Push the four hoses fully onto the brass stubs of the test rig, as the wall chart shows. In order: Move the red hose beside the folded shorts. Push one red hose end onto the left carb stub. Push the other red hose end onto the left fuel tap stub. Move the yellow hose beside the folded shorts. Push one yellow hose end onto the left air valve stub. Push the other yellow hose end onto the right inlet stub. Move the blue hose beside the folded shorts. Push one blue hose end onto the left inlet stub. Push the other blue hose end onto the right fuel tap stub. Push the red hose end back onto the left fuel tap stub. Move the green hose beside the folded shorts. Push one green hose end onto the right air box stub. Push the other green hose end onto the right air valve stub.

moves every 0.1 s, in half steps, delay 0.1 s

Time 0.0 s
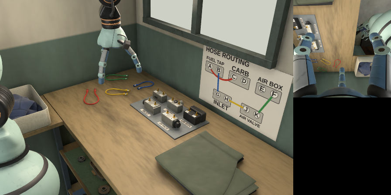C529 R474596468500600500400500492142t500418647i571541647m429541647e391516448

hold
R499500503502502499500
R498500505504506500500
R495500509507512501500
R491504515509520500500
R489504520512524502500
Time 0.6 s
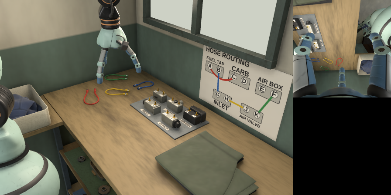C529 R473596469500600504400500499142t500418647i571541647m429541647e390516448

R488504523512526503500
R489506524513528505500
R487506525513528505500
R487506525516530506500
R485506526516530506500
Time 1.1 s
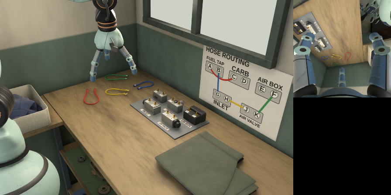C529 R470598476499599516403495525142t500418647i571541647m429541647e388516448

R487506525514528507500
R489508524512528508500
R488506523513528510500
R488506523513528510500
R490504522513528510500
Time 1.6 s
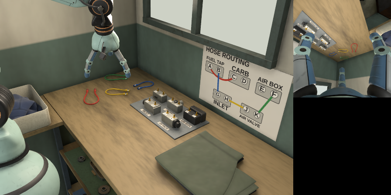C529 R466599483498596529415483549142t500418647i571541647m429541647e386516447

R490506522512528512500
R488506523512528512500
R489508524512528512500
R488508523512528512500
R488508523511526515500
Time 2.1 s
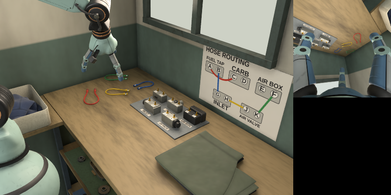C529 R463601490497592540433468567142t500418647i571541647m429541647e385516447

R487508521511526515500
R488508523511526515500
R488508523511526515500
R487508521510526518500
R486506523510526518500
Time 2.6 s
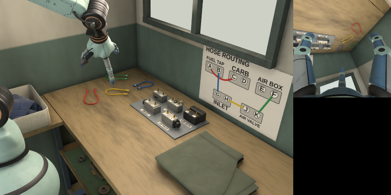C529 R460603497495586550458453578142t500418647i571541647m429541647e384516447

R487506525510526518500
R489506524508526518500
R488508523508524518500
R488510523508524518500
R489512524509524520500
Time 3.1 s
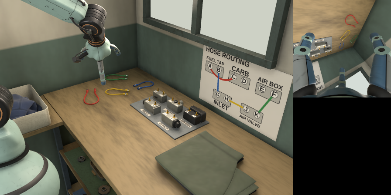C529 R456605504494581558487442580142t500418647i571541647m429541647e384516447

R488512523507524521500
R488512523507524521500
R488512523507524521500
R490512522507524521500
R490510522505522522500
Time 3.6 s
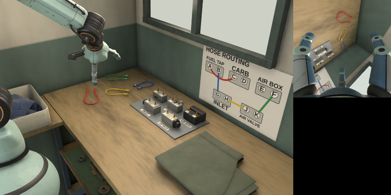C529 R453608510493576565518437576142t500418647i571541647m429541647e386516448

R488510523505522522500
R488512523505522522500
R492510521504518520500
R494508516503514516500
R494506511502510510500
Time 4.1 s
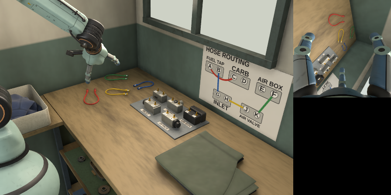C529 R450611516491572569544440567142t500418647i571541647m429541647e388516449

R496502506502506506500
R499500503
hold
hold
Rt500501500i499500500m501500500
R497502503500504504500t500512500i490494500m510494500
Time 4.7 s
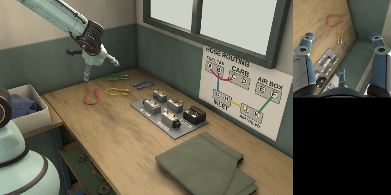C529 R450611518491570570549441565142t500418647i571541647m429541647e389516450

R495504509501508508500
R491508515501512513500t500511499i491495499m509495499
R490510517501514517500t500507499i491495499m509495499
R489512520502518521500t500506500i490495500m510495500
R488514523503522523500t500505500i490494500m510494500
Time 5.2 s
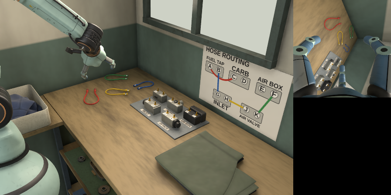C529 R448613521490569572562447559116t500433646i557533646m443533646e390517450

R486516523502522525500t500506500i489494500m511494500
R488516523500522526500t500507500i490494500m510494500
R491516524500522526500t500508500i490494500m510494500
R489516524502522525500t500508500i490494500m510494500
R486518523502520525500t500508500i490494500m510494500
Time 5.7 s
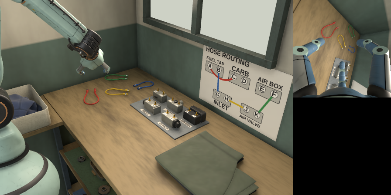C529 R444618528490565575583465542086t500444647i542524647m458524647e393518453

R484518524500520526500t500509500i490494500m510494500
R487516525500520526500t500510500i490494500m510494500
R487516525500522526500t500512500i490494500m510494500
R489518524499522527500t500512500i490494500m510494500
R487518525498520525500t500512500i496497500m504497500
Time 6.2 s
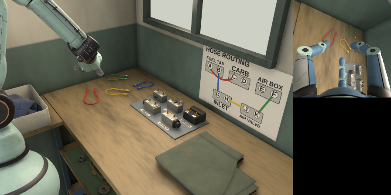C529 R441622535489563577596487524053t500459647i527516647m473516647e396519457

R487518525498520525500t500512500i496498500m504498500
R484518524498520525500t500503500
R486520523498520525500t500508498i486492495m514492495
R488520523499522527500t500505500i499499500m501499500
R489520524499522527500t500511497i489494495m511494495
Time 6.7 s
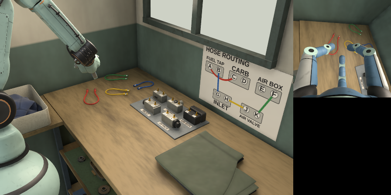C529 R437628542489562578599512504029t500472646i517510645m483510645e399521462

R487520525498520525500t500501501i506503502m494503502
R486520528498520525500
R486520528498522525500
R487522525498522525500
R487522525498522525500
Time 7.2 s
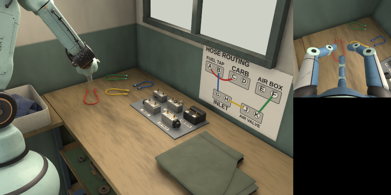C529 R433633549490561579592536484033t500475646i521512646m479512646e401524467

R487522525496520526500
R485522526496520526500
R485524526496522526500
R486522528496522526500
R488522527497522523500
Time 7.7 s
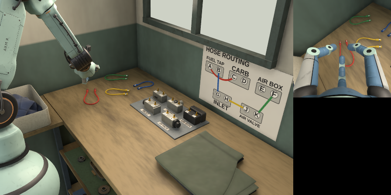C529 R430640557491562578575556465034t500475647i522512646m478512646e403527474

R490524526497522523500
R490524528495522524500
R489522529497522523500
R487522525498522525500
R487524525498524525500
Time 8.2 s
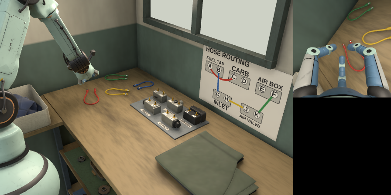C529 R426646564493562578552569449034t500475647i522512646m478512646e403531481

R488526527495524524500
R485526526495522524500
R484526524497522523500
R485524526499524522500
R487522525498522520500
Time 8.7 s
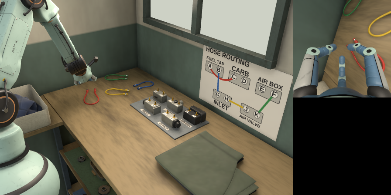C529 R423653571495564577522576439034t500475647i522512646m478512646e403536488

R490518522497518519500
R493514514497514514500
R496510511500510509500
hold
hold
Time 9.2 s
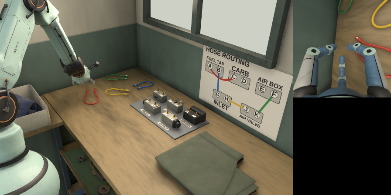C529 R421658576497564577503577436034t500475647i522512646m478512646e402540493

hold
R498504501t500503499i496498499m504498499
R499510503501500502500t500512495i485492493m515492493
R500518504503500501500t500505499i494497498m506497498
R501524506t500512495i485491492m515491492
R500528509502500499500t500499501i500500501m500500501
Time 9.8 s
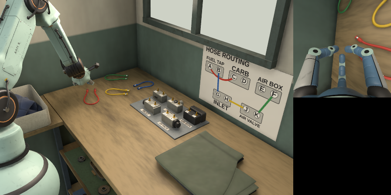C529 R420660577497564577502577436015t500483644i512507643m488507643e403542495

R498532510503500501500t500495503i507504504m493504504
R500530509
R500524509502500499500
R499518507502500499500
R500514504t500499500
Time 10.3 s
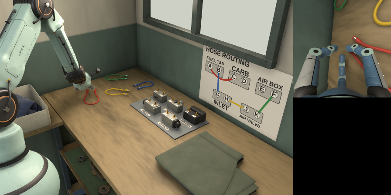C529 R420667579497562578502578438025t500479647i518510646m482510646e405548500

R501508502
hold
hold
R500504500502498499500
R500510500502496499500
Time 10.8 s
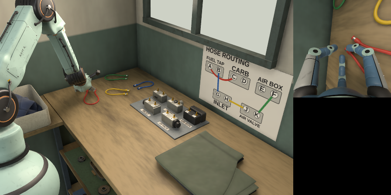C529 R420669580497562579503579438027t500478647i518510646m482510646e405550502

R500514500
R500514500
R500512500
R503510501
R503508501
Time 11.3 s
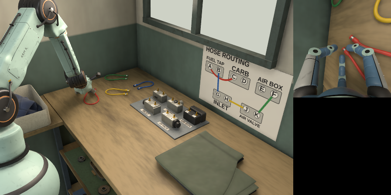C529 R420673580496561579504579439027t500478647i518510646m482510646e406553503

R502506499
hold
R500504500i501502501m499502501
hold
Rm499503501
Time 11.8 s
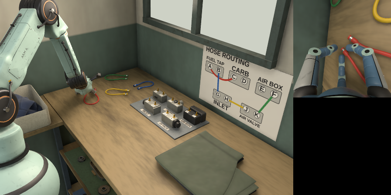C529 R420673580496561579504579439026t500478647i518509646m481509646e407554504

Rt500505500i496499501m504500501
Ri496499500m504499500
Rt500505500i495498500m505499500
Rt500505500i495498500m505498500
Rt500505500i495498500m505499500
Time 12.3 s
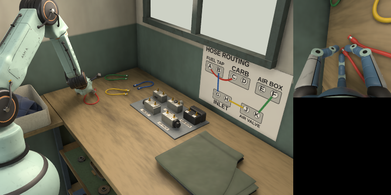C529 R420674580496561579504579439017t500483647i514507647m485507646e407554504

Rt500505500i495498500m505499500
Rt500505500i499500500m501501500
Rt500505500
Rt500505500
Rt500505500
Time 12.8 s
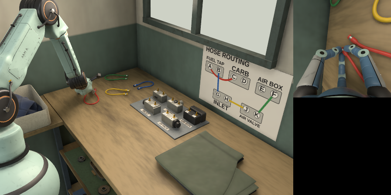C529 R420674580496561579504579439009t500491647i513506647m487506647e407554504

Rt500503498i493497497m507497497
Rt500513492i479489487m520489488
Rt500523482i467482472m533482473
Rt500527478i462480463m538480464
hold
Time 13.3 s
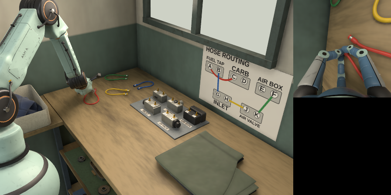C529 R420673580496561579504579439000t500500642i509501645m490501645e407554504

Rt500521482
Rt500519485i467486470m533487471
Rt500516488i470488475m529489476
Rt500490505i498504503m502505503
hold
Rt500490505i497503502
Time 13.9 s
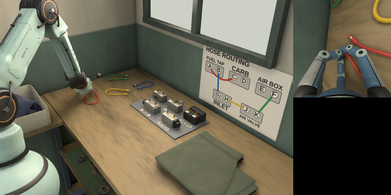C529 R420673580496561579504579439000t500500642i509500646m490499645e407554504

Rt500486504i504506500m496506500
Rt500481503i509509499m491509499
hold
Ri507508500m493508500
hold
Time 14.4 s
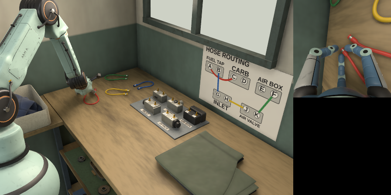C529 R420674580496561579504579439023t500479646i517508646m482507646e407554504

Ri503504501m498504501
Ri503504501m499504501
Ri503504501m499504502
Ri503505501m498505502
Ri503505502
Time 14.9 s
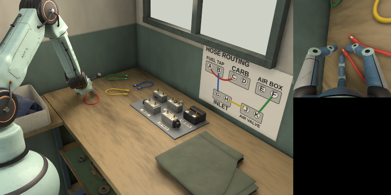C529 R420673580496561579504579439026t500478646i519509646m482509646e407554504

hold
Rm498505502
Rm498505502
Ri503505502m498506502
Ri493497501m507497501
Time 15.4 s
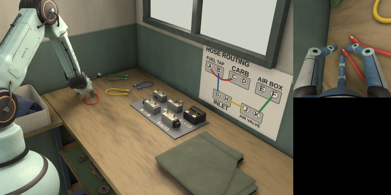C529 R420673580496561579504579439027t500478646i519510646m482510646e407554504

hold
Rm506498500
Ri499500501m502500501
Ri502502502m498502502
hold
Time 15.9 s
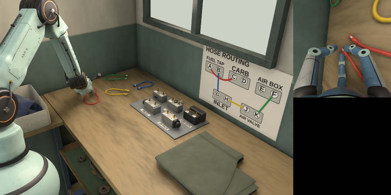C529 R420674580496561579504579439019t500478646i513507647m487506648e407554504

Ri503502502m497502502
hold
hold
hold
R500498500
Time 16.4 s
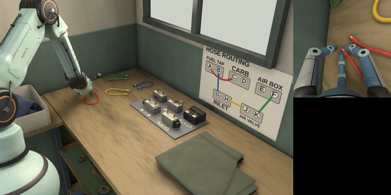C529 R420673580496561579504579439020t500478646i515507649m486506649e407554504

R498492501
R500488500i500501501m500501501
R500484500
R500478500
R500474500
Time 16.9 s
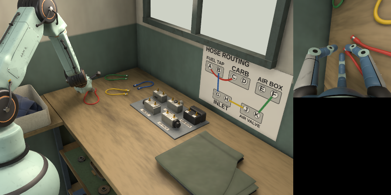C529 R420670580496561579504579439022t500478646i516508650m485508650e406552503

R502474499
R503474501
R502480499
R500486500
R500492500
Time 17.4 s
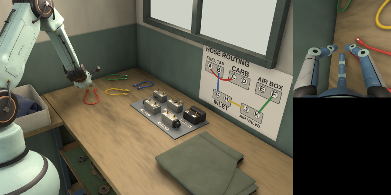C529 R421664580496561579504579439022t500478646i515508650m485508650e405547499

hold
hold
hold
R497506499i504503496m496503496
R497514499
R499522498i504503497m496503497
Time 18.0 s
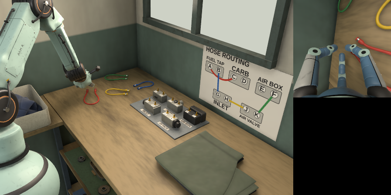C529 R420664580496561579504579439023t500478646i516509648m484509648e404546499

R501528497
R501528497
R500526500
R498518501
R498514501
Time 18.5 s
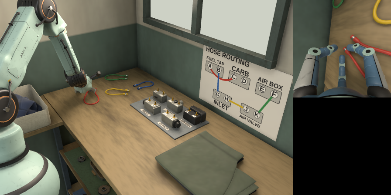C529 R420671579496561579504579439028t500478646i519511646m481511646e406551502

R499508503
hold
R500502500
hold
hold
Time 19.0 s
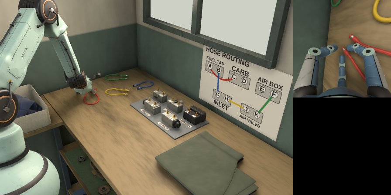C529 R420673579496561579504579439028t500478646i519511646m481511646e406553504

hold
Ri492495501m508495501
hold
Ri492495501m508495501
Ri492495499m508496499
Ri494497499
Ri491496497m509496497
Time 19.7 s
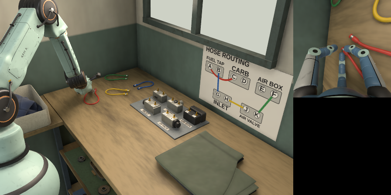C529 R420673579496561579504579439016t500478646i512506648m489506648e406553504

Ri488496496m511495495
Ri487496496m512496495
Ri485497494m513497493
Ri484499492m515498492
Ri485501492m516499491
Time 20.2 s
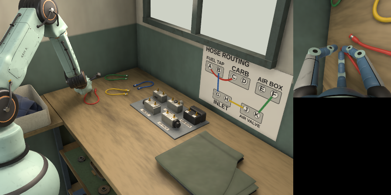C529 R420673579496561579504579439011t500478646i508502648m491503648e406553504

hold
Ri499501499m502501499
Ri499500500m501500500
Rt500499500i501500500m499500500
Rt500496500i502501500m497501500
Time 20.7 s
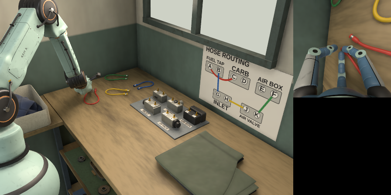C529 R420673579496561579504579439012t500478646i509503648m490503648e406553504

Rt500494500i504503500m495503500
Rt500497500i513509499m490507499
Rt500502500i510508499m492506499
Rt500506500i506505499m495505499
hold
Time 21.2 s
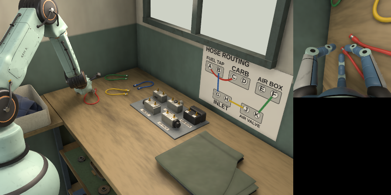C529 R420673579496561579504579439027t500474646i517509647m483508647e406553504

Rm500501500
Ri499500500
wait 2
Ri498499500m502499500
Ri498499500
Ri498499500m502499500
Ri498499500m502499500
Ri498499500m502499500
Ri498499500m502499500
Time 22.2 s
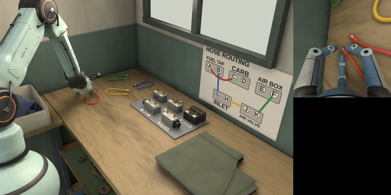C529 R420673579496561579504579439022t500479646i516509646m484509646e406553504

Ri498499500m502499500
Ri498499500m502499500
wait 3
R499502503
R498504505
R500504504
R501504502
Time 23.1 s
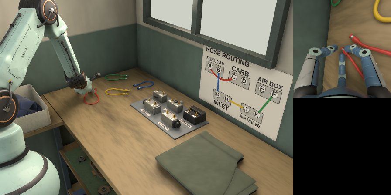C529 R420673580496561579504579439019t500479646i513508646m486508646e406554504

hold
hold
Ri497499500m503499500
Rm503500500
hold
Rm504501500
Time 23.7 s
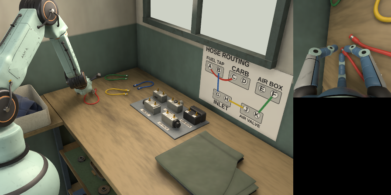C529 R420674580496561579504579439017t500479646i512507647m487507647e406554504

Ri497500500
Rm504502500
Ri497500500m504502500
hold
Ri496500500
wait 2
R500498500
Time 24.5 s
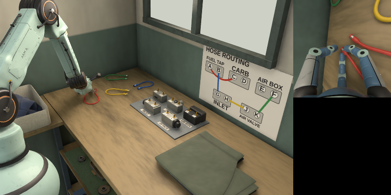C529 R420673580496561579504579439017t500479646i512507649m488507648e406554504

R498496501
R499492503
R501486502
R502484499
R501486497
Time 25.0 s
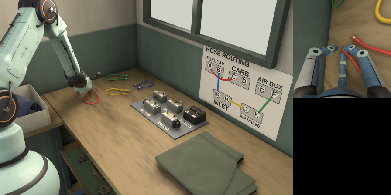C529 R420672580496561579504579439017t500479646i512507649m488509648e406552503

R502488499
R502490499
hold
hold
hold
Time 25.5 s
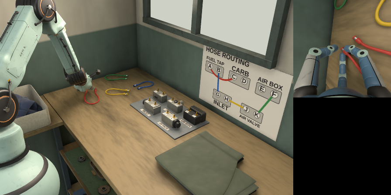C529 R420669580496561579504579439018t500479646i512507649m488509648e405550501

hold
R498492501
R498484501
R500476500
R503468501
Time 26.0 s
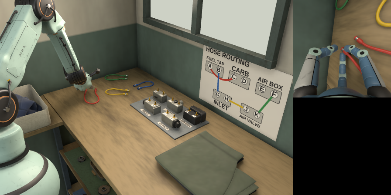C529 R420667580496561579504579439018t500479646i512507649m488509648e405549501

R504458500498500501500
R504454498
R507450497496496500500
R513452494496494500500
R514456492494490501500
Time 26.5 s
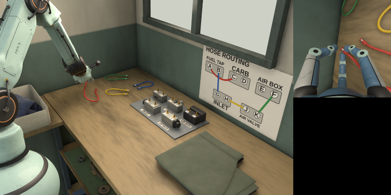C529 R421656580495563578504578437018t500479646i512508649m488509648e403541494

R514460492491486500500i497497498m504495498
R515464494493484499500i496496498m503493498
R513470494493482499500i496497498m503493498
R509478496493484499500i498499499m501498499
R508482494493486499500m501501500
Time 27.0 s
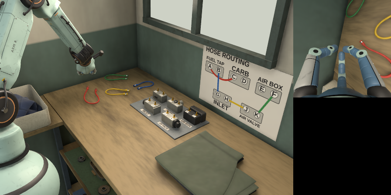C529 R425645578486568572513574434011t500479646i509504647m491503647e404535487

R504490494496490500500i501501500m500502500
R505494496497494499500
hold
Rm500501500
hold
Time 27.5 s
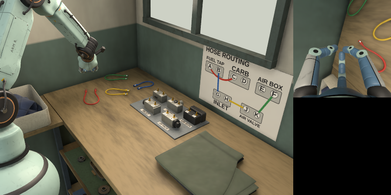C529 R426643576481570568519571432011t500479646i509505647m492504646e405534485

hold
hold
hold
Rt500497501i503502501m496502502
Rt500482505i518510505m482510506
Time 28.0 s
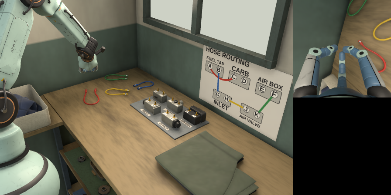C529 R426643576481570568519571432011t500479646i509505647m492505646e405535485

Rt500461506i540523506m459523507
Rt500451501i554531500m446531500
Rt500457495i547527494m453527494
Rt500474494i529517493
hold
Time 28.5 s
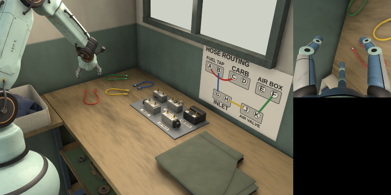C529 R426643576481570568519571432121t500429650i558534651m442533652e405535485

hold
hold
hold
R500504496496500500500t500513500i490494500m510494500
R502508490490500498500
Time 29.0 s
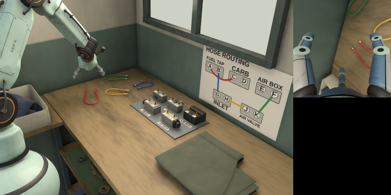C529 R426643576481570568519571432142t500418647i571541647m429541647e405535485

R504514483486502497500i491495499m510495499
R503520477481504495500t500507499i492496499m509495499
R503526472476504495500t500506500i491495500m510494500
R504528470473504494500t500505500i490494500m511494500
R507530466471504493500t500506500i490494500m511494500
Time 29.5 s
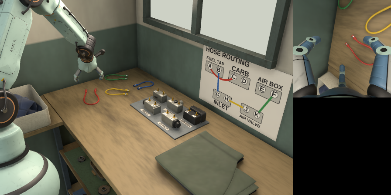C529 R427647571484580557520560422114t500434647i556533647m445532646e404534485

R506530465471504493500t500507500i491494500m511494500
R505532465471504493500t500508500i490494500m511494500
R503534466472504495500t500508500i490494499m511494496
R505532465471506493500t500508500i490494495m510494492
R505530465471506493500t500508500i490494491m512493487
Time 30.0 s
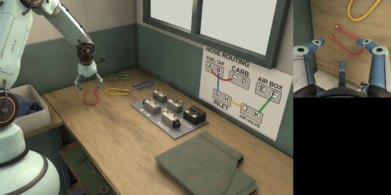C529 R428657561491593535519536409083t500445647i542524647m461523646e403536487

R505530465471504493500t500508500i489494487m510494490
R507532466471504493500t500512494i490494490m509494494
R507528471473504494500t500512491i490495495m508495498
R504526474478504494500t500511488i492496498m505497499
R503518481483502496500t500512491m503498500
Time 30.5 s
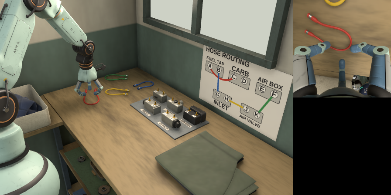C529 R430665551498600509516509402048t500461642i526515633m477513633e403540492

R503512486488502497500t500510495
R501506493t500508498
Rt500505499m501500500
Rt500495502i496498499m504498498
Rt500502500i500499500m501500500
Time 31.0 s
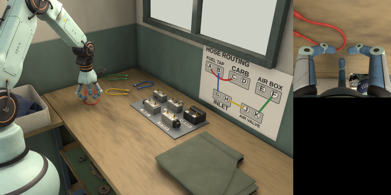C529 R431668547500600500515500401032t500475633i520512633m480511633e403542494

R501500497
R503510492
R505520487t500502499i501501500m499501500
R505528491
R503530497m499500500
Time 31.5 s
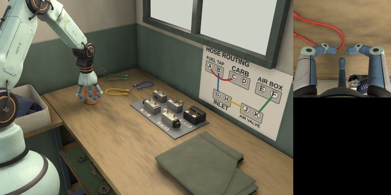C529 R431670546500600500515500401030t500477633i520511632m481511633e404543495

R501526502
R498520501
R498514501
R500510500
R500508500
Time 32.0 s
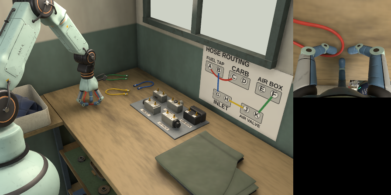C529 R432676546500600500515500401030t500477632i520512632m480511633e405546498

R502506499
hold
hold
hold
R498502501
R498504501
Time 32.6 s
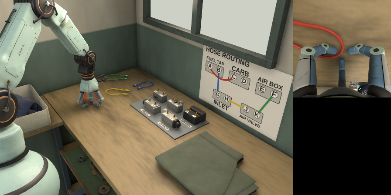C529 R432678546500600500515500401030t500477632i520512632m480511633e406547498

hold
hold
Rt500505500i496498500m504498500
hold
Ri496498500m504498500
Rt500504500i496498500m504498500
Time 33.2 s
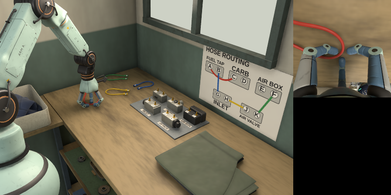C529 R432678546500600500515500401023t500481632i517510632m483510633e406547499

Ri496498500m504498500
Rt500503500i496497500m504497500
Rt500504500i496497500m504497500
Rt500504500i496497500m504497500
Rt500504500i496498500m505498500
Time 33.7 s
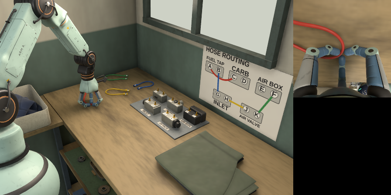C529 R432678546500600500515500401011t500486633i512507633m488506633e406547499

Rt500504500i496498500m505498500
Rt500505500i495497500m505498500
Rt500506499m505497499
Rt500502498i497499498m503498498
Rt500505496i493497495m507496495
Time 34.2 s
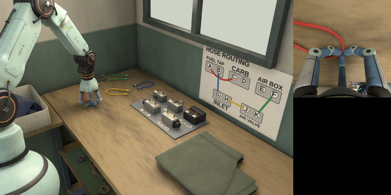C529 R432678546500600500515500401006t500489635i510506635m491505635e406547498

Rt500506495i492496494m508495494
R500502500t500506496
R502496499
R502488499
R502484499
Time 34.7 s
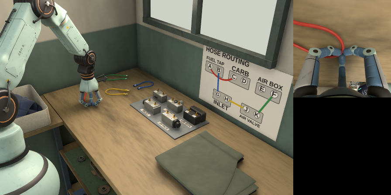C529 R432677546500600500515500401006t500489634i510505634m491505634e406547498

R502484499
R500484500
R498482501
R498482501
R500482500
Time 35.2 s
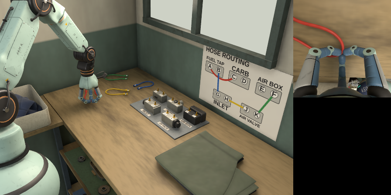C529 R432672546500600500515500401006t500489634i510505634m491505634e405544496

R502480499
R502482499
R502490499
hold
hold
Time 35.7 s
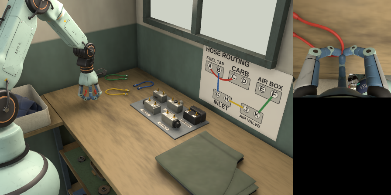C529 R432669545500600500515500401006t500489634i510505634m491505634e404542494

hold
R502498488
R507496475
R514492461500498500500
R519490448500494500500
R530488439498492501500
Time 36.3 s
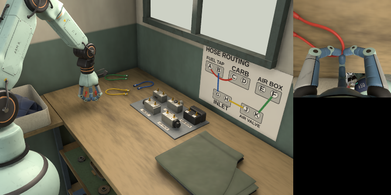C529 R434668540500600500516500401006t500489634i510505634m491505634e404539491

R539486435498490501500
R547490438500488500500
R553494440500486500500
R556494443500486500500
R557496445497484499500
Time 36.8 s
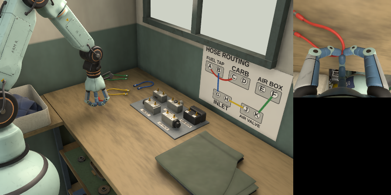C529 R445665524500600501526501403006t500489634i510505634m491505634e409534483

R558496449497484499500
R559496450500484500500
R560496448500484500500
R559496446499484498500
R562496443499484498500
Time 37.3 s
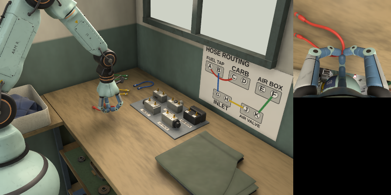C529 R461664509499600500540501408006t500489634i510505634m491505634e416534477

R564494442499486498500
R561496445497488499500
R559500446498488501500
R560502448500488500500
R558500447499490498500
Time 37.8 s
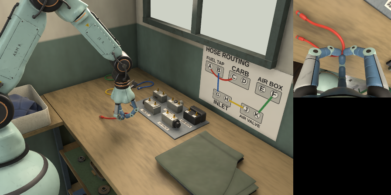C529 R478663493499600500552500415006t500489634i510505634m491505634e425535471

R557500445499492498500
R556500443500494500500
R557502445500496500500
R557502445
R557502445
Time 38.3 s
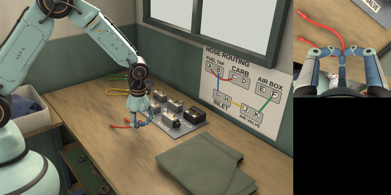C529 R494663478499600500558501419006t500489634i510505634m491505634e435538464

R558502447
R557502445
R553502442
R551502441
R551504441
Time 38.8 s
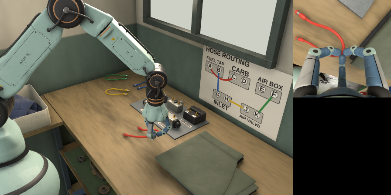C529 R510663462499600500558501419006t500489634i510505634m491505634e445543456

R550506439
R547508436
R547508436499500498500
R545506437
R543506442
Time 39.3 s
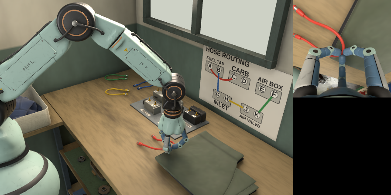C529 R523665445499600500558501419006t500489634i510505634m491505634e454550447

R537508449
R527508462
R519504474
R510502487
hold
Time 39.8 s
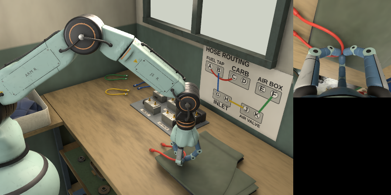C529 R532667433499600500558501419006t500489634i510505634m491505634e460556440

hold
hold
hold
hold
R503508497
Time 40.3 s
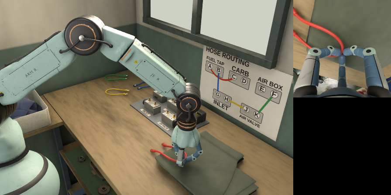C529 R532667433500600500558500419006t500489634i510505634m491505634e460556440

R506516493
R506518493
R504516494
R501510497
R500506500
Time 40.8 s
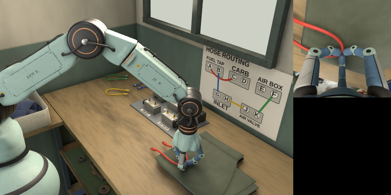C529 R533670431500600500558500419006t500489634i510505634m491505634e461559439

hold
hold
hold
hold
hold
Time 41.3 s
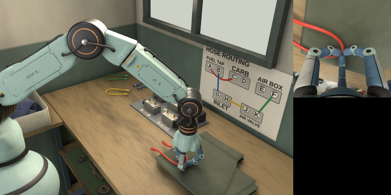C529 R533670431500600500558500419006t500489634i510505634m491505634e462559439

R499502498t500504497i494497496m505497496
R501500497t500496499i502501498m498502498
R501500497t500488499i509506499m489506499
Rt500486499i512508499m487508499
Rt500488500m488507501
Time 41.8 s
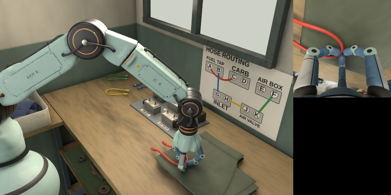C529 R533670431500600500558500419012t500485633i512506632m489506632e462559439

Rt500495500
hold
hold
hold
R500488500
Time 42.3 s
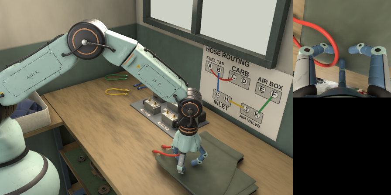C529 R533670431500600500558500419036t500474633i522513632m477513633e462559439

R501474502
R497458503
R493448505
R487452510
R485462515
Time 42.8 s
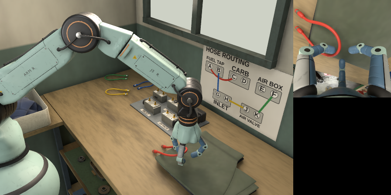C529 R532660432500600500558500419036t500474633i522513632m477513633e458554439

R490480513
hold
hold
hold
hold
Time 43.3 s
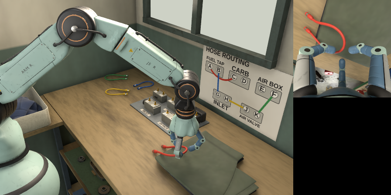C529 R531657434500600500558500419036t500474633i522513632m477513633e455550441

Rt500493506i506503506m494503506
Rt500479513i521512514m480512514
Rt500459515i533519515m467519515
Rt500458509i538522509m462522508
Rt500467501m473516501
Rt500481498i518510498m482510498
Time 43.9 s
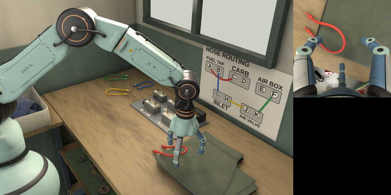C529 R531657434500600500558500419120t500431649i559534649m441534649e455551441

Rt500491498
Rm496502499
Rt500505500i496498499m505497499
R495498504501500502500t500515500i490495500m510494500
R490496511503500503500i491495500m509495500
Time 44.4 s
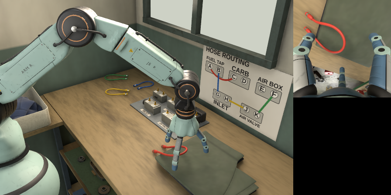C529 R530657434500600500558500419140t500422647i568539647m433539647e455551441

R483494521506502504500t500509499i491495499m509495499
R477494527509502505500t500505499i491495499m509495499
R472492532509502507500i491495500m509495500
R468492531509502507500t500505500i490494500m510494500
R464496533512504508500t500506500i490494500m511494500
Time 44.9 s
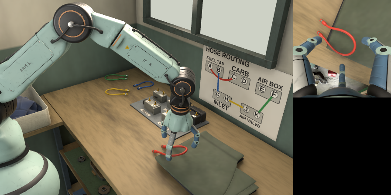C529 R524655441495600507557508418108t500436646i553531647m447530647e453548442

R462500534515504509500t500508500i490494500m510494500
R462504532515504509500t500508500i490494500m510494500
R462508527515504509500t500508500i490494500m510494500
R463514525516504511500t500508500i490494500m510494500
R464520522516504513500t500508500i490494500m511494500
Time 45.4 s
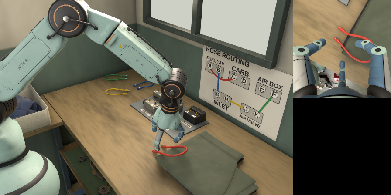C529 R514656450488597520552523418077t500447646i538522647m462522647e450545443

R473528518516504511500t500512500i489494500m511494500
R483532512515504509500t500512500i489494500m511494500
R492530506512502508500t500512500i489494500m511494500
R497522503509502505500t500512500i495497500m505497500
R499512503t500512500i495497500m505497500
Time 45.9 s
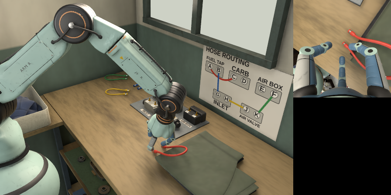C529 R508663454481593532547538420043t500464646i523513647m478513647e454548442

Rt500512500
Rt500503499i493496498m507496498
Rt500512495i480488490m519489490
Rt500504499i495497498m505497498
R499506503495498498500t500511496i490494494m510494494
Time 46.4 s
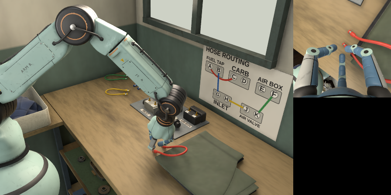C529 R508664454481592533547539420013t500480644i510506642m490506642e455550441

R498512505489494494500t500497503i511506505m489506505
R498514505485494491500
R497516503484494489500
R498520505484494489500m495503502
R500522504484494489500
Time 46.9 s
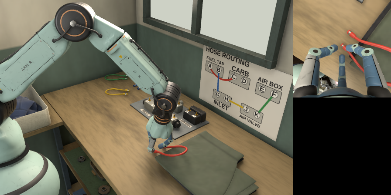C529 R508668455486597522553526419026t500479646i518510646m482510646e453548445

R500520504491496493500
R501516502
R500514500
R500512500
hold
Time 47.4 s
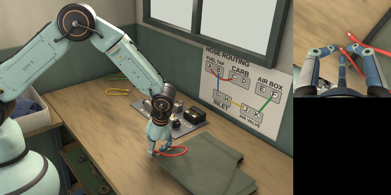C529 R508673455489598516556519419027t500478647i519511646m481511647e453549448

hold
hold
hold
hold
hold
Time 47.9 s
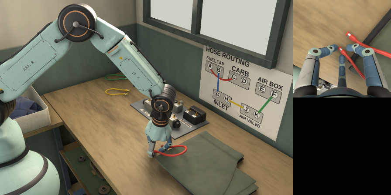C529 R508673455489598516556519419027t500478647i519511646m481511647e453550448

R499502498
R497504499
R497502499
hold
hold
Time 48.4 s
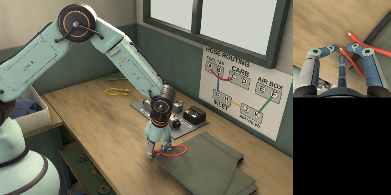C529 R507673455489598516556519419027t500478647i519511646m481511647e454550448

hold
Rt500505500i496498500m504498500
hold
Rt500505500i496498500m504498500
Rt500505500i496498500m504497500
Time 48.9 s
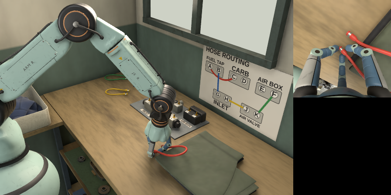C529 R507673455489598516556519419020t500482647i516509647m484509647e453550448

Rt500505500i496498500m504497500
Rt500500499i496497500m504497500
Rt500505497i493496496m506497496
Rt500505497m506497496
Rt500508497i491495495m509496495
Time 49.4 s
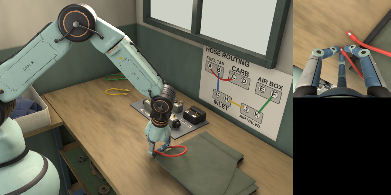C529 R507673455489598516556519419011t500487645i512506646m488506646e453550448

Ri490496496m510496496
Rt500507498i489495495m511495495
Rt500507497i488495494m512495494
Rt500507497i487494493m513494493
Rt500508496i486494492m514494492
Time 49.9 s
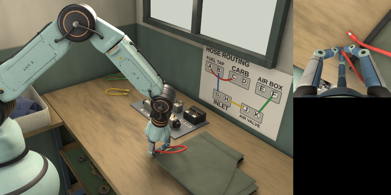C529 R507673455489598516556519419008t500489645i512506646m489505646e453550448

Rt500509496i485493491m515494492
R500498500t500509495i484493490m516493491
R501494502i484494491m515494491
R499488503t500507496i485495492m515494492
R497480503
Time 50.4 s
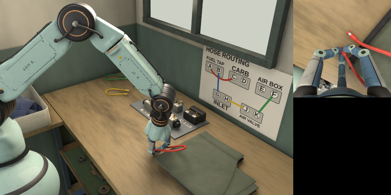C529 R507672455489598516556519419007t500491645i511505645m489505646e453549448

R496472506i484495492
R496466506
R496466506
R497470503
R499476503t500506497i484496492m516495492
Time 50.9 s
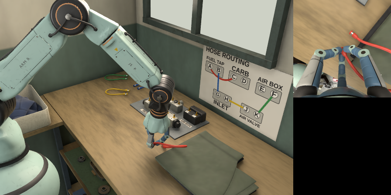C529 R506664457489598516556519419007t500491645i511506646m489505646e449545449

R499484503
R499490503
Ri485496492m516495492
Rt500505498
Rt500504498i485497492
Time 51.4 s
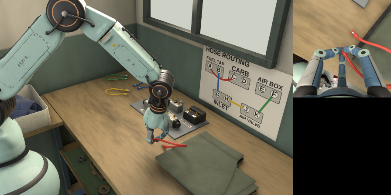C529 R506661457489598516556519419007t500491644i511506646m489506646e447543449

Rm515496492
hold
Rt500503499i486497493
hold
Rt500502499
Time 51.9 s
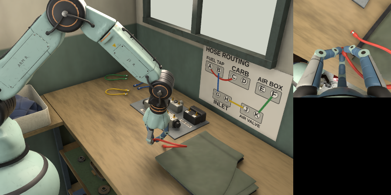C529 R506661457489598516556519419007t500491645i511507646m489506646e447543449

Ri487498494m513497494
Rt500501499i488499494m512498494
Rt500496503i494496500m506497500
Rt500494504
Rt500492505i494496500m506497500
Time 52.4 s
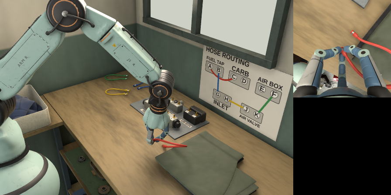C529 R506661457489598516556519419009t500489646i512506647m488506647e447543449

Ri491497498m509498498
Rt500501499i490498497
Rt500505497m510498497
hold
hold
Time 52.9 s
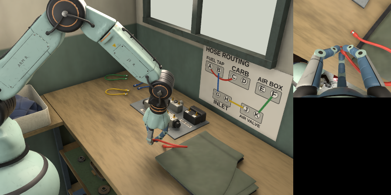C529 R506661457489598516556519419009t500486648i511504649m489505649e447543449

hold
hold
R500492500
R500480500
R501466502
R502456504
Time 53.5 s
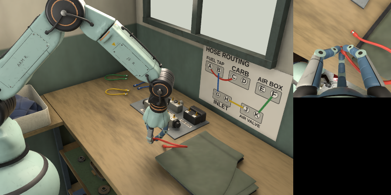C529 R506659457489598516556520419009t500487647i511504649m489505650e446542449

R498448510497496499500
R494444516497492499500
R492446521495484498500
R491450524493478494500
R493460525492474492500
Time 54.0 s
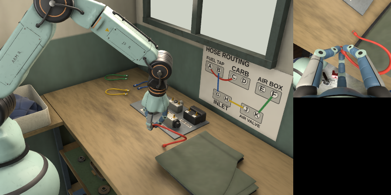C529 R505645460490599513561517423009t500487647i511504649m489505650e439536450

R492470523491472493500
R494476522492470492500
R496480521492470492500
R496484521494472492500
R494486522494472492500
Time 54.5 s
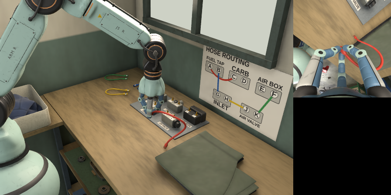C529 R504637466495600503581506441009t500487647i511504649m489505650e431532454

R496486521493472490500
R498488520495472489500
R497488523495472489500
R495490524495472489500
R494490527498472490500
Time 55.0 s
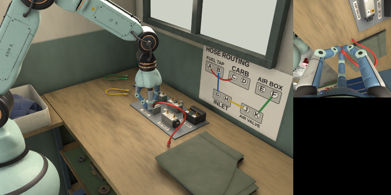C529 R503633472504600498593495465009t500487647i511504649m489505650e425529457

R496490526498472490500
R496494526499472487500
R496494526499470487500
R495494524500470489500
R496494526500472489500
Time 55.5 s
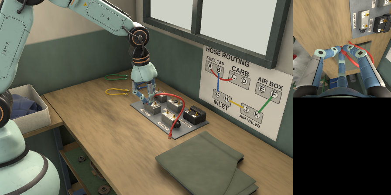C529 R502631479516599498598484492009t500487647i511504649m489505650e419527459

R497494528502472488500
R497498528502472488500
R497498528502472488500
R497498528502472490500
R496498532504472489500
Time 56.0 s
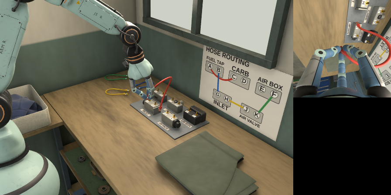C529 R501630487526596505595474518009t500487647i512504649m489505650e415525460

R498500536504472489500
R498500540504470489500
R498500545506470489500
R498502551506474489500
R500502555505476491500
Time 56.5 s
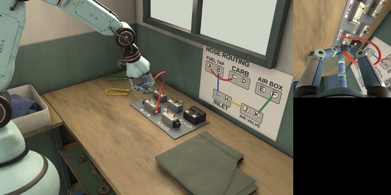C529 R501630498533593516583464542009t500487647i512504649m489505650e412524461

R501502552504482494500
R504504544505488496500
R502502534
R502500525
R501500513
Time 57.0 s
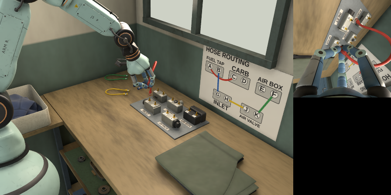C529 R501631511535591524574458552009t500487647i512504649m489505650e414526464

hold
R500500500500498500500
R500500500
hold
hold
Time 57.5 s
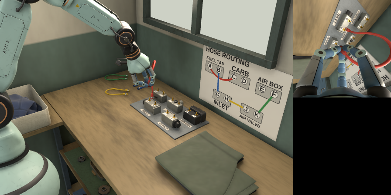C529 R501631513535591524573458553009t500487647i512504649m489505650e414527465

hold
hold
hold
hold
hold
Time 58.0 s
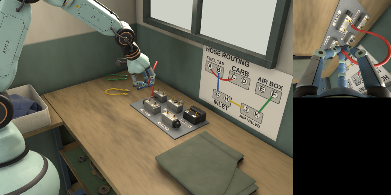C529 R501631513534591524574458553009t500487647i512504649m489505650e414527465

hold
hold
hold
hold
hold
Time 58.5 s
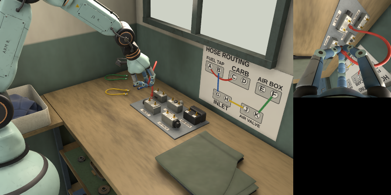C529 R501631513534591524574458553009t500487647i512504649m489505650e414527465

hold
hold
hold
hold
hold
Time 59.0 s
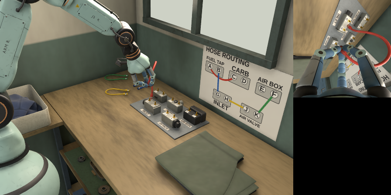C529 R501631513534591524574458553009t500487647i512504649m489505650e414527465

hold
hold
R498496501
R499492503502498499500
R502488504
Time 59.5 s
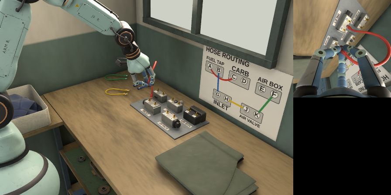C529 R501630513534591525573458553009t500487647i512504649m489505650e414527465

R504488505503496497500
R506488508503496497500
R509490511503496497500
R516490521505492496500
R524488531506492493500
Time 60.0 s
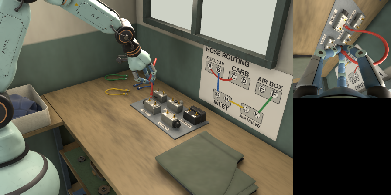C529 R503627515536589528570454555009t500487647i512504649m489505650e414526464

R532490538506492493500
R535492546506492493500
R532494545507492495500
R527496543505492496500
R528502545506492493500
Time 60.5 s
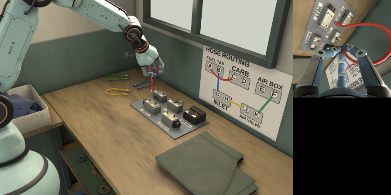C529 R512625527538585536563448557009t500487647i512504649m489505650e419530468

R531508547506492493500
R530512544506492493500
R526514539506492493500
R519512529507492495500
R512508517505494496500
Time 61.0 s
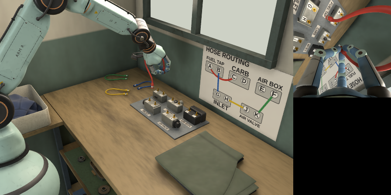C529 R519628538540582542556442560009t500487647i512503649m489505650e427537473

R508506509505496496500
R506506508503496497500
R502506506503496497500
hold
hold
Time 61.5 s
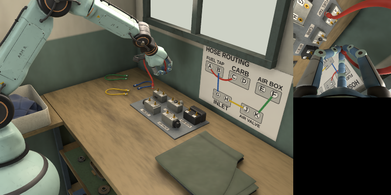C529 R521629541540579546551439560009t500487647i512503649m489505650e429539474

hold
hold
hold
hold
hold
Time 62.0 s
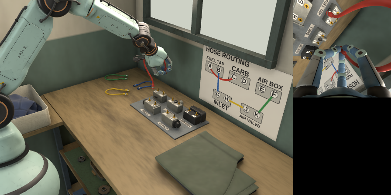C529 R521629541540579547551438560009t500487647i512503649m489505650e429539474

hold
hold
hold
hold
hold
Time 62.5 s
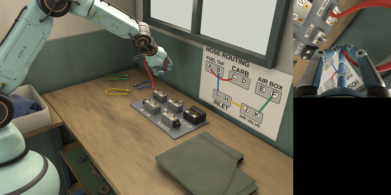C529 R521629541540579547551438560009t500487647i512503649m489505650e429539474

hold
hold
hold
hold
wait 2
R500502504
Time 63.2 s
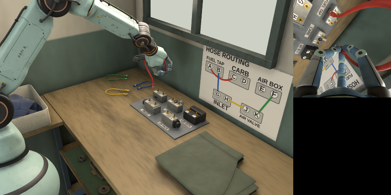C529 R521629541540579547551438560009t500487647i512503649m489505650e429539474

R501504506
R504504509
R507506512
R509508516
R510508518
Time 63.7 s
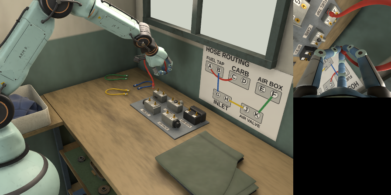C529 R522630543540579546551438560008t500487647i512503649m489505650e430540475

R509510520
R510508524
R512508523
R513508520
R512506517
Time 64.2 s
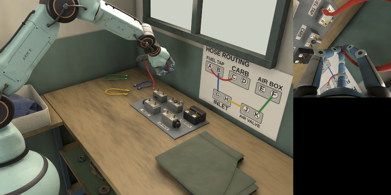C529 R525633549540579546551439560008t500488647i511503649m489505650e433545478

R508506514
R507504510
R503502507
R502500504
hold
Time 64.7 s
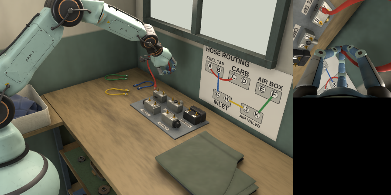C529 R527634552540579546551439560008t500488647i511503649m489505650e435548480

hold
hold
hold
hold
hold
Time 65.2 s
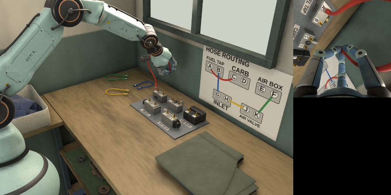C529 R527634552540579547551438560008t500488647i511503649m489505650e435548480

hold
hold
hold
hold
hold
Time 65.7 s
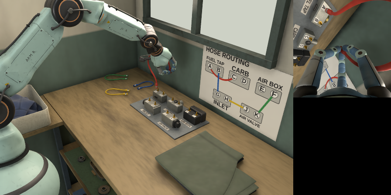C529 R527634552540579547551438560008t500488647i511503649m489505650e435548480

hold
hold
hold
hold
hold
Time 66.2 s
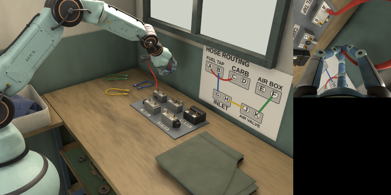C529 R527634552540579547551438560008t500488647i511503649m489505650e435548480

hold
hold
hold
hold
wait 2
R500498500
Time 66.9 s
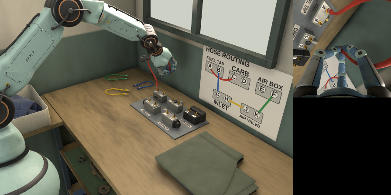C529 R527634552540579547551438560008t500488647i511503649m489505650e435548480

R501496502
R503496501
R503498503
R503498503
R503500503
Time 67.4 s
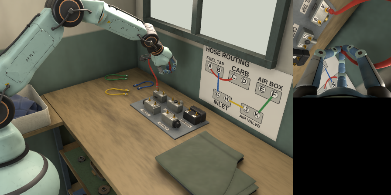C529 R527633553540579546551438560008t500488647i511503649m489505650e435549480

hold
R501502502
hold
hold
hold
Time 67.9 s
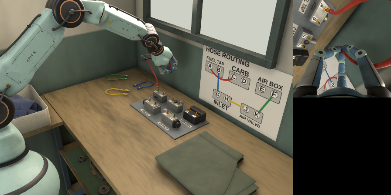C529 R528634553540579547551438560008t500488647i511503649m489505650e436549481

hold
hold
hold
hold
R499500498
R501500497
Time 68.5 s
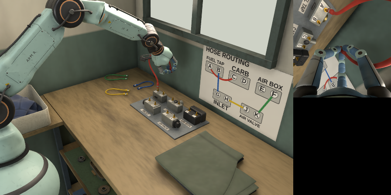C529 R528634553540579547551438560008t500488647i511503649m489505650e436549481

R503500497
R501502497
R499502498
R499504498
R499506498
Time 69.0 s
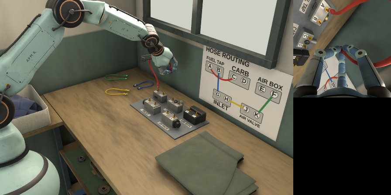C529 R528634553540579547551438560008t500488647i511503649m489505650e436549481

R500508500
R500510500
R500512500
R501514502
hold
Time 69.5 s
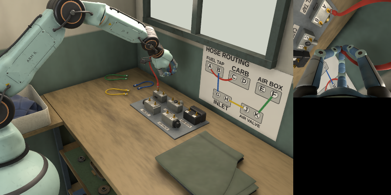C529 R528637552540579546551438560008t500488647i511503649m489505650e436550481

R500502500
hold
hold
R499498498
R500498496
R499496494
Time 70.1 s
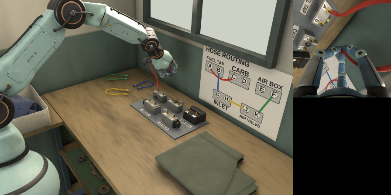C529 R528637552540579547551438560008t500488647i511503649m489505650e437550481

R499496492
R499496492
R501496493
R500494496
hold
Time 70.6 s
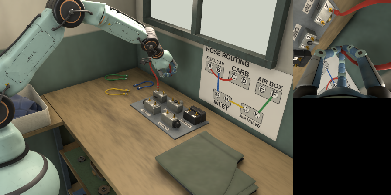C529 R528636550540579547551438560008t500488647i511503649m489505650e436549480

R499498498
hold
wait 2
R500498500
R499498498
R498498494
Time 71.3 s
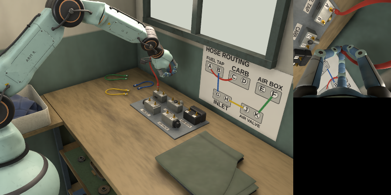C529 R528636550540579547551438560008t500488647i511503649m489505650e436548480

R499498492
R500500491
R500500491
R499500492
R499498492
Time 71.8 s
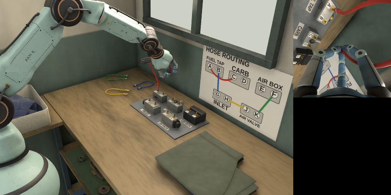C529 R528635548540579547551438560008t500488647i511503649m489505650e436547479

R499498494
R500500496
hold
hold
hold
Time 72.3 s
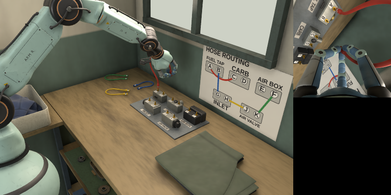C529 R527635547540579547551438560008t500488647i511503649m489505650e435547478

hold
R499500498
R500500496
R499498494
R499500492
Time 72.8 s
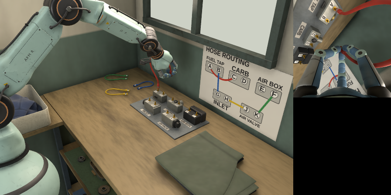C529 R527635546540579547551438560008t500488647i511503649m489505650e435546478

R499500492
R499500494
R499500494
hold
R498500496
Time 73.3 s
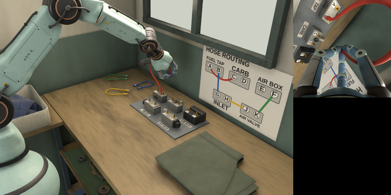C529 R527635544540579547551438560008t500488647i511503649m489505650e435545477

hold
hold
hold
hold
hold
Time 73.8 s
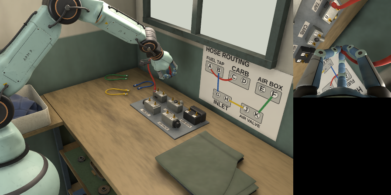C529 R527635544540579547551438560008t500488647i511503649m489505650e435545477

hold
hold
hold
hold
hold
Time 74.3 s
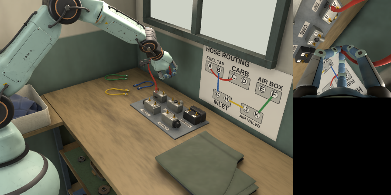C529 R527635544540579547551438560008t500488647i511503649m489505650e435545477

hold
hold
hold
hold
hold
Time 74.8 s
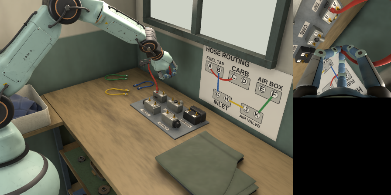C529 R527635544540579547551438560008t500488647i511503649m489505650e435545477

hold
hold
hold
R495496498501500502500
R488492497500502504500
R478488499500504504500
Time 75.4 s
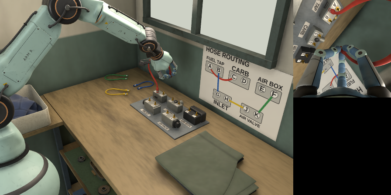C529 R527635544540579547552439560008t500488647i511503649m489505650e435545477

R467488504500506504500
R459492511499508507500
R456498519500510509500
R456506524500508509500
R457512527500508509500
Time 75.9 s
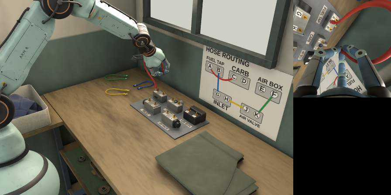C529 R517633546538581544559442556008t500488647i511503649m489505650e429541477

R460520528500508509500
R465530526500508509500
R477538523500508509500
R488544518500508509500
R500548511500508509500
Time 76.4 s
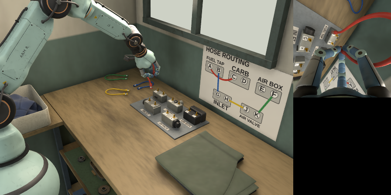C529 R507640553535584541568447551008t500488647i511503649m489505650e426542482

R510546502501508508500
R521538489501508508500
R532530478501506506500
R537518469500504504500
R541510465
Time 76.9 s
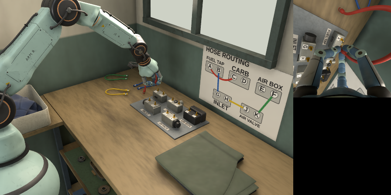C529 R511651552531587538575453546008t500488647i511503649m489505649e433549485

R542504467
R542504467
R542502467
R538502466
R532504469
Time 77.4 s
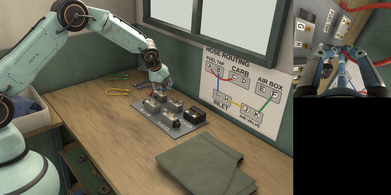C529 R523653542531587538576454546008t500488647i511503649m489505649e439553481

R527506471
R516510478
R511508484
R505504491
hold
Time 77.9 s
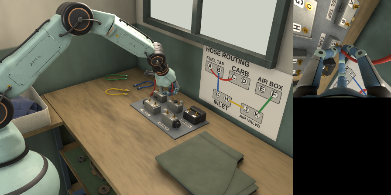C529 R529655535531587538576454546008t500488647i511503649m489505649e443555478

hold
R500502500
R502506499
R504508500
R504508500
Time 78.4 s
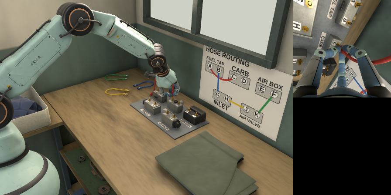C529 R529655535531587538576454546008t500488647i511503649m489505649e444555478

R504506500
R503504501
hold
hold
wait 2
R499502503
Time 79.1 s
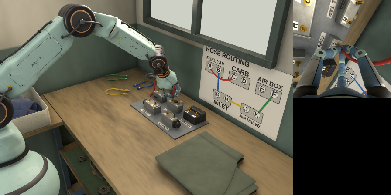C529 R530657535531587538576453546008t500488647i511503649m489505649e445556478

hold
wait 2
R498500501
R496502502
hold
R498504501
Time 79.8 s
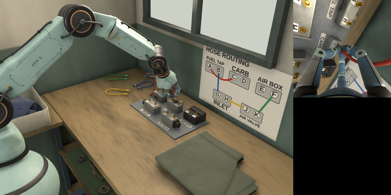C529 R529657535531587538576453546008t500488647i511503649m489505649e444556479

R500506500
R500506500
hold
hold
hold
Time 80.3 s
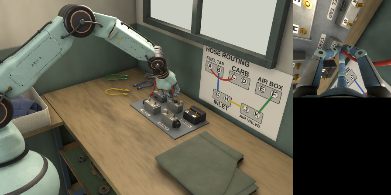C529 R529658536531587538576453546008t500488647i512503649m490506649e445556479

R502498499
R502494499
R502494499
R502496499
R502498499
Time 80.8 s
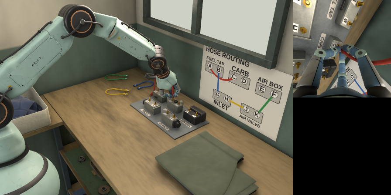C529 R530657535531587538576454546008t500488647i512503649m490506649e445556479

hold
hold
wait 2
R499500498505500502500
R501500497511500504500
R501502497
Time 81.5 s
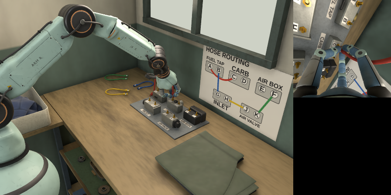C529 R530657535530587539576453545008t500488647i512503649m490506649e445556478

R499504498
R498504501
R500506500
R502506499
R503504501
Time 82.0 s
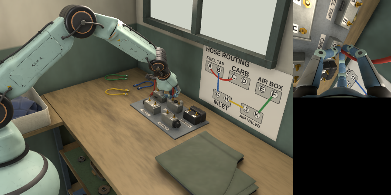C529 R530658535529586542577453544008t500488647i512503649m490506649e446557478

hold
R500502500
hold
hold
hold
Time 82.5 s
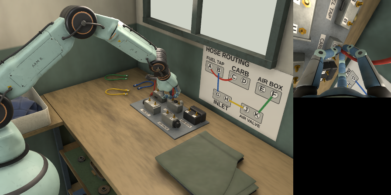C529 R530659535529586542577453544008t500488647i512503649m490506649e446557478

R502504499
R502506499
R500508500
R499510498
R499512498
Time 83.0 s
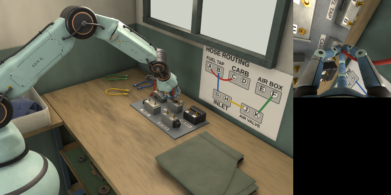C529 R530659535529586542577453544008t500488647i512503649m490506649e446557478

R502512499
hold
R500510500
hold
hold
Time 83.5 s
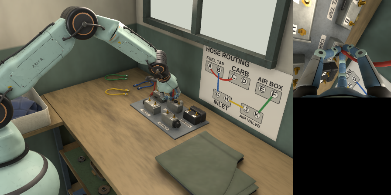C529 R530660535529586542577452543008t500488647i512503649m491506649e446558478

hold
R500504500i495499498m504498498
R501502502i499500500m501500500
R501500502t500498500i502501500m498501500
R501496502t500495500i503503500m496502500
R500490500t500494500i505505499m494504499
R500486500t500499500i502505498m496502498
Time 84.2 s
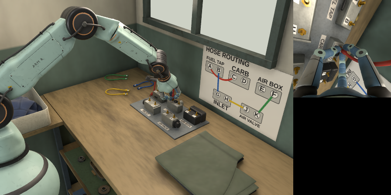C529 R530660535529586542577453544012t500486647i514504650m489507649e446558478

R500484500i499502498m499500498
R500486500i497500498m501499498
R500492500m502499499
Ri498500499
Rt500501500m501499500
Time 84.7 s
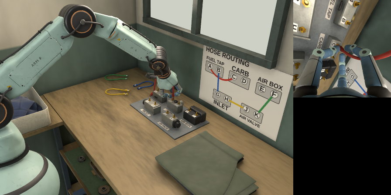C529 R530657535529586542577453544016t500485647i514507647m486508647e445556477

Ri498500500
Rt500506500i495498500m504497500
hold
Rt500506500i494497500m505497500
Rt500501499i494497499m505497499
Rt500500499i493496499m501499499
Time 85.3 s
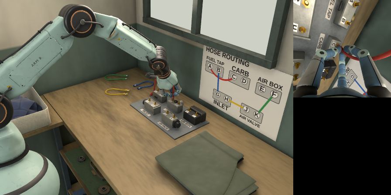C529 R530656535529586542577453544008t500489648i511507648m490506647e445556477

R500502500t500509496i490494494m510495495
hold
hold
hold
hold
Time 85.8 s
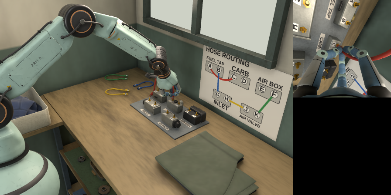C529 R530656535529586542577453544005t500492647i510506647m490505647e445556477

R500504500
R500508500
R502510499
R503514501
R503516501
R502518499
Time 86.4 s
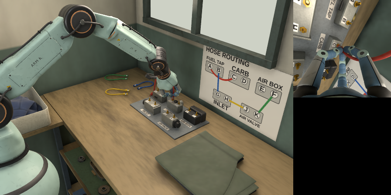C529 R530657535529586542577452543004t500493646i510507647m490507647e445556477

R502518499
R503518501
hold
hold
hold
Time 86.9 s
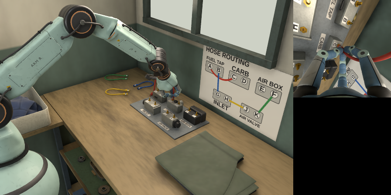C529 R530657535530586542576452543004t500494646i510508647m491507647e446557477

hold
R501518502
R500518504
R500520504
hold
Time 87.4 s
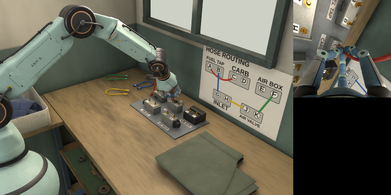C529 R530658535529586542576452543004t500494646i511508647m491507647e446557477

R502516504
R502518504
hold
hold
hold
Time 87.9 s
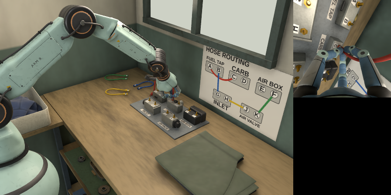C529 R529658535530586542576452543004t500494646i511508647m491507647e446557478

hold
hold
R502520504
R502522504
hold
R502520506499500503500
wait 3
R502516504
R502510504
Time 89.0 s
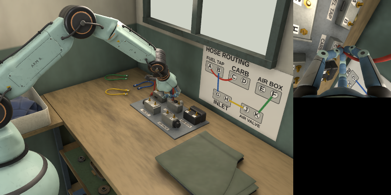C529 R529659535530586542577452543004t500495645i511508647m491508647e446557478

R502504504
R502500504
R502500504
hold
R501500502
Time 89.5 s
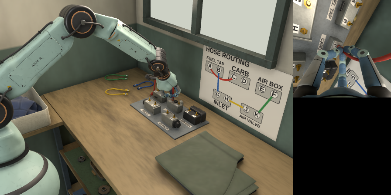C529 R529658535529586542577453543004t500494646i511506647m491506648e446557478

hold
hold
R501500502
R501498502
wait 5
Rt500503498i492496496m507495495
Rt500496499i498500497m501499497
Rt500489500i505504499m494503499
Rt500487501i507505500m491505500
Rt500489501i507506500m491505500
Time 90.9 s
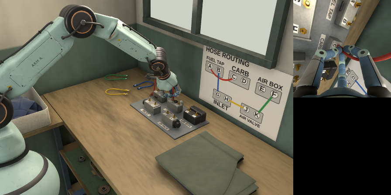C529 R530658535529586542577453544008t500489645i512506646m489506646e445557478

Ri505503500m495503500
Rt500498500i502501500
R500500500
R496498495
R489494490
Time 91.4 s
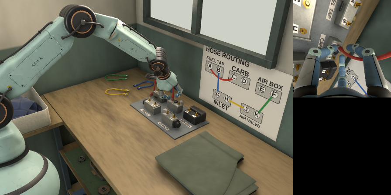C529 R530658535529586542577453543027t500479647i519511647m482510646e445556477

R479488487
R469484485
R460482489496502502500
R448478496494504501500
R442478512492506501500
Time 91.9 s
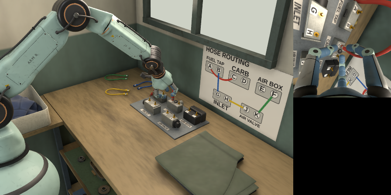C529 R523654532529586541577453543027t500479647i518510647m482510646e440550476

R447484529490508502500
R464490528490506502500
R485496515494504501500
hold
hold
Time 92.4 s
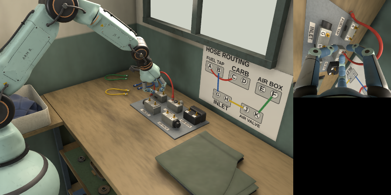C529 R512650537531589533580457542027t500479647i518510647m482510646e432544479

hold
R483498521496502502500
R463496540492506501500
R458500549489508500500
R459504551487508501500
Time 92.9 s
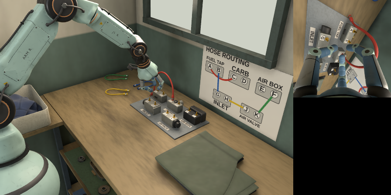C529 R508650541531590530581459542027t500479647i518510647m482510646e429544481

R462504553490508502500
R466502556490508502500
R471502549490506502500
R477504543492506501500
R482506534494504501500
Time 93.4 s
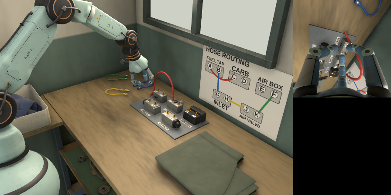C529 R498651555531593518584464540027t500479647i518510647m482510646e425549490

R486506523496502500500
R494502511
hold
hold
R499500503500506500500t500502499i497498499m503499499
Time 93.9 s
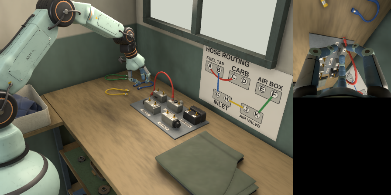C529 R495652560531594514585466539027t500479647i518510647m482510646e424552494

R498500505503512501500t500507497i491495496m508496496
R495504509504516500500t500503499i496498499m503498499
R497504512504522500500t500506498i492496496m507496497
R496504517504528500500t500497502i504503502m496502502
R497504519504532500500i505503502m496502502
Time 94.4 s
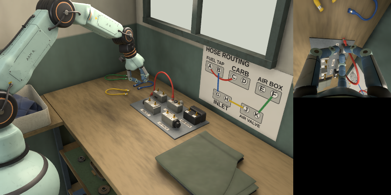C529 R495652562533594512590465527015t500483645i512507644m487508644e424554495

R497504519507532501500
R496506517507532501500
R498508516504534500500
R503508516504534500500
R505506517506532499500
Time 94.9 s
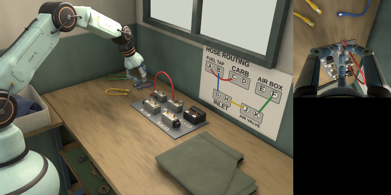C529 R494654566535594507594465497023t500480647i517510646m483510646e424559500

R505508517506532499500
R507508517507532501500
R509510516507532501500
R510512513504534500500
R512512512504534500500
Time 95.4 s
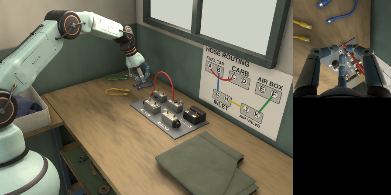C529 R496656571535594501588467466023t500480647i517510646m483510646e426567504

R513510510506532499500
R515510504506532499500
R522510495504528500500
R525510487504522500500
R522508486504516500500
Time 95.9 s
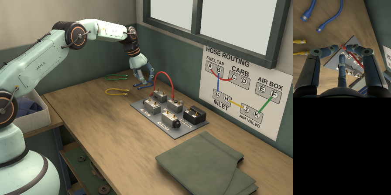C529 R500659572534594495574470439023t500480647i517510646m483510646e430578507

R516506487503512501500
R508504494
R504502498
hold
hold
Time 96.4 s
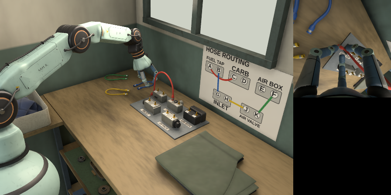C529 R504660569533594494568472432023t500480647i517510646m483510646e432580506

hold
R504500494
R510502487
R514500481
R517498479
R515500480
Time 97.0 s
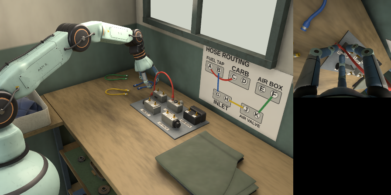C529 R506660566533594494568471432023t500480647i517510646m483510646e433579505

R510502483
R508500488
R506498493
hold
R499500498
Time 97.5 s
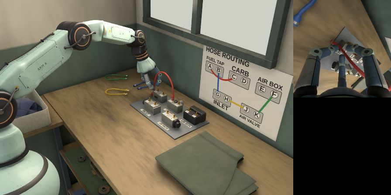C529 R508660563533594494568471432023t500480647i517510646m483510646e434577503

hold
R500500500
Rt500505500i496498500m503498500
hold
Rt500505500i496498500m504498500
Rt500505500i496497500m504498500
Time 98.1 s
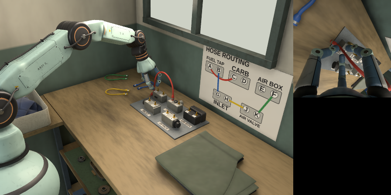C529 R508660563533594494568471432018t500484647i515509646m485509646e434576503

Rt500505500i496497500m504498500
Rt500505500i496497500m504498500
Rt500505500i496498500m504498500
Rt500505500i496498500m504498500
Rt500505500i495497500m505498500
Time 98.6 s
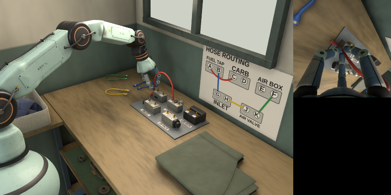C529 R508660563533594494568471432007t500491647i511506647m489506647e434576503

Rt500505500i494497499m506497499
Rt500506500i493496499m507497499
Rt500503499i495497498m505498498
Rt500510495i487493493m513493493
Rt500516491i479488487m521488487
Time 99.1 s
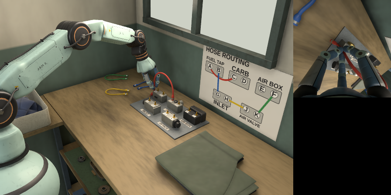C529 R508660563533594494568471432003t500494649i510506649m490506649e434576503

Rt500520488i475486483m525486483
hold
hold
hold
R501496502
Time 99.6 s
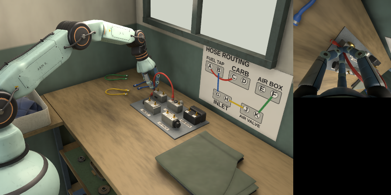C529 R508660563533594494568471432001t500495648i508505648m490505648e434576503

R500490504
R496482506
R494474507
R495466509
R499462507
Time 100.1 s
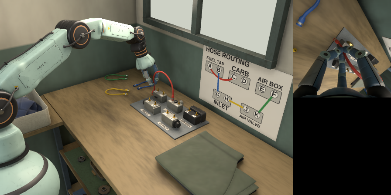C529 R507656564533594494568471432001t500495648i508505648m490505648e433575503

R501460502
R505460496
R510462493
R516468491
R519476488
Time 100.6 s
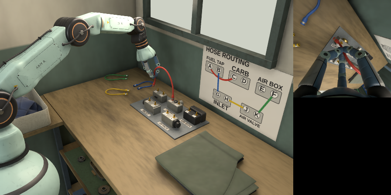C529 R509645564533594494568471432001t500495648i508505648m490505648e433572502

R520484485
R515492485
R510500487
hold
hold
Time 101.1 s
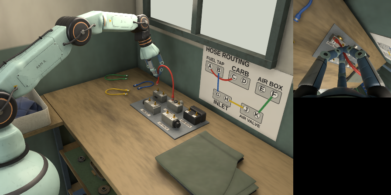C529 R513642560533594494568472432001t500495648i508505648m490505648e435571500

hold
hold
hold
R500500500497498497500
R498500501493494494500
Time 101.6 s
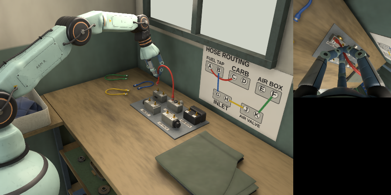C529 R513642560533594493568471433001t500495648i508505648m490505648e435571500

R494500501489490490500
R494500501485486485500
R493500503482482484500
R491500504479482483500
R492500501479482483500
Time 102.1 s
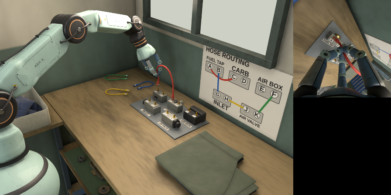C529 R512642560545588486571455446001t500495648i508505648m490505648e431570502

R492502501482482484500
R494502501486486487500
R492502501489490490500
hold
Rt500518489
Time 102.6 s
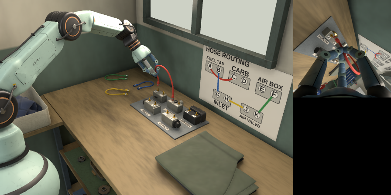C529 R510642561558579481571440463000t500496647i507505648m491504648e426568504

hold
hold
hold
R500504500
R501506497
R500508496
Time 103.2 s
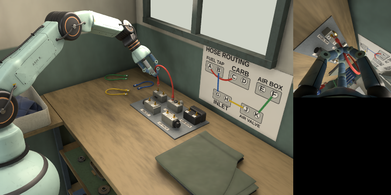C529 R510643561558579481571440463000t500496647i507506648m491504648e426568504

R500508496
R500506496
R500504496
R499502498
hold
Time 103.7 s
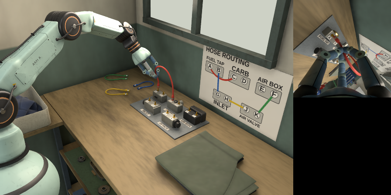C529 R510644559558579481571440463000t500496647i507506648m491504648e426567504

hold
hold
hold
R498502501
hold
R498504501
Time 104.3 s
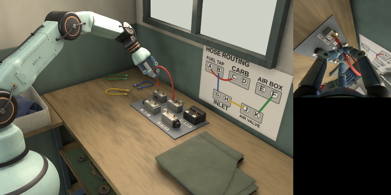C529 R510645559558579481571440463000t500496647i507506648m491504648e426567504

R500504500
R500506500
R498508501
R499508503
R499506503
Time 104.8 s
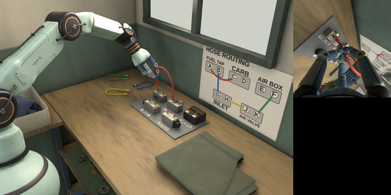C529 R510646559558579481571440463000t500496647i507506648m491504648e426568504

hold
hold
hold
hold
hold
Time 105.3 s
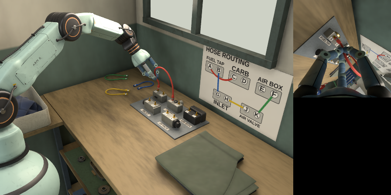C529 R509647560558579481571440463000t500496647i507506648m491504648e426568505

R499502503
R498502505
R495504509
R493504509
R494506507
R496506506
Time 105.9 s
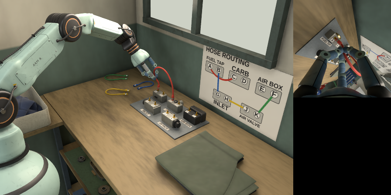C529 R508647561558579481571440463000t500496647i507506648m491504648e425570505

R498506505
hold
R500504500
hold
hold
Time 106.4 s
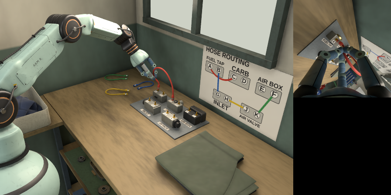C529 R508648562558579481570440463000t500496647i507506648m491504648e425570506

hold
hold
R506502498501502502500t500515491i480487486m521489486
R508500494504504505500t500505495i490492492m512494492
R513502490511506510500t500494499i501499497m501500497
R515504489515508515500t500491499i504501498m498503498
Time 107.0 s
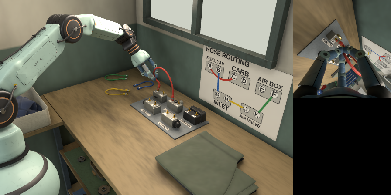C529 R509648561556581482571442460000t500495647i507505648m490503648e426571506

R516508491517510519500t500490500i505502499m498504499
R515512494520510520500t500494501m499504500
R515514494520510522500i502500500m499503500
R513514494520510520500t500501500i501500500m500501500
R511518495515510515500t500501500i499500500
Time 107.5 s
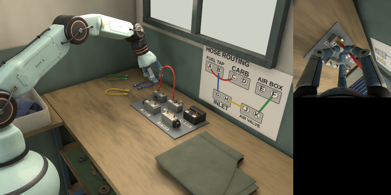C529 R512651559539592493575464445013t500486647i513507646m488508646e432570501

R508518499511506510500m500499500
R503514501507502506500
R499510503
hold
hold
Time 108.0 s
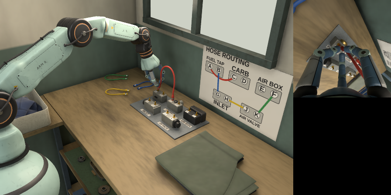C529 R513655560532595498575473440011t500487647i512507646m488507646e436572500

hold
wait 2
R504498498t500498500i502501500m499501500
R506496498
R510496498
R512496497
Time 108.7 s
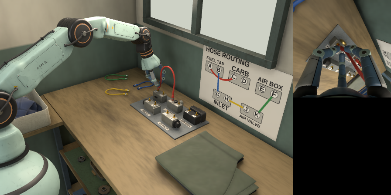C529 R514655559532595498575473440014t500485647i513508646m487508646e436572499

R509498496
R505498496
hold
R502500499
hold
hold
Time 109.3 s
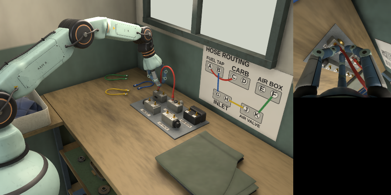C529 R516654558532595498575473440015t500485647i513508646m487508646e437573499

Rt500505500i496498500m504498500
hold
Rt500502500i498499500m502499500
Rt500504498i494496497m505496497
Rt500509495i488493493m511493493
Rt500513493i483490490m517490490
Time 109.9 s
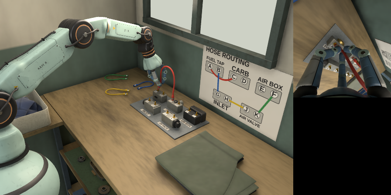C529 R516654558532595498575473440008t500489646i511506646m490506646e437573499

R498502501t500508496i490494494m511494494
R496502502t500504498i495497497m507497497
R493502503
R492502506
R490504507
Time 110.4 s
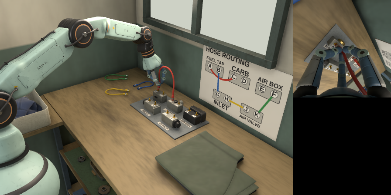C529 R515654559533595498575473440005t500490646i509504645m490505646e437573499

R492504506i494497497
R493504503t500505498i493497497m508496496
R494506502t500506497i492496496m509496495
R496508502t500507497i490495495m510495495
Rt500507496m511494494
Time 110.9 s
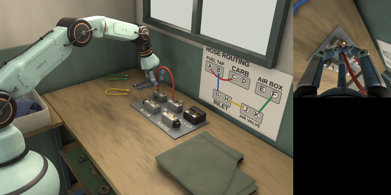C529 R513654560533594498575473440004t500491646i509504645m491505646e436572500

R500506500t500508496i489494494m512494494
Rt500509495i488494493m513493493
Rt500510495i487493492m514493492
Rt500511494i486493491m515492491
Ri485492491m516491490
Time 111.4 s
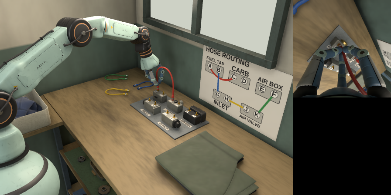C529 R513655560533594498575473440004t500491646i509504645m491505646e436572500

hold
Rm516492491
Rm515492491
Rt500507496i490495494m511494494
Rt500500499i498500499m503499498
Rt500495501i503503501m498502501
Rt500494501i504503501m497503501
Ri504503502m497503502
Rm497502501
R503502501i501501500m499500500
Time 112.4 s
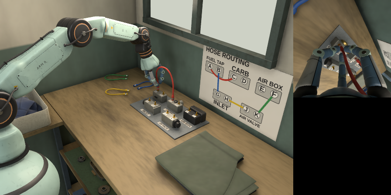C529 R513655560532595498575473440013t500485646i513507646m488508647e436572500

R502504499i499500500
R502504499t500501500i499500500
R500502500
R500502500
hold
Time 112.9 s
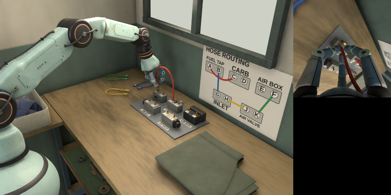C529 R513656560532595498575473440013t500486646i513507647m487507646e436573500

hold
Rt500505500i495497500m504498500
hold
Rt500505500i495497500m504498500
Rt500501500i495497499m501500500
Rt500499500i494496499
Rt500502499i497498498m503499499
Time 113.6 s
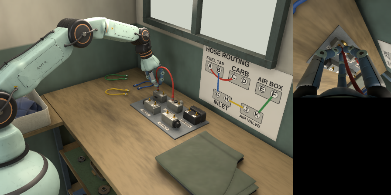C529 R513656560533595498575473440007t500490647i509506648m489506647e436573500

Rt500507497i491494494m510495495
Rt500509496i490494493m511494494
Rt500506497i492495495m509496495
hold
hold
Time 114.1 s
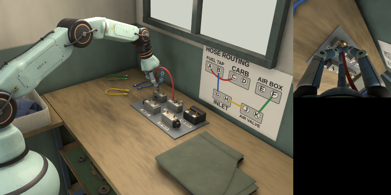C529 R513656560532595498575473440005t500491646i508505647m489505647e436573500

R500504500
R500508500
R500512500
R500516500
R501518502
R501520502
R500522500t500506497i490494494m510494495
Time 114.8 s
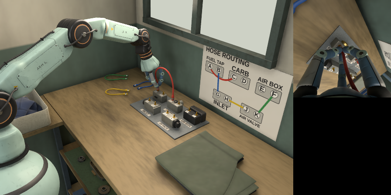C529 R513657560533594498575473440005t500491646i508505647m489506646e436574500

R500524500
R500520500t500508496i488493493m512493494
R500522500t500508496i487492492m513492493
Rt500509496i486491492m514491493
Rt500510495i485490491m515491492
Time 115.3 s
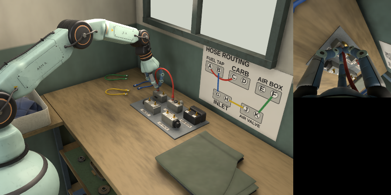C529 R513658560533594498575473440004t500492646i508506646m490507646e436574500

Ri484490490m516490491
Rt500511494i483489489m517489490
Rt500512493i482488488m518489489
Rt500513493i481488487m519488488
Ri480487487m520488488
Rt500514492i479487486m521487487
Rt500515492i478486485m522486486
R499516498t500515491i477486484m523486485
R499510498t500516491i476485483m524485484
R499506498t500517490i475485482m524485483
R499500498t500518489i475485481m525484482
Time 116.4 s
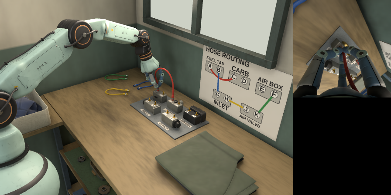C529 R513658560533594498575473440003t500493645i508505647m490507646e436574500

R500496496t500519488i474484479m526484481
R501494497t500517489i476486481m524485482
R499494498t500513492i480489486m520488487
R499494498t500509495i485492491m515491492
Rt500505498i491495495m509494496
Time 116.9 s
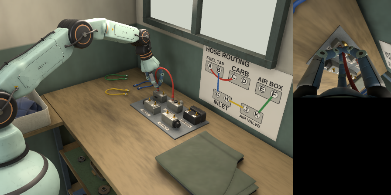C529 R513658560532595498575473440003t500492646i508504647m490506646e436573500

Rt500504498i492496496m508495496
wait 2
Rt500504498i493497496m507497496
Rt500497499i500501498m501500498
Rt500490500i508506499m494504499
Rt500488500i510507499m492505499
Rt500490501i510507500m491505501
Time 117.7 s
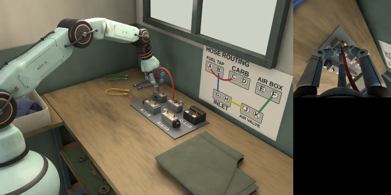C529 R513657560532595498575473440012t500485646i512506646m488507646e436573500

Ri506504501m495503501
Ri502501500
hold
R493498505
R486496513
R473490523499498503500
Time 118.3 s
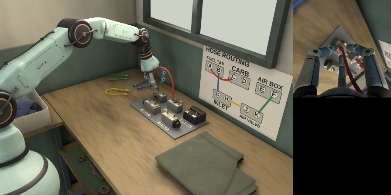C529 R513657560532595498575473440028t500478647i519511646m481511647e436573500

R458484529500494504500
R445484530499490507500
R430488530498484510500
R440494522498484510500
R470496511
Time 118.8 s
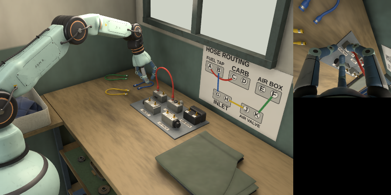C529 R500653568528596499581476446028t500478647i519511646m481511647e430570503

hold
hold
hold
R461504510499490507500
R421508523497482512500
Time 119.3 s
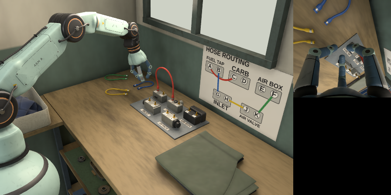C529 R496653569526597500583478449028t500478647i519511646m481511647e429569503

R408512529497480512500
R410518528497478514500
R413522525497478514500
R415522519497482514500
R415526515497482514500
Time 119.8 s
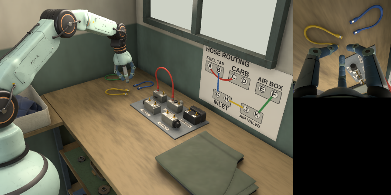C529 R472657576514599501593487467028t500478647i519511646m481511647e420566506

R415530511497480512500
R424530507498480512500
R440528507498484512500
R458526503498488510500
R474522500499492507500
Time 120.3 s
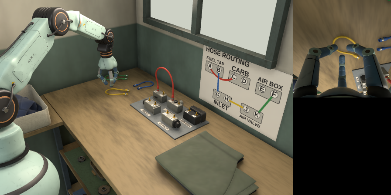C529 R451665579503600500599497484028t500478647i519511646m481511647e414565509

R487512499
hold
R500500500
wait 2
Rt500491503i508505503m492505503
Rt500472506i524514506m476514506
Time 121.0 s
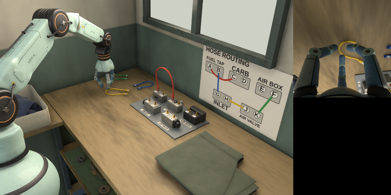C529 R447668579500600500599500487028t500478647i519511646m481511647e413566510

Rt500456503i541524503m459524503
Rt500451497i544525498m456525497
Ri531518494m469518494
Rt500482495
hold
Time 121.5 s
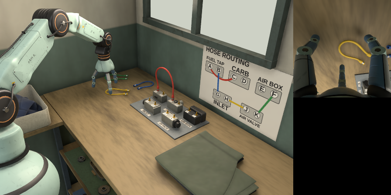C529 R447668579500600500599500487135t500424649i565537649m435537649e413566509

hold
Ri501501500
hold
R500500500500502500500t500506500i494497500m505497500
R500502500500510500500t500513500i489494500m510494500
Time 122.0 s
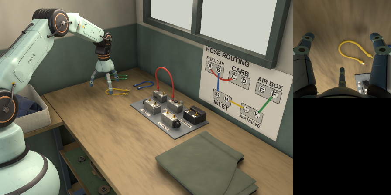C529 R447668579500600500599500487142t500418646i571541646m430541647e413566509

R500502500500520500500t500512500i490494500m510494500
R498502501500528500500t500510500i491494500m509495500
R498502501500534500500t500506500i490494500m509495500
R498504501500538500500t500505500i490494500m510495500
R498506501500538500500t500505500i490494500m509495500
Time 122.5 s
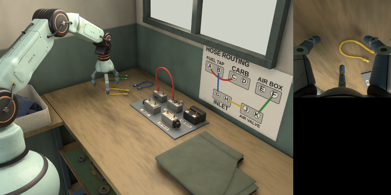C529 R447668579500600500594500467116t500434647i556532647m443533647e413566510

R496506502500536500500t500506500i490494500m509494500
R496506502500538500500t500508500i490494500m510494500
R496508502500538500500t500508500i490494499m510494500
R496508502500538500500t500509500i490494494m510494496
R496508502500538500500t500509500i489494491m510494492
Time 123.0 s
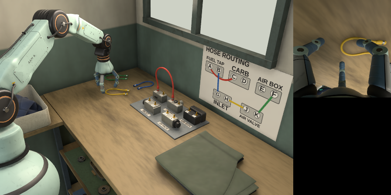C529 R446670580500600500576500435086t500444647i541524647m458524647e413567510

R498510501500538500500t500508500i489494487m510494488
R497512499500538500500t500511495i490494491m510494489
R497514499500536500500t500512491i491495495m510495493
R497516499500534500500t500512489i492496498m509495497
R497516499500530500500t500513490i495497499m506497499
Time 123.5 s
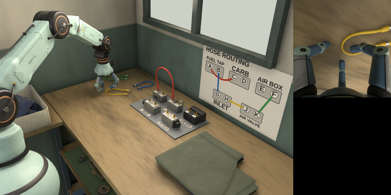C529 R445673580499600500548500412051t500460642i525514633m474515634e413569511

R497516499500518500500t500510494
R497514499t500507497m502499500
R500512500t500505499
R501508502t500502501
Rt500498500i492496496m508496496
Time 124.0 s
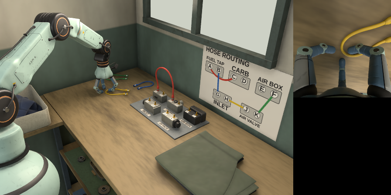C529 R445677579499600500535500406033t500474633i520512632m480512633e413571512

Rt500502500i499500500m500499500
Rm499501501
Rm496502502
Ri502501501
hold
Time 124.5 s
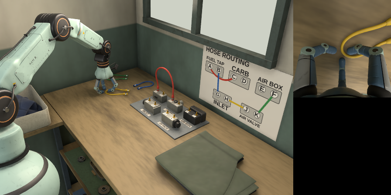C529 R445678580499600500535500406029t500477633i519511632m481511633e413571512

hold
R499502498
R499504498
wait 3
Rt500506500i496497500m505497500
hold
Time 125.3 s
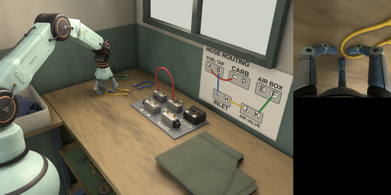C529 R445678579499600500535500406030t500477633i519511632m480512633e413571512

hold
Rt500504500i496498500m505497500
Rt500503500i496498500m505497500
Rt500504500i496498500m505497500
Rt500504500i496498500m505497500
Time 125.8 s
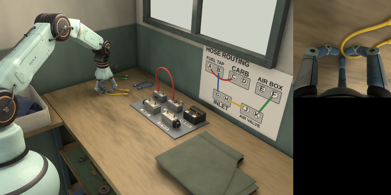C529 R445678579499600500535500406016t500484633i514508633m487508633e413571512

Rt500505500i496498500m505497500
Rt500505500i496498500m505497500
Rt500505500i495498500m505497499
Rt500506499i494497499m504498499
Rt500506499i498499499m502499498
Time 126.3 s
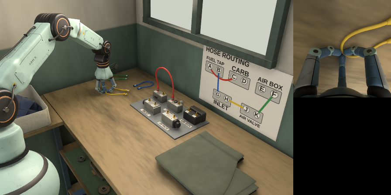C529 R445678579499600500535500406006t500490634i511506634m491505634e413571512

Rt500504497i495498496m506497496
Rt500506495i492496494m509495494
R502504499
Rt500505496
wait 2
R500498500
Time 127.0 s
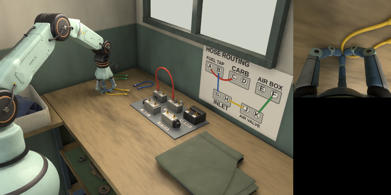C529 R445678580499600500535500406005t500491634i510506634m492505634e413571512

R500492500
R501484502
R501480502
R500480500
R500482500
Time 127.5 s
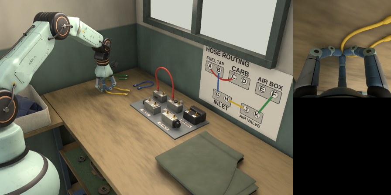C529 R445674580499600500535500406004t500491634i510506634m492505634e413569511

R501482502
R503484501
R502490499
R500496500
hold
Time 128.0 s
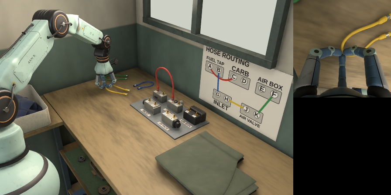C529 R445671580499600500535500406004t500491634i510506634m492505634e412567510

hold
R491498495499494498500
R481498491500488500500
R471494484500482500500
R466492478500476500500
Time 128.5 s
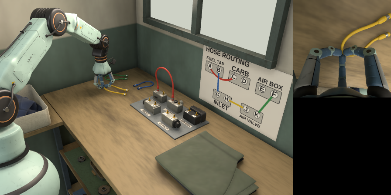C529 R442670578500600500541500409004t500491634i510506634m492505634e411566510

R468494472500470500500
R474496470500466500500
R480496469500466500500
R486496469500466500500
R491496469498464501500
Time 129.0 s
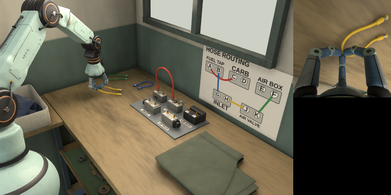C529 R435669571500600500566500425004t500491634i510506634m492505634e407557506

R495496469498464501500
R500498470500466500500
R504500468500466500500
R506498469498466501500
R506496469498464501500
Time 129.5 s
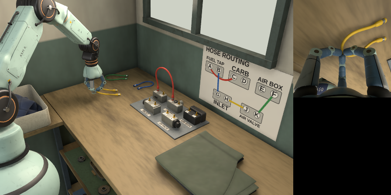C529 R435668562500600500587500451004t500491634i510506634m492505634e406551502

R507496471500464500500
R509498470500466500500
R511498469500466500500
R513500470500466500500
R516500471498466501500
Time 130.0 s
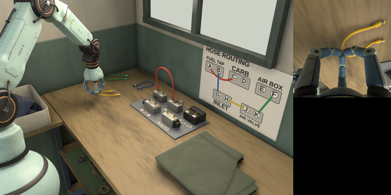C529 R437667554500600500598500483004t500491634i510506634m492505634e406546498

R519498472498464501500
R520498472500464500500
R521500473500466500500
R521502473500466500500
R521504473500464500500
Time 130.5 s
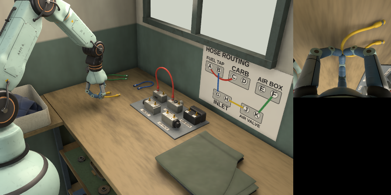C529 R442667546500600500599500516004t500491634i510506634m492505634e409544494

R520502472499464498500
R520500472499466498500
R524500470500466500500
R528500468500466500500
R531500467500464500500
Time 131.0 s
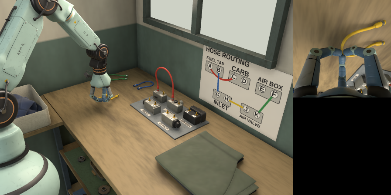C529 R449668538500600500588500548004t500491634i510506634m492505634e411542491

R533500466498464501500
R539500464498464501500
R543500459500466500500
R549500453500466500500
R555498446499466498500
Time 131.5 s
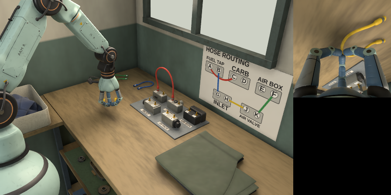C529 R459668528500600500567500574004t500491634i510506634m492505634e417541487

R558498438499468498500
R561498430500472500500
R563498429500478500500
R561498430499484498500
R561496430497490499500
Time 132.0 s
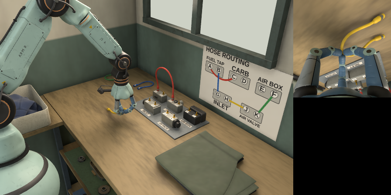C529 R476667509500600500545500589004t500491634i510506634m492505635e425540480

R560496428498494501500
R560494428
R561494424499498498500
R558498423
R556500423
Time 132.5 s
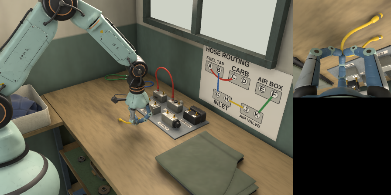C529 R492666489500600500541500591004t500491634i510506634m492505635e434541470

R555498422
R553496421
R553498421499502498500
R555500422
R556502423
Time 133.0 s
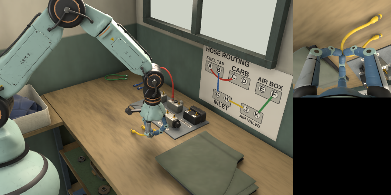C529 R507666467500600500542500591004t500491634i510506634m492505634e443543460

R555504422498502501500
R555502422
R554502422
R549504431
R544504442
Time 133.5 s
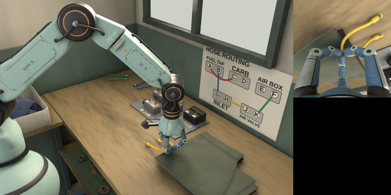C529 R522666445500600500542500591004t500491634i510506634m492505634e453549449

R536504456
R526504469
R512502482
hold
R500500500
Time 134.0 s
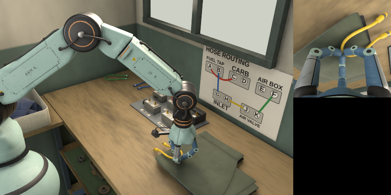C529 R529667436500600500542500591004t500491634i510506634m492505634e458555442

hold
hold
hold
hold
hold
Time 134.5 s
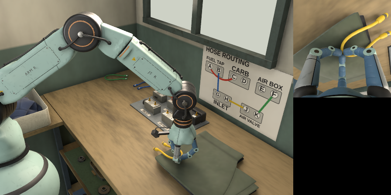C529 R529667436500600499542501591004t500491634i510506634m492505634e458555442

R502492499
R502486499
R500484500
R498484501
R498490501
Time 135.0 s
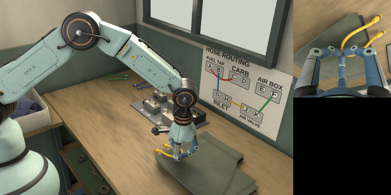C529 R529664436500600499542501591004t500491634i510506634m492505634e458554442

hold
hold
Rt500505497i493496496m507496495
Rt500496504i500500503m500500502
Rt500473514i521512514m478513514
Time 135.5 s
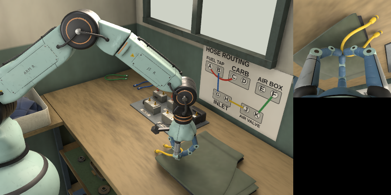C529 R529663437500600499542501591005t500491634i510506634m492505635e457553442

Rt500452517i543525516m457525517
Rt500443511i551529511m445532510
Rt500454500i542524500m461523501
Rt500472495i525514495m474515494
Rt500486496
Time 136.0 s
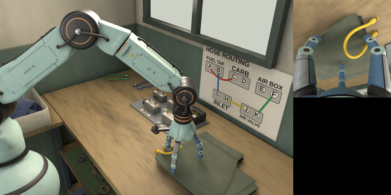C529 R529663437500600499542501591129t500427650i563537650m439535650e457553442

Rt500494498
hold
hold
R500490500500504500500t500505500i495497500m505497500
R500480500501508502500t500513500i490494500m511494500
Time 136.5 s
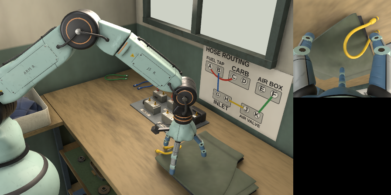C529 R529663437500600499543501590142t500418647i571541647m430541646e457553442

R500472500501512502500i490495500m510494500
R501466502501518502500t500510500i491495500m510494500
R500470504501526502500t500506500i491495500m510494500
R497476508500532504500t500505500i491495500m510494500
R498484510500534504500t500505500i491495500m510494500
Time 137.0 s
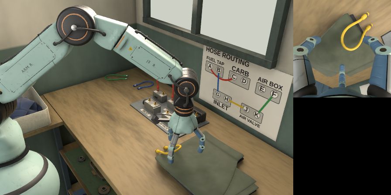C529 R529655437498600500558501581112t500434647i556532647m446531647e455550442

R498488512500536504500t500507500i491495500m510494500
R497490512500534504500t500508500i491495500m510494500
R494490516500534504500t500508500i491495500m510494500
R492492517499536503500t500508500i491494500m510494500
R492494517499536503500t500508500i490494500m511494500
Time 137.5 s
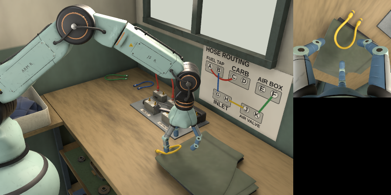C529 R528652441494600501582504557084t500445647i543525647m460523647e454550443

R492494517502534504500t500508500i490494500m511494500
R493494518502534504500t500510500i489494500m511494500
R493496518500534504500t500512500i489494500m511494500
R493498518500534504500t500512500i488493500m510495500
R493500518500534504500t500513500i490494500m505497500
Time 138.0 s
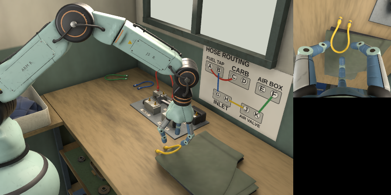C529 R526651446492600503596507527051t500460647i528516647m476514647e453549445

R493500518500534504500t500513499i494497499m503498499
R493500518502534504500t500513499i496498499
R495502518502534504500t500505498i491495496m508495497
R494504516500534504500t500504500i499499500m501500500
R492506517500536504500t500505498i493496497m507496497
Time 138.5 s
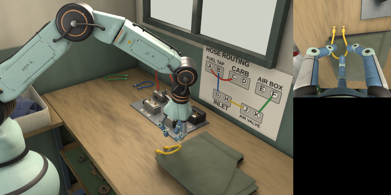C529 R524651451490599506599511495026t500476646i516510645m483510645e453549447

R492506517499536503500t500513496i487492493m513492493
R491506515499534503500t500501500i499500500m501499500
R493506514502534504500t500497502i507504503m493504503
R495506513502534504500
R495506513500534504500
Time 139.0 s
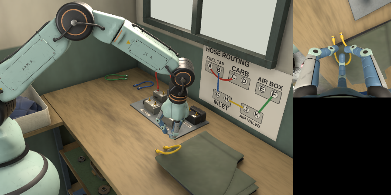C529 R522653455489599510591514462020t500480646i515509645m485508645e453549448

R493506514500534504500
R494508511500534504500
R497508508499534503500
R496514506501534502500
R496518506502534504500
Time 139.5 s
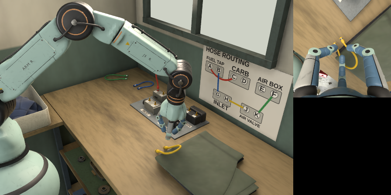C529 R520655458489599513574517434028t500478646i519511646m481511646e452549449

R497520503500536504500
R497522503499534503500
R496524502501526502500
R498524501501518502500
R498522501
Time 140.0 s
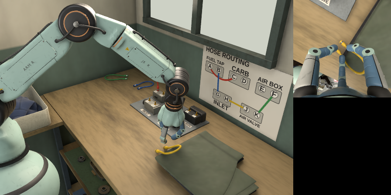C529 R519661459490598516551519416028t500478646i519511646m481511646e454550449

R497518503500502500500
R499510503
hold
hold
R498506501500498500500
R497514503497494499500t500505498i493496497m506496497
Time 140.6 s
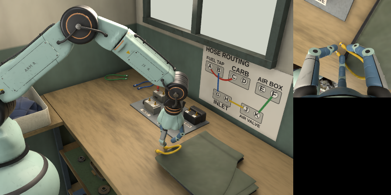C529 R519664460491598517549519415028t500478646i519511646m481511646e455551449

R496522506497492499500t500502500i499499500m502499500
R494526507497490499500t500507497i491495496m509495496
R497526503t500498501i502501501m498502501
R498526501t500505498i493496497m507496497
R499522498t500497502i504502503m496502503
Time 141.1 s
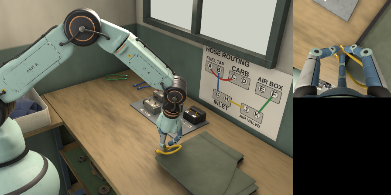C529 R518670461490599514554517418015t500483644i513508644m487508644e456554451

R499516498
R500508500i505504503m495503503
Ri504505502m496502502
R502504499i504505501m497502501
Ri504505501
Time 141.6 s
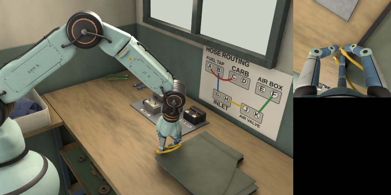C529 R518673461490599514554517418021t500481646i515507646m483510647e457556451

Ri504506501
Ri504506502
Ri504506502
Ri504506502m498501500
Ri504506501
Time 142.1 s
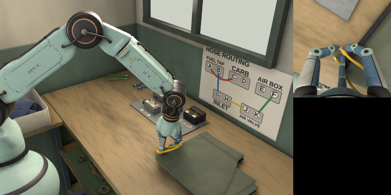C529 R518673461490599514554517418023t500481646i517508646m483510647e457556451

hold
Ri503506501
Rt500505500i498502501m503498500
Ri497500500
R502504495t500505500i496499500m504498500
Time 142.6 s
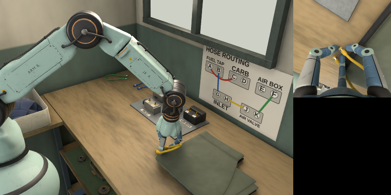C529 R518673461490599514555517418023t500481647i518510646m483510646e457556451

Rt500504500i495498500m504498500
Rt500500499i495499500m504498500
Rt500501499i498500500m501499500
Rt500508497i493496496m507496496
Ri493497496
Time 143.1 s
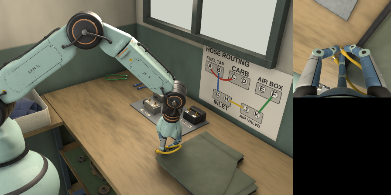C529 R518674460490599514554517418014t500484647i513507647m488507647e458556451

Ri493497496
Rt500508497i492497496m507496496
R502502499t500508496i491496496m508496496
Rt500509496i491495495m509495495
Rt500510495i490495494m510495494
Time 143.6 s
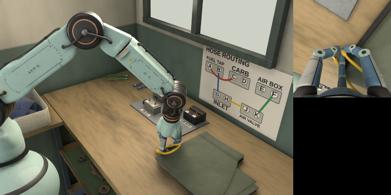C529 R518674460490598514554517418010t500487647i512506646m489506645e458556451

Ri489494494m512494494
Rt500511494i488494493m512494493
Ri487494493m513493493
Rt500512494i486493492m514493492
Rt500512494i485493491m515492491
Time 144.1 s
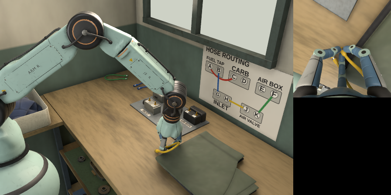C529 R518674460490599514554517418009t500488646i511505645m489506645e458556451

Ri484493490m516492490
Rt500513493i482492489m517491489
Rt500513493m518491489
Rt500514492i482491488m519490488
Rt500515492i481490488
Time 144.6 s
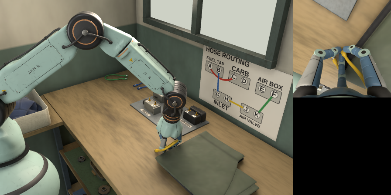C529 R518674460490599514554517418007t500490645i511505645m489505645e458556451

R500500500t500515491i480490487m520490487
R500496500t500512492i479491486m521491486
R498488501t500512492i478490485m522491485
R499480503t500511493i479491486m521491486
R500472504t500507496i480493487m520494487
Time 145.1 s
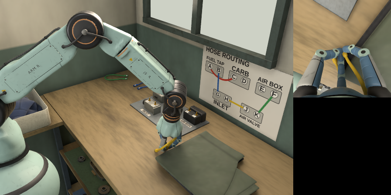C529 R518673460490599514554517418000t500498641i510502644m490500644e457555451

R499466507i481494488m519495488
R495464509t500504498i482494489m519496489
R492466508i483494490m518496490
R493472505t500502499i484495491m517497491
R497482503i485495492m515498492
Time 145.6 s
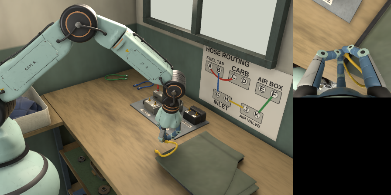C529 R517664462490599514554517418000t500499640i510502644m490499644e453550451

R499492503t500501500i487496493m513499493
Rt500499500i489497494m512500494
R500498500t500498501i490498495m510500495
Rt500497501i492499496m509501496
Rt500498502
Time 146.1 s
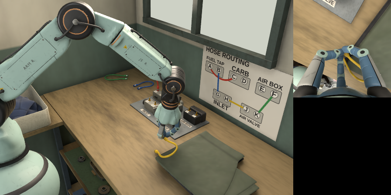C529 R517661463490599514554517418000t500498641i510502644m490499644e452549451

hold
Rt500499501i492498496
Rt500490505i501504503m498505503
Rt500490505m498505503
hold
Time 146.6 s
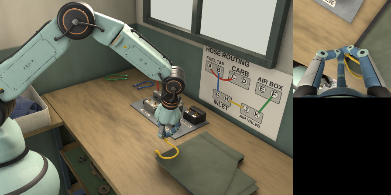C529 R517661463490599514554517418000t500497642i509503644m491501644e452549451

Rm500503501
Rm500503501
hold
hold
hold
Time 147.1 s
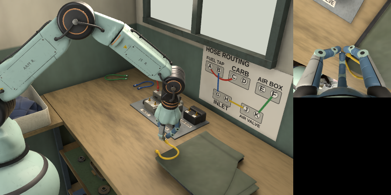C529 R517661463490599514554517418008t500488646i510506647m490507647e452549451

R500504500t500491500i508504499m491505499
R500506500t500490500i509505499m489506499
R500508500i508504500m488506499
R498508501m491505499
Rm494503500
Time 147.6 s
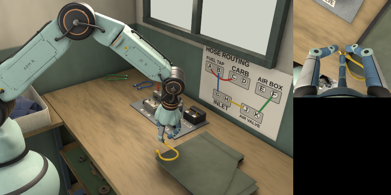C529 R517662463490599514554517418026t500479646i517510646m481512646e452549451

Rm497501500
Rm500500501
Rm501499501
Rm503498501
hold
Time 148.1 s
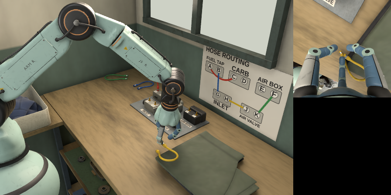C529 R517663463490599514554517418032t500478646i519511647m476514646e453550451

Rm503498500
Rm503498500
hold
Rm502499500
Rm502499500
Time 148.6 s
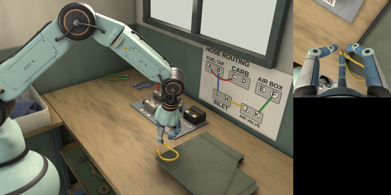C529 R517663463490599514554517418028t500478646i519511647m480511647e453550451

hold
Rm501500500
hold
R501502502
R502506506
R503512512
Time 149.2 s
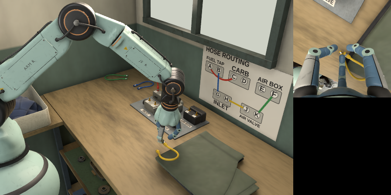C529 R517663463490599514554517418027t500478646i519511647m482510647e453550452

R504518514m499501500
R503522516
R502524514
R502522510
R501518506
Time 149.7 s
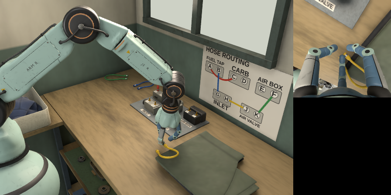C529 R517668466490599514554517418028t500478646i519511647m481511647e455553454

R500512504
hold
Rm499500499
hold
Rm499499499
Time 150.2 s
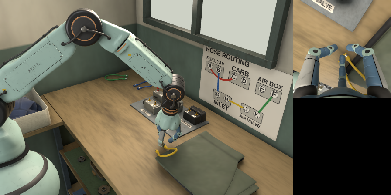C529 R518671468490599514554517418028t500478646i519511647m481512647e456555454

hold
Rm500499500
R500498500t500502500i497498499m502499500
R499492498t500509497i489493495m510495496
R499486494t500516493i480488489m518490491
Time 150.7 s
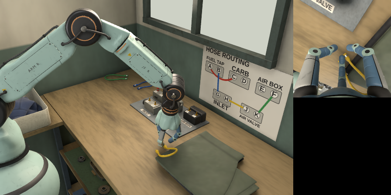C529 R518671468490599514554517418027t500478646i518511647m481511646e456555454

R498484486500504500500t500518491i477487486m522488487
R498486479500506500500t500494503i508505504m494504504
R500492474500508500500t500489505m488507507
R500500476500508500500
R499506483m492505504
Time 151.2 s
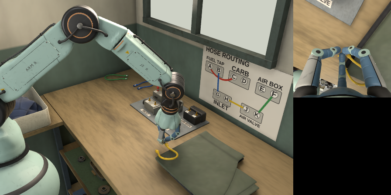C529 R517667463491599515551517416013t500484645i511506644m487507645e454552452

R500506489500502500500
R500504496m500501500
Rm502499498
hold
hold
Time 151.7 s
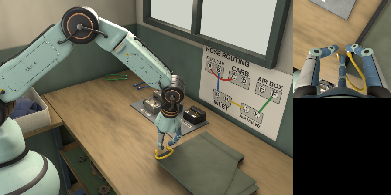C529 R517668460491599515549517414025t500480646i517510646m481511647e455552450

Rm501499500
hold
hold
hold
R498492501t500496500i504502500m496502500
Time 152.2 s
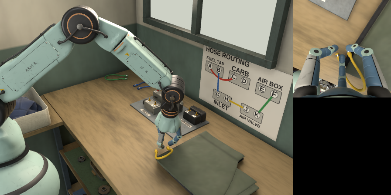C529 R517668461491599515549517414024t500480646i517510646m483510647e455552450

R497482503
R498472505i503502500m497502500
R497462503500502500500
R498454494497510499500
R497452484493520499500
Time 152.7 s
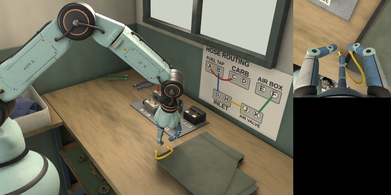C529 R517662461492599515548517414032t500476646i521512646m480512647e452549451

R499458472491522500500
R501464462490522498500
R501474456492522497500
R496480451493520499500
R494488446493518499500
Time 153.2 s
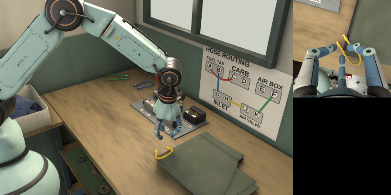C529 R516652453496600509530510405032t500476646i521512646m480512647e446542448

R492494442493518499500
R495500443493518499500
R497504447493518499500
R497514449493518499500
R496522456493516499500
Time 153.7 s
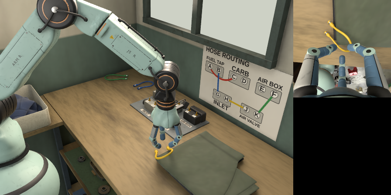C529 R515650438499600504513504401032t500476646i521512646m480512647e444539443

R496532471495510498500
R499536487497506499500
R501530497
R501520502
R499510503
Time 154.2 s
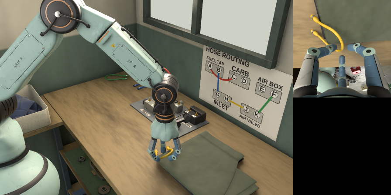C529 R515658431500600500504500400032t500476646i521512646m480512647e447541441

hold
hold
R500500500
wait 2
R500504500t500511500i490494500m510494500
R500506500t500503499i496498499m504498499
Rt500503500i497498500m503498500
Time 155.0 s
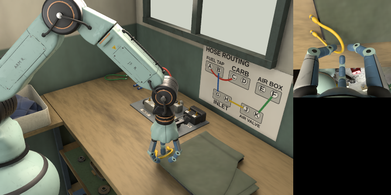C529 R514660431500600500504500400029t500478647i519511647m481511647e448542441

Rt500505500i496497500m505497500
Rt500504501i497498501m503498501
Rt500505500i496498500m504497500
Rt500502499i497498498m503498498
Rt500506497i493496496m508495496
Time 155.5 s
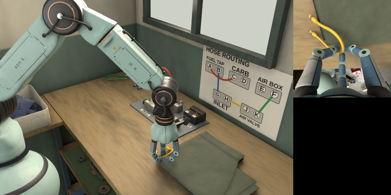C529 R514660431500600500504500400013t500485647i513507647m488507647e448542441

Rt500502499i497499499m503498499
Rt500504498i495497498m506497497
Rt500507497i493496496m510494494
Ri492495496
hold
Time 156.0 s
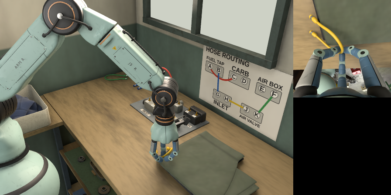C529 R514660431500600500504500400006t500488645i508504644m490506646e448542441

Ri494496497
hold
R504500498500498500500
R507500501500492500500
R512500503500484500500
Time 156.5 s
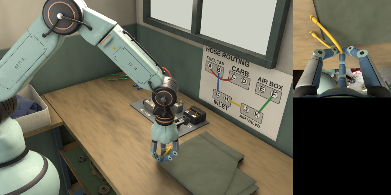C529 R515660431500600500505500400004t500489645i506504643m490506646e448542441

R520498506500478500500
R528498510500472500500
R532500512500468500500
R533500516500466500500m510494494
R532498519500466500500
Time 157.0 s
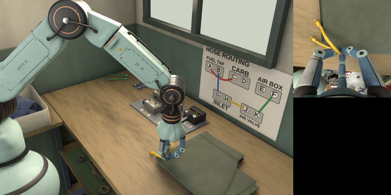C529 R521660433499600500527500404003t500489645i505503643m490506646e451546441

R528498520500466500500
R524502520500470500500
R518502516501476497500
R512500512501482497500
R506500508500490500500
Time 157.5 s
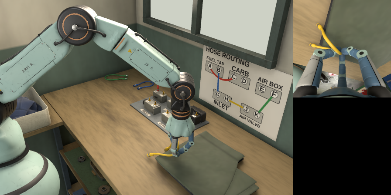C529 R528660438500600500554500416003t500489645i505503643m490506646e455550443

R502500504500496500500
hold
hold
hold
Rt500504498i499499499m507495496
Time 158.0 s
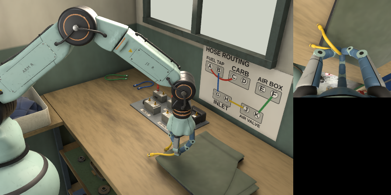C529 R529660439500600500558500419003t500489645i505503643m490506646e455551444

R500502500t500495500i508504502m498501499
Rt500485501i518510504m488507501
R500504500t500482501i520512504m484509501
Rt500486501m484509501
Rm488507501
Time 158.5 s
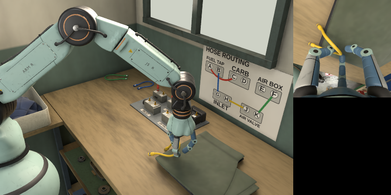C529 R529660439500600500558500419028t500476646i518510646m482511646e455551444

Rm495502500
Rm500499500
hold
Rm502499500
hold
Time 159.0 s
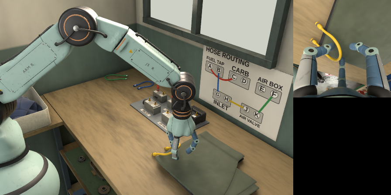C529 R529660439500600500558500419045t500470646i526515647m473515647e455551444

hold
hold
hold
hold
hold
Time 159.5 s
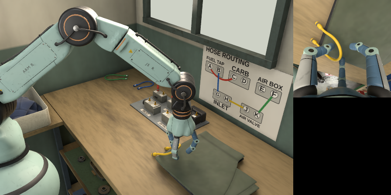C529 R529660439500600500558500418044t500470646i526515647m474515647e455551444

hold
R499492498
R499482498
R498472501
R496466506501500502500
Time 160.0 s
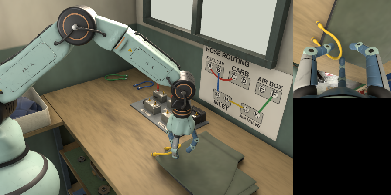C529 R529659439500600500558500419044t500470646i526515647m474515647e455550443

R491466524503502503500
R485472537506502504500
R490484526
hold
hold
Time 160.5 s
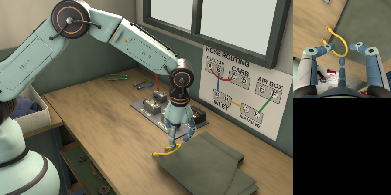C529 R526651445498600503557503418044t500470646i526515647m474515647e451546445

hold
hold
R490502517503502503500t500506500i495497500m505497500
R480504535506504504500t500510500m509495500
R479514542506504504500t500505500m505498500
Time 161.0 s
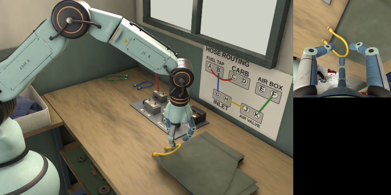C529 R525651446497600504557505418043t500471646i525515647m474515647e451546446

R481524541506502504500t500505500i495497500m505497500
R481534537504502505500i497498499m503498499
R483538531503502503500t500509497i489493495m511493495
R487538525505502502500t500504499i495497498m505497498
R490536517t500509496i488493494m512493494
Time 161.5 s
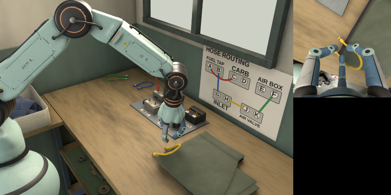C529 R520658457494599508554510417023t500481646i517510646m484509646e451548450

R495530513t500496502i504502503m495503503
R495522509i505503503
R497512503
Rt500498501
hold
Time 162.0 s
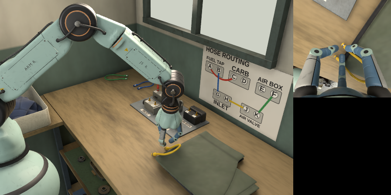C529 R518665460493599510554512416022t500480647i516509646m484509646e453550452

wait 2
R501506502t500503499i497499499m503498499
R501512502t500506498i493496497m508496497
R500518500t500503499i497498499m503498499
R500522500t500499501i501500501m499501501
R502524499
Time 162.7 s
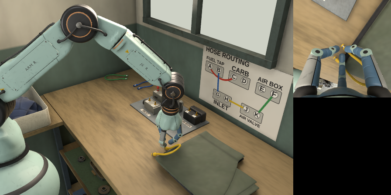C529 R518668460493599510554512417014t500484645i513507645m487507645e454552452

R506522498
R505516496t500499500
R503512497i501501500
R503510497i501503501
R503506497i501505501
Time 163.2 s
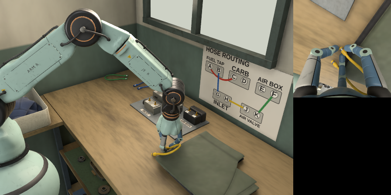C529 R519672460494599510554512417019t500482647i515506646m484509647e456555452

hold
R503502497i502506502
Ri502507502
hold
Ri502507501m499502500
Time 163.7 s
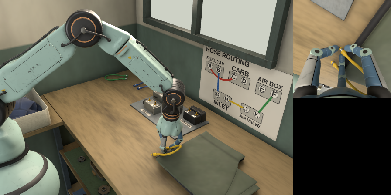C529 R519673460494599510554512417019t500481647i515507646m484508647e457555452

hold
Rm499503500
R501506493i503507502
R500508491
hold
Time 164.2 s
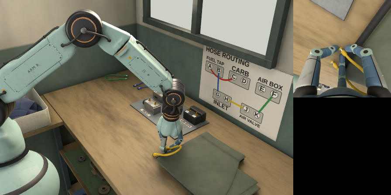C529 R519673459494599510554512417020t500481647i515508646m484509646e457555452

R502506495i503508502m499502501
hold
Ri503509503
hold
Rm499503502
Rt500505500i494498500m506497500
hold
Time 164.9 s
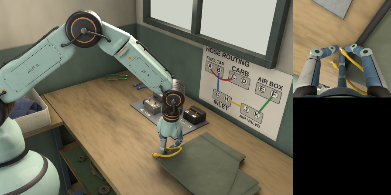C529 R519673459494599510554512417020t500481647i515508646m484509646e457555451

Rm506497500
Rt500505500i496500500m506498500
Rt500507499i495500500m507499500
Rt500509498i495499500m509498499
Rt500510496i494499499
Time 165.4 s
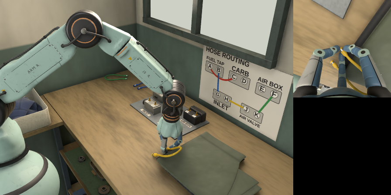C529 R519674459494599510554512417012t500485648i513505647m488506648e457555451

hold
hold
hold
R500504500t500499499
R496500502t500498498i494498499
R496500506t500498498
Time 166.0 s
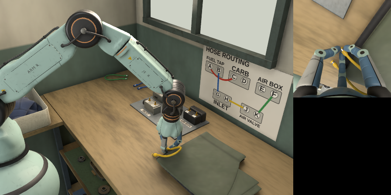C529 R519673459494599510554512417011t500487647i513506648m489507649e457555451

R494500511t500499498i493498499
R492500512t500501500i492498498m506499498
R491500510t500501501i492498498
R493500509
R497502508
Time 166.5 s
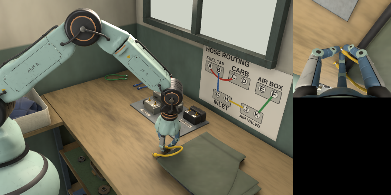C529 R518673461494599510554512416011t500486646i513505650m489506650e456554453

hold
R498502501
hold
hold
Ri495499498m505499498
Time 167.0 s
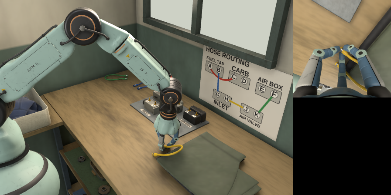C529 R517673462494599510554512416011t500486646i513505650m489506650e455554453

Ri498500499m502500499
Rt500499500i501501500m499501500
Rt500496500i503502500m497502500
Rt500494500i505503500m496503500
Rt500490500i510507497m490506497
Rt500495501i508507497m491505497
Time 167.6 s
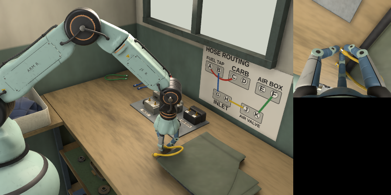C529 R517673462494599510554512417016t500483646i514506650m487507649e455554453

Rt500500501i505505496m494503497
Rt500503500i499500499m500500499
R502500499503500501500i497498500m503499500
R504500498503500503500
R505500496506500504500m502499500
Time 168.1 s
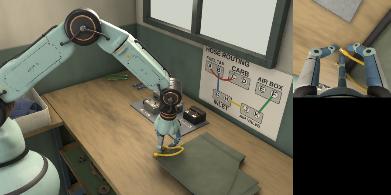C529 R517673462493599511554513417028t500480647i520511646m481511646e456554453

R504500494509500505500
R501500493i499500500
R502500495503500503500
hold
hold
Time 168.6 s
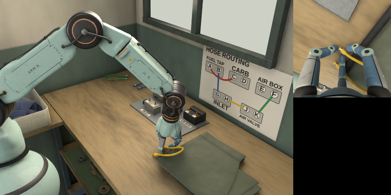C529 R518673461490598516553519417024t500480646i518510646m482510646e458556450

hold
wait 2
Rt500508500i494496500m506496500
hold
Rt500508500i494496500m506496500
Rt500509499i492496498m508496498
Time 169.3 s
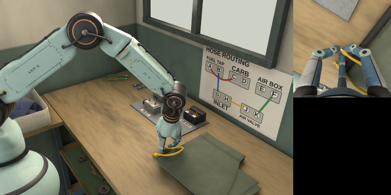C529 R518673461489598516553519417014t500486647i513508647m487508647e458556450

R502502499t500510499i492496498m508496498
Rt500510498i491496498m508495498
Rt500509496i491496497m509495497
Rt500508493
Rt500504495i491495496
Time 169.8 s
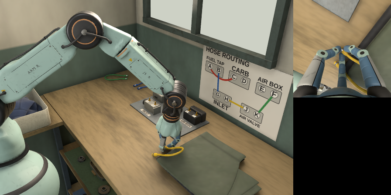C529 R518673461489598516553519418010t500489648i512507648m488507648e458556450

Rt500501496
hold
Rt500498502
R498502501t500498504
R496498502t500501503
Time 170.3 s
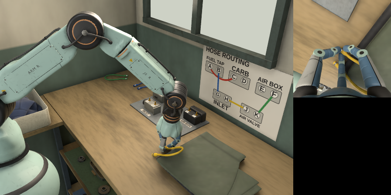C529 R518673461489598516553519417009t500488646i511505648m488505648e458556450

R497496503t500501503i491498497m509498497
R498490505t500501501
R497484503t500501499
R496480502
R496482502
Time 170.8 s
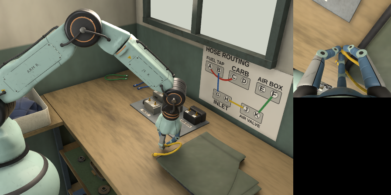C529 R517670462489598516553519417009t500489648i512505649m488505649e456554451

R498486501
R498490501
hold
hold
hold
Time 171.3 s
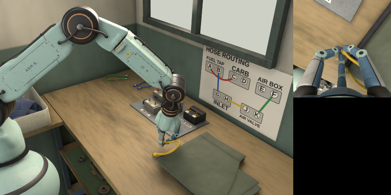C529 R517667462489598516553519417009t500489648i512505649m488505649e455552451

hold
R499492503497500497500
R498480505495498493500
R494468511492496491500
R495458513488496488500
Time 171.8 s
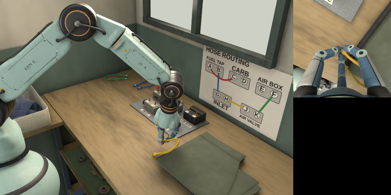C529 R516665462492599513554515418009t500489648i512505649m488505649e453550451

R493454518486496487500
R493456525482494484500
R492460527479492483500
R493464529479492481500
R497470534479492481500
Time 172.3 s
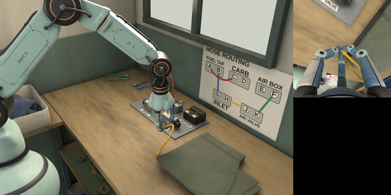C529 R515653468507600497560494420009t500489648i511505649m488505649e442541458

R500474539480492480500
R502478545480492480500
R500482550479492481500
R500486556479494481500
R504490559480494480500
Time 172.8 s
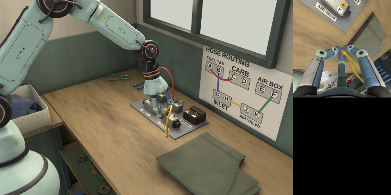C529 R515647480526594480562467429009t500489648i511505649m488505649e433538467

R505496563480492480500
R505502563480492480500
R505508563480492480500
R507516560481492482500
R511518556485494485500
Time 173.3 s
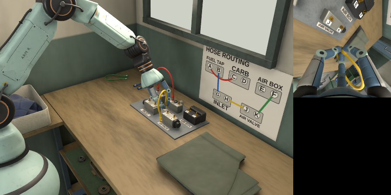C529 R517646496544583465558444441009t500489648i511505649m488505649e430543479

R512522554488496488500
R512526547492496491500
R512528538t500500498
R508526525498498496500t500499497
R506522513
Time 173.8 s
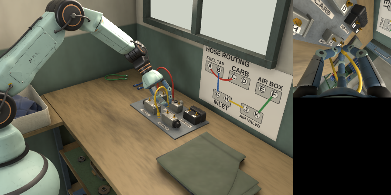C529 R521653509552576460555435448009t500488647i511505649m488505649e433554489

R502512506t500499498
Rt500500501
hold
hold
hold
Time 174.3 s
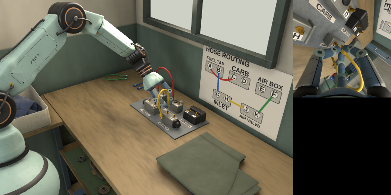C529 R521655510553575460555434449009t500488646i511504649m488504649e434557491

hold
hold
hold
hold
hold
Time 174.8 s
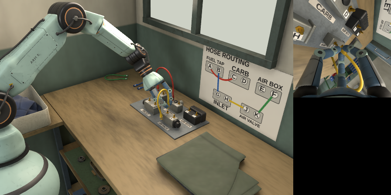C529 R521655510553575460555434449009t500488646i511504649m488504649e434557491

hold
R500502500
R500506500
R498508501
R498508501
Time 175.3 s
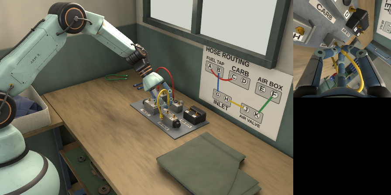C529 R521656510553575460555434449009t500488646i511504649m488504649e434557491

R499508498
R499508498
R498506501
R498506501
hold
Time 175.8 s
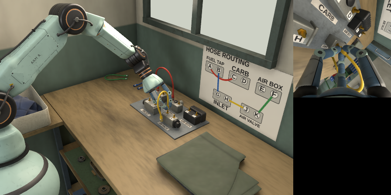C529 R521658510553575460555434448009t500488646i511504649m488504649e434558491

R500504500
R500506500
hold
R498504501
hold
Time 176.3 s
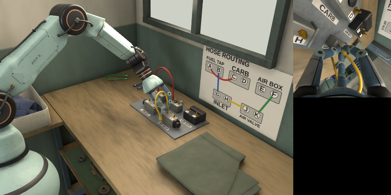C529 R521659510553575460555434449009t500488646i511504649m488505649e435559491

R501502502
hold
hold
hold
hold
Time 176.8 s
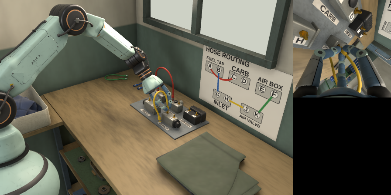C529 R521659510553575460555434449009t500488646i511505649m488505649e435559492

hold
hold
hold
hold
hold
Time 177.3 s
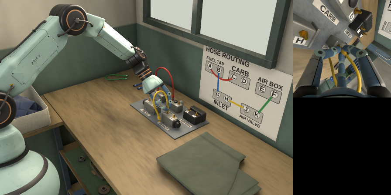C529 R521659510553575460555434449009t500488646i511505649m488505649e435559492

hold
hold
R502504499
R502506499
R502506499
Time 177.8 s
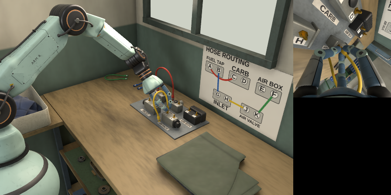C529 R521659510553575460555434449009t500488646i511505649m488505649e435559492

R502506499
R502508499
R502506499
hold
hold
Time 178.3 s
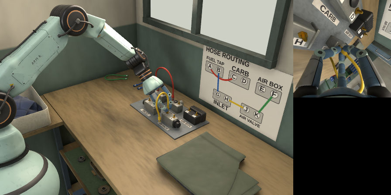C529 R521660510553575460555434449009t500488646i511505649m488505649e435559492

hold
hold
hold
hold
hold
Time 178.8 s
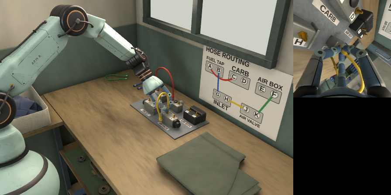C529 R521660510553575460555434449009t500488646i511505649m488505649e435559492

hold
hold
hold
hold
Ri493498497m508498497
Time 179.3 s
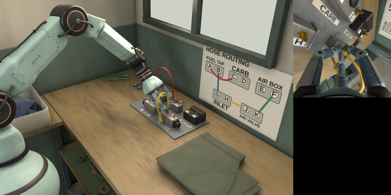C529 R521660510553575460555434449009t500488646i511505649m488505649e435559492

R502500499501500502500i497499499m503499499
R502498499504500505500t500499500i501500500m499500500
R504496498506500508500t500497500i502502500m498502500
R503492497510500513500t500498500i503502500m497502500
R503488497512500517500t500499500
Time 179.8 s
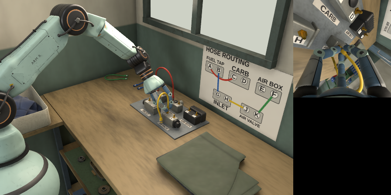C529 R521659510549579463558438447013t500486646i513506649m486506649e435558491

R503486497515500520500t500501500
R504488498515500520500i501502499m500501499
R504490498511500515500t500500501i500501498m502501498
R502492499508500509500i499501498
R502494499505500507500t500499500i499500499m502500499
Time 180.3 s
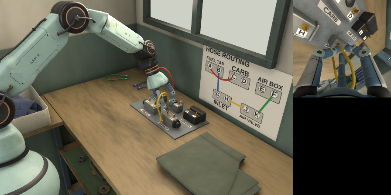C529 R522657509537589473566454440015t500486647i514508647m486507648e438555485

R500498500i499500500
hold
hold
Rt500504500i495497499m506497499
hold
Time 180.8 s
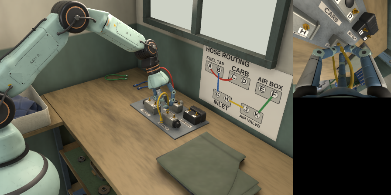C529 R522656510535590474567457440014t500486646i513507647m487507647e438555485

Rt500504500i495497499
Rt500504500i495498500m505497500
Rt500504500m506497499
Rt500505500i494497499m502499499
Rt500506497i489495494m511494494
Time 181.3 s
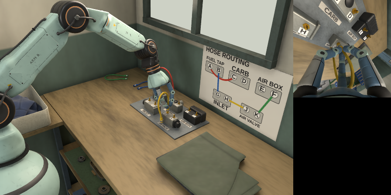C529 R522656510535590474567457440005t500492647i511505648m490505648e438555485

Rt500506497i489494494m512494494
hold
hold
hold
R502506499
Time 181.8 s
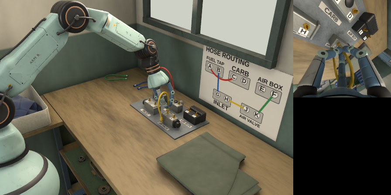C529 R522656510535590474567457440003t500492647i509504648m490504648e438555484

R501510497
R501514497
R501518497
R501522497
R501524497
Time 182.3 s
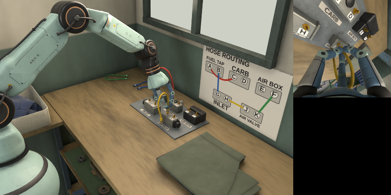C529 R522657509535590474567456440003t500493646i509505648m491505648e438555485

R501526497
R502526499
R503524497
R505524496
R505524496
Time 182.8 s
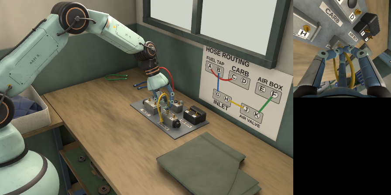C529 R521658510536590474567456440003t500494645i510506647m491506648e438556485

hold
hold
R505524496
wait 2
R505518496
R503512497
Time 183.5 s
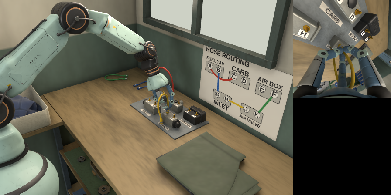C529 R521658510536590474567456440003t500495645i510506647m491506648e438556485

R503508497
R500504496
R501502497
R501500497
hold
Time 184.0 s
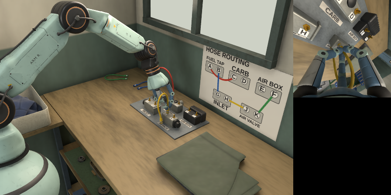C529 R521657509535590474567457440003t500494646i510504648m491505648e438555485

hold
hold
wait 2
R501500497
R501498497
hold
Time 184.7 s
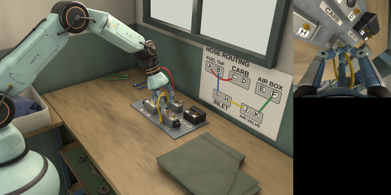C529 R521657509535590474567457440002t500493646i510504648m491504648e438555485

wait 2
Rt500503498i491497495m509496495
Rt500496499i498501497m502500497
Rt500489500i506505498m494505498
R500500500t500487501i508507499m491507499
Rt500489501i508507500m491507500
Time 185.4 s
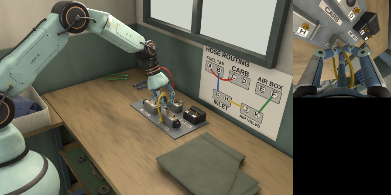C529 R522657509535590474567457440011t500487646i513506646m489506646e438555485

Ri505504501m494504501
Rt500498500m498501500
hold
R497500503498500501500
R491500508496500500500
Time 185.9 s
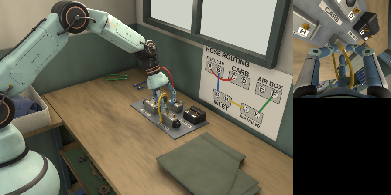C529 R522657509535590474567457440027t500479646i519511647m482510646e438555485

R483498516496496500500
R477496523494492501500
R468496522494486501500
R460498519496478500500
R461498510497474499500
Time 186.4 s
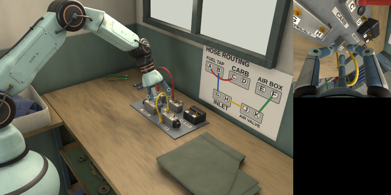C529 R515656514537589472572454448027t500479647i519511647m482510646e435554487

R466500502496472500500
R473504492496472500500
R477506486496472502500
R477508482494472502500
R479506481496474500500
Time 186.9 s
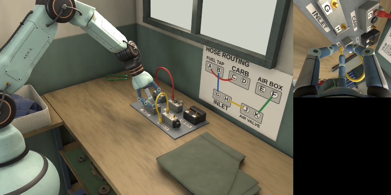C529 R507657513544588480583452471027t500479647i519511647m482510646e428546486

R481506482496474500500
R487508480496472500500
R490508476496472500500
R489508474496472500500
R492510475497472499500
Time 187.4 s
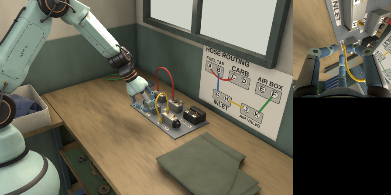C529 R503659508548587488587451496027t500479647i519511647m482510646e424541482

R495510478497474499500
R500512476496474500500
R508512473495472498500
R514512472497474499500
R518512475497478499500
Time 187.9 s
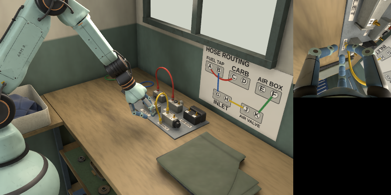C529 R503662501551586498584450520027t500479647i519511647m482510646e425539478

R516510482497482499500
R512506488498486501500
R508504492498492501500
R504502498500496500500
hold
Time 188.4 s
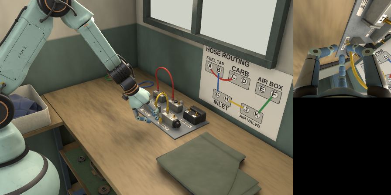C529 R506664497551586504581451532027t500479647i519511647m482510646e428539475

hold
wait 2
R503502501t500503499i496497499m504498499
R505502502497498499500t500513495i484491492m516491492
R509504505t500506498i493496497m507496497
R512506508498496501500t500514494i483490490m517490490
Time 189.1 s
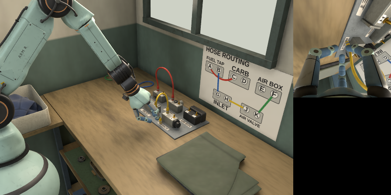C529 R507664498551586504580450533017t500483645i514508645m486508645e429540475

R517506510498496501500t500499501i500500501m499500501
R517506510497496499500t500494503i508505505m492505505
R515504509497496499500t500492504
R515502509497496499500m493505504
R511502506
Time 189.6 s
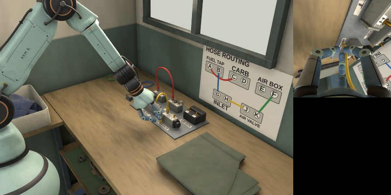C529 R511666500551586504579451537014t500484646i513507645m488507645e432542477

R507502506500498500500
hold
hold
hold
R503498501t500503499i496498498m504498498
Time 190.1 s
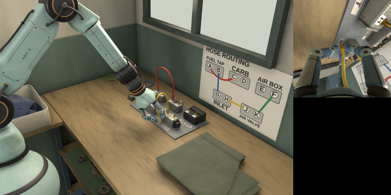C529 R513666501551586504578451539020t500482646i515509646m485509647e433544477

R505498502t500512494i485491491m515491491
Rt500505498i493496497m507496497
Rt500512493i484491490m516491490
Rt500509496i488494493m512494493
Rt500505498i493497497m507497497
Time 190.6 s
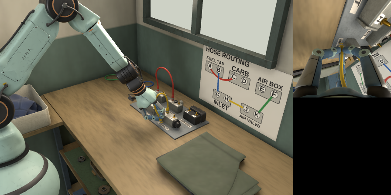C529 R513666502551586504578451539005t500489644i509504643m491504643e433544477

Rt500500501i498500500m502500500
Ri499500500m501501500
Rt500501500i498500500m502500500
Rt500502499i496499499m504499499
Rt500503499i495498498m505498498
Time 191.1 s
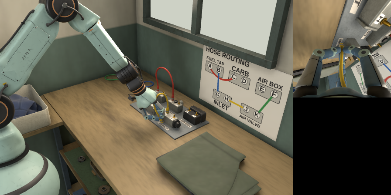C529 R513666502551586504578451539006t500488645i510505644m491505644e433544477

Rt500504498i494497497m506497497
Rt500505498i493496497m507497497
Rt500506497i492496496m508496496
Rt500507497i491495495m509496495
Rt500508496i489495494m511495494
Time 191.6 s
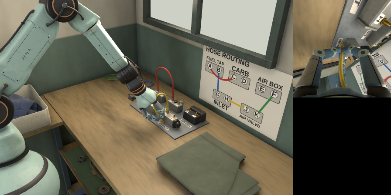C529 R513666502551586504578451539005t500489645i509504644m491504644e433544477

Rt500507497i491496495m509496495
Rt500503499i496499499m504499499
R497492499501504502500t500502499m503499499
R493484499500508504500t500503499m504499498
R487478499501512506500t500504498i494497497m506498497
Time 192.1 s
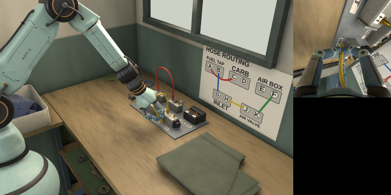C529 R513666501551586504579452537005t500489645i509505645m491504645e432543477

R480474500501518508500t500505498i493497497m507497497
R480470504502524510500t500506497i492496496m508496496
R481472511504528514500t500507496i491495495m509496495
R482474519504530514500t500508496i490495494m510495494
R485474526504530514500t500509496i489494494m511495494
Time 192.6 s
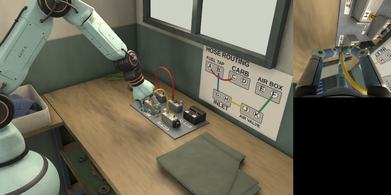C529 R508658502543590496588458521005t500489645i509504645m491504645e428539476

R488476532504530514500t500510495i488494493m512494493
R490478533505530515500i487493492m513494492
R495480533505530515500t500511494i485493491m514493491
R501480537504530514500t500506497i492496496m508496496
R503484538504530514500t500517490i479489485m521489485
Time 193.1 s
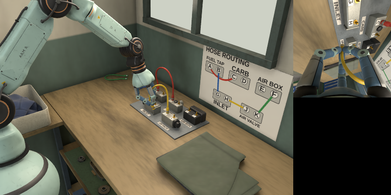C529 R505652510529595490595470493004t500490645i509504645m491504645e428541479

R506490539504530514500t500526482i469483472m531483472
R511496541504530514500t500527480i468482470m532482470
R518500542504528514500t500526482i469483473m531483473
R520502537503526512500t500522485i472485478m527485478
R517504530504522509500t500518489i476488483m523488483
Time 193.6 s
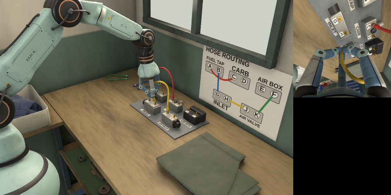C529 R507649521512598487592484465003t500490645i509504644m492504644e435551484

R512504523503516507500t500515492i481490488m518490488
R510502518502512506500t500511495i486493492m514493492
Rt500507497i491496496m509496496
R502500504t500506497m508496496
Rt500508496i489495495m510495495
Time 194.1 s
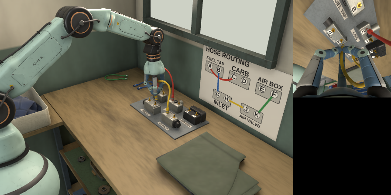C529 R510650527504599488587490452004t500490646i509504645m491504645e441559486

Rt500509495i488494493m511494493
Rt500510495i487494493m512493493
Rt500511494i486493492m514493492
Rt500512494i485493491m515492491
Rt500513493i484492490m516492490
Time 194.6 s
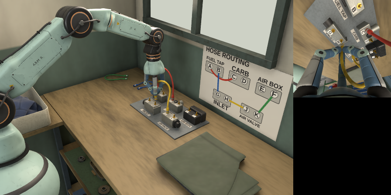C529 R510650527505599488587490452004t500490646i509504645m491504645e440559486

Ri483492489m516491489
Rt500514492i482491489m517491489
Rt500515492i481490488m518490488
Rt500516491i480490487m519490487
Rt500516490i479489486m520489486
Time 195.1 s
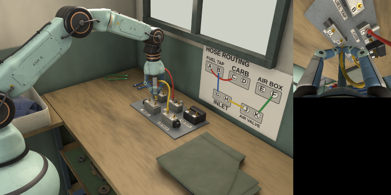C529 R510650527505599488587490452004t500490646i509504645m491504645e440559486

Rt500515491i481490487m519490487
Rt500514492i482491488m518490488
hold
hold
hold
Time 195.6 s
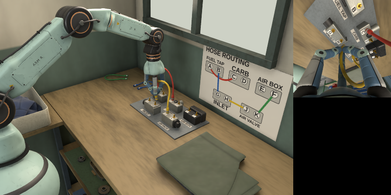C529 R510650527505599488587490452004t500490646i509504645m492504645e440559486

R498504501
R497508503
R493510505
R493510505
R495506504
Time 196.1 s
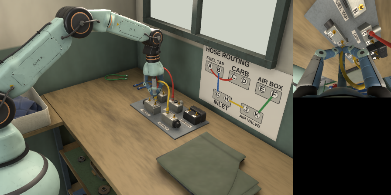C529 R509652528504599488587490452004t500490646i509504645m492504645e440560487

R499504503
hold
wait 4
R498500501
R496502502
hold
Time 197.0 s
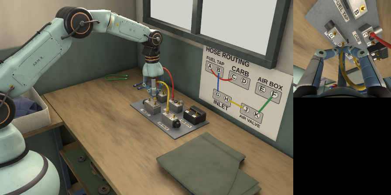C529 R508653528505599488587490452004t500490646i509504645m492504645e440560487

R499504503
R500504500
R502504499
R502504499
R504504498
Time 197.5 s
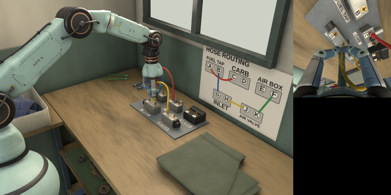C529 R508654529505599488587490452004t500490646i509504645m492504645e440560488

hold
hold
Ri481490488
Rt500515491i480490487m519490487
Rt500516490i480490486m520489486
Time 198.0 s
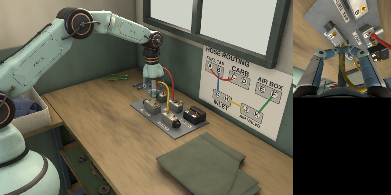C529 R509654528505599488587490452004t500490646i509504645m492504645e441561488

Ri479489486
hold
hold
R501500497
R503500497
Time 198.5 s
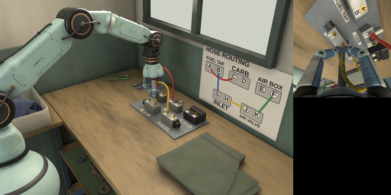C529 R509654528505599488587490452004t500490646i509504645m492504645e441561488

R505502496
R505502496
R503502497
R502504499t500512493i484492490m515492490
R500504500t500508496i489495495m510495495
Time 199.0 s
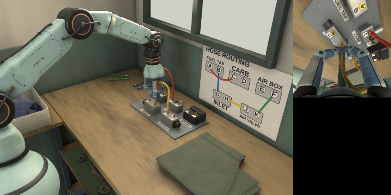C529 R509654527505599488587490452004t500490646i509504645m492504645e441561487

R500504500t500504498i494498498m505498498
R500504500
hold
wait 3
R500506500
R500510500
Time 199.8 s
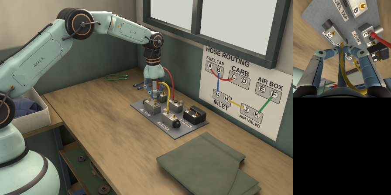C529 R510655527505599488587490452005t500489646i509504646m491504645e441561487

R502512499
R503514501
R503516501
R500520500
R499522498
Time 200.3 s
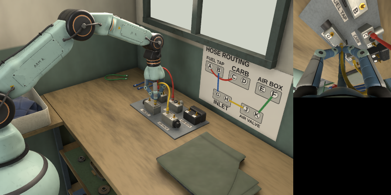C529 R510656527505599488587490452005t500489646i509504645m491505646e442562488

R497522499
R500520500
R499518498
Rt500505498i494497497m508496496
Rt500506498i493496497m509495496
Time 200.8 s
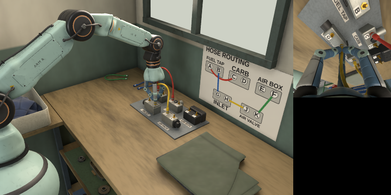C529 R510658527505599488587490452004t500490645i508505644m490505646e442563488

Rt500507497i492495496m510495495
Ri491495496m511494494
Rt500508496i490494495m512493493
Rt500509496i489493494m513493492
Rt500510495i488493493m514492491
Ri487492493m515491491
Rt500511494i486491492m516491490
R502520499t500512494i485491491m517490489
R502522499t500513493i484490490m518490488
R502522499i483490490m519489488
R502524499t500514493i482489489m520489487
Rt500515492i481489488m521488486
Ri481488487m522487485
Rt500516491i480488486m522487484
Rt500517490i479487485m523486483
Rt500518490i478487485m524486482
Rt500518489i477486484m525485481
Rt500519489i476486483
Rt500520488i476485482m527484479
Rt500520487i475485481m527484478
R502518499t500521487i474484480m528483477
R502512499t500522486i473484479m529483476
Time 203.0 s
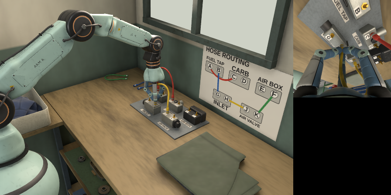C529 R510658527505599488587490452003t500491645i508505644m491506645e442563488

R502506499i472483478m530483475
R502502499t500523485i472483477m530482474
R502500499i473484478m529483475
R502498499t500519489i477486483m525485481
R502500499500502500500t500515492i481489488m521488486
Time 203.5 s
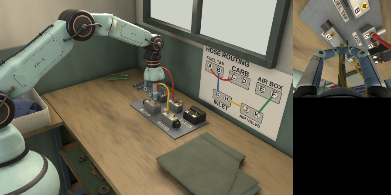C529 R510657527504599488587490452003t500491645i508505644m491505646e442563488

R502500499t500511494i486492492m516491490
Rt500507497i491494496m511494494
Rt500504499i496497499m506497497
hold
Rt500504498
R500502500i495497498
Rt500505498m507496496
hold
R500498500
R502496499
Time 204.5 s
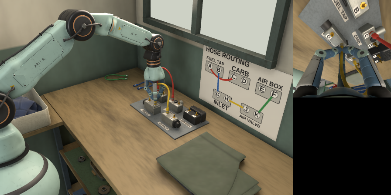C529 R510657527504599488587490451005t500490646i508505645m490505647e442562488

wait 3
Rt500504498i496498498m506497497
Rt500498499i501501499m500500498
Rt500492500i508505501m494504500
Rt500490500i510506501m492505500
Rt500491501m492505501
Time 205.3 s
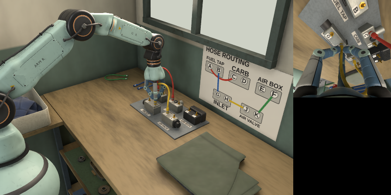C529 R510657527504599488587490451012t500485646i512507645m488507646e442562487

Rt500496501
Rt500499500
Rm500501500
R496500502
R493498503
R489498505
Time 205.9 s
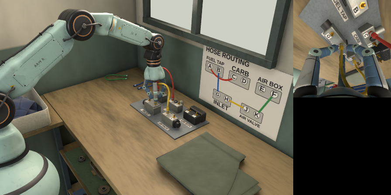C529 R510656527504599488587490451026t500479646i518511646m482511647e442562487

R483496507
R477494508
R474492509
R476490510
R479490511
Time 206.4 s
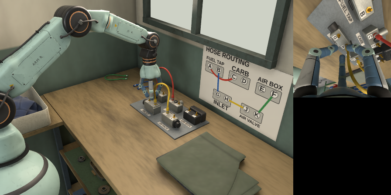C529 R505655529505599488587490451026t500479646i519511646m482511647e438559488

R482492510
R485494506
hold
R496498502
hold
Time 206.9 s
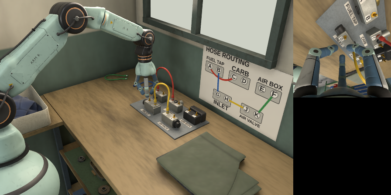C529 R500653531504599488587490451026t500479646i519511646m482511647e436557489

hold
hold
R492498508504498498500t500505500i496498500m505497500
R484496518507496497500
R473494529510494493500i496498500m505497500
R466494537516492491500t500505500i496498500m505497500
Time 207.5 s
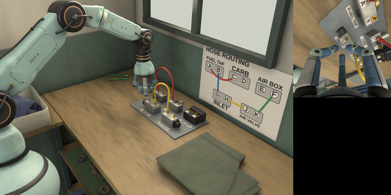C529 R499653533506599490587490452020t500483646i516509647m485509647e434555489

R459496546519490489500i496498500m505497500
R457498556521488489500t500505500i496497500m505497500
R463500566521488489500t500505500i496497500m505497499
R473504575519486489500t500505500i496497500m505497499
R487506582516484491500t500505500i496498500m505497500
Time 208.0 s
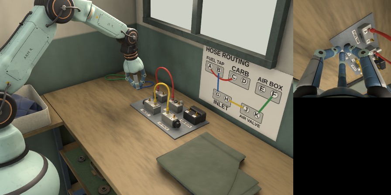C529 R489652548516598509591489459006t500489647i511506647m491505647e425548489

R500510585513484494500t500505500i495498500
R507516586511486495500i495498500
R512520584512486493500t500503499i497498499m504497498
R519524585512484493500t500507496i492495495m509494494
R525528583510486493500t500511494i488493492m513492491
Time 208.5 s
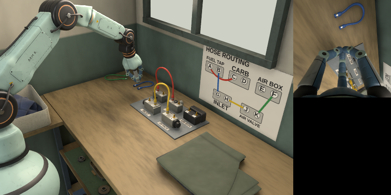C529 R488655571520595522595487471000t500493648i508505648m494504648e425557497

R529534581508488492500t500514493i484491490m517490489
R533536575508490492500t500513493
R535534566508490492500
R534532553506492493500
R527524538507494495500
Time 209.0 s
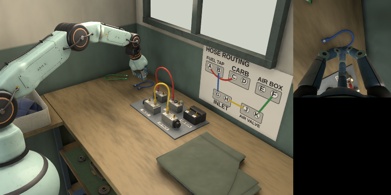C529 R496663593523592531597482481000t500494647i506504647m495504647e432581507

R519516524505496496500
R509506511
hold
hold
hold
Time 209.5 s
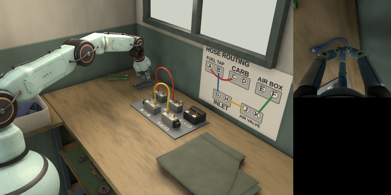C529 R501667599525591534597480483000t500494647i506504647m495504648e434595508

hold
R501502502
R501506502
R503510501
R503512501
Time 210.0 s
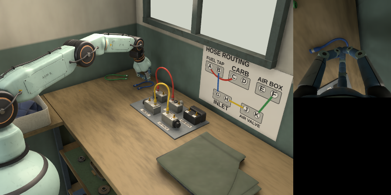C529 R501668599525591534597480483000t500494647i506504647m495504648e435596508

R501516502
R501518502
R501518502
R503514501
R502512499
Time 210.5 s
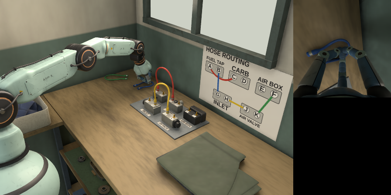C529 R501672599525591534597480483000t500494647i506504647m495504648e435600509

R504508498
R507506495
R512504488
R516502478
R519502468
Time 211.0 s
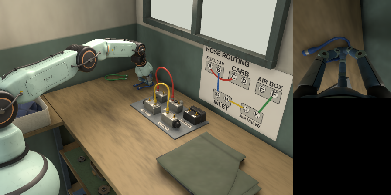C529 R503674598525591534597480483000t500494647i506504647m495504647e436601508

R513504460496500502500m516489489
R504504455495498504500
R495504452492500506500
R485502450490500507500
R478502453489500509500
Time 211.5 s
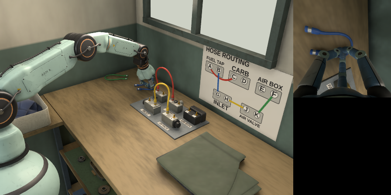C529 R504674586522593531597482484000t500495647i507504647m495504647e437588505

R471502458485502511500
R465502465483506512500
R458502468484508513500
R456502469485512515500
R457502471485514515500
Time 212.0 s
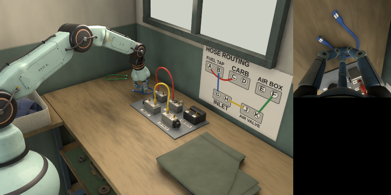C529 R495674575513597518598490481000t500495647i507504647m495504647e435579503

R457502471484516513500
R458502473486518513500
R458502474488520512500
R458502474489520509500
R458502474491520508500
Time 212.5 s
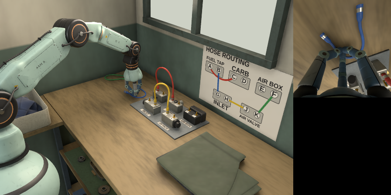C529 R483674567504600505594498466000t500494647i507504647m495504647e432574504

R460502474492520508500
R459500472495520504500t500511494i486492491m515490490
R459500470498520501500t500512493i485491490m516489489
R459502470498518501500
R460502467498516501500
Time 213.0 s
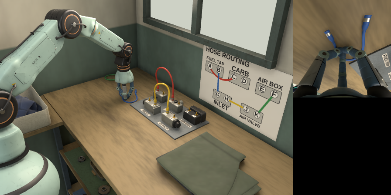C529 R472674559500600500586500449000t500494647i507504647m495504647e427565502

R461502465500514500500
R463504464500512500500
R468504466499508503500
R472504471499504503500
R480502478
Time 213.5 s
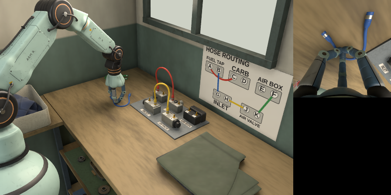C529 R462674550500600500580500440000t500494647i507503647m496504647e421555499

R487502484
R493502494
R497502499
hold
hold
R503496501500506500500
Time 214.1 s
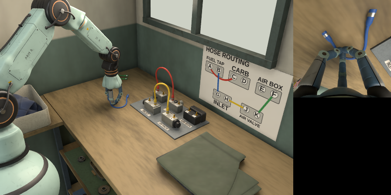C529 R459674547500600500580500439000t500494647i507503647m496504647e419553497

R504488500500510500500
R509482500500514500500
R513480499500520500500
R515482494500524500500
R516484487500528500500
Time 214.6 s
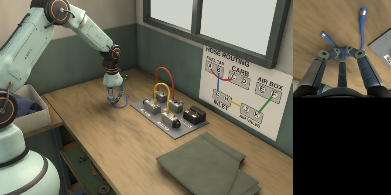C529 R461671547500600500572500431000t500494647i507503647m495504647e419551496

R515488485500528500500m515490489
R516492482500528500500
R515496480500528500500
R515496478500528500500
R513494479499526498500
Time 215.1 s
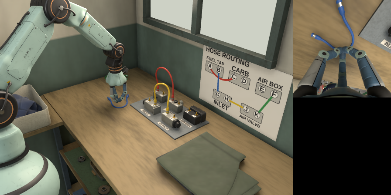C529 R465668542500600500551501414000t500494647i507503647m495504647e421549493

R514494481499522498500
R511498484500516500500
R506502489498512501500
hold
R501500497500502500500
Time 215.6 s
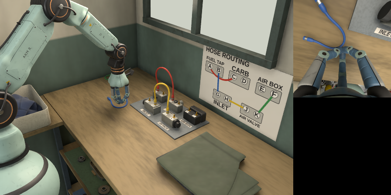C529 R468667538500600500534500406000t500494647i507503647m495504647e422548491

hold
R500500500
Rt500512494i485492491m515490490
Rt500501500i495498497m504496497
Rt500475507i518511506m478511506
Rt500449506i546527505m453526505
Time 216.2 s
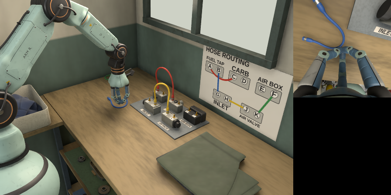C529 R468667537500600500533500406000t500494647i507504647m495504647e422547491

Rt500433500i559534501m438536499
Rt500448494i545526497
Rt500474494i528516493m472516493
Rt500488496
Rt500495498
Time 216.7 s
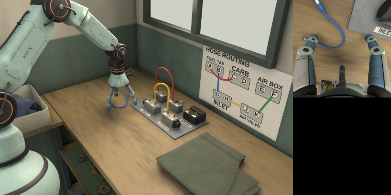C529 R468667537500600500533500406137t500423649i565537650m433539649e422547491

Ri503502498m498501499
Rt500505499i496498499m504498499
R500502500t500512499i490494499m510494499
R502504499t500512499
R502506499t500510499i491495499m509495499
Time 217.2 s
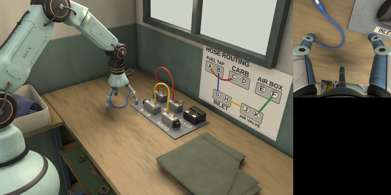C529 R468667537500600500533500406136t500424647i565538647m434538647e422548491

R500510500t500507500i490494500m510494500
R500514500t500505500i489494500m511494500
R502516499t500505500i489494500m511494500
R504520498t500506500i489494500m510494500
R504522498500498500500t500507500i489494500m511494500
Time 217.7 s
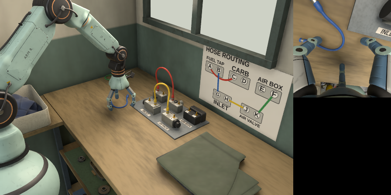C529 R468670537500600500533500406103t500437646i550529647m450529647e423549492

R502522499t500508500i489494498m511494498
R500522500t500509500i490494493m510494494
R500520500t500509500i490494490m510494490
R499520498t500510500i489493488m511493488
R499520498t500513497i490494492m510494491
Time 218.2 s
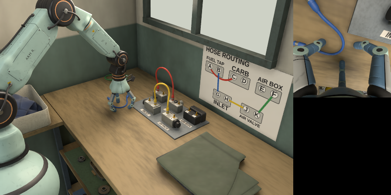C529 R469675537500600501534501406072t500446646i533519641m466520641e425552493

R499522498t500513496i490494496m510494496
R500520496t500513495m507496499
Rt500516494
Rt500522490
Rt500519492
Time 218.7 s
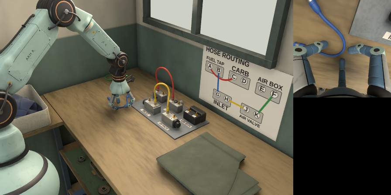C529 R469676538499600503534503406046t500455641i521512633m479512633e425552493

Rt500513495
Rt500506499
Rt500494502i498499499m503499499
Rt500506500i495497500m505498500
Rt500506499
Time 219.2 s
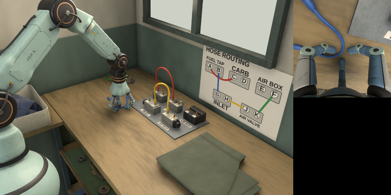C529 R469678537500600500534500406032t500474633i520511633m480511633e425553494

Ri496498500m504497500
Rt500505499i496498500m504497500
Rt500504500i496498500m504497500
Ri496498500m504497500
Rt500504500i496497500m505497500
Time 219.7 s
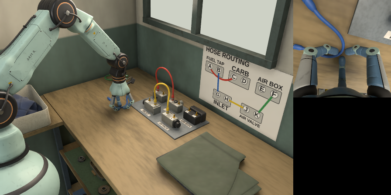C529 R469678537500600500534500406017t500482633i514508633m487508633e425553494

Rt500504500i496497500m505498500
Rt500505500i496497500m505498500
Rt500505500i495498500m505497500
Rt500505500i495497500m505497500
R500500500t500506499i494497499m505497499
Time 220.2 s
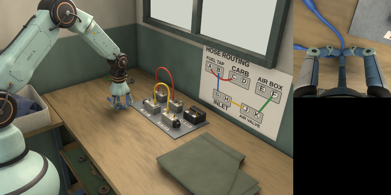C529 R469678537500600500534500406005t500487633i509505634m492505633e425553494

Rt500503498i497498497m503498497
Rt500506496i493496495m507496495
Ri492496494m508495494
hold
Rt500506496
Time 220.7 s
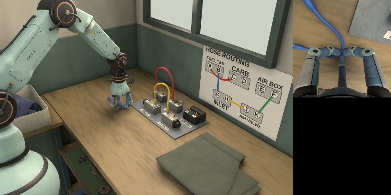C529 R469678537500600500534500406004t500488634i509505634m493504634e425553494

hold
hold
R502496499
R502492499
R500486500
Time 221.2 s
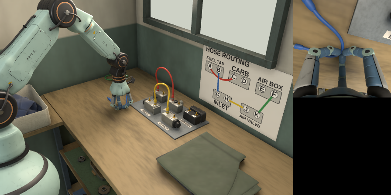C529 R469677537500600500534500406004t500488634i508504634m493504635e425553494

R500482500
R500482500
R500484500
R501484502
R501486502
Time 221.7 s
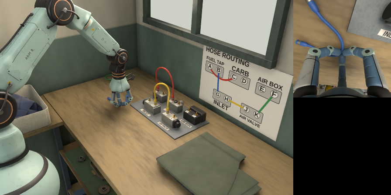C529 R469673537500600500534500406004t500488634i508504634m493504635e424551493

hold
hold
hold
hold
R500498489500506500500
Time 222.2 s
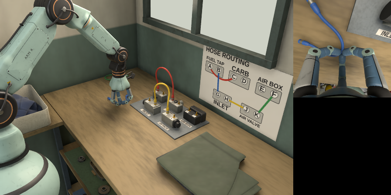C529 R469671537500600500534500406004t500488634i508504634m493504635e424550492

R497496477500512500500
R496494456500516500500
R499492437500518500500
R509492424500508500500
R521494417500496500500
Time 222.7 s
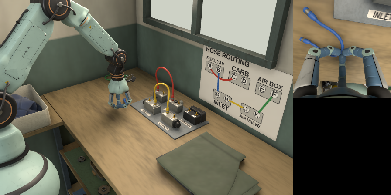C529 R469670526500600500523500403004t500488634i508504634m493504635e423545488

R533496414498486501500
R541494413498478501500
R546494415500474500500
R550494419500474500500
R554494424497476499500
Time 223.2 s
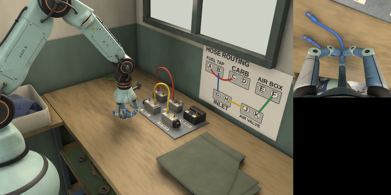C529 R479668502500600501539501408004t500488634i508504634m493504635e427540477

R554492429497478499500
R558492427500480500500
R560494426500484500500
R562496427497488499500
R563498429497490499500
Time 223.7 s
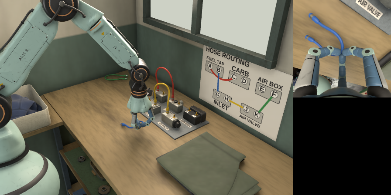C529 R495666482500600500556501417004t500488634i508504634m493504635e436540467

R564500431500492500500
R564498431500492500500
R560498433499494498500
R558500433499496498500
R561502430499496498500
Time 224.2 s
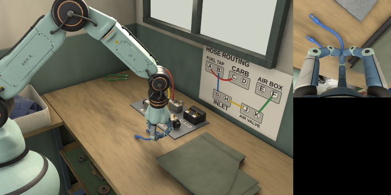C529 R512666463500600500561501421004t500488634i508504634m493504635e446545458

R563502429
R557500436
R549500446
R536500458
R524500470
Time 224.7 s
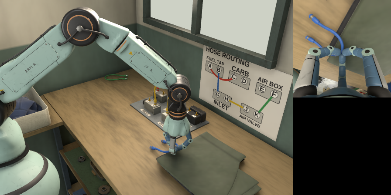C529 R527666446500600500563500422004t500488634i508504634m493504635e456552448

R513500484
hold
hold
hold
hold
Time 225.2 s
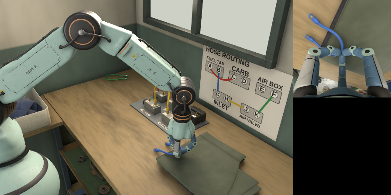C529 R529666443500600500563500422004t500488634i508504634m493504635e458554445

R502498495
R504496489
R504492489
R504490489
R504488489
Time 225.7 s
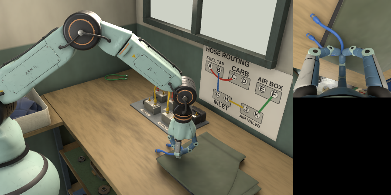C529 R530665441500600500563500422004t500488634i508504634m493504635e458554444

R504488494
hold
hold
hold
Rt500503499i495497498m505497497
R499500498t500488509i510506509m491505508
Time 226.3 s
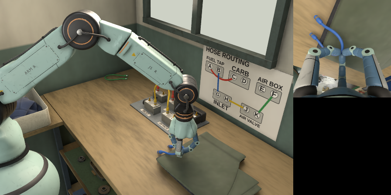C529 R531663440500600500563500422004t500488634i508504634m493504635e457554444

Rt500463516i536521517m464521517
R500500500t500441513i548528515m446531514
Rt500450505i547527506m453527507
Rt500468497i534520496m468518496
Rt500483496i520512495m481510495
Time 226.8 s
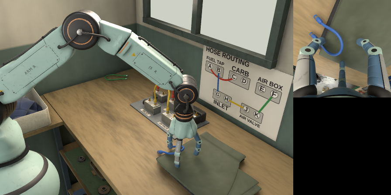C529 R531663440500600500563500422107t500435651i551529652m448531652e457554444

Ri510506496m489506496
Rt500497499
Rt500498500
Rt500499500
R498496501t500512500i490494500m510494500
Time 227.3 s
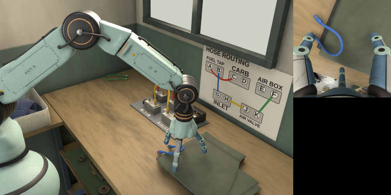C529 R531663440500600500563500422142t500419647i571541647m429541647e457554444

R497488503501502502500t500512500
R492482508503506503500t500510499i490494499m509495499
R484478513503508503500t500506499i491495499m509495499
R477478518504506505500t500506500i490494500m510495500
R470480526507506506500t500505500i489494500m511494500
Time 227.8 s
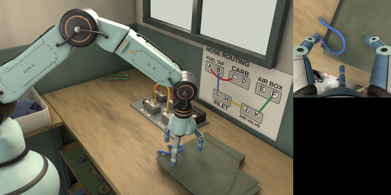C529 R529660441499600502560502420120t500431647i558533646m441534647e456551444

R464490528509504507500t500506500i489494500m511494500
R462496527509502507500t500507500i490494500m510494500
R460506528509502507500t500508500i489494500m510494500
R464516528507502506500t500508500i489494500m510494500
R468524527506500504500t500509500i490494500m510494500
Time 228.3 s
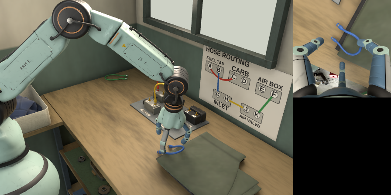C529 R519657449494599509557511418089t500442647i543525647m457525647e451546446

R476526519506500504500t500509500i490494500m510494500
R481522512t500509500i490494500m510494500
R486518508503500503500t500512500i490494500m511494500
R492510506t500512500i490494500m511494500
Rt500512500i490494500m511494500
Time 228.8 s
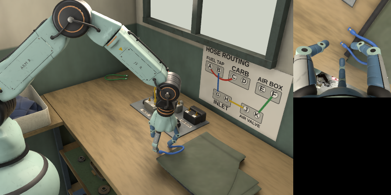C529 R512663454491599514556517419057t500456647i528516647m471516647e451547448

Rt500513500i495497500m505497500
Rt500513500i495497500m505497500
Rt500512500
R500502500t500504498i491495497m509495497
Rt500504500i499500500m501499500
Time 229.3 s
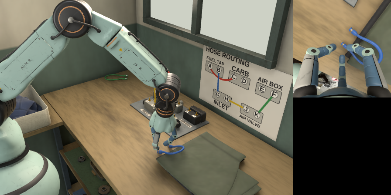C529 R512664454490599514556517419028t500476647i518510647m482511647e451547448

Rt500502500
hold
Rt500499500i504502500m497502500
R500504500500496500500i503501500
R502510499500492500500m498501500
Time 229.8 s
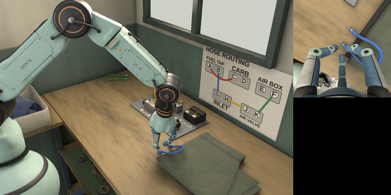C529 R512664454490599514556517419024t500479647i517510647m483510647e451547448

R502514499500490500500
R503518501500490500500
R501520502500490500500
R500520500500492500500
R502518499
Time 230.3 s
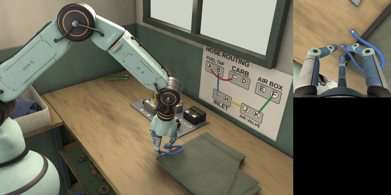C529 R512668454489598513563517424028t500478647i519511646m481511647e453550448

R502516499
R501512497
R499508498
hold
hold
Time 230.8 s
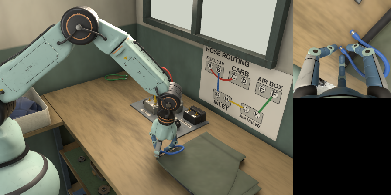C529 R512672454489598513564517425027t500478647i519511646m482510646e455552448

hold
Rm499502501
hold
Rm499503501
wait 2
R502504499m498503501
R504506498
Rm498504501
Rm498505501
Rm498506501
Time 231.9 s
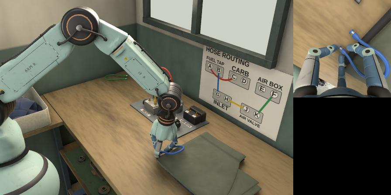C529 R513672454489599513564517425027t500478647i519511646m481508646e455552448

Rm498507502
hold
Rm498508502
Rt500508500i494497501m501502501
Rt500509501m507499501
Rt500509500i494497500
Ri492495498
Rt500505499i491495497m504500500
Rt500506498i491495497m503500500
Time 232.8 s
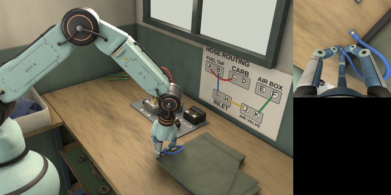C529 R513673454489599513564517425013t500486647i513508647m487508647e456552448

Rt500507498i491495497m504499500
Rt500508496m505499499
R500502500i491494496m506499499
Rt500507495m507499499
hold
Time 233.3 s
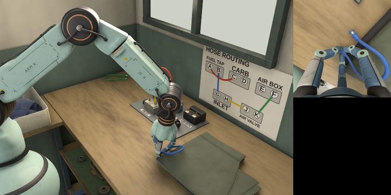C529 R513672454489598513564517425010t500489646i511507648m486508648e455552448

hold
R500498500
R499494503
R497488503t500495504
R497484503t500490506m507498498
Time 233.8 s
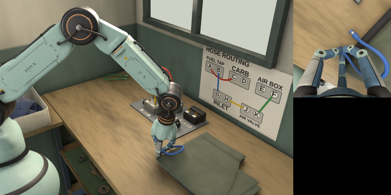C529 R513672454489599513564517425007t500493644i510504647m486508650e455552448

R497482503t500489506
R495482504t500490505i493500498m507497499
R497484503t500498500i495502498
R497488503t500505497i496503499
R499494503
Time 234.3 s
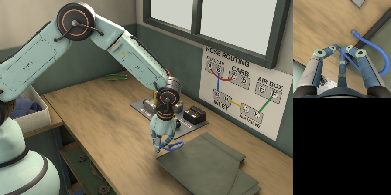C529 R512667455489599513564517425014t500480651i509502647m486509651e453549449

hold
hold
hold
hold
R498490505499498498500
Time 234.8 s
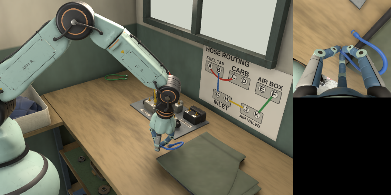C529 R512666456489599513564517425011t500486647i509503647m486508651e452548449

R495480513496494495500
R489470524493490490500
R482464534491488489500
R478462540487486486500
R475466543487482484500
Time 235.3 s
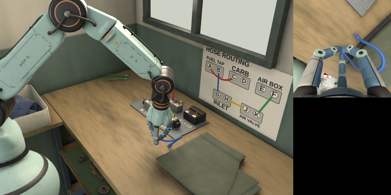C529 R509660460494600508570510429011t500486647i509503647m486508651e446543453

R478472544484480483500
R480478544484480483500
R478482544484480483500
R476484545484480483500
R477486547483480481500
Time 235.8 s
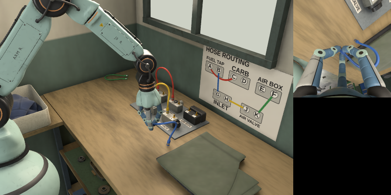C529 R504653472510599494581488443011t500486647i509503647m486508651e432535461

R477488547483480481500
R475490548484480483500
R475492548484480483500
R474494551488480481500
R471494554491478480500
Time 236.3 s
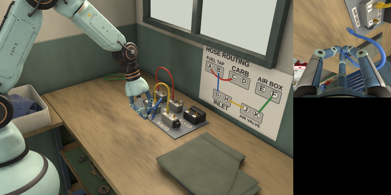C529 R498650485529594482586466463011t500486647i509503647m486508651e422532469

R473496553496476480500
R478498555498476481500
R481498556500476480500
R481498556500474480500
R483498555498474481500
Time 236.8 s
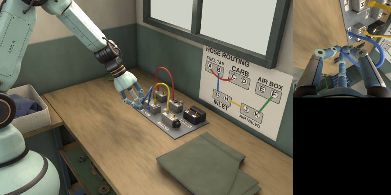C529 R492649500550586487584448484011t500486647i509503647m486508651e413531474

R487500556498476481500
R492502556500476480500
R498504555500476480500
R508506560501476482500
R519506564502478484500
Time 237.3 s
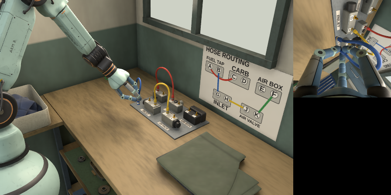C529 R489649516566575500575434503011t500486647i509503647m486508651e410533480

R530508563503480486500
R537508560503480488500
R537510550503482488500
R532514538503484488500
R524518525501490493500
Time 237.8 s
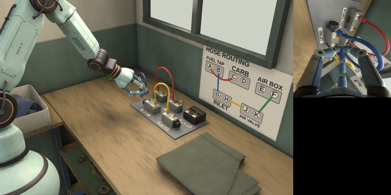C529 R497651533574565514564424515011t500486647i509503647m486508651e414540487

R516516513
R508508503
hold
R502500499
hold
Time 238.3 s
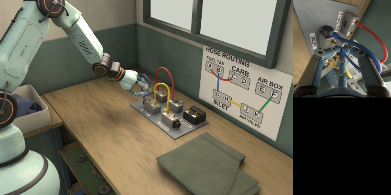C529 R501654536576563518561422517011t500486647i509503647m486508651e418544490

hold
hold
hold
hold
hold
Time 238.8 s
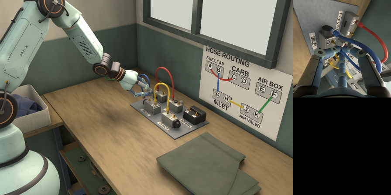C529 R501654536576563518561422517011t500486647i509503647m486508651e418544490

R498504501
R497508499
R499510498
R500510500
R500510500
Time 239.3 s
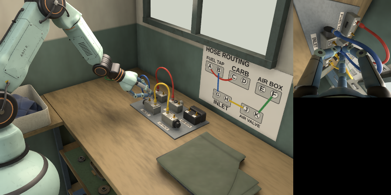C529 R501655536576563518561422517011t500486647i509503647m486508651e418545490

R498508501
R498506501
R500506500
hold
R500504500
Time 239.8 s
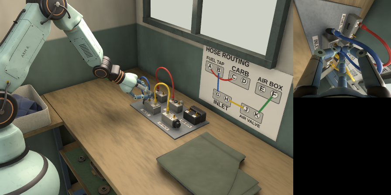C529 R501658536576563518561422517011t500486647i509503647m486508651e419546491

R500504500
R500504500
hold
hold
hold
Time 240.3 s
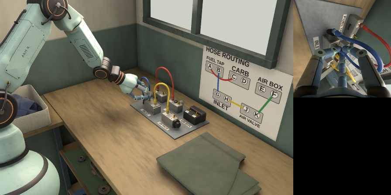C529 R501658536576563518561422517011t500486647i509503647m486508651e419546492

hold
hold
hold
R500504500
R501506502
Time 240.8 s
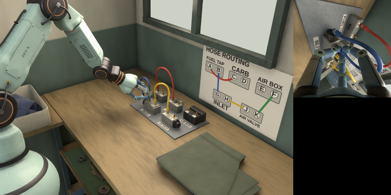C529 R501658536576563518561422517011t500486647i509503647m486508651e419546492

R503506501
R503506501
hold
R500506500t500503499m507497498
Rt500505498
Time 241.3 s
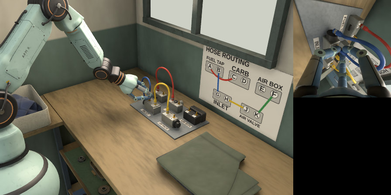C529 R501659536576563518561422517011t500487647i510504647m487509651e419547492

Rt500506498
Ri495499498m507497498
Rm507497499
Rt500502499
hold
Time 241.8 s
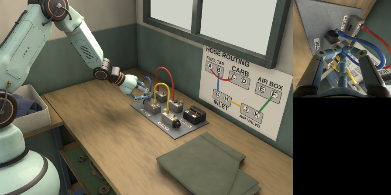C529 R501660536576563518561422517009t500490646i509505647m487511653e420547492

hold
hold
hold
hold
hold
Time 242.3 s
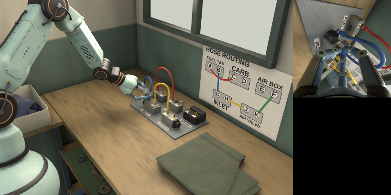C529 R501660536576563518561422517009t500490646i509506647m487511653e420547492

hold
Rt500498500i496499498m505497498
R503500501t500499500i498499499m502499499
R504498498497500508500i501500500m499500500
R506496498496500515500t500498500i503502500m497502500
R506494499495500519500t500496500i504503500m496503499
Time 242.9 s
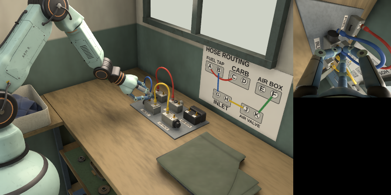C529 R501660536574565517562424518011t500489646i510505647m486511653e420547492

R506490499493502525500t500492500i505504499m493503496
R506490499493502525500t500493500m498499495
R504490500493500525500t500498501i501501500m501497496
R504490498493500525500t500502500i499499500m503496497
R504490498494500527500t500503500m503497498
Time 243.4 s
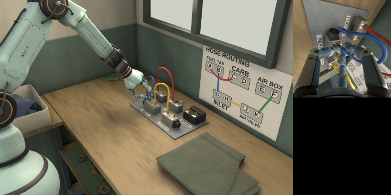C529 R502658536559580512577440521023t500481646i516509647m483511649e421544488

R506492498493500525500t500502500i498499500m503498499
R503496501496500521500i498499499
R501498502497500514500
R500498500499500507500
Ri499500500m500499500
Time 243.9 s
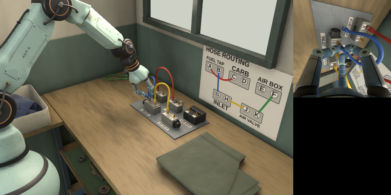C529 R503656536543590508587457523016t500484647i514507647m486508647e425545486

hold
hold
hold
R501500502
R502498504
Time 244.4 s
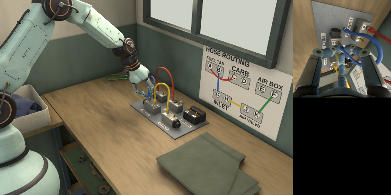C529 R503656536542591508588458523015t500484647i514507647m486508647e425545486

R502498504
hold
hold
hold
hold
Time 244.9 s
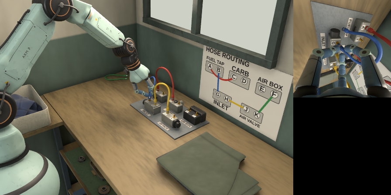C529 R503656536542591508588458523015t500484647i513507647m486507647e425545486

hold
hold
Rt500505500i495498500m505497500
hold
Rt500505500i495497500m506497500
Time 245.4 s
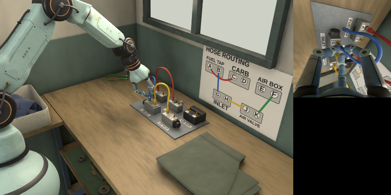C529 R503656536542591508588458523014t500485647i513507647m487507647e425545486

Rt500505500i495497499m506497499
Rt500505500i494496499m507497499
Rt500505500i493496499m507496499
Rt500506497i489494494m512494494
Rt500507496i488493493m513493493
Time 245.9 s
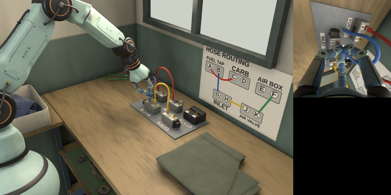C529 R503655536542591508588458523005t500492647i511506649m490505649e425545486

Rt500506497i487493493
hold
Ri488494494
hold
hold
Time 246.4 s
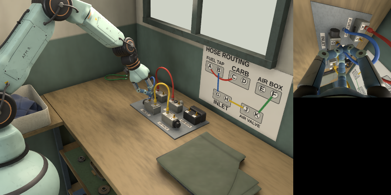C529 R503655536542591508588458523002t500494646i510505648m491504649e425545486

hold
R499504498
R497506499
R495508498
R497510497
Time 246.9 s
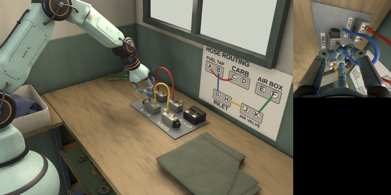C529 R503655536542590508588457523001t500495646i510505648m491504649e425545486

R500512500
R500516500
R500520500
R500524500
R501526497
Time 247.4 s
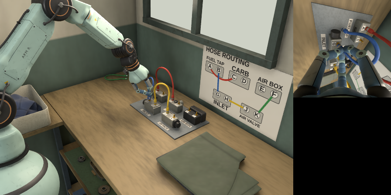C529 R502656536542590509587457523001t500496646i510506648m491505649e425545487

R500528496
R500530496
R503532497
R503532497
hold
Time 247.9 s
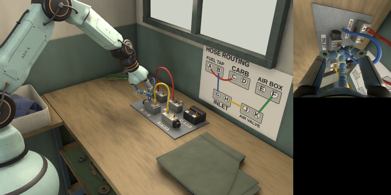C529 R502657536543590509587456523001t500499644i510507649m491508649e425546487

hold
hold
hold
hold
hold
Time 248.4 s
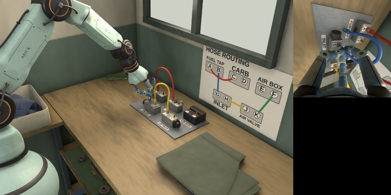C529 R502657536543590509587456523001t500499644i510507649m491508648e425546487

hold
R503524497
R501520497
R500516496
R498514494
R498512494
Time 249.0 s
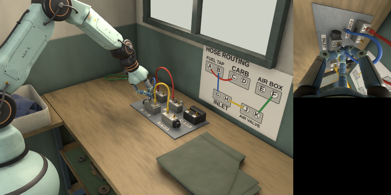C529 R502657536543590509587456523001t500499644i511506649m491507648e425545487

R496512495
hold
hold
hold
hold
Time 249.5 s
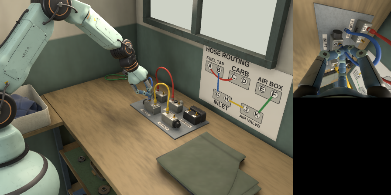C529 R501657536542590509587457523000t500498644i511505649m492506648e424545486

hold
hold
hold
hold
hold
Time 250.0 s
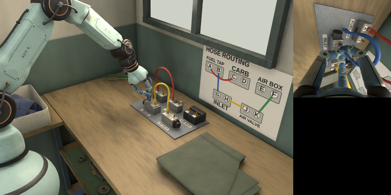C529 R501657536542590509587457523000t500498644i511505649m492505648e424545486

hold
hold
hold
R500514496
R500516496
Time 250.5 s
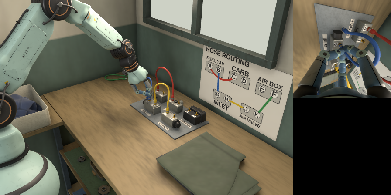C529 R501657536542590509587457523000t500498644i511505648m492505648e424545486

R498518496
R498522496
R500524496
R501522497
R501522497
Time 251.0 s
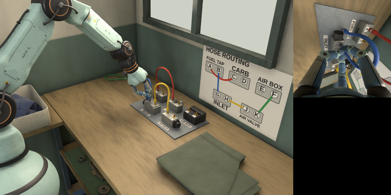C529 R501658535542590509587457523000t500499644i510504648m492505648e425545487

R503522497
R503522497
hold
hold
hold
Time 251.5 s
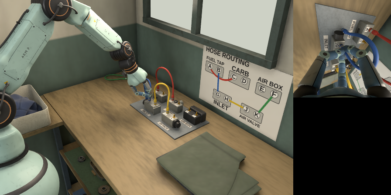C529 R501658535543590509587456523000t500499644i510504648m492505648e425545487

hold
R504516498
R504510500
R505504502
R505500502
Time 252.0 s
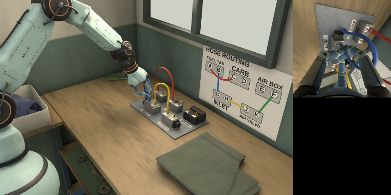C529 R501658535542590509587457523000t500498644i510504648m492504648e425545487

R505496502
R505494502
hold
R503496501
hold
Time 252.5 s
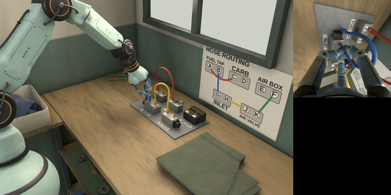C529 R502657535541591508588458523000t500497645i510501648m492501648e425545486

R502498499
hold
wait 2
R503500501t500499500i492499496m507499496
R505502502t500492501i499503498m500503498
R506504504t500488502i504506499m495506499
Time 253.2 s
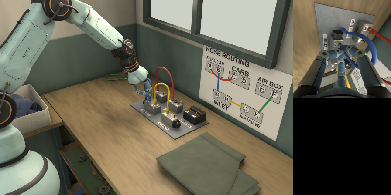C529 R502657535541591508588458523000t500497645i510501648m492501648e425545486

Rt500488502m495507499
Ri505508500m495508500
Rt500498500i503505500m496507500
Ri501502500m499502500
Rm500499501
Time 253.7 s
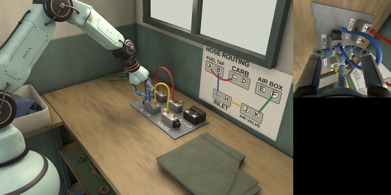C529 R502658536542591508588458523016t500484647i514508646m486509646e425546487

Ri499499501
hold
Rm501499500
hold
hold
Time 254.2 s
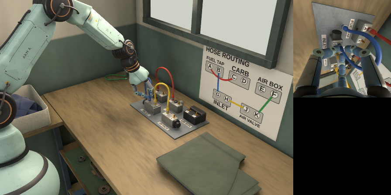C529 R502658536542591508588458523015t500484647i513508647m486508647e425546487

Rt500505500i495497500m505497500
hold
Rt500505500i495497500m505497500
Rt500503500i494496499m506497499
Rt500500499i493496499m507496499
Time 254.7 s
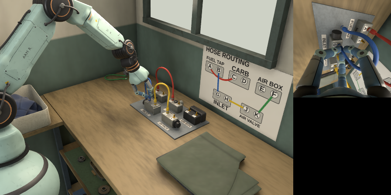C529 R502658536542591508588458523008t500488647i510506648m489506648e425546487

Rt500500499i497498498
Rt500508497i489494494m511494494
Rt500509497i488494493m512495493
Rt500507498i488495494m510496494
Rt500506497
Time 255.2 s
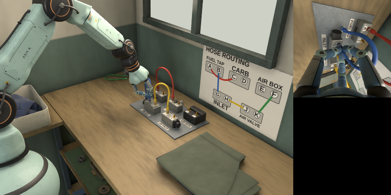C529 R502657536542591508588458523004t500491647i510504648m491504648e425546487

Rm510495494
hold
hold
R502506499
R502510499
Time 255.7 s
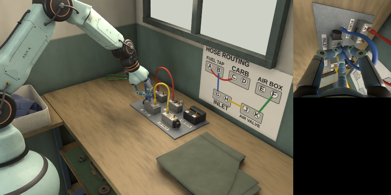C529 R502657536542591508588458523004t500491646i510505648m491505648e425546487

R502514499
R502518499
R504520498
R504522500
hold
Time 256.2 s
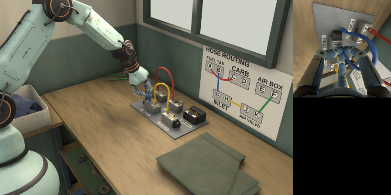C529 R502658536542590509587457523004t500492645i509506648m490506648e425546487

hold
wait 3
R504516500
R503510501
R503504501
R503498501
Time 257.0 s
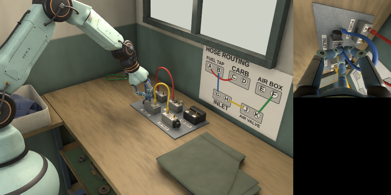C529 R502658536542590509587457523004t500492645i509506648m490505648e425546487

R503494501
R503492501
R502492499
R500492500
hold
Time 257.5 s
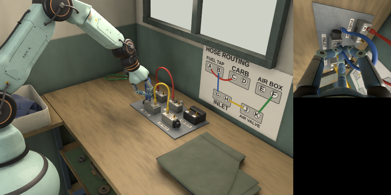C529 R502657536541591508588458523004t500491646i509504648m490504648e425545486

R500494500
hold
hold
hold
Rt500504498i491496495m509497495
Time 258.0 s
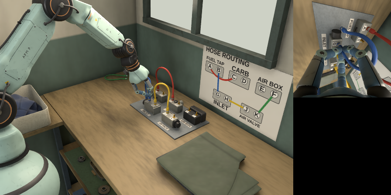C529 R502657536541591508588458523004t500491646i509504648m490503648e425545486

Rt500498499i498500497m502501497
Rt500491500i506505498m495506498
Rt500489501i509507499m492507499
Rt500490501i509507499m492507500
Rt500495500i508505500
Ri505504500m498501500
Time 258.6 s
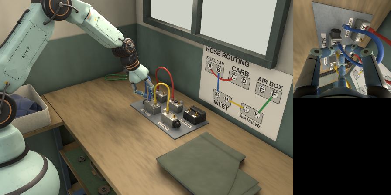C529 R502656536542591508588458523024t500479647i517510646m483510646e425545486

hold
R495502498i502502500
R489502496497498499500
R480500494495498498500
R468500492494496496500i499500500
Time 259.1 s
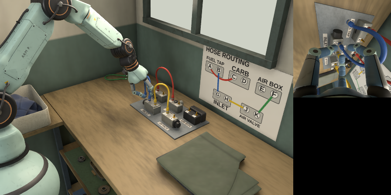C529 R501656535542590508587457524029t500479646i521513646m482510646e424545486

R458498494488494497500i499499500
R452496501480490498500i498498500
R457498506477488501500
R465500511477486503500
R473502514476486506500i499499500
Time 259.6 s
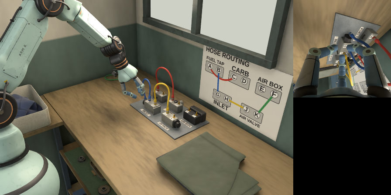C529 R490656535543590497584461538027t500479646i519511646m482510646e418542488

R477504518475486508500
R479504527477486508500
R480504530477486508500
R483506531478484510500
R492508532481484512500
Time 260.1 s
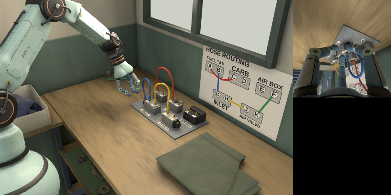C529 R483656541538591483579478556027t500479646i518510646m482510646e417548494

R498508531482484514500
R501508532483484516500
R505508531485484515500
R510510528485482515500
R518510523486482517500
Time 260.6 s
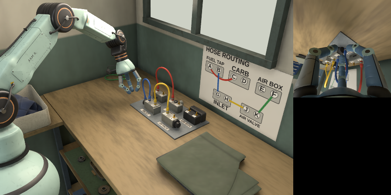C529 R483659549529592473571499571027t500479646i518510646m482510646e421560502

R526510519486482517500
R529510516487484516500
R529510511491486515500
R527510506494486511500
R520508502495490509500
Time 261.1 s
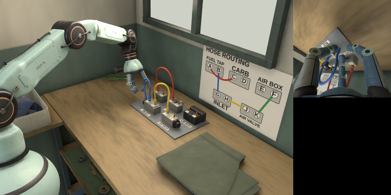C529 R490661554519592466558518580027t500479646i518510646m482510646e429577507

R512506502497494503500
R504504500498498501500
hold
hold
hold
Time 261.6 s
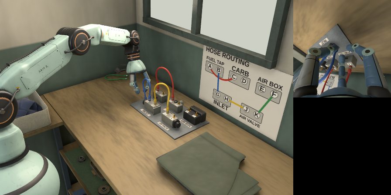C529 R492662554517592465554521581027t500479646i518510646m482510646e431583507

hold
hold
R502500499t500502499i497499499m503498499
R505502496500498500500t500512495i485492493m515491492
R507502491t500504499i495497498m505497498
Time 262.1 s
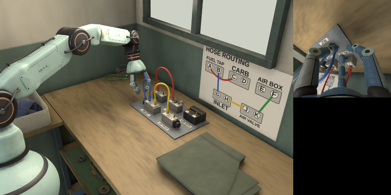C529 R492662553518592465554521581024t500480646i517510646m483510646e431583507

R508502488500498500500t500512494i485491491m516491491
R512502486500496500500t500498502i501500502m499501502
R513502486500494500500t500507497i491495495m509495495
R512504482t500492505i509506506m490506506
R510504483500496500500
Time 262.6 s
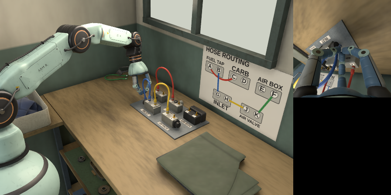C529 R495663550519592465551521583001t500489643i507503641m494503641e432580506

R509504485500496500500m491506505
R510502487
R507502491500498500500
R504502494
hold
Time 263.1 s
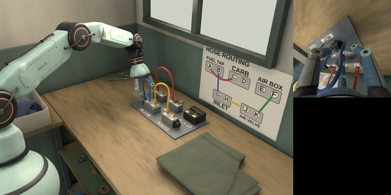C529 R497664546520592466549521585020t500481647i516509647m484509647e433577504

hold
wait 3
R503502501t500506500i496498500m504498500
hold
Rt500506500i495497500m504498500
R500502500t500506500i495497500m505497500
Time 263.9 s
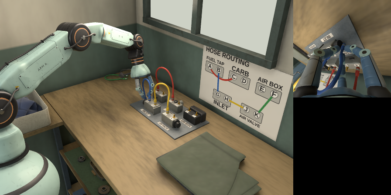C529 R498664546520592466549521585013t500486647i513507647m487507647e433578504

Rt500506500i495497500
Rt500506500i495497500m505497500
Rt500507499i495497499m505497499
Rt500508499i494496499m506496499
Rt500504498m507496498
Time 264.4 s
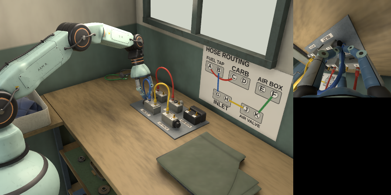C529 R498664546520592466549521585005t500491649i509506648m490506648e433578504

Rt500510495i489493494m511493494
Rt500512494i488492493m512492493
hold
hold
R498496501502502499500
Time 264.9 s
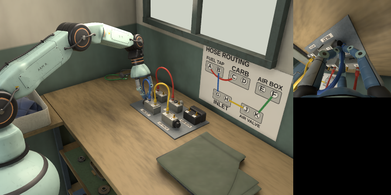C529 R498664546520592466549521585004t500491649i509505649m491505649e433578504

R497490503504508498500
R498482505507514497500
R501476506510516493500
R505476507512520493500
R507480506513524494500
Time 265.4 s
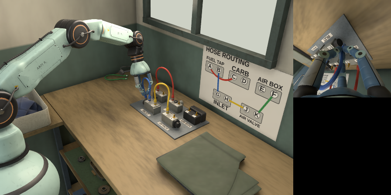C529 R497660548520593470558514580004t500491649i509505649m491505649e433575503

R509482507515526494500
R512482508515524494500
R512484508515524494500
R514484507515524494500
R516484506515524494500
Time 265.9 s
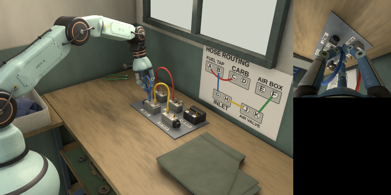C529 R500656550519596478576500565004t500491649i509505649m491506649e433571501

R517486504515524495500
R519488503515526495500
R520490502516526497500
R518492501516524497500
R518492501516524497500
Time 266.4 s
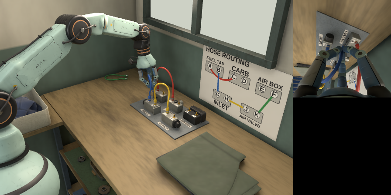C529 R505652551519597488589489544004t500491649i509505649m491506649e435569498

R517494499517526499500
R519496498517524499500
R518496497514524498500
R516496497514524498500
R518498497516524502500
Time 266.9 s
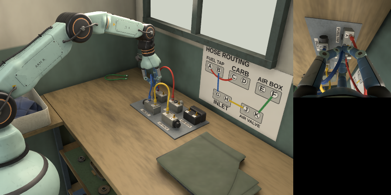C529 R510651551519598498596482519004t500491649i509505649m491506649e437566495

R521498493517526504500
R522498495516526506500
R521496498514524507500
R519498498512520508500
R517500499511518506500
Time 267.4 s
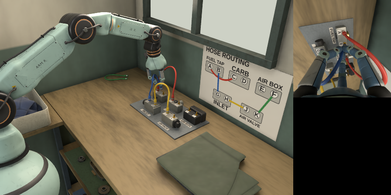C529 R516650550515599508599486494004t500492649i509504649m491506649e441567491

R514502498509516505500
R508502499506510504500
R504500500503504501500
hold
hold
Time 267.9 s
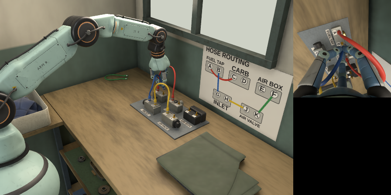C529 R518650550512598512598490483004t500492649i509504649m491506649e444568490

hold
hold
R500502500499500503500
R499506498496500506500
R499508498494500507500
R500506500496500506500
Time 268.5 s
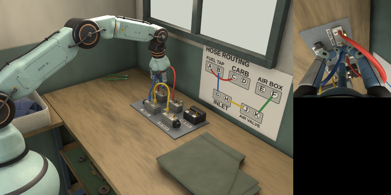C529 R518651550510599510598492483004t500492649i509504649m491506649e445570490

R500504500498500505500
R499504498497500503500
R500502500
hold
hold
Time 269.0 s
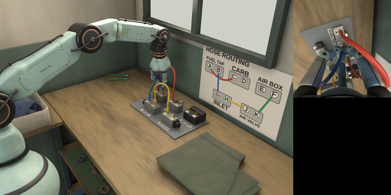C529 R518652550507599508598495484004t500492649i509504649m491506649e447575491

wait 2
R499502498
R499504498
R502506499
R503506501
R503504501
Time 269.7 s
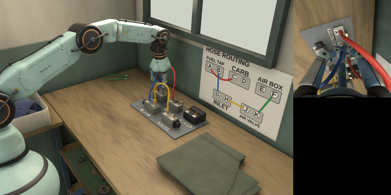C529 R518653550507599508599495484004t500492649i509504649m491506649e447575491

R503504501
R503502501
R505502502
R506502504i487494493
R506502504t500513493i486493492m513492492
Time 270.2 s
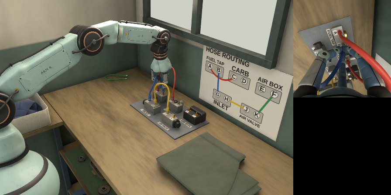C529 R519654550507599508599495484004t500492649i509504649m491506649e447577491

R505502502t500514493i485493491m514491491
R505504502t500515493i484492491m515490491
R503506501t500512494i487494493m512492493
Ri488494494m511492494
R501504502
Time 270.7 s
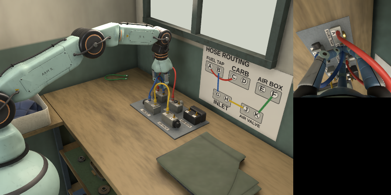C529 R520654550507599508599495484004t500492649i509504649m491507648e448580492

hold
hold
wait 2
R500506500
R503510501
R503512501
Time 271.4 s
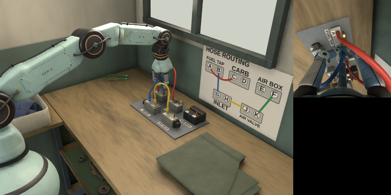C529 R520654551507599508598495484004t500492649i509504649m491507648e449580492

R501514502
R500514500
R500516500
R503520501
R501524502t500511495
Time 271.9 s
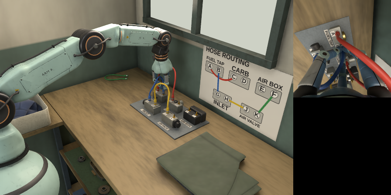C529 R520656551507599508598494484004t500492649i509504649m491507648e449581492

R500526500
R500522500
R502524499
R503526501
hold
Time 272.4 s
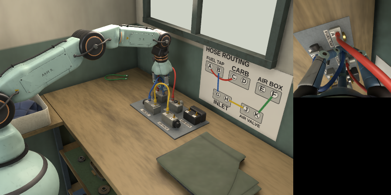C529 R520657551507599509598494484004t500492649i509504649m491507648e449581492

hold
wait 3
R502518499
R501512497
R502508499
R500502500
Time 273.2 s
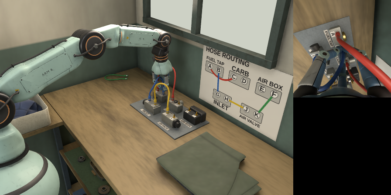C529 R520657551507599508598494484004t500492649i509504649m491507648e449581492

R500500500
R500498500
R500496500
R499496498
Rt500512494i487493493m512491493
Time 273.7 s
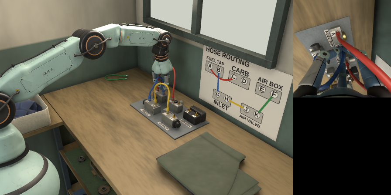C529 R520656551507599508599495484004t500492649i509504649m491507649e449581492

Rt500513493i485493492m513491492
Rt500514493i484492491m515490491
Rt500515492i483492490m516490490
Rt500516491i482491489m517489489
Rt500517491i481490488m518488489
Rt500517490i480490487m519488487
Rt500518490i479489487m520487487
Ri479489487
Rt500511492i486493490m513491490
Rt500498497i498500496m501498496
Rt500489498i507506498m492503498
Rt500488499i509507499m491504499
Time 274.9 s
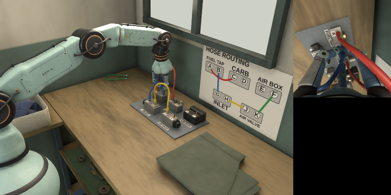C529 R520656551506599508599495484004t500491648i509504648m491506647e449580492

Ri509507499m491505500
Rt500496500i507505500m496503501
Ri505503500
R500498500
R500492500501500497500i501501501m500499500
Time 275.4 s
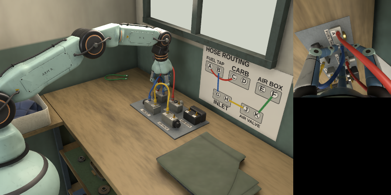C529 R520656550507599508599495484027t500479647i519512646m482511647e448580492

R499486498502500495500i500500501
R497476499501502493500i499499501
R497466497502502490500i498499500
R494458496507500486500i498499500m501500500
R491450493511500484500i499499500
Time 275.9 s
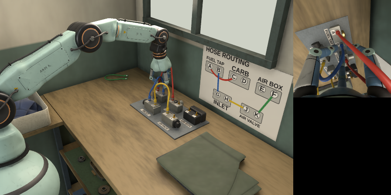C529 R520652550512599509598490483026t500479647i519511647m482510647e445573491

R487442490512498486500
R485436491510498487500
R482442488509496490500
R483460486506494493500i502500500
R480464485504492494500
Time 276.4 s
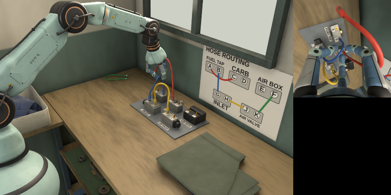C529 R516639548523596517596479483024t500479647i517510647m483510647e436554486

R473466488502490495500i501500500
R472470490501488497500
R475474493502490499500i499500500
R483482496500492500500
R488488498500494500500
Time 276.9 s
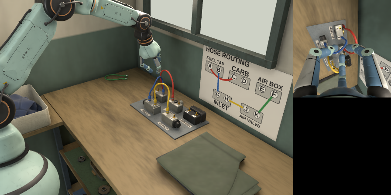C529 R510630545526594522597476492025t500479647i518510647m483510647e428543481

R493496499
R497500499
hold
hold
R497500508500504500500
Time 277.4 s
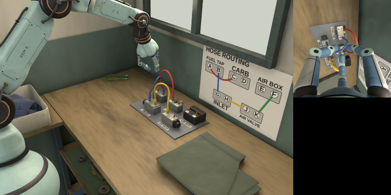C529 R508628545525594523597476494024t500479647i517510647m483510647e427541480

R491500515500510500500
R485504522500516500500
R481508528500522500500
R479512537500528500500
R480516544500530500500
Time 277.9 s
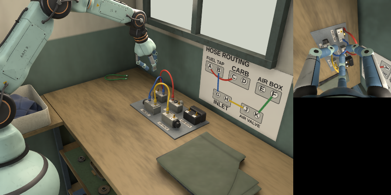C529 R505629549527594520595476483024t500479647i517510647m483510647e425543483

R483522547502532499500
R489526544502532499500
R497530543502530499500
R501534543502530499500
R507538541501532497500
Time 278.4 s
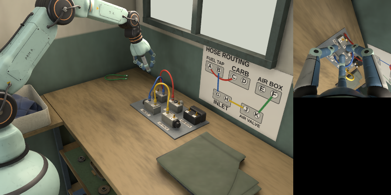C529 R502635561532594512586476455024t500479647i517510647m483510647e425551492

R512544534499532498500
R521552528499530498500
R527558521501528497500
R529558511502524499500
R529550503500518500500
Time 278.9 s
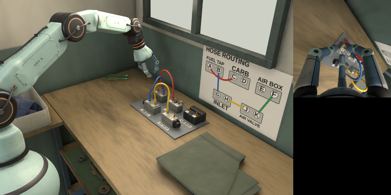C529 R506648569535593502569475432024t500479647i517510647m483510647e431570502

R523538499500514500500
R515528500502510499500
R508514499
hold
R500498500
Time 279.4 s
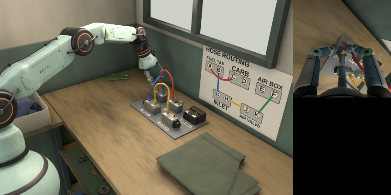C529 R512658569535594498561476424024t500479647i517510647m483510647e435582504

hold
hold
R504500498
R507500495
R509500490
R511498484
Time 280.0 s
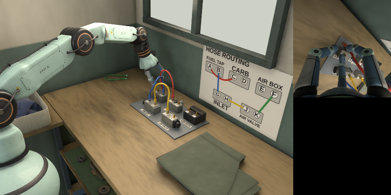C529 R512658569535593498561476424024t500479647i517510647m483510647e436582504

R515498478
R518500477
R516502478
R514500483
R512500486
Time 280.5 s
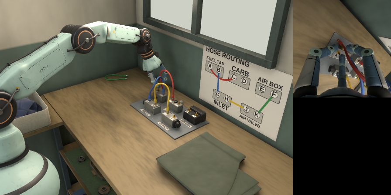C529 R516657563535594498561476424024t500479647i517510647m483510647e437579502

R508500492
R505500496
hold
hold
hold
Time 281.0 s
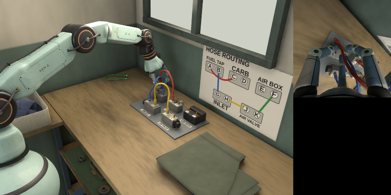C529 R518658561535593498561476424024t500479647i517510647m483510647e438578501

hold
Rt500505500i496497500m505497500
hold
Rt500505500i496497500m505497500
Rt500505500i495498500m505497500
Rt500505500i495498500m505497500
Rt500505500i495498500m505497500
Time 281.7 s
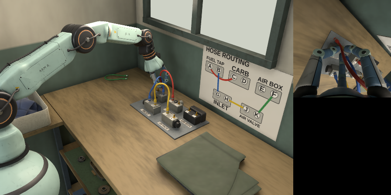C529 R518658561535593498561476424011t500486647i512507647m489506647e438578501

Rt500505500i495497500m505497500
Rt500505500i495497500m505497500
Rt500506499i494497499m506496499
Rt500508499i495497499m504498499
Rt500505498i495497498m505497498
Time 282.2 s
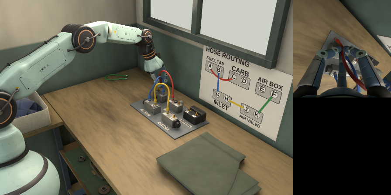C529 R518657561535593498561476424005t500489649i509505649m492505649e438578501

Rt500518490i479488486m522487485
Rt500529480i465479470m536479469
R500498500497500499500t500537471i457475455m543475454
R498492501
R497484503497498497500
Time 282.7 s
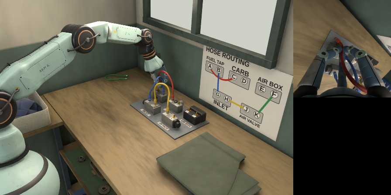C529 R518657561536593497561474425002t500491648i509505648m493504649e438579501

R496476506497498497500i458476456
R494472507494496496500
R494468507491494493500
R492464508488494492500
R491462504485492491500
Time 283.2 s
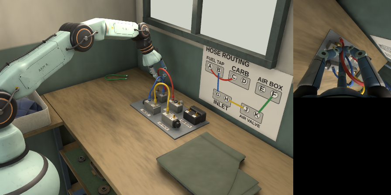C529 R517649563540591493562467429002t500491648i509505648m493504648e436578502

R486464502485492491500
R478468501484490489500
R477476497484490489500
R476488489485492491500
R477496488488494492500
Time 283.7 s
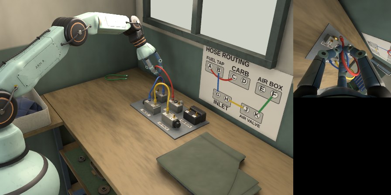C529 R512641562549586484564452440002t500491648i508505648m493504648e431573504

R483500492491496495500
R489502496495498498500
hold
R499500498
hold
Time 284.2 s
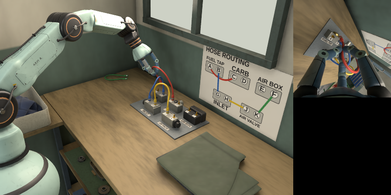C529 R509641561552583481564447445002t500491648i508505648m493504648e427568504

hold
hold
R500498500499498503500
R500498500497494508500
R500498500495492513500
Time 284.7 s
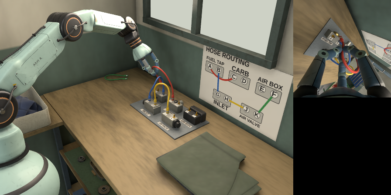C529 R509641560551584481566448446002t500491648i508505648m493504648e427568504

R498498501495490518500
R497500499494488520500
R497504499494488520500
R498504501494490516500
R500504500496494511500
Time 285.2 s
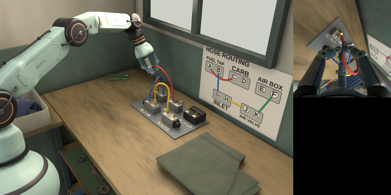C529 R508641560538590481579457456002t500491648i508505648m492504648e431573504

R500502500498498505500
hold
hold
hold
hold
R498502501
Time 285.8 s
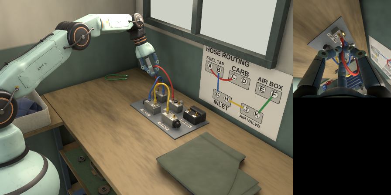C529 R508642560536591480581459458002t500491648i508505648m492504648e433577504

R497504499
R497504499
R497504499
hold
hold
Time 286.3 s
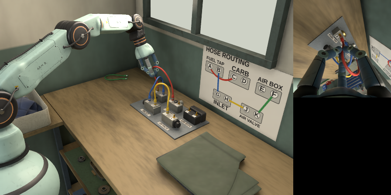C529 R508643560536591480581459458002t500491648i508505648m492504648e432576504

hold
hold
hold
R500504500
R498508501
R500508500
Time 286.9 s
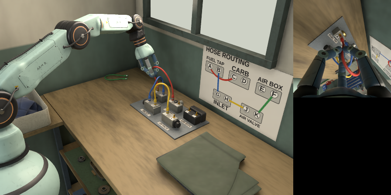C529 R508643560536591480581459458002t500491648i508505648m492504648e432576504

R501506502
R502506504
R502506504
R504506505
R506506504
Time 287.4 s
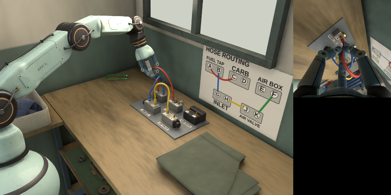C529 R508645561536591480581459458002t500491648i508505648m492504648e433578505

hold
hold
hold
hold
hold
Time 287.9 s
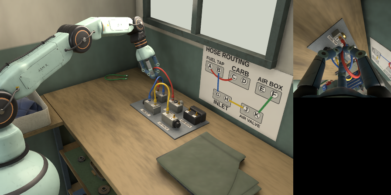C529 R509645561536591480581459458002t500491648i508505648m492504648e433580505

Rt500533475i461477461m540478460
Rt500519486i475485480m525486479
Rt500501496i496497495m504499495
Rt500495498i504502498m495504498
Rt500495499i504503499
Rt500495500i505503500m494505499
Rm496503500
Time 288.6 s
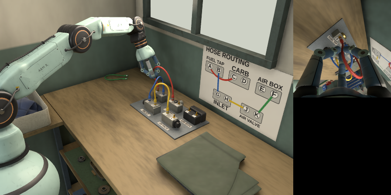C529 R509646561536591480581459458009t500487646i511506646m490506646e433580505

Rt500500501i501500500m499500500
R502500499m501499501
R504502498504502500500
R506508498509504500500
R507510497511508500500
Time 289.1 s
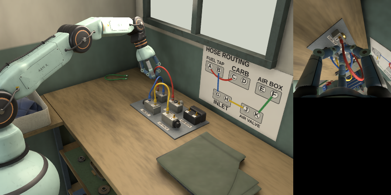C529 R509646561536592481581460457014t500485647i513508646m487508647e434579505

R509514496513510501500
R511518495514510503500
R511518495514510503500
R511518495514510503500
R509518496514510503500
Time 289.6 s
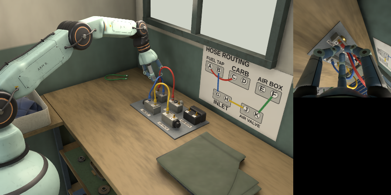C529 R511650560533594489577466446014t500485647i513508646m487507647e435576502

R507518497512508502500
R506514499510506502500
R504510500507504501500
R502508499
hold
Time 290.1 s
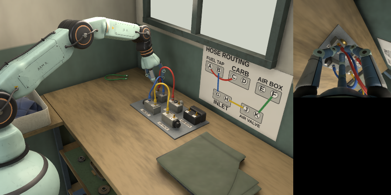C529 R513654560531595496573474437014t500485647i513508646m487507647e437574500

R500500500501500502500
hold
hold
hold
R500498500t500496500i503502501m497502500
R499494498
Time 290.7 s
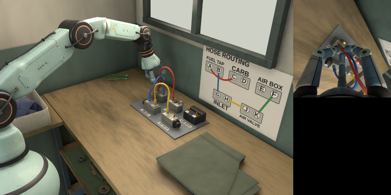C529 R513655560530595497573475437014t500485647i513508646m487507647e437574500

R501494497
R503494497i501501500m498501500
R507496495
R508498492
R509500492
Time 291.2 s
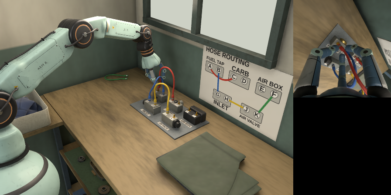C529 R514653559530595497573475437021t500481647i516509647m484509647e437573499

R508500492
R504500494
hold
hold
hold
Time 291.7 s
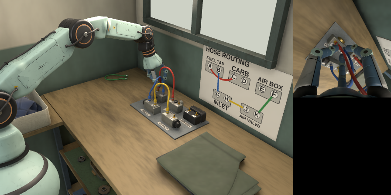C529 R515653557530595497573475437021t500481647i516509647m484509647e438573498

hold
R501500497
R502500495
R504498494
hold
hold
R502500499
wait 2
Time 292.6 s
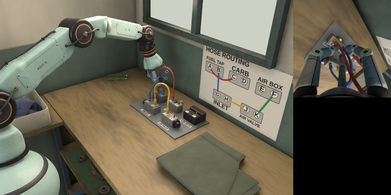C529 R516653556530595497574475437021t500481647i516509647m484509647e438572498

Rt500506500i496497500m505497500
hold
Ri496497500
Rt500504498i495497498m505497498
Rt500509496i489494494m511493494
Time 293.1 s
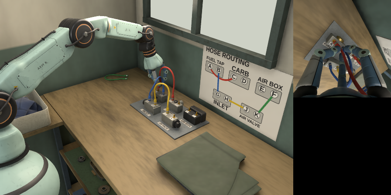C529 R516653556530595497573475437011t500487647i512507647m488507647e438572498

Rt500501500i499500500m501499500
Rm499500501
hold
Rt500499500i501501501
hold
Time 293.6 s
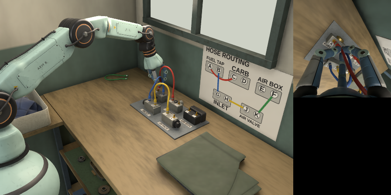C529 R516653556530595497573475437008t500488647i510506646m490506647e438572498

hold
R497500503
R496500506
R495502509t500501500
R493502509i499500500
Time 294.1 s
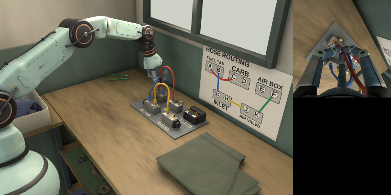C529 R516653557530595497573475437009t500487647i511506647m489506647e438573498

R494500511
R494500511
R493504509
R492506508i500499499
R495506504
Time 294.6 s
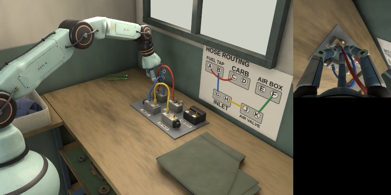C529 R514653560530595497573475437008t500488647i511507647m489506647e437574500

hold
R500504500
Ri499499500
Rm501500499
hold
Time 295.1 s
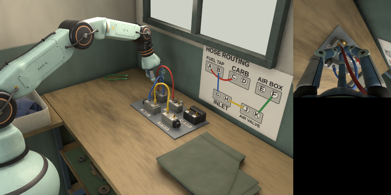C529 R513654560530595497573475437008t500488647i511506646m489506647e437574500

hold
R500502500t500505500i496498500m504498500
R500504500
Rt500505500i496498500
Rt500506499i499499499m506497499
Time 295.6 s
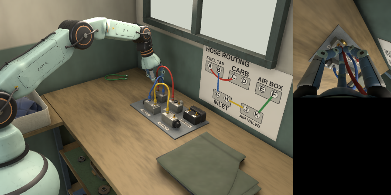C529 R513654560530595497573475437005t500491647i510506647m490506648e437574500

Rt500507499m502499499
Rt500507499i499499499
Rt500508496i490494495m510493494
Ri489493495m511492494
Rm511491494
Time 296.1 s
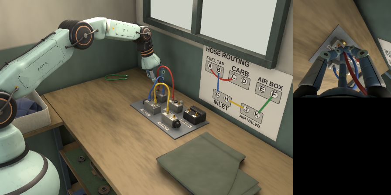C529 R513654560530595497573475437004t500495648i510506647m490508648e437574500

Rt500507496
hold
hold
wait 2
R501506502
R503510501
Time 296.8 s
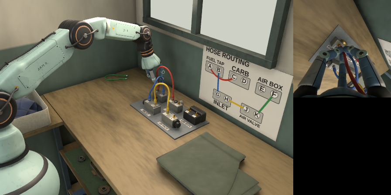C529 R513654560530595497573475437003t500494648i509505647m490507648e437574500

R500512500
R499514498
R499518498
R501520497
R501524497
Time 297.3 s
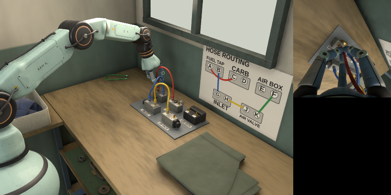C529 R513656560531595497573475437003t500494647i509505647m490507648e437575500

R500526500
R500530500
R500532500
R502530499
R502526499
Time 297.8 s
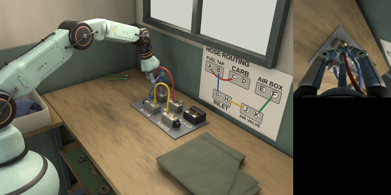C529 R513657560531595498573474437003t500494647i509506647m490507647e437575500

hold
hold
hold
hold
hold
R503522497
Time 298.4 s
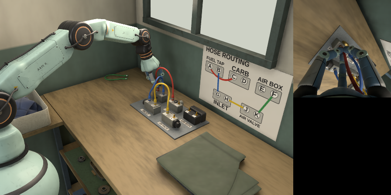C529 R513657560531595498573474437003t500495647i509506647m490507647e437575500

R503516497
R504510498
R504506498
R504502498
R504500498
R502500499
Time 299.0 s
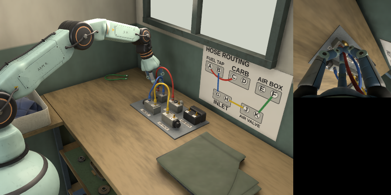C529 R513657560531595497573475437003t500494647i509505647m490507648e437575500

R502498499
R502498499
R502498499
hold
R502498499
hold
Ri490495495m512493494
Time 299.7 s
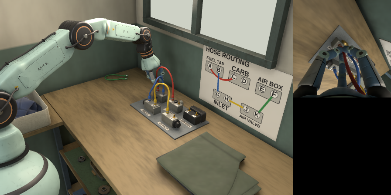C529 R513656560530595497574475437003t500493648i509504647m490506648e437575500

Rt500510495i489494494m513492493
Rt500511494i488494493m514492492
Ri487493492m515491491
Rt500513493i486493491m516491490
Ri485493491
Rt500506495i491496494m510494493
Rt500494498i502502498m499500497
Rt500486499i509507499m492505499
Rt500485500i510508500m490506500
Rt500490501i509507501m491506501
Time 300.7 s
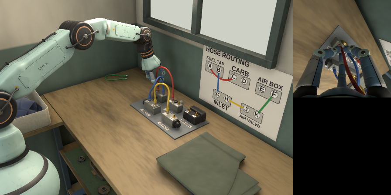C529 R513656560530595497573475437014t500484646i513507646m487507646e437575500

Rt500496500i505503501m496503500
Rm499501500
hold
R494500502502502499500
R490500507
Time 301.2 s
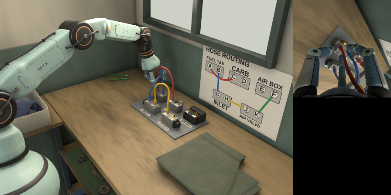C529 R513656560530595497573475437029t500478647i519511647m481511647e437575500

R486498513501502497500
R482500519503504497500
R476498521507506497500
R475494522510508498500
R475492522510508498500
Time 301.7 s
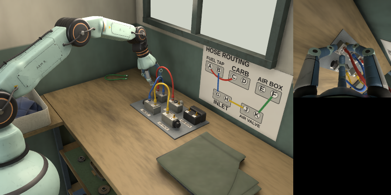C529 R508655565533595500570476433029t500478647i519511647m481511647e434572501

R476494519508506499500
R481496512506504499500
R490498507
R495498504502502499500
hold
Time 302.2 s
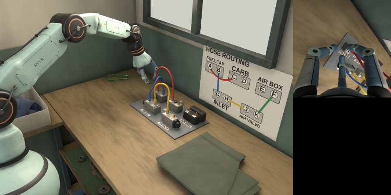C529 R504654568534594504567479428029t500478647i519511647m481511647e430569502

hold
hold
R489500509503502501500t500505500i496497500m505497500
R478500520507506501500
R465500535511510504500t500505500i495497500
R452502545515512504500t500505500i495497500m505497500
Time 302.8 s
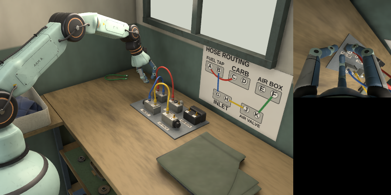C529 R501654571534594506565481426023t500481647i517510647m484510647e429568502

R441504554519514505500t500505500i495497500m505497500
R430504561522516506500t500505500i495497500m505497500
R429506563522518506500t500505500i495497500m505497500
R431508562522518506500t500505500i495497500m505497500
R434512564521518508500t500505500i495497500m505497500
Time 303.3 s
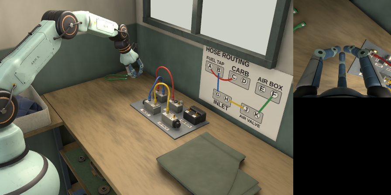C529 R485655586531593518554498416008t500488647i510506647m490506647e421567506

R435514565520518511500t500505500i494497499m505497499
R436520563520518515500t500502500i498499499m502499499
R437524562519516518500t500505498i493496496m507496496
R437526562519516518500t500509495i488493493m513493493
R437530562519516518500t500512493i484491490m516490490
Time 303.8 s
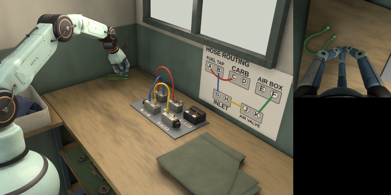C529 R467659604524592530537519409000t500492647i507504647m493504647e415573512

R445530554516514517500i484491490m516491490
R453528547513512514500
R464520537511510510500
R475514528509506507500
R489506516506502504500
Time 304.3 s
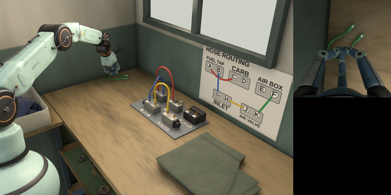C529 R452667619516591539521536409000t500493647i506503647m495503647e412583517

hold
hold
R500500500
hold
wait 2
R499508498503498507500
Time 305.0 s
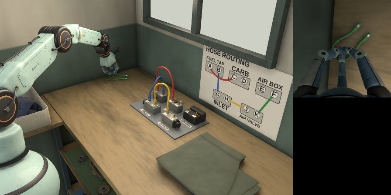C529 R451668621515590542520538410000t500493647i506503647m495503647e411584518

R499516498506498513500
R501522497506496515500
R499524498508496514500
R497520499505498511500
R495514498501498508500
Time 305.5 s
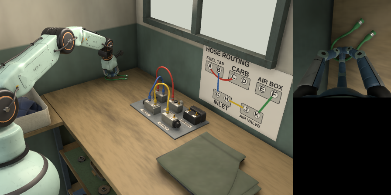C529 R450672620505589546518545412000t500493647i506503647m495503647e415586517

R488508498
R482502499
R472502495
R463502490
R461502480
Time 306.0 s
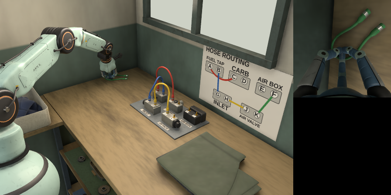C529 R446674620501588547517546413000t500493647i506503647m495503647e414584517

R459504472m515491490
R464502463498500501500
R468500457496500502500
R473500453494500501500
R479500450491500500500
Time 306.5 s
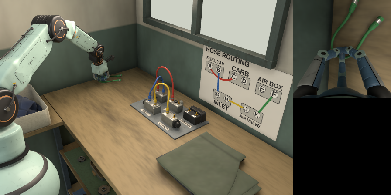C529 R436674611501589546517546413000t500493647i506503647m495503647e408572514

R487500449487498501500
R490500448485498500500
R497500449483498501500
R501498452482498499500
R505498452480496500500
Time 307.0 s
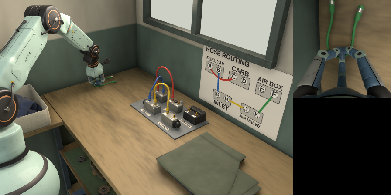C529 R432674597501593536518536408000t500493647i506503647m495503647e406563510

R506500454480496500500
R512502453480494500500
R516502452480494500500
R518500451480494500500
R519498453482492499500
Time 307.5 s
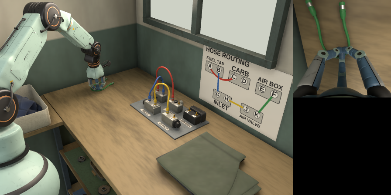C529 R435674583500598520522519404000t500493647i506503647m495503647e407560508

R522500456484492498500
R525500457484492498500
R527500456485492500500
R528500453487492501500
R526500454491492500500
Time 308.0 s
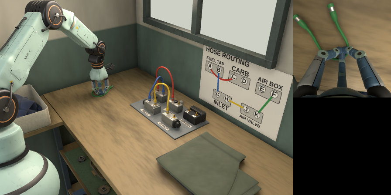C529 R441674570500600505529505405000t500493647i506503647m495503647e410558506

R525500457495492498500
R525500457497494499500
R528500455498494501500
R530500454498494501500
R534498457500494500500
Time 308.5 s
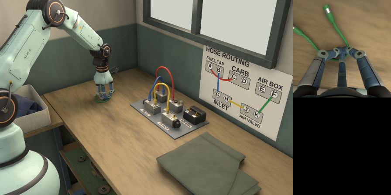C529 R448674557500600500536500407000t500493647i506503647m495503647e414554502

R532498462
R527502467500498500500
R519502474
R513502484499498498500
hold
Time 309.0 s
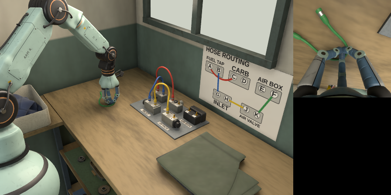C529 R456674548500600501539501408000t500493647i506502647m495503647e417551497

R503502497498500501500
hold
R500502500
hold
hold
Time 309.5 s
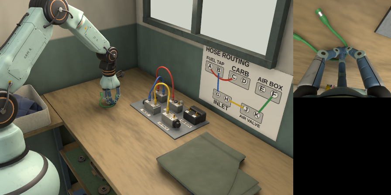C529 R457674547500600500539500408000t500493647i506502647m495503647e418551497

R498496501500504500500
R496488502500510500500
R494480501500518500500
R489476494500526500500
R485480485500532500500
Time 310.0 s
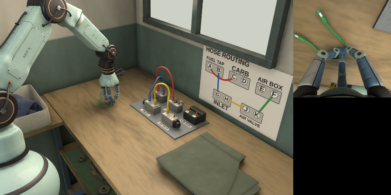C529 R455671546500600500530500405000t500493647i506503647m495503647e417550496

R481484482500534500500
R479490481500532500500
R479492481500530500500
R485494485500522500500
R489496490500514500500
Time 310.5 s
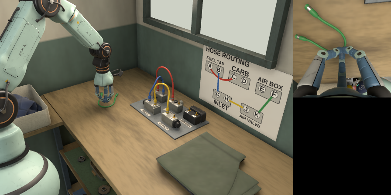C529 R450667541500600500500500400000t500493647i506503647m495503647e413544492

R493498494
R497500499500502500500
hold
R500500500
Rt500511494i485492490
Rt500499500i495498497m504498497
Rt500474507i521513506m479513506
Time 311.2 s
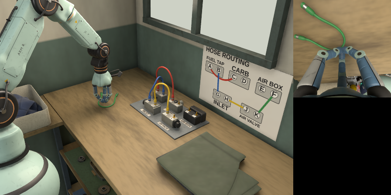C529 R449667540500600500496500400000t500493647i506503647m495503647e412542491

Rt500443505i548529505m452528505
Rt500433499i558534500m442534500
Ri546527495m454527495
Rt500476494i528516493m472516493
Rt500492497
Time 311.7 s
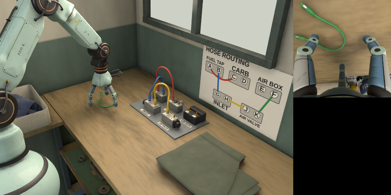C529 R449667540500600500496500400131t500424649i562536650m438536650e412543491

Rt500496498
hold
hold
R500502500t500505501i495497500m505497500
R499506498t500514501i490494500m510494500
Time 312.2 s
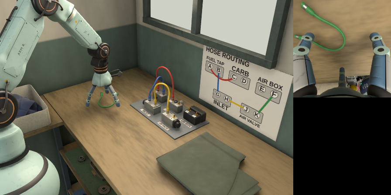C529 R449667540500600500496500400142t500418646i571541647m429541647e412543491

R498508496t500513500
R498510496t500509499i492495499m509495499
R498512494t500505499i491495499m509495499
R497514493t500504500i491495500m509495500
R498518496t500505500i490494500m510494500
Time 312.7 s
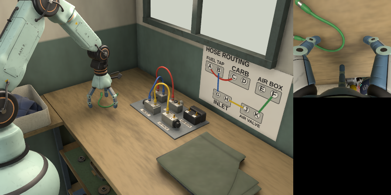C529 R449670539500600500496500400114t500434647i556532647m445532647e412543492

R502522499t500507500i490494500m511494500
R500522500t500508500i490494500m510494500
R500518500t500508500i490494500m510494500
R498516501t500508500i490494496m510494495
R498516501t500508500i490494494m510494493
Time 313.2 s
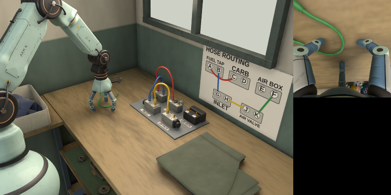C529 R448674539500600500496500400088t500444647i543525647m457525646e414546494

R499518503t500508500i489494492m511494492
R497518499t500512497i488493489m512494490
R498518496t500512495i489494492m511494493
R498518494t500512494i491495495m509495495
Rt500515492i493496498m506496498
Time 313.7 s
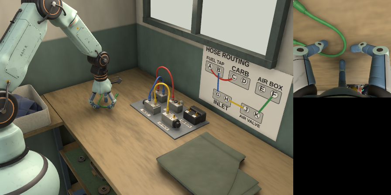C529 R448676540501600503496503400055t500453643i526514634m475515634e414546494

Rt500518491
R498510496
Rt500509496
Rt500505499
R500498500498500501500t500501501i499500500m501500500
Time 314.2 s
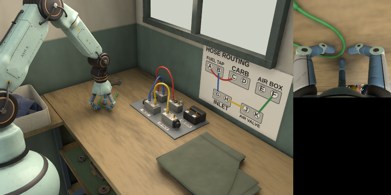C529 R448678539500600501496501400033t500473633i520511633m479512633e414548495

Rt500495502i496498498m504498498
Rt500503500i499500500m501500500
Rt500504499i501500500
R500502500i502501501
hold
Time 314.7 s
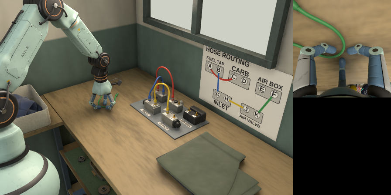C529 R448678539500600500496500400030t500476633i519511632m481511632e414548495

R499502498m499500500
hold
R500500500
hold
Rt500505500i496498500m504498500
hold
Rt500505500i495498500m504498500
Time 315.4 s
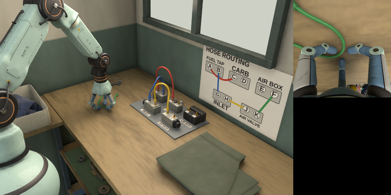C529 R448678539500600500496500400029t500478633i519511633m481511632e414548496

Rt500504500i495497500m504498500
Rt500504500i496497500m504498500
Rt500504500i496497500m504497500
Rt500504500i495497500m504497500
Rt500505500i495498500m504497500
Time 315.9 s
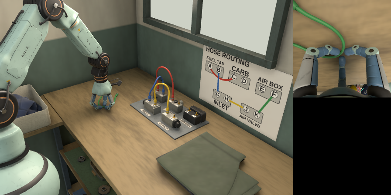C529 R448678539500600500496500400014t500485633i513507633m487508633e414548496

Rt500505500i495498500m505498500
Rt500505500i495497500m505498500
Rt500506499i494497499m505497499
Rt500502498i497498498m503499498
Rt500505496i493496495m506497496
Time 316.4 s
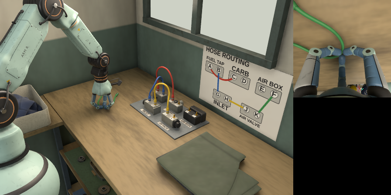C529 R448678539500600500496500400006t500490635i510505635m490506634e414548495

Rt500506495i492495494m508496494
Rm508496495
Ri492496495
hold
R500500500
R502496499
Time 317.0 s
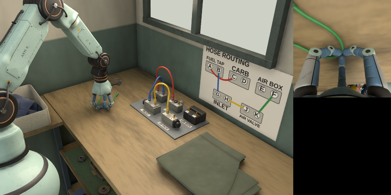C529 R448678539500600500496500400006t500490634i509505634m490505634e414548496

R502490499
R501484502
R501482502
R501484502
R499486503
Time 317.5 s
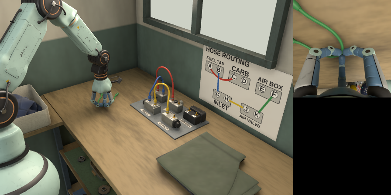C529 R448674539500600500496500400006t500490634i509505634m490505634e414546494

R498486501
R499486498
hold
hold
hold
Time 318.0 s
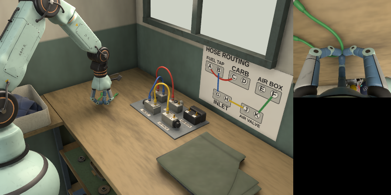C529 R448671539500600500496500400005t500490634i509505634m490505634e413544493

hold
hold
R504498489500496500500
R511498476500490500500
R519498459500482500500
R526496443500476500500
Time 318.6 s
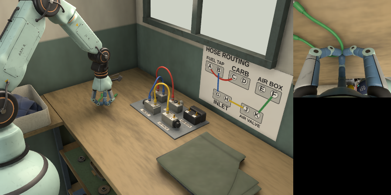C529 R450671535500600500501500400005t500490634i509505634m490505634e413543492

R537494434500472500500
R545494428500470500500
R551494426500468500500
R551492426499468498500
R555496426497470499500
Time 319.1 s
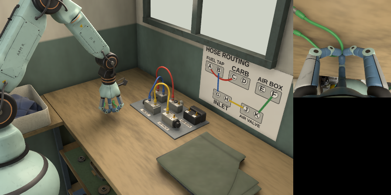C529 R461669516500600501529501404005t500490634i509505634m490505634e418539483

R560498428498472501500
R560502433498476501500
R558502438499478498500
R559500440499482498500
R563500438500484500500
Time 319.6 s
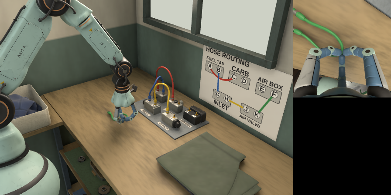C529 R477669498500600500551500414005t500490634i509505634m490505634e427539475

R565500435500488500500
R565500433499490498500
R563500434497492499500
R564498435497492499500
R563498434
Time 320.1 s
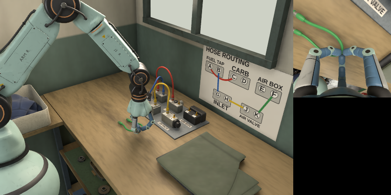C529 R495669479499600500560500420005t500490634i509505634m490505634e437541467

R561496434500498500500
R561494434500498500500
R564492435
R561494434
R559494431499502498500
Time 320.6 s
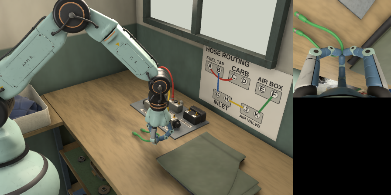C529 R512667461499600500561501421005t500490634i509505634m490505634e447546457

R559494431
R556496432499504498500
R549496437
R542496445500504500500
R532496458
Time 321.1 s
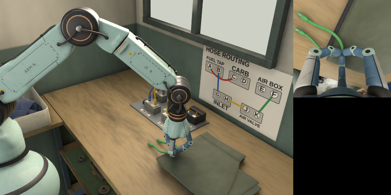C529 R527666443500600500559500420005t500490634i509505634m490505634e456552447

R520498472499502498500
R510498487
R503500497
hold
hold
hold
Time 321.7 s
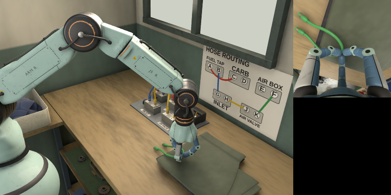C529 R531666438500600500558500419005t500490634i509505634m490505634e458555443

R501496497
R505494496
R508492492
R507490491
R505490491
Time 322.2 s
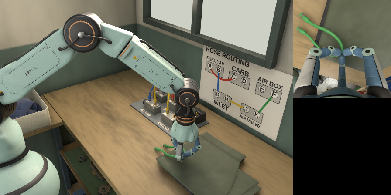C529 R532664436500600500558500419005t500490634i509505634m490505634e459555442

R506494493
hold
hold
hold
Rt500503499i495497498m505498498
Rt500487510i510506509m491506509
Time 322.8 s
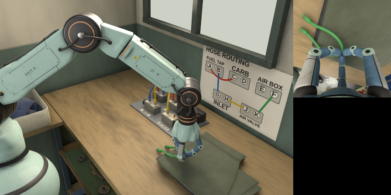C529 R533663435500600500558500419005t500490634i509505634m490505634e459555441

Rt500463516i535520517m465521517
Rt500445515i548528515m454527515
Rt500450505i551529504m456525506
Rt500465497i534520496m470517497
Rt500479495i519511495m480512495
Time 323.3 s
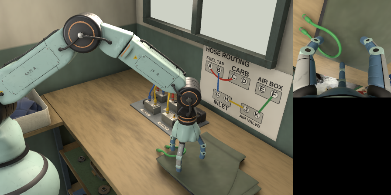C529 R533663435500600500558500419117t500433651i559534651m444532651e459555441

hold
Rt500496499
Rt500499499
hold
R498494501t500499500
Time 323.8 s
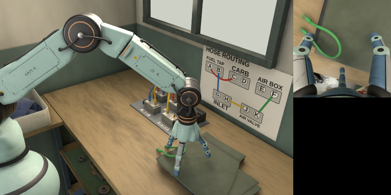C529 R533663435500600500558500419142t500419647i571541647m430541647e459555441

R497486503
R495478509501500502500
R491470515
R491472515
hold
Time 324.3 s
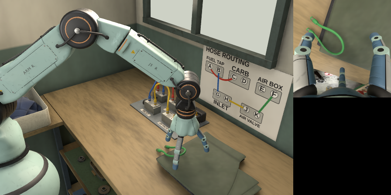C529 R531658438500600500558500419142t500418647i571541647m430541647e457552442

R501496502
hold
hold
R488498523506504504500t500512500i490494500m510494500
R478498544511506506500
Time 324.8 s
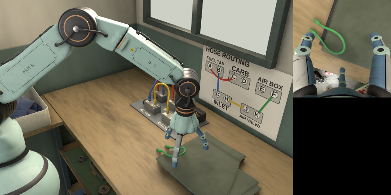C529 R531657439499600501558501418142t500418647i571541647m430541647e456551443

R476504556512504508500t500511499i491495499m509494499
R476510556510502509500t500507499i492496499m509495499
R476518554508502508500t500506500i491495500m510494500
R475522552507502506500t500505500i490494500m511494500
R475524543508502503500t500506500i490494500m511494500
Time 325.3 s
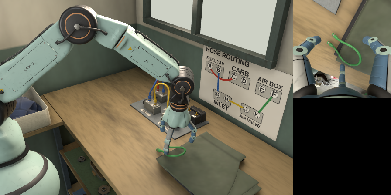C529 R524659454493599510555512417111t500435647i555532647m447531647e455551447

R476522536506502504500t500507500i491494500m510494500
R483516527505502502500t500508500i490494500m510494500
R490512517t500508500i490494500m510494500
R495506509503500501500t500508500i490494500m510494500
Rt500509500i490494500m510494500
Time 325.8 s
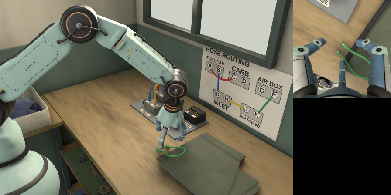C529 R519664462491599514553517417081t500446647i540523647m462522647e454551451

Rt500509500i489494500m510494500
Rt500512500i489494500m510494500
Rt500512500i489494500m511494500
Rt500512500i489494500m510494500
Rt500512500i495497500m505497500
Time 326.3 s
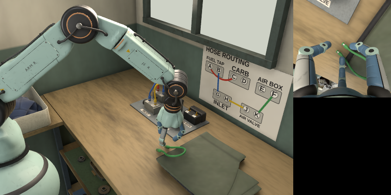C529 R519664462491598515553518417047t500462647i525514647m476514647e454552451

Rt500512500i495497500m504498500
Rt500507500i498499499
Rt500505498i490494496m509495496
Rt500505500i499499500m501500500
R501502497501500502500t500508497i491495496m509495496
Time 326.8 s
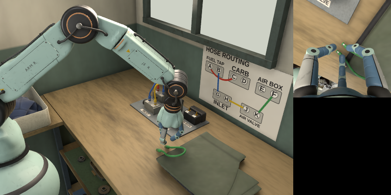C529 R519664462491598515553518417025t500475646i516509645m484509645e454552451

R501506497503500503500t500514495i485491492m515491492
R504510498506502504500t500500501i503502501m496502501
R504512498508502503500
R503516497509500505500
R502518495509500507500
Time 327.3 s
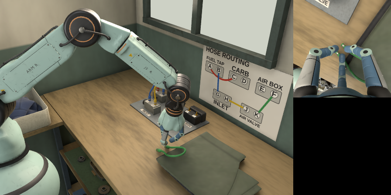C529 R519666462488597520552523418021t500480646i515509645m484509645e456554449

R504520494509502505500
R502522495
R501518497503500503500
R499516498
R499512498503500501500
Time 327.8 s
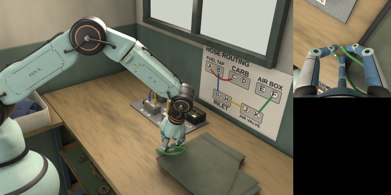C529 R520672461484595525550530419027t500479647i518510646m481511646e460559447

R500508500m500500501
R502508499
Ri501502501
Ri501503501m501501500
hold
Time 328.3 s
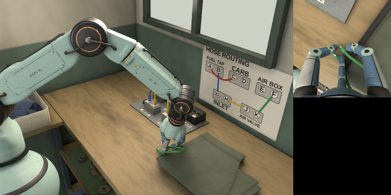C529 R520672460484595525551530419026t500479647i518509646m481510647e461560446

Ri501504501
hold
Ri501504501m502502500
Ri501505501
hold
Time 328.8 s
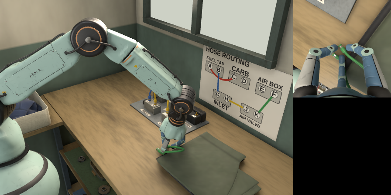C529 R520672460484595525551530419026t500479647i518509647m481510647e461560446

R501506502m502502500
R502506504
R501506506i501504500m502502500
R502506506i501504500m502502500
R502504504
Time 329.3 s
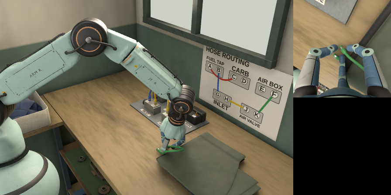C529 R520673461483595525550530419027t500479647i518512647m481511647e461560447

hold
Ri502502501
Ri502501501
hold
Ri502500500
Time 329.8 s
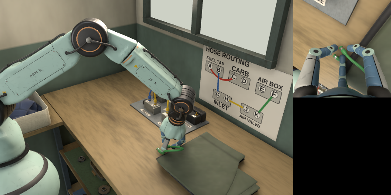C529 R520673462484595526550531419028t500479647i519513647m482512647e461560447

Ri501500500
Ri501500500m501500499
Rt500510500i502500500m506496501
Ri495496501
Rm506496500
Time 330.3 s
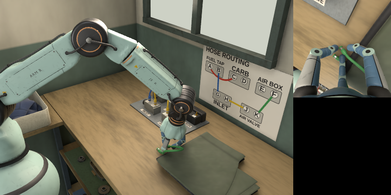C529 R520673462483595526550531419023t500483647i520512647m484510647e461560447

Rm509494497
Rm509494496
Rt500502499m509495497
Rm510494496
Rt500503498m510494495
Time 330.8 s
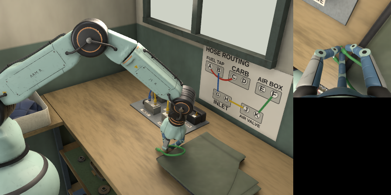C529 R520673462484595526550531419010t500488647i516508648m492504646e461560447

Rm511494493
Rm512495492
Rt500501500
Rt500500501m510498494
Rt500499501m499502501
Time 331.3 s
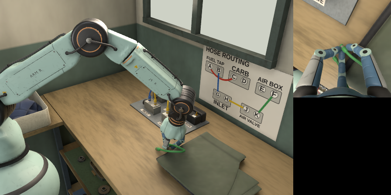C529 R520673462484595526550531419007t500489646i518509649m498500643e461560447

hold
Rm496504503
Rm497505502
Rt500501499
Rm501503499
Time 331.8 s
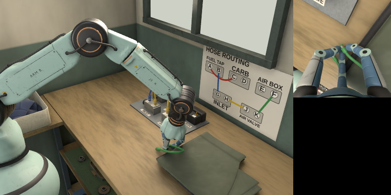C529 R520673462484595526550531419011t500488647i517509649m493504646e461560447

Rt500501499m504499497
Rt500502499m507496495
hold
hold
Rt500500501m501496500
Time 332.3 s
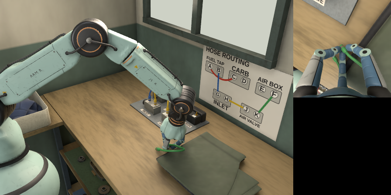C529 R520673462484595526550531419009t500488646i517509649m496504644e461560447

Rm502495500
Rm503494500
Rm505495499
Rt500502499m505497498
Rt500502499m503500498
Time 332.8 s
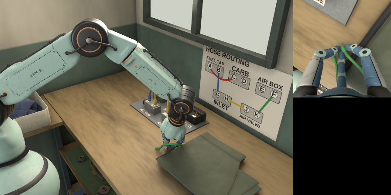C529 R520673462484595526550531419008t500487648i517509649m496499645e461560447

Rm500502499
Rt500501499m499502499
hold
hold
hold
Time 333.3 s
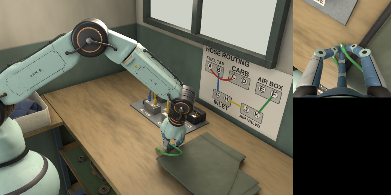C529 R520673462484595526550531419008t500487647i516509649m496502644e461560447

Rt500501499
Rt500502499
Rt500503499
Rt500502499
Rt500493500i500500498m488508502
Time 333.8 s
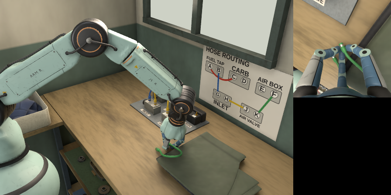C529 R520673462484595526550531419007t500488647i516509648m496502644e461560447

Rt500491500i502501497m486508502
Rt500491500m488507502
Rt500496500i502501499
Ri501501501
R501500502497500497500
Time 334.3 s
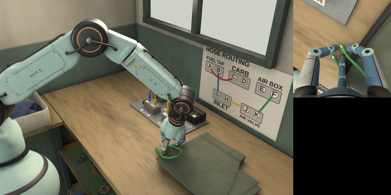C529 R520673462484595526550531419025t500479646i517510646m483510646e461560447

R502500504493500494500
R500498504491500493500
R502496504491500493500
R501498502
hold
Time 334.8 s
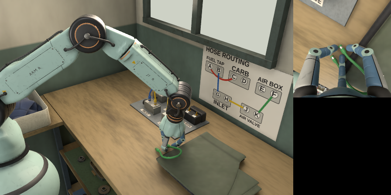C529 R520673462488597520552523417025t500479646i518511647m483510646e459558449

hold
hold
hold
Rt500509500i494496501m506497501
Ri494496500
Ri493496499m507496500
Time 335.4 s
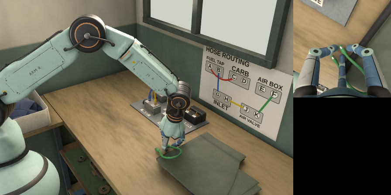C529 R520673462488597520552523417023t500481647i517510647m483510647e459558450

Rt500503500i491495497m509495497
Rt500504500i491495497m510494497
Rt500506499m510494495
Rt500508498m510495495
Rt500509496i491496496m510496495
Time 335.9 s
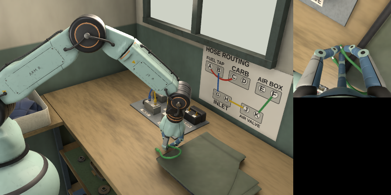C529 R520673462488597520552523417010t500487648i512507648m489505648e459558449

Rt500510495
Rt500510494i491495496
hold
hold
R500498500498500501500
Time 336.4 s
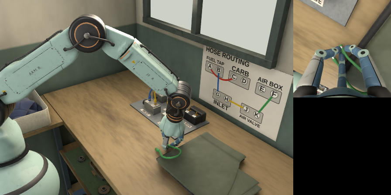C529 R520672462488597520552523418009t500490646i513507648m490505647e459558449

R498494501
R499490503
R498484505
R498480505
R498480505
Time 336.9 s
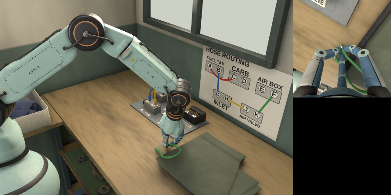C529 R520670463488597519552523417008t500491645i513508649m490505647e458557450

R498482505
R497484503
R498490501
R500496500
hold
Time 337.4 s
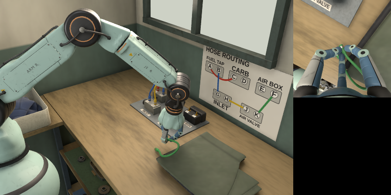C529 R519666464488597519552522417008t500491645i513508649m490505647e456554450

hold
hold
R501496502497498499500
R503490503494496496500
R505482507491494493500
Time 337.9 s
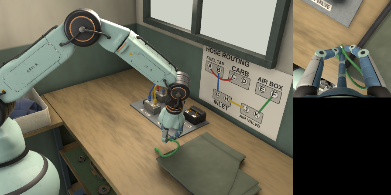C529 R520665464488598518553521418008t500491645i513508649m490505647e456554450

R507478510487492490500
R510474513483490490500
R513470514480488489500
R518466516479488487500
R519468518479488487500
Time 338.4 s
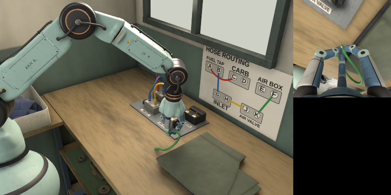C529 R523658467497600502561504421008t500491645i513508649m490505647e452550455

R522470521480488489500
R528472525480488489500
R532474528479488487500
R533476527479488487500
R533480527481488486500
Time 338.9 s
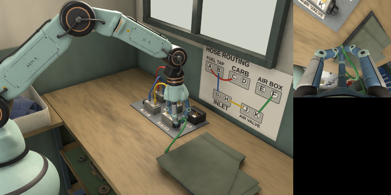C529 R530650472509598484569482430008t500491645i513508649m490505647e449550463

R535484531481488486500
R536486532479488487500
R538488533480488489500
R540492537480486489500
R539494540481488486500
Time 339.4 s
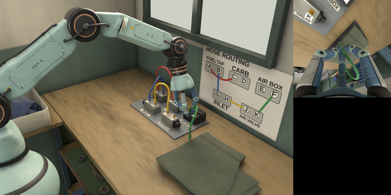C529 R541646481522592468573463443008t500491645i513508649m490505647e451557470

R533498542481488486500
R530504544479486487500
R527508543479488487500
R523510542481488486500
R518514547484488487500
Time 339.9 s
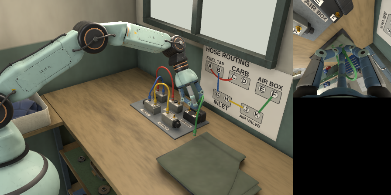C529 R550646492536581455574445460008t500491645i513508649m490505647e454570479

R511518552485490491500
R504524549487492490500
R499526542488492492500
R497524528
R495522513
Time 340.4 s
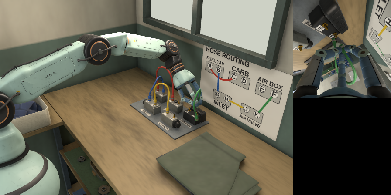C529 R552652504546572449572435474008t500491645i513508649m490505647e453584488

R498512505499500498500
hold
hold
hold
hold
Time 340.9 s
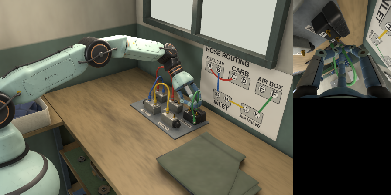C529 R552654505547571448571435474008t500491645i513508649m490505647e453587489

hold
hold
hold
hold
hold
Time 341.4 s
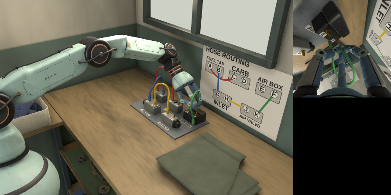C529 R552654505547571448571435474008t500491645i513508649m490505647e453587489

hold
hold
hold
R499502498
R497506499
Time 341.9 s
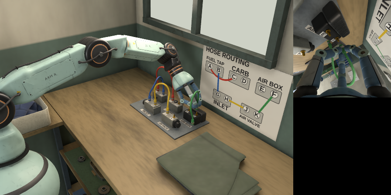C529 R552654505547571448571435474008t500491645i513508649m490505647e453587489

R497508499
R500508500
R500508500
R500508500
hold
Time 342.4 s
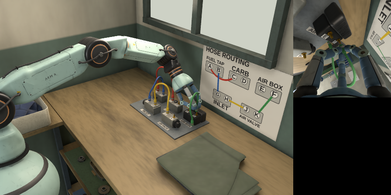C529 R551656505547571448571435474008t500491645i513508649m490505647e453588489

hold
hold
hold
hold
R501500502
R501502502
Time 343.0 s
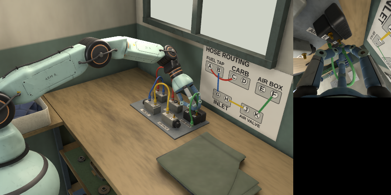C529 R551656505547571448571435474008t500491645i513508649m490505647e453588489

R500504500
R500506500
R500506500
R500508500
R500508500
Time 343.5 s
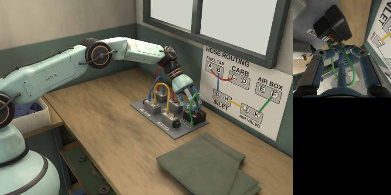C529 R552657505547571448571435474008t500491645i513508649m490505647e454589489

R498508501
R498506501
hold
hold
hold
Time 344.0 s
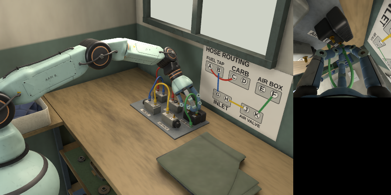C529 R551658505547571448571434474007t500492645i513508649m490505647e454589489

hold
hold
hold
hold
hold
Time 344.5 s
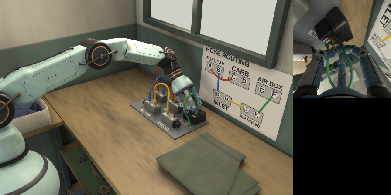C529 R551658505547571448571434474007t500492645i513508649m490505647e454589489

hold
hold
hold
hold
R500504500
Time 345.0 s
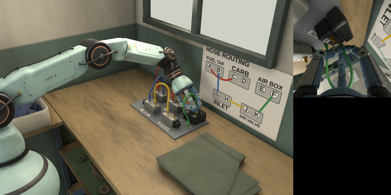C529 R551658505547571448571434474007t500492645i513508649m490505647e454589489

R500506500
R502508499
R502510499t500494503
Rt500490504
Rt500487505
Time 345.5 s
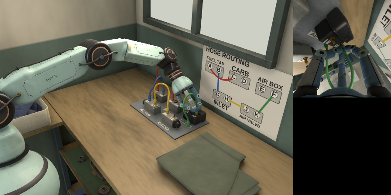C529 R551659505547571448571434474007t500492645i513508649m490505647e454590490

Rt500493503
Rt500502500
R500506500t500506498
hold
hold
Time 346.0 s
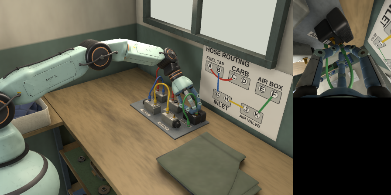C529 R551659505547571448571434474012t500485649i513508649m490504647e454590490

R500504500i495497498m505498498
R499504498t500498501i499500500m501500500
Rt500496501i502501500m498501500
R499502498503500501500t500494501i504502500m497502500
R502498499510500502500t500495500i504501499m496503499
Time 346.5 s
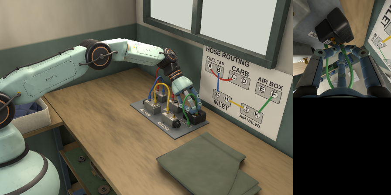C529 R551660505547572448571435474015t500484648i514509649m488505648e454590490

R504494498517502504500t500499499i502500498m497503499
R503492497523504508500i499499498m499502499
R503492497528504510500t500502499
R503492497532502508500
R503490497534502507500t500501499i499499500
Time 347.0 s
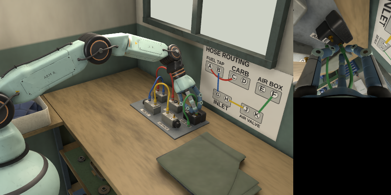C529 R552658505542583463574445460019t500482647i515509647m485508646e455583485

R505490496533504510500
R505492496530504509500
R503494497527502506500
R501494497522502506500
R501496497513502505500
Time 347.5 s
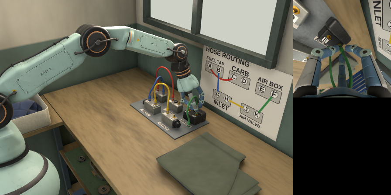C529 R552657505535592486575463446018t500483647i515508647m486508646e456573478

hold
hold
hold
hold
R500498500
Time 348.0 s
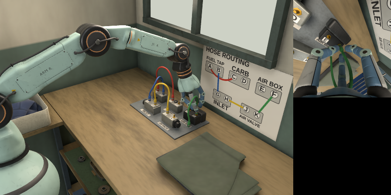C529 R553656505534593489575466444018t500483647i515508647m486508646e456572476

R502498499
hold
hold
hold
Rt500505500i495497500m504498501
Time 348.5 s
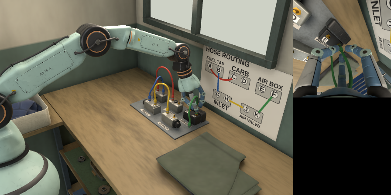C529 R553656504534593489575466444018t500483647i515508647m486508646e456572476

hold
Rt500505500i495497500m504498500
Rt500505500i495497500m506497500
Rt500505500i495497500
Rt500500499i495497500m501499500
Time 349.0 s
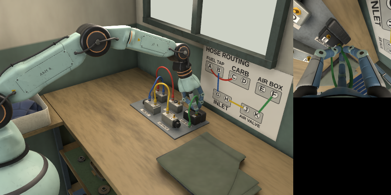C529 R553656504534593489575466444007t500489647i509505648m490506648e456572476

Rt500499499i493496498
Ri492496498m501500498
Rt500501500i496498498m505499498
Rt500513493i482489487m521490487
R500502500t500525484i469482471m535482472
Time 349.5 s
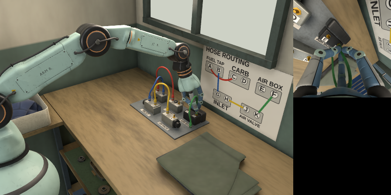C529 R553656504534593489575466444005t500489646i506504648m487505648e456572476

Rt500527481i466480466m538481467
Rt500522486i470483473m534484474
Rt500518489i474485479m530486479
R503500501t500514492i479488484m525489484
R505502502t500510495i484491489m520492489
R504504500t500506497i489494493m515495493
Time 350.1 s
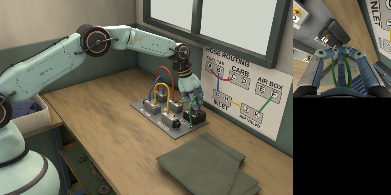C529 R553656505534594489576466444003t500491645i506503647m488504647e456572476

R503508501t500504498i492496495m512496495
R503514501
R503518501
R501520502
R500522500500500500500
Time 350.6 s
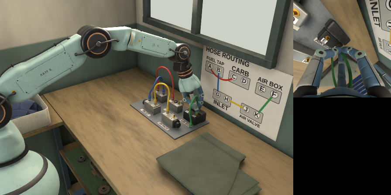C529 R553657505534593489575466444004t500491645i506504647m488504647e457573476

R500524500
R502524499
R502524499
R502526499t500505498i489493494m513494494
Ri488493493m514493493
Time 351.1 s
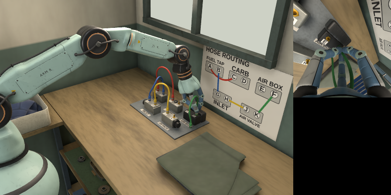C529 R553658505535593489575465444004t500491645i507504647m488505647e457574477

Rt500506498i487492493m515492493
R502524499t500507497i486491492m516492492
Ri485490491m517491491
Rt500508496i484490490m519490490
Rt500509496i483489489m520490489
Rt500510495i482488488m521489488
Ri481488487
R502522499t500511494i480487486m523488486
R501518497t500512493i479487485m524487485
R501512497t500513493i478486484
R501506497t500513492i477486483m525486483
R502502499t500510495i481488488m521489488
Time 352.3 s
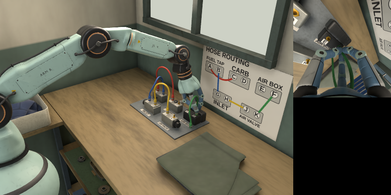C529 R553658505534593489575466444003t500492645i506505647m488506647e457573477

R502498499t500506497i487492492m516492492
R502496499t500503499i491494495m511495495
R500494500
R500494500
R500494500
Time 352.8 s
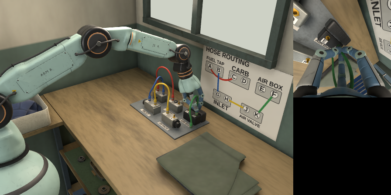C529 R553657505534593489575466444004t500491646i507504648m488505648e457573476

hold
hold
hold
hold
hold
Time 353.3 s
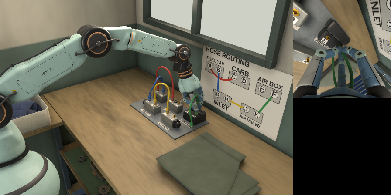C529 R553657505534593489575466444004t500491646i507503648m488504648e457573476

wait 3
R500494500
R500492500
hold
hold
Rm512496494
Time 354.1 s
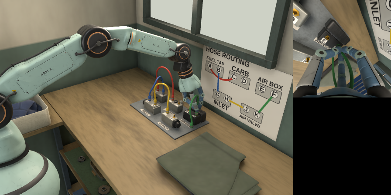C529 R554656505534593489575466444004t500490646i507503648m488504648e457573476

Rt500503498i493496495m510497495
R498496501t500497499i500501497m503501497
R496496502t500490500i509506498m496505498
R493494503t500489501i512508499m493507499
R487496506501502502500t500491501i512508500m493507499
R486500508i507504501m495504500
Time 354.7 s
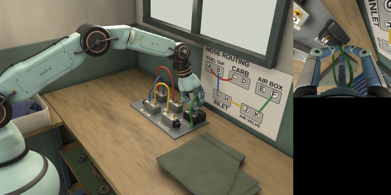C529 R553655505534593489575466444021t500481646i515508646m484509646e456572476

R485500511501502502500m498501500
R482496514503502503500
R480494515504502505500
R482492514505500507500
R486490513505500507500
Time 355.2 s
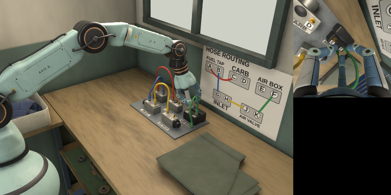C529 R548654509531595491575470441029t500478646i519511646m481511646e454569478

R488490512505502507500
R489492509504502505500
R492494508503500503500
R493496505
hold
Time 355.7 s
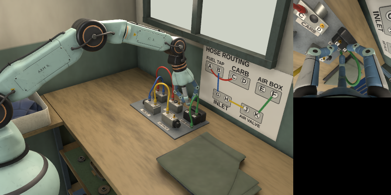C529 R545652512527596495576475440028t500478646i519511646m481511646e453568478

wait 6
R502502499
hold
R500502500
hold
hold
R497490499501496502500
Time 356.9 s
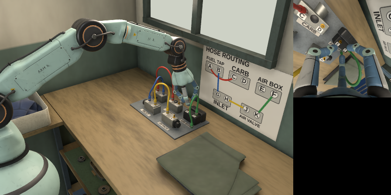C529 R545652512527596495576475440028t500478646i519511646m481511646e453568478

R495480498501490502500t500506498i493496497m507496497
R492466497502482504500t500502500i498499500m502499500
R489454496502476506500t500508497i490494496m509495496
R486450487502472506500t500498501i502501501m498501501
R484450479504470505500t500498501i502501501
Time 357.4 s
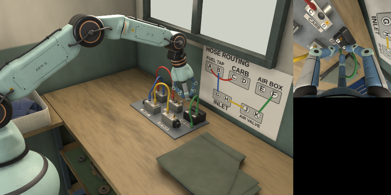C529 R543645511525597499584478450020t500482645i515509645m485509645e451563475

R485458476503468503500m496502503
R485472476501466502500
R484482474500466500500
R485486471501466497500
R486488469501466497500
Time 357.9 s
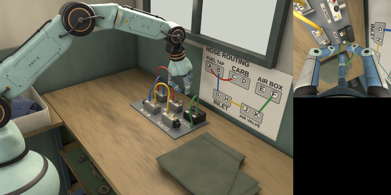C529 R539636505522597508595480478024t500480646i517510646m483510647e447552469

R486490467500466500500
R488494466500466500500
R489500464501466497500
R492502462502466495500
R495506459501468493500
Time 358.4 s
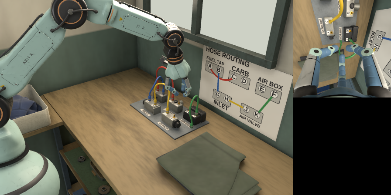C529 R535634496520597516597478509024t500480646i517510646m483510647e443544463

R496512460503468492500
R499516463504468489500
R502520464504468489500
R501522467502468490500
R504524470504468489500
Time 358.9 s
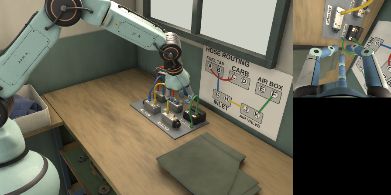C529 R534637486522594526587469537024t500480646i517510646m483510647e443541457

R506526473504468489500
R509530476503468488500
R508536479503468488500
R511548484504470485500
R516558491505472482500
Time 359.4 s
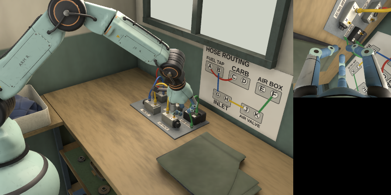C529 R536645479523591536569459560024t500480646i517510646m483510647e447544452

R517560499505472481500
R517558508505472482500
R515550520503480488500
R516542528502490490500
R512530528502496495500
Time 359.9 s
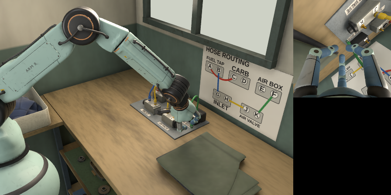C529 R540660481526585546545448572024t500480646i517510646m483510647e456554451

R509522520501496497500
hold
R501502502
hold
hold
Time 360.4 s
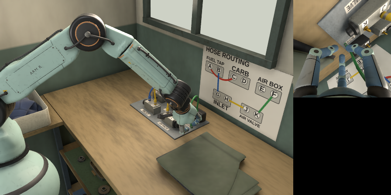C529 R543665485526584547541446573024t500480646i517510646m483510647e459558452

hold
R502502506
R504504509
R506504513
R508504514
R511506515
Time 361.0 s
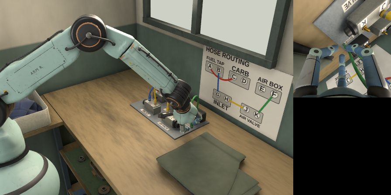C529 R544666487526584547541446573024t500480646i517510646m483510647e459559453

R512506517
R510504518
R507504517
R506504513
R504502509
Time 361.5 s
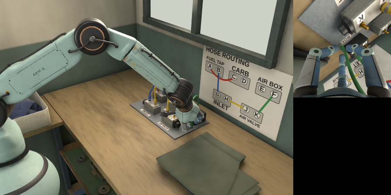C529 R546667492526584547541446573024t500480646i517510646m483510647e460562455

hold
hold
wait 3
R503500501
R504500505
hold
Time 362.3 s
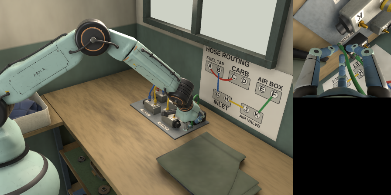C529 R547667493527584547541446573024t500480646i517510646m483510647e461563456

hold
hold
Rt500505500i497498500m505497499
hold
Rt500505500i496498500m505497500
Rt500505500i496498500m504498500
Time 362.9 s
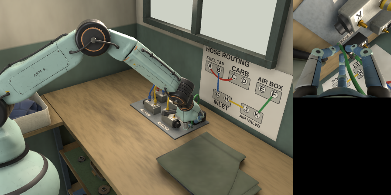C529 R547667493527584547541446573016t500484646i515508646m487507646e461563456

Rt500505500i496498500m504498500
Rt500505500i496498500m505498500
Rt500505500i496498500m504498500
Rt500505500i496498500m505497500
R500502500t500505500i495497499m506497499
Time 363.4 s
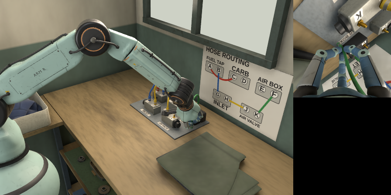C529 R547667493527584547541446573006t500491647i511506647m491505647e461563456

Rt500505500i494497499m506496499
Rt500502499i497498498m504498498
Rt500508496i489494494m511493494
Rm512493494
hold
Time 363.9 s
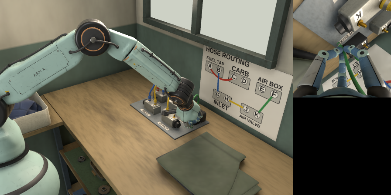C529 R547667493527584547541446573003t500493647i511506648m492505648e461563456

Rm511493494
R501500502498502501500
R499494503496504502500
R496484502495506504500t500508496i488494494
R496472502494510507500t500509496i487493494m513493493
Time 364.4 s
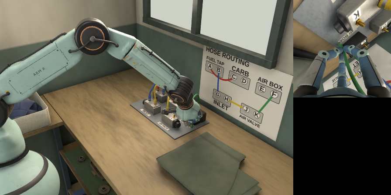C529 R547666493527585545543447573003t500493647i511506648m492505648e460562456

R494466502493514509500t500510495i486493493m514492492
R491466504493516509500t500511494i485492492m515492491
R487470506491520510500i484492491m516491490
R486472504492524512500t500512493i483491490m517490489
R485476505494524511500t500513492i482490489m518490488
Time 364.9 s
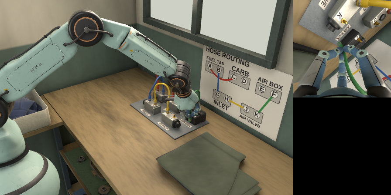C529 R544657494525590536559456568002t500494647i510505648m492504648e456557459

R482476508494524511500t500514492i481490488m519489487
R480480509492526512500t500515492i480489488m520489487
R480482509492526512500t500516491i479489487m521488486
R477486512493526509500i479488486m522488485
R472488512493526509500t500517490i478488485m523487484
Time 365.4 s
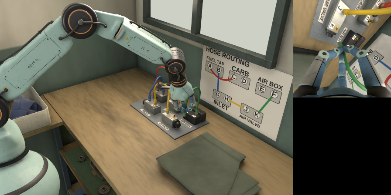C529 R539652495523594524578467554001t500494647i510505648m492504648e451552462

R470490511491526510500t500518489i477487484m524487483
R471492513491526510500i476487483m524487482
R472496512492524508500t500519488i475486482m525486481
R474498511492522508500t500520487i474486481m526486480
R480498509494518507500i474485480m527485479
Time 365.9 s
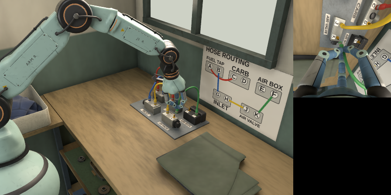C529 R531650498519597512591477535000t500495647i509505647m493503647e446549467

R485500506498512505500t500521487i473485480m527485479
R490502502497508503500t500521486i472484479m528485478
Rt500522486i472484478m529484477
Rt500523485i471483477m529484476
Rt500523484i470483475m530484474
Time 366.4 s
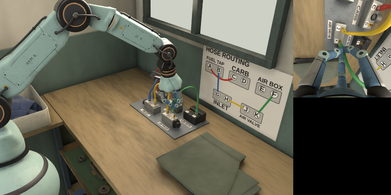C529 R528650499517598508594481528000t500495647i509505647m494503647e444549469

Rt500524483i469482474m530483473
Rt500525483i469482473m531483472
Rt500525482i468481472m532482471
Rt500526481i467481471m532482470
Rt500527481i467480470m533482469
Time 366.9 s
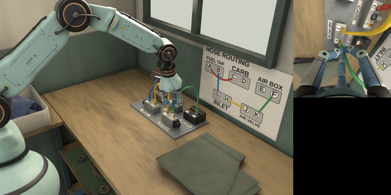C529 R528650499517598508594481528000t500495646i509505647m494502647e445549469

Rt500527480i466480469m534481468
Rt500528479i465479468m534481467
Ri465479467m535481466
R500498500501500497500t500529478i464479466m535480465
R498498501502500495500t500530477i463478464m536480463
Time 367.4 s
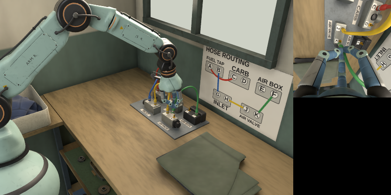C529 R528650499517598508594481528000t500495646i509505647m495502647e445549469

R496500502504500489500t500530476i463478463m536480462
R498504501504500485500t500531476i462478462m537479461
R498506501504500485500t500531475i462477461m537479460
R498506501504500489500t500532474i461477460m538479459
R500506500503500492500
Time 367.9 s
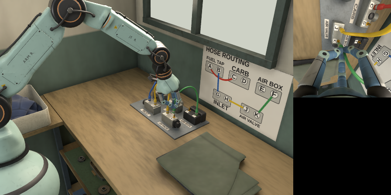C529 R528651499528595512592470527000t500495646i508505647m495502647e441545468

R500502500
hold
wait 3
R502502499
hold
R503504501
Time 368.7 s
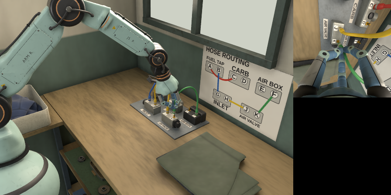C529 R528651499530595512591467527000t500496646i508505647m495502647e440545468

R502506499
R499508498
R499510498
R499510498
R499508498
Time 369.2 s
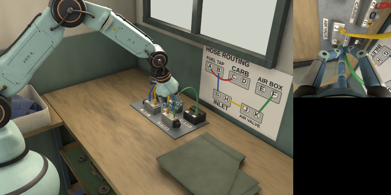C529 R528653499530594512591467527000t500496646i508505647m495502647e441545468

R499506498
R500504500
hold
hold
hold
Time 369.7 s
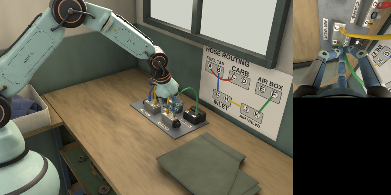C529 R529654499530594513591467527000t500496646i508505647m495502647e441546468

Rt500529478i464478465m535481464
Rt500516489i476486482m522488482
Rt500499498i494496496m502499496
Rt500493501i502500500m495504500
Rt500492501i502501500m495505500
Rt500493501m497506501
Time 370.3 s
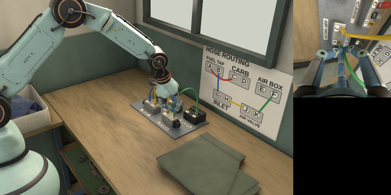C529 R528654499530594513591467527005t500491646i510506647m490502646e441546468

Rt500498500i500499499
hold
Rm500499500
Rm501499500
hold
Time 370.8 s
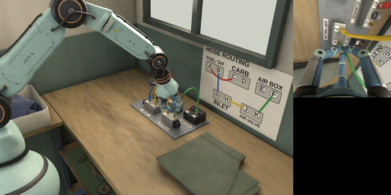C529 R528654499530595512591467527009t500488647i511506646m489507647e442546468

Rm501499500
hold
hold
R500502500498500505500
R501504502496500511500
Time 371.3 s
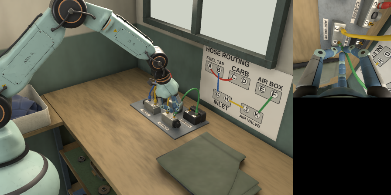C529 R528654499530595512591468527008t500488647i511506646m490506647e442546468

R503506501496500511500
R503504501495500509500
hold
hold
R500500500
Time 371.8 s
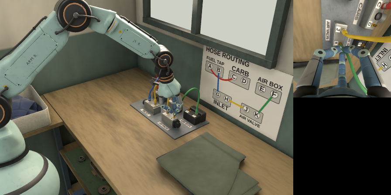C529 R529655499523597509593476528008t500488647i511506646m490506647e444549469

hold
Rt500505500i496498500m505497500
hold
Rt500505500m505497499
Rt500505500i501500500m501500499
Rt500505497i493496496m509495495
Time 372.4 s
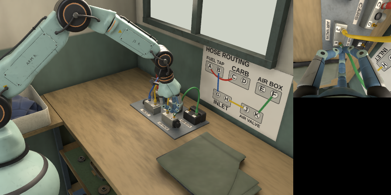C529 R529655499523597509593475528002t500492647i509505647m492504648e444549469

Rm509495495
Rt500505497i491495496m510494495
Rm509494495
Rt500507497i491495495m510494494
Rt500508496i490495494m511493493
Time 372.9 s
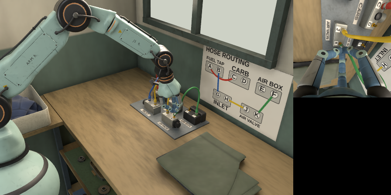C529 R529655499523597509593475528000t500493646i507504646m494504647e444549469

Rm512493493
R500498500t500503497i495497496m506496495
R500496500501500502500t500494499i504502499m497502498
R500492500t500488500i510506500m490506499
R503490503t500489501i510506501m490506501
R509492505499500503500t500492501
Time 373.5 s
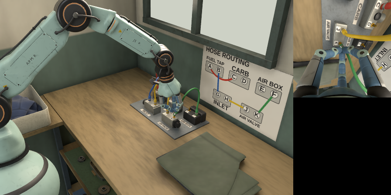C529 R529655499522597509593476528006t500488646i509505645m492505645e444549469

R514496507496500506500
R520498506495500509500m498501500
R519500505497500508500
R517500504
R512500503
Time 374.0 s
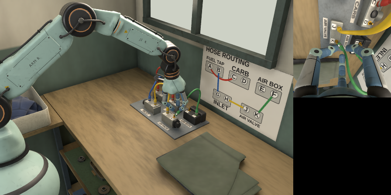C529 R532653501517598507594482528023t500480647i517510646m483509647e448554470

hold
R502500499
hold
hold
hold
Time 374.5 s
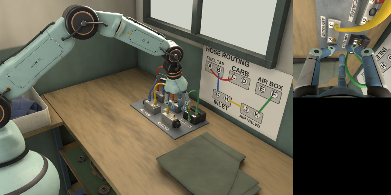C529 R534653501517598507594482528023t500480647i517510646m483510646e449555470

hold
hold
R496502495500498500500
R494504492501494497500
R493504488504488494500
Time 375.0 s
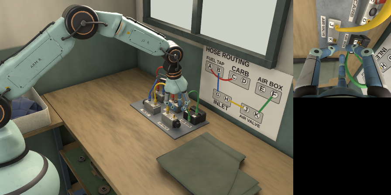C529 R534653500517598507594482529023t500480647i517510646m483510646e449555470

R493506483508484492500
R498508481509482492500
R505510481510480489500
R509510481510480489500
R514510483510480489500
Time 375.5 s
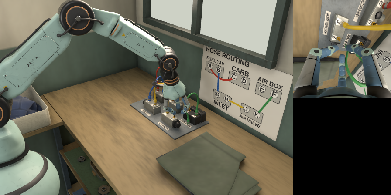C529 R533655496522596517587473541023t500480647i517510646m483510646e447550466

R518512486510480489500
R518514490510480489500
R516514497509480490500
R517512499507484491500
R513510501506488493500
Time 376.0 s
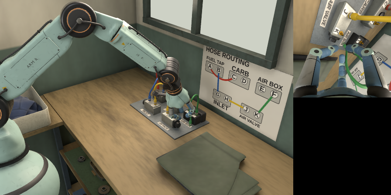C529 R538659494528591530575460553023t500480647i517510646m483510646e450551461

R507506501504492494500
R503504501503496497500
hold
hold
hold
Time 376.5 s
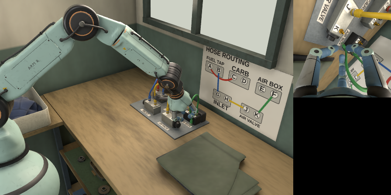C529 R540660494529589535569455556023t500480647i517510646m483510646e452553460

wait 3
R503500497500498500500
R507502495500494500500
R509504496497492499500
R512506497497490499500
R515506500499490498500
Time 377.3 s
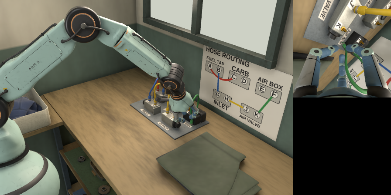C529 R541661493528589535566455560023t500480647i517510646m483510646e453554460

R516508502499490498500
R513508505498490496500
R513506510498490496500
R511504510499492498500
R508502509500494500500
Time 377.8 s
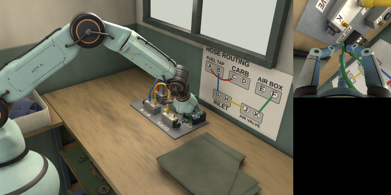C529 R545663495526589537559455567023t500480647i517510646m483510646e456558460

R506500508
R505500507499498498500
hold
hold
R500502500
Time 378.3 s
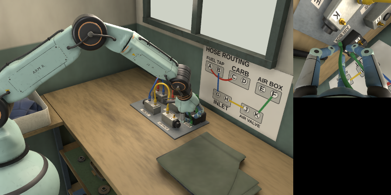C529 R546663496526589537557455568023t500480647i517510646m483510646e458560460

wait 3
Rt500505500i496498500m504498500
hold
Rt500505500i496498500m504498500
Rt500501500i499499500m501499500
Rt500507497i490495495m510494495
Rt500501500i498499500m502499500
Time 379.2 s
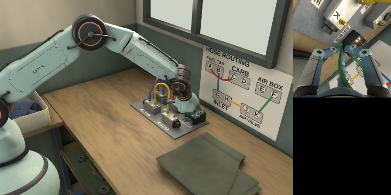C529 R546663496526589537557455568014t500486647i513508647m487508647e458560460

Rt500507497i492495496m508495496
Rt500512494i486492491m513492491
Rm514492491
Rt500510495i488493493m511494493
Rt500508496i490494494m510494494
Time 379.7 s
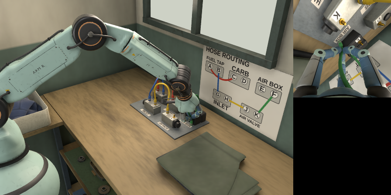C529 R546663496526589537557455568004t500490645i508505644m492505644e458560460

Ri491494495m509495495
Rt500507496i491495495m508495495
Rt500506497i492495496m507496496
R499504498502498499500i493496496
R497508497504496498500
R497510497505494496500m506496497
R495514498505494496500t500505498i494496497
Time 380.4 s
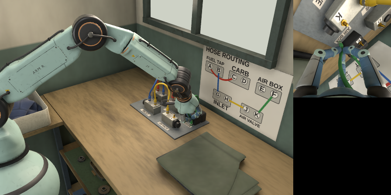C529 R546664496526588539555453569004t500490645i509505644m492505644e458560460

R496518500507494495500
R497518499507494495500m505496497
R499518498506494498500
R502518499504496498500t500504499i495496498m504497498
R502516499504498498500i496497498
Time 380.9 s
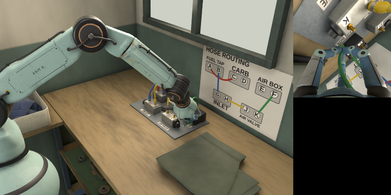C529 R545666495528585546549447569004t500490645i508506645m492506644e459561458

R500514500502498499500t500503498m503497498
Rt500502499i497497499m502497499
Ri499497500m501498500
Rt500503499i497497499m502497499
Ri496496498m503496498
Ri497496499m503496499
Rm502497499
Rt500502499i498497499
hold
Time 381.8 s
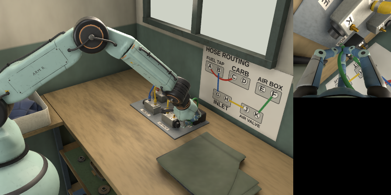C529 R545667495529583547548445568005t500489646i509507645m492507644e459562458

Rt500509495i489492494m510492494
Rt500520487i477485482m523485482
Rt500529478i466479467m533479467
Rm533479467
Ri467479468
R500506504t500528479
R501500502m533480468
R500498500
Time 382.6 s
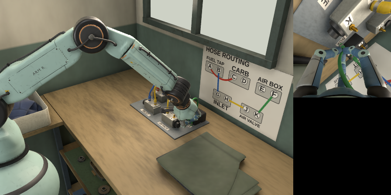C529 R545667495528584547548445568002t500491644i508506644m493506644e459562458

R498496496499500503500
R495492493497502503500
R493492490
R492494491496502502500
R492496492496502502500
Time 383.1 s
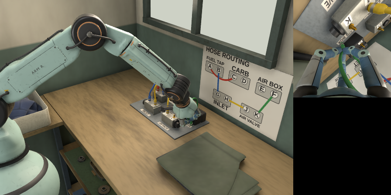C529 R544665493528585545550447569002t500491645i508506644m493505644e458559457

R495496493
R496496495498500501500
hold
R500500500
hold
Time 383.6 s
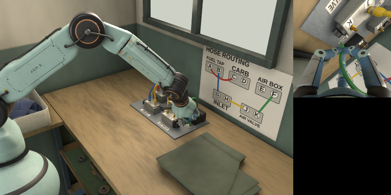C529 R543664492527586544550449569002t500491645i508506644m493505644e457558457

hold
hold
Rt500526482i470481473m530481473
Rt500513492i483488488m517489488
Rt500498500i500499500m499499500
Rt500492502i507503503m492503503
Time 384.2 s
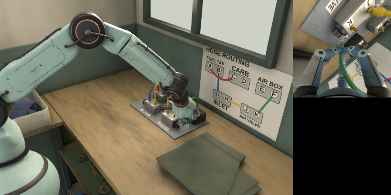C529 R543664492527586544550449569003t500490645i508505644m493505644e457558457

Rt500492502i508504503m491505503
Rt500492502i508505503m491505503
Rt500497500i504502501m497502501
Rt500500499i501500500
Rt500502500
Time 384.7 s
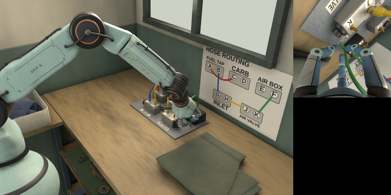C529 R543664492527586544550449569021t500482646i516509647m484509647e457558457

Rt500501500
R501500502i499500500
R502502504496502502500
R502504506494502502500
R504506509493502505500
R504506509490502507500
R506506508487504506500
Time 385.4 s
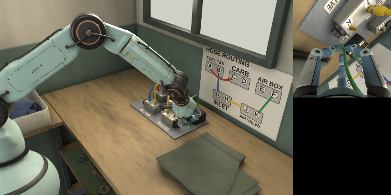C529 R543665493526588540552452571020t500482646i515509647m484509647e457559458

R508508509489506505500
R507508510489504505500
R505506507491504504500
R504504505493504503500
hold
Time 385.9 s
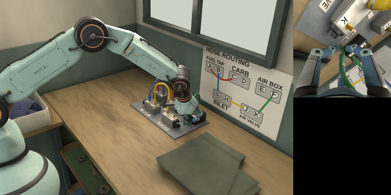C529 R545667495523593530557462573020t500482646i515509647m484509647e458563462

R503502501498500501500
hold
hold
hold
hold
R501502502498502501500
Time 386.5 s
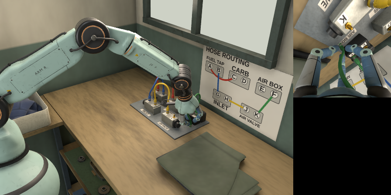C529 R545667495522593528558464573020t500482646i515509647m484509647e459564462

R501504502497502503500
R502506504497502503500
R503506503497502503500
hold
R501502502498500501500
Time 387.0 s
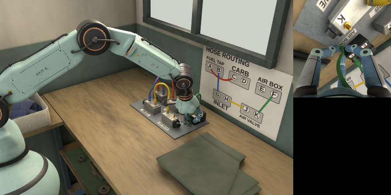C529 R546668496520594526560467573020t500482646i515509647m484509647e459565463

R500500500
hold
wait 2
Rt500505500i495497500m505497500
hold
Rt500505500i495497500m505497500
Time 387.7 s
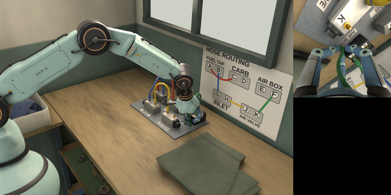C529 R546668496520595525560467573016t500485647i513508647m486508647e459565463

Rt500505500i495497499m505497499
Rt500505500i495497499m505497499
Rt500505500i495497500m505497500
Rt500501500i495497500m506497500
Ri496498499m507497499
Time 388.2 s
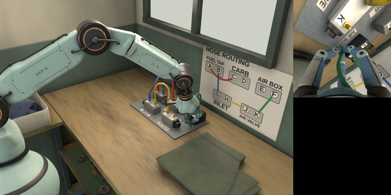C529 R546668496520595525560467573005t500491647i510505648m490505648e459565463

Rt500508497i489494494m511494494
hold
Rt500508497
hold
hold
R500500500500502500500
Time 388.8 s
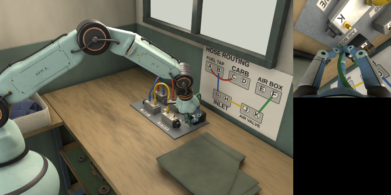C529 R546667496521595525560467573004t500492647i510505649m491506648e459565463

R497496499
R497488499500504500500
R499478498500506500500
R497472497501508502500
R494470496501508502500
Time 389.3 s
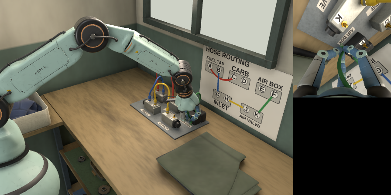C529 R545664495522594525563467571004t500492647i510505648m491505648e458563463

R490468498499512503500
R487472499497518503500
R484474503498520505500
R482476503498522505500
R477476503498522505500
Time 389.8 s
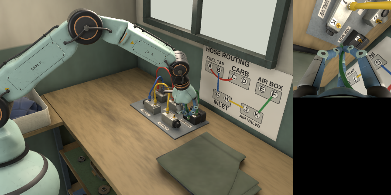C529 R542656495522595521574470561004t500492647i510505648m491505648e454557463

R474480505498522505500
R473484507498522505500
R474488509498522505500
R472492510498524505500
R472494510497524503500
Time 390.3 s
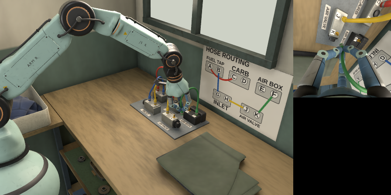C529 R535652497521597515586474544004t500492647i510505648m491505648e448551465

R474496511497522503500
R479500511498518505500
R482502508499514503500
R488502503501508502500
R494500502501504502500
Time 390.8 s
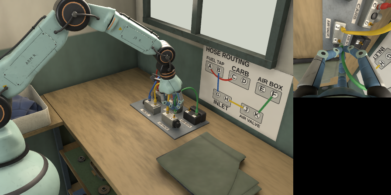C529 R529651499521597509593477528004t500492647i510505648m491506648e444548468

R498500501
hold
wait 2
R498502501
R499502503
R499502503
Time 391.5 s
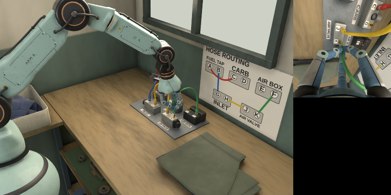C529 R528651499520597509594478527004t500492647i510505648m491506648e444548468

R499504503
R501504502
R500504500
R500506500
R500506500
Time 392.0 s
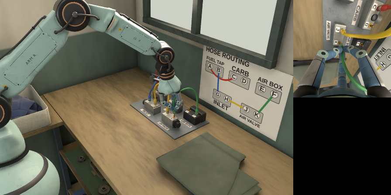C529 R528652500520597509594478527004t500492647i510505648m491506648e444548469

R500504500
R500504500
R500504500
R500506500
hold
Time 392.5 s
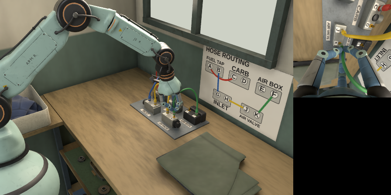C529 R528653500520597509594478527004t500492647i510505648m491506648e444549469

R497506499
hold
hold
hold
hold
hold
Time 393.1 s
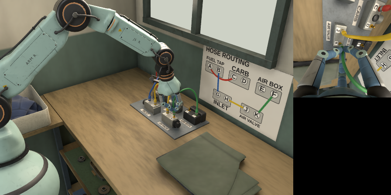C529 R528654500520597510594478527004t500493647i510505648m491506648e444549469

R502508499
R504508498
R504508498
R502506499
hold
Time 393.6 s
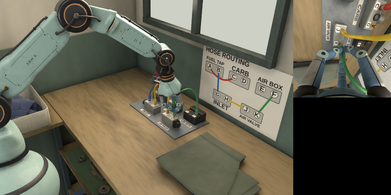C529 R528654499520597509594478527004t500493647i510505648m491506648e445549469

R501506497
R502508499
R500510500
R500510500
R502512499
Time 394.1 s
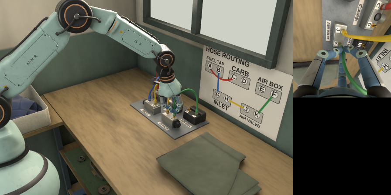C529 R529655499520597509594478527004t500493647i510505648m491506648e445550469

R502512499
R502512499
R501512502
R501512502
hold
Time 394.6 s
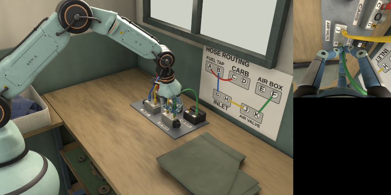C529 R529656499521597510594478527004t500493647i510506648m491506648e446550469

R500512500
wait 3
R500514500
R500516500
R498518501
R498520501
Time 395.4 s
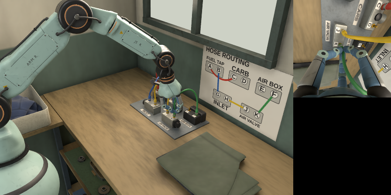C529 R529656499521597510593477527004t500493647i510506648m491506648e446550469

R500520500
R500522500
R499524498
hold
R500522500
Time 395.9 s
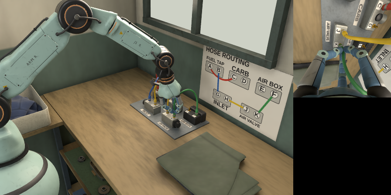C529 R528657499521597510593477527004t500493647i510506648m491506648e446551469

R500522500
R503522501
R503522501
hold
hold
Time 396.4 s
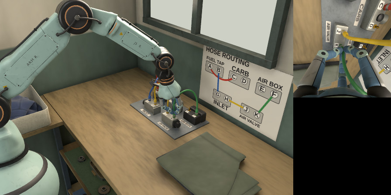C529 R528658499521597510593477527004t500493646i510506648m491506648e446551469

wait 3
R500518500
R500514500
R501510502
R501506502
R501504502
R501500502
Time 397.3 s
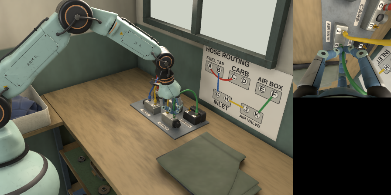C529 R528657499521597510594478527004t500493647i510506648m491506648e446550469

R500498500
R500496500
R500496500
R500494500
hold
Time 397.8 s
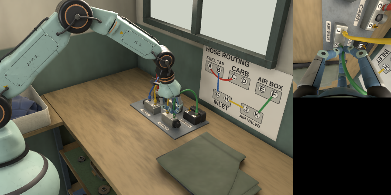C529 R528656499520598509594478527004t500493647i510505648m491506648e445550469

Ri488493494m511493494
Rt500508496i487493493m512493493
Rt500509495i486492492m513492492
Rt500510495i485492491m514492491
Rt500511494i484491490m516491490
Ri483491489m517490489
Rt500512493i481490488
Rm518490488
Rt500506496i488494492m511493492
Rt500494498i501501496m499501496
Rt500486499i509506498m490506498
Rt500485500i511507499m489507499
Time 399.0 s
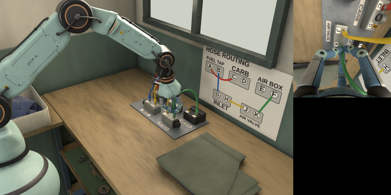C529 R528656499520598509594478527006t500490645i511505647m490505647e445550469

Rt500489501i510507501m489506501
Rt500496501i505503501m495503501
hold
hold
hold
R495502498
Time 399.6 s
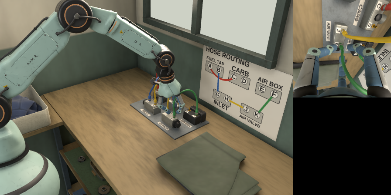C529 R528656499520597509594478527031t500477647i520512647m480512647e445550469

R489502494499500498500
R481500491499498498500
R476498489501498497500
R469498485501496497500
R466498482
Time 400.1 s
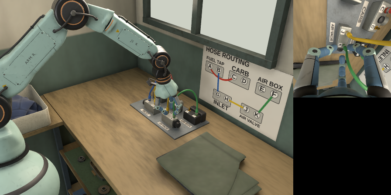C529 R524656498522597510593477528031t500477647i520512647m480512647e442547469

R466496482499494498500
R465494480499492498500
R465494480499492498500
R466494482499492498500
R465490485497490499500
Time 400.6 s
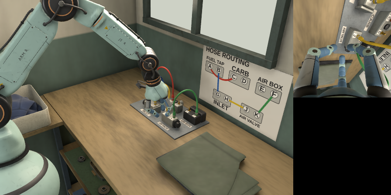C529 R515655493523597511590474534031t500477647i520512647m480512647e436539466

R464486487497488499500
R462484488498486501500
R464482487498486501500
R468480488497486499500
R469480489496486500500
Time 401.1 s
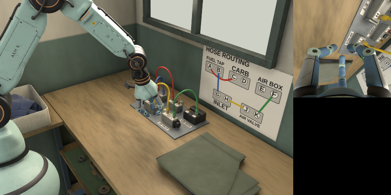C529 R505651489523597512586474545031t500477647i520512647m480512647e428533463

R472478490496486500500
R475476493496486500500
R476474491496486502500
R477472492498486501500
R479472492498486501500
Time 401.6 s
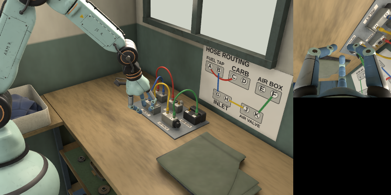C529 R497644486522597512578475557031t500477647i520512647m480512647e420527461

R482476493496488502500
R487482495498492501500
R492486497498494501500
R495494498
hold
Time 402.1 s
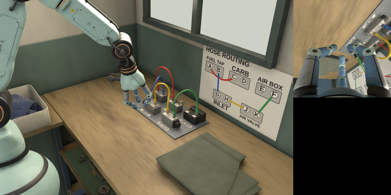C529 R493638485521597512572476565031t500477647i520512647m480512647e414524458

R500500500
hold
hold
hold
hold
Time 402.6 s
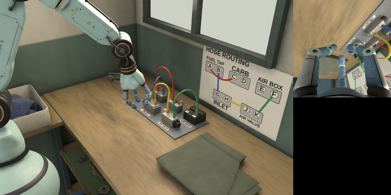C529 R493638484520597512572477565031t500477647i520512647m480512647e414524458

hold
hold
hold
hold
hold
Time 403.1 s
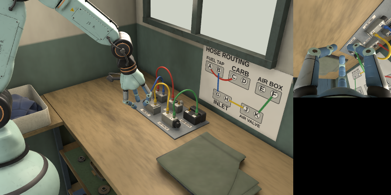C529 R493638484520597512572477565031t500477647i520512647m480512647e414524458

done
